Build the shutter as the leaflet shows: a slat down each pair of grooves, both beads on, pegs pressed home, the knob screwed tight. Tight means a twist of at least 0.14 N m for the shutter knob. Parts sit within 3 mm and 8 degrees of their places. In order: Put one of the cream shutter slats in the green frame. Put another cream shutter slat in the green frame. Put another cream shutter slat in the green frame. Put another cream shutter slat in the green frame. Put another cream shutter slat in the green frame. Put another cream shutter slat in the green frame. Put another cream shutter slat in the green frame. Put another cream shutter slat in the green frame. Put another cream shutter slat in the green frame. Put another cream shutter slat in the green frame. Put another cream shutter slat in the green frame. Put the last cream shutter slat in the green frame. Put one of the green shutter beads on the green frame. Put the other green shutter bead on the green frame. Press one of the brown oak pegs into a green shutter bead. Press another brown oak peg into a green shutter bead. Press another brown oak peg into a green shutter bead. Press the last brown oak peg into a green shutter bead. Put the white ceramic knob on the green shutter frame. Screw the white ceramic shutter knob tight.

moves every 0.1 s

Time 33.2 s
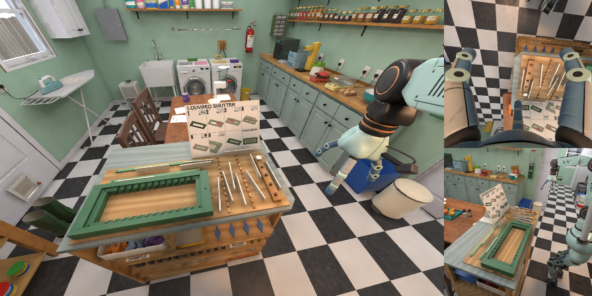C541 R587586320500600500403500525142t500418647i571541647m429541647e558511238 E514542

hold
B501502502
B502506505
B504512511
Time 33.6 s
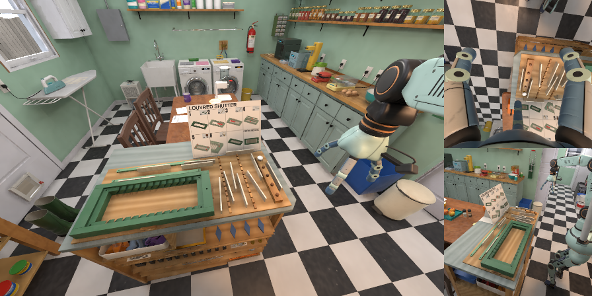C541 R587586320500600500403500525142t500418647i571541647m429541647e558511238 E514542

B506519516
B508524521
B509529525
B510532528
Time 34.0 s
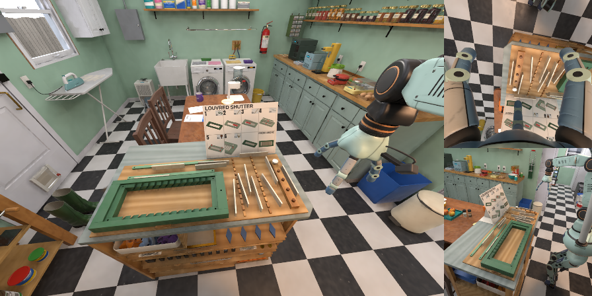C541 R587586320500600500403500525142t500418647i571541647m429541647e560511237 E514542

B511534529
B511535530
B511535530
B511534530
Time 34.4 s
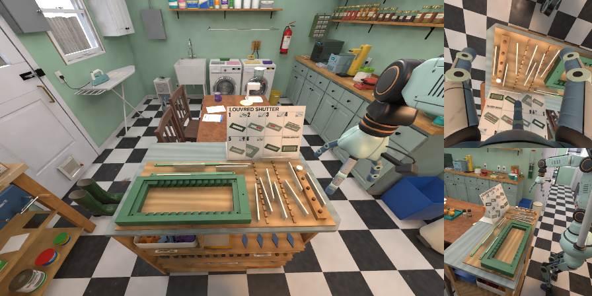C541 R587586320500600500403500525142t500418647i571541647m429541647e560511237 E514542

B510531528
B509527525
B507524521
B506519516
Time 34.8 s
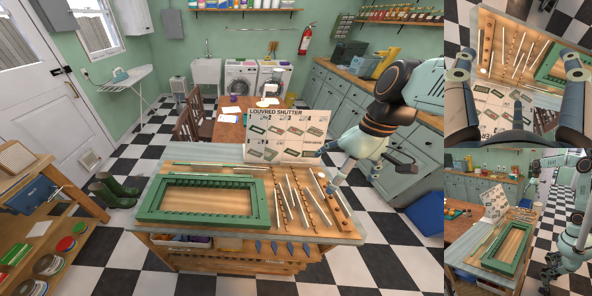C541 R587586320500600500403500525142t500418647i571541647m429541647e559511237 E514542

B504513511
B502506506
hold
B500500500
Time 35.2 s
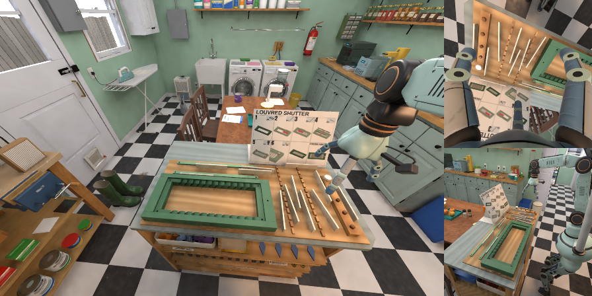C541 R587586320500600500403500525142t500418647i571541647m429541647e558511238 E514542

B501502501
B501503503
B502504504
B502505504
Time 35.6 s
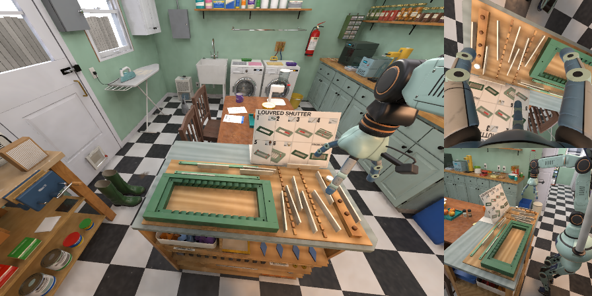C541 R587586320500600500403500525142t500418647i571541647m429541647e558511238 E514542

B502506505
B502507506
B502508506
B503508507
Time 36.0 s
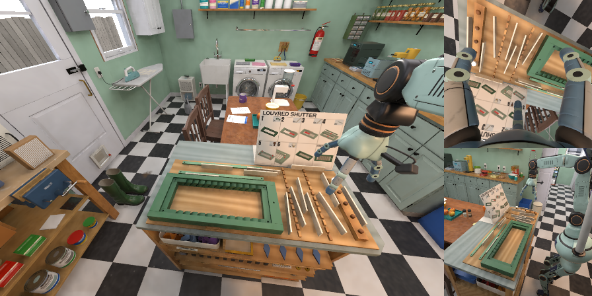C541 R587586320500600500403500525142t500418647i571541647m429541647e559511238 E514542

B503508508
B503509508
B503509508
B503510508
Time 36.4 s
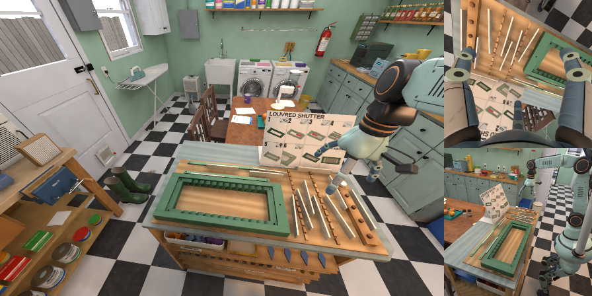C541 R587586320500600500403500525142t500418647i571541647m429541647e559511238 E514542

B503510509
B504510509
B504510509
B503510509
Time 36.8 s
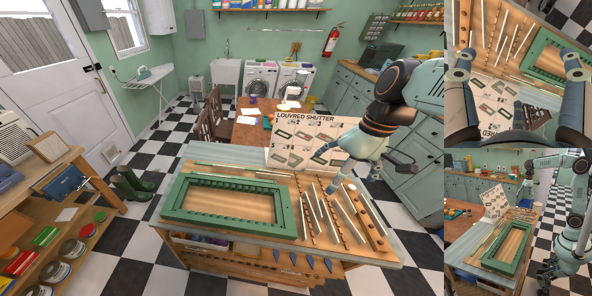C541 R587586320500600500403500525142t500418647i571541647m429541647e559511238 E514542

B503510509
B503510508
B503509508
B503509508
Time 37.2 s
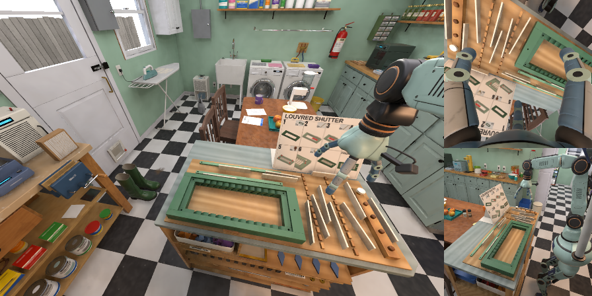C541 R587586320500600500403500525142t500418647i571541647m429541647e558511238 E514542

B503508507
B503508507
B503507506
B502506506
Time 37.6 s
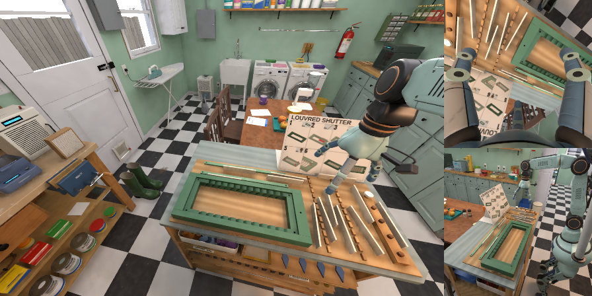C541 R587586320500600500403500525142t500418647i571541647m429541647e559511238 E514542

B502506505
B502505504
B501504503
hold
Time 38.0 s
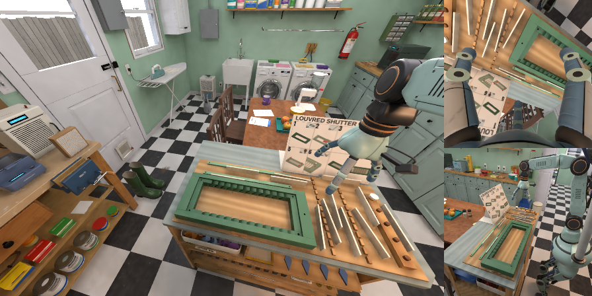C541 R587586320500600500403500525142t500418647i571541647m429541647e558511238 E514542

B500501501
hold
B501501501
hold
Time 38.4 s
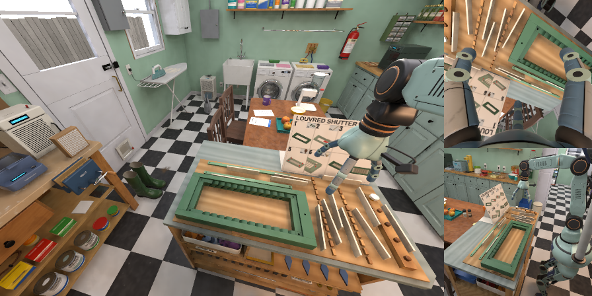C541 R587586320500600500403500525142t500418647i571541647m429541647e558511238 E514542

B501502502
B501503503
B501504503
B501504503
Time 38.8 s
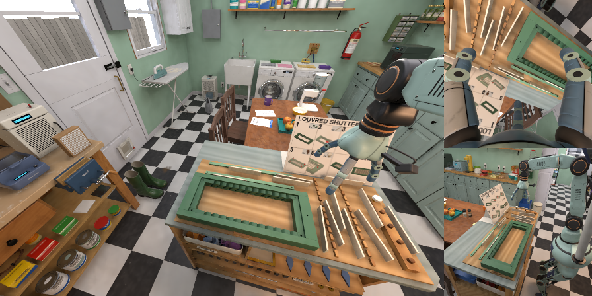C541 R587586320500600500403500525142t500418647i571541647m429541647e558511238 E514542

B501504504
B502505504
B502505504
B502505504
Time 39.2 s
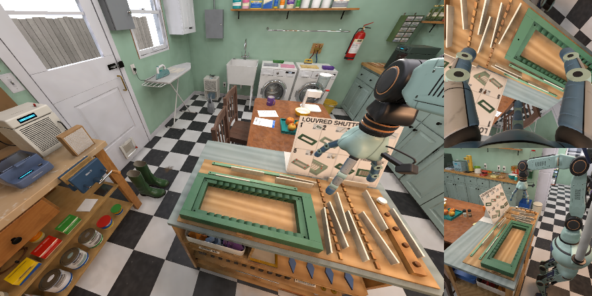C541 R587586320500600500403500525142t500418647i571541647m429541647e559511238 E514542

B501504504
B501504504
B501504503
B501503503
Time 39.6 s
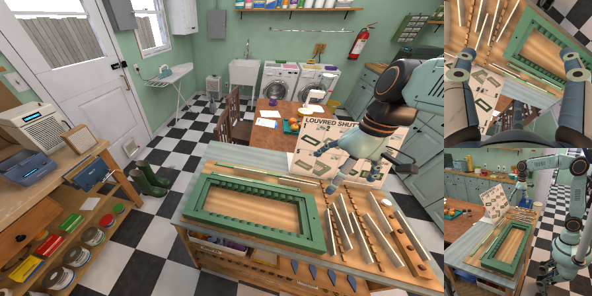C541 R587586320500600500403500525142t500418647i571541647m429541647e558511238 E514542

B501502502
hold
hold
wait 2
E494502
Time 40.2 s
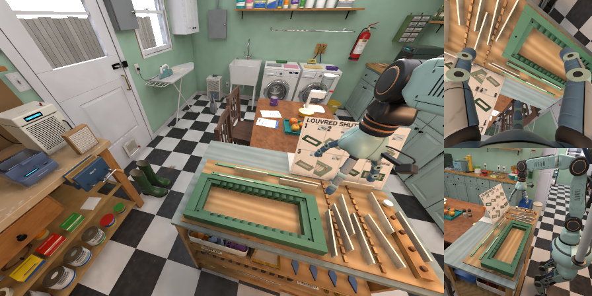C541 R587586320500600500403500525142t500418647i571541647m429541647e558511238 E514542

E473509
E443518
E417527
E409529
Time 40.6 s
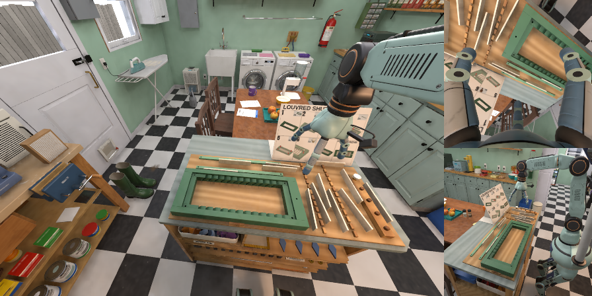C545 R568584335500600500400500506142t500418647i571541647m429541647e555510249 E503545

E424524
hold
hold
hold
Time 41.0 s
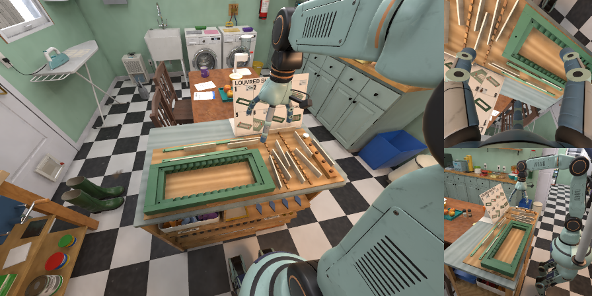C550 R539583350500600500402500480142t500418647i571541647m429541647e549508264 E488550

hold
hold
hold
hold
R502502500500503500500t500509500i492495500m508495500
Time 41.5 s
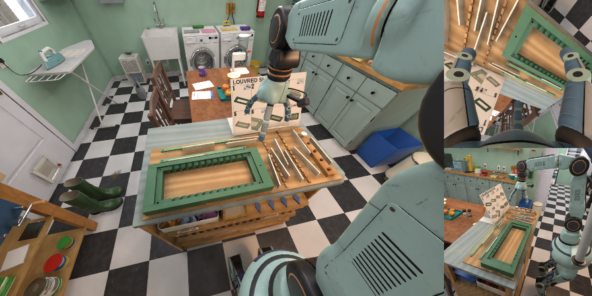C550 R538583350500600500402500480142t500418647i571541647m429541647e548508264 E488550

R505503500500506500500t500512500i490494500m510494500
R507505501500509500500t500511500i490495500m510495500
R509507502500512500500t500508499i491495499m509495499
R512509502500516500500t500506500i491495500m509495500
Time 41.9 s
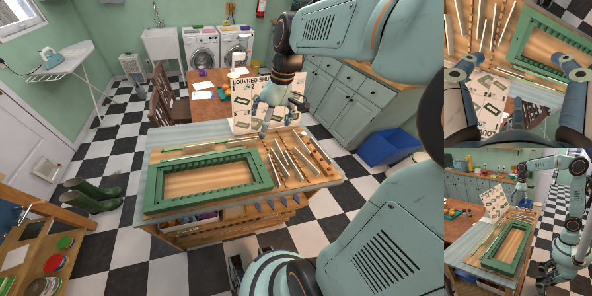C550 R542585351500600500400500496118t500432647i557533647m443533647e549508265 E488550

R515510501500519500500t500505500i491494500m509494500
R516511501500520500500t500506500i490494500m510494500
R516511502500521500500t500507500i490494500m510494500
R515511502500521500500t500508500i490495500m510495500
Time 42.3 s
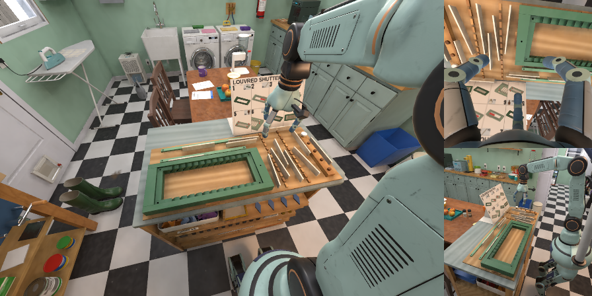C550 R548590352499600500404499527095t500440647i546526647m454526647e549508266 E488550

R516512502500521499500t500508500i490494500m510494500
R516511502500521499500t500508500i490494500m510494500
R516511502500521500500t500508500i490494500m510494500
R516511502500521500500t500509500i489494500m511494500
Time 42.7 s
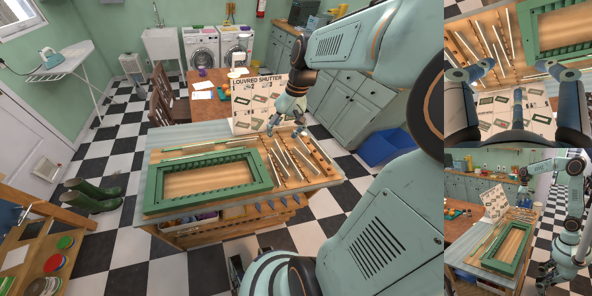C550 R556595352500600500417500556071t500450647i535520647m465520647e550509268 E488550

R516512502500521500500t500511500i489494500m511494500
R516512502500521500500t500512500i489494500m511494500
R516511502500521499500t500512500i489494500m511494500
R517511502500521499500t500512500i490494500m510494500
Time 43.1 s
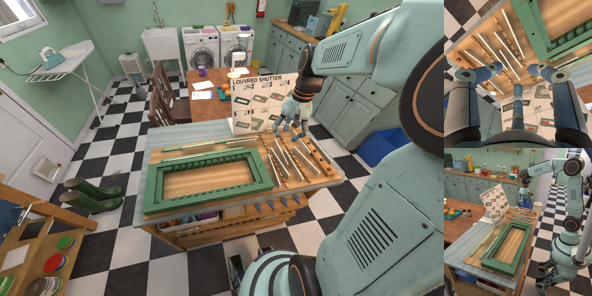C550 R563600353500600500439500579043t500464647i522513647m478513647e551510270 E488550

R516511501500521500500t500513500i495497500m505497500
R516511502500521500500t500513500i496498500m504498500
R516511502500520500500t500503499i495497498m505497498
R516512502500520500500t500512495i482490491m518490491
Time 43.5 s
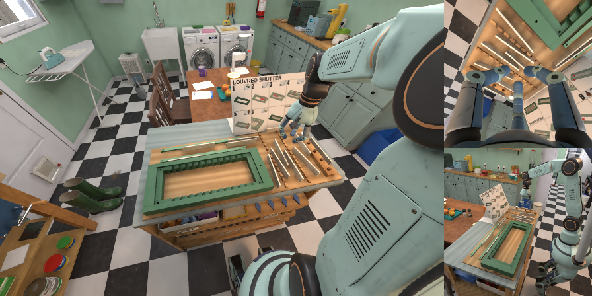C550 R570605354499600499466500594025t500475646i516509646m484509646e553511274 E488550

R516512502501521499500t500505498i495497497m505497497
R516511502501522499500t500514495i487492492m513492492
R516511502500521500500t500498503i510505505m490505505
R516511502500521500500t500497503
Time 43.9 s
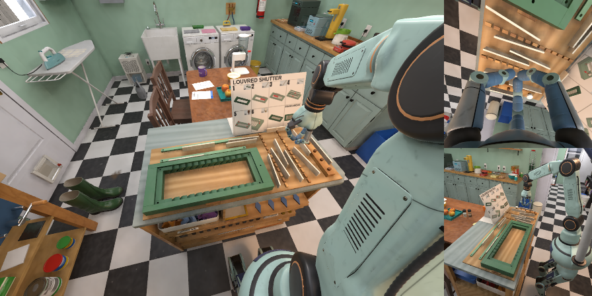C550 R577610355500600500498500600009t500484644i510505643m490505643e555512277 E488550

R516511502500521500500
R516511501500521500500
R517512502500521499500
R517511502500521499500
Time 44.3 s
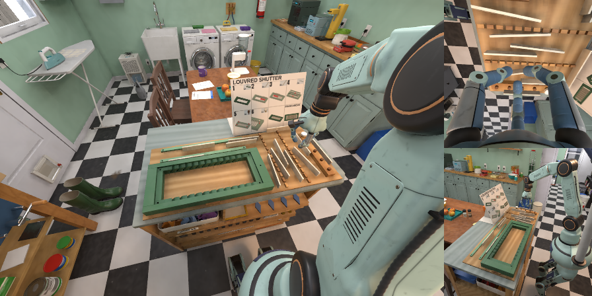C550 R584615355500600500530500595023t500480647i517509647m483509647e558514281 E488550

R516511502500521500500i500501500m500501500
R516512502500521500500
R516512502500520500500
R516511502500520500500
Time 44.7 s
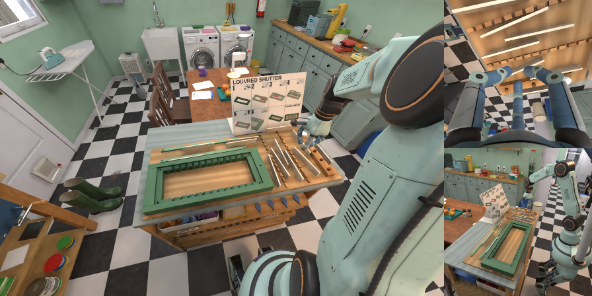C550 R591620356499600499558501581024t500480647i517510647m483510647e561516285 E488550

R516511502501521499500
R516512502501521499500
R516511501500521500500
R515510502500520500500
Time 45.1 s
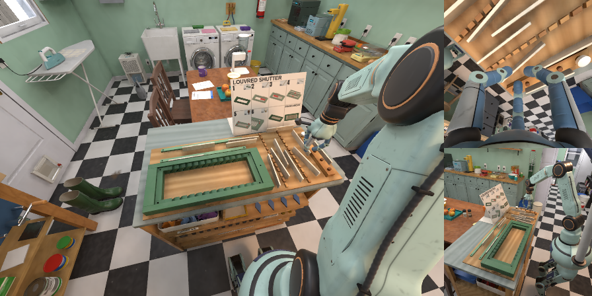C550 R598625357500600500581500559024t500480647i517510647m483510647e565518288 E488550

R515510502500519500500
R512510501500515500500
R509510501500512500500
R505509501
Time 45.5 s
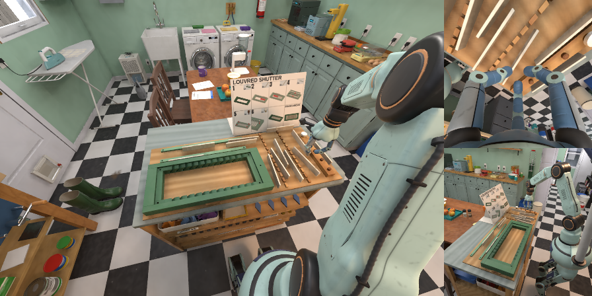C550 R603630357499600500592501540024t500480647i517510647m483510647e568521291 E488550

R501509500500502499500
R500506500
hold
hold
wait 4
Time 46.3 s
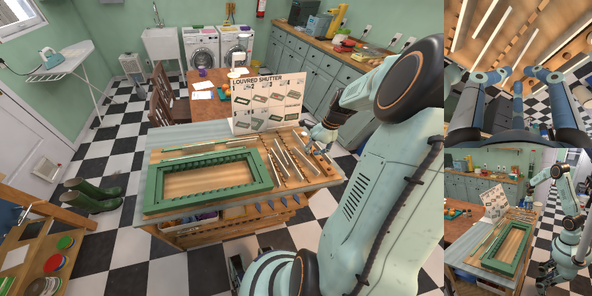C550 R603632357500600500592500540024t500480647i517510647m483510647e568521292 E488550

R501510498
R502520497
R503526497501500501500
R503527498
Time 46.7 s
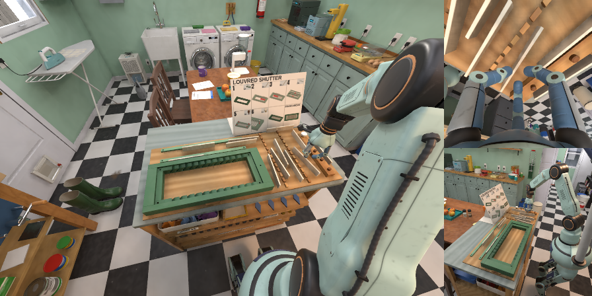C550 R604639356500600500592500540024t500480647i517510647m483510647e570523295 E488550

R502525498
R500520499t500505500i495497500m505497500
R499511500
Rt500505500
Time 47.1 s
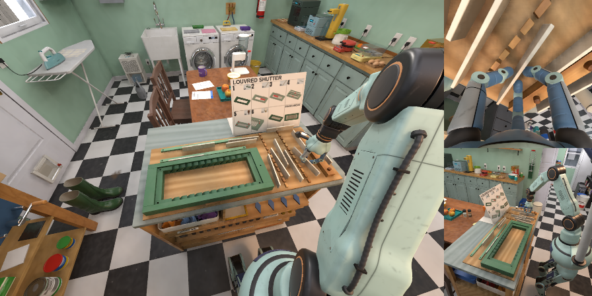C550 R604647356499600500592500540017t500484647i514508647m486508647e572526298 E488550

Rt500505500i495497500m505497500
Rt500505500i495497500m505497500
Rt500505500i495497500m505497500
Rt500500499i494496499m506496499
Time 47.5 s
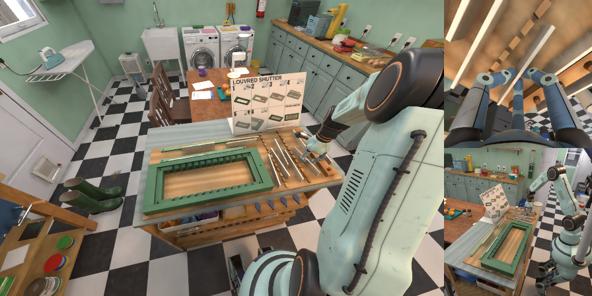C550 R604647356499600501592500540008t500487648i510507648m490506648e572526298 E488550

Ri494496499m506496499
Rt500505498i495496497m505496497
Rt500511496i493495495m507495495
Rt500513495i489493492m510493492
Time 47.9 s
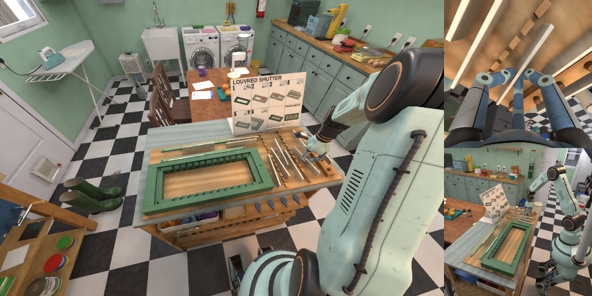C550 R604647356499600501592500540004t500487647i507505647m493505647e572526298 E488550

hold
hold
Ri491492493
R500498500
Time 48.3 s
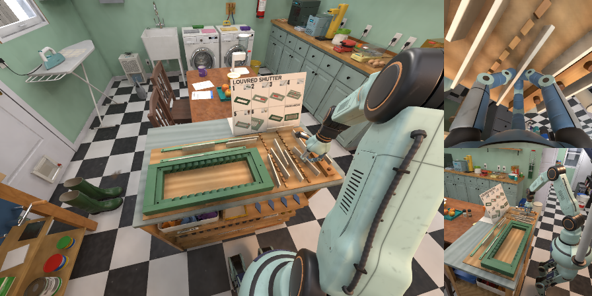C550 R604647356499600501592500540003t500488647i506505646m494505646e572526298 E488550

R500491500
R500481500
R495473499499500501500
R486469497498500503500
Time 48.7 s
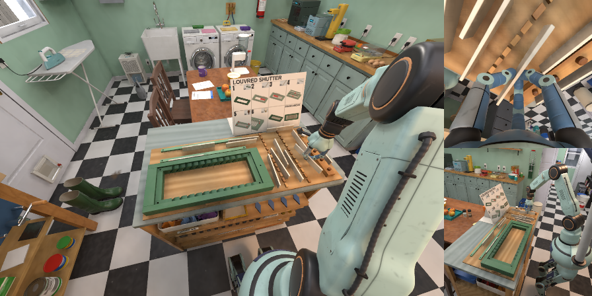C550 R603640356499600500592501540003t500488647i506505646m494505646e570523295 E488550

R469479494497501506500
R453491491496502509500
R444497489495503512500
R442499488494503513500
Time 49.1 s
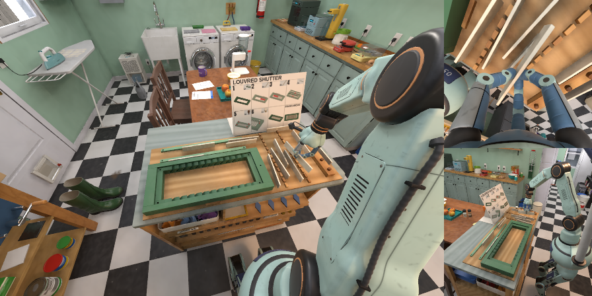C550 R585634352487599495592514537002t500488647i506505646m494505646e564520291 E488550

R443499488495503512500
R443500489495503512500
R442500488495503513500
R442500489495503513500
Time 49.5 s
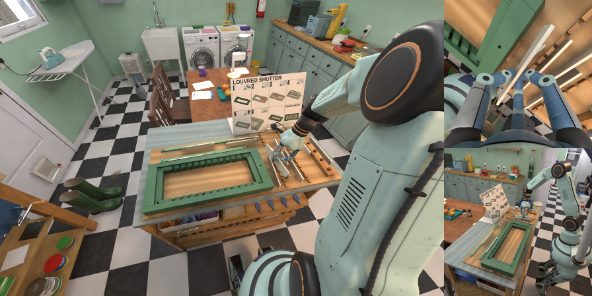C550 R559633347470595489590532531002t500488647i506505646m494505646e559518289 E488550

R443499489495503513500
R443499488494503513500
R442499488494502513500
R443500489495502512500
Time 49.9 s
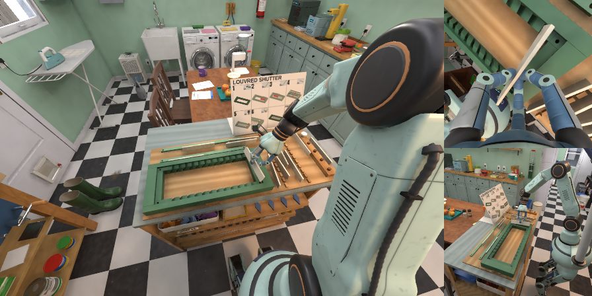C550 R534632342453587483583550524002t500488647i506505646m494505646e554518289 E488550

R443500489495503512500
R444500488495503513500
R448501489496503512500
R456503491496503510500
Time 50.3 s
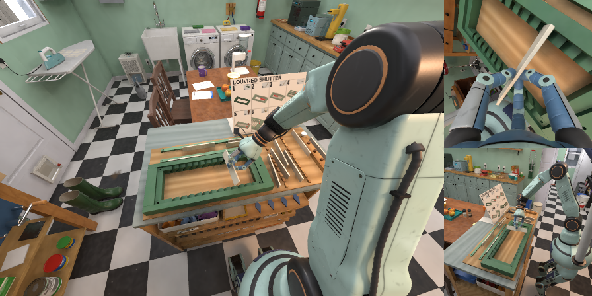C550 R510632337439577479575564517002t500488647i506505646m494505646e548519291 E488550

R474507495
R490512499499501503500
R498510500
hold
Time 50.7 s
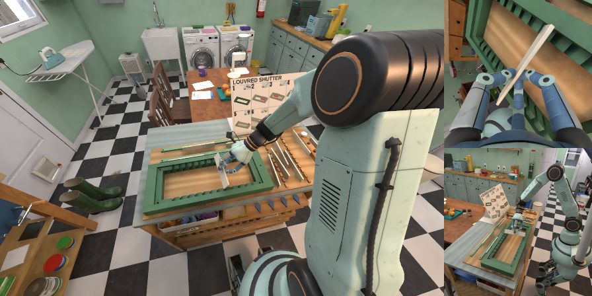C550 R502635336435573479571568514002t500488647i506505646m494505646e547521294 E488550

R500501500
hold
hold
hold
hold
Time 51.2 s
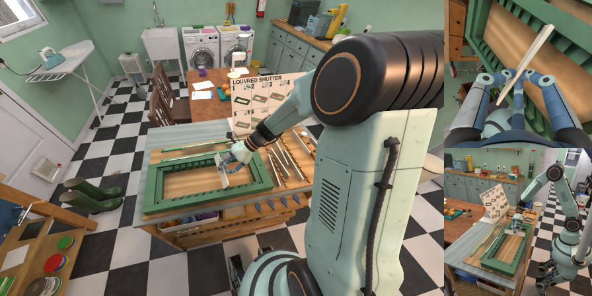C550 R503636336435573479571569514002t500488647i506505646m494505646e547521295 E488550

R496505499500501501500
R493509499500501502500
R493509500
R495506502501501500500
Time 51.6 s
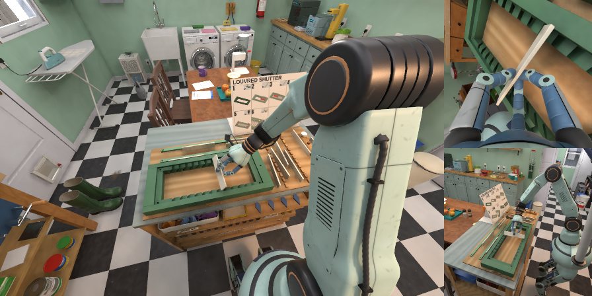C550 R500639336433572480570570514002t500488647i506505646m494505646e546523297 E488550

R496505501502502500500
R497506498503503501500
R497507498504503501500
R496507498504503501500
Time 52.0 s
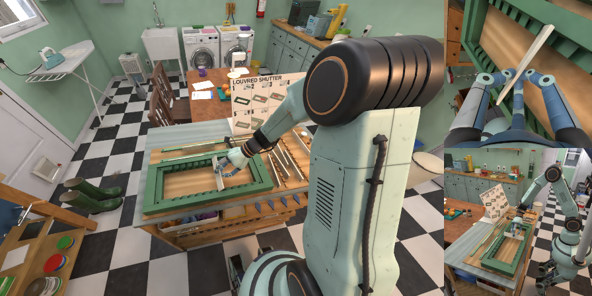C550 R499642335432572486570570514002t500488647i506505646m494505646e545523297 E488550

R497506498
R498505499
R499504499
hold
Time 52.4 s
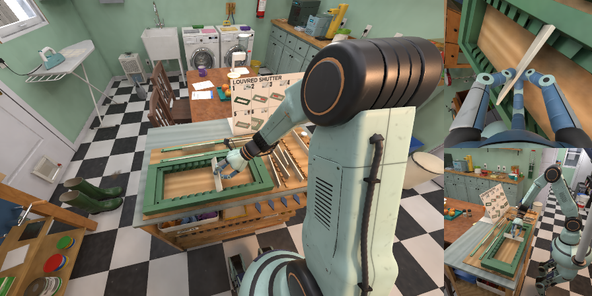C550 R498643335431572487570570514002t500488647i506505646m494505646e545523297 E488550

hold
R500500500
R499501500t500514493i487491491m513491491
R495505499t500524486i476484480m525484480
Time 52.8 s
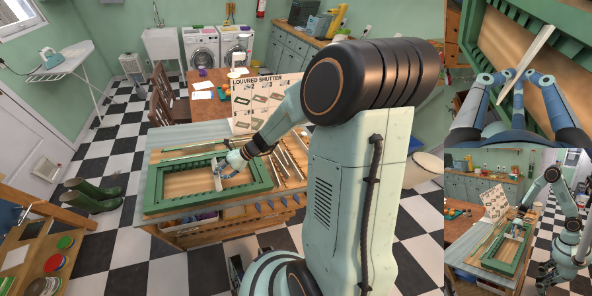C550 R497644335431572487570570514002t500488647i506505646m494505646e545524298 E488550

R491509498t500533476i466479464m534479464
R489511498m534479464
R490511498t500526484i472483475m528483475
R494507499t500509496i490493494m510493494
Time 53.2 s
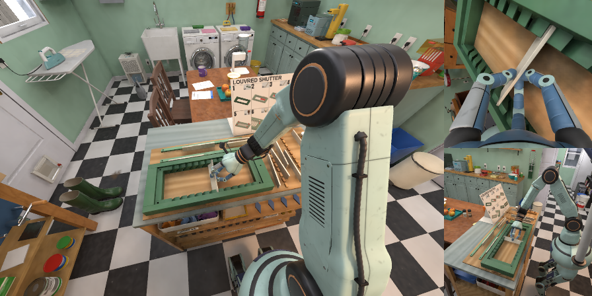C550 R493648334431572487570570514001t500489646i505505645m495505646e542526300 E488550

Rt500498500i501500500m499500500
Rt500496500i503501500m497501500
Rt500495500i504502500m496502500
Rt500492499i508504500m491504500
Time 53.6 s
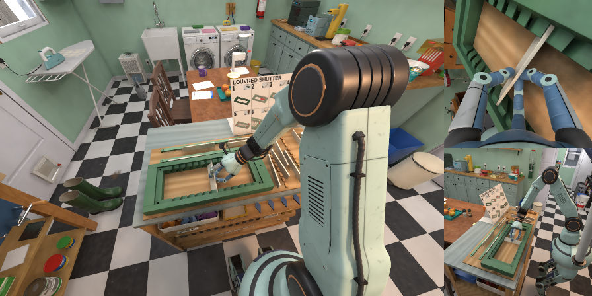C550 R493649334431572487570570514009t500484647i508507646m492507646e542526301 E488550

Ri508503500
Rt500498500
R501498500
R504491500m498500500
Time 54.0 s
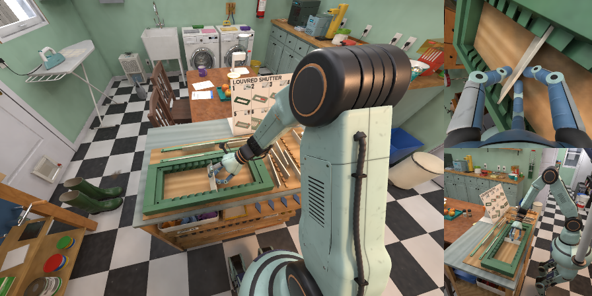C550 R493648334432572487570570514021t500480647i515509646m485510646e542526300 E488550

R508482501t500500499i502501501
R511472502500500499500t500499500
R515467503500500498500
R531476504501501493500i501500500m499501500
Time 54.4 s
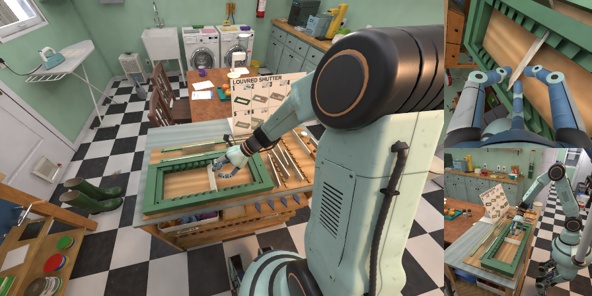C550 R499636335433574488572568514023t500480647i517510647m484509646e545520292 E488550

R548489506501502488500
R557497507501503485500
R559501507502503484500
R559502507502502483500
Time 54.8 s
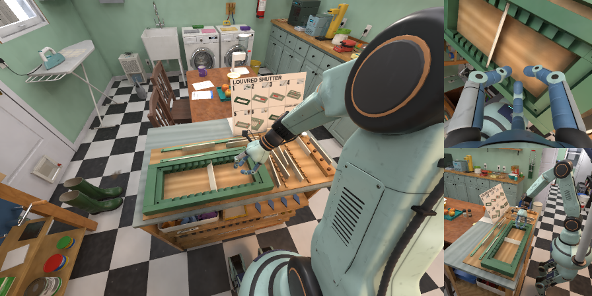C550 R524635338450586493585551513024t500480647i517510647m483510646e551515285 E488550

R560502507502502483500
R561501508502503483500
R559501507502503483500
R555502507502502483500
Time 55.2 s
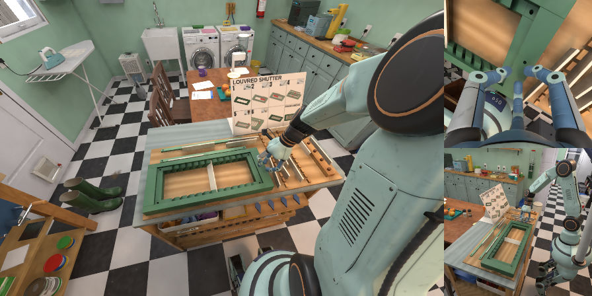C550 R551635341471596497595529510024t500480647i517510647m483510646e554514282 E488550

R548503506501502485500
R531507504501501490500
R514510502
R504508501500500498500
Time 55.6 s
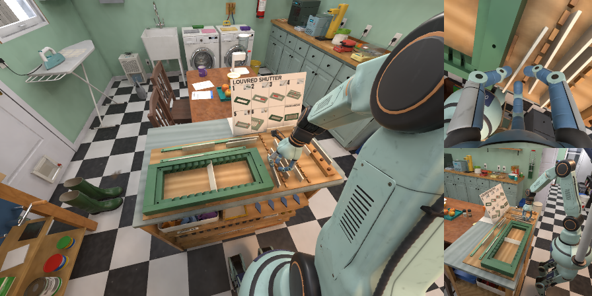C550 R562638342482598498598518509024t500480647i517510647m483510646e556515283 E488550

R501504500
hold
hold
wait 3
R501509501
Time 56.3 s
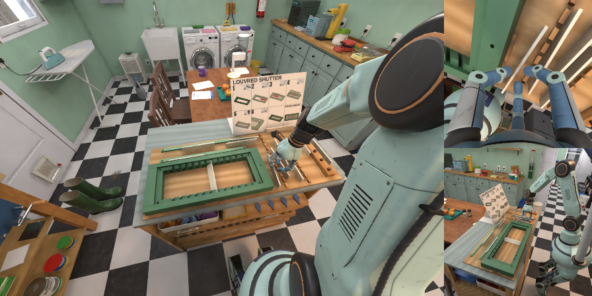C550 R562639342483598498598517509024t500480647i517510647m483510646e556515283 E488550

R501517501500501500500
R500520500
R500518500t500506500i496498500m503498500
R500511500
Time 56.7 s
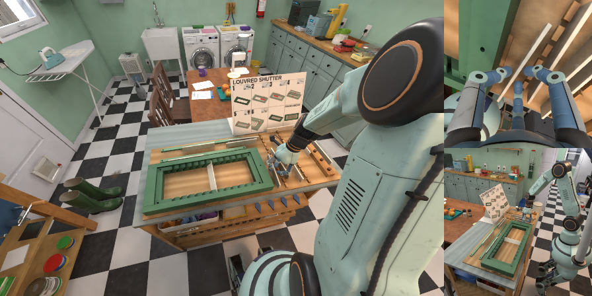C550 R563647342483598498598517508023t500480647i517510647m483510646e558518289 E488550

Rt500506500i496498500m503498500
Rt500506500i495497500m504498500
Rt500506500m504498500
Rt500506500i495497500
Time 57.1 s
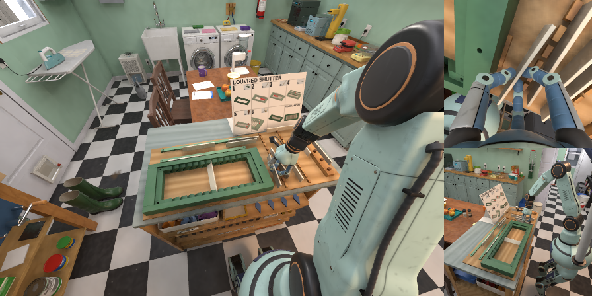C550 R563647342483598498598517508012t500488647i512507647m487508647e558518289 E488550

Rt500500499i500500499m504497500
Rm504497500
Rm504496500
Rt500503499i499498499m501498499
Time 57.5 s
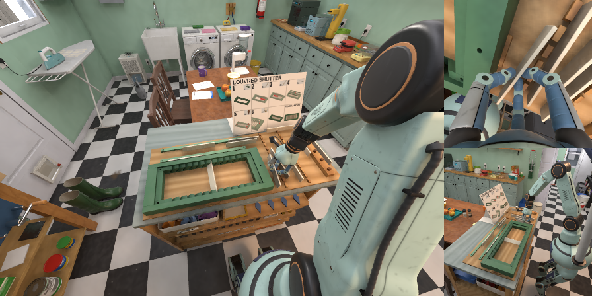C550 R563647342483598498598517508010t500487647i512508646m490506647e558518289 E488550

Rt500507498i494496498m504497497
Rt500510496i490493496m507495495
Rt500511495i489493495m509493494
Ri493493495
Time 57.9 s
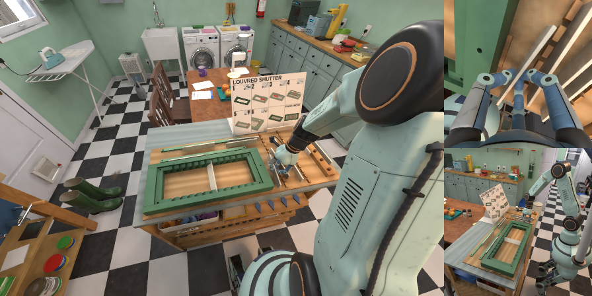C550 R563647342483598498598517508004t500489647i507506645m493506646e558518289 E488550

Rt500511495i495493496
Rt500510495
R500498500
R500490500i496493496m506492495
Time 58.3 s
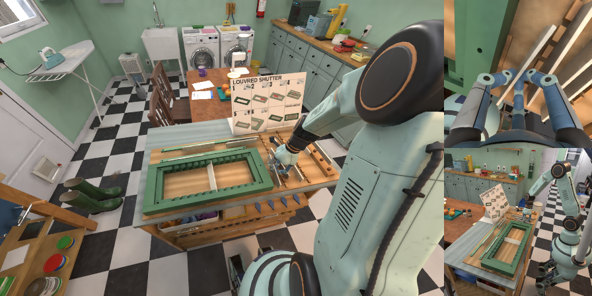C550 R563647342483598498598517508003t500489647i506506645m493506645e558518289 E488550

R499481500
R493472499499499502500
R484469498499499505500i496492497m505492496
R467478497497497510500
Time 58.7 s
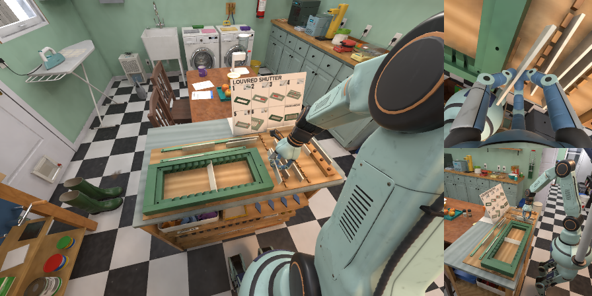C550 R559636342480598498597520509003t500489647i507506645m493506645e556514282 E488550

R452490496495496515500
R444497496494496518500
R441499495495495519500i497492496m504491496
R441499495495495520500
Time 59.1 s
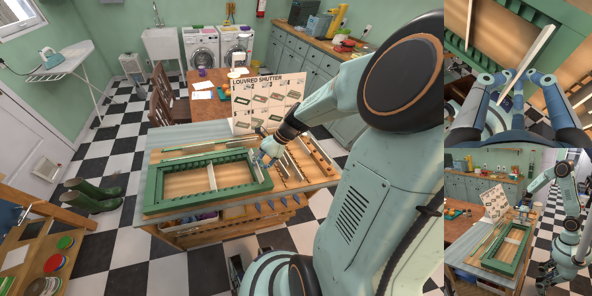C550 R536633340458590489589543513003t500488647i507506645m493505645e553515284 E488550

R442499494494496520500
R447499495495496518500
R455501496496496515500
R472507498498498510500t500511494i498492497m503492497
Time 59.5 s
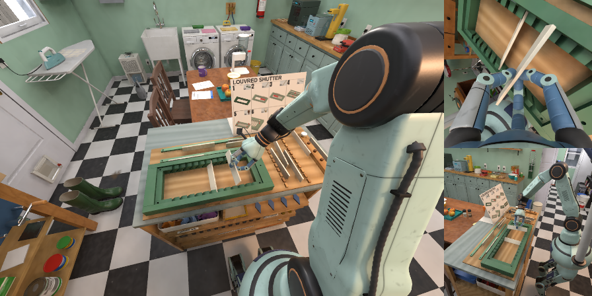C550 R515632338440578480577563514003t500488647i507505645m493505645e550519292 E488550

R489512499499500505500
R498510500
R500505500
hold
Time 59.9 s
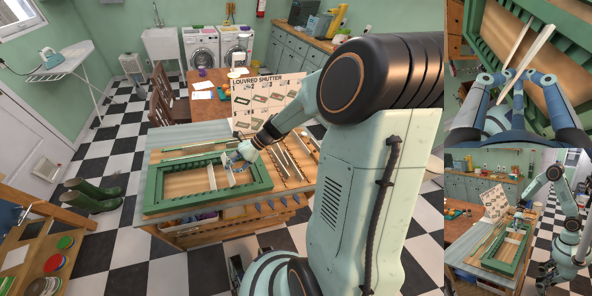C550 R509636337435573478572568514003t500488647i507505645m493505645e549522295 E488550

hold
hold
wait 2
R496504499500500502500
R493508499500500503500
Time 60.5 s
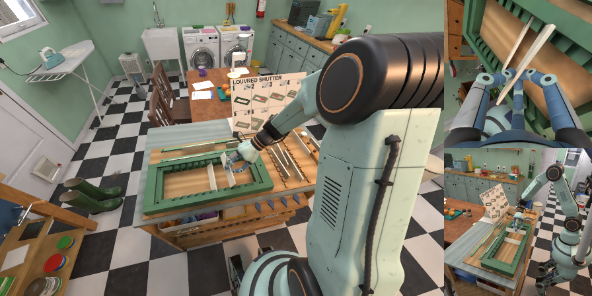C550 R509637337434572479571569514003t500488647i507505645m493505645e549522296 E488550

R494508500501500502500
R496506501501500501500
R497506500502501501500
R497506499503503501500
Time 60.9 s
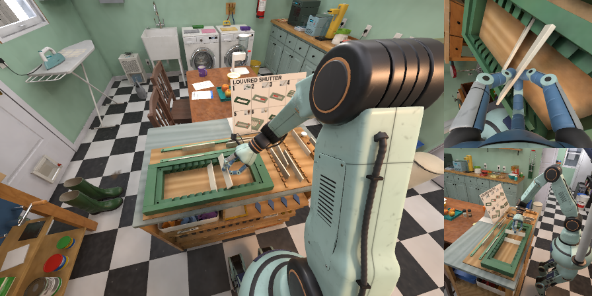C550 R507640337433571480570570514003t500488647i507505645m493505645e549524298 E488550

R496506498504503501500t500511495i493495496m508494495
R496507498504503501500
R497507499502502500500
R498506499
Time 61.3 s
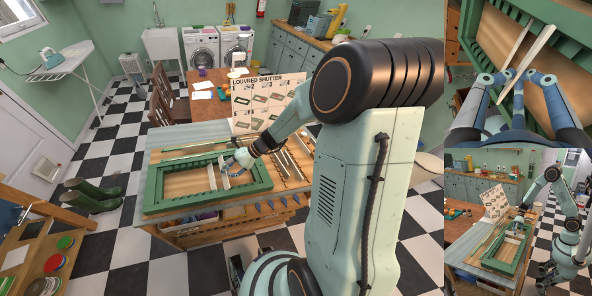C550 R505643336431571486570570515003t500489647i506506645m494506645e548524298 E488550

hold
hold
hold
R495505499t500518490i484488487m517488487
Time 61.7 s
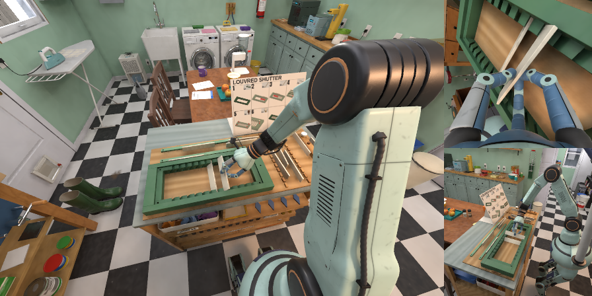C550 R505643336431571486570570515003t500489647i506506645m494506645e548524298 E488550

R491510498t500528481i473482474m528482474
R489512498t500532476i468479467m532479466
R490511498t500525484i475483478m525483477
R494507499t500509496i491494494m509494494
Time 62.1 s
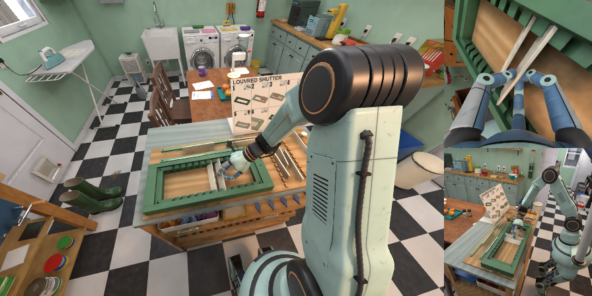C550 R501648335431571486570570515001t500490646i505505644m495505644e546526301 E488550

Rt500498501i502500501m499500501
Rt500496500i503502500m497502500
R500500500t500495500i505502500m495502500
Rt500493499i507503501m493503500
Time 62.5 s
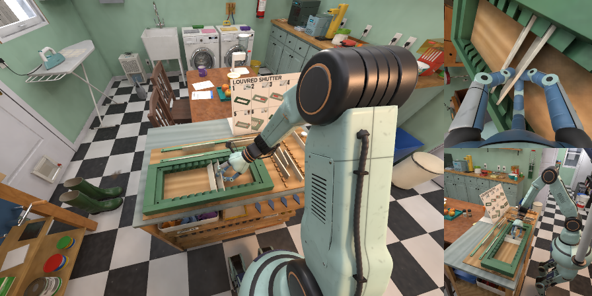C550 R500648335431571486570570515008t500485647i508507644m492507645e546527302 E488550

Ri507502502m493503502
Rt500497500i506502502m494502502
R501499500m496501501
R504491501t500501500
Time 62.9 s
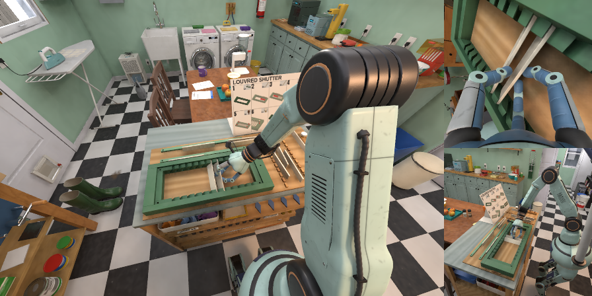C550 R500648335431571486570570515021t500480647i515509646m485509647e546527301 E488550

R508480502t500499500i502501500m498501500
R511470504501499500500t500499500
R515466508502496498500
R527476521508489494500i501500500
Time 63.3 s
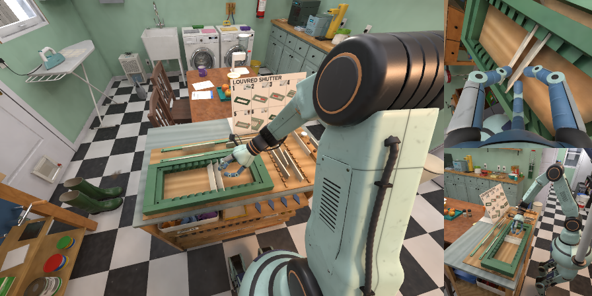C550 R505637337433572486570569518024t500480647i517510646m483510647e548521294 E488550

R538490535513482491500
R544498543515479490500t500501500
R546500545516478489500
R546501545517477488500
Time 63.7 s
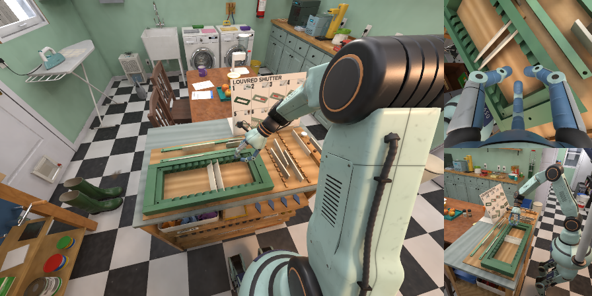C550 R524634354448584485568552552024t500480647i517510646m483510647e552523297 E488550

R546501544518477488500
R546501544518477488500
R546501544518477488500
R546501544518477488500
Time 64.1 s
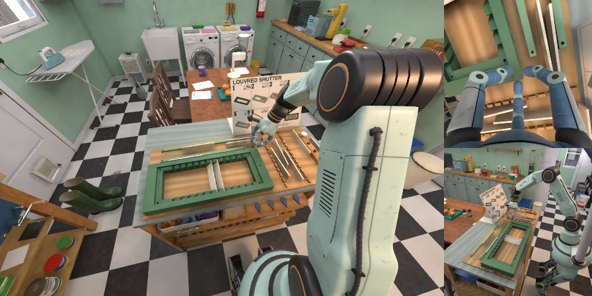C550 R544635373467594494551524583024t500480647i517510646m483510647e555528304 E488550

R547501544518477488500
R546502544517477489500
R546502544518477488500
R546502544518477488500
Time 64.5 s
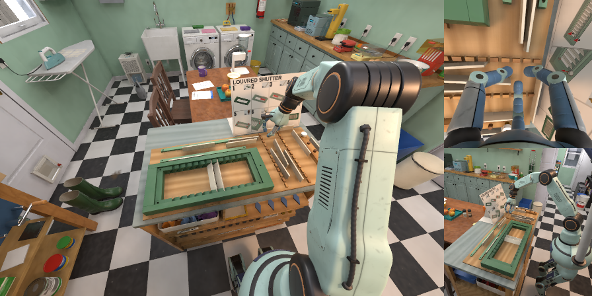C550 R565635393482598510521494598024t500480647i517510646m483510647e560534310 E488550

R546502543518478488500
R543502540517479489500
R539503536515481490500
R525507524510488494500
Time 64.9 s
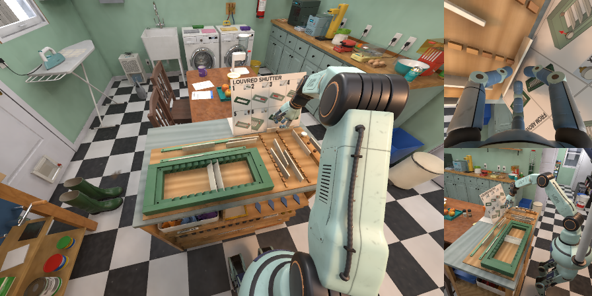C550 R584635410492595528487471595024t500480647i517510646m483510647e567541315 E488550

R512511512506494497500
R503509504
R500504501
R500501501
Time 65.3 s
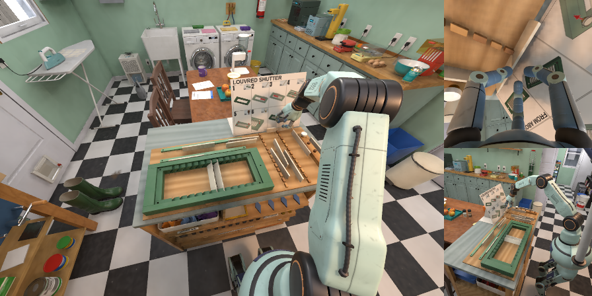C550 R587638414492594533482466592024t500480647i517510646m483510647e569544316 E488550

hold
hold
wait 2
R500509501500500499500
R500517502
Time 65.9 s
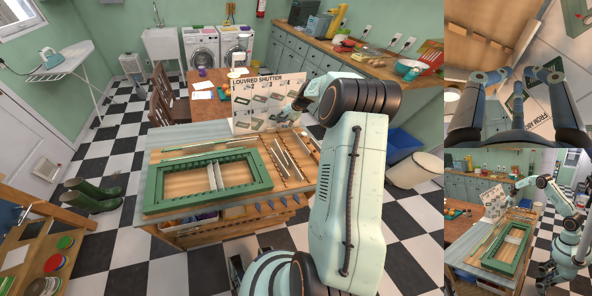C550 R587640414493594533481466592024t500480647i517510646m483510647e569544317 E488550

R500521501
R500518500t500505500i496498500m504497500
R500510500
R500503500t500505500i496497500m504497500
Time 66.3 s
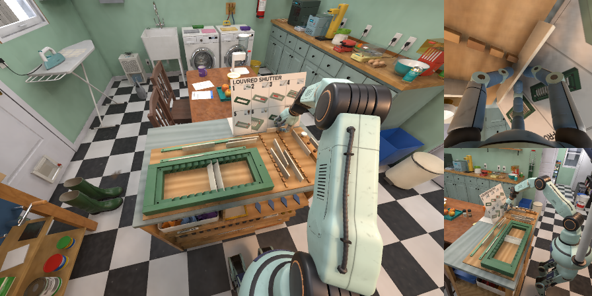C550 R587647414493594533481466592018t500484647i515509646m485509647e569548319 E488550

R500501500t500505500i496497500m505497500
Rt500505500i496497500m505497500
Rt500501500i496497500m505497500
Ri495497500m505496500
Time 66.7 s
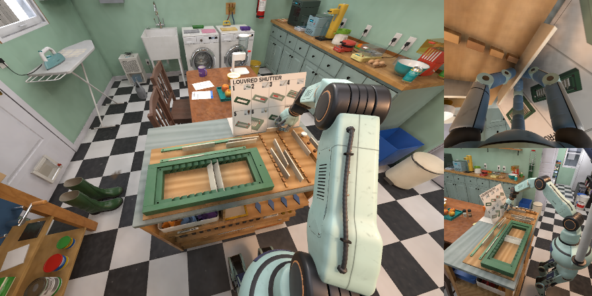C550 R587647414493594533481466592010t500487648i511507647m490507648e569548319 E488550

Ri495497499m506496499
Ri495497499m506496499
Ri495496499
Rt500505498i497498498m504497497
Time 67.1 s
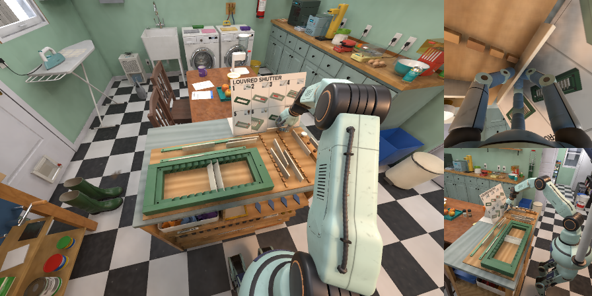C550 R587647414493594533481466592005t500485648i508505647m493505648e569548319 E488550

Rt500508496i493495495m508495494
Rt500511495i489494493m512493492
Rt500511495i489493493
hold
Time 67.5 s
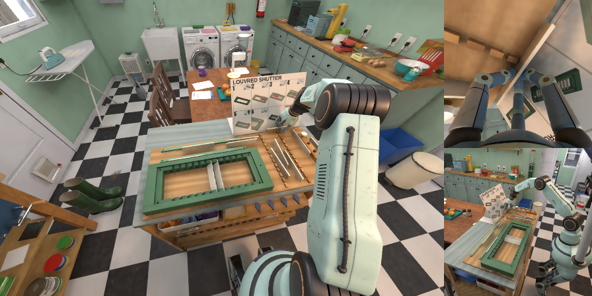C550 R587647414493594533481466592003t500487647i507504646m495504647e569548319 E488550

hold
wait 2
R500498500
R500490500
R499481499
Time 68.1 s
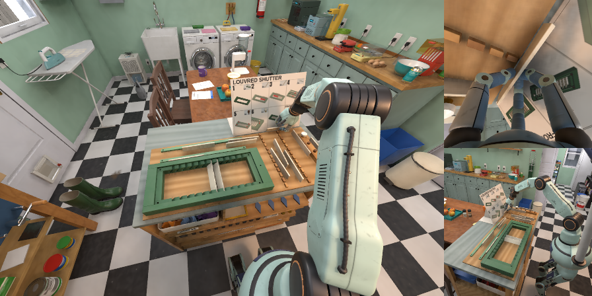C550 R587646414493594533481466592002t500487647i506504646m495504647e569547318 E488550

R495472495498502501500
R490469489496506502500
R478478477491513505500
R467490465485519508500
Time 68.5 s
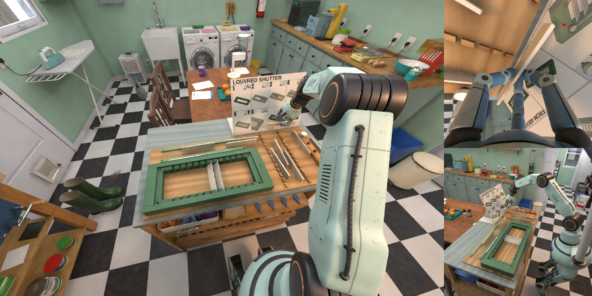C550 R582634409493596527492472596002t500487647i506504646m495504647e566540314 E488550

R461497460482522509500
R460499458482522510500
R460499457482523510500
R461499458482523510500
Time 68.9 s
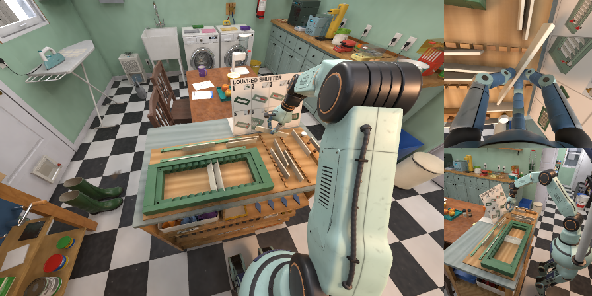C550 R565633390485599506527498596002t500487647i506504646m495504647e560533309 E488550

R460499458481523511500
R461500458481523511500
R461500458482523511500
R460500457482523511500
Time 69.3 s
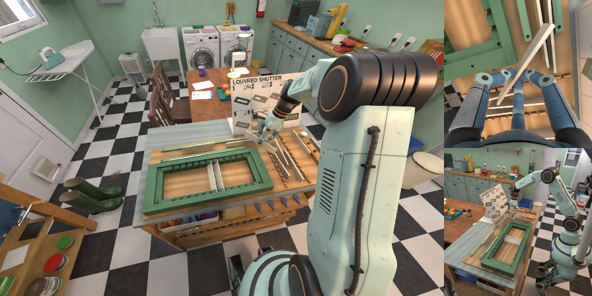C550 R547633371469594489556528578002t500487647i506504646m495504647e556528304 E488550

R460499457482522510500
R461499457482522510500
R461500458482523511500
R462500458482523511500
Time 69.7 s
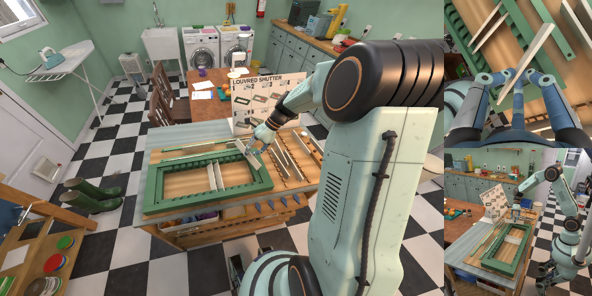C550 R530632353450584480572553545002t500487647i506504646m495504647e554524298 E488550

R465501462484520510500
R470503468486517508500
R482507480491511505500
R493512492496505503500
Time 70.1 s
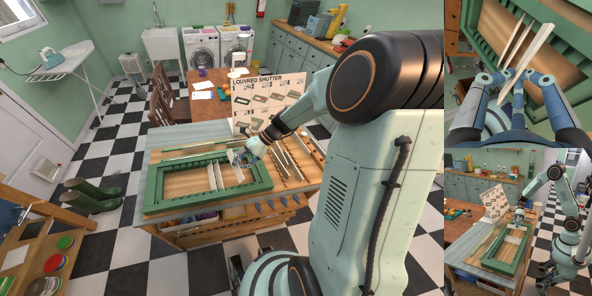C550 R517633339436574479573567515002t500487647i506504646m495504647e552521295 E488550

R499510499
R500504500
hold
hold
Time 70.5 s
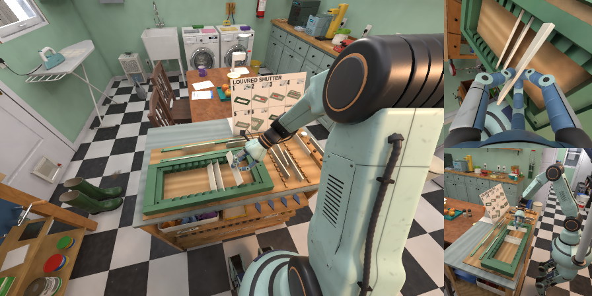C550 R517636339435573479572568514002t500487647i506504646m495504647e552522296 E488550

hold
hold
hold
R499502499501500497500
R498504499501500495500
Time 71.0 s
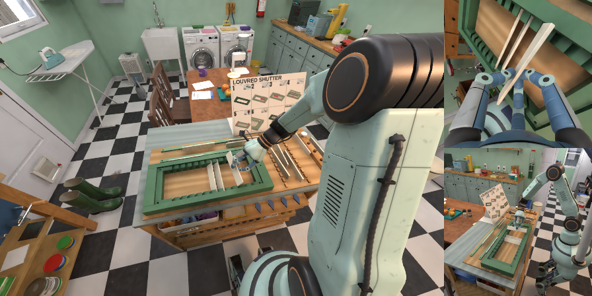C550 R516636338437575479574566514002t500487647i506504646m495504647e552522296 E488550

R496505499500500496500
R496506500
R496506501
R496505501501501500500
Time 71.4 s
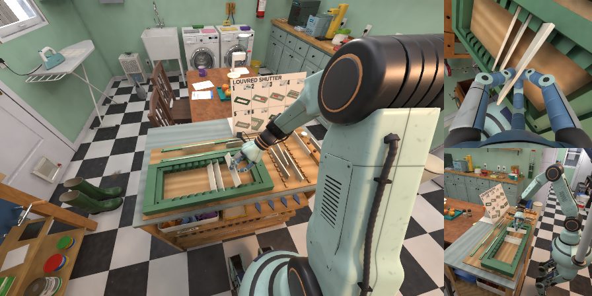C550 R515639339439576479575564514002t500487647i506504646m495504647e550523296 E488550

R496505500503502500500
R497506498504503501500m511492493
R497507498504503501500
R497507498503503501500
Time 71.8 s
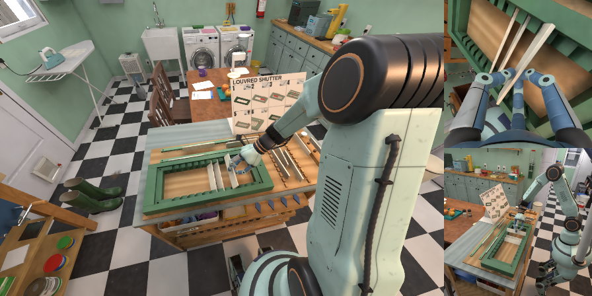C550 R513642338438577485575564515002t500487647i506504646m495504647e550522296 E488550

R497506498
R498506499
hold
hold
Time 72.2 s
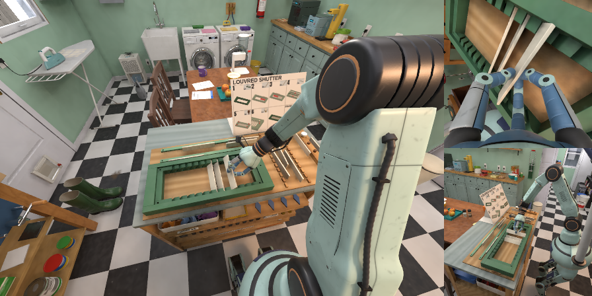C550 R513643338437577487575564514002t500487647i506504646m495504647e550523297 E488550

hold
R495505499t500518490i481488485m520487484
R490510498t500527482i470482472m531481470
R489512497t500532477i465479464m536478462
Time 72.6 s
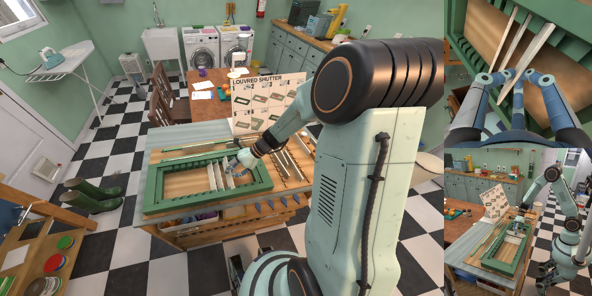C550 R510646337437577487575564514000t500488646i506504645m496504646e549524298 E488550

R490511498t500525484i472484475m529483474
R494507499t500508496i490494494m511494493
Rt500498500i501501500m499501500
Rt500496500i503502500m497502500
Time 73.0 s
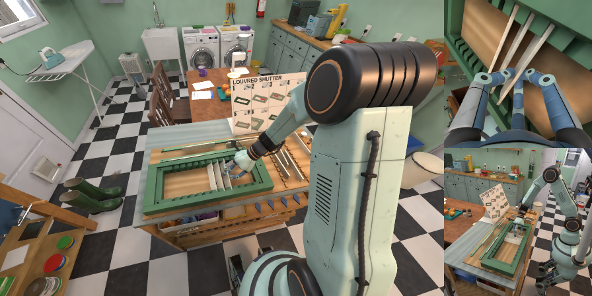C550 R508649337437577487575564514004t500486647i507505646m494505647e548525300 E488550

Rt500495500i505502500m495502500
Rt500492500i508504500m490505500
Rt500494500
Rt500499500i506503501
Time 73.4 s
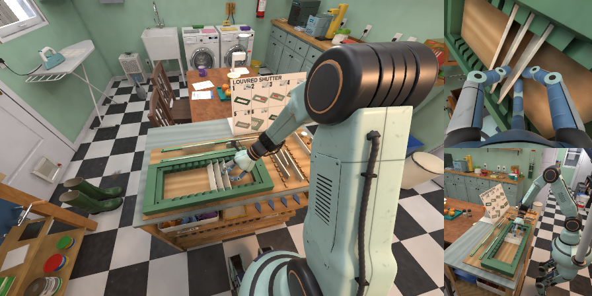C550 R508649337437577487575564514021t500478647i514508646m486509646e548525300 E488550

R500499500t500502500
R504492500
R508482501i502501500m498500500
R510472502500500499500
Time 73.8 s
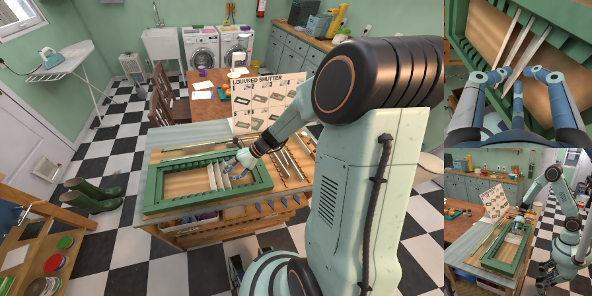C550 R510643337437577487575564514023t500480647i517509646m483510647e548523297 E488550

R514467502m499500500
R529476504501500495500
R545488506502500491500
R555496507502499489500
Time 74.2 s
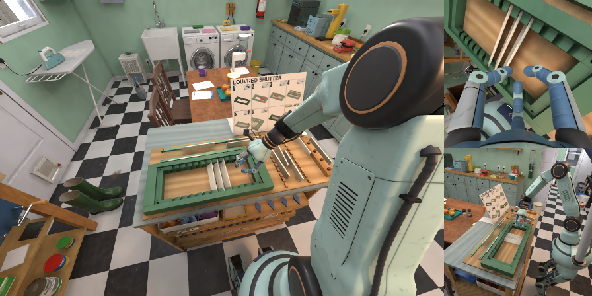C550 R525634339444582489581557515024t500481647i517510646m483510647e552517289 E488550

R558500507502499489500
R558502507502499488500
R558501508503499487500
R560501508503500487500
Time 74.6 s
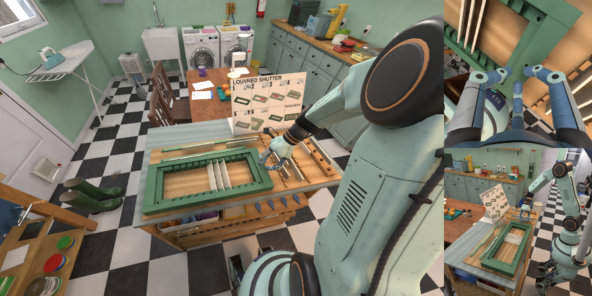C550 R551635342459591492589542518024t500481647i517510646m483510647e557517287 E488550

R560502507503500488500
R560502507502499487500
R558502507502499487500
R554502507502500488500
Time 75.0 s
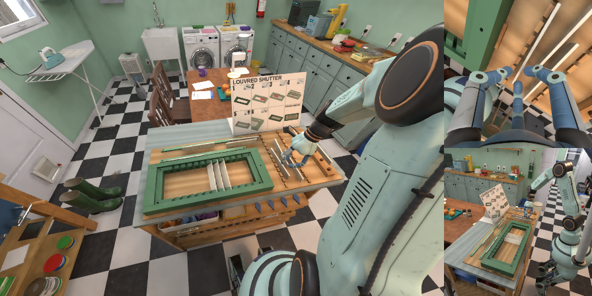C550 R576635345475597495595526520024t500481647i517510646m483510647e563518288 E488550

R546503506502500490500
R530506504502499493500
R514510502
R504508501500500498500
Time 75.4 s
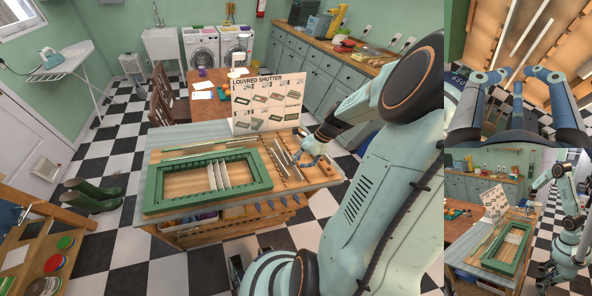C550 R588638346482598496596518521024t500481647i517510646m483510647e567519290 E488550

R501504501
hold
hold
hold
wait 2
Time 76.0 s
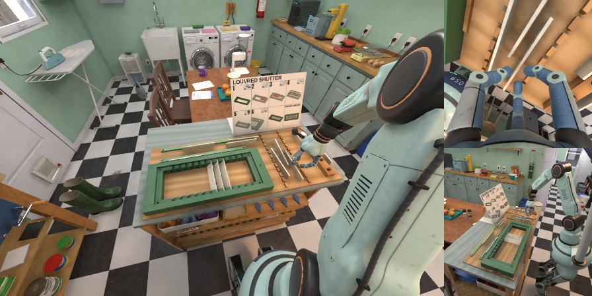C550 R588639346483598496596517521024t500481647i517510646m483510647e567520290 E488550

R499509499
R499517499
R500520500
R500518500t500505500i496498500m504498500
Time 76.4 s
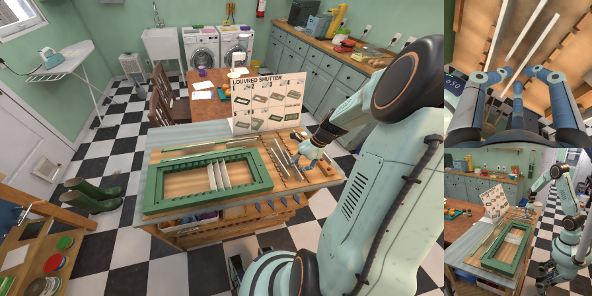C550 R588646346483598496596517521023t500481647i517510646m483510647e568522293 E488550

R500510500
Rt500505500m504498500
Rt500505500i496498500m505497500
Rt500505500i496498500
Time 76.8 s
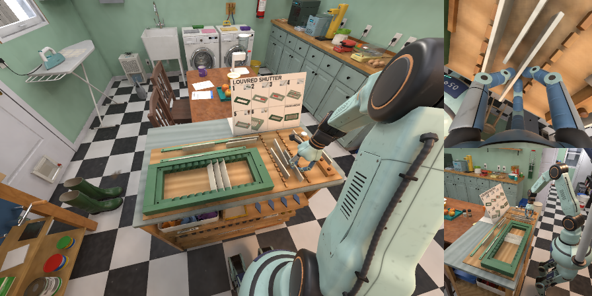C550 R587647346483598496596517521013t500487647i513508647m488507647e569523294 E488550

Rt500505500i496498500m505497500
Rt500500499i496497500m501499500
Rt500499499i495497500m500499499
Ri495496499
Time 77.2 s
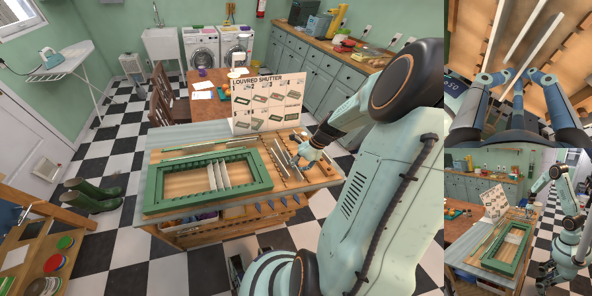C550 R588647346483599496596517521009t500486647i509506647m489507647e569523294 E488550

Ri495496499
Ri498498499m501499500
Rt500505498i496497497m505497498
Rt500509496i492494495m509494495
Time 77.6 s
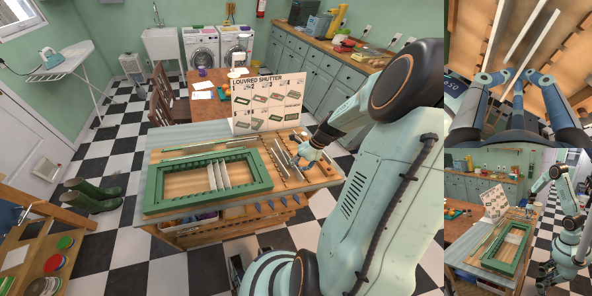C550 R587647346483598496596517521006t500486647i506505646m491506646e569523294 E488550

Rt500511495i491493494m510494494
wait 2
Rm506494496
hold
R500499500
R500491500
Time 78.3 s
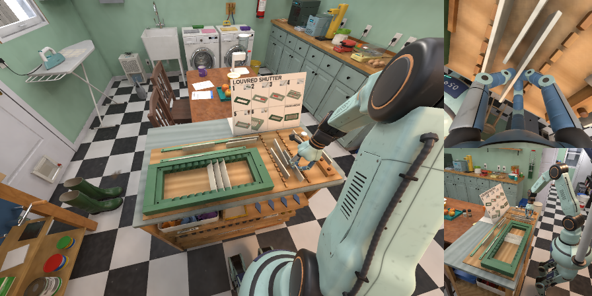C550 R587647346483598496596517521003t500487646i505505646m493505645e568523294 E488550

R499482500i493492495
R495473499499500502500
R487469498499500504500
R470478496497500508500
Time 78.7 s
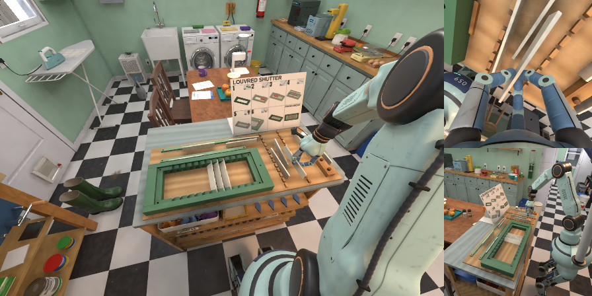C550 R585636346481598496596520520003t500487646i505505646m493505645e566519289 E488550

R454490493495500512500
R446496493495499514500
R444498492495499515500
R443499492495499516500i494491495m505493496
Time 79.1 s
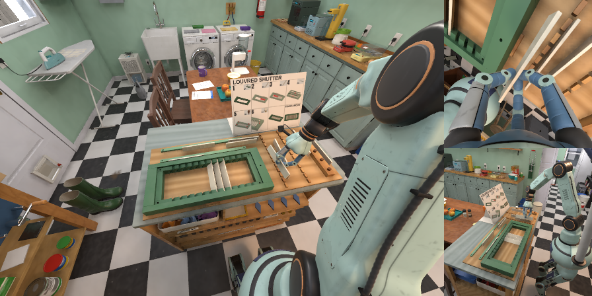C550 R562633343463592489590539519003t500487646i505504646m493505645e561518288 E488550

R443499492495499516500
R443499492494500515500
R444499492494500515500
R449500493495499514500
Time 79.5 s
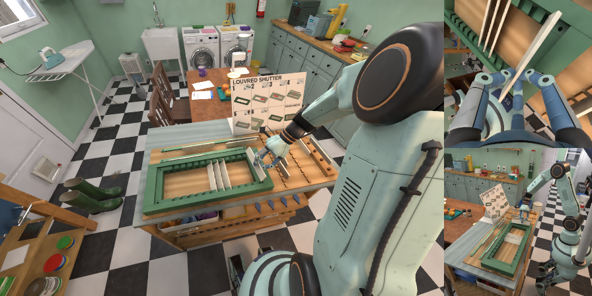C550 R537632339444581482580558516003t500487647i505504646m492505645e557519291 E488550

R458502494496500512500
R475508497498500508500
R490512499
R498509499
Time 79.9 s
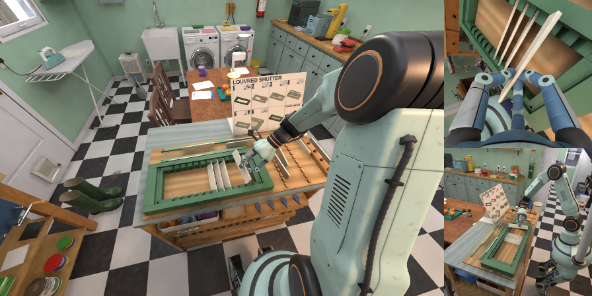C550 R525635337436574478573567514003t500487647i505504646m492505645e555522295 E488550

R500504499500501501500t500510495i495491495m504494497
hold
hold
hold
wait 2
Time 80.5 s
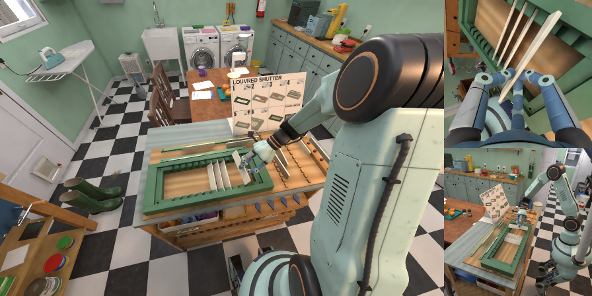C550 R525636337435573479572568514003t500487647i505504646m492505645e555522296 E488550

R498505500500501501500
R495509500
R495508500501501501500t500511494i496491496m503494497
R496506501501501501500
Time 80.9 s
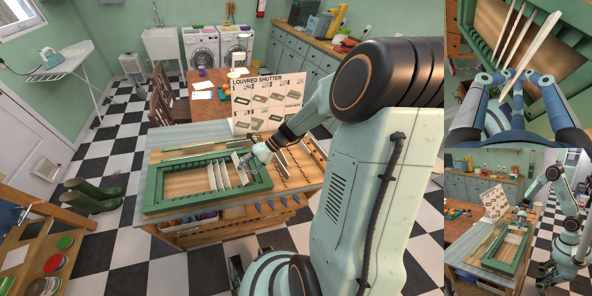C550 R523638337434572480571569513003t500487647i505504646m492504645e555523297 E488550

R496506500502502501500
R496506499503503501500
R496507498504503501500
R496508498504503500500
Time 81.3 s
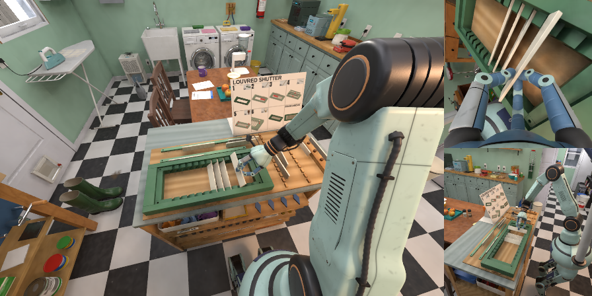C550 R522641337432572485571569513003t500487646i505504646m492504645e555523298 E488550

R497507499502502500500
R497505499
hold
R500501500
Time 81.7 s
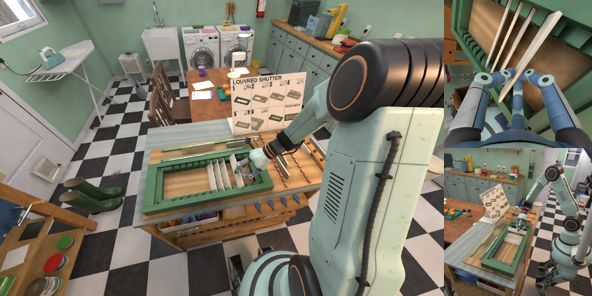C550 R520643336432572488571569513003t500487646i505504646m492504645e555524298 E488550

hold
hold
R495505499t500516491i492489493m507491495
R490510498t500525484i480482482m519484485
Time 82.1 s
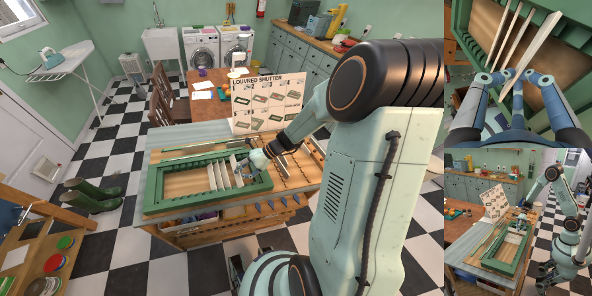C550 R520644336432572487571569513003t500487646i505504646m492504645e555524299 E488550

R489512498t500534475i470477468m530478471
R490511498t500527482i475483477m524483479
R494506498t500509495i492493494m508494495
R498502500t500498501i502501501m498501501
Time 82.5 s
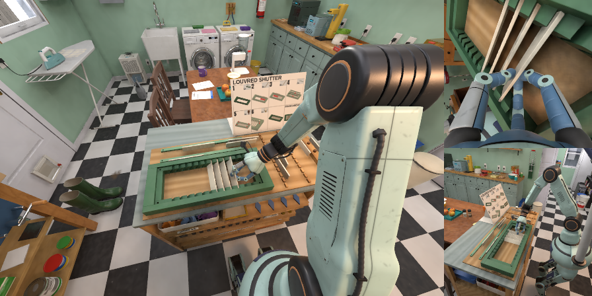C550 R516648335432572487571569513001t500488646i504504645m494504644e553526301 E488550

Rt500496500i504502500m496502500
Rt500495500i505503500m494503500
Rt500493500i510505500m493503501
Rt500495501i510504501m493503502
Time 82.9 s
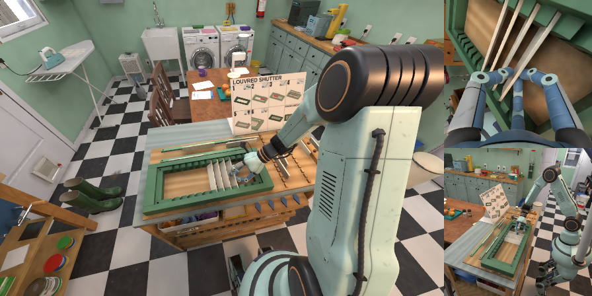C550 R516648335432572487571569513013t500482646i510507646m489507645e553526301 E488550

Rt500499500i507503501
R501498500m497502501
R504491501
R508482501i501501500m498501500
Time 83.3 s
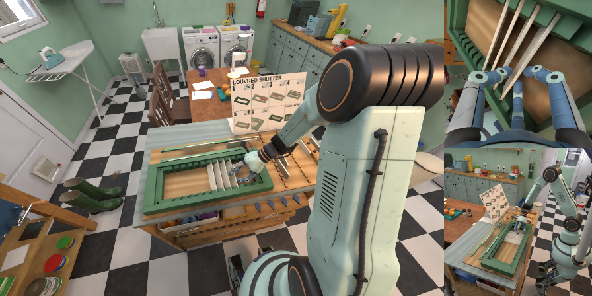C550 R516647335432572488571569513022t500480646i516510646m484509647e553525300 E488550

R511472502t500499500m499501500
R514467505500500498500
R527475514501500493500
R541489524502501488500
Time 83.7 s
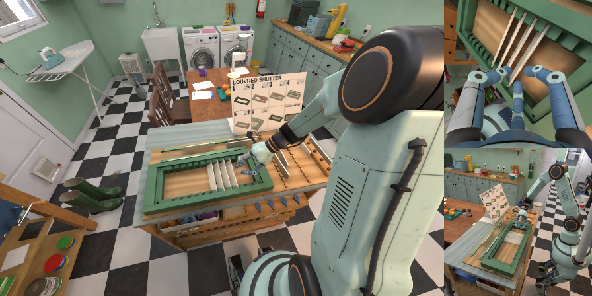C550 R524635339435576489574566514024t500480646i517510646m483510647e555519292 E488550

R550498529502501485500
R552501531502501484500
R552501531502501484500
R553501531503501484500
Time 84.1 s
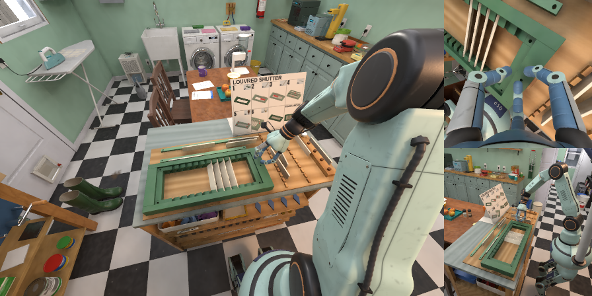C550 R547635352453588492587547514024t500480646i517510646m483510647e559521294 E488550

R552502530503501484500
R551502530503501483500
R548502529502501484500
R541503525502501487500
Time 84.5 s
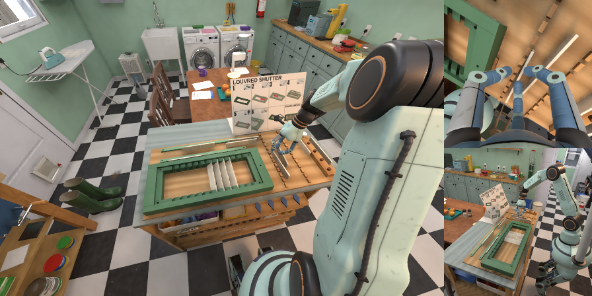C550 R569635364474597496595526514024t500480646i517510646m483510647e563525298 E488550

R527507516502501491500
R513511507501501495500
R504509502
hold
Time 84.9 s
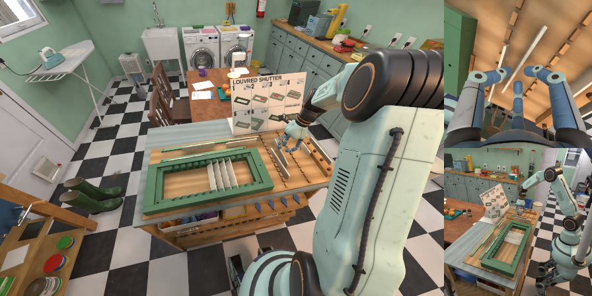C550 R577638369482598497597518513024t500480646i517510646m483510647e565528302 E488550

R500501500
hold
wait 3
R500509500
R500518499
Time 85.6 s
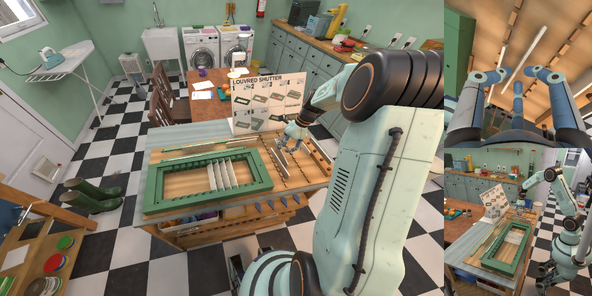C550 R577640369483598497598518513024t500480646i517510646m483510647e565528303 E488550

R500520500501499499500
R500517500t500504500i496497500m504497500
R499510500500500500500
Rt500504500m505497500
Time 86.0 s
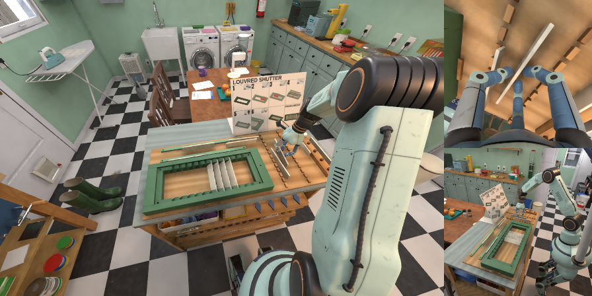C550 R577647368483599498598517514019t500482646i515509647m485508647e566531305 E488550

R500500500t500504500i496497500m505497500
Rt500504500i496498500m505498500
Rt500504500i496498500m505497500
Rt500499500i495498500m505497500
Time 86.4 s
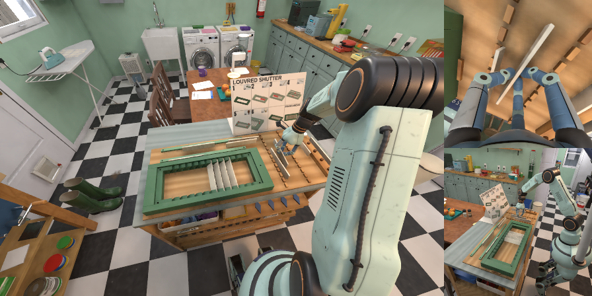C550 R577647368483599498598517514011t500486647i511507647m490506647e566531305 E488550

Rt500499500i495497500m505496499
Ri495497500m506496499
Ri495497500m501499499
Rt500504498i496497497m504497497
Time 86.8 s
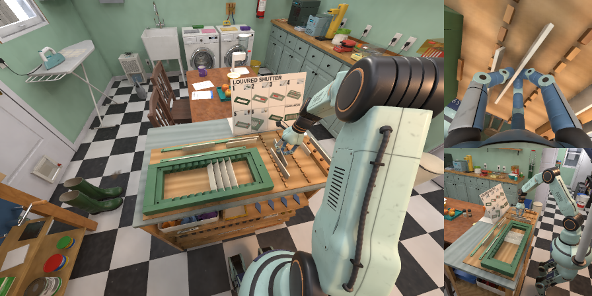C550 R577647368483599498598517514006t500484647i507505648m493504648e566531305 E488550

Rt500508496i492495494m509495494
Rt500510495i489494491m513493492
Ri490494493m512493493
hold
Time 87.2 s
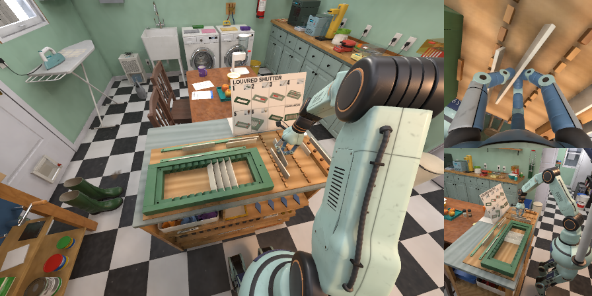C550 R577647368483599498598517514002t500486646i506504646m494503646e566531305 E488550

hold
R500498500
R500490500
R499481500
R495473497499500502500
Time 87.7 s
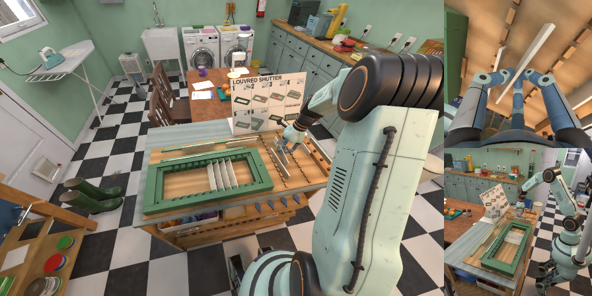C550 R577643368483599498598517514002t500486646i506504646m494503646e565529303 E488550

R487469492498499505500
R472478483497498510500
R458490475495498515500
R452497471494497518500
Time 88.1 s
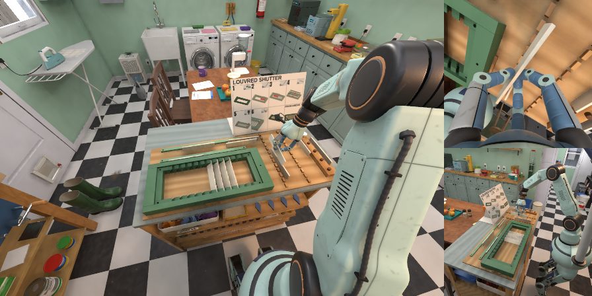C550 R565634362470595493594531515002t500486646i506504646m494503646e562524298 E488550

R450498470494497519500
R449498470494497519500
R449499471494497519500
R454500473494497518500
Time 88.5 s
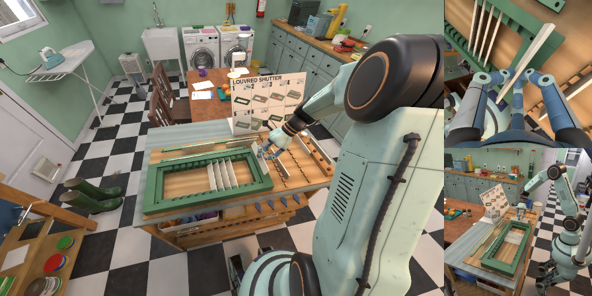C550 R543633349447583484582556515002t500486646i506504646m494503646e559522296 E488550

R462501477495497515500
R476507486497498510500
R490512494
R498510499
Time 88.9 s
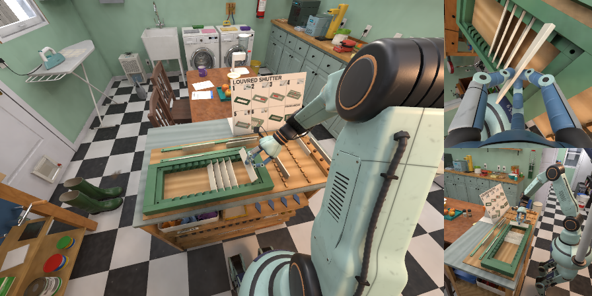C550 R532635342436574479572568515002t500486646i506504646m494503646e558524298 E488550

hold
hold
hold
hold
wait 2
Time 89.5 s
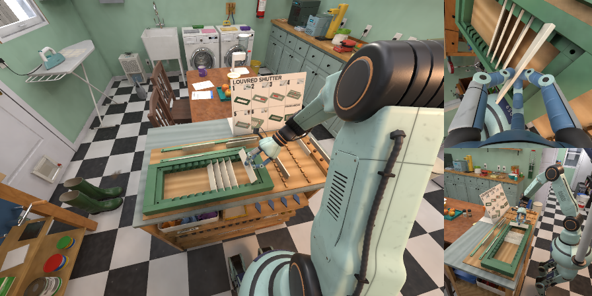C550 R531636342435573479572568514002t500486646i506504646m494503646e558524299 E488550

R497505499498499500500
R495510498498498500500
R495510500
R496506502
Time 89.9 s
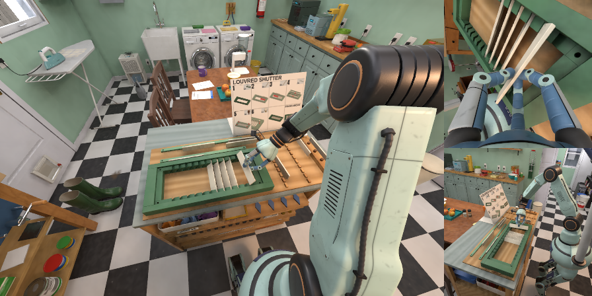C550 R530639341436573476572568515002t500486646i506504646m494503646e558526301 E488550

R497505501502502500500
R497506498503503500500
R497506497504503500500
R496507498503503501500
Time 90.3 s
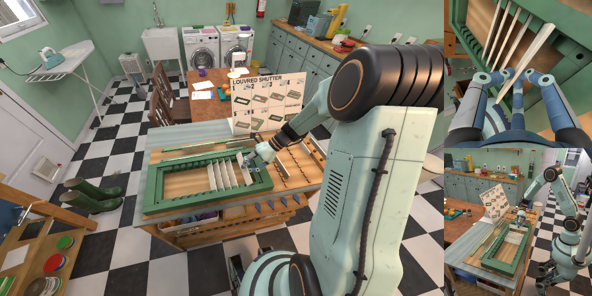C550 R528642341435574482572568515002t500486646i506504646m495503646e558526301 E488550

R497507498502502501500
R498505499
R499503499
hold
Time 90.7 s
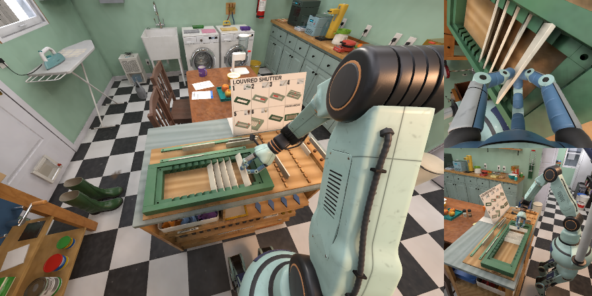C550 R527644341434573483572568515002t500486646i506503646m495503646e558526301 E488550

hold
R500500500
R499501500t500512495i486492491m514492490
R495505499t500521488i475486479m526485478
R491509498t500530479i466480464m535479463
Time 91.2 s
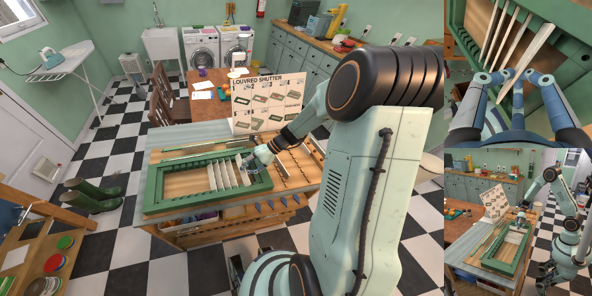C550 R526645340434573483572568515001t500487646i506503646m495503646e557527302 E488550

R489511498t500530479i465480464m535479463
R490511498t500523485i472484475m528483474
R494507499t500508496i490494493m511494493
Rt500498500i501501500m499501500
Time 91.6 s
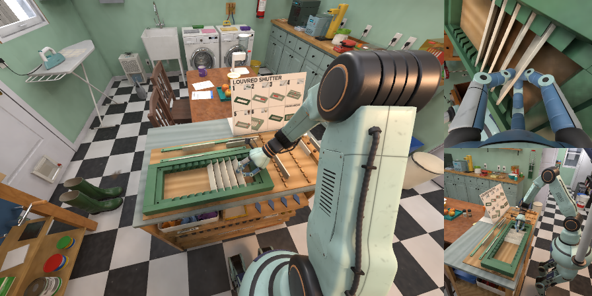C550 R523648340434573483572568515000t500487645i505503645m496503646e556528304 E488550

Rt500496500i503502500m497502500
R500500500t500495500i504502500m495502500
Rt500493500i509505500m489506500
R500500500t500494501i511506501m488507500
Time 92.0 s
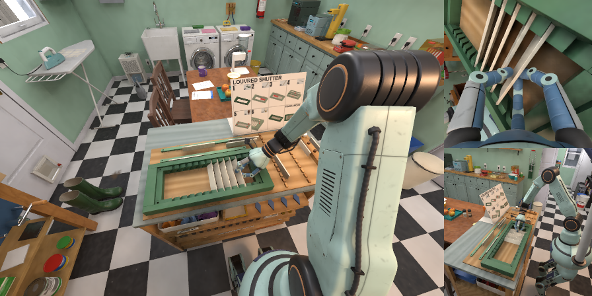C550 R522649340434574483572568515011t500481646i510505645m491505646e556528304 E488550

Rt500500501i511506501m488507501
R502499500i508506501m490507501
R506493501i505505501
R510484502t500500501m495506501
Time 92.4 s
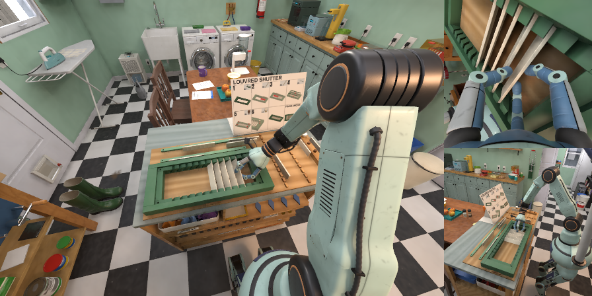C550 R523647340435574483572567515027t500481646i520510646m480510646e556527303 E488550

R512473503t500499500m499503501
R513468503500500499500i498499500m503499500
R525474506501499495500i497498500m505497500
R539486510503498491500i496497500
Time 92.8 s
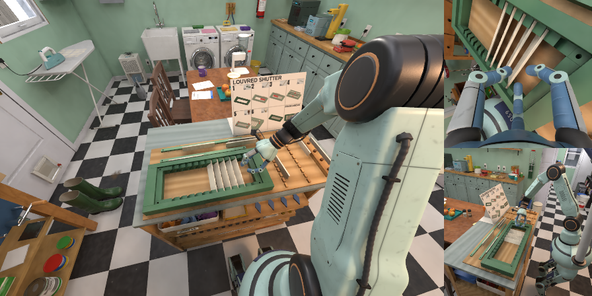C550 R530636342437576484574565515028t500480647i520512647m480512647e557522296 E488550

R549495514504498488500
R554500515504498487500
R555503516504498486500
R554503515504498486500
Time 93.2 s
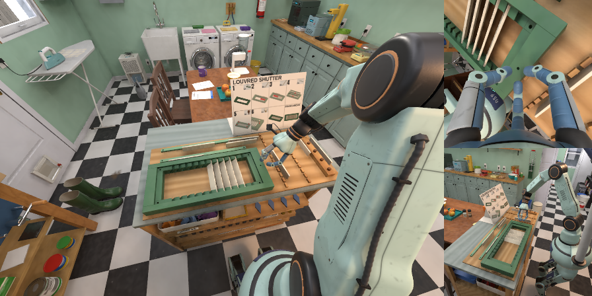C550 R553635348452587487584550521024t500480647i517510647m483510647e562522294 E488550

R549502514503498487500
R542503512503498489500
R527508508502499492500
R511511503
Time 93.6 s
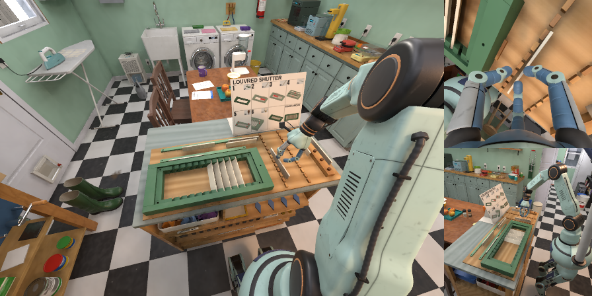C550 R571637353466593490590536525024t500480647i517510647m483510647e565523296 E488550

R503508501
hold
R500501500
hold
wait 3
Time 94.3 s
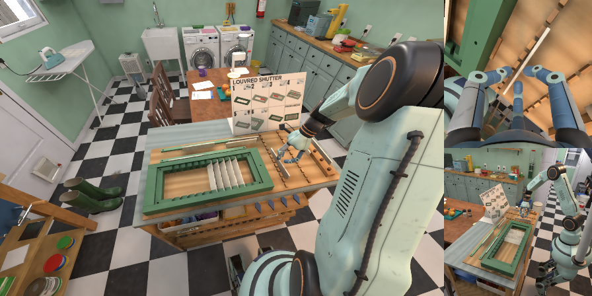C550 R572639353467594490590535525024t500480647i517510647m483510647e566524297 E488550

R500509500501499499500
R500517500
R500519500
R501517500t500505500i495497500m504497500
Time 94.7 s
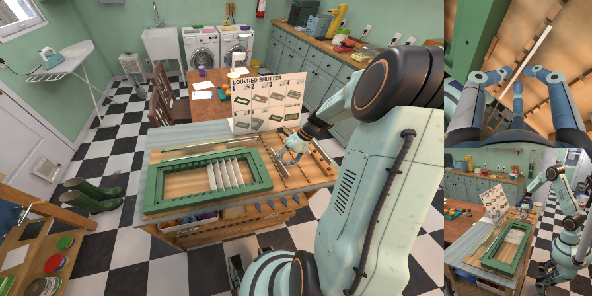C550 R572645353468594490590534526024t500480647i517510647m483510647e567526299 E488550

R500511500
Rt500505500i495497500m504497500
R500500500t500505500i495497500m505497500
Rt500505500i495497500m505498500
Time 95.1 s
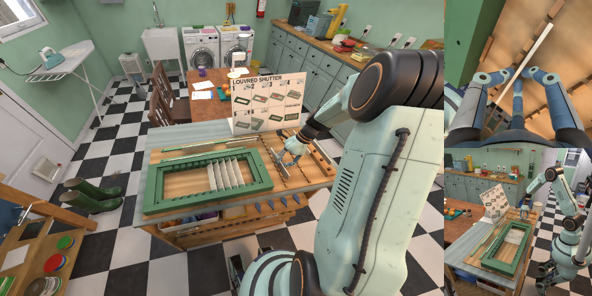C550 R572648353468594491590534526013t500485647i512507647m487507647e567527301 E488550

Rt500501500i495497500m505498500
Rt500499500i494496499m505497500
Ri494495499m505496500
Rt500500499i495496499m505496499
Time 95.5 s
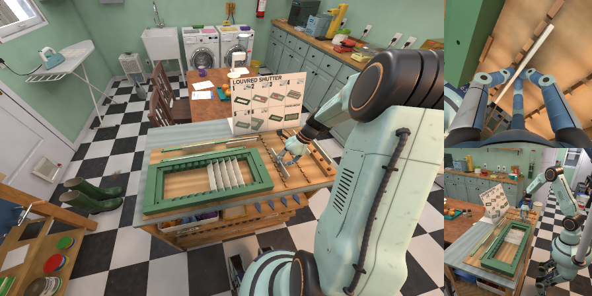C550 R572648353468594491590534526006t500484648i507505648m492505647e567527301 E488550

Rt500504498i497497498m503498498
Rt500508497i493495495m507496495
Rt500511496i489493492m510495493
Rt500511496i488493492m511494493
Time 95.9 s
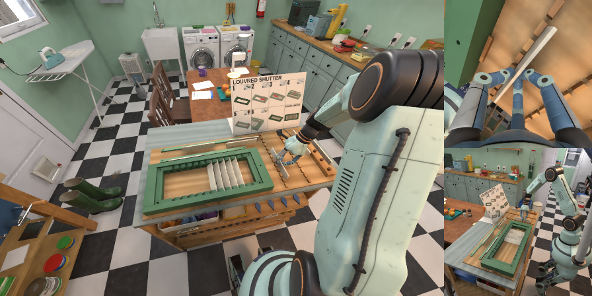C550 R572648353468594491590534526003t500486647i506504647m494504646e567527301 E488550

hold
Rt500510495
hold
R500499500
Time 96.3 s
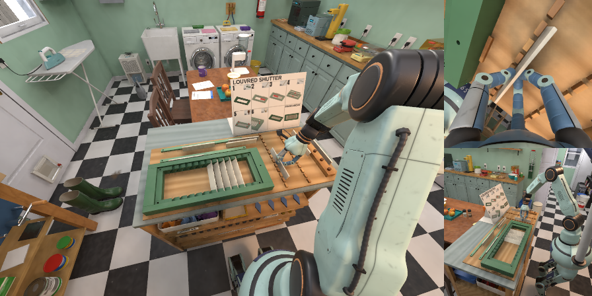C550 R572648353468594491590534526002t500487647i505504647m494504646e567527301 E488550

R500491500
R499482500
R495473499
R489469496499501501500
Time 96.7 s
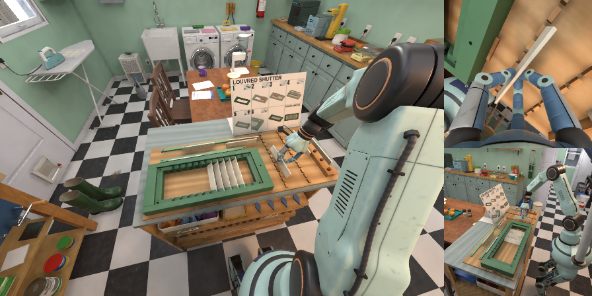C550 R571640353468594491591534526002t500487647i505504647m494504646e565524297 E488550

R473476492497501503500
R457486488495502506500
R448492485495502507500
R448494485495502506500
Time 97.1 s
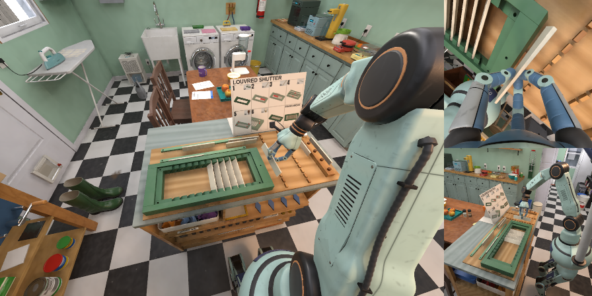C550 R555633348461591487589541522002t500487647i505504647m494504646e559519291 E488550

R453496486495502506500
R461500489496502505500
R477506493497501504500
R491510497
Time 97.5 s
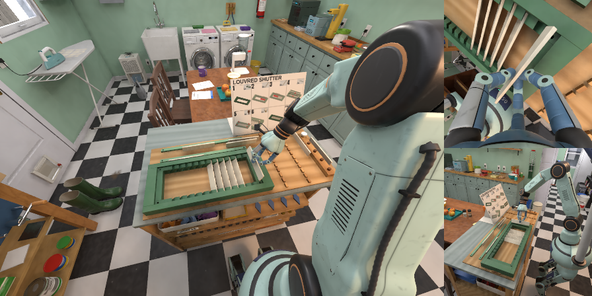C550 R538633343456588483587547517002t500487647i505504647m494504646e555518290 E488550

R498509500
hold
R500501500
hold
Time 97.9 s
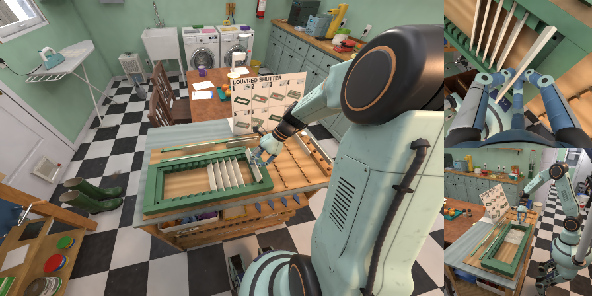C550 R538635343455587482586548517002t500487647i505504647m494504646e555519292 E488550

hold
hold
hold
R499502500500498501500
R498504501500495501500
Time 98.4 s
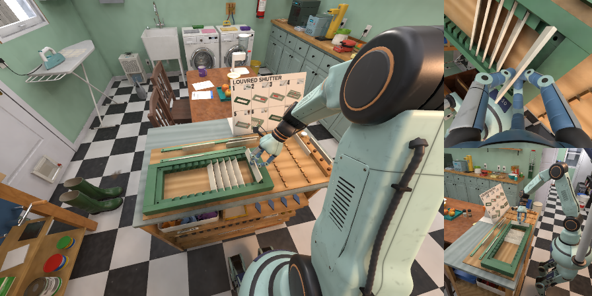C550 R537636343454587481585549519002t500487647i505504647m494504646e555520292 E488550

R497506501500496501500
R496506500
R496505500
R496505501
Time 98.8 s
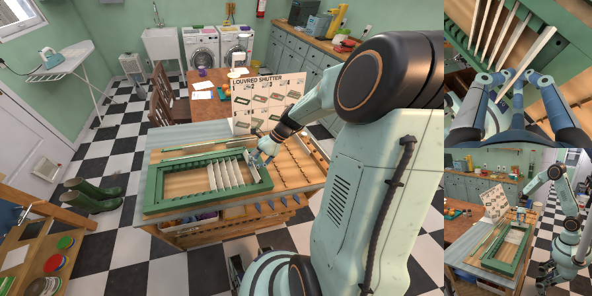C550 R536638343454587480584549521002t500487647i505504647m494504646e555521294 E488550

R496506501502501501500
R496506499504502501500
R497506498505503501500
R497507498504502501500
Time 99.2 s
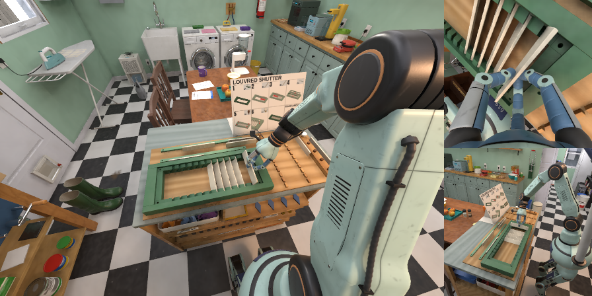C550 R534641343453587486584549521002t500487647i505504647m494504646e554521294 E488550

R500507499
R503506500
R504503500
hold
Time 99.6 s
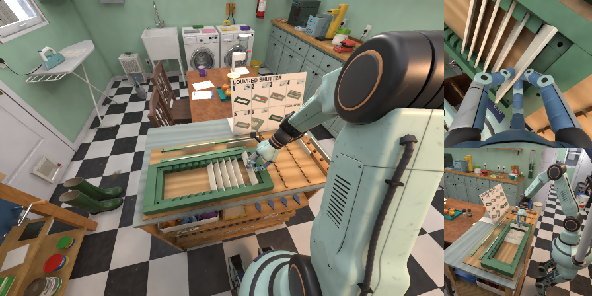C550 R535642343452587487584550521002t500486647i506503647m494503646e555521295 E488550

hold
R500500500500500500500
hold
hold
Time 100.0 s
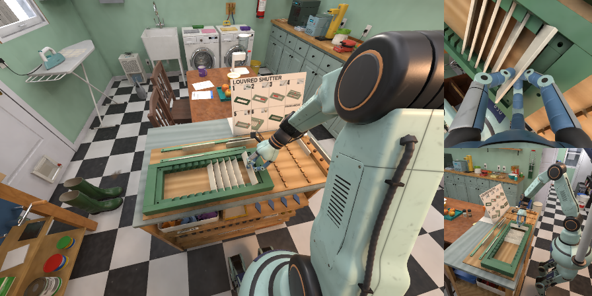C550 R535642343452587487584550521002t500486647i505504647m494504646e555521294 E488550

hold
R500500500
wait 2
Ri490493493
Rt500509496m509494494
Rt500505498i496497497m503497497
Rt500499500i502500500m498500500
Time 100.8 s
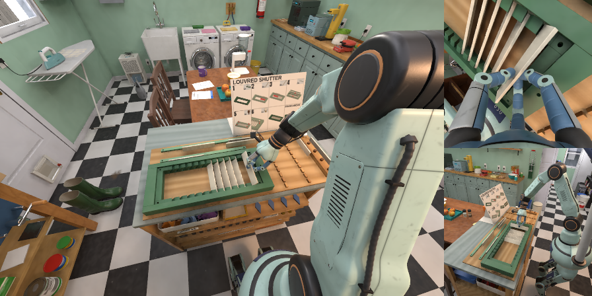C550 R535642343452587487584550521003t500486647i506504647m494504646e555521294 E488550

Rt500498500i504501500m496501500
Rt500496500i505502500m495502500
Rt500495499i510505500m492504500
Rt500495499i511506500
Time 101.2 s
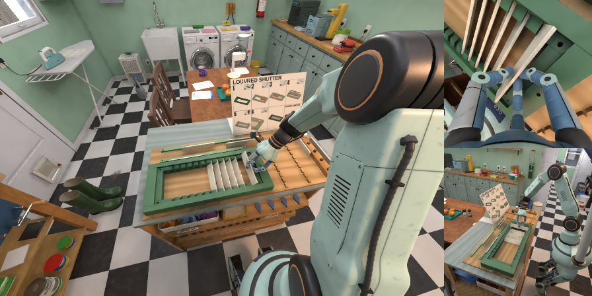C550 R535642343452587487584550521011t500482647i509505646m489505646e555521294 E488550

Rt500499500i510506501m494505501
Ri510507501m493506501
R502495500t500501500i509506501m493506501
R504486501500500499500i508506502m493506502
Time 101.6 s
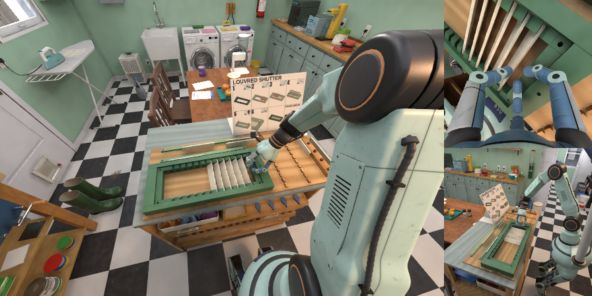C550 R535641342452587487584550521025t500481647i519511646m483509646e555521294 E488550

R497482506502495498500i501502501m498503501
R483483512504488497500i496498500m502499500
R469489519506480496500i495497500
R459496523508474495500
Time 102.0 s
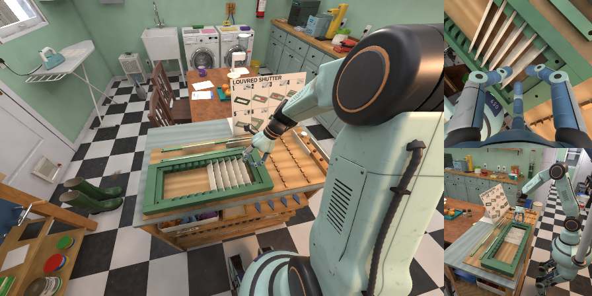C550 R529635348459590484581544538026t500481646i519511646m481511647e551520292 E488550

R454500525509471495500
R453500526510470495500
R454501526510471495500
R454501525510471495500
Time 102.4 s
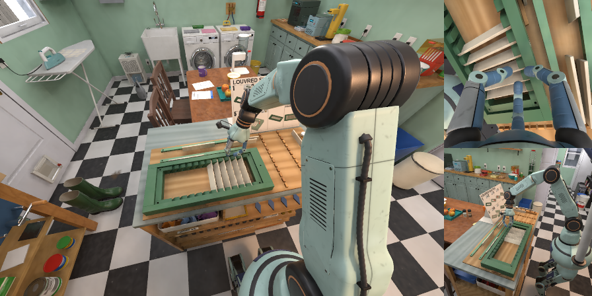C550 R509635359474595482558530575024t500480646i518510647m482511646e540526299 E488550

R454501525510471494500
R453501526511470494500
R453501525510470495500
R454501525510471495500
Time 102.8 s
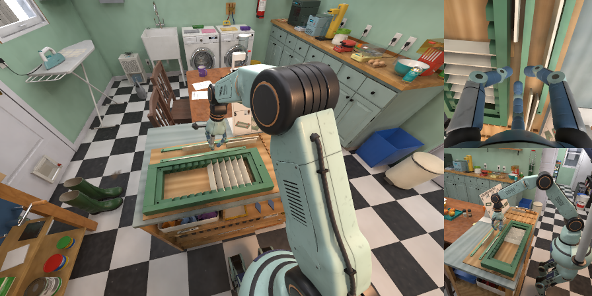C550 R489635370490599488520514597024t500480646i518510647m482511646e527535306 E488550

R457501524510473495500
R459501522509474495500
R470504516507480497500
R485509508504490499500
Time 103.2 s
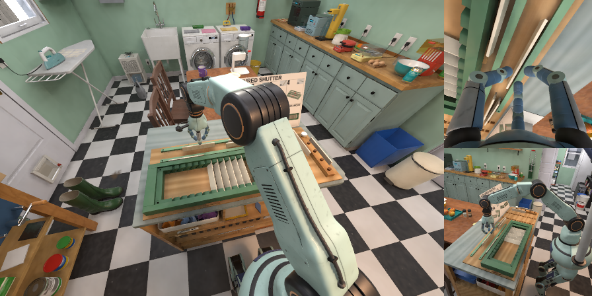C550 R473636379500600498483502599024t500480646i518510647m482511646e516545310 E488550

R495509503502496500500
R499505501501499500500
hold
hold
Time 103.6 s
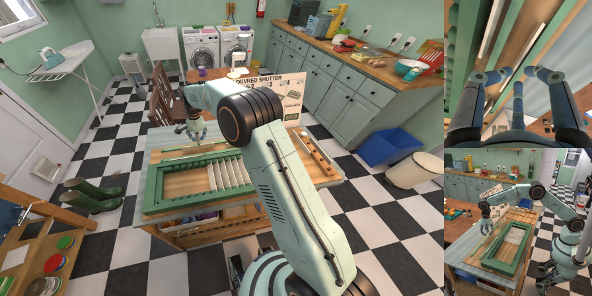C550 R471639380500600500480500598024t500480646i518510647m482511646e514547310 E488550

hold
hold
hold
R499510500
R499518499
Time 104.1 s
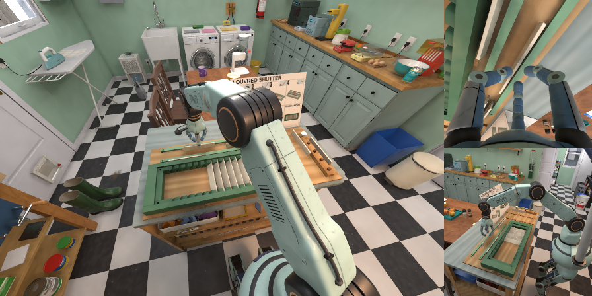C550 R471642380500600499480501598024t500480646i518510647m482511646e514547311 E488550

R499521499
R500518500t500504500i496498500m504497500
R500511500
Rt500504500i496497500
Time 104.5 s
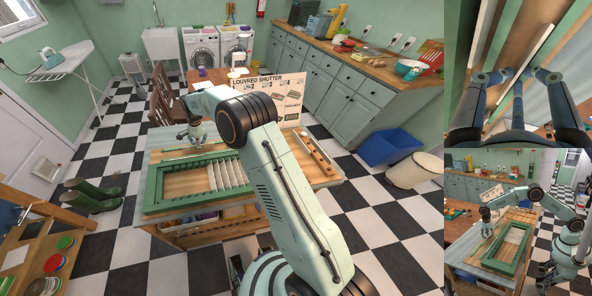C550 R471648380500600500480501598019t500483646i515509647m485509647e513550312 E488550

Rt500504500i496497500m504498500
Rt500504500i496497500m504498500
Rt500504500i495498500m504498500
Rt500499500i495497500m504497500
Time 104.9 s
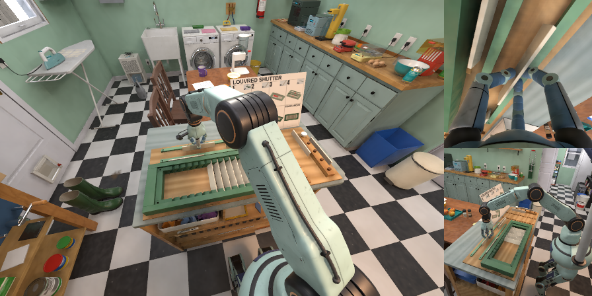C550 R471648380500600500480500598010t500487647i511507647m489507647e513550312 E488550

Rt500499500i495497500m505497500
Ri495496500m505497500
Ri495496499m505497499
Rt500502499i497498498m502498498
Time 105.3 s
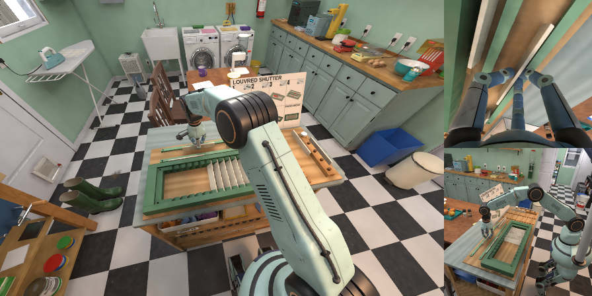C550 R471648380500600500480500598005t500485647i507504648m493505647e513550312 E488550

Rt500506498i494496496m506496496
Rt500509496i490494493m510494494
Rt500510495i489493493m511494493
Rt500510495m511493493
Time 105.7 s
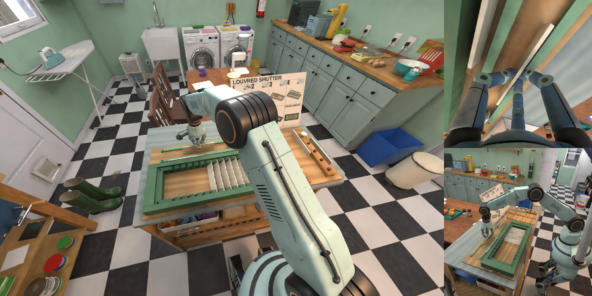C550 R471648380500600500480500598003t500486646i506504647m494504646e513550312 E488550

Ri489493493
Rt500509496
hold
R500498500
R500490500
R500480499500501500500
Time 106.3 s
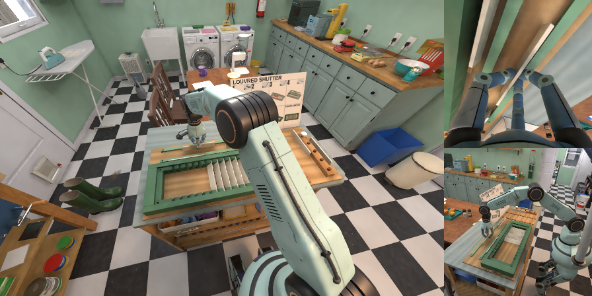C550 R471646380500600500480500598002t500486646i506504647m494504646e513549311 E488550

R499472496498504501500
R498470491496508502500
R496478481492515504500
R494491471488523506500
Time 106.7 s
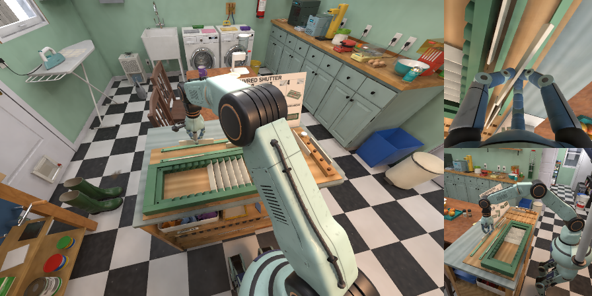C550 R469635375496600494493506600002t500486646i506504647m494504646e515544308 E488550

R493498468486526507500
R493499467486527507500
R494499467486527507500
R494499466486527508500
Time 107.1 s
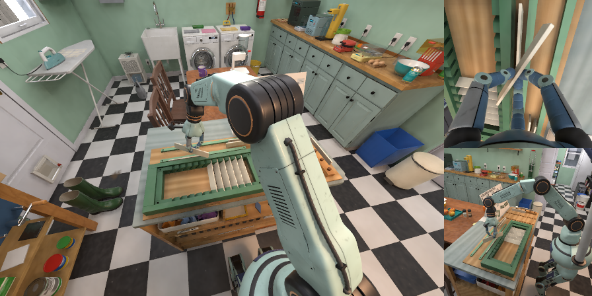C550 R466634362483597480526524594002t500486646i506504647m494504646e519538305 E488550

R493499466485528508500
R493499466485528508500
R494500466486527507500
R494500465486527507500
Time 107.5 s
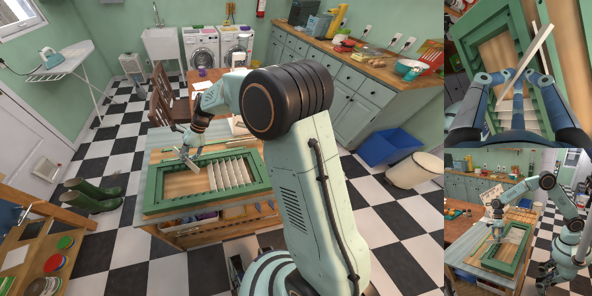C550 R462633346460587472559548565002t500486646i506504647m494504646e524530299 E488550

R493499465486527508500
R493499466486527508500
R494500468487525507500
R495502473489521506500
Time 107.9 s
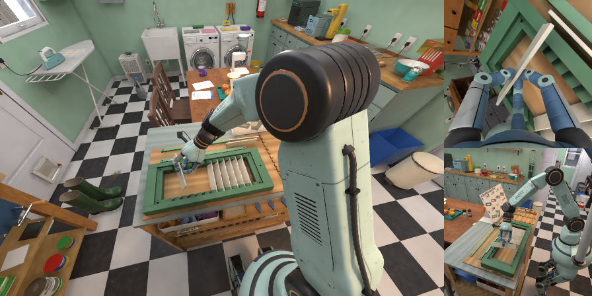C550 R459632331440577476572564527002t500486646i506504647m494504646e528523292 E488550

R497507483493513503500
R499511494
R500509499499501501500
R500504500
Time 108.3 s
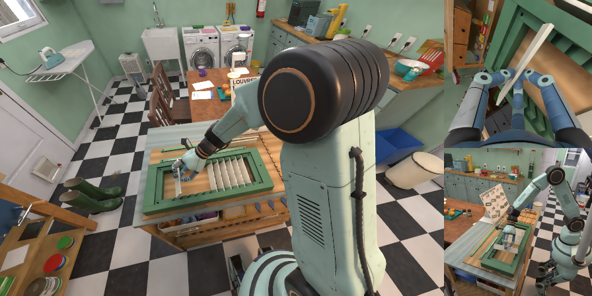C550 R458636327435573479572568514002t500486646i506504647m494504646e528523291 E488550

hold
hold
R500501500
hold
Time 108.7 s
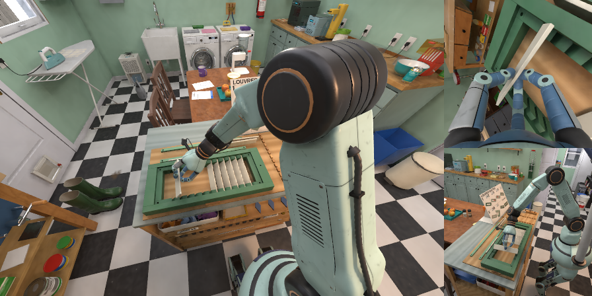C550 R458636327435573479572568514002t500486646i506504647m494504646e528523292 E488550

R500500500
hold
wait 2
R497505500501500498500
R494509499
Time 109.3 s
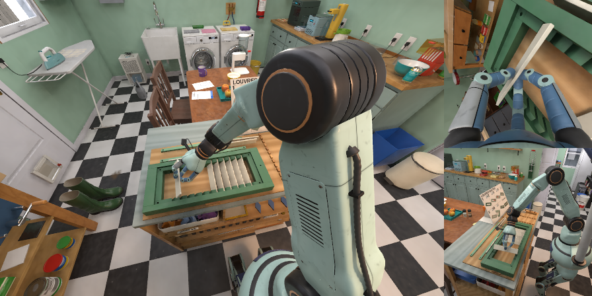C550 R457637327436574479573567514002t500486646i506504647m494504646e528523292 E488550

R494509500501500498500
R496506501501501499500
R497505500502502500500
R497506498503503501500
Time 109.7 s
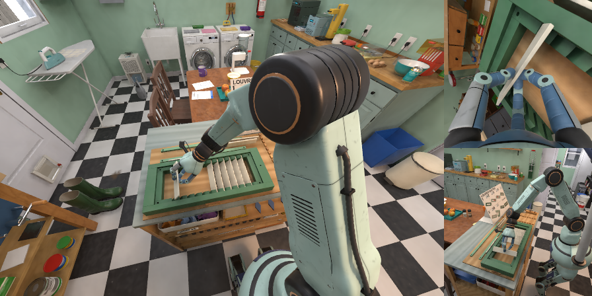C550 R455640327437575481574566514002t500486646i506504647m494504646e526525293 E488550

R496507498504503501500
R496507498504503501500
R497506498
R498505499
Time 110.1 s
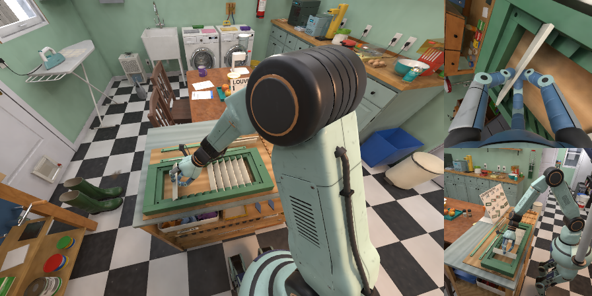C550 R454643326435575487574566515002t500486646i506504647m494504646e525525292 E488550

R499504499
hold
R500500500
hold
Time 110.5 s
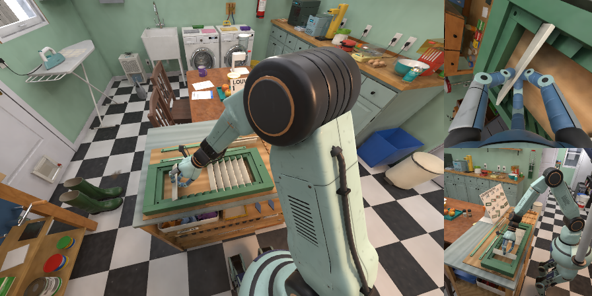C550 R454644326435575487574566515002t500486646i506504647m494504646e524525293 E488550

R499501500t500512494i485491490m514492491
R495505499t500522487i474485478m525485479
R491509498t500531478i464479463m535480464
R489511498t500531478i464479462m535479463
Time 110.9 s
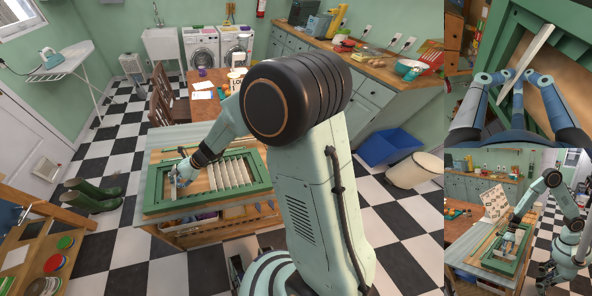C550 R452646325435575487574566515000t500487646i505503646m495503645e522526294 E488550

R490511498i465479463m534480464
R494507499t500522485i474484475m526485476
Rt500507496i494496493m506496493
Rt500495501i510505500m491505501
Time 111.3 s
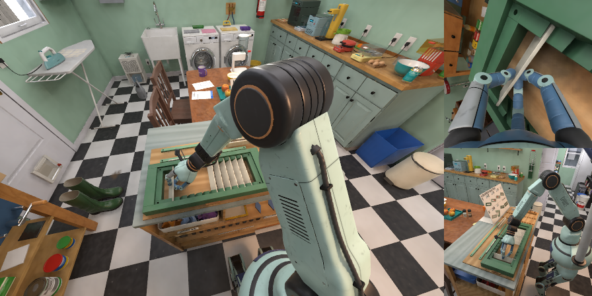C550 R449649325435575487574566515001t500487645i505504646m495504645e520529295 E488550

Rt500493501i511506501m489506501
Rt500493501i510505502m490505502
Ri507503502m493503502
Rt500499501i503501501m497501501
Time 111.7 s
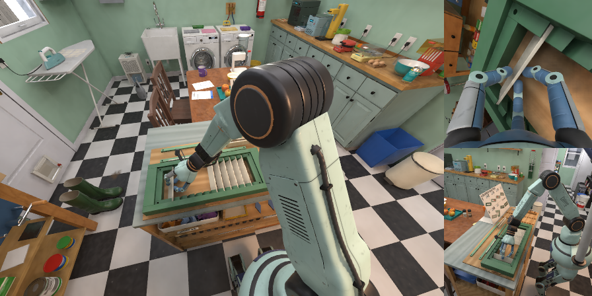C550 R449649325435575487574566515021t500480646i515509646m485509646e520529295 E488550

R500498500t500501500
R504490501
R509481501t500500499i501501500m499501500
R512471502t500499500
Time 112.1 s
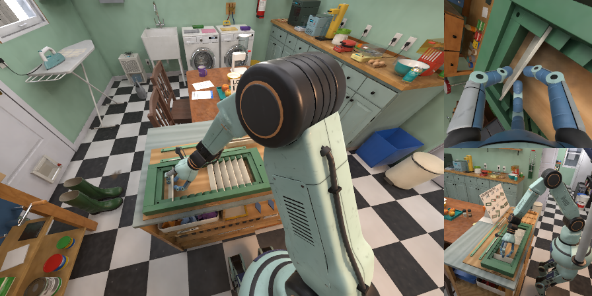C550 R451645325435575487574566515022t500481646i517509647m483509647e523526293 E488550

R517466504t500499500
R533475509500500499500
R550490514500500498500
R559498516500500497500
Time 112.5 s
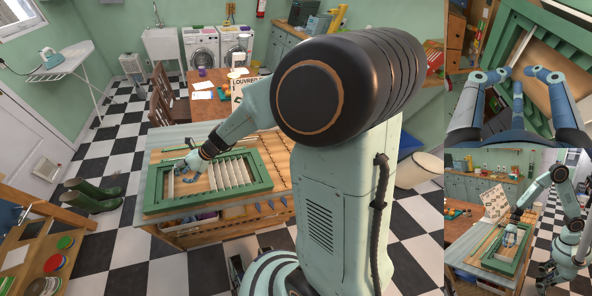C550 R465634329436576488574565515024t500480646i517510647m483510647e532519288 E488550

R562501516500499497500
R562502516500499497500
R562502517500500497500
R562502517500500497500
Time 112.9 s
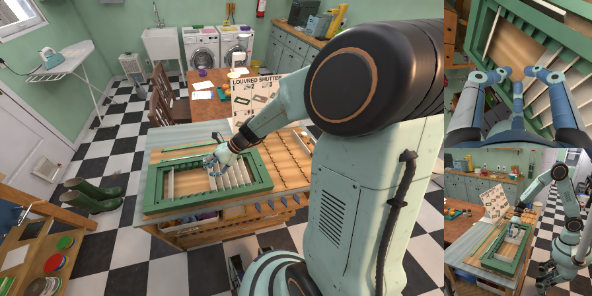C550 R492635336438578488577563515024t500480646i517510647m483510647e542518288 E488550

R562502517501499497500
R562502517501499496500
R562502516500500496500
R562501517500500497500
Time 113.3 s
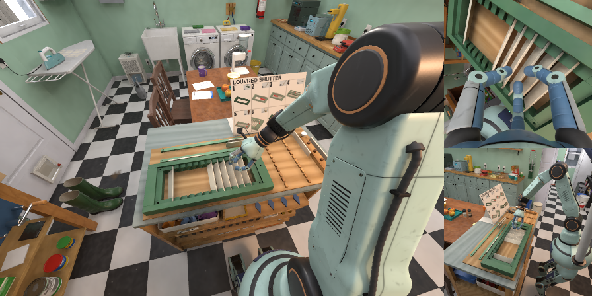C550 R519635343442580489579559516024t500480646i517510647m483510647e551519291 E488550

R563501517500500497500
R563502517500500497500
R562502517501499497500
R563502517501499497500
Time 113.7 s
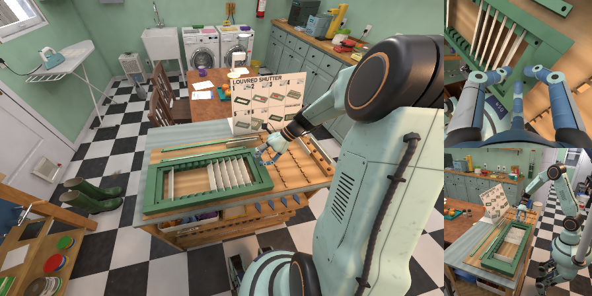C550 R546635350444582489581557516024t500480646i517510647m483510647e561523296 E488550

R563502517500500497500
R563502517500500497500
R563501518500500497500
R563501518501500497500
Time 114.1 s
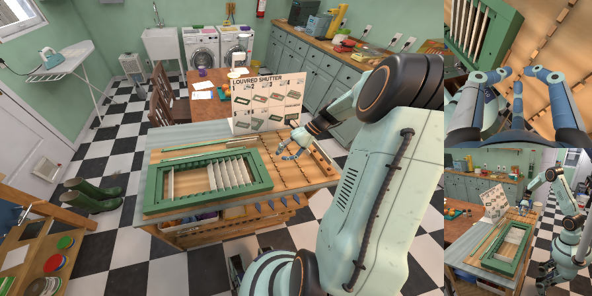C550 R573636357447584489583554516024t500480646i517510647m483510647e573530302 E488550

R562502517501500497500
R562502517500500497500
R563502517500500497500
R563502517501500497500
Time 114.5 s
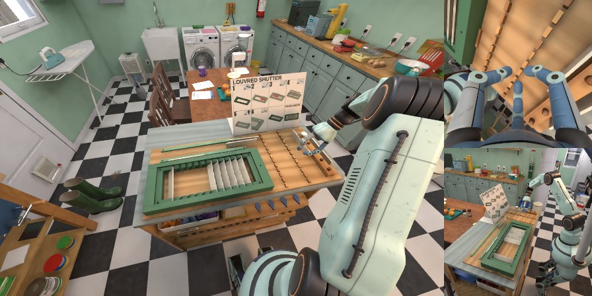C550 R600636364450586489585551516024t500480646i517510647m483510647e587541307 E488550

R562502517501499497500
R558502516501499497500
R550503514501500498500
R533507509
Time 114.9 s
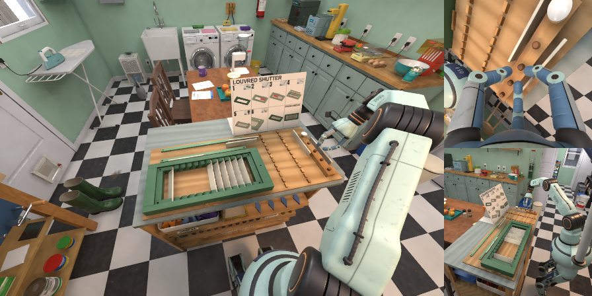C550 R625636370453588490586548518024t500480646i517510647m483510647e601558312 E488550

R516511505500500499500
R505508503
R501504501
hold
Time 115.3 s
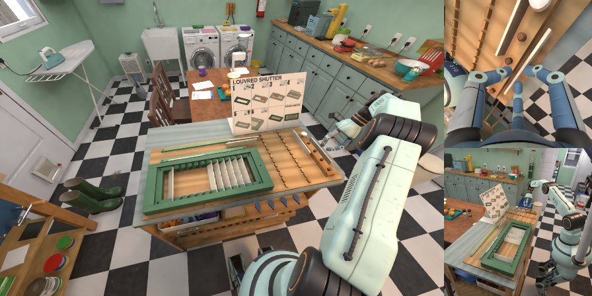C550 R630640371454588490586547517024t500480646i517510647m483510647e604564313 E488550

hold
hold
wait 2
R500509500
R500518501
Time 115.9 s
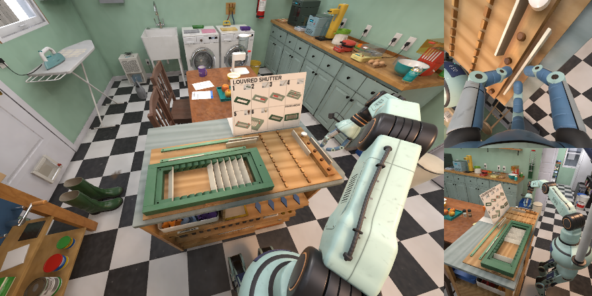C550 R630641371454588490587547518024t500480646i517510647m483510647e604565313 E488550

R500521501
R500518500t500505500i495497500m504497500
R500511500
Rm505497500
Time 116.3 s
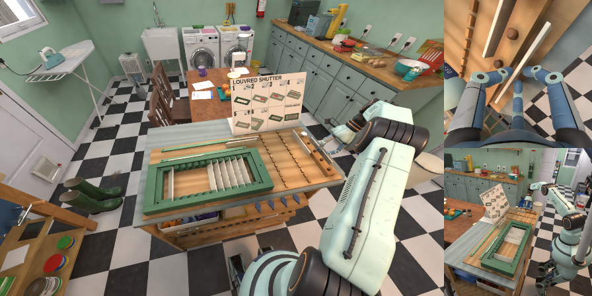C550 R630648372454588490586547517018t500483646i515509647m485509647e604568314 E488550

Rt500505500i495497500m505497500
Rt500505500i495497500m505497500
Rt500505500i495497500m505497500
Rt500499500i494496499m501499499
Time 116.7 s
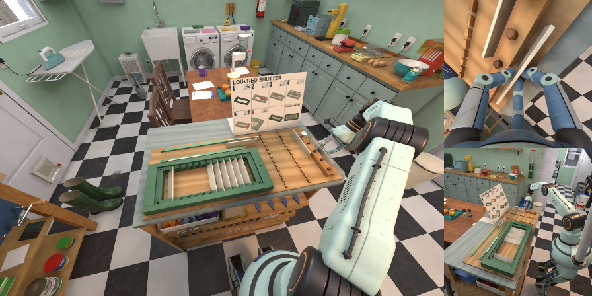C550 R630648372454588490586547518009t500487647i510507648m489506647e604568314 E488550

Ri494496499
Rt500504498i497497498m504497498
Rt500509497i495496496m508495497
Rt500512495i492494494m511493494
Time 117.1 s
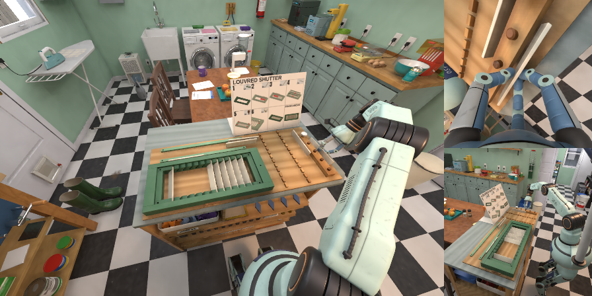C550 R630648372454588490586547518005t500487647i506505647m492505646e604568314 E488550

Rt500512495i491493493m510493494
hold
Rt500510495
Ri492492494m508492494
hold
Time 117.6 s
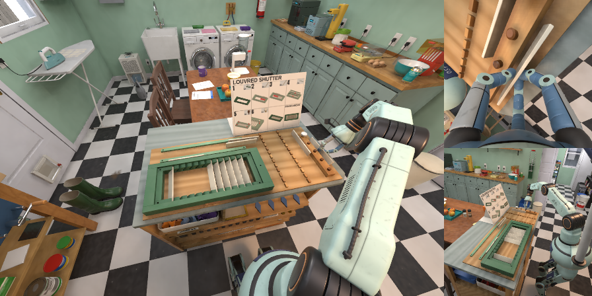C550 R630648372454588490586547518003t500488647i506505646m494505646e604568314 E488550

R500498500
R500489500
R498479499
R491471497
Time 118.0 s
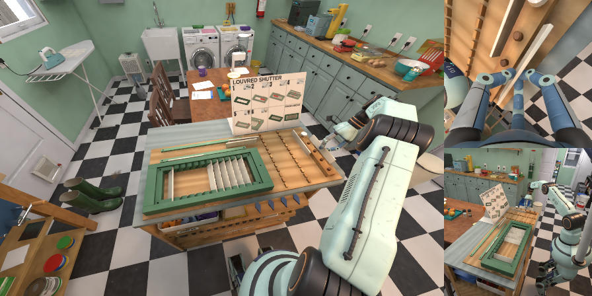C550 R629642371454588490587547518003t500488647i506505646m494505646e604565313 E488550

R480470495500500501500
R462480490
R447492486499500502500i493492495m507491495
R439498484498500503500
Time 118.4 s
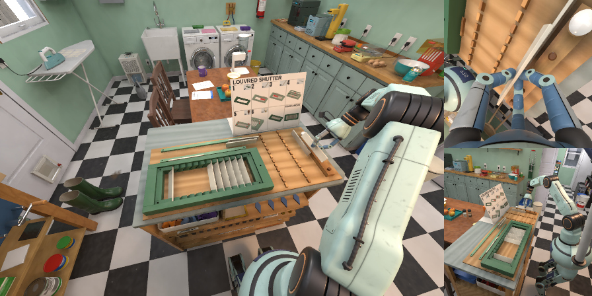C550 R611635367452587490586549517003t500488647i506505646m493505646e594548310 E488550

R439499484498499503500
R439499484498499503500
R439499484499500503500
R439499484499500503500
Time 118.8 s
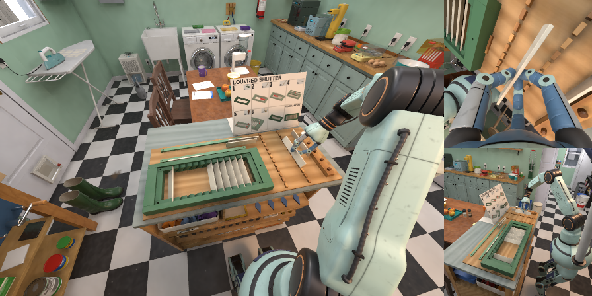C550 R584635360449585488584552517003t500487647i506505646m493505646e580535305 E488550

R439498483498499503500
R439499484498499504500
R439499484t500511495i494492496
R438499484499500503500
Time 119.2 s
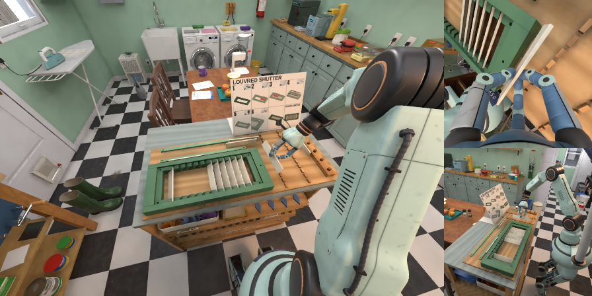C550 R557634352446583485581556517003t500487647i506504646m494505646e567526300 E488550

R439498484498499504500
R439499484498499504500
R439499485499500503500
R438499485499500503500
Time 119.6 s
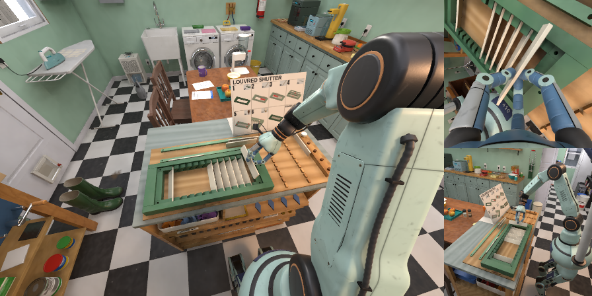C550 R530634345443580483579559516003t500487647i506504646m494504646e556522295 E488550

R438498484499500504500
R439498484499500504500
R438498485498499504500
R438499485t501512494i495492496m506491495
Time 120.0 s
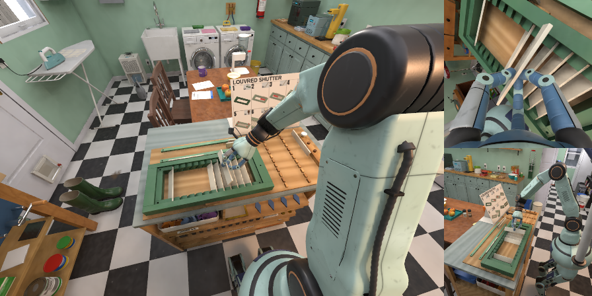C550 R503633338440578481576563515003t500487647i506504646m493504646e547519292 E488550

R439499485499500503500
R438498485499500504500
R438498485499500504500
R443499486499500504500
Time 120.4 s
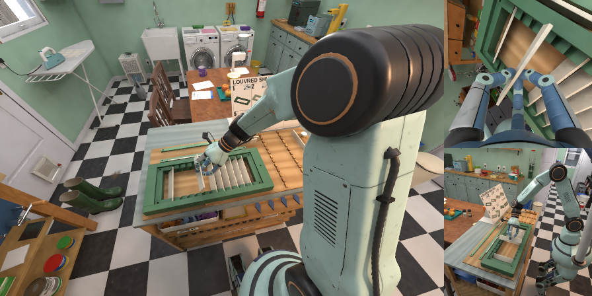C550 R477632331437575479574566515003t500487647i506504647m493504646e538519290 E488550

R451501488499500503500
R468506493499500502500
R486511498
R497509501
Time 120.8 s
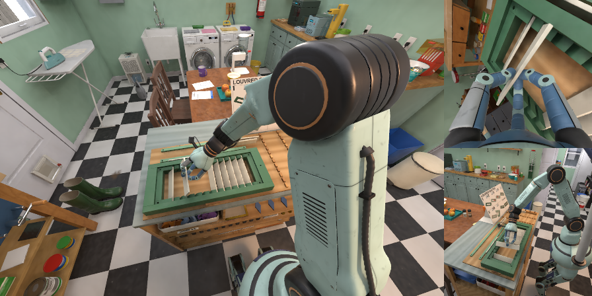C550 R465636328436574478573567514003t500487647i506504647m493504646e532522291 E488550

R499505501
hold
R500500500t501512494i495493496m505490495
hold
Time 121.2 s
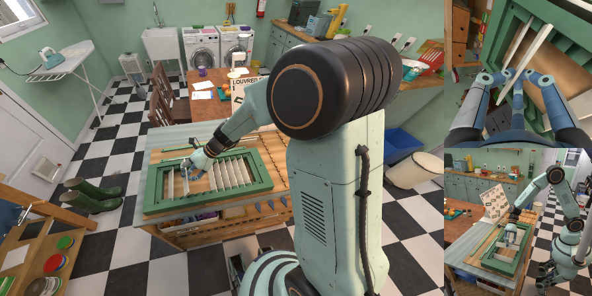C550 R465636328436574478573567514003t500487647i506504646m493504646e531522292 E488550

hold
Rt500511495i490494493m510494494
hold
hold
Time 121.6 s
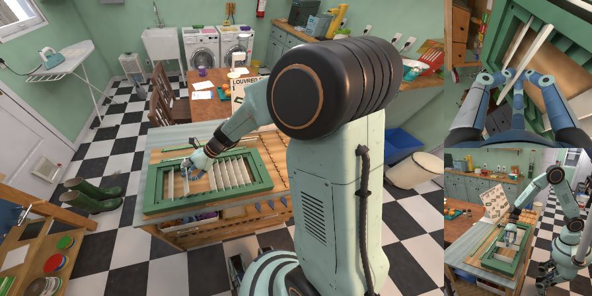C550 R465636328436573478572567514002t500488647i506505646m494505646e531522292 E488550

R497505500501501503500
R494509500501501505500
R495509501
R496506502501501501500
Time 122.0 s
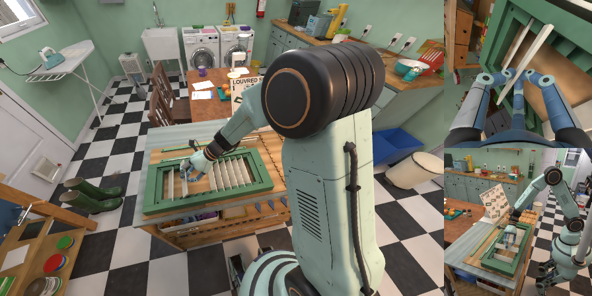C550 R463639328432571480570570514002t500488647i506505646m494505646e530524294 E488550

R496505500502502501500
R496505499503503501500
R496507498504503501500
R496507498503503500500
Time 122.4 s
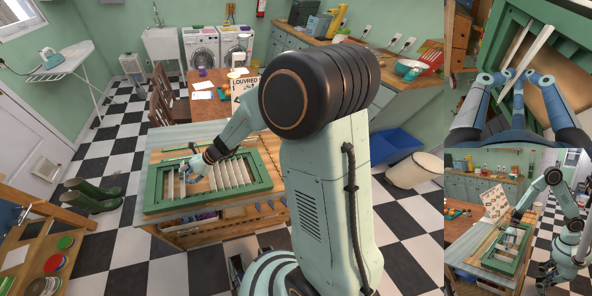C550 R462642328431571486569571515002t500488647i505505646m494505646e529524294 E488550

R497507499502502500500
R498506499
hold
hold
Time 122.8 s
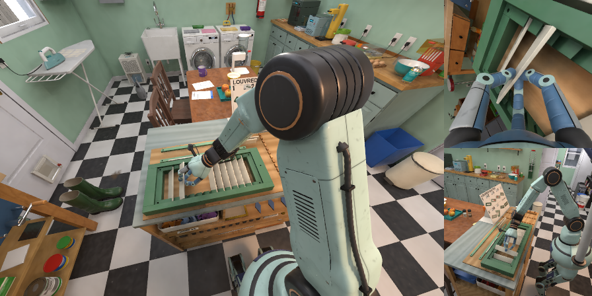C550 R461644327431571487569571515002t500488647i506505646m494505646e528525295 E488550

hold
R495505499t500518490i482488486m518488486
R490510498t500528482i471481473m529482473
R488512498t500532476i466479464m534479465
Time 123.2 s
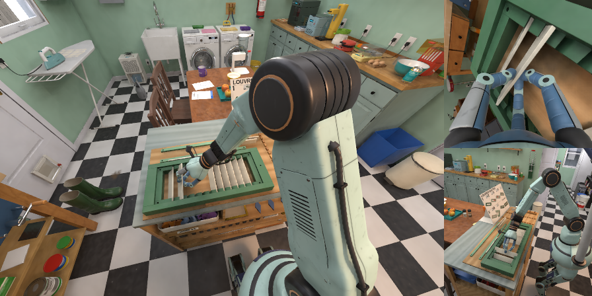C550 R458646327431571487569570515001t500489647i505505645m495505645e526526296 E488550

R490511498t500525484i473483475m527483476
R494506499t500508496i490493494m510494494
Rt500498501i502500501m499500501
Rt500496500i503501500m497501500
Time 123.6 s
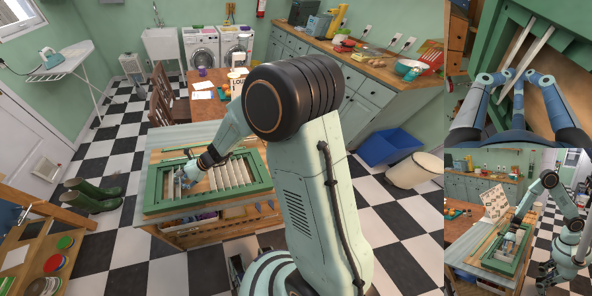C550 R456649326431571487570570515004t500487647i506506646m494506646e524528297 E488550

Rt500495500i505502500m495502500
Rt500492499i508504500m492504500
Rt500494500i509504501m492503501
Rt500498500
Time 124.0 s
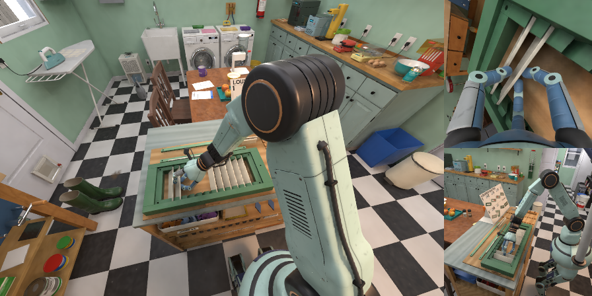C550 R456649326431571487570570515020t500479647i514509647m486509646e524528297 E488550

R501499500i504501500
R504492500
R508482501t500501500i499499500m501499500
R511472502t500505498i493496497m507496497
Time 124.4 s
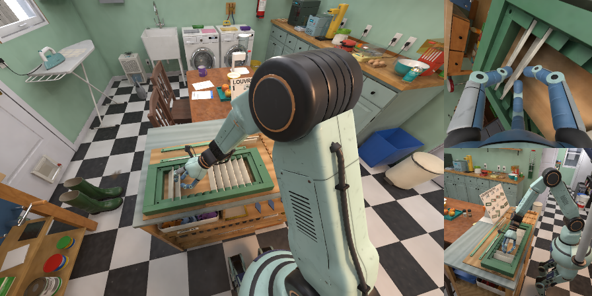C550 R458643327431571487570570515021t500481647i516510647m485509647e526526295 E488550

R514467504500500499500t500511495i485491493m514491493
R528475510501500495500t500517491i479488487m520488487
R543487516501500490500t500498501i504502502m495503502
R552495520502500488500t500493504m491506505
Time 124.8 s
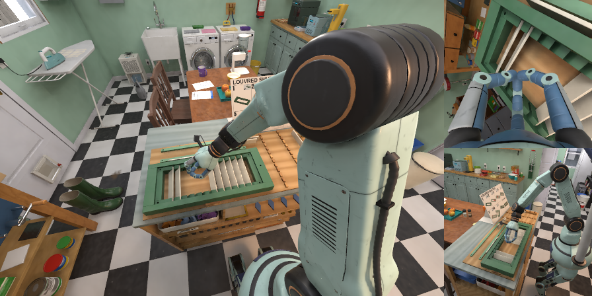C550 R473634332437577489576564515003t500489643i508504643m492504643e534519288 E488550

R555499522502500487500
R557501522502500487500
R556501522502500487500i502501501
R556501522503500486500
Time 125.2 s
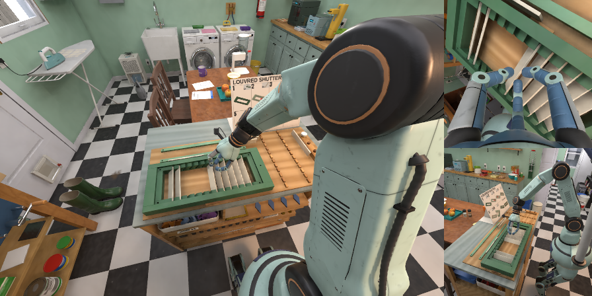C550 R497634341452587492586549517017t500483646i514508646m485508647e541517287 E488550

R557501522503499486500
R557500522502500486500
R557501522502500486500
R556501522503500486500
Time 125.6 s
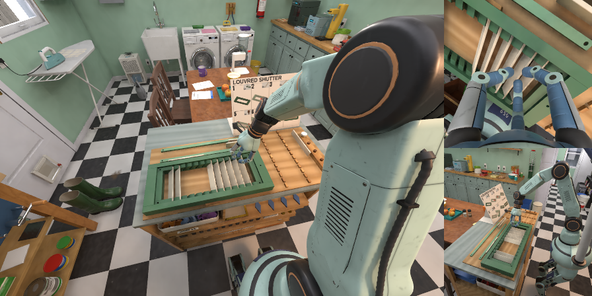C550 R523634351470595495593531519018t500483646i514508646m485508647e546517287 E488550

R556501522503500486500
R556501522502500487500
R557501522502500487500
R557501522503500486500
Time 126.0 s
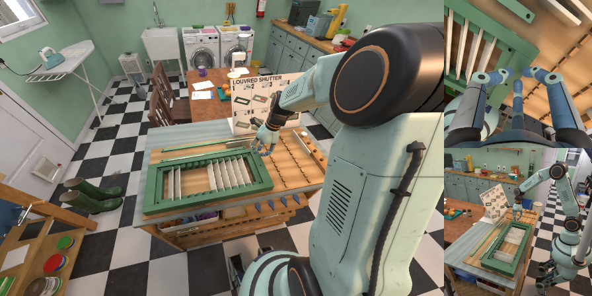C550 R547635360487599498597513520018t500483646i515508646m485508647e551519291 E488550

R556501522503500486500
R556501522503499486500
R556502522503500486500
R556501522503500486500
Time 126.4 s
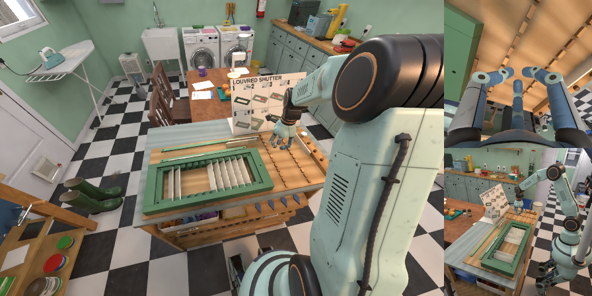C550 R572635370507600502598493520018t500483646i515508646m485508647e555522296 E488550

R556501522502500487500
R556502522502500487500
R556502522503500486500
R552501521503500487500
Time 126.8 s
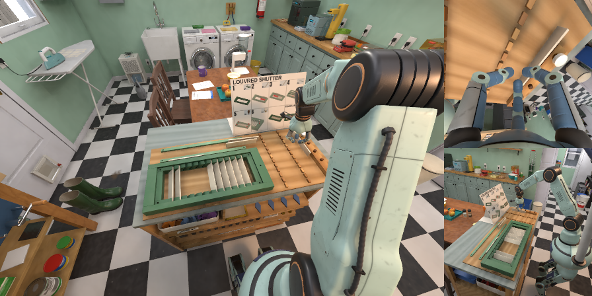C550 R597635379525597505595474519018t500483646i515508646m485508647e561528302 E488550

R545502518502499489500
R529507511502499493500
R513511505501500496500
R503508502
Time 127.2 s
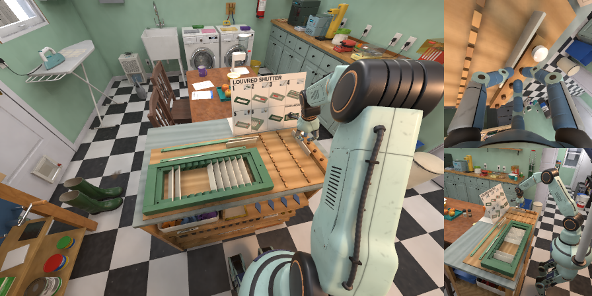C550 R608638383533594507592466519018t500483646i515508646m485508647e565532307 E488550

R500504501
hold
hold
hold
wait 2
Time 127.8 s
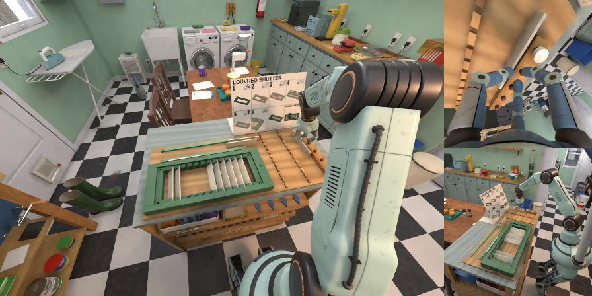C550 R608638383534594507592466519018t500483646i515508646m485508647e565533307 E488550

R500507500
R500513499
R500514500
R500511500
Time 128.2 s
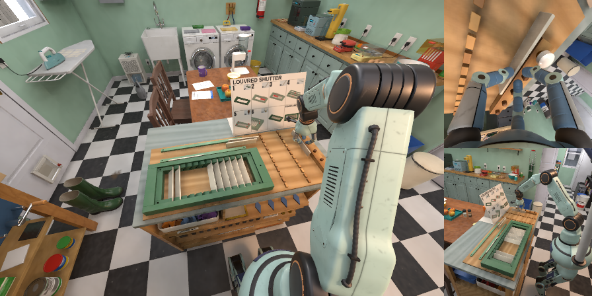C550 R608643383534594507592466519018t500483646i515508646m485508647e565534309 E488550

R499509500
R499506500
R499504500
R499504500
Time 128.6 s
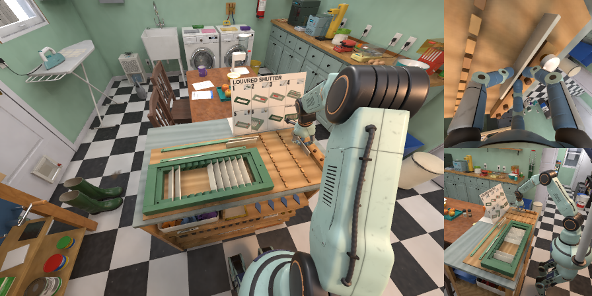C550 R607646383533594507592466519018t500483646i515508646m485508647e566536310 E488550

R499504500
R500504499t500505500i496498500m505498500
hold
R500501500t500505500i496498500m505498500
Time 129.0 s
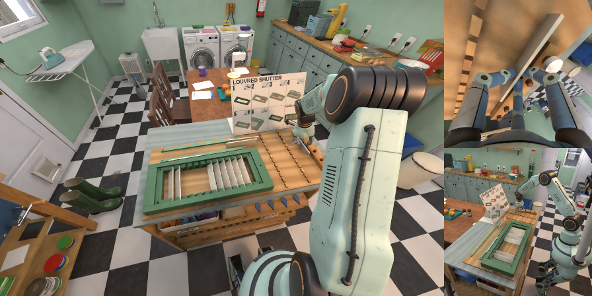C550 R607647383534594507592466519011t500487647i512507647m489507647e566536311 E488550

Rt500499500i496497500m505497500
Rt500499500i496497500m505497500
Ri495497500m505496500
Ri495497499m505496499
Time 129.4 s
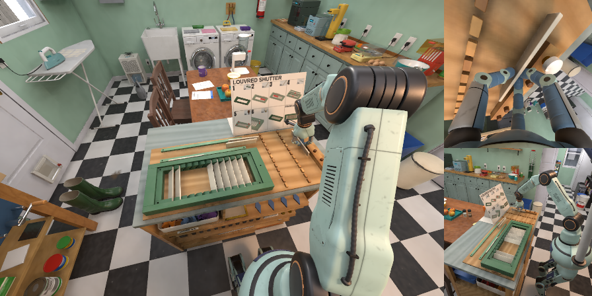C550 R607647383533594507592466519006t500485647i508505647m493505648e566536311 E488550

Rt500502499m503498499
Rt500505498i495497497m506496496
Rt500509496i492495494m509494493
Rt500511495i489493492m512493491
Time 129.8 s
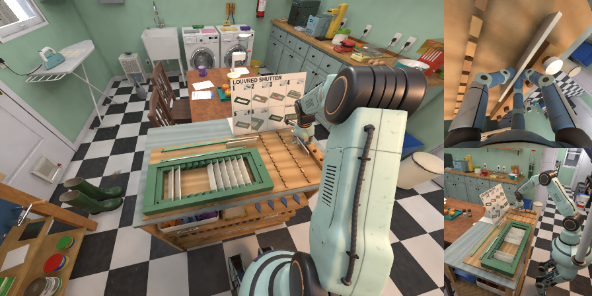C550 R607647383533594507592466519003t500486647i507504646m494504647e566536311 E488550

Rt500510495m511493492
Rm511493493
Ri490494494
R500498500
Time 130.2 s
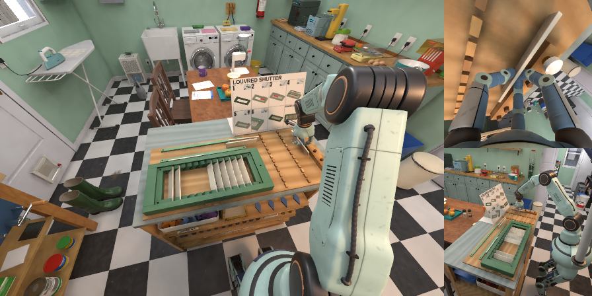C550 R607647383533594507592466519002t500486647i506504646m495504646e566536311 E488550

R500489500
R499479499500500501500
R491471496500500502500
R481469492499500504500
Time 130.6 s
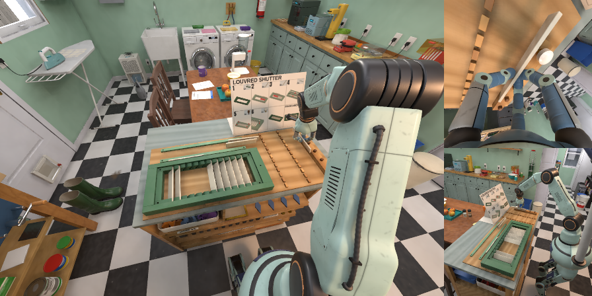C550 R604637382532595507593468519002t500486647i506504646m495504646e564532307 E488550

R464480485497500509500
R449492478496500512500
R441498476496500514500
R440499475495500514500
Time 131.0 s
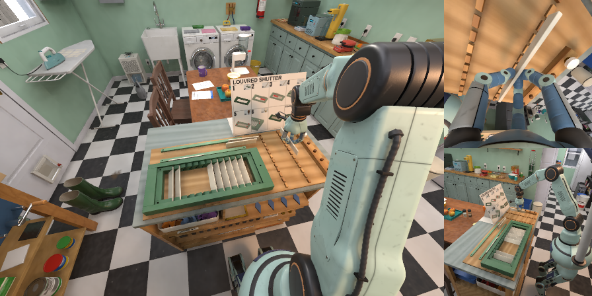C550 R582633372515599502597485521002t500487647i506504646m495504646e559525299 E488550

R441500475495500515500
R442500476496500515500
R441500475495500515500
R441499475495499515500
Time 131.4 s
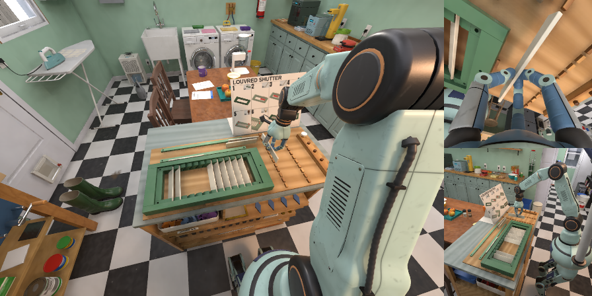C550 R556633361495600496598506521002t500487647i506504646m495504646e553520293 E488550

R440499475496500515500
R441500475496500515500
R441500475495500515500
R442500475495500515500
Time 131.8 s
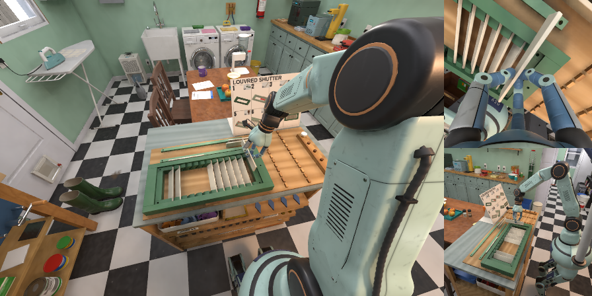C550 R530633351475596490594527520002t500487647i506504646m495504646e549518289 E488550

R441499475495500515500
R440499475496500515500
R440500475496500515500
R441500475495500515500
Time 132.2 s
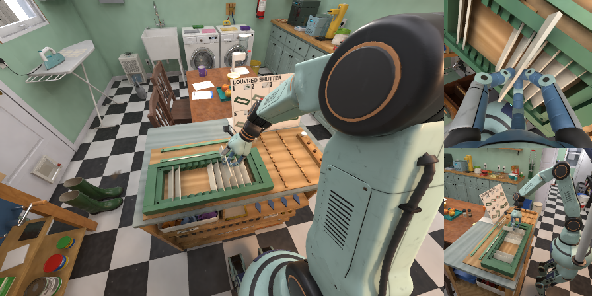C550 R504632340456588485587547518002t500487647i506504646m495504646e544517286 E488550

R441500475495500515500
R442500475496500515500
R445501476496500514500
R452502480496500512500
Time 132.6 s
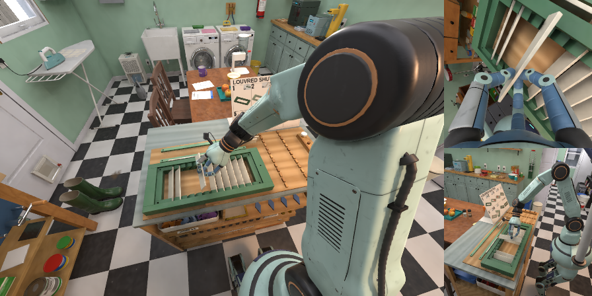C550 R479632329439577480576564515002t500487647i506504646m495504646e539518287 E488550

R470507488498500508500
R488512495499500504500
R497510498
R499505500500500501500
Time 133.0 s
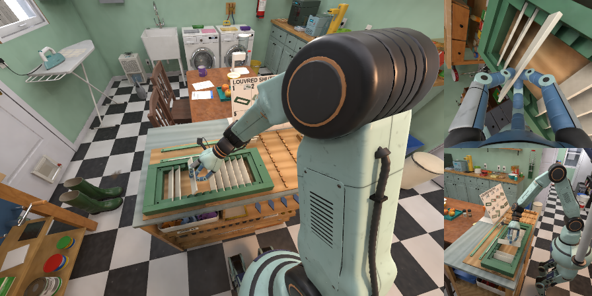C550 R474635327436573478572567514002t500487647i506504646m495504646e535520290 E488550

hold
hold
hold
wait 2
R497506499500500499500
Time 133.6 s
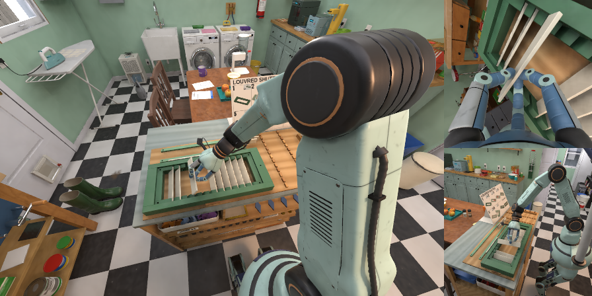C550 R473636327435573479572568514002t500487647i506504646m495504646e535520291 E488550

R494511498501501498500
R494509500
R495506501501501499500
R496506500502502500500
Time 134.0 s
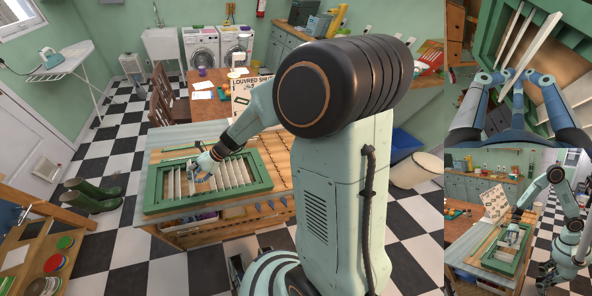C550 R471640327437575481574566514002t500487646i506504646m495504646e533522292 E488550

R496506498503503501500
R496507498504503501500
R497507497504502501500
R497507498502502500500
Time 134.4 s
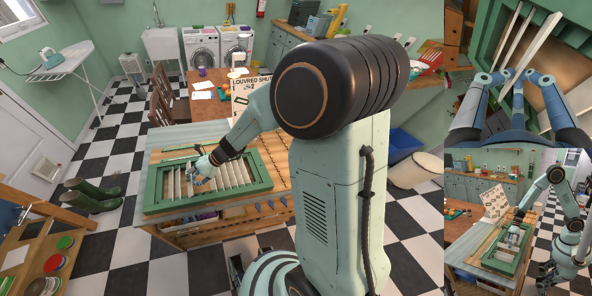C550 R470643326435575487574566515002t500487646i506504646m495504646e532522292 E488550

R497506499
R498503499500500500500
R500501500
hold
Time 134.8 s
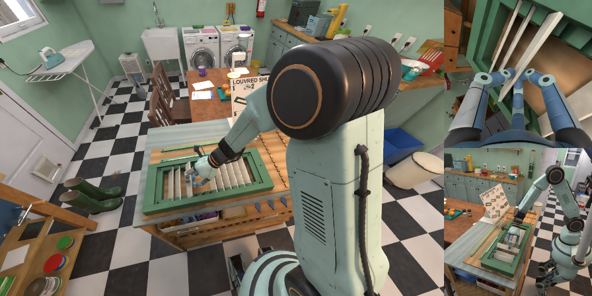C550 R469644326435575487574566514002t500487646i506504646m495504646e531522292 E488550

hold
R496505499t500512494i486492491m515491490
R491509498t500522487i475485479m526484478
R488511498t500531478i465479464m536479463
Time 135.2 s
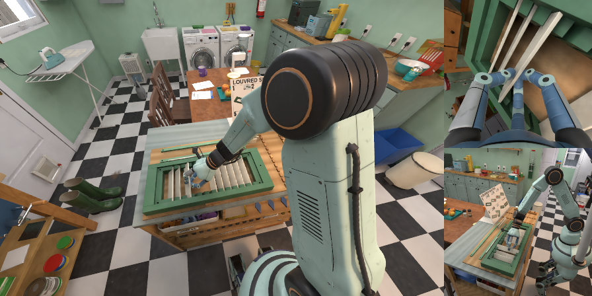C550 R466646325435575487574566514001t500487646i506504646m495503646e530524293 E488550

R489511498t500525485i472483475m529483474
R494507499t500508496i490494494m510494493
Rt500498501i502501501m498501501
Rt500496500i503502500m497502500
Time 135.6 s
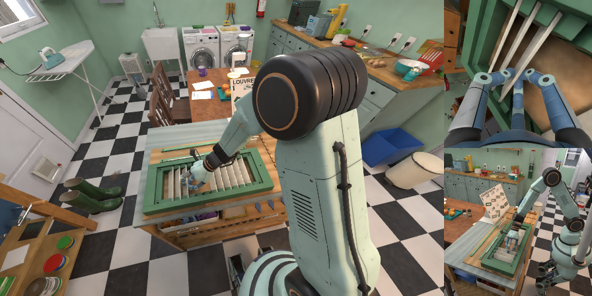C550 R464649325435575487574566514004t500485647i507504646m494504647e527526295 E488550

Rt500495500i505503500m495503500
Rt500492500i508504500m491505500
Rt500494500m491504500
Rt500499500i506503500
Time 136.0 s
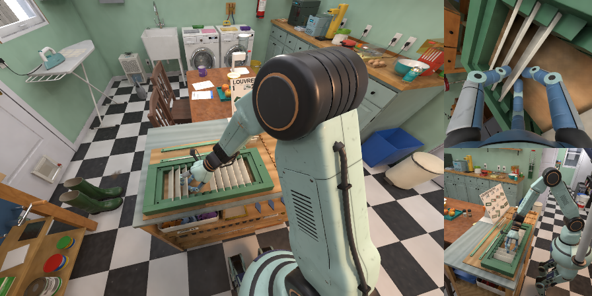C550 R464649325435575487574566514020t500478647i514508646m486509646e527526295 E488550

R500498500t500503500i503502500
R504491500t500503500
R508482501t500503500i499500500m501499500
R509472502500499500500t500506498i493496497m508496497
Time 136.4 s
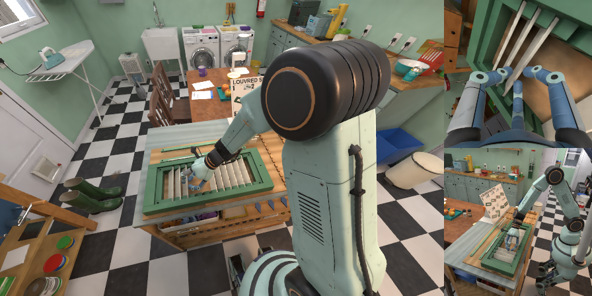C550 R466643325435575487574566515020t500482647i515509646m484509646e530523293 E488550

R507467505501496499500t500502500i499499500m501499500
R502476512503487498500t500507497i492495496m509495496
R496488519504478497500t500498501i503501502m497502502
R493498525505473496500t500498501
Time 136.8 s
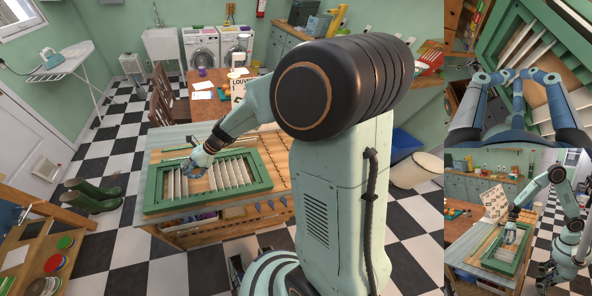C550 R466634331442578477570563535011t500486645i511506645m489506645e532521291 E488550

R492501526506471495500
R492501525507470495500
R491501524507470496500
R491501525507471496500
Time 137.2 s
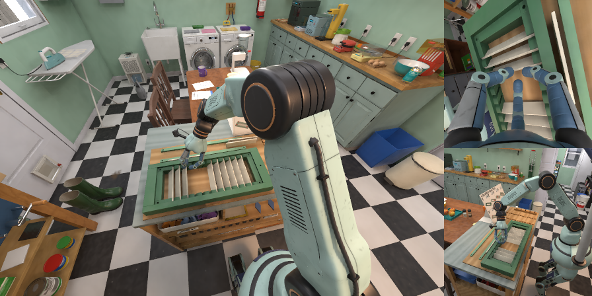C550 R464635342462584462550553568018t500483647i515508647m485509647e524531301 E488550

R491502525507471495500
R491501524506471495500
R491501524506470496500
R491501524507470496500
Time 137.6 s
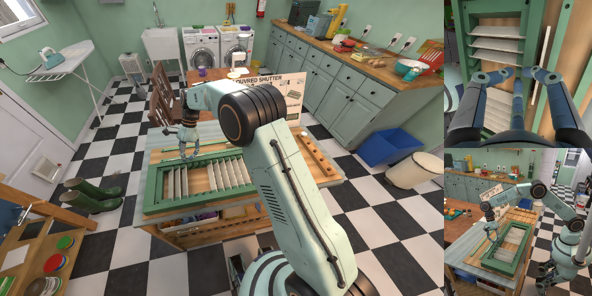C550 R461636352486590459517543588018t500483647i515508647m485509647e515545309 E488550

R491502524507471496500
R491501521506474496500
R492502518505477496500
R495506512504485498500
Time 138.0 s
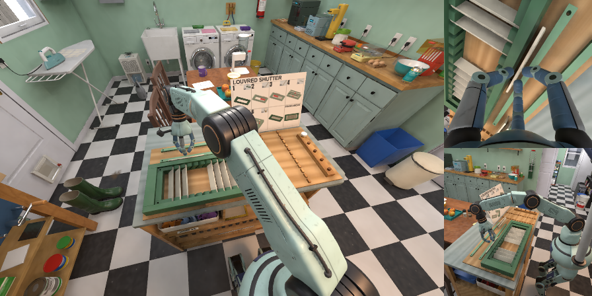C550 R458637361505593465485536592018t500483647i515508647m485509647e505560313 E488550

R498511505502493499500
R500508501
hold
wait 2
R500500501
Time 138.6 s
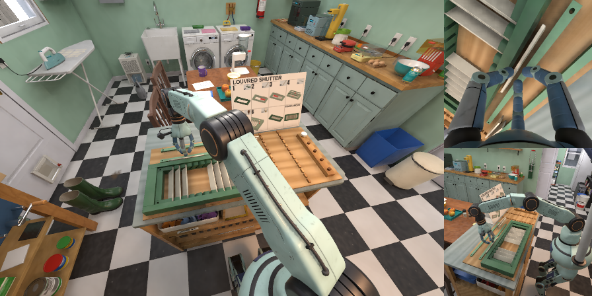C550 R458640362507594466482535592018t500483647i515508647m485509647e503563314 E488550

hold
hold
hold
R500507499501499500500
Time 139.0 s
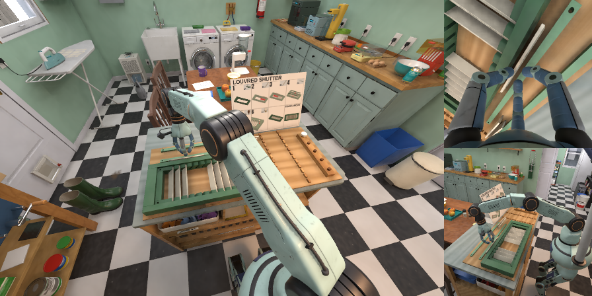C550 R458640362507594466482535592018t500483647i515508647m485509647e503563314 E488550

R499513499
R499514500
R500511501
R500507502
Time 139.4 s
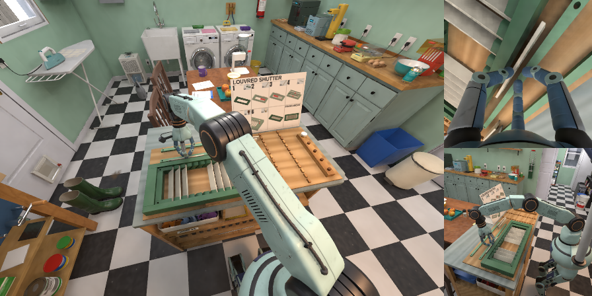C550 R457645362507594466481534592018t500483647i515508647m485509647e503564314 E488550

R499503503
R499503504
R499504504
R500506502
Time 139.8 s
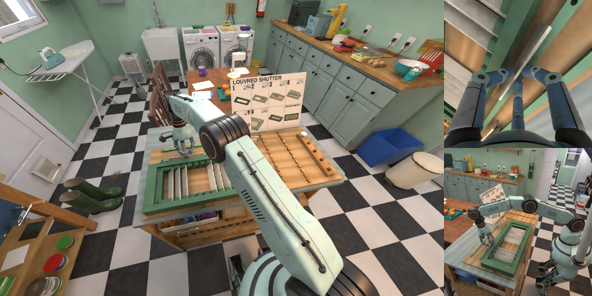C550 R457646363507594466481534592018t500483647i515508647m485509647e502567315 E488550

R500506501
R500504501
R500504500t500505500i496498500m505497500
hold
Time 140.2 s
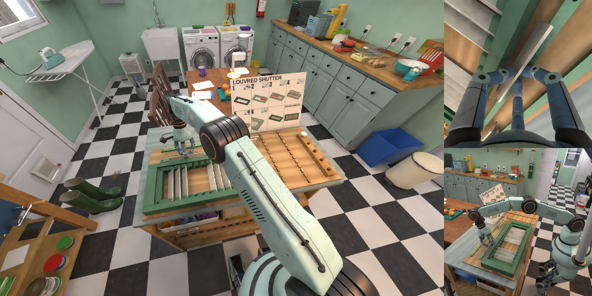C550 R457648363507594467481534592014t500485647i513507646m487507646e502568316 E488550

Rt500505500i496498500
Rt500500499i496498500m505498500
Rt500500499i495498500m505498500
Ri495498500m505498500
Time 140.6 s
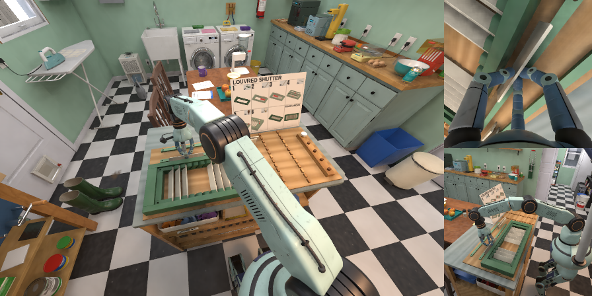C550 R457648363507594467481534592008t500484647i509505647m492504647e502568316 E488550

Ri495498500m505497500
Rt500501500i495498500
Rt500503499i497499498m503498498
Rt500507497i493497495m507496495
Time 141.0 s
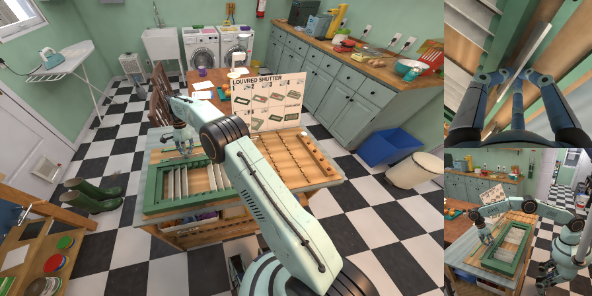C550 R457648363507594467481534592005t500484647i507504647m493503647e502568316 E488550

Rt500510495i490494492m511494492
Rt500510495
hold
Rt500509496
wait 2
R499499501
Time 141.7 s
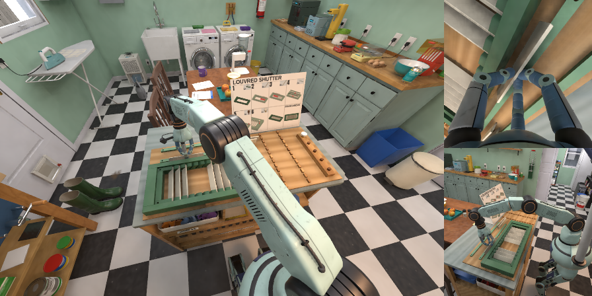C550 R457648363507594466481534592003t500485646i506503646m494503646e502568316 E488550

R499491501
R500482500
R502472497499502501500
R504469494498507501500
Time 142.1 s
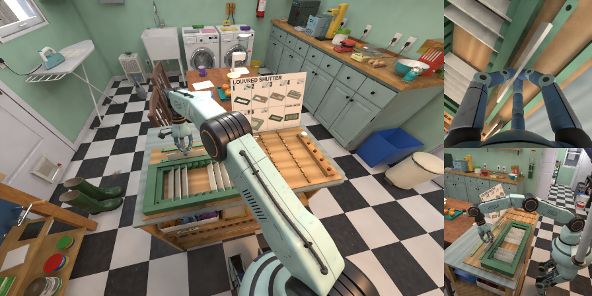C550 R457639363506594466483535592002t500485646i506503645m495503646e503565315 E488550

R509478489496516502500
R514490483493523503500
R517496481492527503500
R517498480492528503500
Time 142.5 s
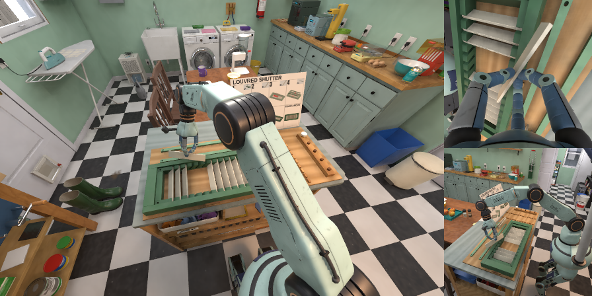C550 R463634355489590458514543589002t500485646i506503645m495503646e512551312 E488550

R517498479492529504500
R517498478492529504500
R517498479492528503500
R517498479492528503500
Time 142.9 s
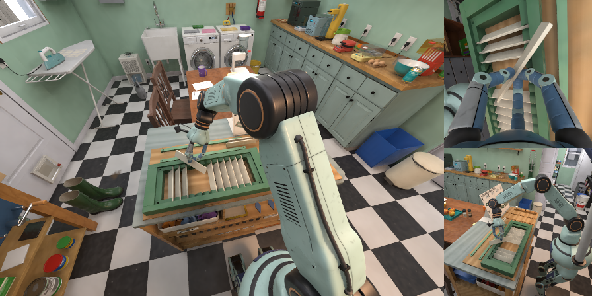C550 R469633346465584458547554570002t500485646i506503645m495503646e523537306 E488550

R517498479492528504500
R517498479492528504500
R517498478492528503500
R516499478492528503500
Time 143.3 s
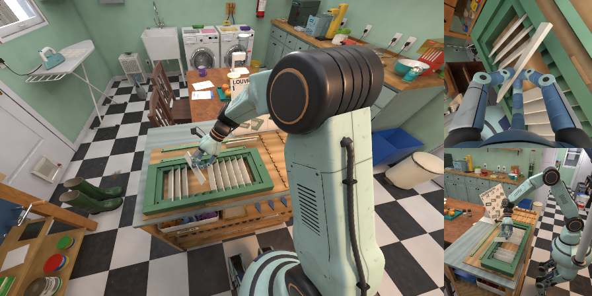C550 R476632337445577468567564538002t500485646i506503645m495503646e533526297 E488550

R514500480492525503500
R512501484494521503500
R507506490496513501500
R503511496
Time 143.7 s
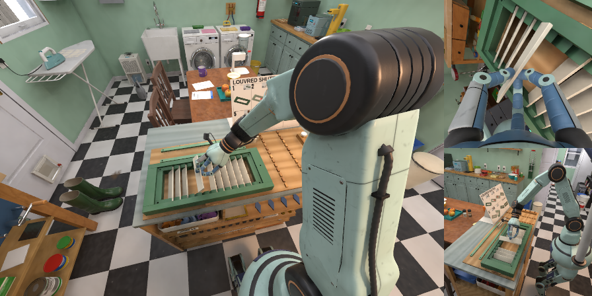C550 R480634331435573478572568514002t500485646i506503645m495503646e538520291 E488550

R500510500
R500504501500500500500
R500501500
R500500499
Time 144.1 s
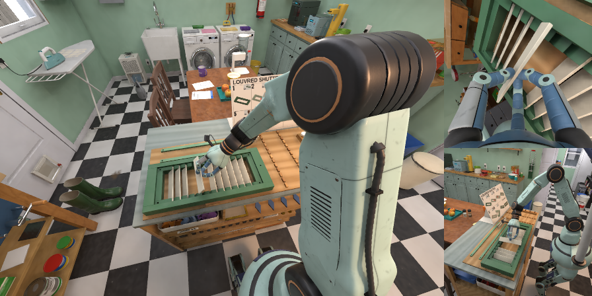C550 R480636331435573478572568514002t500485646i506503645m495503646e538521293 E488550

hold
hold
hold
R501500500501500498500
R501499500501499495500
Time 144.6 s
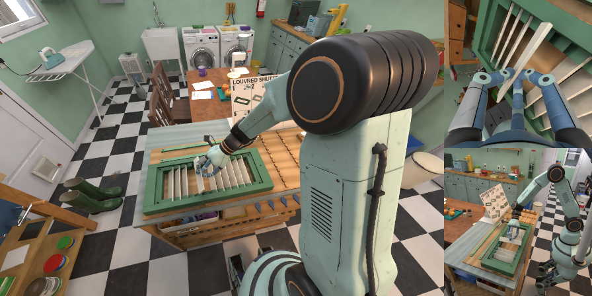C550 R480636331437575479574566514002t500485646i506503645m495503646e537521292 E488550

R501498500501499494500
R501499500501500494500
R500501500
R498503500501500499500
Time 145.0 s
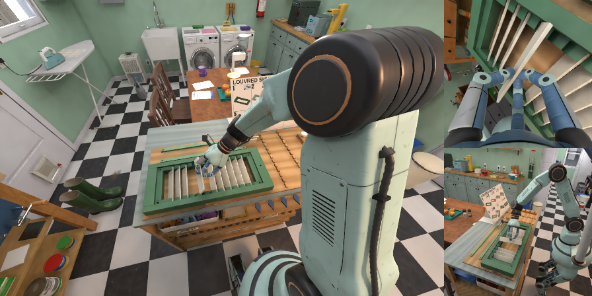C550 R481636331442579479578561515002t500485646i506503645m495503646e537520290 E488550

R497505500
R496506499
R496506500
R496505502
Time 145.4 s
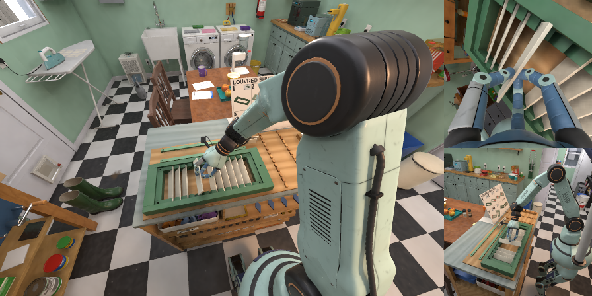C550 R479638331442579480578561516002t500485646i506503645m495503646e536521292 E488550

R496505501502502501500
R496506498503503501500
R496506497504503501500
R497507498504503500500
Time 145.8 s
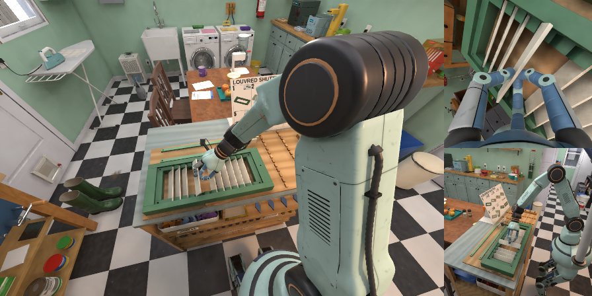C550 R477641331441579486578561516002t500485646i506503645m495503646e535521291 E488550

R498507498502502500500
R498506499
hold
hold
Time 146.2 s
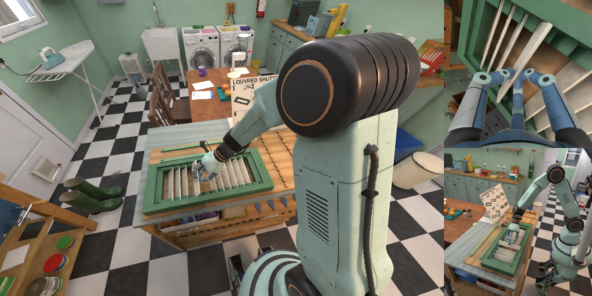C550 R477643330441579487578561515002t500485646i506503645m495503646e534522292 E488550

R500500499
hold
R499501500t500512495i487493492m514492491
R496505499t500522487i476486480m525486479
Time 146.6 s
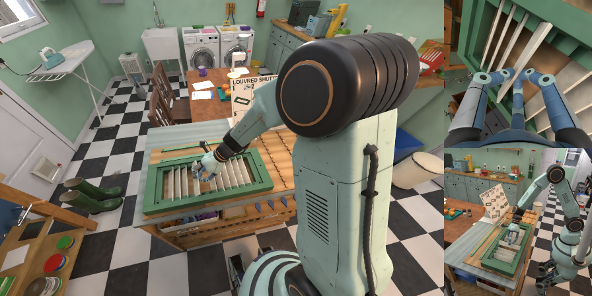C550 R476643330441579487578561515002t500486646i506503645m495503646e534522292 E488550

R491509498t500531478i466481465m535480464
R489511498t500531478
R490511498t500530479
R494507499t500522486i475486477m525485476
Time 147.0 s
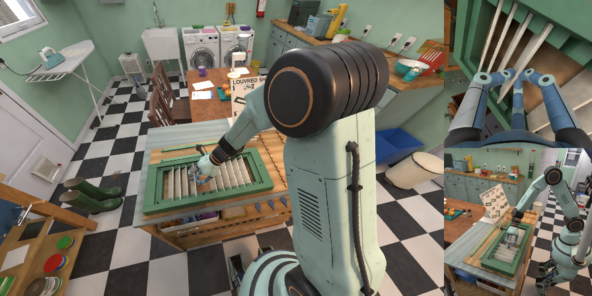C550 R472648329441579487578561515000t500487645i505503645m496503645e531524295 E488550

Rt500507496i494497494m505496493
Rt500495501i509505502m490506501
Rt500494501i511506502m488506502
Rt500494501
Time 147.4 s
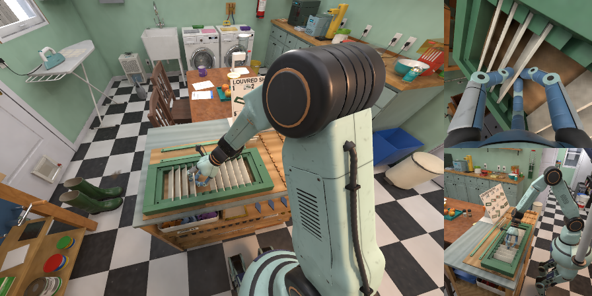C550 R472648329441579487578561515015t500482646i513507646m487507646e531524295 E488550

Rt500496501
Rt500499500
R500499500
R503492501t500501500
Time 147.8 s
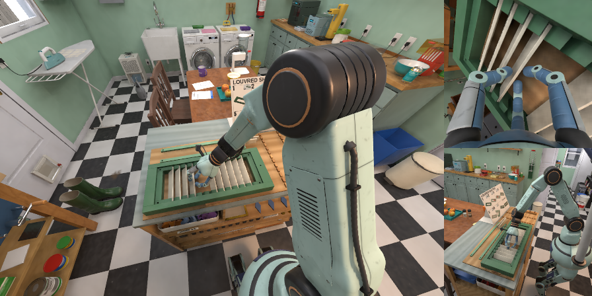C550 R472648329441579487578561515022t500480646i516509646m484509647e531524295 E488550

R507483502m501500500
R510473502501499500500t500506498i492496497m508496496
R512468505502497499500t500501500i499500500m502499500
R518476514505490496500t500508497i490494495m510494495
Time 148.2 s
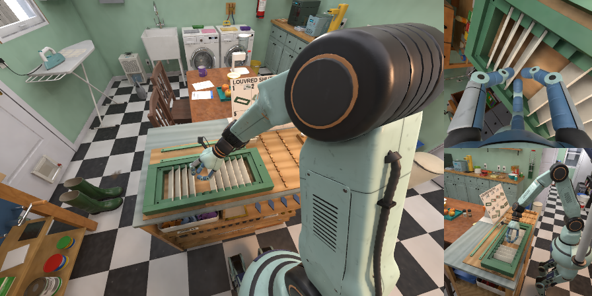C550 R477636332442580487578559520014t500484646i513508645m488507645e535519288 E488550

R524489525510482493500t500498501i502501501m498501501
R528497531513477491500t500499501m497502501
R529499532513476491500i505503503
R529500532514476490500
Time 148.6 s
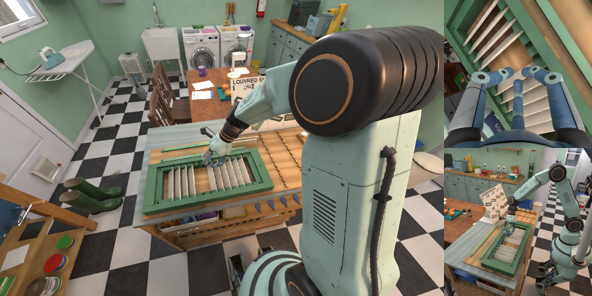C550 R489634344457589486572543555017t500483646i514508646m486508646e537520290 E488550

R529501532514475490500
R529501533514475490500
R530501533515475490500
R530501532515475491500
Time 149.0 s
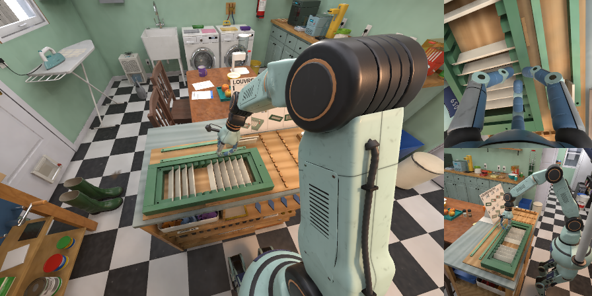C550 R503635359474596493549519585018t500483646i515508647m485509646e538522294 E488550

R529500531514476491500
R529501531515475490500
R529501532515475490500
R529501532515475490500
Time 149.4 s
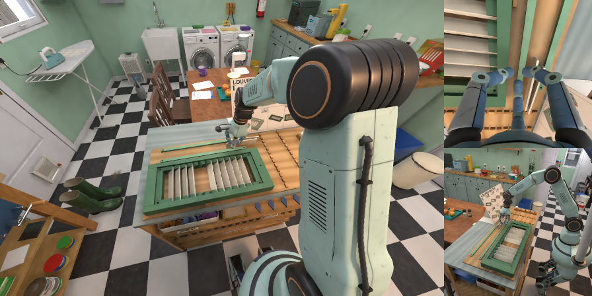C550 R516635373488599507515495599018t500483646i515508647m485509646e540524297 E488550

R529501531514476491500
R527501528513478492500
R523502524512481492500
R514506515508488495500
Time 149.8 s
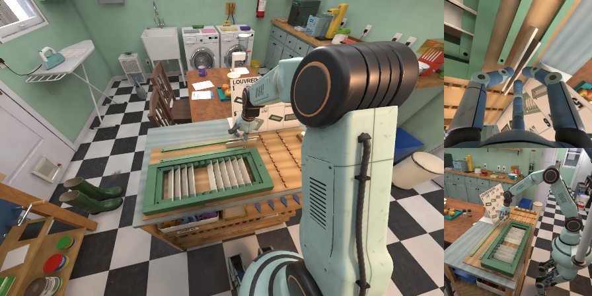C550 R527635385495597522483478596018t500483646i515508647m485509646e542525299 E488550

R506510506504494498500
R502509502
hold
hold
hold
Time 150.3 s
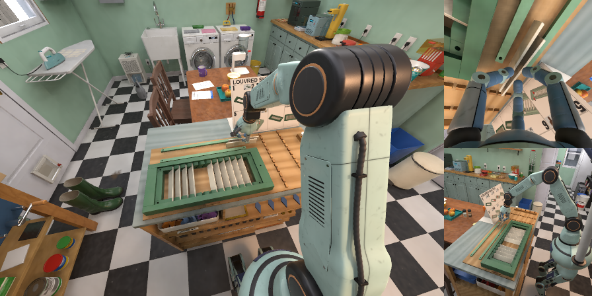C550 R528638386495597523480476595018t500483646i515508647m485509646e542526300 E488550

hold
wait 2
R499507500
R498513499500500499500
R499514499
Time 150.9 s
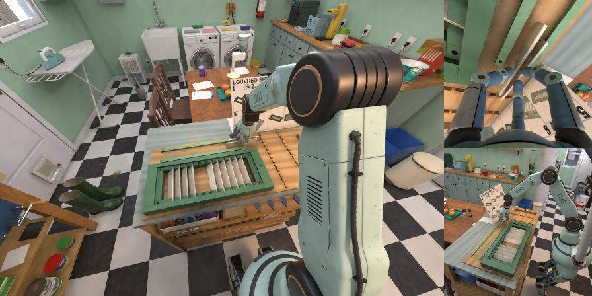C550 R528642385496597523480476595018t500483646i515508647m485509646e542527301 E488550

R500512499
R500507498
R500503497
R501502496
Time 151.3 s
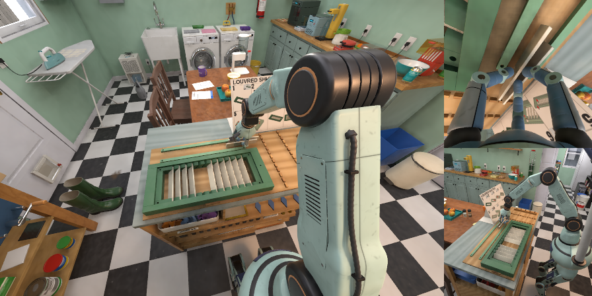C550 R528644385496597523480476595018t500483646i515508647m485509646e541528303 E488550

R501502497
R500502498
R500503499
R500504500
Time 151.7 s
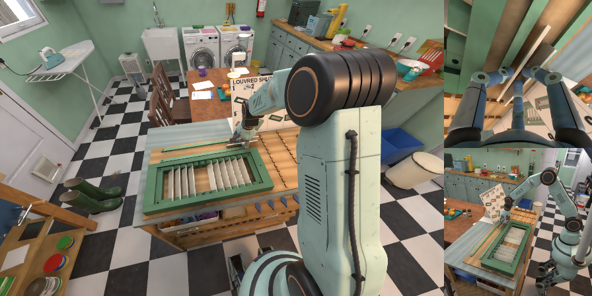C550 R528646384496597523480476595018t500483646i515508647m485509646e541528303 E488550

R500505500t500505500i496497500m503498500
hold
Rt500505500i495497500m503498500
Rt500501500i495497500m504498501
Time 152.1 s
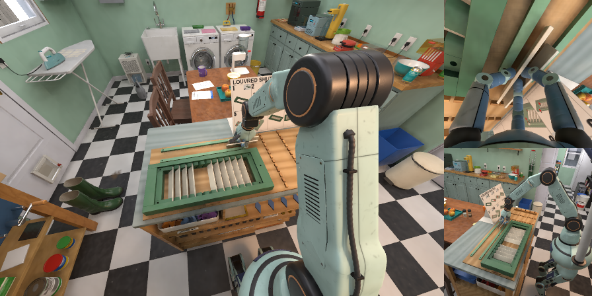C550 R528647384496597523480476595011t500487647i511507647m488507646e541528303 E488550

Ri495497499m504498500
Rt500500499i494496499m504497500
Ri494496499m505497499
hold
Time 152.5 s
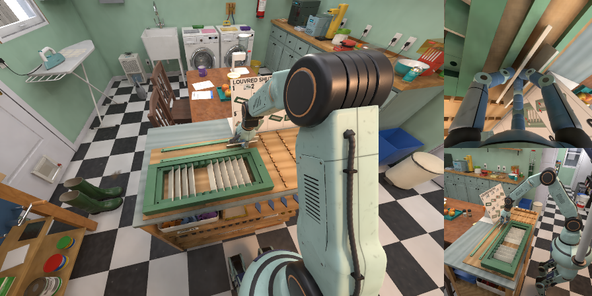C550 R528647384496597523480476595006t500485647i507505648m492505647e541528303 E488550

Rm505497499
Rt500503498i496497497m503498498
Rt500507497i492495495m507496496
Rt500510496i488492492m510494493
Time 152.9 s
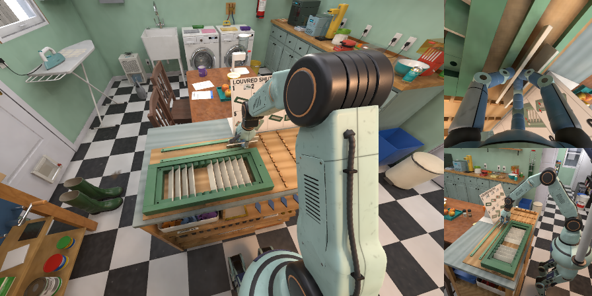C550 R528647384496597523480476595004t500486646i506504647m493504647e541528303 E488550

Rt500510496i488492492m511493493
hold
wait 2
R500499500
R500490500
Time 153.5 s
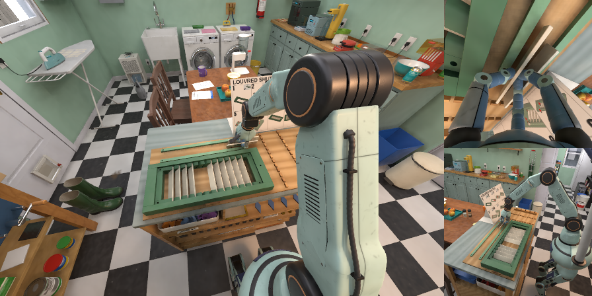C550 R528646384496597523480476595003t500486646i505504647m493504646e541528303 E488550

R500480500500501500500
R499469498499502501500
R496464495497504502500
R489473487493511504500
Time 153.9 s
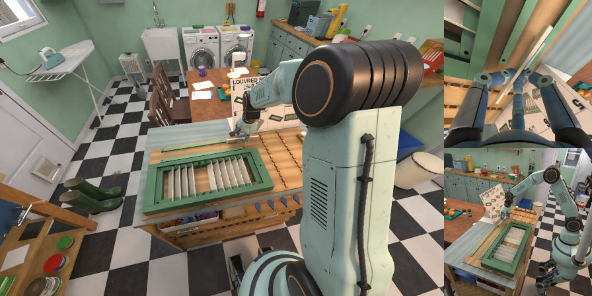C550 R527634383495597522484478596003t500486646i505504647m493504646e542524297 E488550

R482487478488518507500
R478496474484522508500
R477499473483524509500
R477500471483524509500
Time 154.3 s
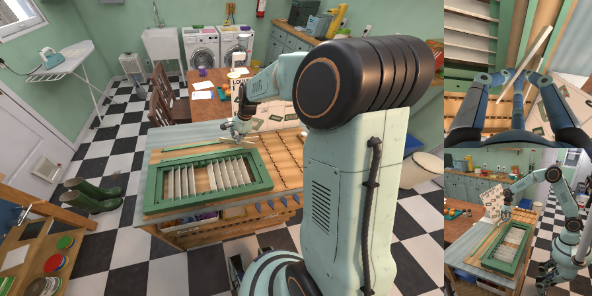C550 R518631372488599504516498599002t500486646i505504647m493504646e541523296 E488550

R477500470483524510500
R477500471483524510500
R477501471483524510500
R478501471483524510500
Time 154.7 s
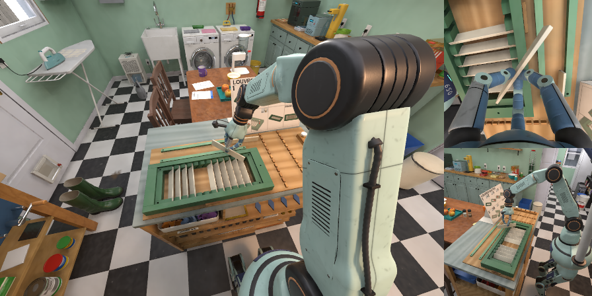C550 R508631358473595487548525584002t500486646i505504647m493504646e541522295 E488550

R478501471483524509500
R478501470483525509500
R477501470483525510500
R477501470483524510500
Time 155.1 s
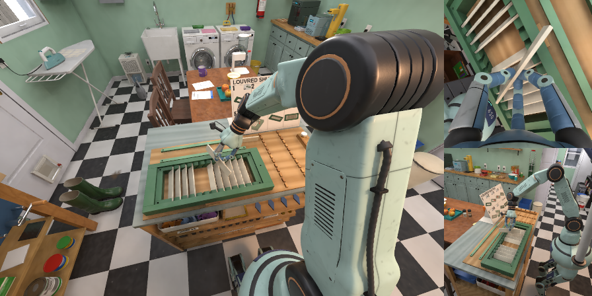C550 R497631345454586478569550553002t500486646i505504647m493504646e541521293 E488550

R479501471484523510500
R481503474486521509500
R484506479488518507500
R490511487492511504500
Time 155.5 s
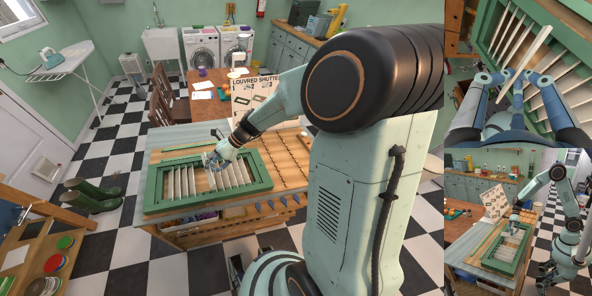C550 R488632334437575478573566518002t500486646i505504647m493504646e541519291 E488550

R497514495
R500511500
hold
R500501500
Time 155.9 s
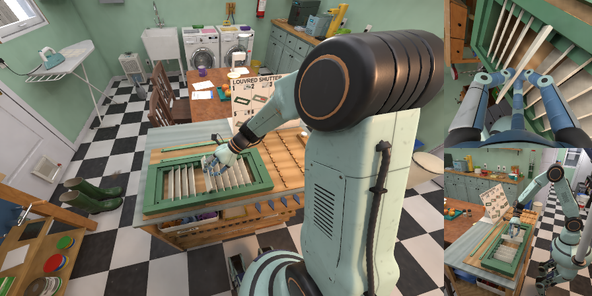C550 R487636333435573478572568514002t500486646i505504647m493504646e540521293 E488550

hold
hold
hold
hold
R500502500500500503500
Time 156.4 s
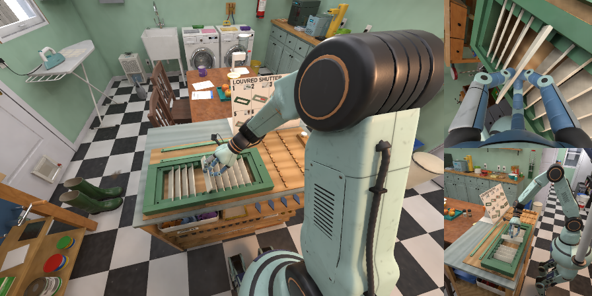C550 R487636333435573478572568514002t500486646i505504647m493504646e540521293 E488550

R500503501501500505500
R498505501
R496506500
R496506501
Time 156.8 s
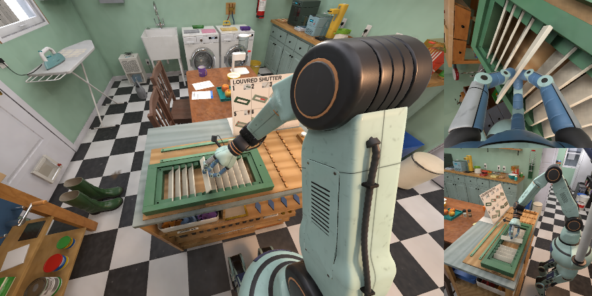C550 R486638333432571479569571514002t500486646i505504647m493504646e540523295 E488550

R497505502500501501500
R497505500502502501500
R496506498503503501500
R496507498504503501500
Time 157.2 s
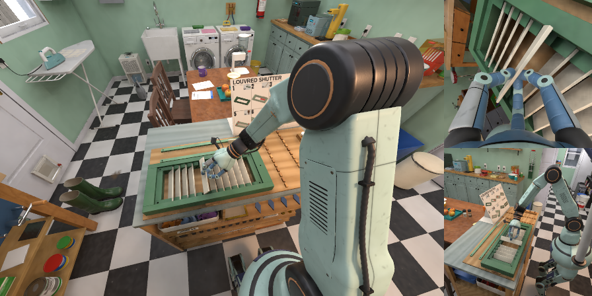C550 R485641333431570483569571515002t500486646i505504647m493504646e540523296 E488550

R496508498504503500500
R497507498502502500500
R498505499
R499503500
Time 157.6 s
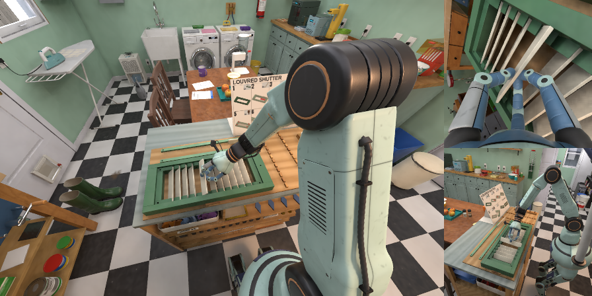C550 R484643332430570486569571515002t500486647i505504647m493504646e539524296 E488550

hold
hold
R495505499t500512494i485491490m514492491
R491510498t500522487i474484478m525485479
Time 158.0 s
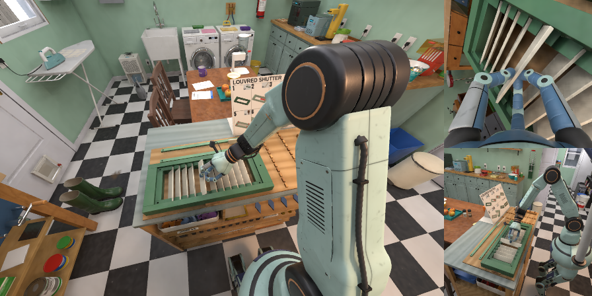C550 R482645332430570486569571515002t500487646i505504647m494504646e538524297 E488550

R489512498t500531478i464478462m535480464
R490511498t500524485i471482474m528484475
R494506499t500508496i490494493m510494494
R498502499t500498501i502501501m498501501
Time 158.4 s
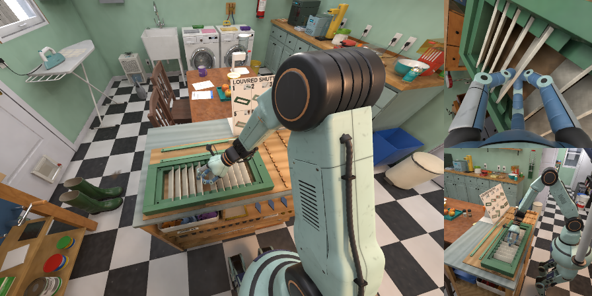C550 R479648331430571486569571515002t500487646i505504646m494504646e536527300 E488550

Rt500496500i504502500m497502500
Rt500495500i505503500m495503500
Rt500492500i510505500m492505500
Rt500494500
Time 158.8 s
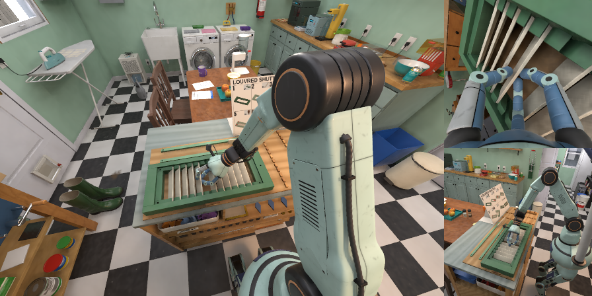C550 R479648331430571486569571515016t500480647i511507647m488507646e535527300 E488550

Rt500499500i507503500
R500499500t500503500
R504491501t500503500m498501500
R508481502t500501500i502501500m498501500
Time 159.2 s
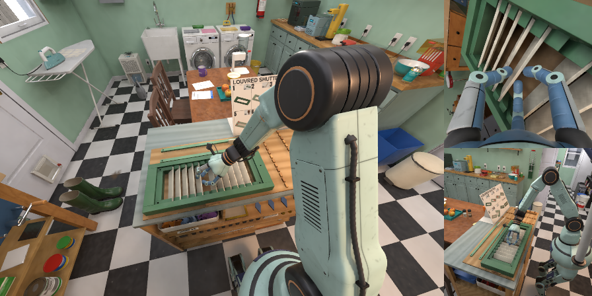C550 R480646331430570486569571515022t500481646i516510647m484510646e536526299 E488550

R511471504501499499500
R513466507502496498500t500499500
R519476519506487496500
R526490532510478493500
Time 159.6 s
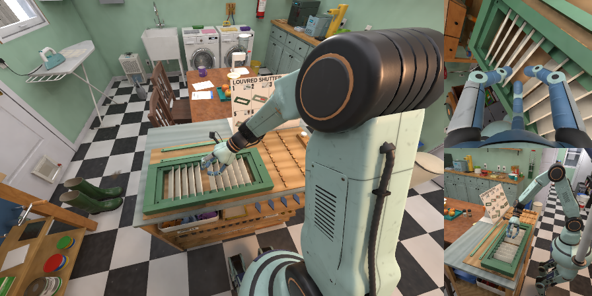C550 R487634338435574483569566529024t500480646i517510647m483510646e540520293 E488550

R529499539512474491500
R530501541513473490500
R530501540513473490500
R530501539514473490500
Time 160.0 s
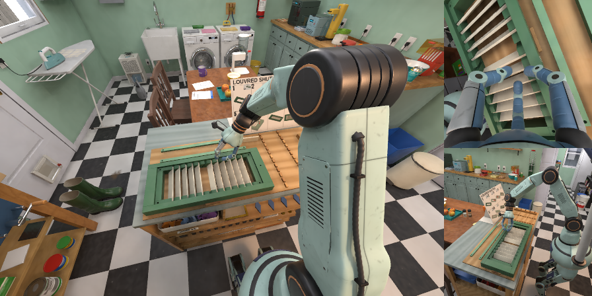C550 R501635354455586476558548566024t500480646i518510647m483510646e541526300 E488550

R530501540514473490500
R530501540514472489500
R530502539514472489500
R529502539514472490500
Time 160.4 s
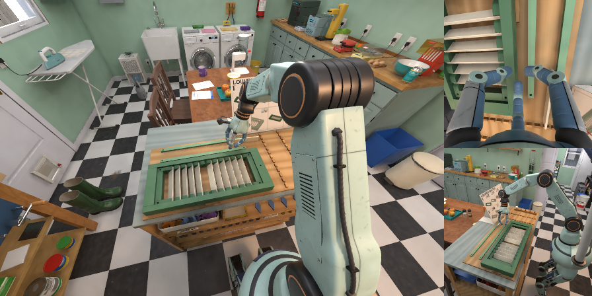C550 R515635371478596481530525592024t500480646i518510647m483510646e541532307 E488550

R529502539514473490500
R529502538513473490500
R527501536513474491500
R524502531512478492500
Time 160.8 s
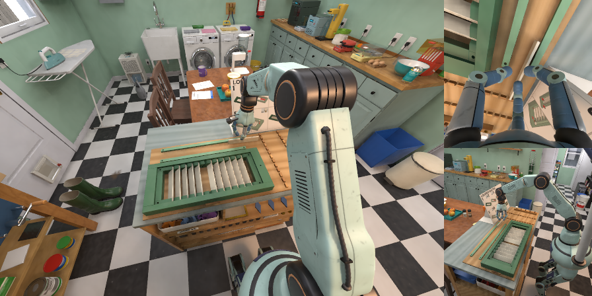C550 R526636386494600492498508600024t500480646i518510647m483510646e541537312 E488550

R516507520508485494500
R506511509504493497500
R501509503502497499500
hold
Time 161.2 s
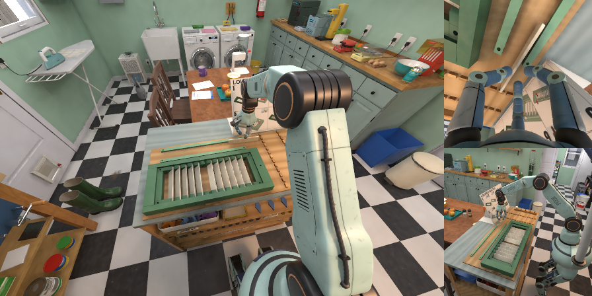C550 R531639392500600500484500599024t500480647i518510647m483510646e541539313 E488550

R500501500
hold
hold
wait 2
R499509500
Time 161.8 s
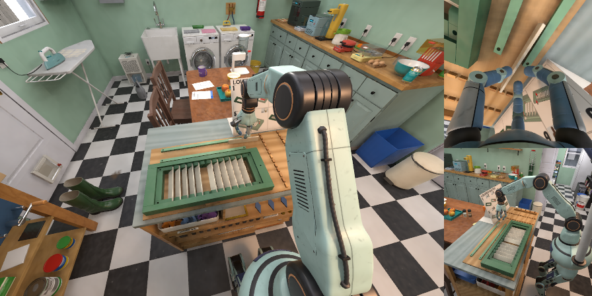C550 R531639392500600500484500599024t500480646i518510647m483510646e541539313 E488550

R499517500
R499520500
R500517500t500505500i496497500m504498500
R500510500
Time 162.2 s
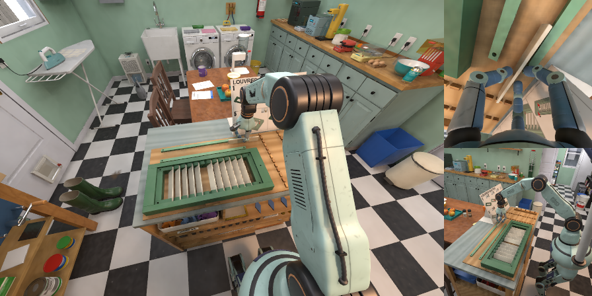C550 R531647392500600500484500599021t500482647i516509647m484509647e541542316 E488550

Rt500505500i496497500m504498500
Rt500505500i495497500m504497500
Rt500505500i495498500m504497500
Rt500505500i495498500m504497500
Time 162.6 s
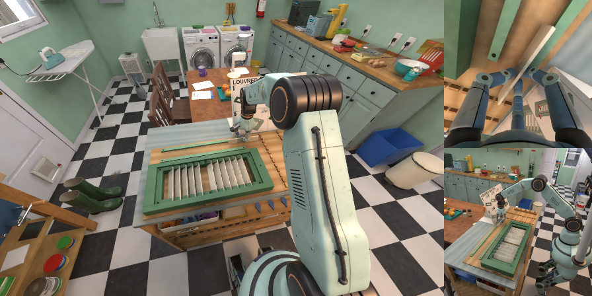C550 R531647392500600500484500599011t500487647i511507647m488507647e541542316 E488550

Rt500499500i495497500m505497500
Rt500499499i495496499m505497499
R500501500i494496499m506496499
Ri498498499m505496499
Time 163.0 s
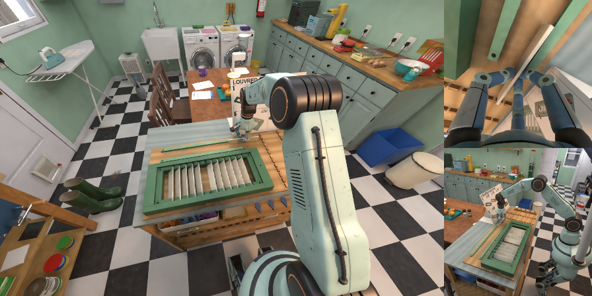C550 R531647392500600500484500599005t500485647i507505647m493505647e541542316 E488550

Rt500503499i498498499m502498499
Rt500507498i494496496m506496496
Rt500510496i489493493m509494493
Rt500510495i488493492m510494492
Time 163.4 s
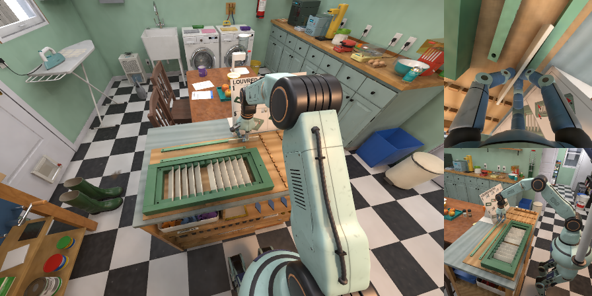C550 R531648392500600500484500599003t500486647i506504647m494504646e541542316 E488550

Rt500510495m510493493
Ri489493493
hold
hold
R500498500
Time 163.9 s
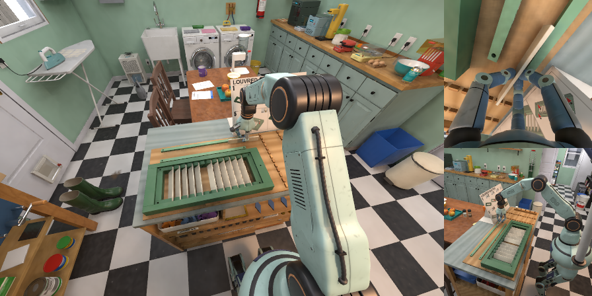C550 R531648392500600500484500599002t500487646i506504646m494504646e541542316 E488550

R500490500
R499481499500501500500
R498473496499503500500
R494469491498507501500
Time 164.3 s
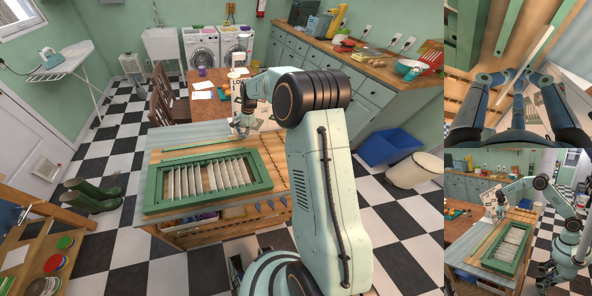C550 R530638391500600499487501599002t500487646i506504646m494504646e541539313 E488550

R487477480496515502500
R481490470493523503500
R477496464492527503500
R476497463492528503500
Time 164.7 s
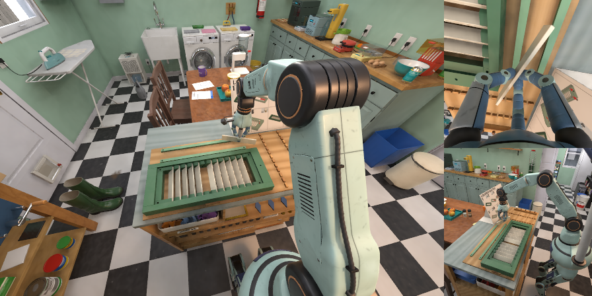C550 R521634377494599491521510597002t500487646i506504646m494504646e540532307 E488550

R476498462492528504500
R476498463492528504500
R476498463492529504500
R476498462491529504500
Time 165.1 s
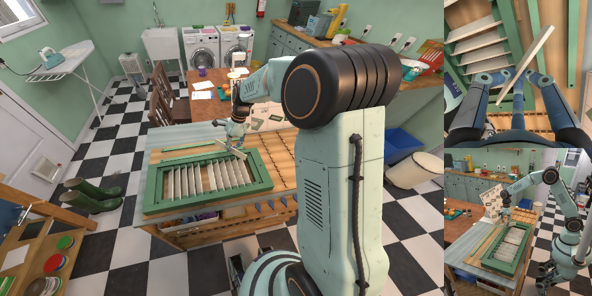C550 R510633361484597485559522578002t500487646i506504646m494504646e539526299 E488550

R476498461491528504500
R476497462492528504500
R476498462492528504500
R477498462492528504500
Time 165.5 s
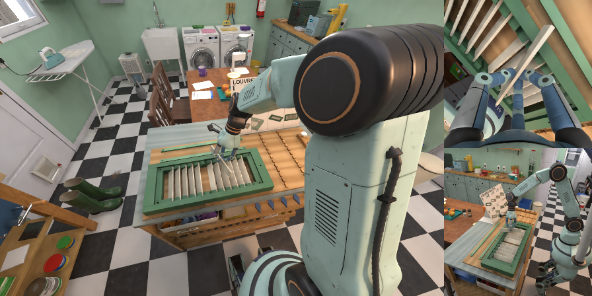C550 R499632344472594483584533543002t500487646i506504646m494504646e539519290 E488550

R479499467493525504500
R482501472494521504500
R489506483496512502500
R496511494498505501500
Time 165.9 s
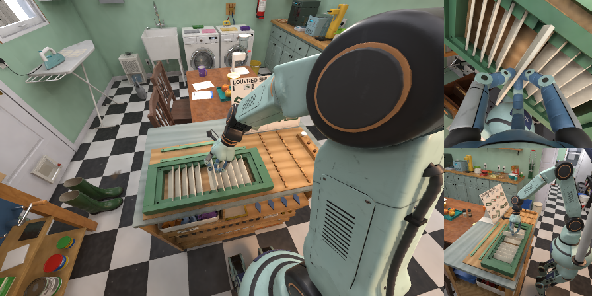C550 R493633334464592485590539518002t500487646i506504646m494504646e539516283 E488550

R499509499
R500504500
hold
hold
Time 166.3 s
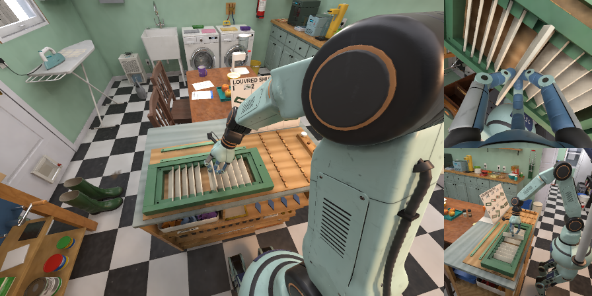C550 R493635334463592484590539518002t500487646i506504646m494504646e538516284 E488550

hold
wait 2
R499501500502499497500
R498502500503499495500
R496504500502499496500
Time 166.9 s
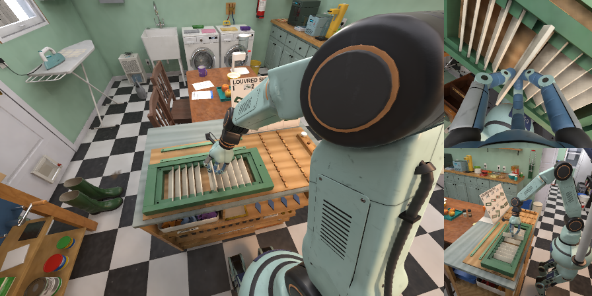C550 R492635334468594486592535520002t500487646i506504646m494504646e538516284 E488550

R496505500
R496506501501500500500
R496505501
R496505500502501500500
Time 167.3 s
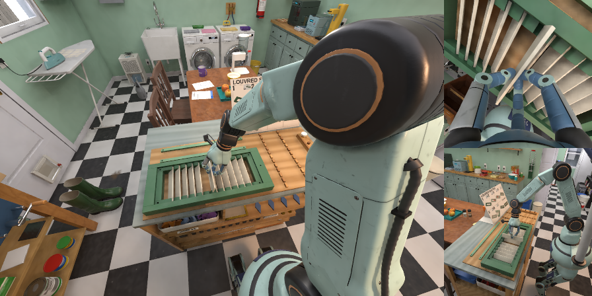C550 R490638334468594487592534520002t500487646i505504646m494504646e536517285 E488550

R496506499504502501500
R497507498505502501500
R498507498505501501500
R501508499
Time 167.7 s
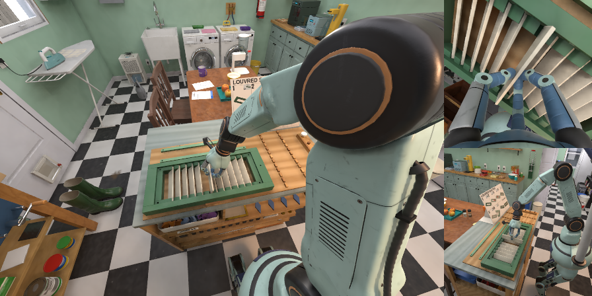C550 R489641333467594495592534520002t500487646i505504646m494504646e536517284 E488550

R504508500
R504506501
hold
hold
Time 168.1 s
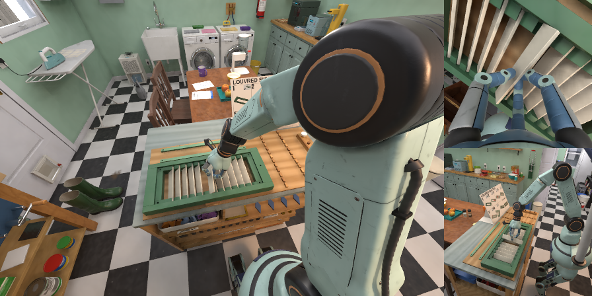C550 R490642334466594495592534521003t500487646i505505646m493505646e536517285 E488550

hold
R496507499t500517492i480487485m520488486
R492511498t500527483i469480471m531481472
R489513498t500531478i465478462m535478463
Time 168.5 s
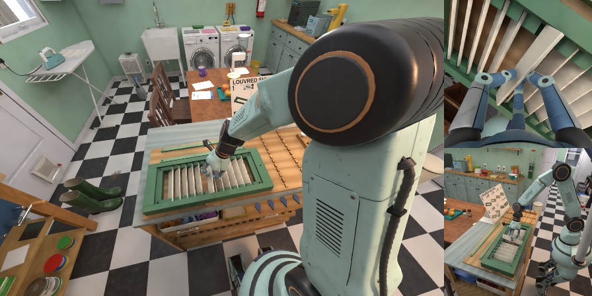C550 R488643333466594495592534520001t500490644i504506646m494506646e535518286 E488550

R489515497t500529480i466477463m535478464
R491515498t500519488i474481475m526482475
Rt500501500i494493492m507492492
Rt500490504i510502500m491502500
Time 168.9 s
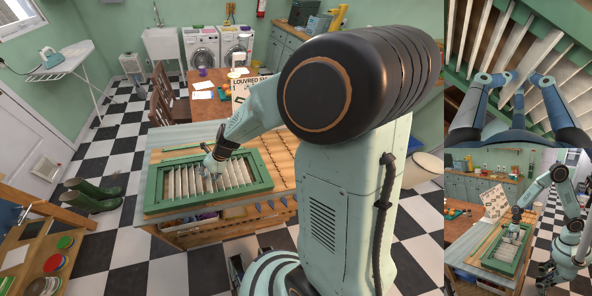C550 R486647333467594494592534520002t500491642i505507646m494507646e534519288 E488550

Rt500489505i513503501m488503501
Rt500490504i514503501m487504501
Rt500494502i514505502m485506502
Rt500499500i514505502m484507502
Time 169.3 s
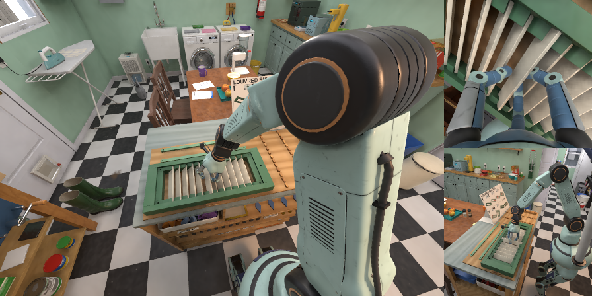C550 R486647333467594495592533520014t500479647i512507644m491506644e533519288 E488550

R503499499i513505503m483507504
R507492499i512506503m483507504
R510483500t500495499i516509502m477511503
R511473502500499501500t500492500i515510501m478513501
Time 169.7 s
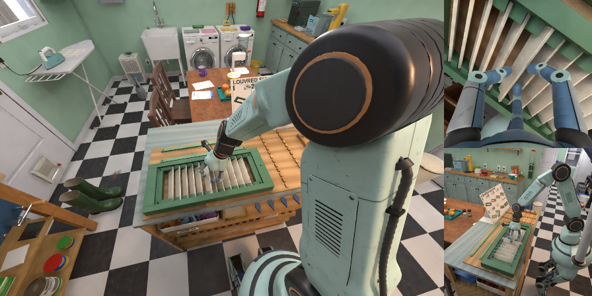C550 R488642333467594495592533521038t500478646i526513647m473513647e534518285 E488550

R507469507501496500500i504504500m484510500
R500480518502487498500i497500500m502501500
R494494529504477496500i493497499m509496500
R491503535505472496500m511495500
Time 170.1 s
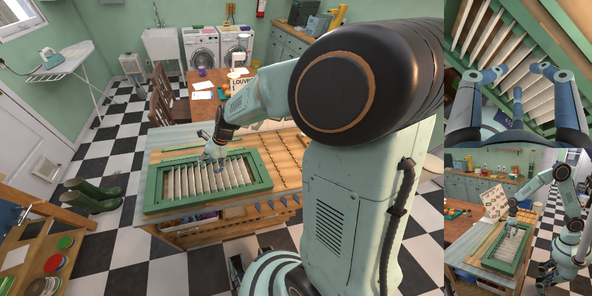C550 R488635342472596492585529544045t500472647i526515647m471517647e535518285 E488550

R490505536506471496500m507496500
R491505535506471496500
R491505536506471496500i499500500
R491505536506471496500
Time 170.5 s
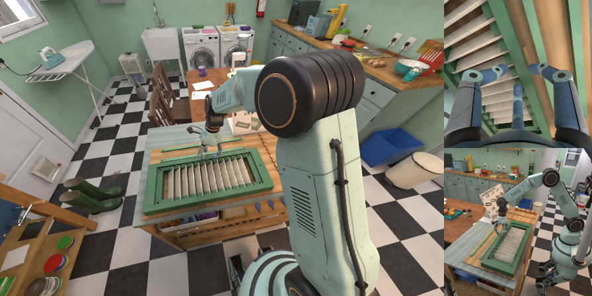C550 R484637358482598489559519578040t500472647i525514646m475514647e529527297 E488550

R490505536507471496500
R490505535507471496500
R490506535506471495500
R491506535506471495500
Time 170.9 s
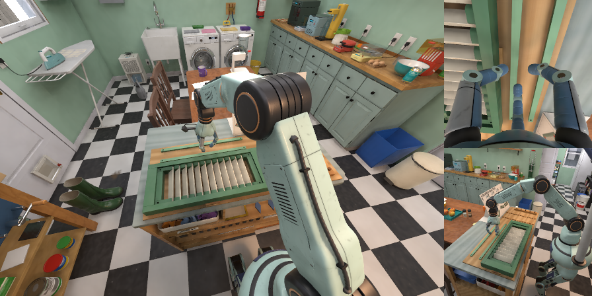C550 R480640373493599492519509598040t500472647i524514646m476514647e522538307 E488550

R491505535507472496500
R491504532506474497500
R492505527505478497500
R495509517504486498500
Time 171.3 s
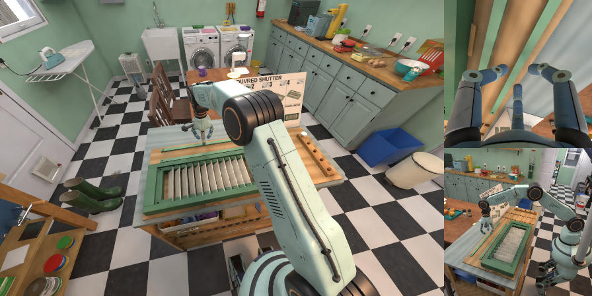C550 R477642386500600498484502599040t500472647i524514646m476514647e517550314 E488550

R498511507502493499500
R500508502
R500503501
hold
hold
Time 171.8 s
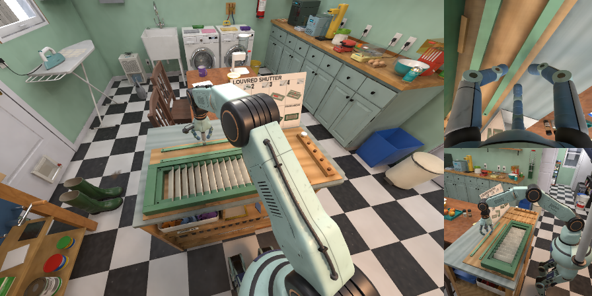C550 R477645387500600499480501598040t500472647i524514646m476514647e516553315 E488550

hold
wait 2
R500507500
R500513499
R500515499
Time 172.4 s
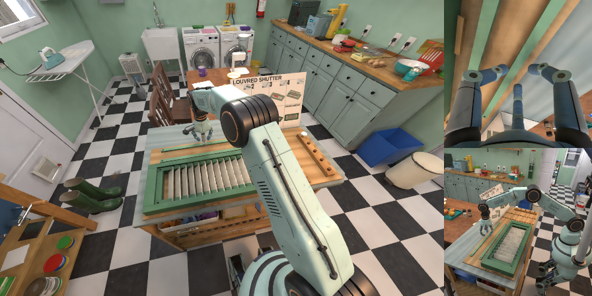C550 R477648387500600499480501598040t500472647i524514646m476514647e515554316 E488550

R500512500
R500507500
hold
Rm500501500
Rt500505500i496498500m505498500
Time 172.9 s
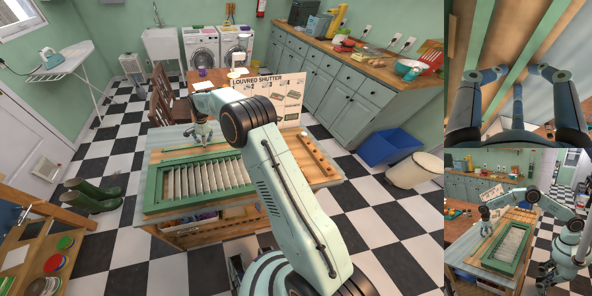C550 R477651387500600500480500598040t500472647i524514646m476514647e515555316 E488550

hold
Rt500505500
Rt500506500i496497500m505497500
Rt500505500i496497501m505497500
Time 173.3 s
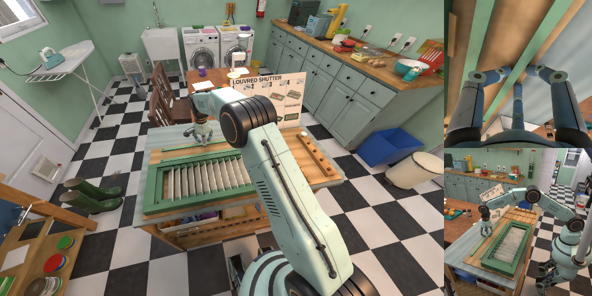C550 R477650387501600500480500598031t500479647i520512646m477513647e515555316 E488550

R499503499t500506499i496497500m506497499
Rt500503500i495497500
Rt500500499i500500499m507496499
hold
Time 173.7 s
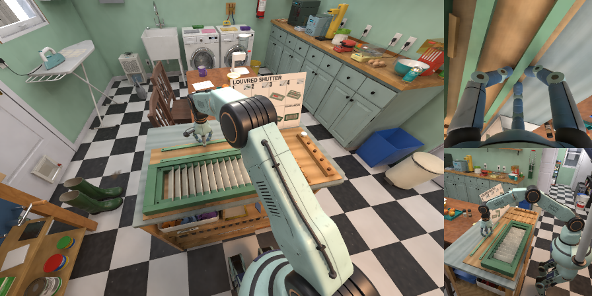C550 R477650387500600500480500598026t500481647i517511647m480512647e515555316 E488550

Rm505497500
Rm505497500
Rm505496499
Rt500499500m506496499
hold
Rm506496499
Rm507496499
hold
Rm507495498
Rm508495498
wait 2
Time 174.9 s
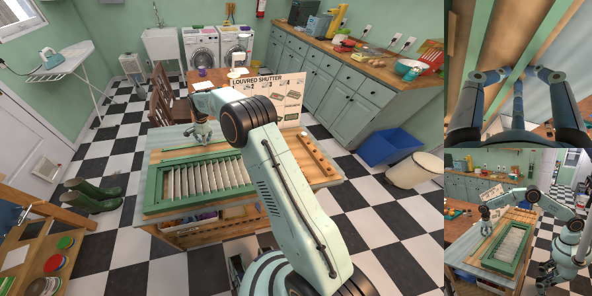C550 R477650388501600501480500598026t500478647i518511646m484510649e515554316 E488550

Rm509495498
hold
Rm509494498
Rm510494497
hold
Rm511493497
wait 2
Rm512493496
Rt500503499i496498499m511493494
Rt500507497i492495496m516491491
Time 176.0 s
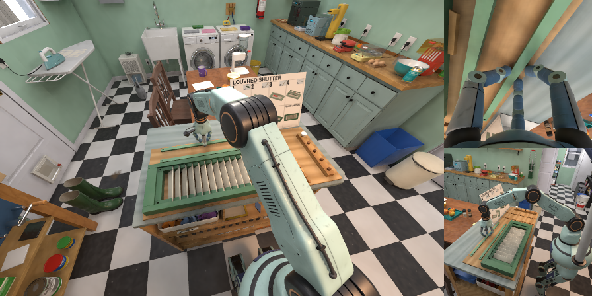C550 R477650388501600501480499598024t500478647i518511646m486509650e515554316 E488550

Rt500509496i489494495m519489489
Ri492495496m515490491
Rt500508497i496496498m507490495
Ri499496499m503490496
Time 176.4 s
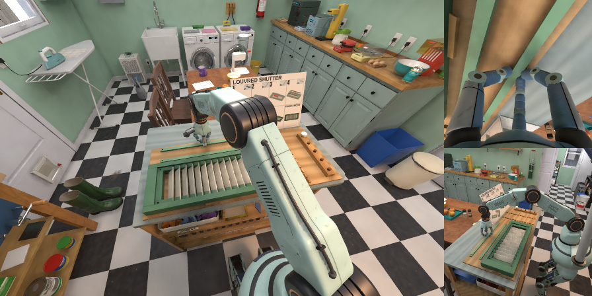C550 R477651387500600500480500598012t500480646i511508643m497508645e515555316 E488550

Rm503489496
hold
Ri500496499m502488496
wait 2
R500492499
R500481499m501488497
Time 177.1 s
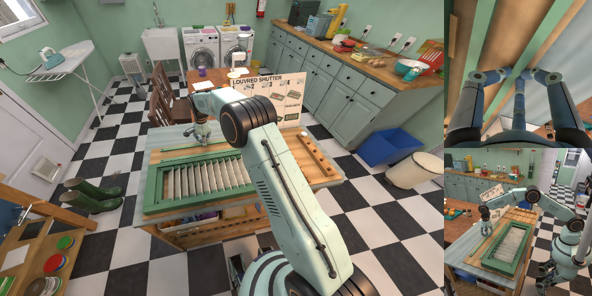C550 R477650387500600499480501598012t500479646i511507643m496506645e515554316 E488550

R501468497501500501500
R502463490503500501500t500510496i501497500
R505470472507500502500
R508483454510500503500
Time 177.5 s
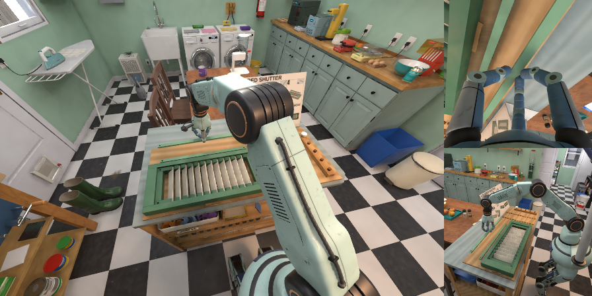C550 R478636381498600505480495598012t500478647i511507643m495506646e519541307 E488550

R511490444512500504500
R512493440513500504500
R512496444512500504500
R510498451510500503500t500511495i502496500m501490497
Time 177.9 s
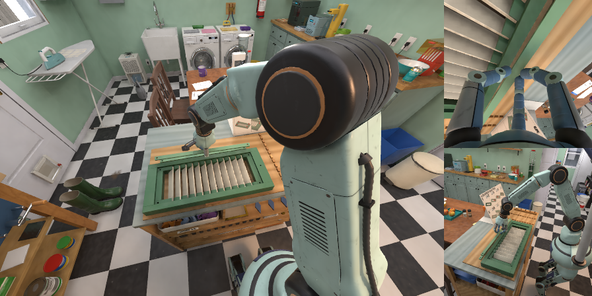C550 R482632358492597525481474595012t500478647i512506643m495506646e528519286 E488550

R506503469506500502500
R503507485503500501500
R501507495
hold
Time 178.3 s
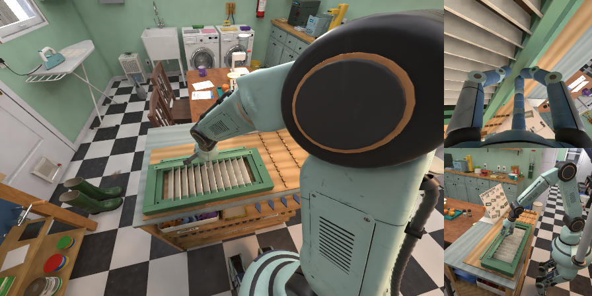C550 R484634349490594531482467593012t500478646i512506644m495506646e531516279 E488550

hold
hold
hold
hold
hold
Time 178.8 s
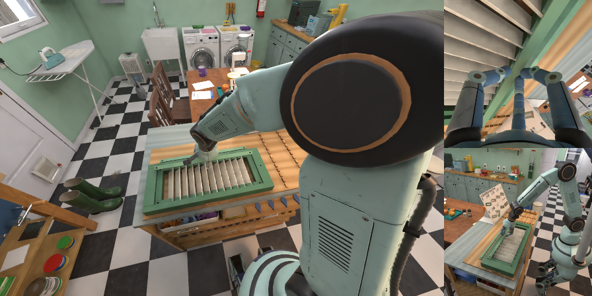C550 R484634349490595531482468593012t500478646i512506644m495506646e531516279 E488550

R502502499500499504500
R504503498500497508500
R504504499500498506500
R502507500
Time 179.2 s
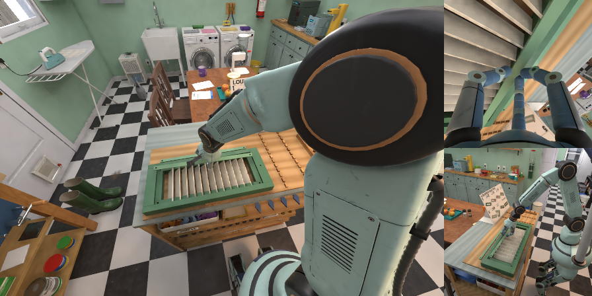C550 R485636349482594531482466592012t500478646i512506644m495506646e532515279 E488550

R499508500
R499506500
R500504500
R501503500
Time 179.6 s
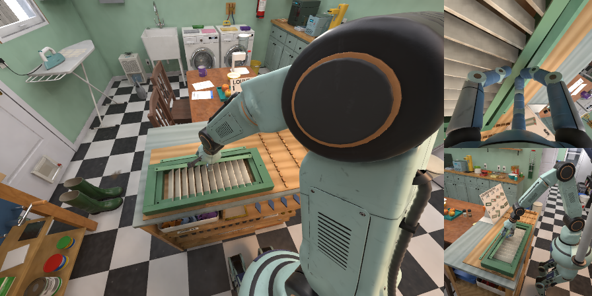C550 R484638349482594530482467593012t500478646i512506644m495506646e532516281 E488550

R503502500
R504502500
R503502500500500499500
R500504500500500498500
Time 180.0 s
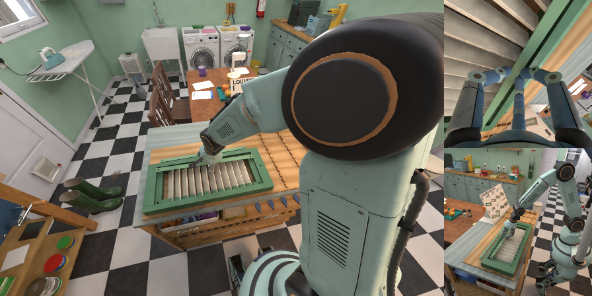C550 R486639349483594530482467593012t500478646i512506644m495506646e532516281 E488550

R499504500501500498500
R499504500501500498500
R499503500500500498500t500509497i496499498m508492494
R499502500500500498500
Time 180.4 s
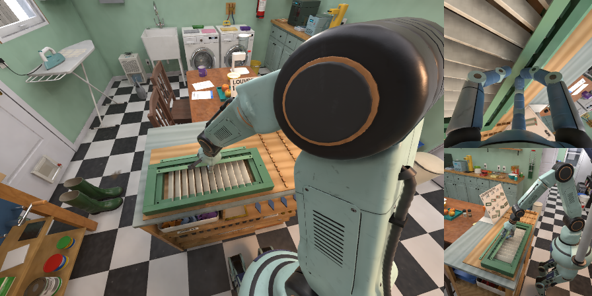C550 R485641349486594531481467592012t500478647i512506643m496506646e530517282 E488550

hold
hold
Rt500507497i499498499m505494496
R499499500500500501500t500502499i500499500m501498499
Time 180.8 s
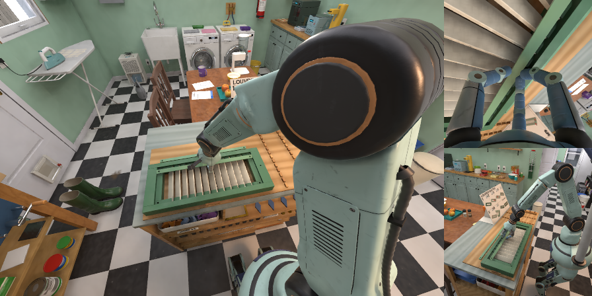C550 R485641349487594531481467592012t500478647i511507643m497507645e530517282 E488550

R499499500500500500500t500499500i501501500m499500500
R499499501500501497500t500497500i503502500m497501500
R498500505501502496500t500495500i505503500m495502500
R497499510501503495500t500493499i507504502m481508500
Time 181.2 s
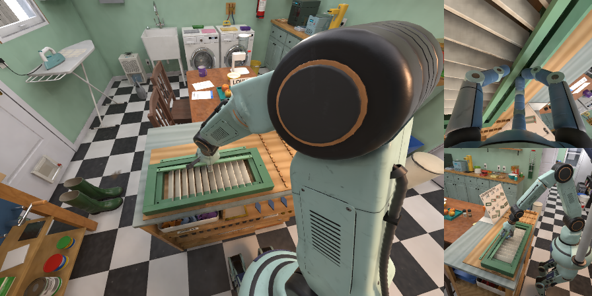C550 R485641350491594532481467592019t500474647i514509643m494508645e529518283 E488550

R498500512t500496500i507504503m483507501
R498500512t500501500i506503503m487504501
R499500507i505502502m494501501
hold
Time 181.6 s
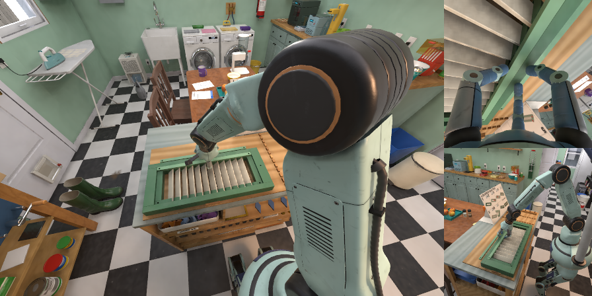C550 R484641354493594532481467593035t500473647i521512646m478513646e527519285 E488550

R501499497
R501497493
R501491493
R501485496t500495500i506503500m494503500
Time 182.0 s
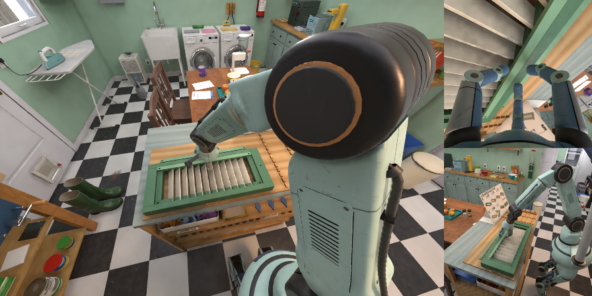C550 R484638352493594532481467593036t500474647i522513646m478513647e528518283 E488550

R499484506497500499500t500490500i509505500m491505500
R495487517493500498500t500491500
R490499533487500497500
R487511545482500496500
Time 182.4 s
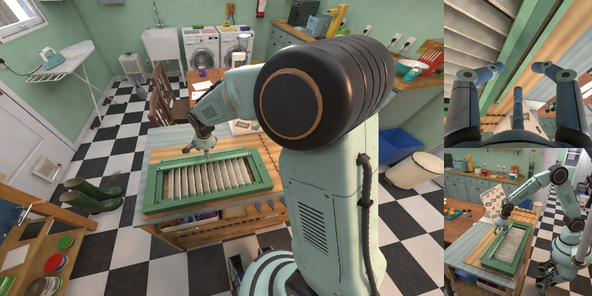C550 R482635362497598519481481596055t500464647i530517646m469518647e526521288 E488550

R487516545482500497500i501501500
R489514537485500497500
R494512521491500498500
R498512508
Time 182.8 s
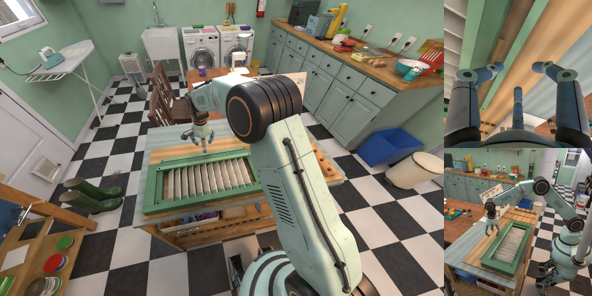C550 R478642374500600499480501598056t500464647i531518646m469518647e518539306 E488550

R499507502
R499502501
hold
R500501500500500500500
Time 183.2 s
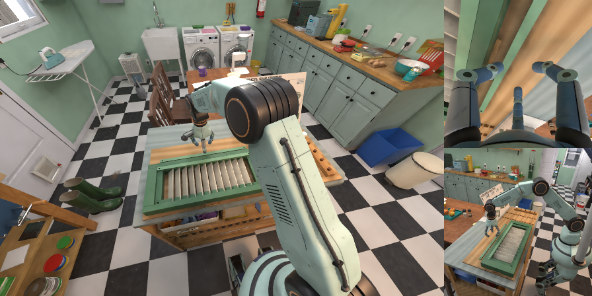C550 R478643374500600500480500598056t500464647i531518646m469518647e518541307 E488550

hold
hold
hold
R501507500
R501515500
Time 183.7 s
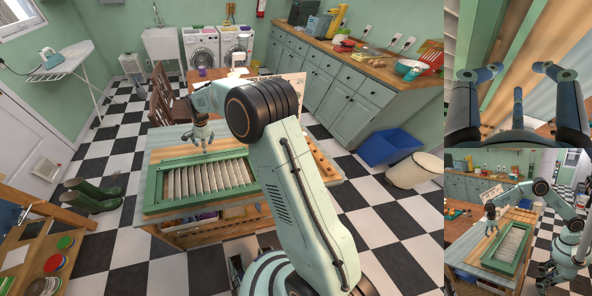C550 R478644374500600500480500598056t500464647i531518646m469518647e518541308 E488550

R501516500
R500512501t500505500i496498500m504497500
R499506502500500501500
R499502504t500505500i496498500m504497500
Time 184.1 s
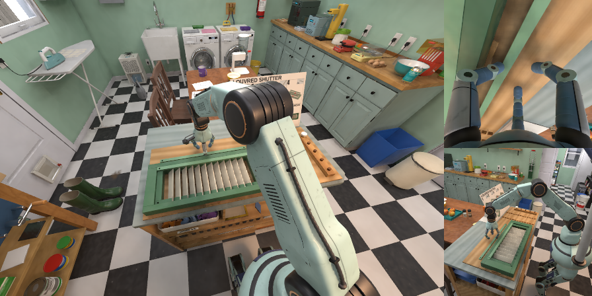C550 R478649375500600499480501598051t500465647i529517646m471516647e517543309 E488550

R499502506500500500500t500506500i496498500m504498500
R499503506t500504499i497498499m504498499
R499503506t500515495i484491494m516491493
R499503507t500528488i472483484m529484483
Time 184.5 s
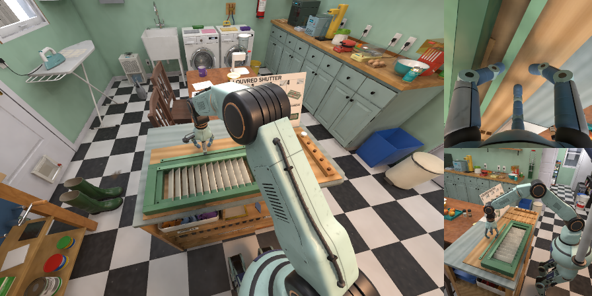C550 R478649376500600498480502598040t500468646i523514645m478513645e517545311 E488550

R499499504t500532484i466480477m533481477
R499494498t500493504i510506505m489507506
R500494493
R500497492t500483508i518513510m481513511
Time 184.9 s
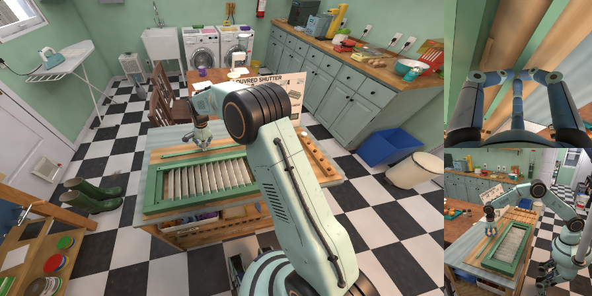C550 R478648376500600499480501598020t500479645i515508643m485508643e517544310 E488550

R499499495
R499500498
hold
hold
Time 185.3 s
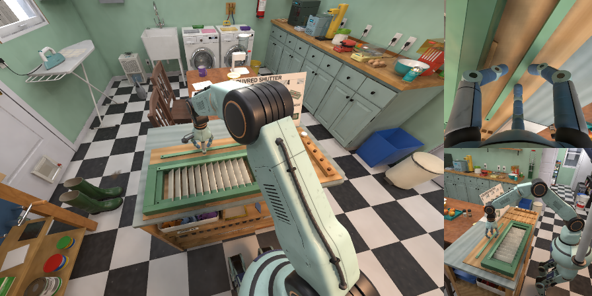C550 R477647374500600499480501598040t500472647i524514647m476514647e517543309 E488550

hold
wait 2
R499502504
R499505508500499500500
R499509507
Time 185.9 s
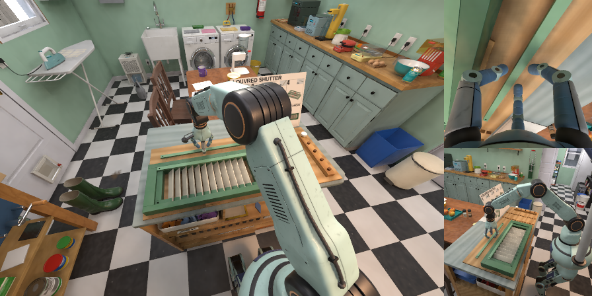C550 R477648376500600499480501598040t500472646i524514647m476514647e517545310 E488550

R499510503
R500506500
hold
hold
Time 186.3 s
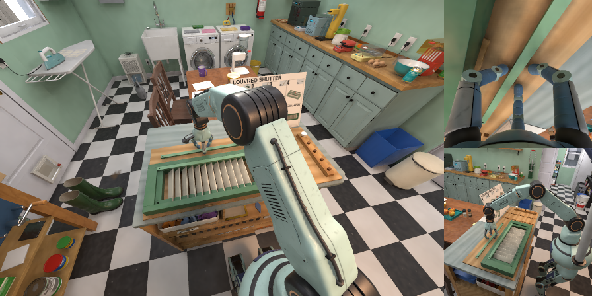C550 R477651377500600500479500598040t500472646i524514647m476515647e516546311 E488550

Rt500505500i496497500m504497500
hold
Ri496497500
Rt500505500i495497500m505497500
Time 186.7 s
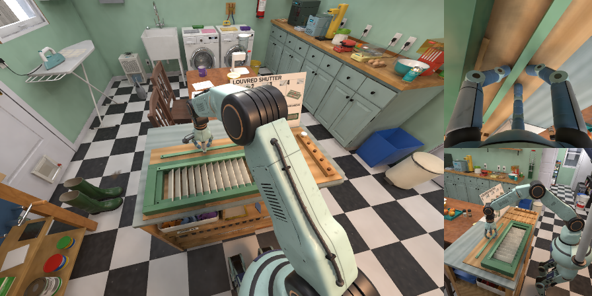C550 R477650377500600500479500598033t500477647i521512647m477514647e516546311 E488550

Rt500505500i496498500m505496500
Rt500505500i495498500
Rt500501500i495497500m506496499
Rt500499500i500499500m507495499
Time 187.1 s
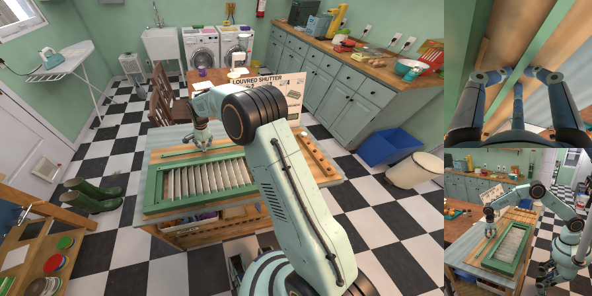C550 R477650377500600500479500598027t500480647i516510647m478513648e516546311 E488550

hold
Rm507496499
Rm507496499
hold
Rm508495499
Rm508495498
Rm508495498
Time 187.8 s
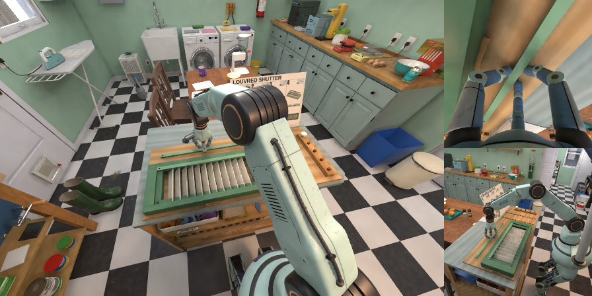C550 R477650377500600500479500598026t500479647i518510647m482511649e516546311 E488550

Rm509494498
hold
Rm508495499
Rm509495498
Rm509494498
Rm510494497
hold
Rm511493497
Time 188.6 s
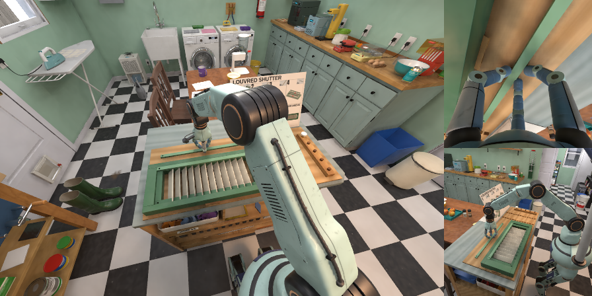C550 R477650377500600500479500598023t500478647i518510647m487508650e516546311 E488550

Rt500503499i497499499m508495496
Rt500506498i493496497m511493494
Rt500509496i489494495m515490490
Rt500510496i490494495m515490491
Rt500510496i494495497m510490494
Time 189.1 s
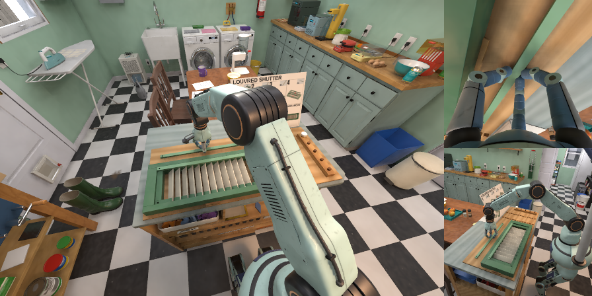C550 R477651377500600500479501598012t500480646i510508644m495507646e516546311 E488550

Ri498495498m504490496
hold
hold
Ri499494498m503489496
hold
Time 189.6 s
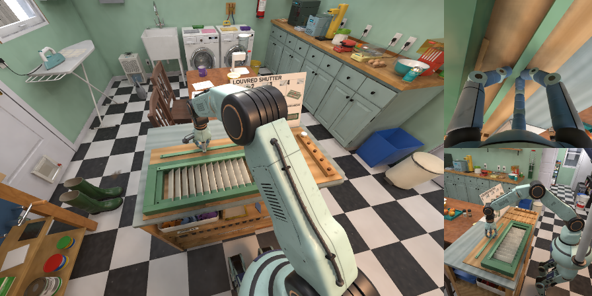C550 R477651377500600499479501598012t500480646i510507644m495507646e516546311 E488550

Rm502488496
hold
hold
R500491499
R500479498i500494499m501489497
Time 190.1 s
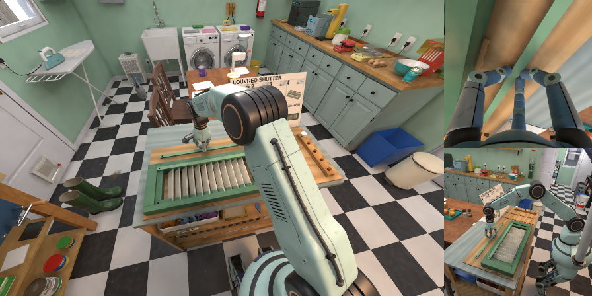C550 R477649377500600499479501598012t500479647i510507644m495506646e516545310 E488550

R501467494499500500500i495497497m508492494
R503462487497500500500
R506473468493500499500
R509488449490500498500
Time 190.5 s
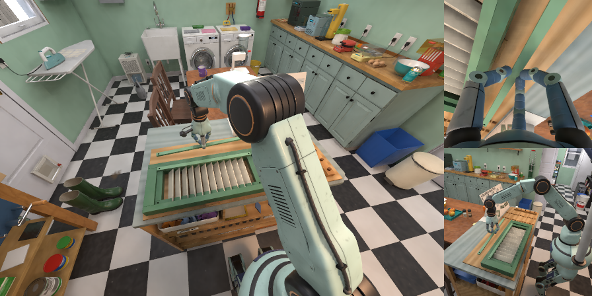C550 R478636370500600495479505598011t500479647i509507643m496507645e519537304 E488550

R511495440488500498500
R513497438486500498500
R513498438486500498500
R512498438486500499500
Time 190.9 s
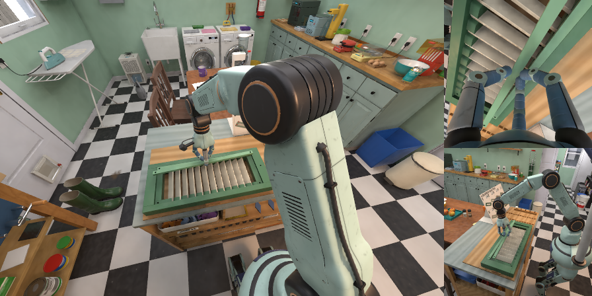C550 R483634343503597477480523595011t500479647i509507643m496507645e523527295 E488550

R511498441487500499500
R510499449488500498500
R507503466492500499500
R504508482495500500500
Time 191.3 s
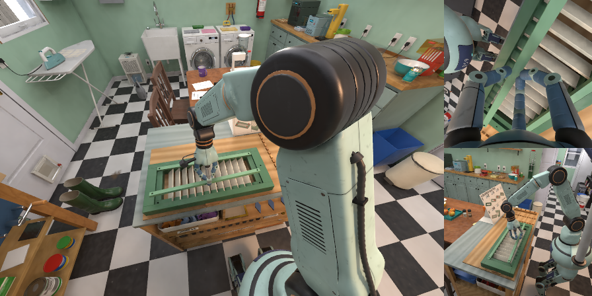C550 R488634321504593463480537591011t500479647i509507643m496507645e526522289 E488550

R502506494
R501503499
R500501499499500499500
hold
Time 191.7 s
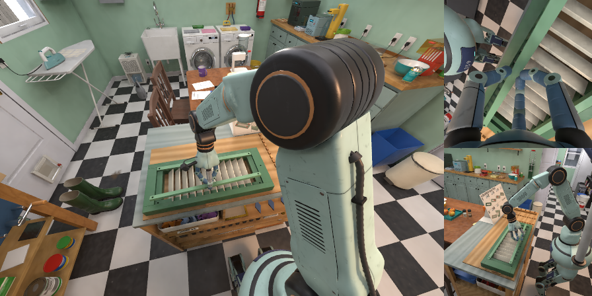C550 R488635319504592461480540590011t500479647i509507643m496507645e525522289 E488550

hold
hold
hold
R502502501499503502500
R503505501498505503500
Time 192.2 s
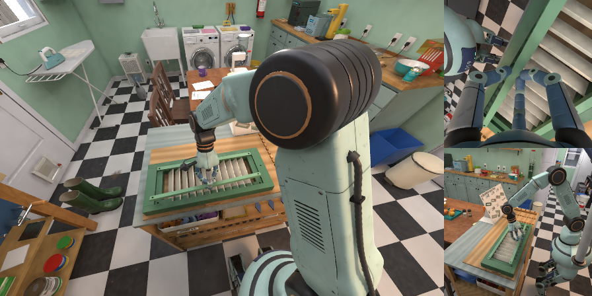C550 R488636320503591460481540590011t500479647i509507643m496507645e526522290 E488550

R503507501
R501508500
R500507500
R500506500
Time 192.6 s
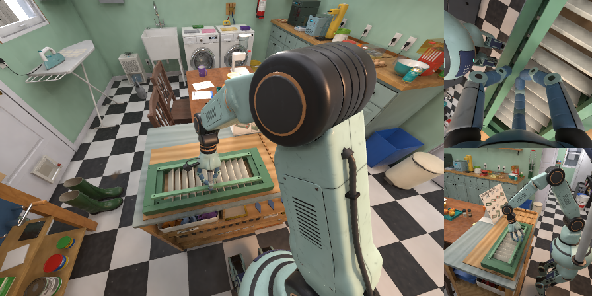C550 R489639320501591458483541590011t500479647i509507643m496507645e526524291 E488550

R500504500
R501503500
R502502500
R504502501
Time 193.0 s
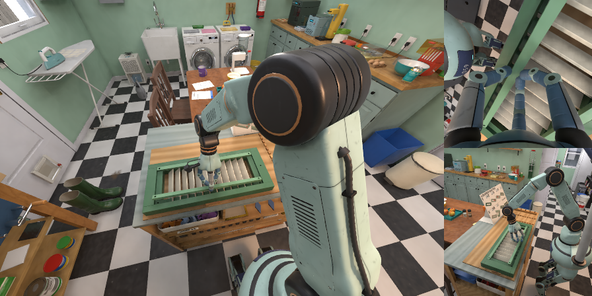C550 R489640320501591458483541590011t500479647i509507643m496507645e525524292 E488550

R503503501500500499500
R500504500500500498500
R499504500501500497500
R499504500501500497500
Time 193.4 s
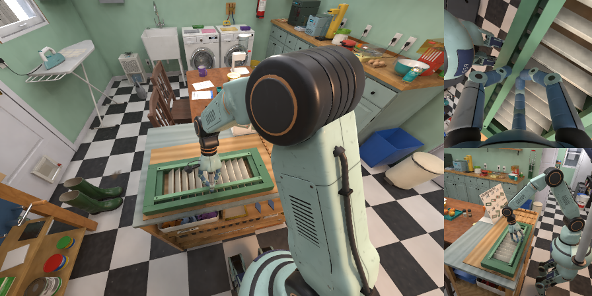C550 R490642320503591459484541590011t500479647i509507643m497507645e525525293 E488550

hold
R499502500500500499500
hold
hold
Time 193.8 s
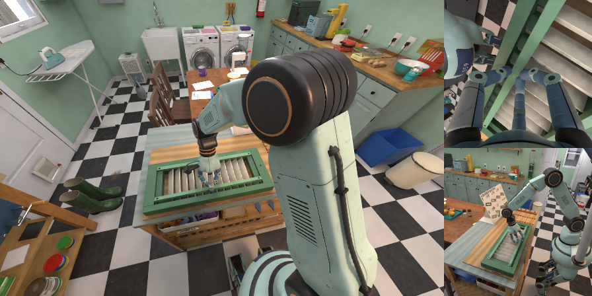C550 R490643320505591459485541590011t500479647i509507643m497507645e524526293 E488550

Rt500508497i497497499m505493497
R500500499500500501500t500503499i499499500m502498499
R500499499500499500500t500499500i501501500m499501500
R500498499500498499500t500497500i503502500m497502500
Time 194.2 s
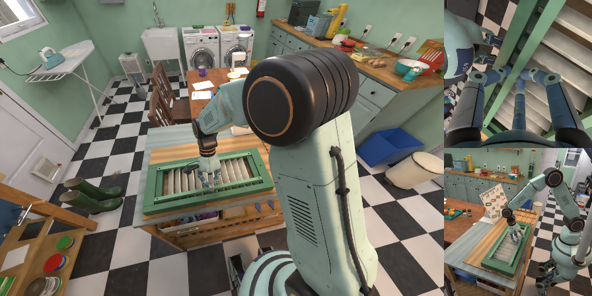C550 R490642320505591459484541590013t500477647i510507644m496508646e524525293 E488550

R500497496500497499500t500495500i505502500m495502500
R501498492500497499500t500492499i508504501m483507500
R502499490500498499500t500498499i509504502m484505500
R502500491m486504501
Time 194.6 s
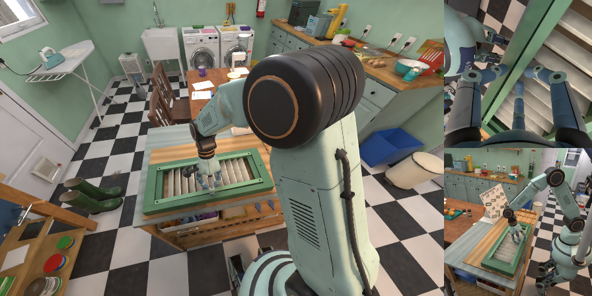C550 R490642316508591460482541589032t500472646i518511645m482513646e524524291 E488550

R501500494i505502502m493501501
R500500499
R499499504i503500501
R499497507
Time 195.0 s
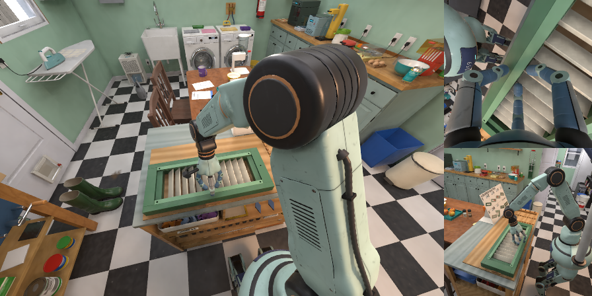C550 R490641317508591460482541589036t500474646i522513646m478513646e524524291 E488550

R499490507
R501483505t500504500i496498500m504497500
R513480505502500500500i496498500
R528483506503500500500t500504500
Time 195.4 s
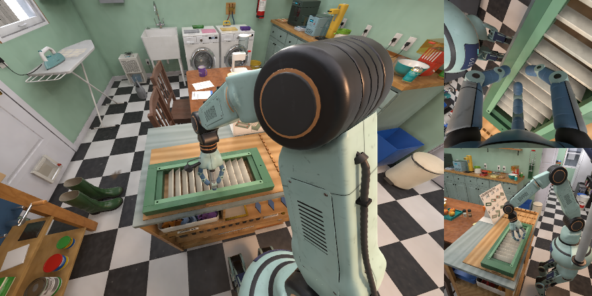C550 R494634319507592461482539590029t500477646i519511646m481511647e527521288 E488550

R544491507504500501500t500503499i495497498m505497498
R555498509504500501500t500511496i485491493m515492493
R558501510505500500500t500504499i495497498m505497498
R559501510505499500500t500509497i489494495m511494495
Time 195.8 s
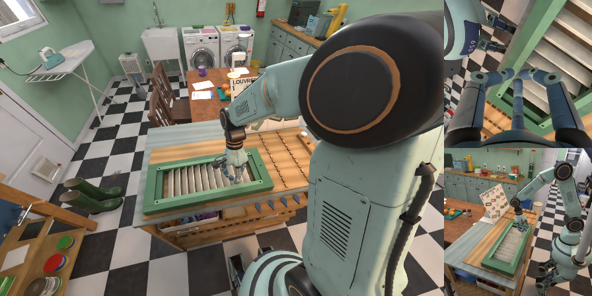C550 R517633323506594467481533593010t500484644i510506643m490506643e537516283 E488550

R559501510505499500500t500494503i508505504m492505504
R559501510505500500500
R559501510506500500500t500493503
R560501510506500500500
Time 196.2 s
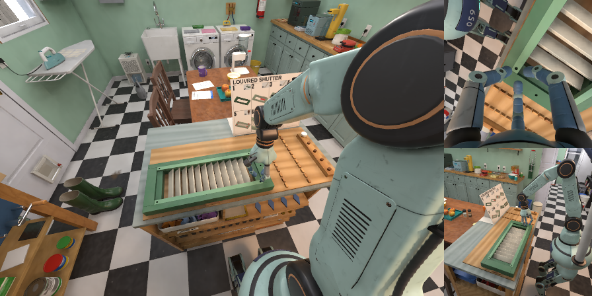C550 R543634328504597475481525595024t500479647i517510646m483510646e546513280 E488550

R560501510506500500500
R560501510505499500500
R560501511505499499500
R560502511506500499500
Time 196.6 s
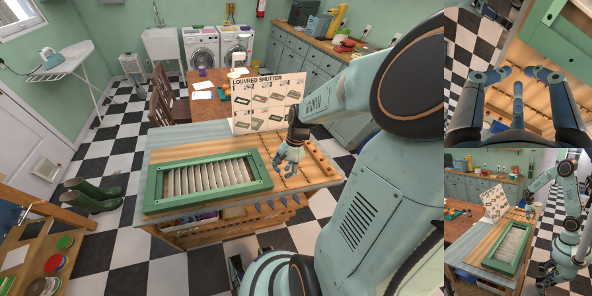C550 R566634332503598481480519596025t500479647i518510646m482511646e553513280 E488550

R560502510506500500500
R560501510505500500500
R559501511505500500500
R559501511505499500500
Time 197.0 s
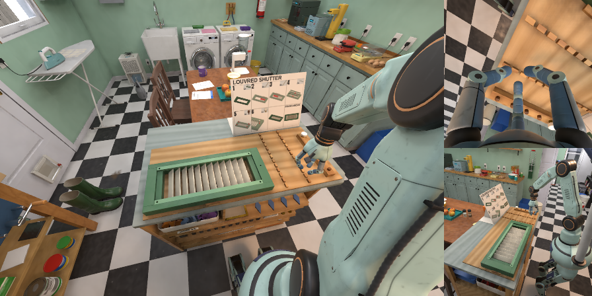C550 R592634336501599489480511597025t500479647i518510646m482511646e562515283 E488550

R560501511506500500500
R559501511506500499500
R555501510505500499500
R547502508504500500500
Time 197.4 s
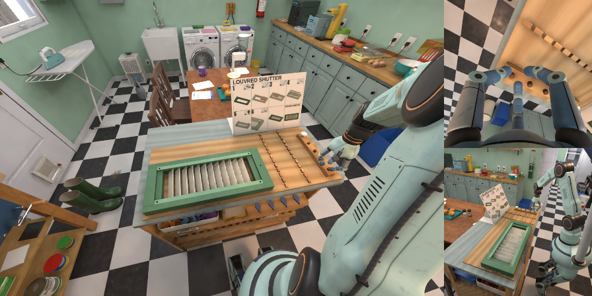C550 R619635341500600498480502598026t500479647i518510646m482511646e573519287 E488550

R530507506
R513510503
R503508502501500499500
hold
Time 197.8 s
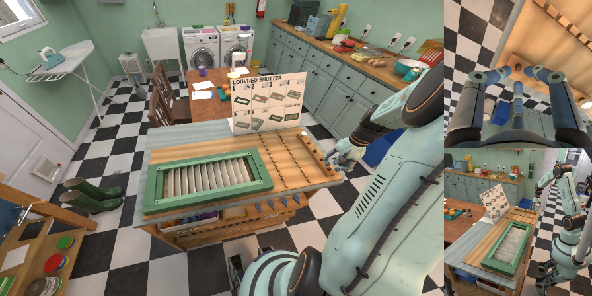C550 R625638342500600499480501598026t500479647i518510646m482511646e578523290 E488550

R500501500
hold
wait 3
R501508500
R501515501
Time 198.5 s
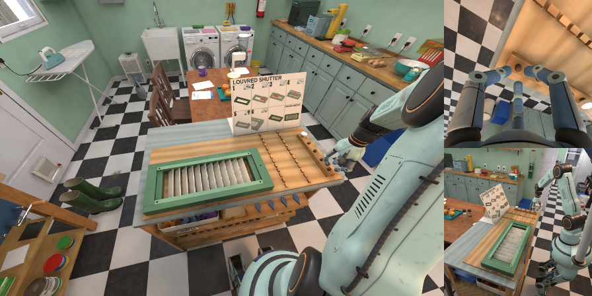C550 R625639342500600500480501598026t500479647i518510646m482511646e579523291 E488550

R500517501
R500514500t500506500i496498500m504498500
R500508499
Ri496497500m504497500
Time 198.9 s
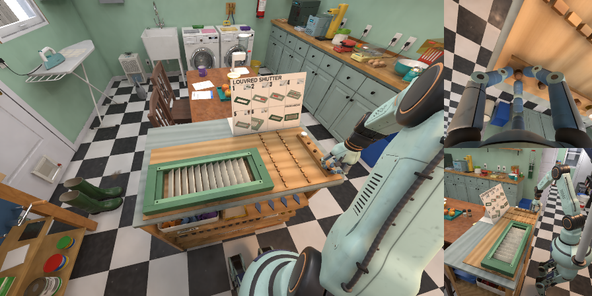C550 R625645342500600499480501598020t500483647i515509646m485509646e580525293 E488550

Rt500505500i496497500m504497500
Rt500505500i496497500m504497500
Rt500506500i496498500m504498500
R500502501t500500499i501500500m504497500
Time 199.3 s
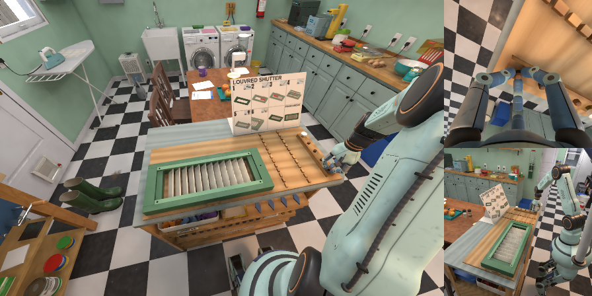C550 R625645342500600499480501598012t500486647i513507647m488507647e580525293 E488550

Rt500506497i493496497m506497497
Rt500514493i483490490m516491490
R500502500500500501500t500521488i474486482m523487482
Rt500522487i473485480m524486481
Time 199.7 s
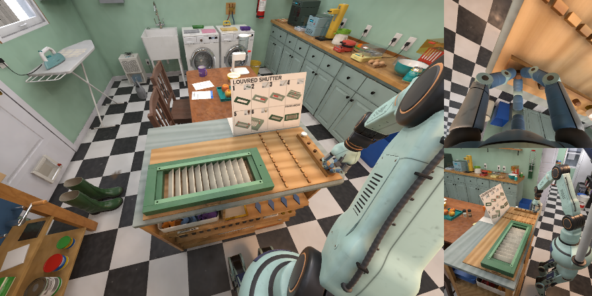C550 R625645342500600499480501598009t500488646i512507646m490506646e581525293 E488550

hold
Rt500520488i475485481
hold
R500499500
R500491500
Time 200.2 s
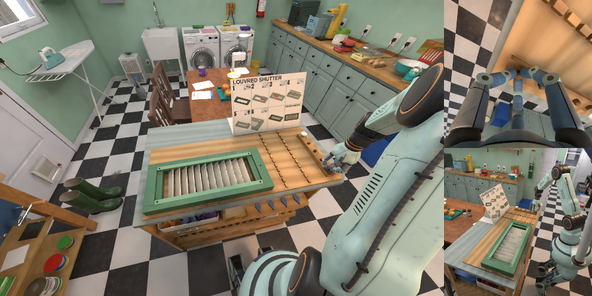C550 R625644342500600499480501598008t500488646i512507646m490506646e581525293 E488550

R498481500
R490474498
R479473496
R462482492
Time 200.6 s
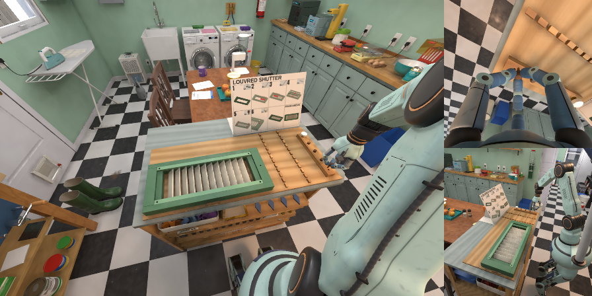C550 R621635341500600500480500598008t500488646i512507646m490506646e575520288 E488550

R448493489500500500500
R441498487
R439499487
R440498487
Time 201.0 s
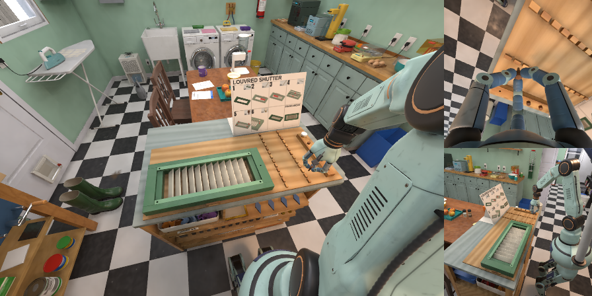C550 R593633336501600500480500598008t500488646i512507646m490506646e562513279 E488550

R441498487
R441499487
R440499488
R440498488m524487483
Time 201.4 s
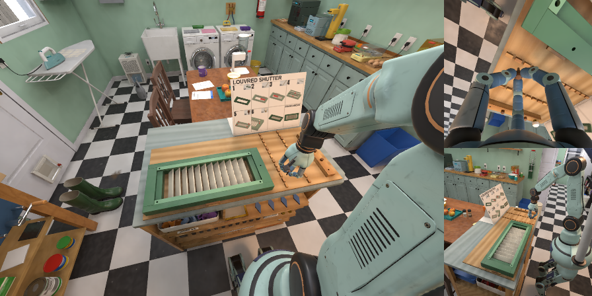C550 R567632330501600500480500598008t500488646i512507646m490506646e553509269 E488550

R440498488
R444499488
R452499490
R468502494
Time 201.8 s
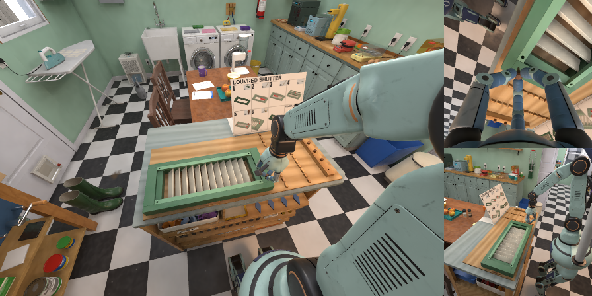C550 R545631325501600500480500598008t500488646i512507646m490506646e549508263 E488550

R483506497
R493505499
R497502500
hold
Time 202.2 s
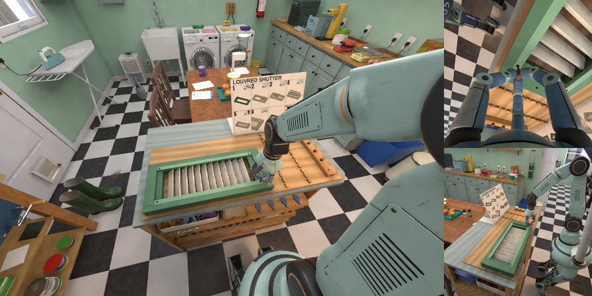C550 R542633325500600500480500598008t500488646i512507646m490506646e548508264 E488550

hold
hold
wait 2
R501502499
R501504499
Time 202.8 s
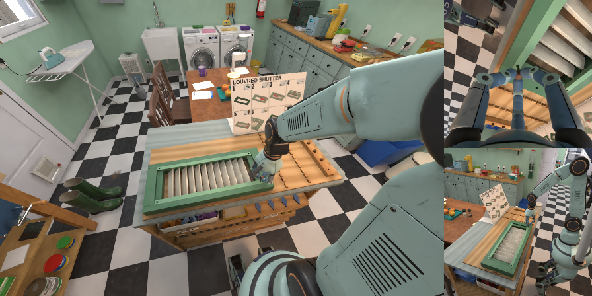C550 R542633325500600500480500598008t500488646i512507646m490506646e548508264 E488550

R500505499
R500504500t501520488i474484480m524488482
R500505500
R500505500
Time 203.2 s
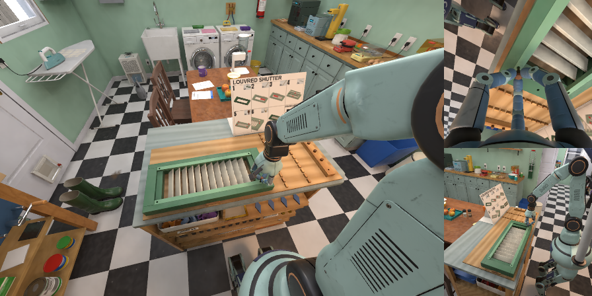C550 R542635325500600500480500598008t500488646i512507646m490506646e548508265 E488550

R500504500
hold
hold
R500500500
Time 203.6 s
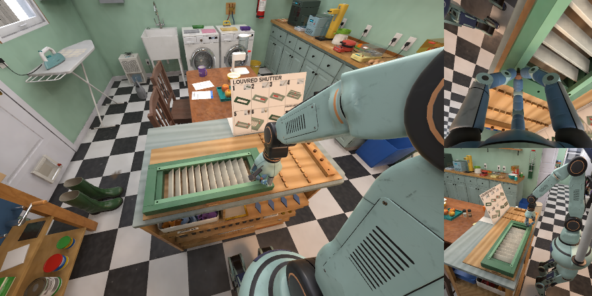C550 R542636325500600500480500598008t500488646i512506646m490506646e548508266 E488550

hold
R500503500
R500506500
R500508501
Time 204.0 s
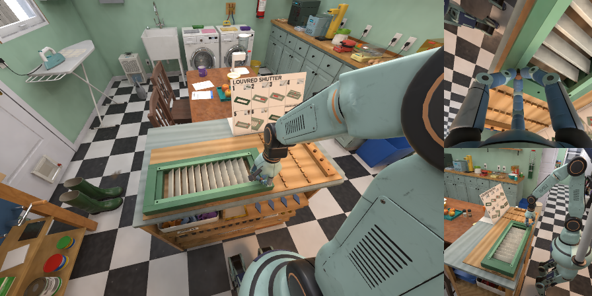C550 R542637325500600500480500598008t500488646i512506646m490506646e548509267 E488550

R500508501
R500508500
R500508500
R500509500
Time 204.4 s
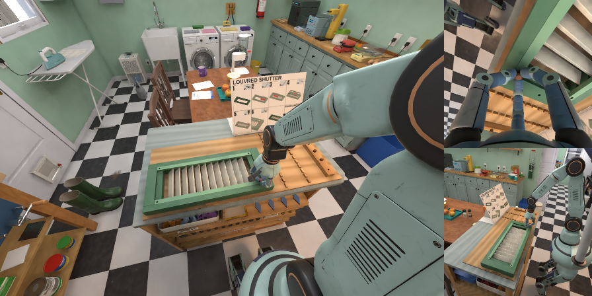C550 R542639325500600500480500598008t500488646i512506646m491506645e548509269 E488550

R500509500
R500508500i474486481m523486482
R500509500
hold
R500509501
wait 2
R500505501t500510495i486492493m513493493
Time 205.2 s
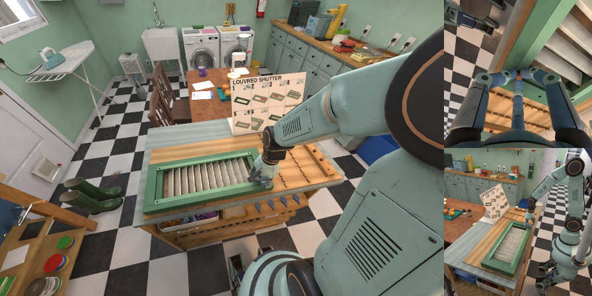C550 R542640325500600500480500598008t500489645i512507645m490506645e548510270 E488550

R500502501t500501500i499500500m501500500
R500501500t500498500i502501500m498501500
R500499500t500496500i503502500m497502500
R500491500t500496499i503502499m497502499
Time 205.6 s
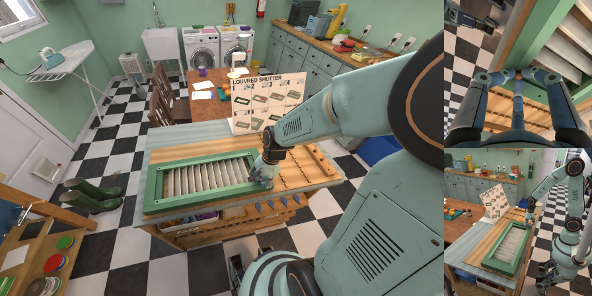C550 R542639325500600500480500598014t500486646i514508646m488507646e548509269 E488550

R503483501t500501500i499500500m501500500
R515482505t500497500i502501500m496502500
R530487511t500496501i503501501m496502501
R543495517
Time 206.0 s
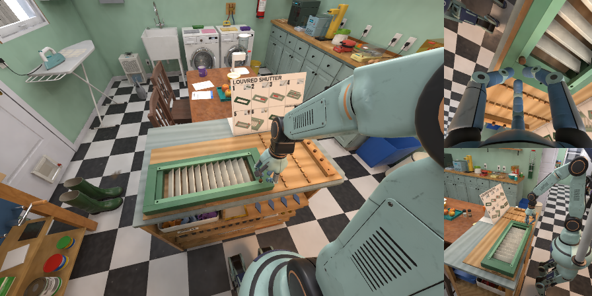C550 R549633327500600500480500598019t500482646i516509646m485509646e549508265 E488550

R552500521i502501501m497502501
R557502522500500499500t500498500i501501500
R557503522
R556503522
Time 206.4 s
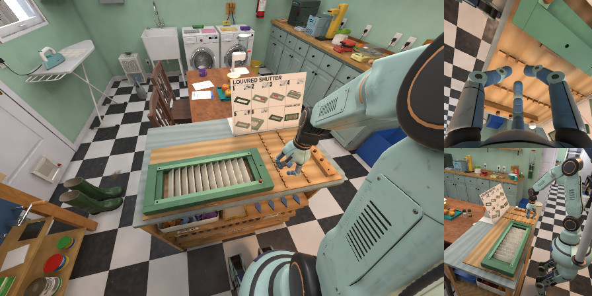C550 R572633336499600499480500598025t500479646i518510646m483510646e554511275 E488550

R556502523m499500500
R557502522
R558503522
R557503523
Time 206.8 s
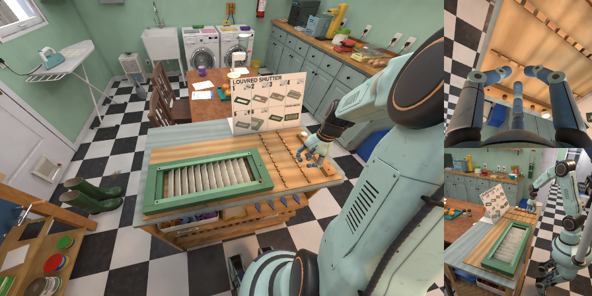C550 R597634346499600499480500598026t500479646i518510646m482510646e565517286 E488550

R556503523
R552502520
R545503517
R528507511
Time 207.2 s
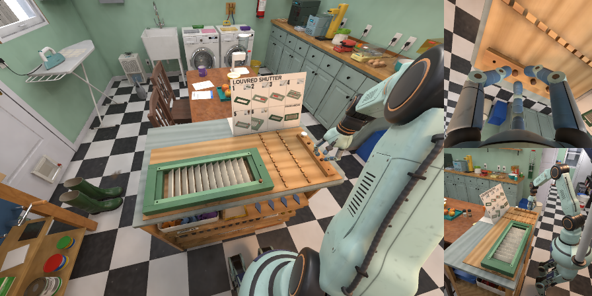C550 R619635354499600499480500598026t500479646i518510646m482510646e576525294 E488550

R512510506
R503508502
hold
R500501500
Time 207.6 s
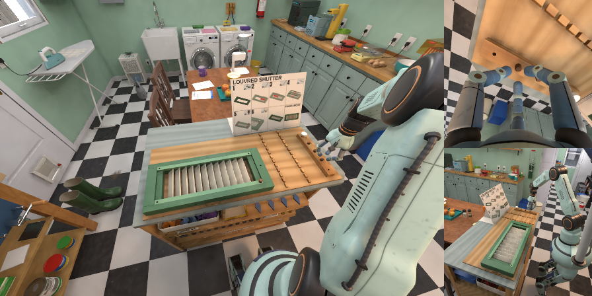C550 R622638356500600500480500598026t500479646i518510646m482510646e579527297 E488550

hold
hold
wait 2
R500507500
R501515501
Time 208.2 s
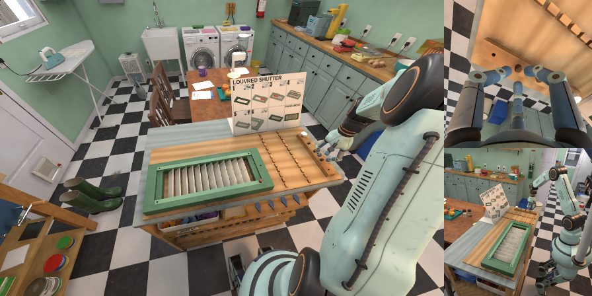C550 R622640356500600500480500598026t500479646i518510646m482510646e579528297 E488550

R501517501
R500514500t500504500i496498500m504498500
R499508499
Rt500504500m504498500
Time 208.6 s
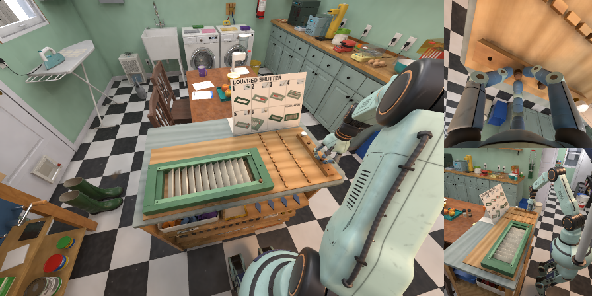C550 R622645356500600500480500598019t500482646i515509646m484509646e580530299 E488550

R500502500t500504500i496498500m504498500
Rt500504500i496498500m504498500
Rt500504500i496498500m504498500
Rt500500501i501500500m504498500
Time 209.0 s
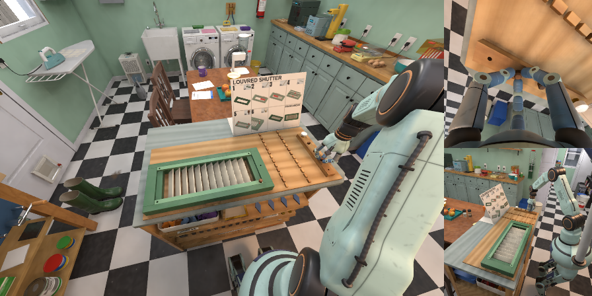C550 R622645356500600500480500598013t500485647i512508647m488507647e580530299 E488550

Rt500499500i501500500m504498500
Rt500507496i491494495m509495495
Rt500515492i480488488m517490488
Rt500522488i473485481m524486482
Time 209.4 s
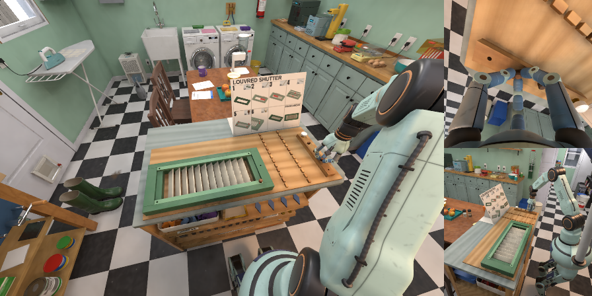C550 R622645356500600500480500598009t500486646i512507646m491505645e580530299 E488550

hold
Rm522487484
R500501500t500519489
R500499500i476484482m522487483
R500491500
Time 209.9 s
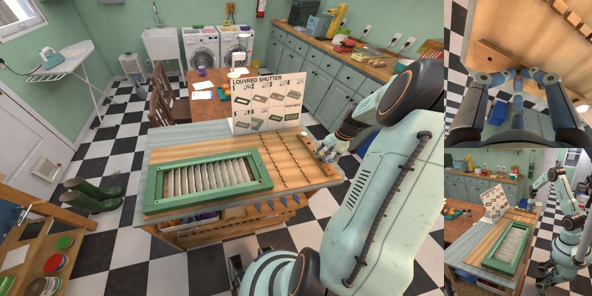C550 R622645356500600500480500598008t500487646i511507646m491506645e580530299 E488550

R498480500
R489473501
R476474502
R458483503
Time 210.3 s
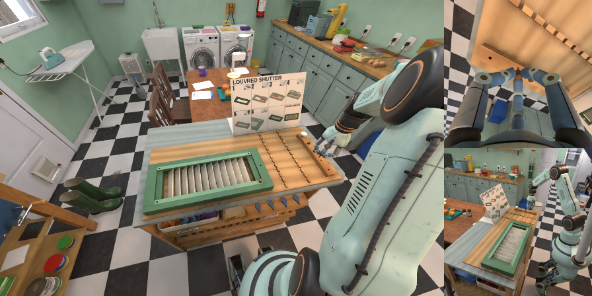C550 R615634357500600500480500598008t500487646i511507646m491505645e575525295 E488550

R444493504
R438498505
R438498505
R437498504
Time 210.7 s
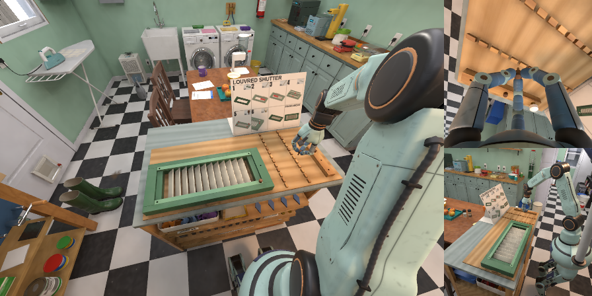C550 R588633358501600500480500598008t500487646i511507646m491505645e564520292 E488550

R437499504
R437499505
R437498505
R437498505
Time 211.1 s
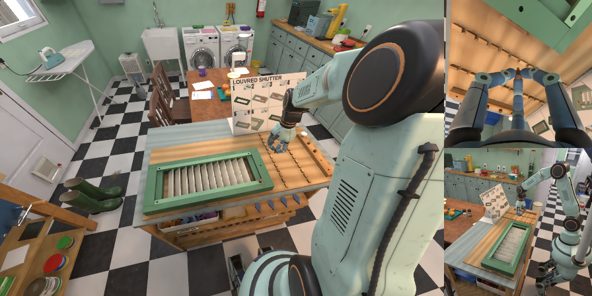C550 R561632360501600500480500598008t500487646i511507646m491505645e554518290 E488550

R438498505
R442499504
R449500504
R465503503i476483481m521487484
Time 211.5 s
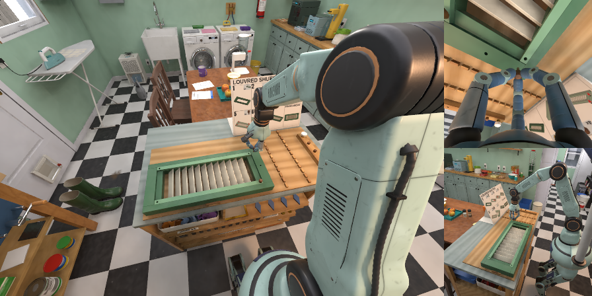C550 R537632362501600500480500598008t500487646i511507646m491505645e546519290 E488550

R482506502
R493505501
hold
hold
hold
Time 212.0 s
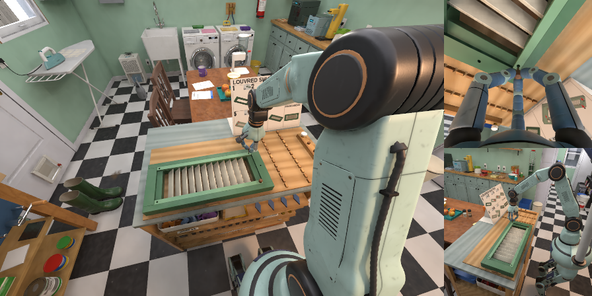C550 R534633363500600500480500598008t500487646i512507646m491505645e544520292 E488550

hold
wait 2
R500503500
R499505500t501520488
R500505500
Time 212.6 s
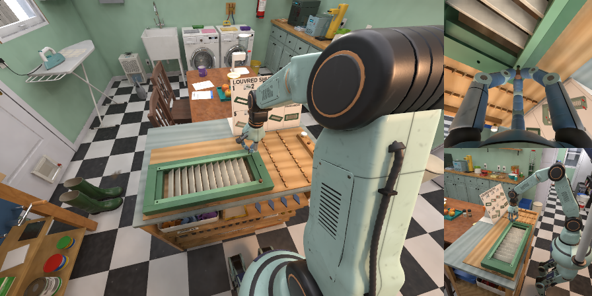C550 R534634363500600500480500598008t500487646i512507646m491505645e544520292 E488550

R500504500
R500505500
R500505500
R500503500
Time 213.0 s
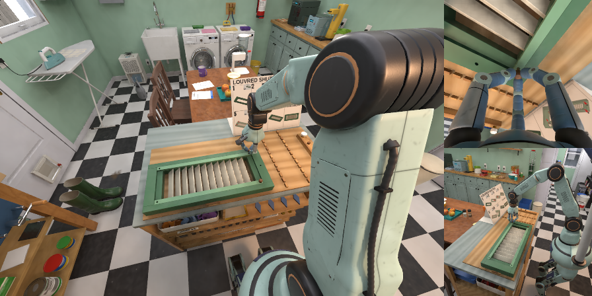C550 R534636362500600500480500598008t500487646i512507646m491505645e544521293 E488550

hold
hold
R500504500
R500507500
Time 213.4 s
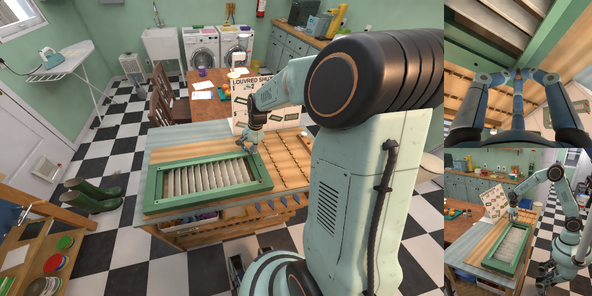C550 R534637363500600500480500598008t500487646i512507646m491505645e544521294 E488550

R500508500t501520488m521488485
R500508500t501520488
R500508500t501520488
R500508500t501519489
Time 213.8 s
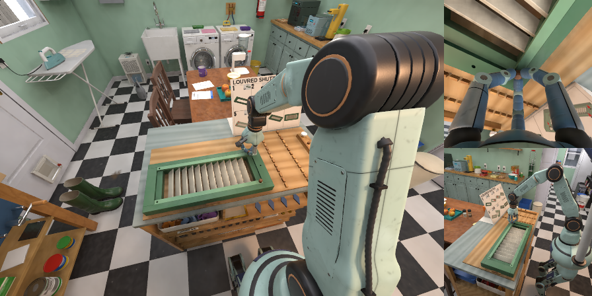C550 R534639363500600500480500598008t500487645i511507646m491506645e544522295 E488550

R500509500t501519489
R500510500t501519489m520487486
R500509500t501519489
R500509500t501520488i476484482
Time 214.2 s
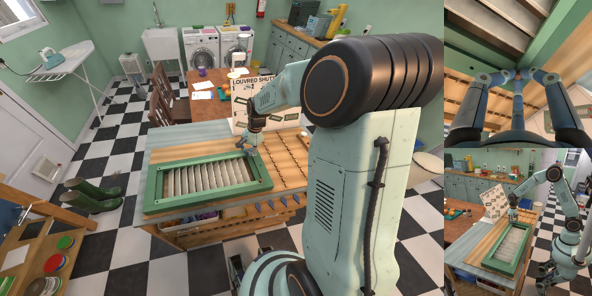C550 R534640363500600500480500598008t500487646i511506645m491505645e543522296 E488550

Rt500520489i476486483m523487483
hold
hold
R500505500t500510495i487492493m512493493
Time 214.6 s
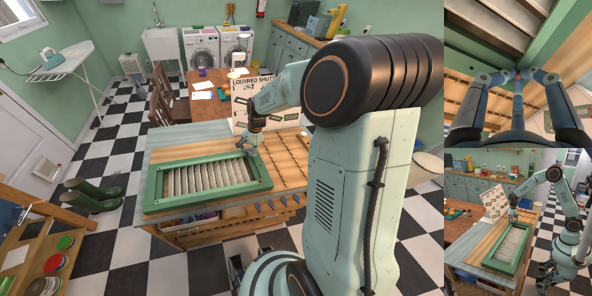C550 R534640363500600500480500598008t500487646i511506645m491505645e543522296 E488550

R500502500t500500499i500499500m500500501
R500501500t500498500i502501500m498501500
R500499500t500496500i503502500m497502500
R500491500
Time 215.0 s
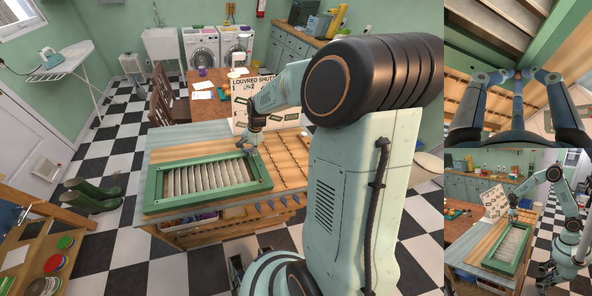C550 R534640362500600500480500598015t500483646i514508646m488506645e544522295 E488550

R502483500t500501500i500500499m500500499
R516482501t500498500i503501500m495503500
R532487503t500497500i503502501m495503501
R547494504m494503501
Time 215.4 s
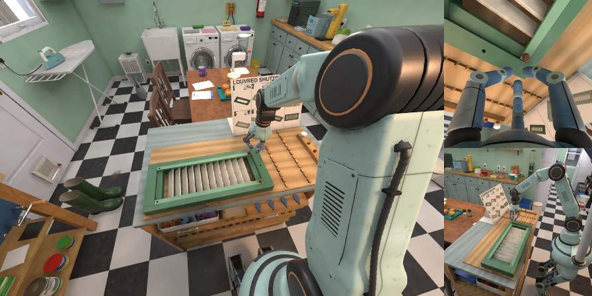C550 R541633363500600500480500598019t500482646i516509645m485508645e547520292 E488550

R556500505i502502501m497502501
R559502505t500499501
R560502505
R560502505
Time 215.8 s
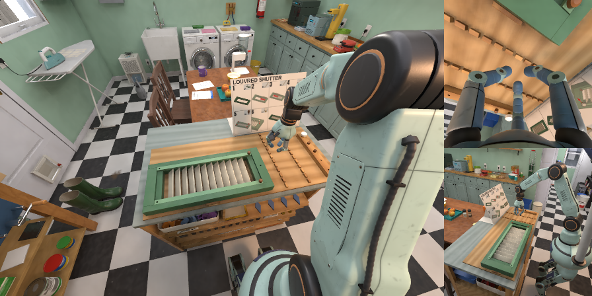C550 R569634366499600500480500598025t500479647i517510646m483510646e555521294 E488550

R560502504i501500500
R560502505
R560502505
R561503505
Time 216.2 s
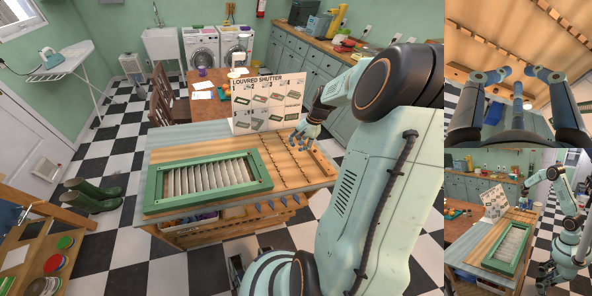C550 R596634367499600500480500598025t500479647i518510646m483510646e566525298 E488550

R559502505
R554502504
R546503504
R530507502
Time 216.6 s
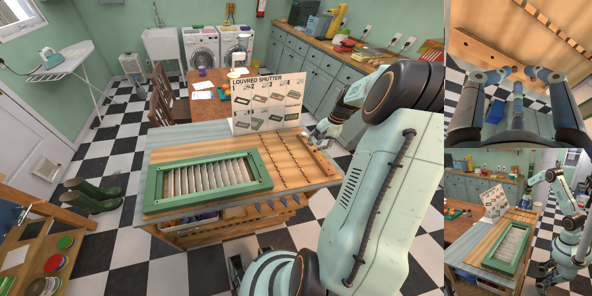C550 R618636369499600500480500598025t500479647i518510646m483510646e577531302 E488550

R514510501
R504507500
R500503500
R500501500
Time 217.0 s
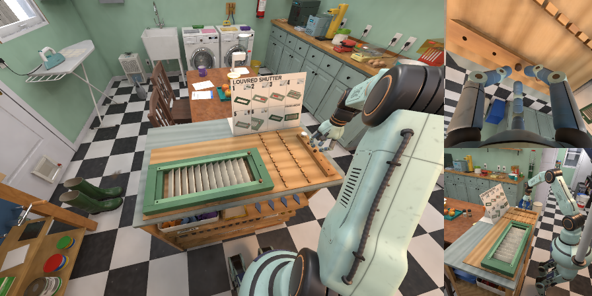C550 R620638369500600500480500598025t500479647i518510646m483510646e579534304 E488550

hold
hold
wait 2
R499508500
R499515500
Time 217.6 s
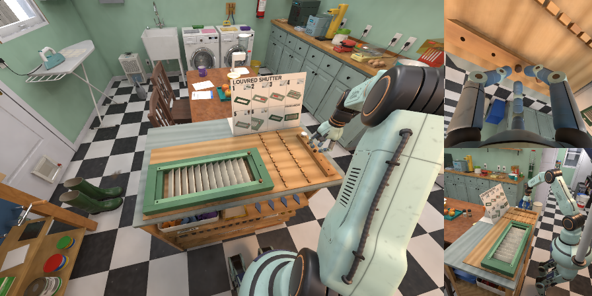C550 R620641369500600500480500598025t500479647i518510646m483510646e579534304 E488550

R500517500
R500514500t500506500i496498501m503498501
R500508500
Rt500506500i496498500m504498500
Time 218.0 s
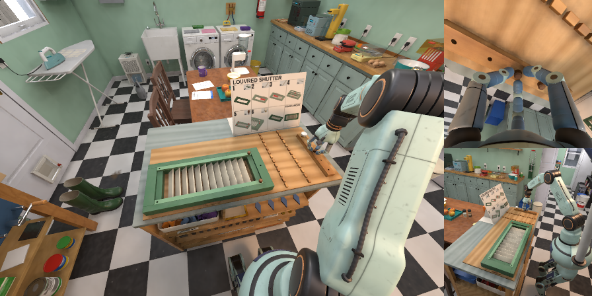C550 R620645369500600500480500598019t500484647i516509647m484509647e580536306 E488550

Rt500506500i495497500m505497500
Rt500506500i495497500m505497500
Rt500501500i495497500m505497500
Rt500502499i498499499m502499499
Rt500510495i488493493m511494493
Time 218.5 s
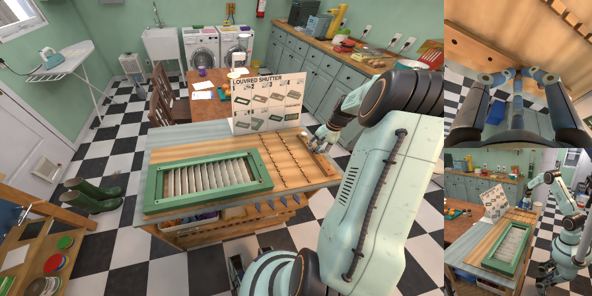C550 R620645369500600500480500598012t500486648i513507648m488506647e580536306 E488550

Rt500518490i479489486m520489486
Rt500523486i473485480m526486480
Ri474485481m525486482
Rt500521488
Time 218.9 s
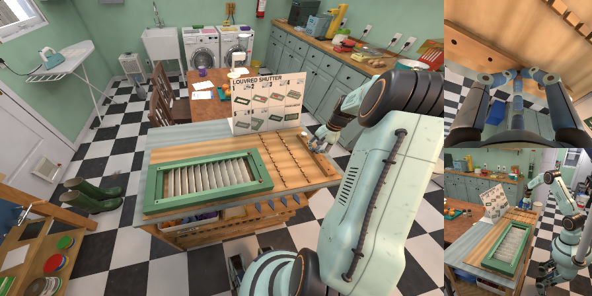C550 R620645369500600500480500598008t500489646i512507646m489506646e580536306 E488550

Rt500520488i475485482
hold
R500500501
R500492501
R498481500
R491473497
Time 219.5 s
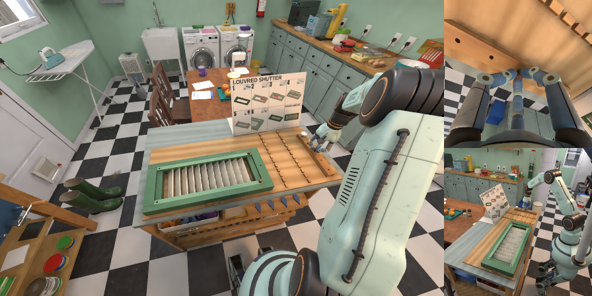C550 R619641369500600500480500598008t500489646i512507646m489506646e579534304 E488550

R480473493
R463484487
R449494482
R443498479
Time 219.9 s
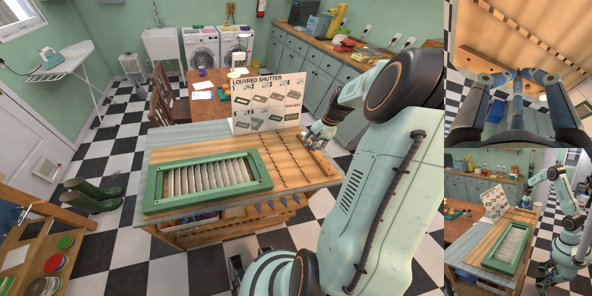C550 R604634364501600500480500598008t500489646i512507646m489506646e570525297 E488550

R443499478
R442500478i475484481m525487482
R442499479
R443499479
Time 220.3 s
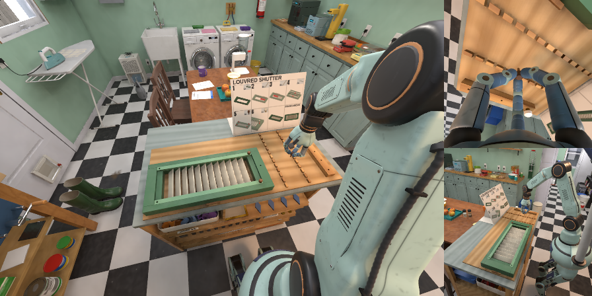C550 R579633355501600500480500598008t500489646i512507646m490506646e559517288 E488550

R443499479
R442500479
R442500479
R442499479
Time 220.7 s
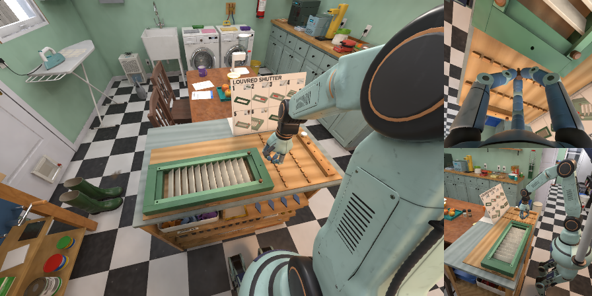C550 R554633346501600500480500598008t500489646i512507646m490506646e550513279 E488550

R443499479
R443499479
R442499480
R442499480
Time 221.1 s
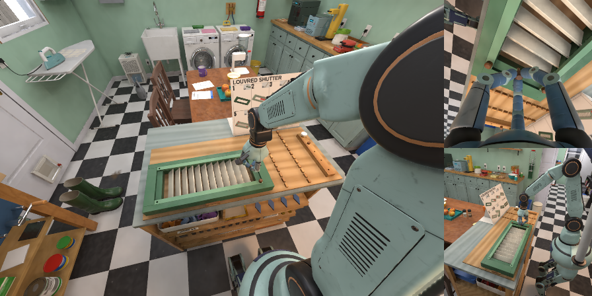C550 R529632336501600500480500598008t500489646i512507646m490506646e545511273 E488550

R442500480
R442499479
R442499479499500502500
R441499479
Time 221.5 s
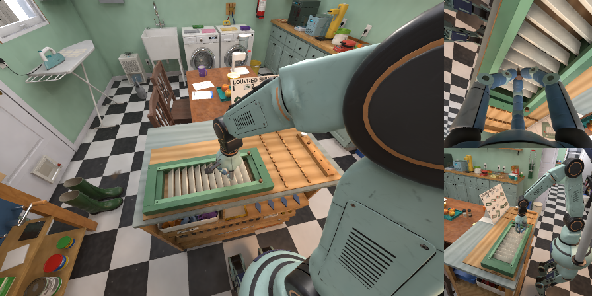C550 R504632327501600500480500598008t500489646i512507646m490506646e539511272 E488550

R441499480
R441499480
R441500480
R442499480
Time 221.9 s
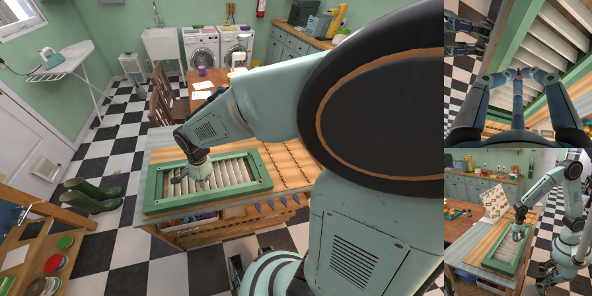C550 R479632318501600500480500598008t500489646i512507646m490506646e530513273 E488550

R442499480
R441499479
R441499480
R445499481
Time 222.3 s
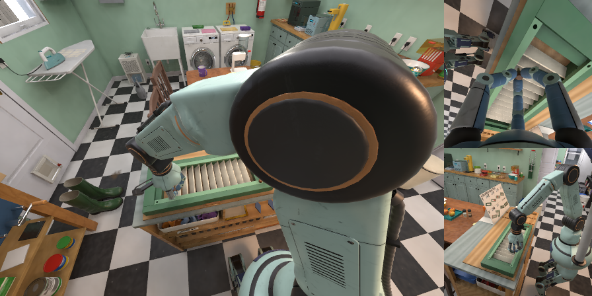C550 R454631309501600500480500598008t500489646i512507646m490506646e517518274 E488550

R453500484i475483481
R468504489
R484507495
R493505498
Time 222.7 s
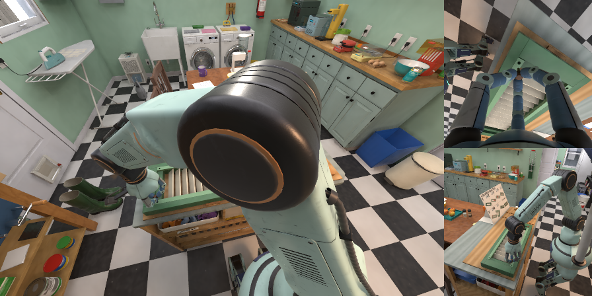C550 R440633304500600499480501598008t500489646i512507646m490506646e508523274 E488550

hold
hold
hold
hold
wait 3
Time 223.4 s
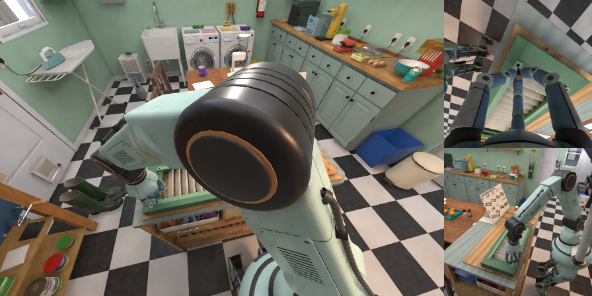C550 R439633303500600499480501598008t500489646i512507646m490506646e507523274 E488550

R499502499
R498503498
R498504499
R499504500
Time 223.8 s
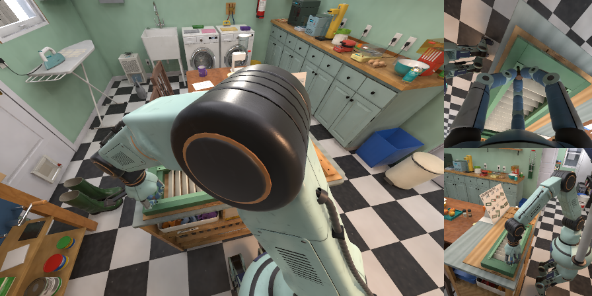C550 R438634303500600499480501598008t500489646i512507646m490506646e506524274 E488550

R500505500
R500505500
R500503500
hold
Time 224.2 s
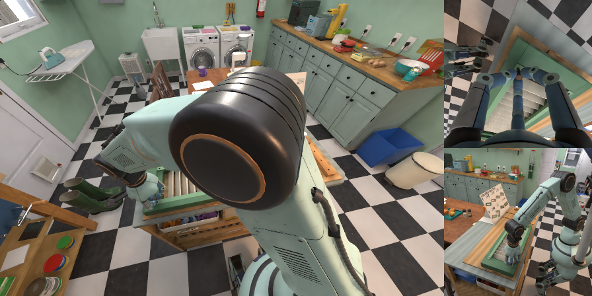C550 R438636303500600499480501598008t500489646i512507646m490506646e506524275 E488550

hold
R500504500
R501507500
R501508500
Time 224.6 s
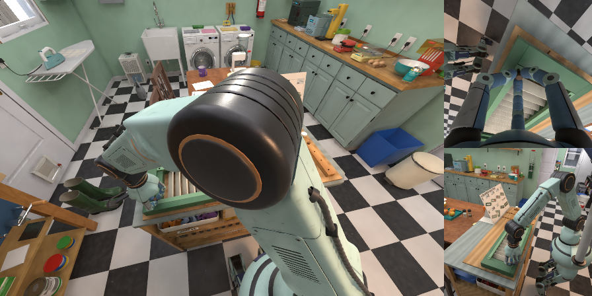C550 R438637303500600499480501598008t500489646i512507646m490506646e505525275 E488550

R500508500
R500508501t501520488m524487483
R500507501
R500508500
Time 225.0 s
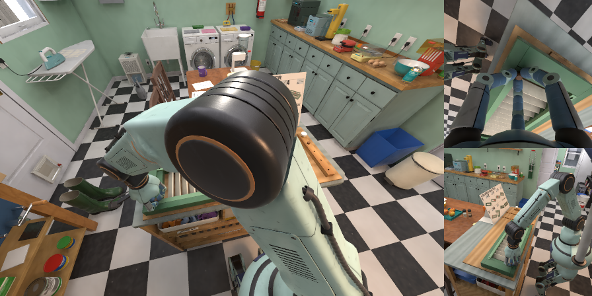C550 R438639303499600499480500598008t500489646i512507646m490506645e504526276 E488550

R500509500
R500509500
R500507501
R500507501
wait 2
R500504501t500510495i486491492m513493493
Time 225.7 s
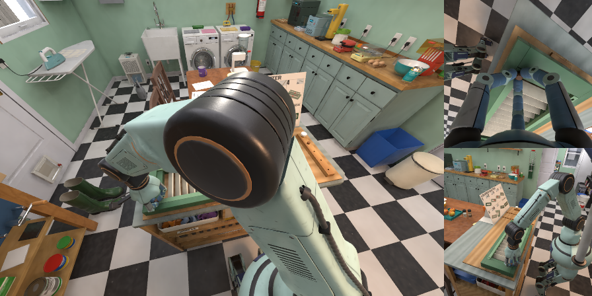C550 R438640303499600499480501598008t500489646i512507646m490506645e504526276 E488550

R500500501t500501500i499500500m501500500
R500499501t500498500i502501500m498501500
R500498500t500497500i503502500m497502500
R500490500t500494499i505503499m495503499
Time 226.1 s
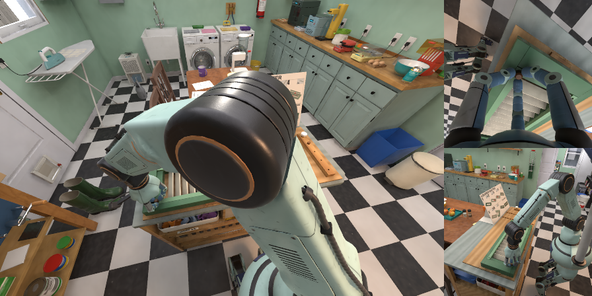C550 R439639303500600499480501598015t500486647i515508646m487507646e504526276 E488550

R502481501t500498500i501501500m498501500
R515481506t500495500i503502500m496503500
R530487513m497502501
R543494520t500496500
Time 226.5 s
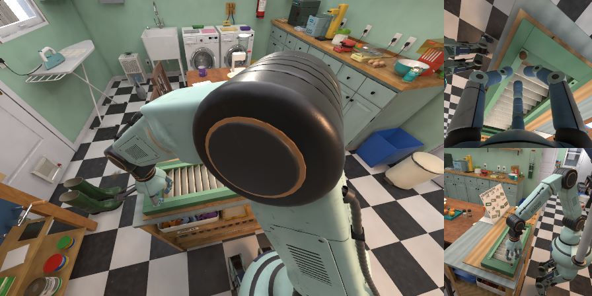C550 R447632307499600499480500598023t500481646i518510646m483510646e511521275 E488550

R552499524
R556501525500500499500
R557501525
R556502525
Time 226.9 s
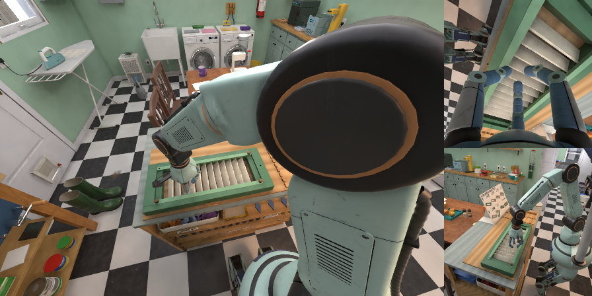C550 R472633318499600499480501598025t500479646i518510646m483510646e524516275 E488550

R556502525
R556501525
R556501525
R555501525
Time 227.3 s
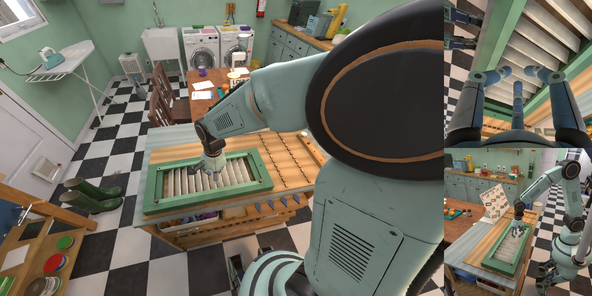C550 R496633329499600499480501598025t500479646i518510646m482510646e534513275 E488550

R555501525
R556502526
R556501526
R555501526
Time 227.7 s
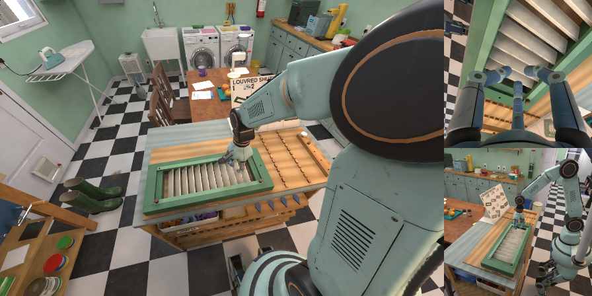C550 R521633340499600499480501598025t500479646i518510646m482510646e541513277 E488550

R556501526
R556502525
R556502525
R555501526
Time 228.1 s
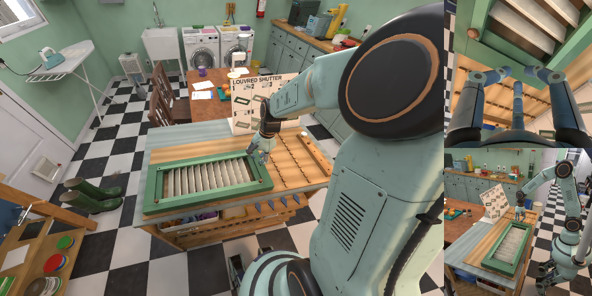C550 R545634350499600499480501598025t500479646i518510646m482510646e547515283 E488550

R556501527
R556501526
R557501527
R556501526
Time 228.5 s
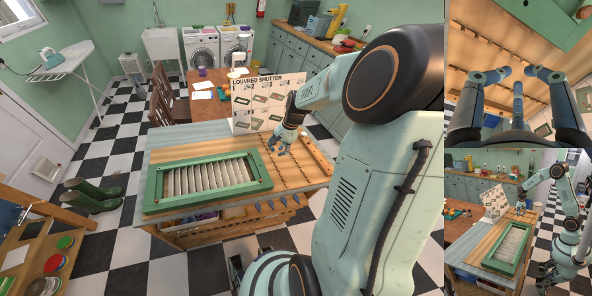C550 R570634361499600499480501598025t500479646i518510646m482510646e555519291 E488550

R556501527
R556502527
R557502526
R556501526
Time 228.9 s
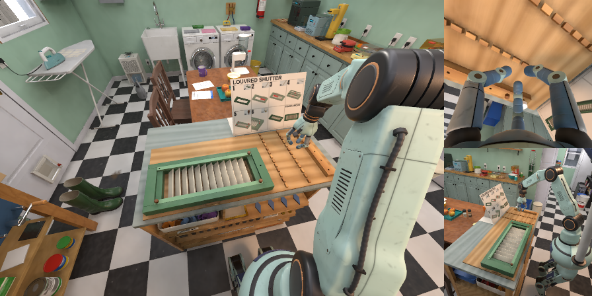C550 R594635373499600499480501598025t500479646i518510646m482510646e566527301 E488550

R555501525
R551501523501500499500
R544502521
R528506514
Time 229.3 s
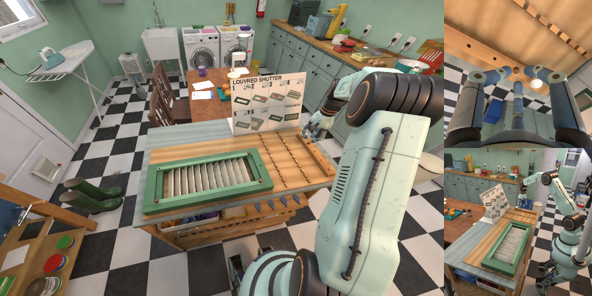C550 R615636382499600499480501598025t500479646i518510646m482510646e577538309 E488550

R513510506
R503508501
R500503500
R500501500
hold
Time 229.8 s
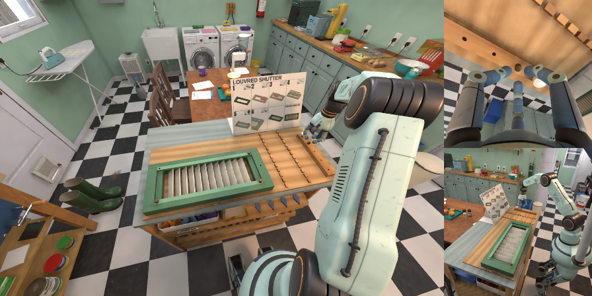C550 R617639383500600500480500598025t500479646i518510646m482510646e579542311 E488550

hold
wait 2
R500508500
R500515500
R500517500
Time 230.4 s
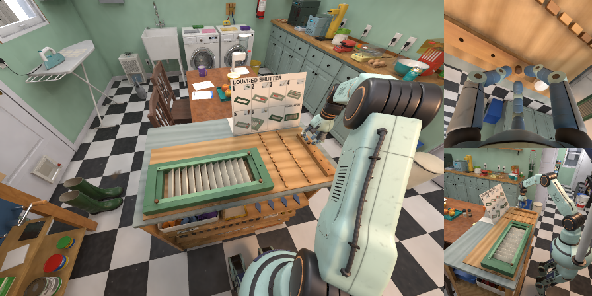C550 R617642383500600500480500598025t500479646i518510646m482510646e580543312 E488550

R500513501t500505500i496498500m504498500
R500507500
Rm504498500
R500502500t500505500i496498500m504498500
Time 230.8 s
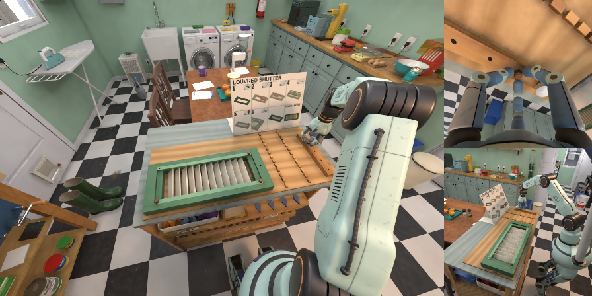C550 R617645383500600500480500598018t500483646i515509646m486509646e580544313 E488550

Ri496498500m504498500
Rt500504500m504498500
Rt500499500i501500500m504497500
Rt500504498i495497497m505497497
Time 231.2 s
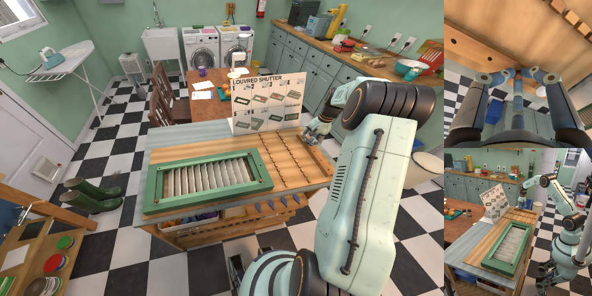C550 R617645383500600500480500598013t500486647i513508647m488507647e580544313 E488550

Rt500512494i485491491m515491491
Rt500520489i476486484m522487484
Rt500521488i475486482m524486482
hold
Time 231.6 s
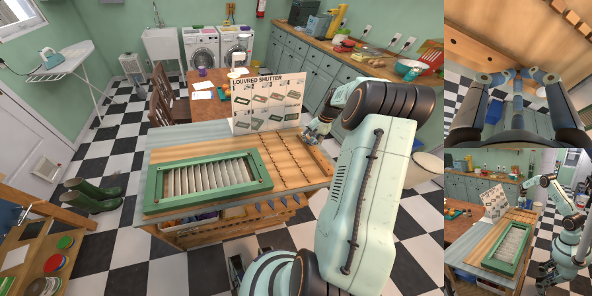C550 R617645383500600500480500598009t500488646i512507646m490506646e580544313 E488550

Rm523487483
R500501500t500519489
R500499500
R500491500
R499480500
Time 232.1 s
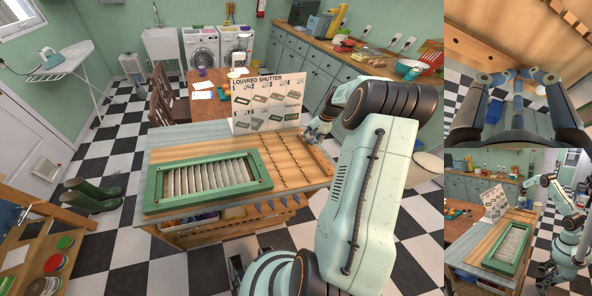C550 R617643383500600500480500598009t500488646i512507645m490506646e580543312 E488550

R494471499
R485468497
R467478492
R450490488
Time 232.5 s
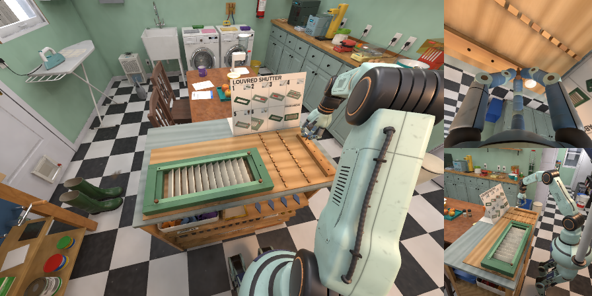C550 R606632380500600500480500598009t500488646i512507645m490506646e575536308 E488550

R441498487
R439499487
R440500486
R441500486
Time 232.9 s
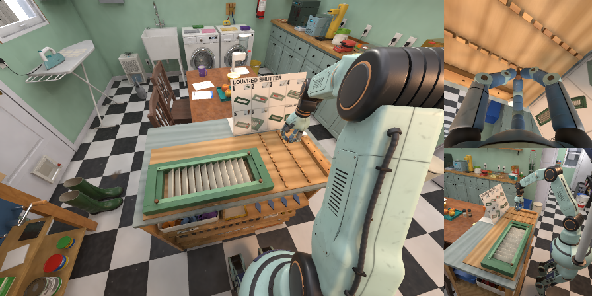C550 R584632375501600500480500598008t500488646i512507645m490506646e562527301 E488550

R440500486
R439499487
R441499487
R441500486
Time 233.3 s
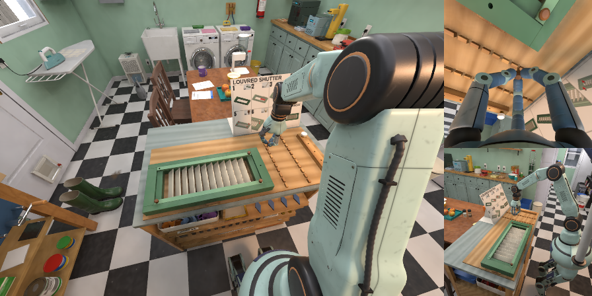C550 R554631369501600500480500598008t500488646i512507645m490506646e552522295 E488550

R440500486
R439499487
R440499487
R441500487i476485483m524488483
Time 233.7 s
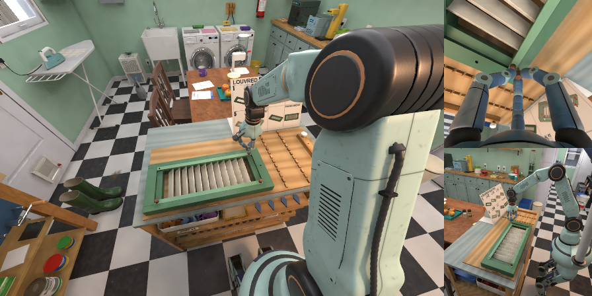C550 R528631363501600500480500598008t500488646i512507645m490506646e543520291 E488550

R440500486
R440500487
R440500487
R440500487
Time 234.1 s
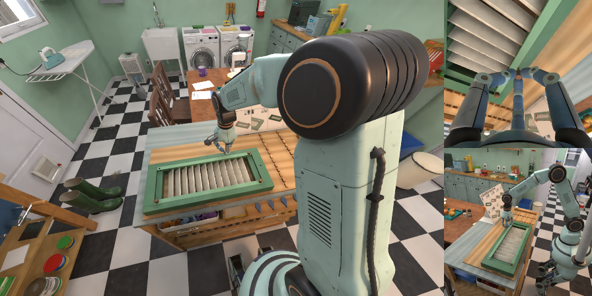C550 R505631358501600500480500598008t500488646i512507646m490506646e534521290 E488550

R440499487
R440499487
R440499487
R440500486
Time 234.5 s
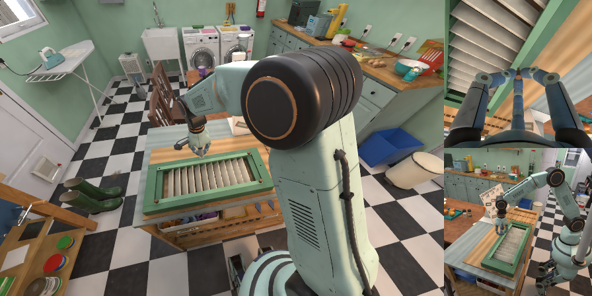C550 R475630351501600500480500598008t500488646i512507646m490506646e523524291 E488550

R440500487
R440499487
R440499487
R440500487
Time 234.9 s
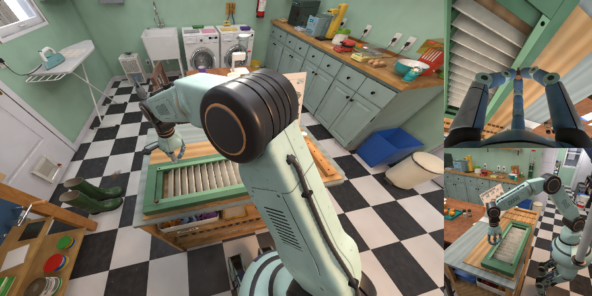C550 R449630345501600500480500598008t500488646i512507646m491506646e510531292 E488550

R445500488
R452501489
R470505493
R487509497
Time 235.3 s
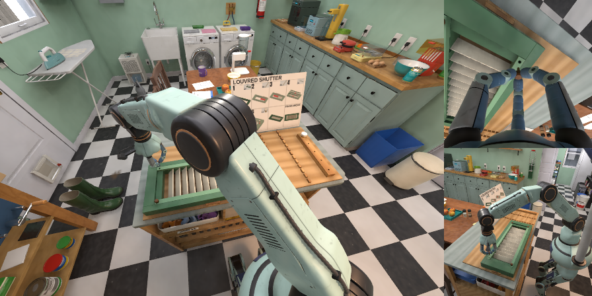C550 R432632341501600500480501598008t500488646i512506646m491506646e498540292 E488550

R497508499
R499503500500500501500
R500501501
hold
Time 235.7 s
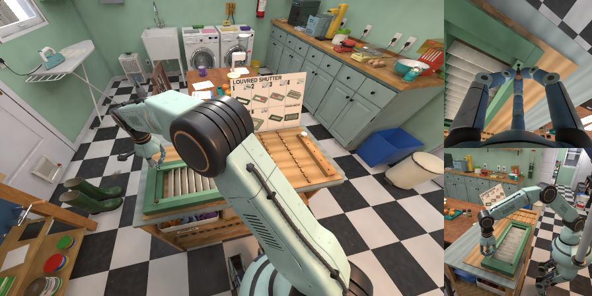C550 R431633341500600500480500598008t500488646i512506646m491506646e497541292 E488550

hold
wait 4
R499502499
R498505498
R498506499
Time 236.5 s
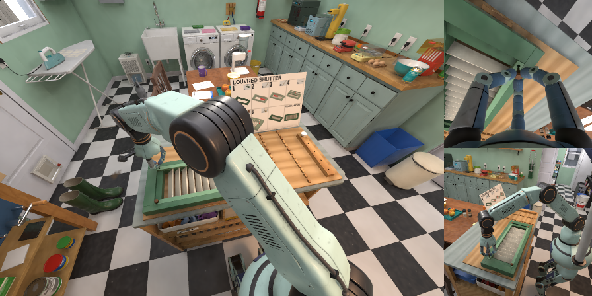C550 R431634341500600500480500598008t500488646i512506646m491506646e497542292 E488550

R499505500
R500505500t501519489m523487483
R501505500
R500503500
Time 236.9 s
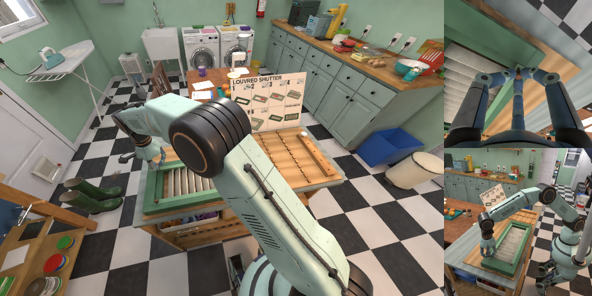C550 R431636341500600500480500598008t500488646i512506646m490506646e497542292 E488550

hold
hold
hold
R500503500
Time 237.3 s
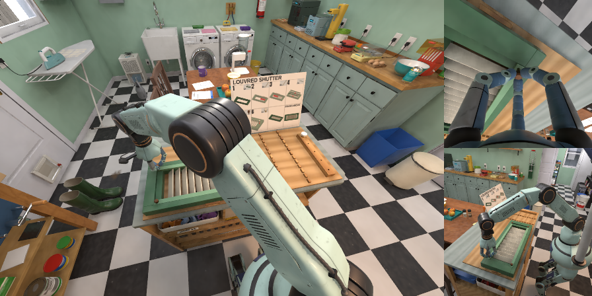C550 R431637341500600500480500598008t500488646i512506646m490506646e496543292 E488550

R501506500
R501508500
R500509500
R500509500
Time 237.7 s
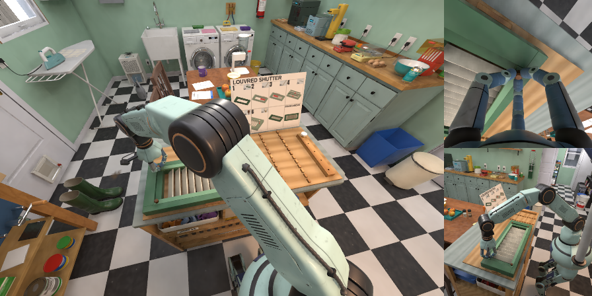C550 R431639341500600500480500598008t500488646i512506646m491506645e496543293 E488550

R500508499
R501509500
R500510500
R500511500
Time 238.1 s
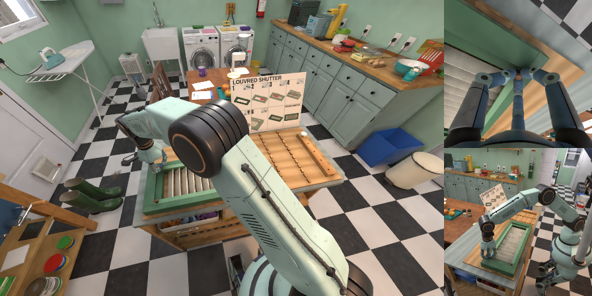C550 R431641341499600500480500598008t500488646i512506645m491506645e496544293 E488550

hold
R501509500
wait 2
R500505500t500510495i487493493m512493493
R500502500t500499500i499500500m501500500
R500501500t500498500i502501500m498501500
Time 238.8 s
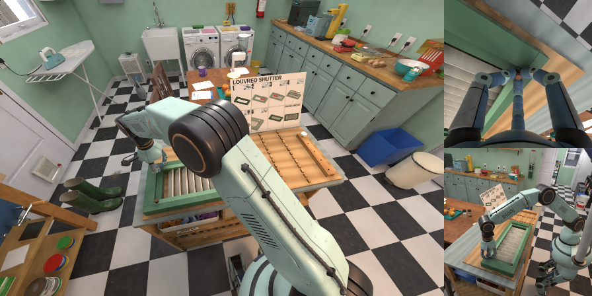C550 R431641341500600500480500598010t500487646i512507646m490506646e496544293 E488550

R500499500t500496500i503502500m497502500
R500490500i503502500m497502500
R503481501t500500499i500500499m500500499
R518481505500497500500t500489500i510506500m489506500
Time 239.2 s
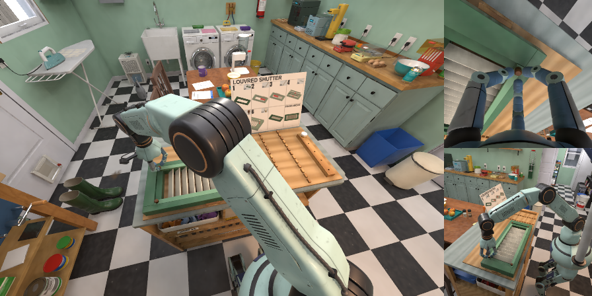C550 R431636341500600500480500598016t500484646i515508646m487508645e497542292 E488550

R536488511500493500500t500487501i510506501m488507501
R550494516500491500500m488507501
R558498518499490500500i505503501m493504501
R561500518499489499500t500498500
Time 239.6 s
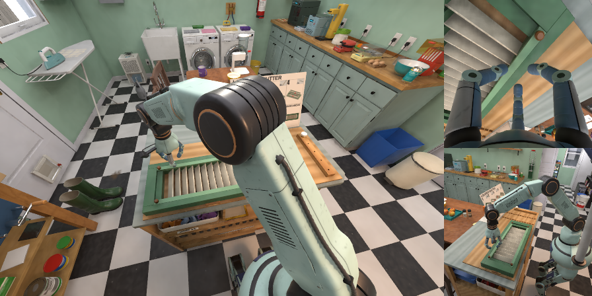C550 R451633347499600499468500595041t500471647i525514646m476514646e509533293 E488550

R562500518500489499500
R561501519500489499500
R561501519500489499500
R561501519500489499500
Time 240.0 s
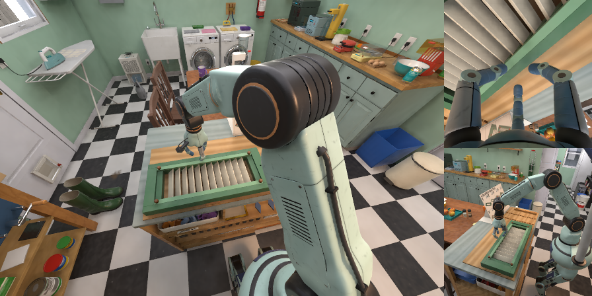C550 R478633355500600499452501588043t500470646i526514647m474515646e522527294 E488550

R560500518500489499500
R561500518500489499500
R561500519500489499500
R561500519501489499500
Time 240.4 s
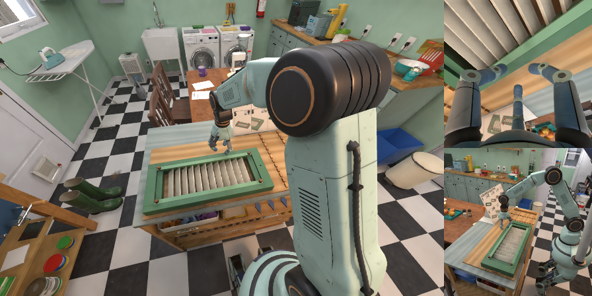C550 R505633363500600499438501579043t500470646i526514647m474515646e533524295 E488550

R561500519501489500500
R562501519500489499500
R562501519500490499500
R561501519500490499500
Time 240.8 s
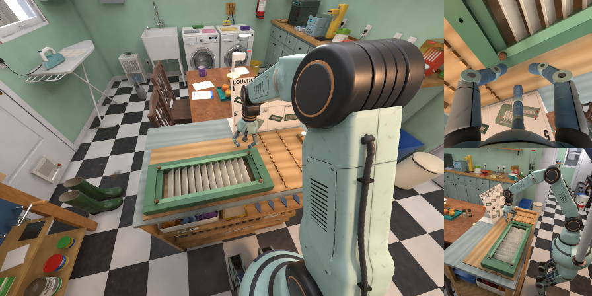C550 R532633372499600499426500568043t500470646i526514647m474515646e543524298 E488550

R560500519500489499500
R560500519500489499500
R560500519500489499500
R561501519501489499500
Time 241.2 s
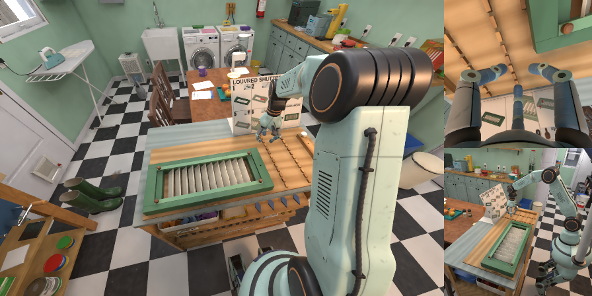C550 R558633380500600499416500555043t500470646i526514647m474515646e553528304 E488550

R561501519501489499500
R561500519500489499500
R561500519500489499500
R561501519501489500500
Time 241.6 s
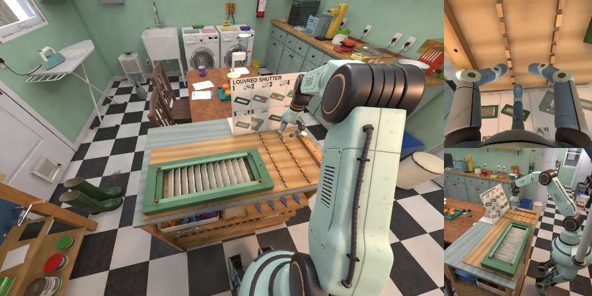C550 R585633388500600499408500540043t500470646i526514647m474515646e565536311 E488550

R559501519501490500500
R557500517500490499500
R550501515500491499500
R532506510501495499500
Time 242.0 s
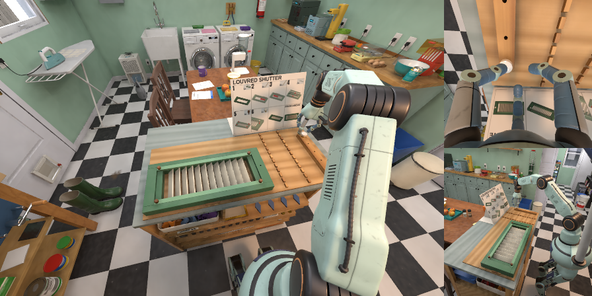C550 R609634395499600499403500525043t500470646i526514647m474515646e577549317 E488550

R515510505501498499500
R504507502
hold
R500501500
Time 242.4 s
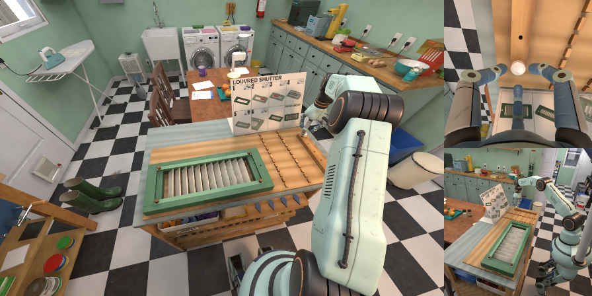C550 R614637397500600500403500524043t500470646i526514647m474515646e580552319 E488550

hold
hold
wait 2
R499508500500499500500
R499515499
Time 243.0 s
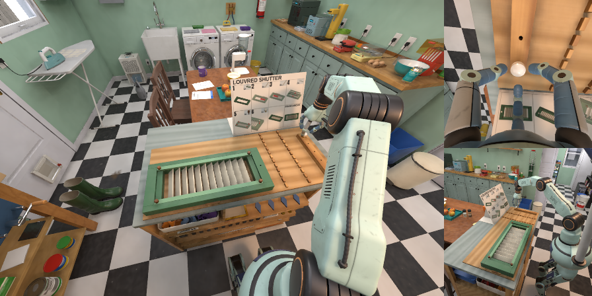C550 R613639396500600500403500523043t500470646i526514647m474515646e580552319 E488550

R500517499
R500514500500500501500t500505500i495498500m504498500
R500508500
R500502500500500500500m504498500
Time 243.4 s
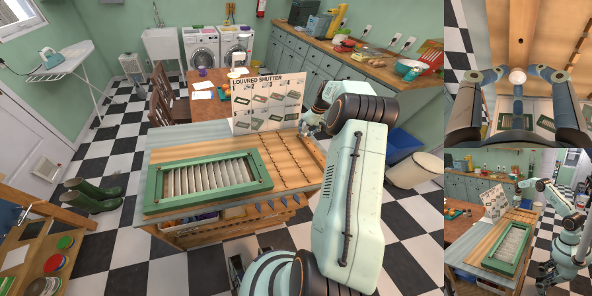C550 R613644396499600500403500523036t500475646i522513647m477513646e580554320 E488550

Rt500505500i496497500m504497500
Rt500505500i496497500m504497500
Ri496497500m504497500
Rt500499500i498499500m504498500
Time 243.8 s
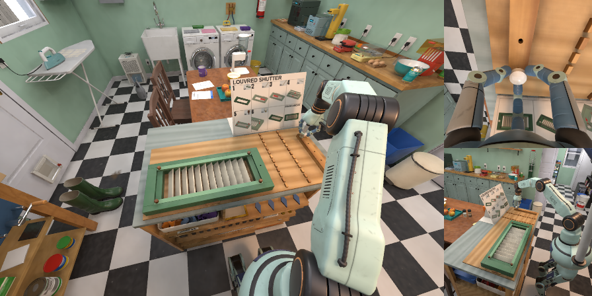C550 R613644396500600500403500523028t500478647i519511647m481511647e580554320 E488550

Rt500499500i500500499m504498500
Rt500504498i495497497m504498498
Rt500511496i488493494m510494494
Rt500513495i484491493m513493493
hold
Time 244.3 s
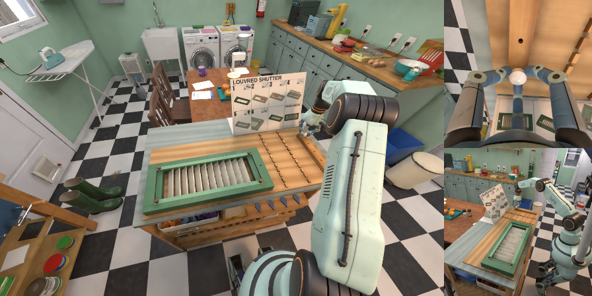C550 R613644396500600500403500523025t500479646i518510646m483510646e580554320 E488550

Ri486492494
hold
R500498500i486492493
R500489500
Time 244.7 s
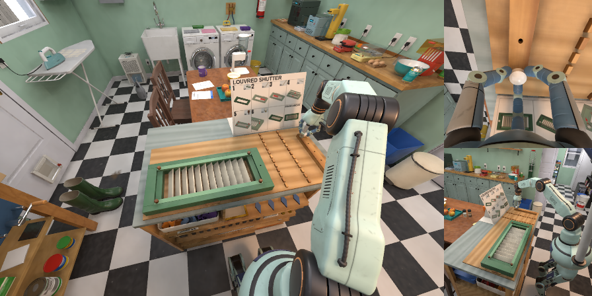C550 R613643396500600500403500523025t500479646i518511646m483510646e580554320 E488550

R499479499500499500500
R493471495500495500500
R484470488500489500500
R469481477500480500500
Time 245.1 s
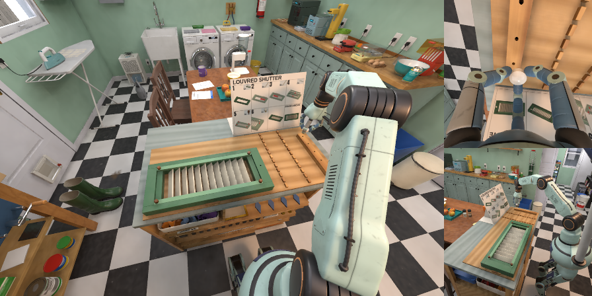C550 R610633394500600500401500515024t500479646i518511646m483510646e577547316 E488550

R457493468500472500500i485491492m513493493
R451499463499468500500
R451500462499467500500t500513495i483490491m515492492
R451500462499467500500t500514494i481489490m517491491
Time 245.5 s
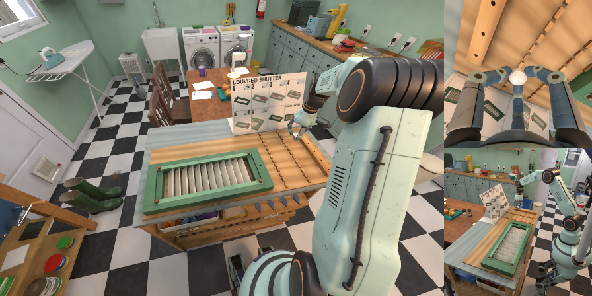C550 R590631379500600500405500470024t500479646i518511646m483510646e566530304 E488550

R451500462499467500500t500515493i481488489m518490490
R451500463499467501500
R451500463499468501500
R451500463499468501500
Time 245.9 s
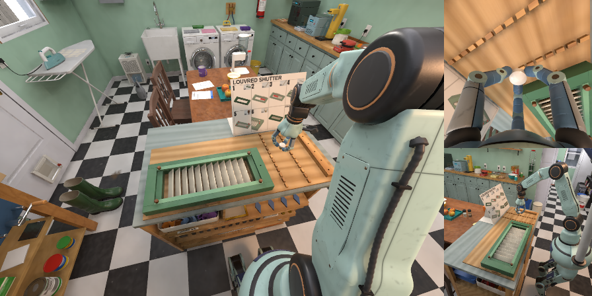C550 R569631363501600500431500428024t500480646i517511646m483510646e555519291 E488550

R452500464500468500500
R455500466500470500500
R460501470499473501500
R473504480499482501500
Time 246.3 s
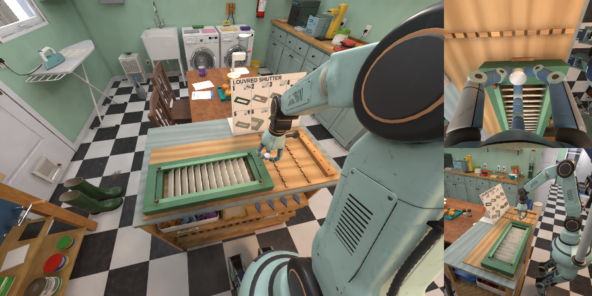C550 R549631348501600501469501405024t500480646i517511646m483510646e549513280 E488550

R485506489499490501500
R494505496t500512495i483490491m515492493
R499502499500499500500t500510496i486492493m512494495
R500501500
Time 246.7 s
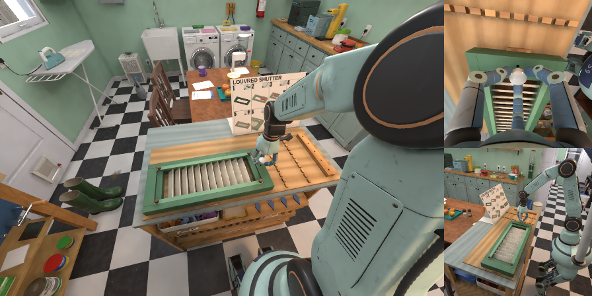C550 R545633345501600500478500402024t500480646i517511646m483510646e548513278 E488550

hold
hold
hold
hold
R500502501499500501500
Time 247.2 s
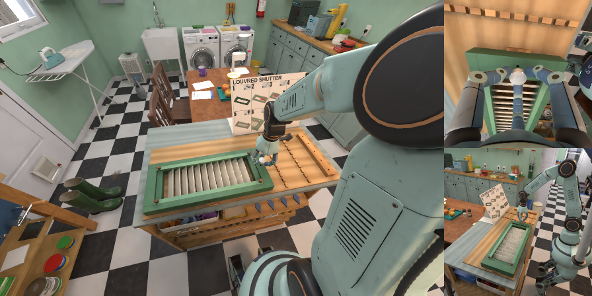C550 R545633345500600500478500402024t500480646i517511646m483510646e548513279 E488550

R501505501
R501506501
R500505500
R500505500
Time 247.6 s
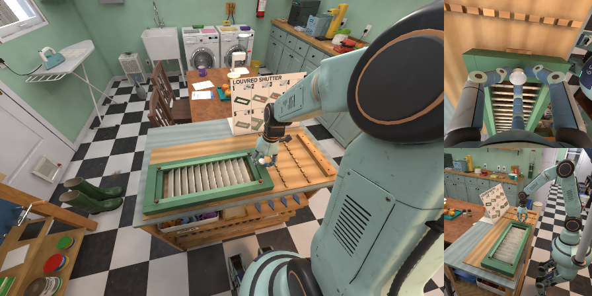C550 R545636345500600499478499402024t500480646i517511646m483510646e548514281 E488550

R500505500
hold
R500501500
hold
hold
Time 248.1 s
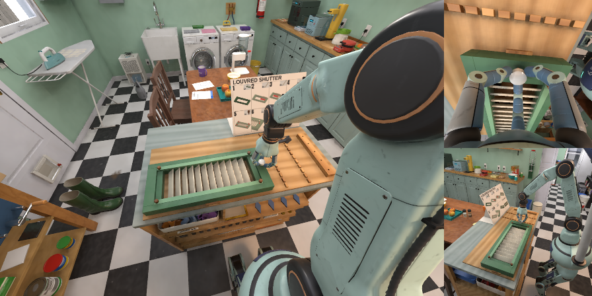C550 R545637345500600499478499402024t500480646i517511646m483510646e548514282 E488550

R500502500
R500503500500504500500t499509496i487492494m511495495
R500502500500524500500i488492494
R500501501500547500500
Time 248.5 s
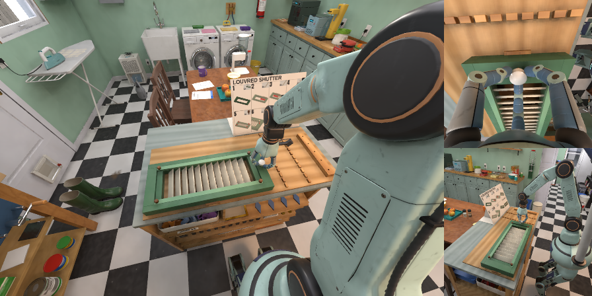C550 R545637345500600499455499411025t500480646i518511647m483511646e548514282 E488550

R500501501500557500500t499510496i486492493m511493495
R499501501500559500500i484492492m512492494
R500501500500559500500t499511496
R500501500500559500500
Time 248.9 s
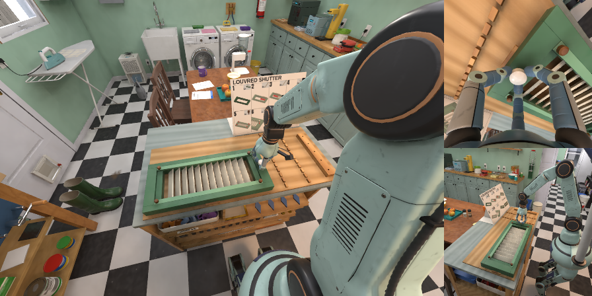C550 R545638345499600500402499478024t500480646i518511646m483510646e548514282 E488550

R500501501500558500500m512493494
R500501501500559500500
R500501500500559500500
R500502500500559500500
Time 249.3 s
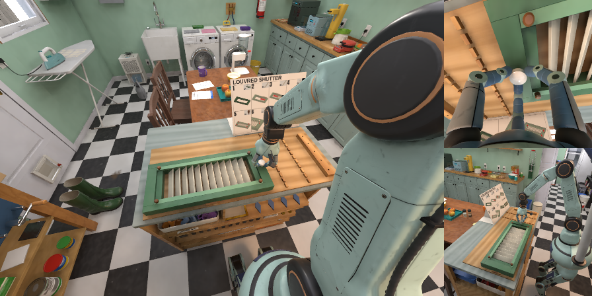C550 R545638345500600500421500562024t500480646i518511646m483510646e548514282 E488550

R500502500500559500500
R501502500500559500500
R501502500500560500500
R501502500500559500500
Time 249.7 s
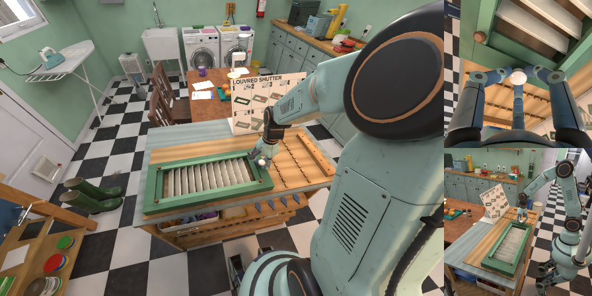C550 R546638345500600500498500600024t500480646i518511646m483511646e548514282 E488550

R501502500500559500500
R501502500500559500500
R501502500500559500500
R501502500500559500500
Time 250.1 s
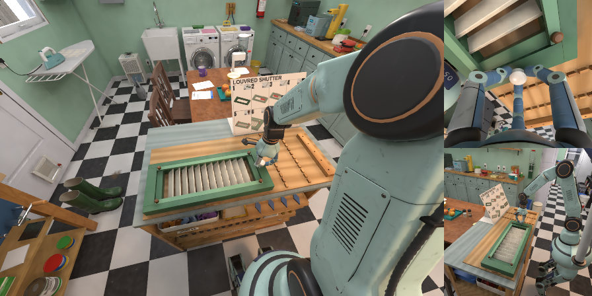C550 R546638345500600500576500565024t500480647i518510646m483510646e548514282 E488550

R501502500500559500500
R501501500500559500500
R501501500500558500500
R501502500500559500500
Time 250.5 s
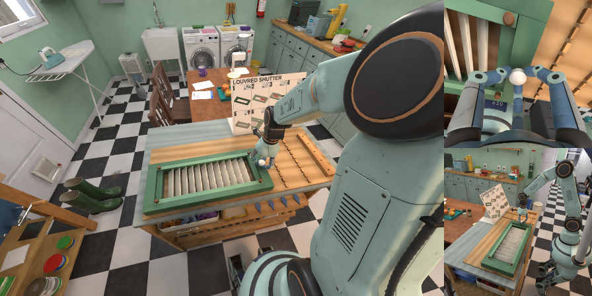C550 R546638345500600500598500482024t500479647i518510646m483510646e548514282 E488550

R500501500500559500500
R500501500500559500500t499508496i488495495m509495496
R500501500500559500500t500503499i496498499m503498499
R500501500499554500500t500499500i501500500m499500500
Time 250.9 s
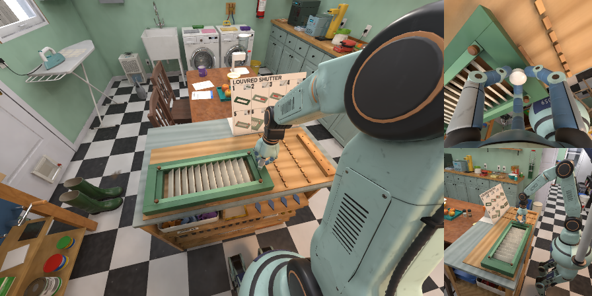C550 R545638345499600500557501418025t500479646i518511646m483510646e548514282 E488550

R500501500499534500500t500497500i503501500m498501500
Rt500495500i504502500m496502500
R500501500500502499500t500494500i505503500m494503500
hold
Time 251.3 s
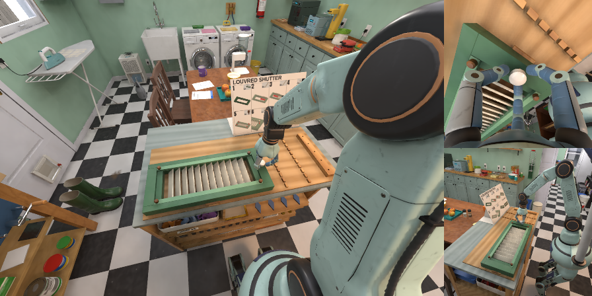C550 R545638345500600500530500405036t500473647i522513647m478513646e548514282 E488550

Rt500498500
R500500500500496500500m499500500
R500500500500475500500
R501499499500453500500
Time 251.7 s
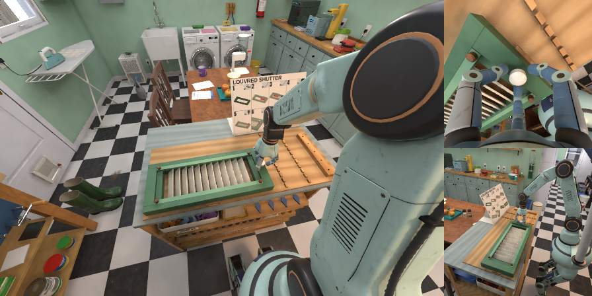C550 R545638345500600499553500415040t500472647i524514647m476514647e548514282 E488550

R501499499500443500500
R501500500500442500500
R501501500500442500500
R501501500500441500500
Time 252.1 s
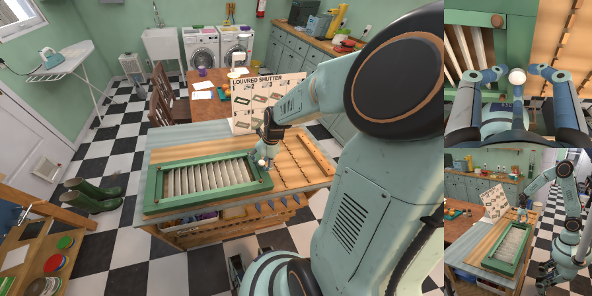C550 R546638345500600500599500487039t500472647i524514647m476514647e548514282 E488550

R501500500500441500500
R501500501500441500500
R500500501500441500500
R500500501500441500500
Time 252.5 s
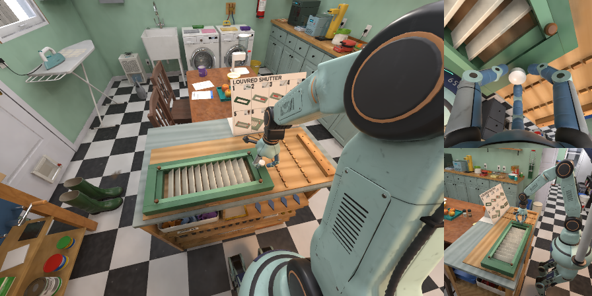C550 R546638345500600500572499569039t500472647i524514647m476514647e548514282 E488550

R500500500499442500500
R500500500499442500500
R499500501500441500500
R499500501500442500500
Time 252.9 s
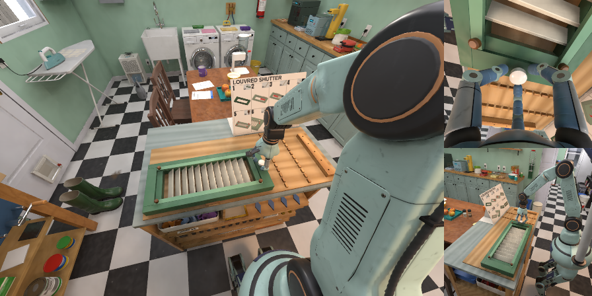C550 R546638345500600500493500600039t500472647i524514647m476514647e548514282 E488550

R499500501500441500500
R499500501499441500500
R499500501499441500500
R499500500500441500500
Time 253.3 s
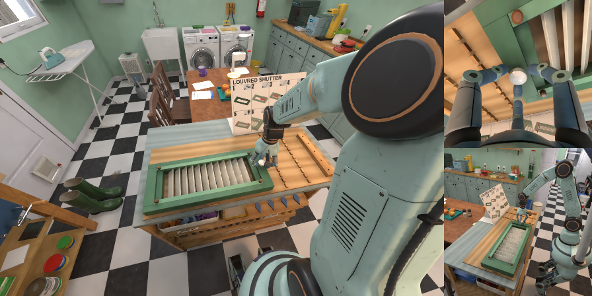C550 R545638345500600499418500558039t500472647i524514647m476514647e548514283 E488550

R499499500500442501500
R499499500500441501500
R499500500500441500500
R499500499500441500500
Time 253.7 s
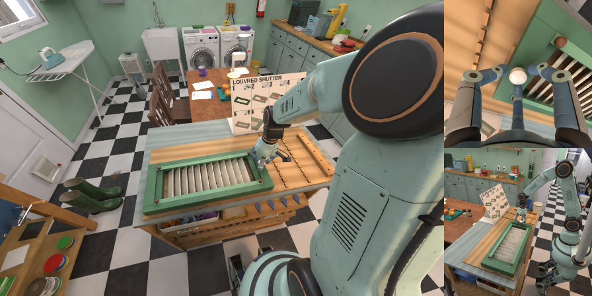C550 R545638345500600499404500473039t500472647i524514647m476514647e548514282 E488550

R500500499500441500500
R500500500501442500500t500506500i496497500m504498500
R500500500501442501500
R500500499500446501500i495497500m504498500
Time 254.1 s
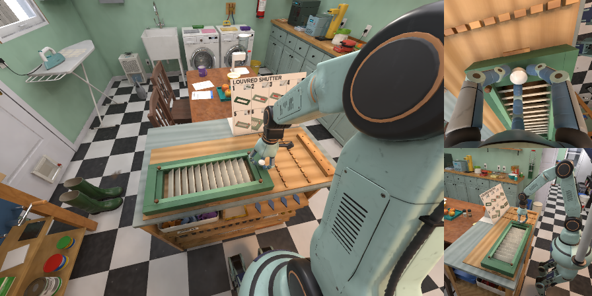C550 R545638345499600500459499409032t500477647i521512647m479512647e548514282 E488550

R501500499500466500500t500506500i495498500m504498500
R501500500500488500500t500506500i495498500m504498500
R500500500500498500500t500501500i500500499m504498500
Ri501499499m502499500
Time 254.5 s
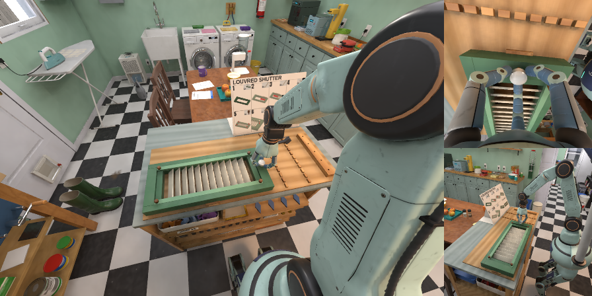C550 R545638345499600499479499402027t500479648i519512647m482511647e548514282 E488550

R499500500500504500500t500506497i494495497m505497498
R500500500500525500500t500511496i489493496m508495496
R500500501500547499500
R500500501499556499500i488494495m508494496
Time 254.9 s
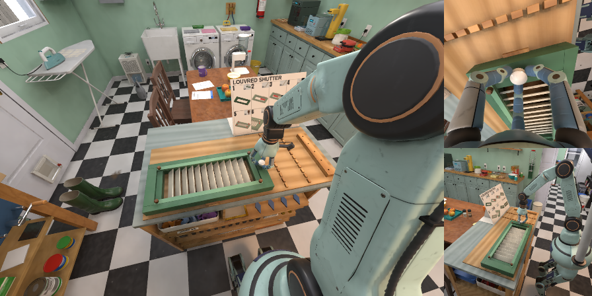C550 R545638345500600500437500422025t500480647i519511647m483511646e548514282 E488550

R499500500500558500500t500510496i487493494m509493495
R500500500500560500500t500511495i486492493m510493494
R500501500500559500500t500512495i485492493m510492494
R500501501500559500500
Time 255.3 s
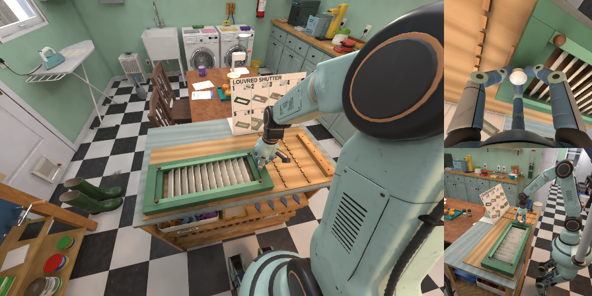C550 R545638345500600500400500500024t500480647i519511647m483510646e548514282 E488550

R500500501500559500500i486493494
R500500501500559500500m510493495
R500501501500559500500
R500501500500559500500
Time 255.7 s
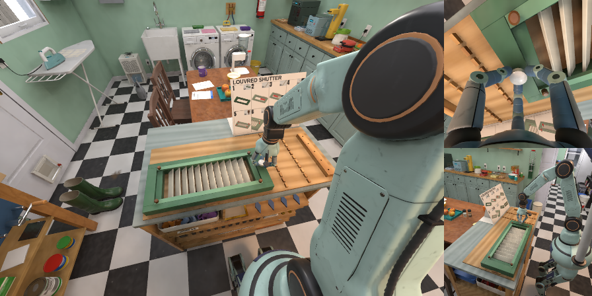C550 R546638345500600500437500578024t500480647i518511647m483510646e548514283 E488550

R501501500500559500500
R501501500500559500500
R501501500500559499500
R501501500501559499500
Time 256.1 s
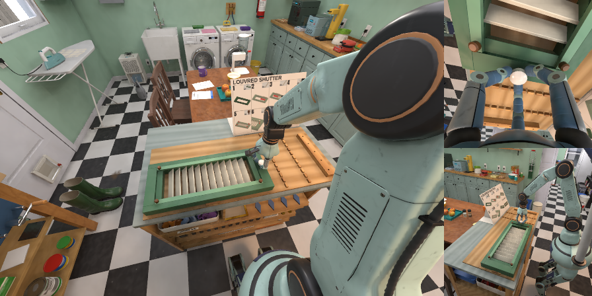C550 R546638345501600499520500598024t500480647i519511647m483510646e548514282 E488550

R501501500501559500500
R501501500500559500500
R501501500500559500500
R501501500500558500500
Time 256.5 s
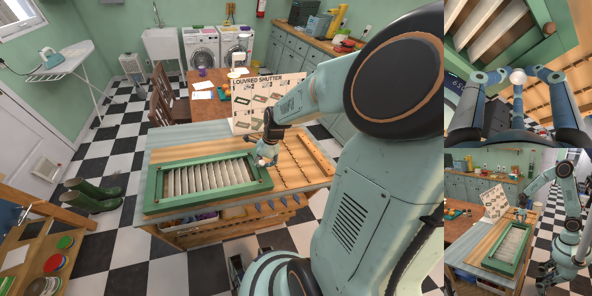C550 R546638345500600500589500547024t500480647i518511647m483510646e548514282 E488550

R501501500500559500500
R501501500500559500500
R501501500500559500500
R501501500500559500500
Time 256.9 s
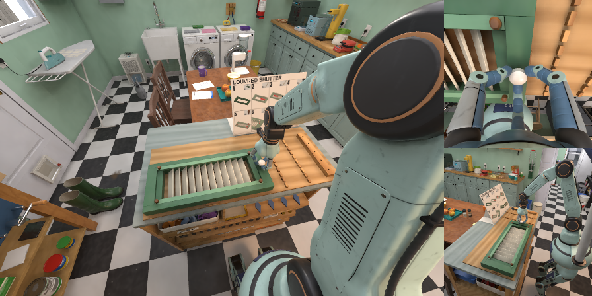C550 R546638345499600500592500461024t500480647i518511647m483510646e548514282 E488550

R500500500500558500500t500509496i490495496m508494496
R500500500500559500500t500503499i497498499m503498499
R500501500499555500500t500499500i501500500m499500500
R500500500499535500500t500497500i503501500m498502500
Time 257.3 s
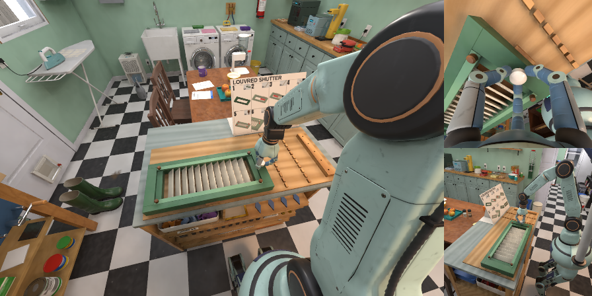C550 R545638345499600500534500406027t500478647i519511647m482510647e548514282 E488550

Rt500495500i504503500m496503500
Rt500493499i506504500m493504500
Rt500495499i504502500m495503500
Rt500498499i502501500m497501500
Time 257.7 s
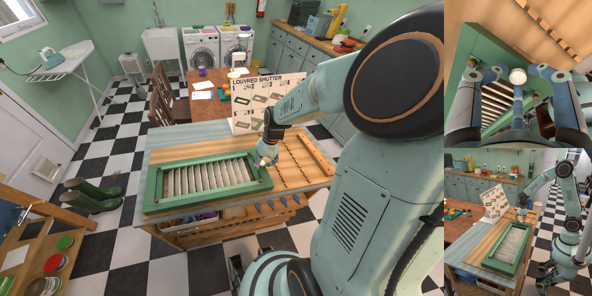C550 R545638345499600499530500405040t500472647i524514647m476514646e548514282 E488550

R500500500500496500500
R501500500500476500500
R501500500501454500500
R501501500501444500500
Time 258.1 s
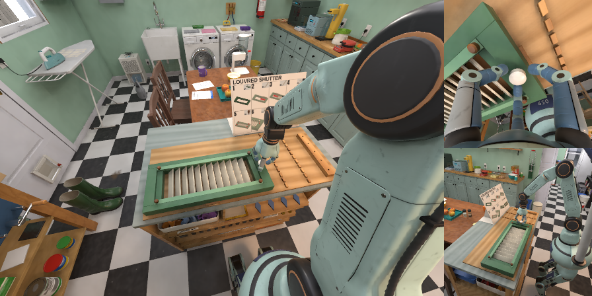C550 R546638345499600500570500428040t500472646i524514647m476514646e548514282 E488550

R501501499500441499500
R501500499500440499500
R500500500500442500500
R501500501500442500500
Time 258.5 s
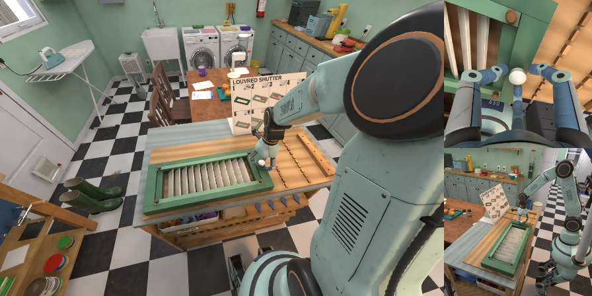C550 R546638345500600500600500509040t500472646i524514647m476513646e548514282 E488550

R501500501500441500500
R500500500500441500500
R500500500499442500500
R500500501499442500500
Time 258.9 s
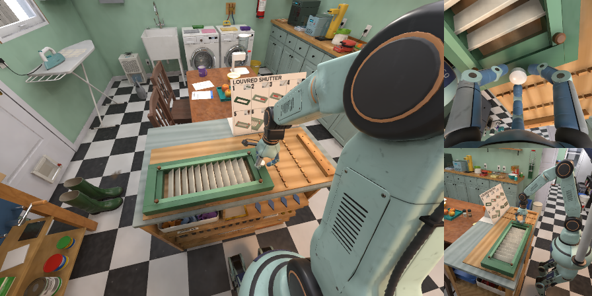C550 R546638345500600500556500583040t500472646i524514647m476513646e548514282 E488550

R500501501500441500500
R500500501500441500500
R499500501500441500500
R499500501500441500500
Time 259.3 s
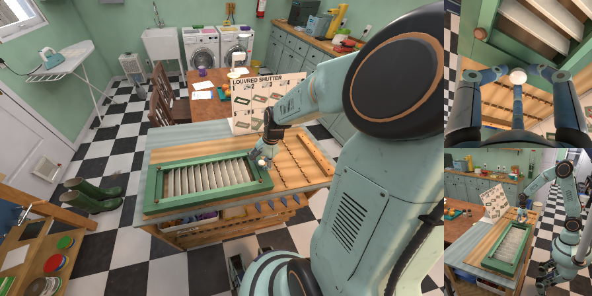C550 R546638345500600500471500596040t500472646i524514647m476513646e548514282 E488550

R499500501499441500500
R499499500499442500500
R499500500500441500500
R499500500500441501500
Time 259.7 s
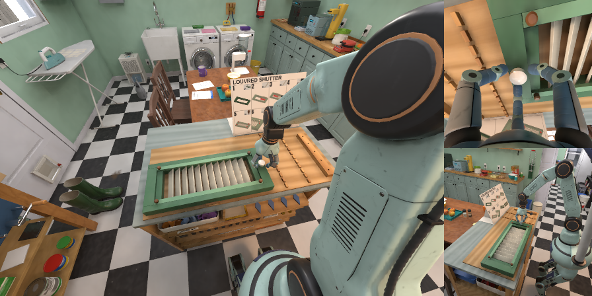C550 R545638345500600500408500539040t500472646i524514647m476513646e548514283 E488550

R499500500500441501500
R499499500500441500500
R499499500500441500500
R499500500500441500500
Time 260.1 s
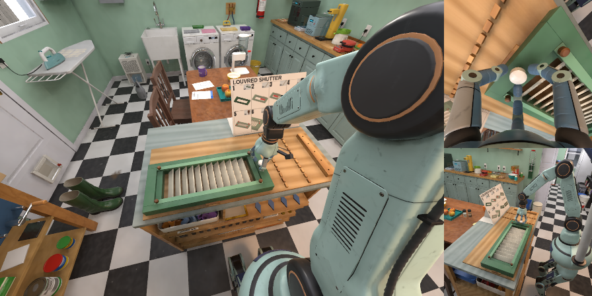C550 R545638345500600499412499453040t500472646i524514647m476513646e548514283 E488550

R500500499501441500500t500504500i495497500m504498500
R500500499501442501500
R501500499500446501500t500504500i495497500m504498500
R501500499500465500500t500504500i495497499m504498500
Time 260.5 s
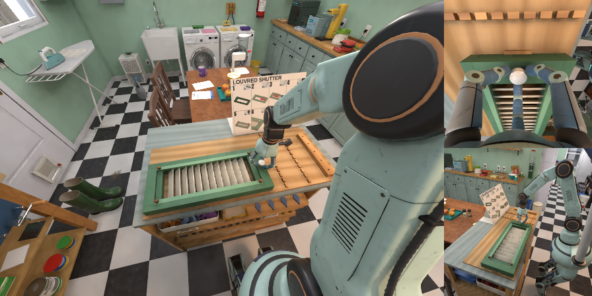C550 R545638345499600499473499404031t500476646i520512647m479512646e548514282 E488550

R500500500t500504500i495497499m504498500
R500500500500498500500t500504500i499499499m504498500
Rt500499500i500499500m504498500
Rt500502499i497498499m502499499
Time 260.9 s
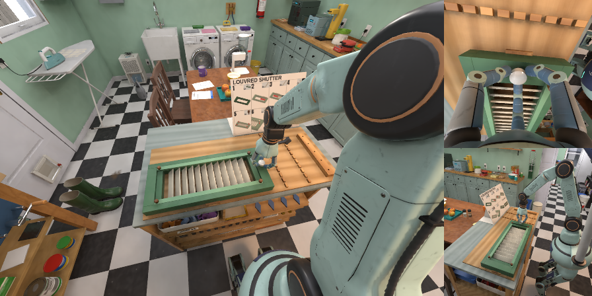C550 R545638345499600499478499402028t500478647i519512647m482510647e548514282 E488550

R500500500500504500500t500505498i492495497m506497497
R500500501500525500500t500508497i489493495m508495495
R499500501500547499500m508495496
R499500501500557499500m508494496
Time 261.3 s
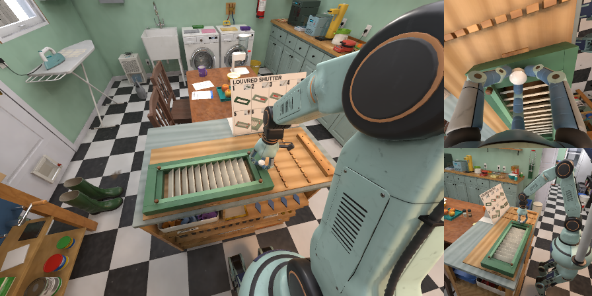C550 R545638345500600500436500423025t500479646i519510647m484510646e548514282 E488550

R500500501500559500500t500508497i488493495m509494496
R500500501500559500500t500509496i486493493m510493495
R500500501499559500500t500510496
R501500501500559500500
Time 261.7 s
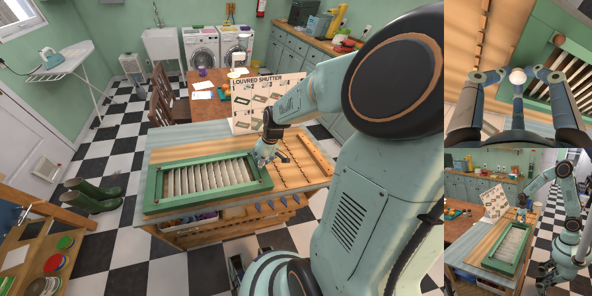C550 R545638345500600499400500501025t500479646i518510647m484510646e548514283 E488550

R501500501500559500500m510493495
R501500500500559500500
R501501500500559500500
R501501500500559499500
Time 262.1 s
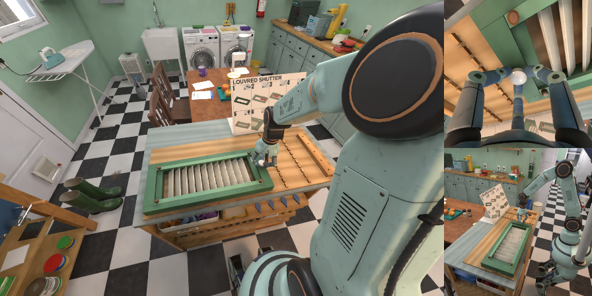C550 R546638345500600500437500578025t500479646i518510647m484510646e548514283 E488550

R501501500500559499500
R501501500500559500500
R501501500501559500500
R501501499501559500500
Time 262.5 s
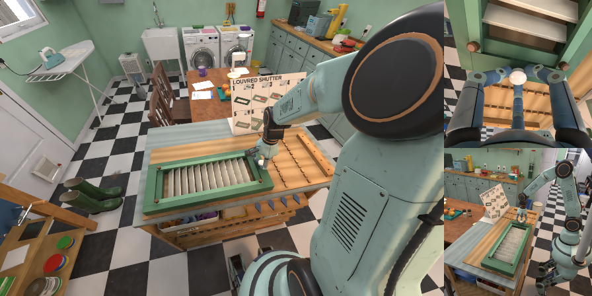C550 R546638345501600500521500598024t500479646i518510646m484510646e548514283 E488550

R501501499500559500500
R501501499500559500500
R501501499500558500500
R501501499500558500500
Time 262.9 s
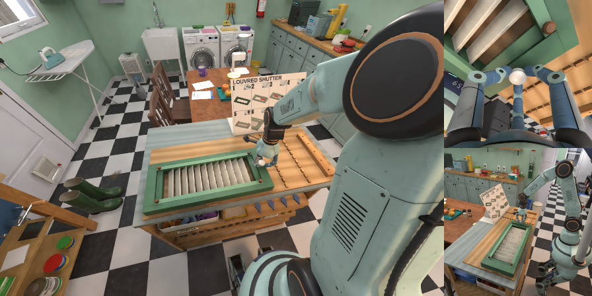C550 R546638345500600500589500546025t500479646i518510646m484510646e548514282 E488550

R501501500500559500500i486494494m509492495
R500500500500559500500
R500500500500559500500
R500500500500559500500
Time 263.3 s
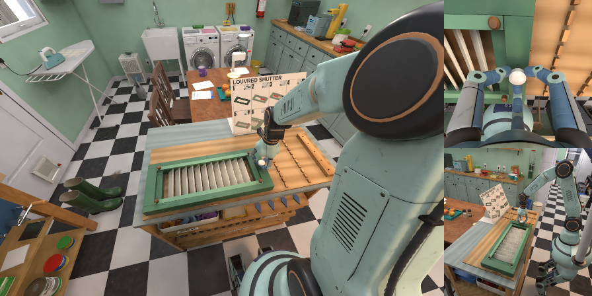C550 R546638345500600499592500460025t500479646i517511646m483509646e548514282 E488550

R499500500500559500500t500508497i491495496m508495496
R499500500500558500500t500503499i497498499m503498499
R499500500500554500500t500499500i501500500m500501500
R499500500500535500500t500496500i503501500m498501500
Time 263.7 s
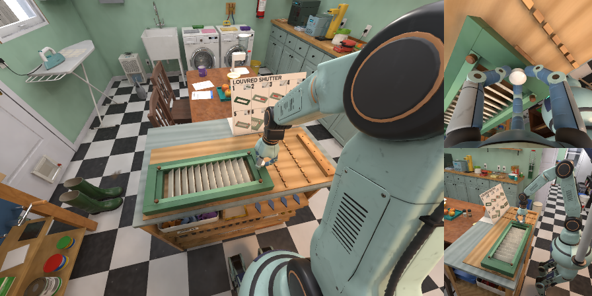C550 R545638345499600500534500406027t500478647i519511647m482510647e548514282 E488550

Rt500495500i504502500m496502500
Rt500494500i505503500m494503500
Rt500497500
R501500500500496500500m497502500
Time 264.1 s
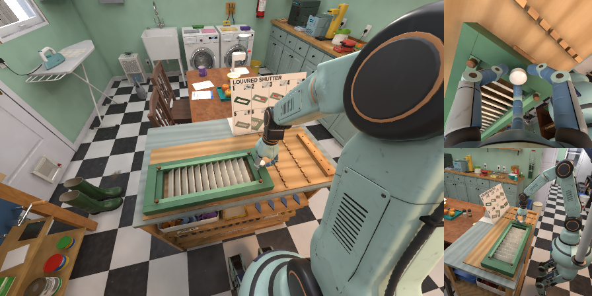C550 R545638345499600500531500405039t500472647i523514647m477513647e548514282 E488550

R501500500500476499500i501500500
R501500500500454499500
R500500500500443500500
R501500500500441500500
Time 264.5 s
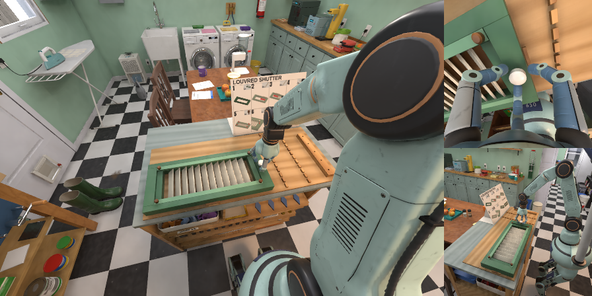C550 R546638345500600500584500445039t500472646i524514647m476513647e548514282 E488550

R501501500500442500500
R501501500500441500500
R501500500500441500500
R501500500500442500500
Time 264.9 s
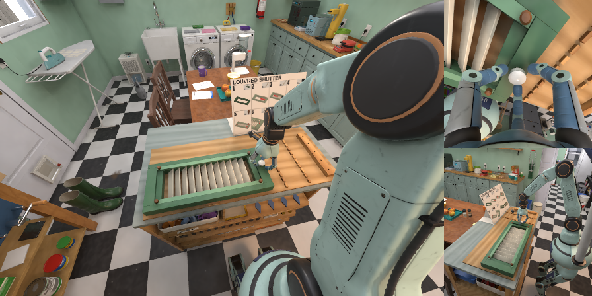C550 R546638345500600500595500530039t500472646i524514647m476513647e548514282 E488550

R501500500500441500500
R500500501500441500500
R499500501500442500500
R499500501499441500500
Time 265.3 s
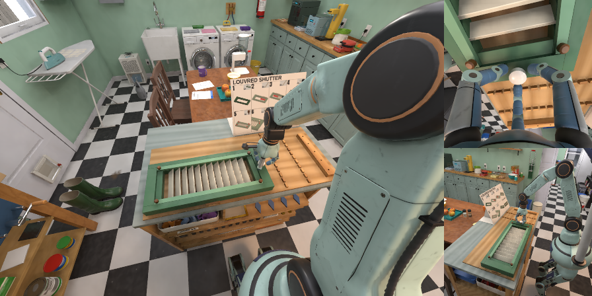C550 R546638345500600500537500593039t500472646i524514647m476513647e548514282 E488550

R500500501499441500500
R500500501500441500500
R499500501500441500500
R499500500500441500500
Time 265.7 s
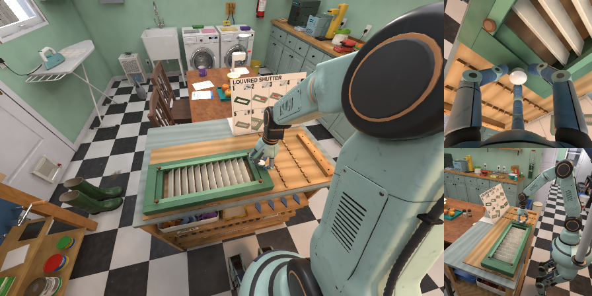C550 R546638345500600500451500587039t500472646i524514647m476513647e548515283 E488550

R499500500500441500500
R499499501500442500500
R499499500500442500500
R499500500500441501500
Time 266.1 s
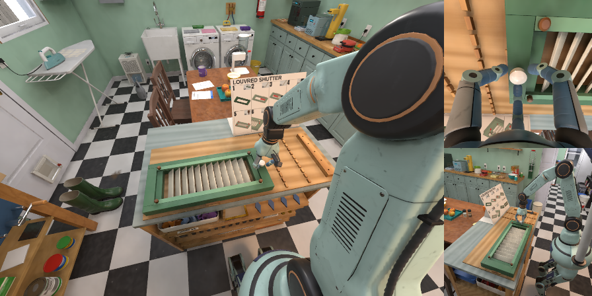C550 R545638345500600500404500528039t500472646i524514647m476513647e548514282 E488550

R499500500500441501500
R499500500500442500500
R499500499500441500500
R500500499500441500500t500505500i495497500m504498500
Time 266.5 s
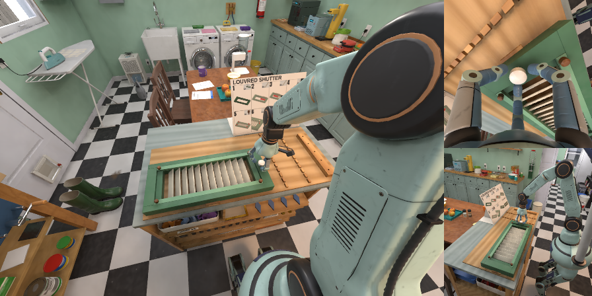C550 R545638345499600499424499435039t500472646i524514647m476513647e548515283 E488550

R501500499501441500500
R501500499501445500500t500505500i495497500m504498500
R500500500500465500500t500505500i495497500m504498500
Rt500505500i495497499m504498500
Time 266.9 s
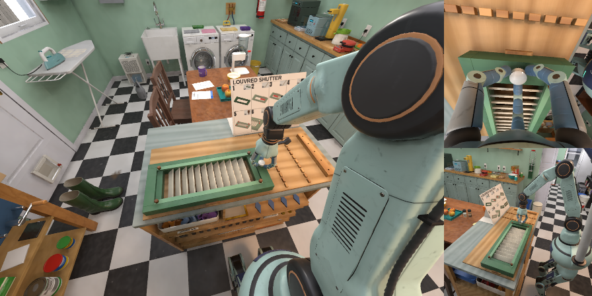C550 R545638345500600499478499402028t500478647i519511648m481511647e548514283 E488550

Rt500499500i499499499m504498500
Rt500499500m504498500
R500500500500504500500t500504498i494496497m504498498
R500500500500524500500t500509497i489493496m508495496
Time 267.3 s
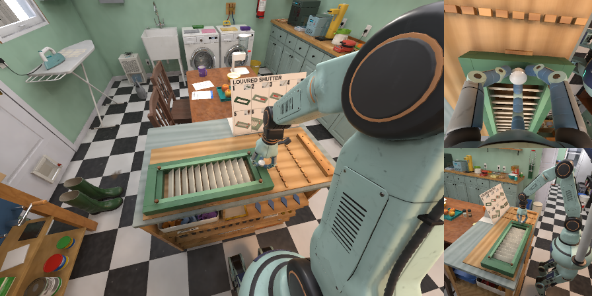C550 R545638345500600499471499404026t500478647i519511647m483510647e548514282 E488550

R500500501500547500500t500508497i489494496m507496496
R500500501500557500500t500508497i488494495m508495495
R500500501500559500500t500508497i487494494m509494495
R500500501500559500500t500509497i486493494m510493495
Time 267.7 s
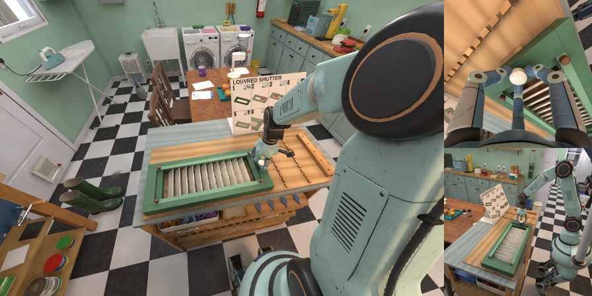C550 R545638345499600500409499458025t500479646i519510647m484510646e548514283 E488550

R500500501500559499500t500510496i484493493m511492494
R500500501499559499500
R500500501500559500500
R501500501501559500500t500511496i485493493
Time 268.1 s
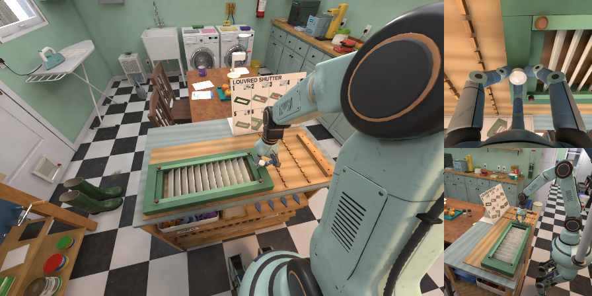C550 R545638345500600500410500543025t500479647i518510647m483510646e548515283 E488550

R501500500501559500500
R501501500500559500500
R501501500500559500500
R501501500500559500500
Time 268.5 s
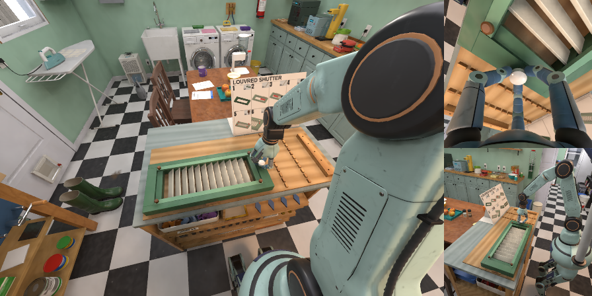C550 R546638345500600500476500597024t500479647i518510647m483510646e548514283 E488550

R501501500500559500500
R501501500500559500500
R501501500501559500500
R501501499501559500500m511493495
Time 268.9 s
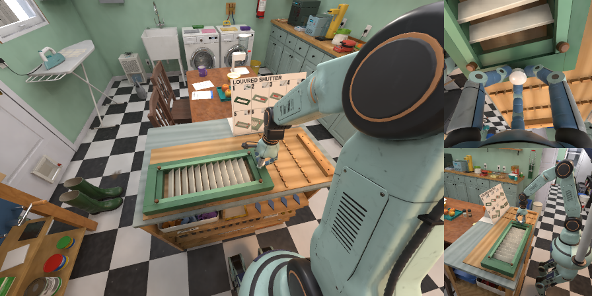C550 R546638345500600500561500579024t500479647i518510647m483509646e548514283 E488550

R501501499500559500500
R501501500500559500500
R501501500500559500500
R500501499500559500500
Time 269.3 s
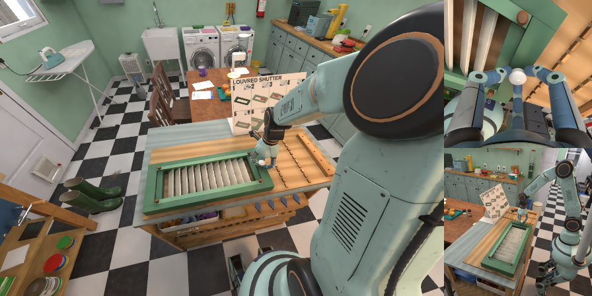C550 R546638345500600500600500503024t500479647i518510647m483509646e548514282 E488550

R500501499500558500500
R500500500499559500500
R500500500499559500500t500508496i489495495m508496496
R500500500500559500500t500503499i496498499m503498499
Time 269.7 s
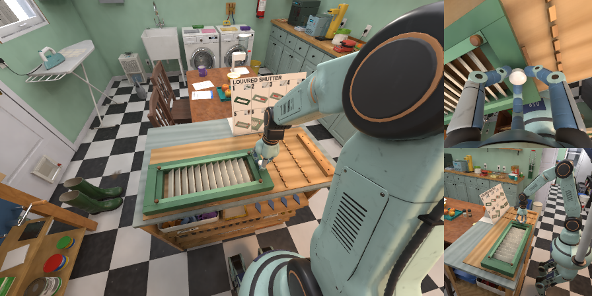C550 R545638345499600499565500424025t500479647i518511647m483510646e548514282 E488550

R500500500500555500500t500499500i501500500m499500500
R500500500500533500500t500497500i503501500m498501500
R500501500500512500500t500495500i504502500m496502500
Rt500494499i506504499m494504499
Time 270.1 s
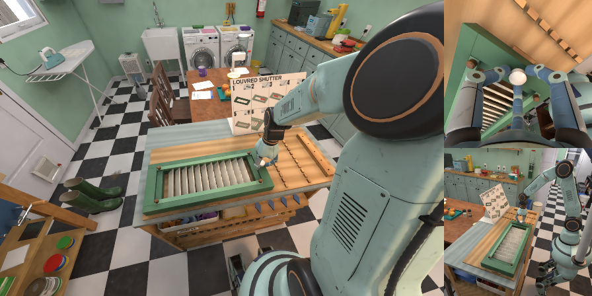C550 R545639345499600500530500405030t500476647i520511647m480511647e548514282 E488550

R500500500t500496500i504503500m495503500
Rm497502500
R500500500500496500500i501500500
R500500500500477500500
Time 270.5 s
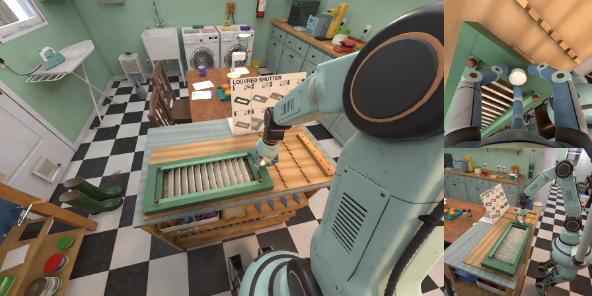C550 R545639345499600500536500407039t500472647i524514647m476514646e548514282 E488550

R500500500500456499500
R501500500500446499500
R501500499500443500500
R501500500500444500500
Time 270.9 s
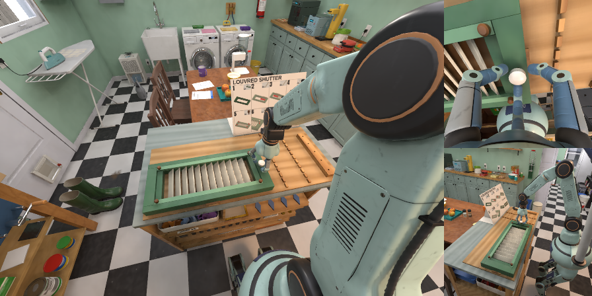C550 R546639345500600500592500461039t500472647i524514647m476514646e548514282 E488550

R501500500500444500500
R501500500500444500500
R501500500500444500500
R500501501500443500500
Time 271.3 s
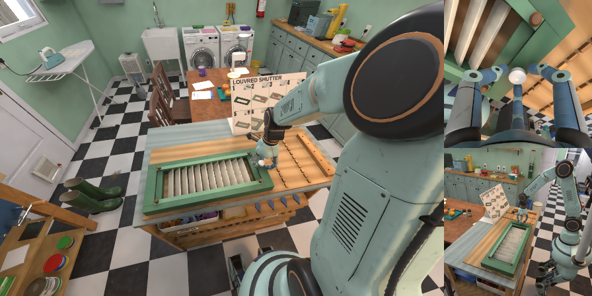C550 R546639345500600500590500544039t500472647i524514647m476514646e548514282 E488550

R500501501500444500500
R500500501500444500500
R500500501499444500500
R500500501499444500500
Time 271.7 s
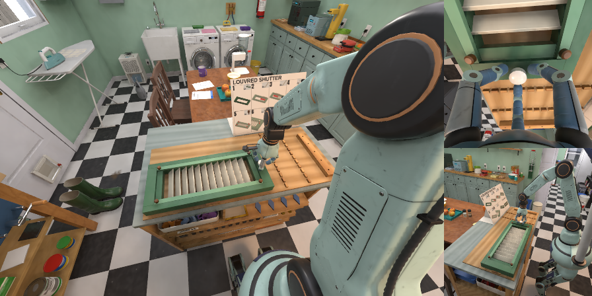C550 R546639345500600500527500596039t500472647i524514647m476514646e548515283 E488550

R499500501500444500500
R499499501500444500500
R499499500500443500500t500506500i495498500m504498500
R499500500500443500500
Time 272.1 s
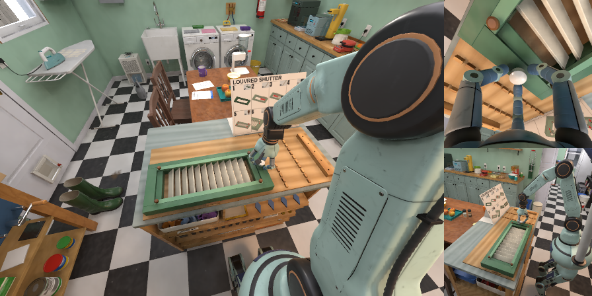C550 R546639345500600500445500584036t500475647i523513647m477513647e548515283 E488550

R499500501500447500500t500506500m504498500
R499500500500468500500t500506500i495497500m504498500
R500500500500489500500t500501499i496497500m504498500
Rt500500499i495497500m504498500
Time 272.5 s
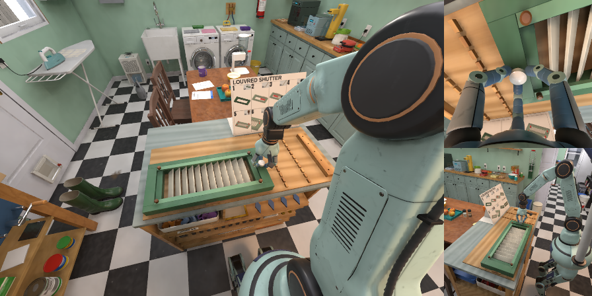C550 R545638345500600500417500556028t500478647i519511647m482511647e548514283 E488550

Ri500499499m504497500
R500500501500504500500t500504499i495497498m503498499
R501500500500522500500t500511496i488493494m510494495
R501501500500542500500t500514494i483490491m513492492
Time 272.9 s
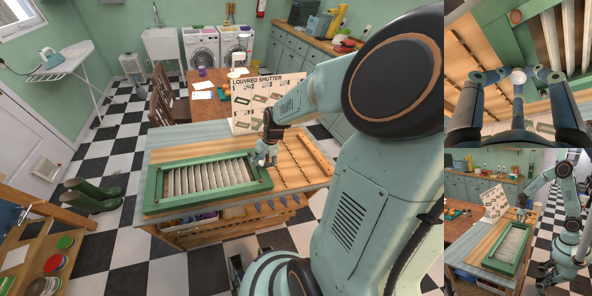C550 R546639345500600500432500573025t500479647i519510647m484510646e548515283 E488550

R501501500500551500500t500514494i482490491m514491492
R501500499500552500500t500515494i480489490m515490491
R501500499500552500500t500516493i478489488m517490490
R501500499500553500500t500517492i478488487m518489489
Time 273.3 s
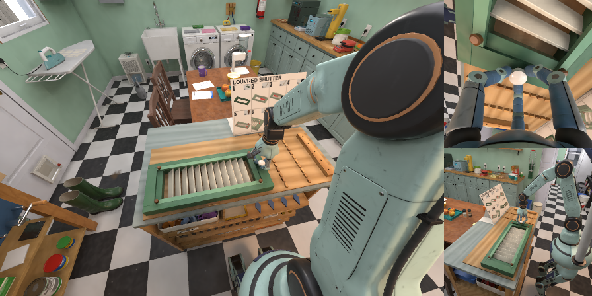C550 R546639345500600500504500600024t500479646i518510647m484510646e548515283 E488550

R501500499500553500500
R501500500500552500500
R501500500500552500500
R501500500500551500500
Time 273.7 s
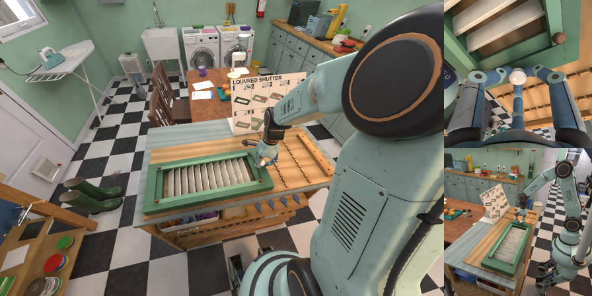C550 R546639345500600499574500568024t500479646i518510647m484509646e548515283 E488550

R500500500500539500500
R500500500500526499500
R501500500501520499500
R501500500501518500500t500515493i480489489m516490490
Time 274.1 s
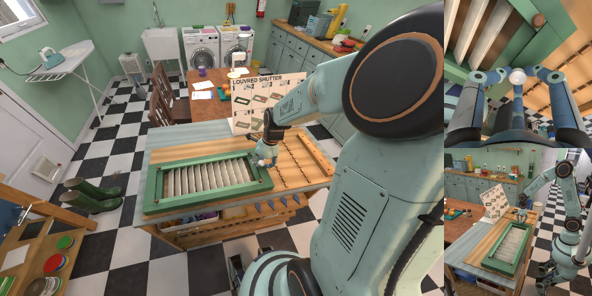C550 R546639345500600500594500533024t500479646i518510647m484509646e548514282 E488550

R501500500500518500500t500516492i478489488m518489489
R501500500500519500500
R500500500500519500500m517489490
R500500501500518500500
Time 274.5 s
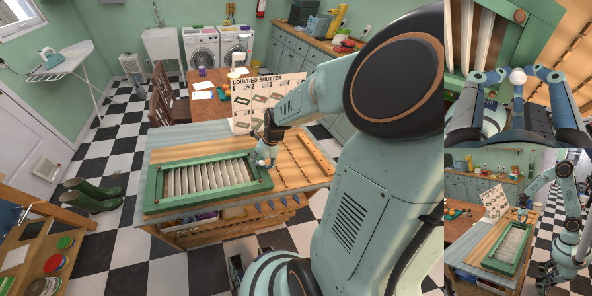C550 R546639345500600500600500506024t500479646i519509647m485510646e548514282 E488550

R500500501500518500500
R500500501500518500500
R501500501500514500500i476491488m515487490
R501500501500509500500
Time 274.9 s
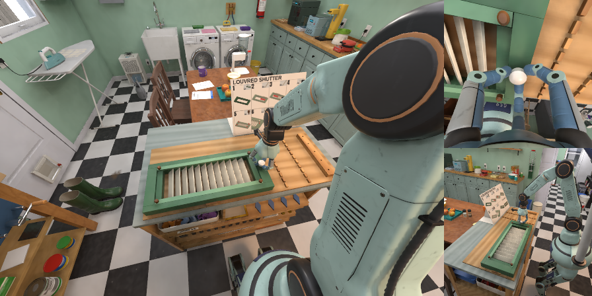C550 R546639345500600500599500484024t500479646i519509647m486510646e548514282 E488550

R501500501500507500500
R501500501500507500500i475493488m514486490
R500500500500498500500
hold
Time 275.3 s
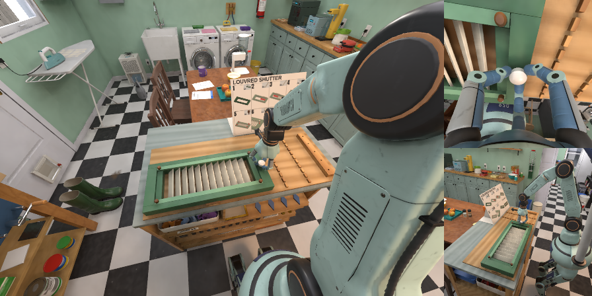C550 R546639344500600500598500482024t500479646i519509647m486510646e548514282 E488550

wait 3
Rt500509496i486495494m508492495
Rt500501500i498500500m501499500
Rt500498500i502501500m498501500
Rt500496500i503502500m497502500
Rt500491500i507505500m490505500
Rt500489500i508507499m488505500
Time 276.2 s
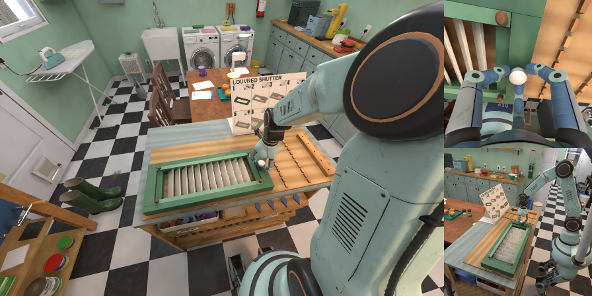C550 R546639344500600500598500482033t500474646i523511647m482513646e548514282 E488550

Rt500493500i506505500m490504501
Rt500498500i502503500
Ri500501500m498500500
hold
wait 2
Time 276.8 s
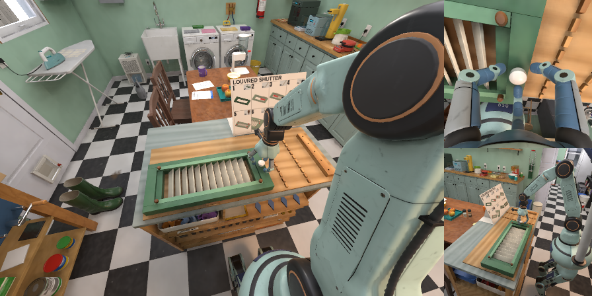C550 R546639344500600500598500482048t500468647i528516647m472516646e548514282 E488550

R500496500
R500487500
R501476500
R503465500
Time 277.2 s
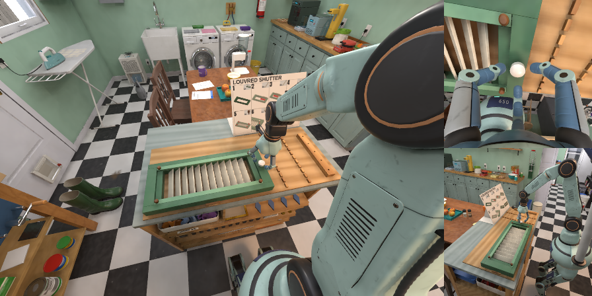C550 R546631344500600500598500482048t500468647i528516647m472516646e548513278 E488550

R513461499t500489500i509506500m490506500
R530465497t500487500i511507500m488507500
R542472496t500488500i510506500
R543477495
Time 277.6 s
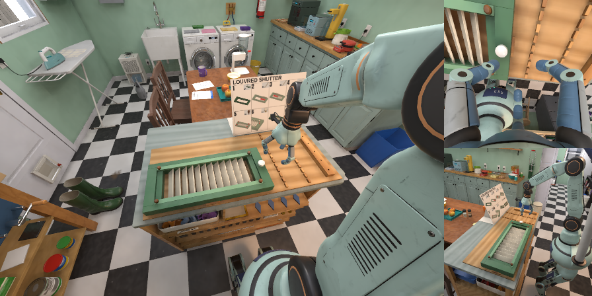C550 R559617343499600500598501482072t500456647i538522647m462522646e551509269 E488550

R536482495
R526487497
R515492499
R506497499
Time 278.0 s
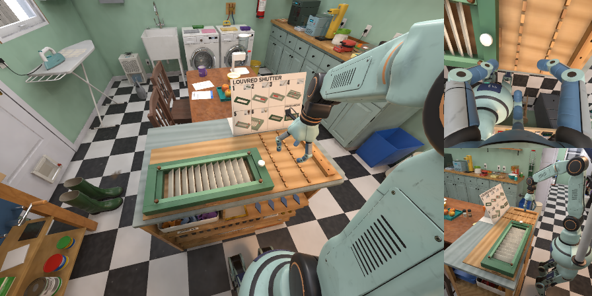C550 R569612342499600500598501482074t500454647i539523647m461523646e552508266 E488550

R502500500
hold
hold
hold
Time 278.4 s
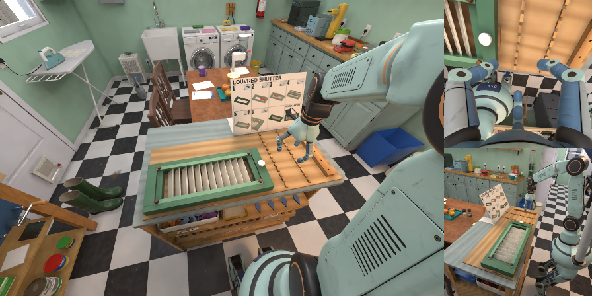C550 R569612342500600500598500482074t500454647i539523647m461523646e552508266 E488550

hold
hold
hold
hold
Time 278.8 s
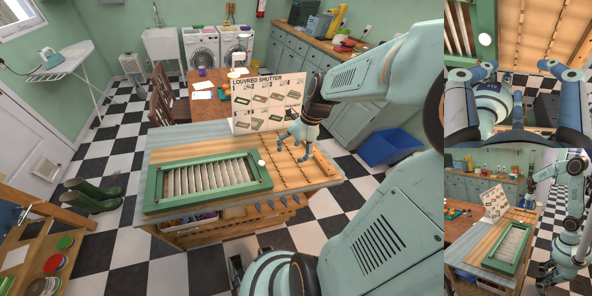C550 R569612342500600500598500482074t500454647i539523647m461523646e552508266 E488550

done
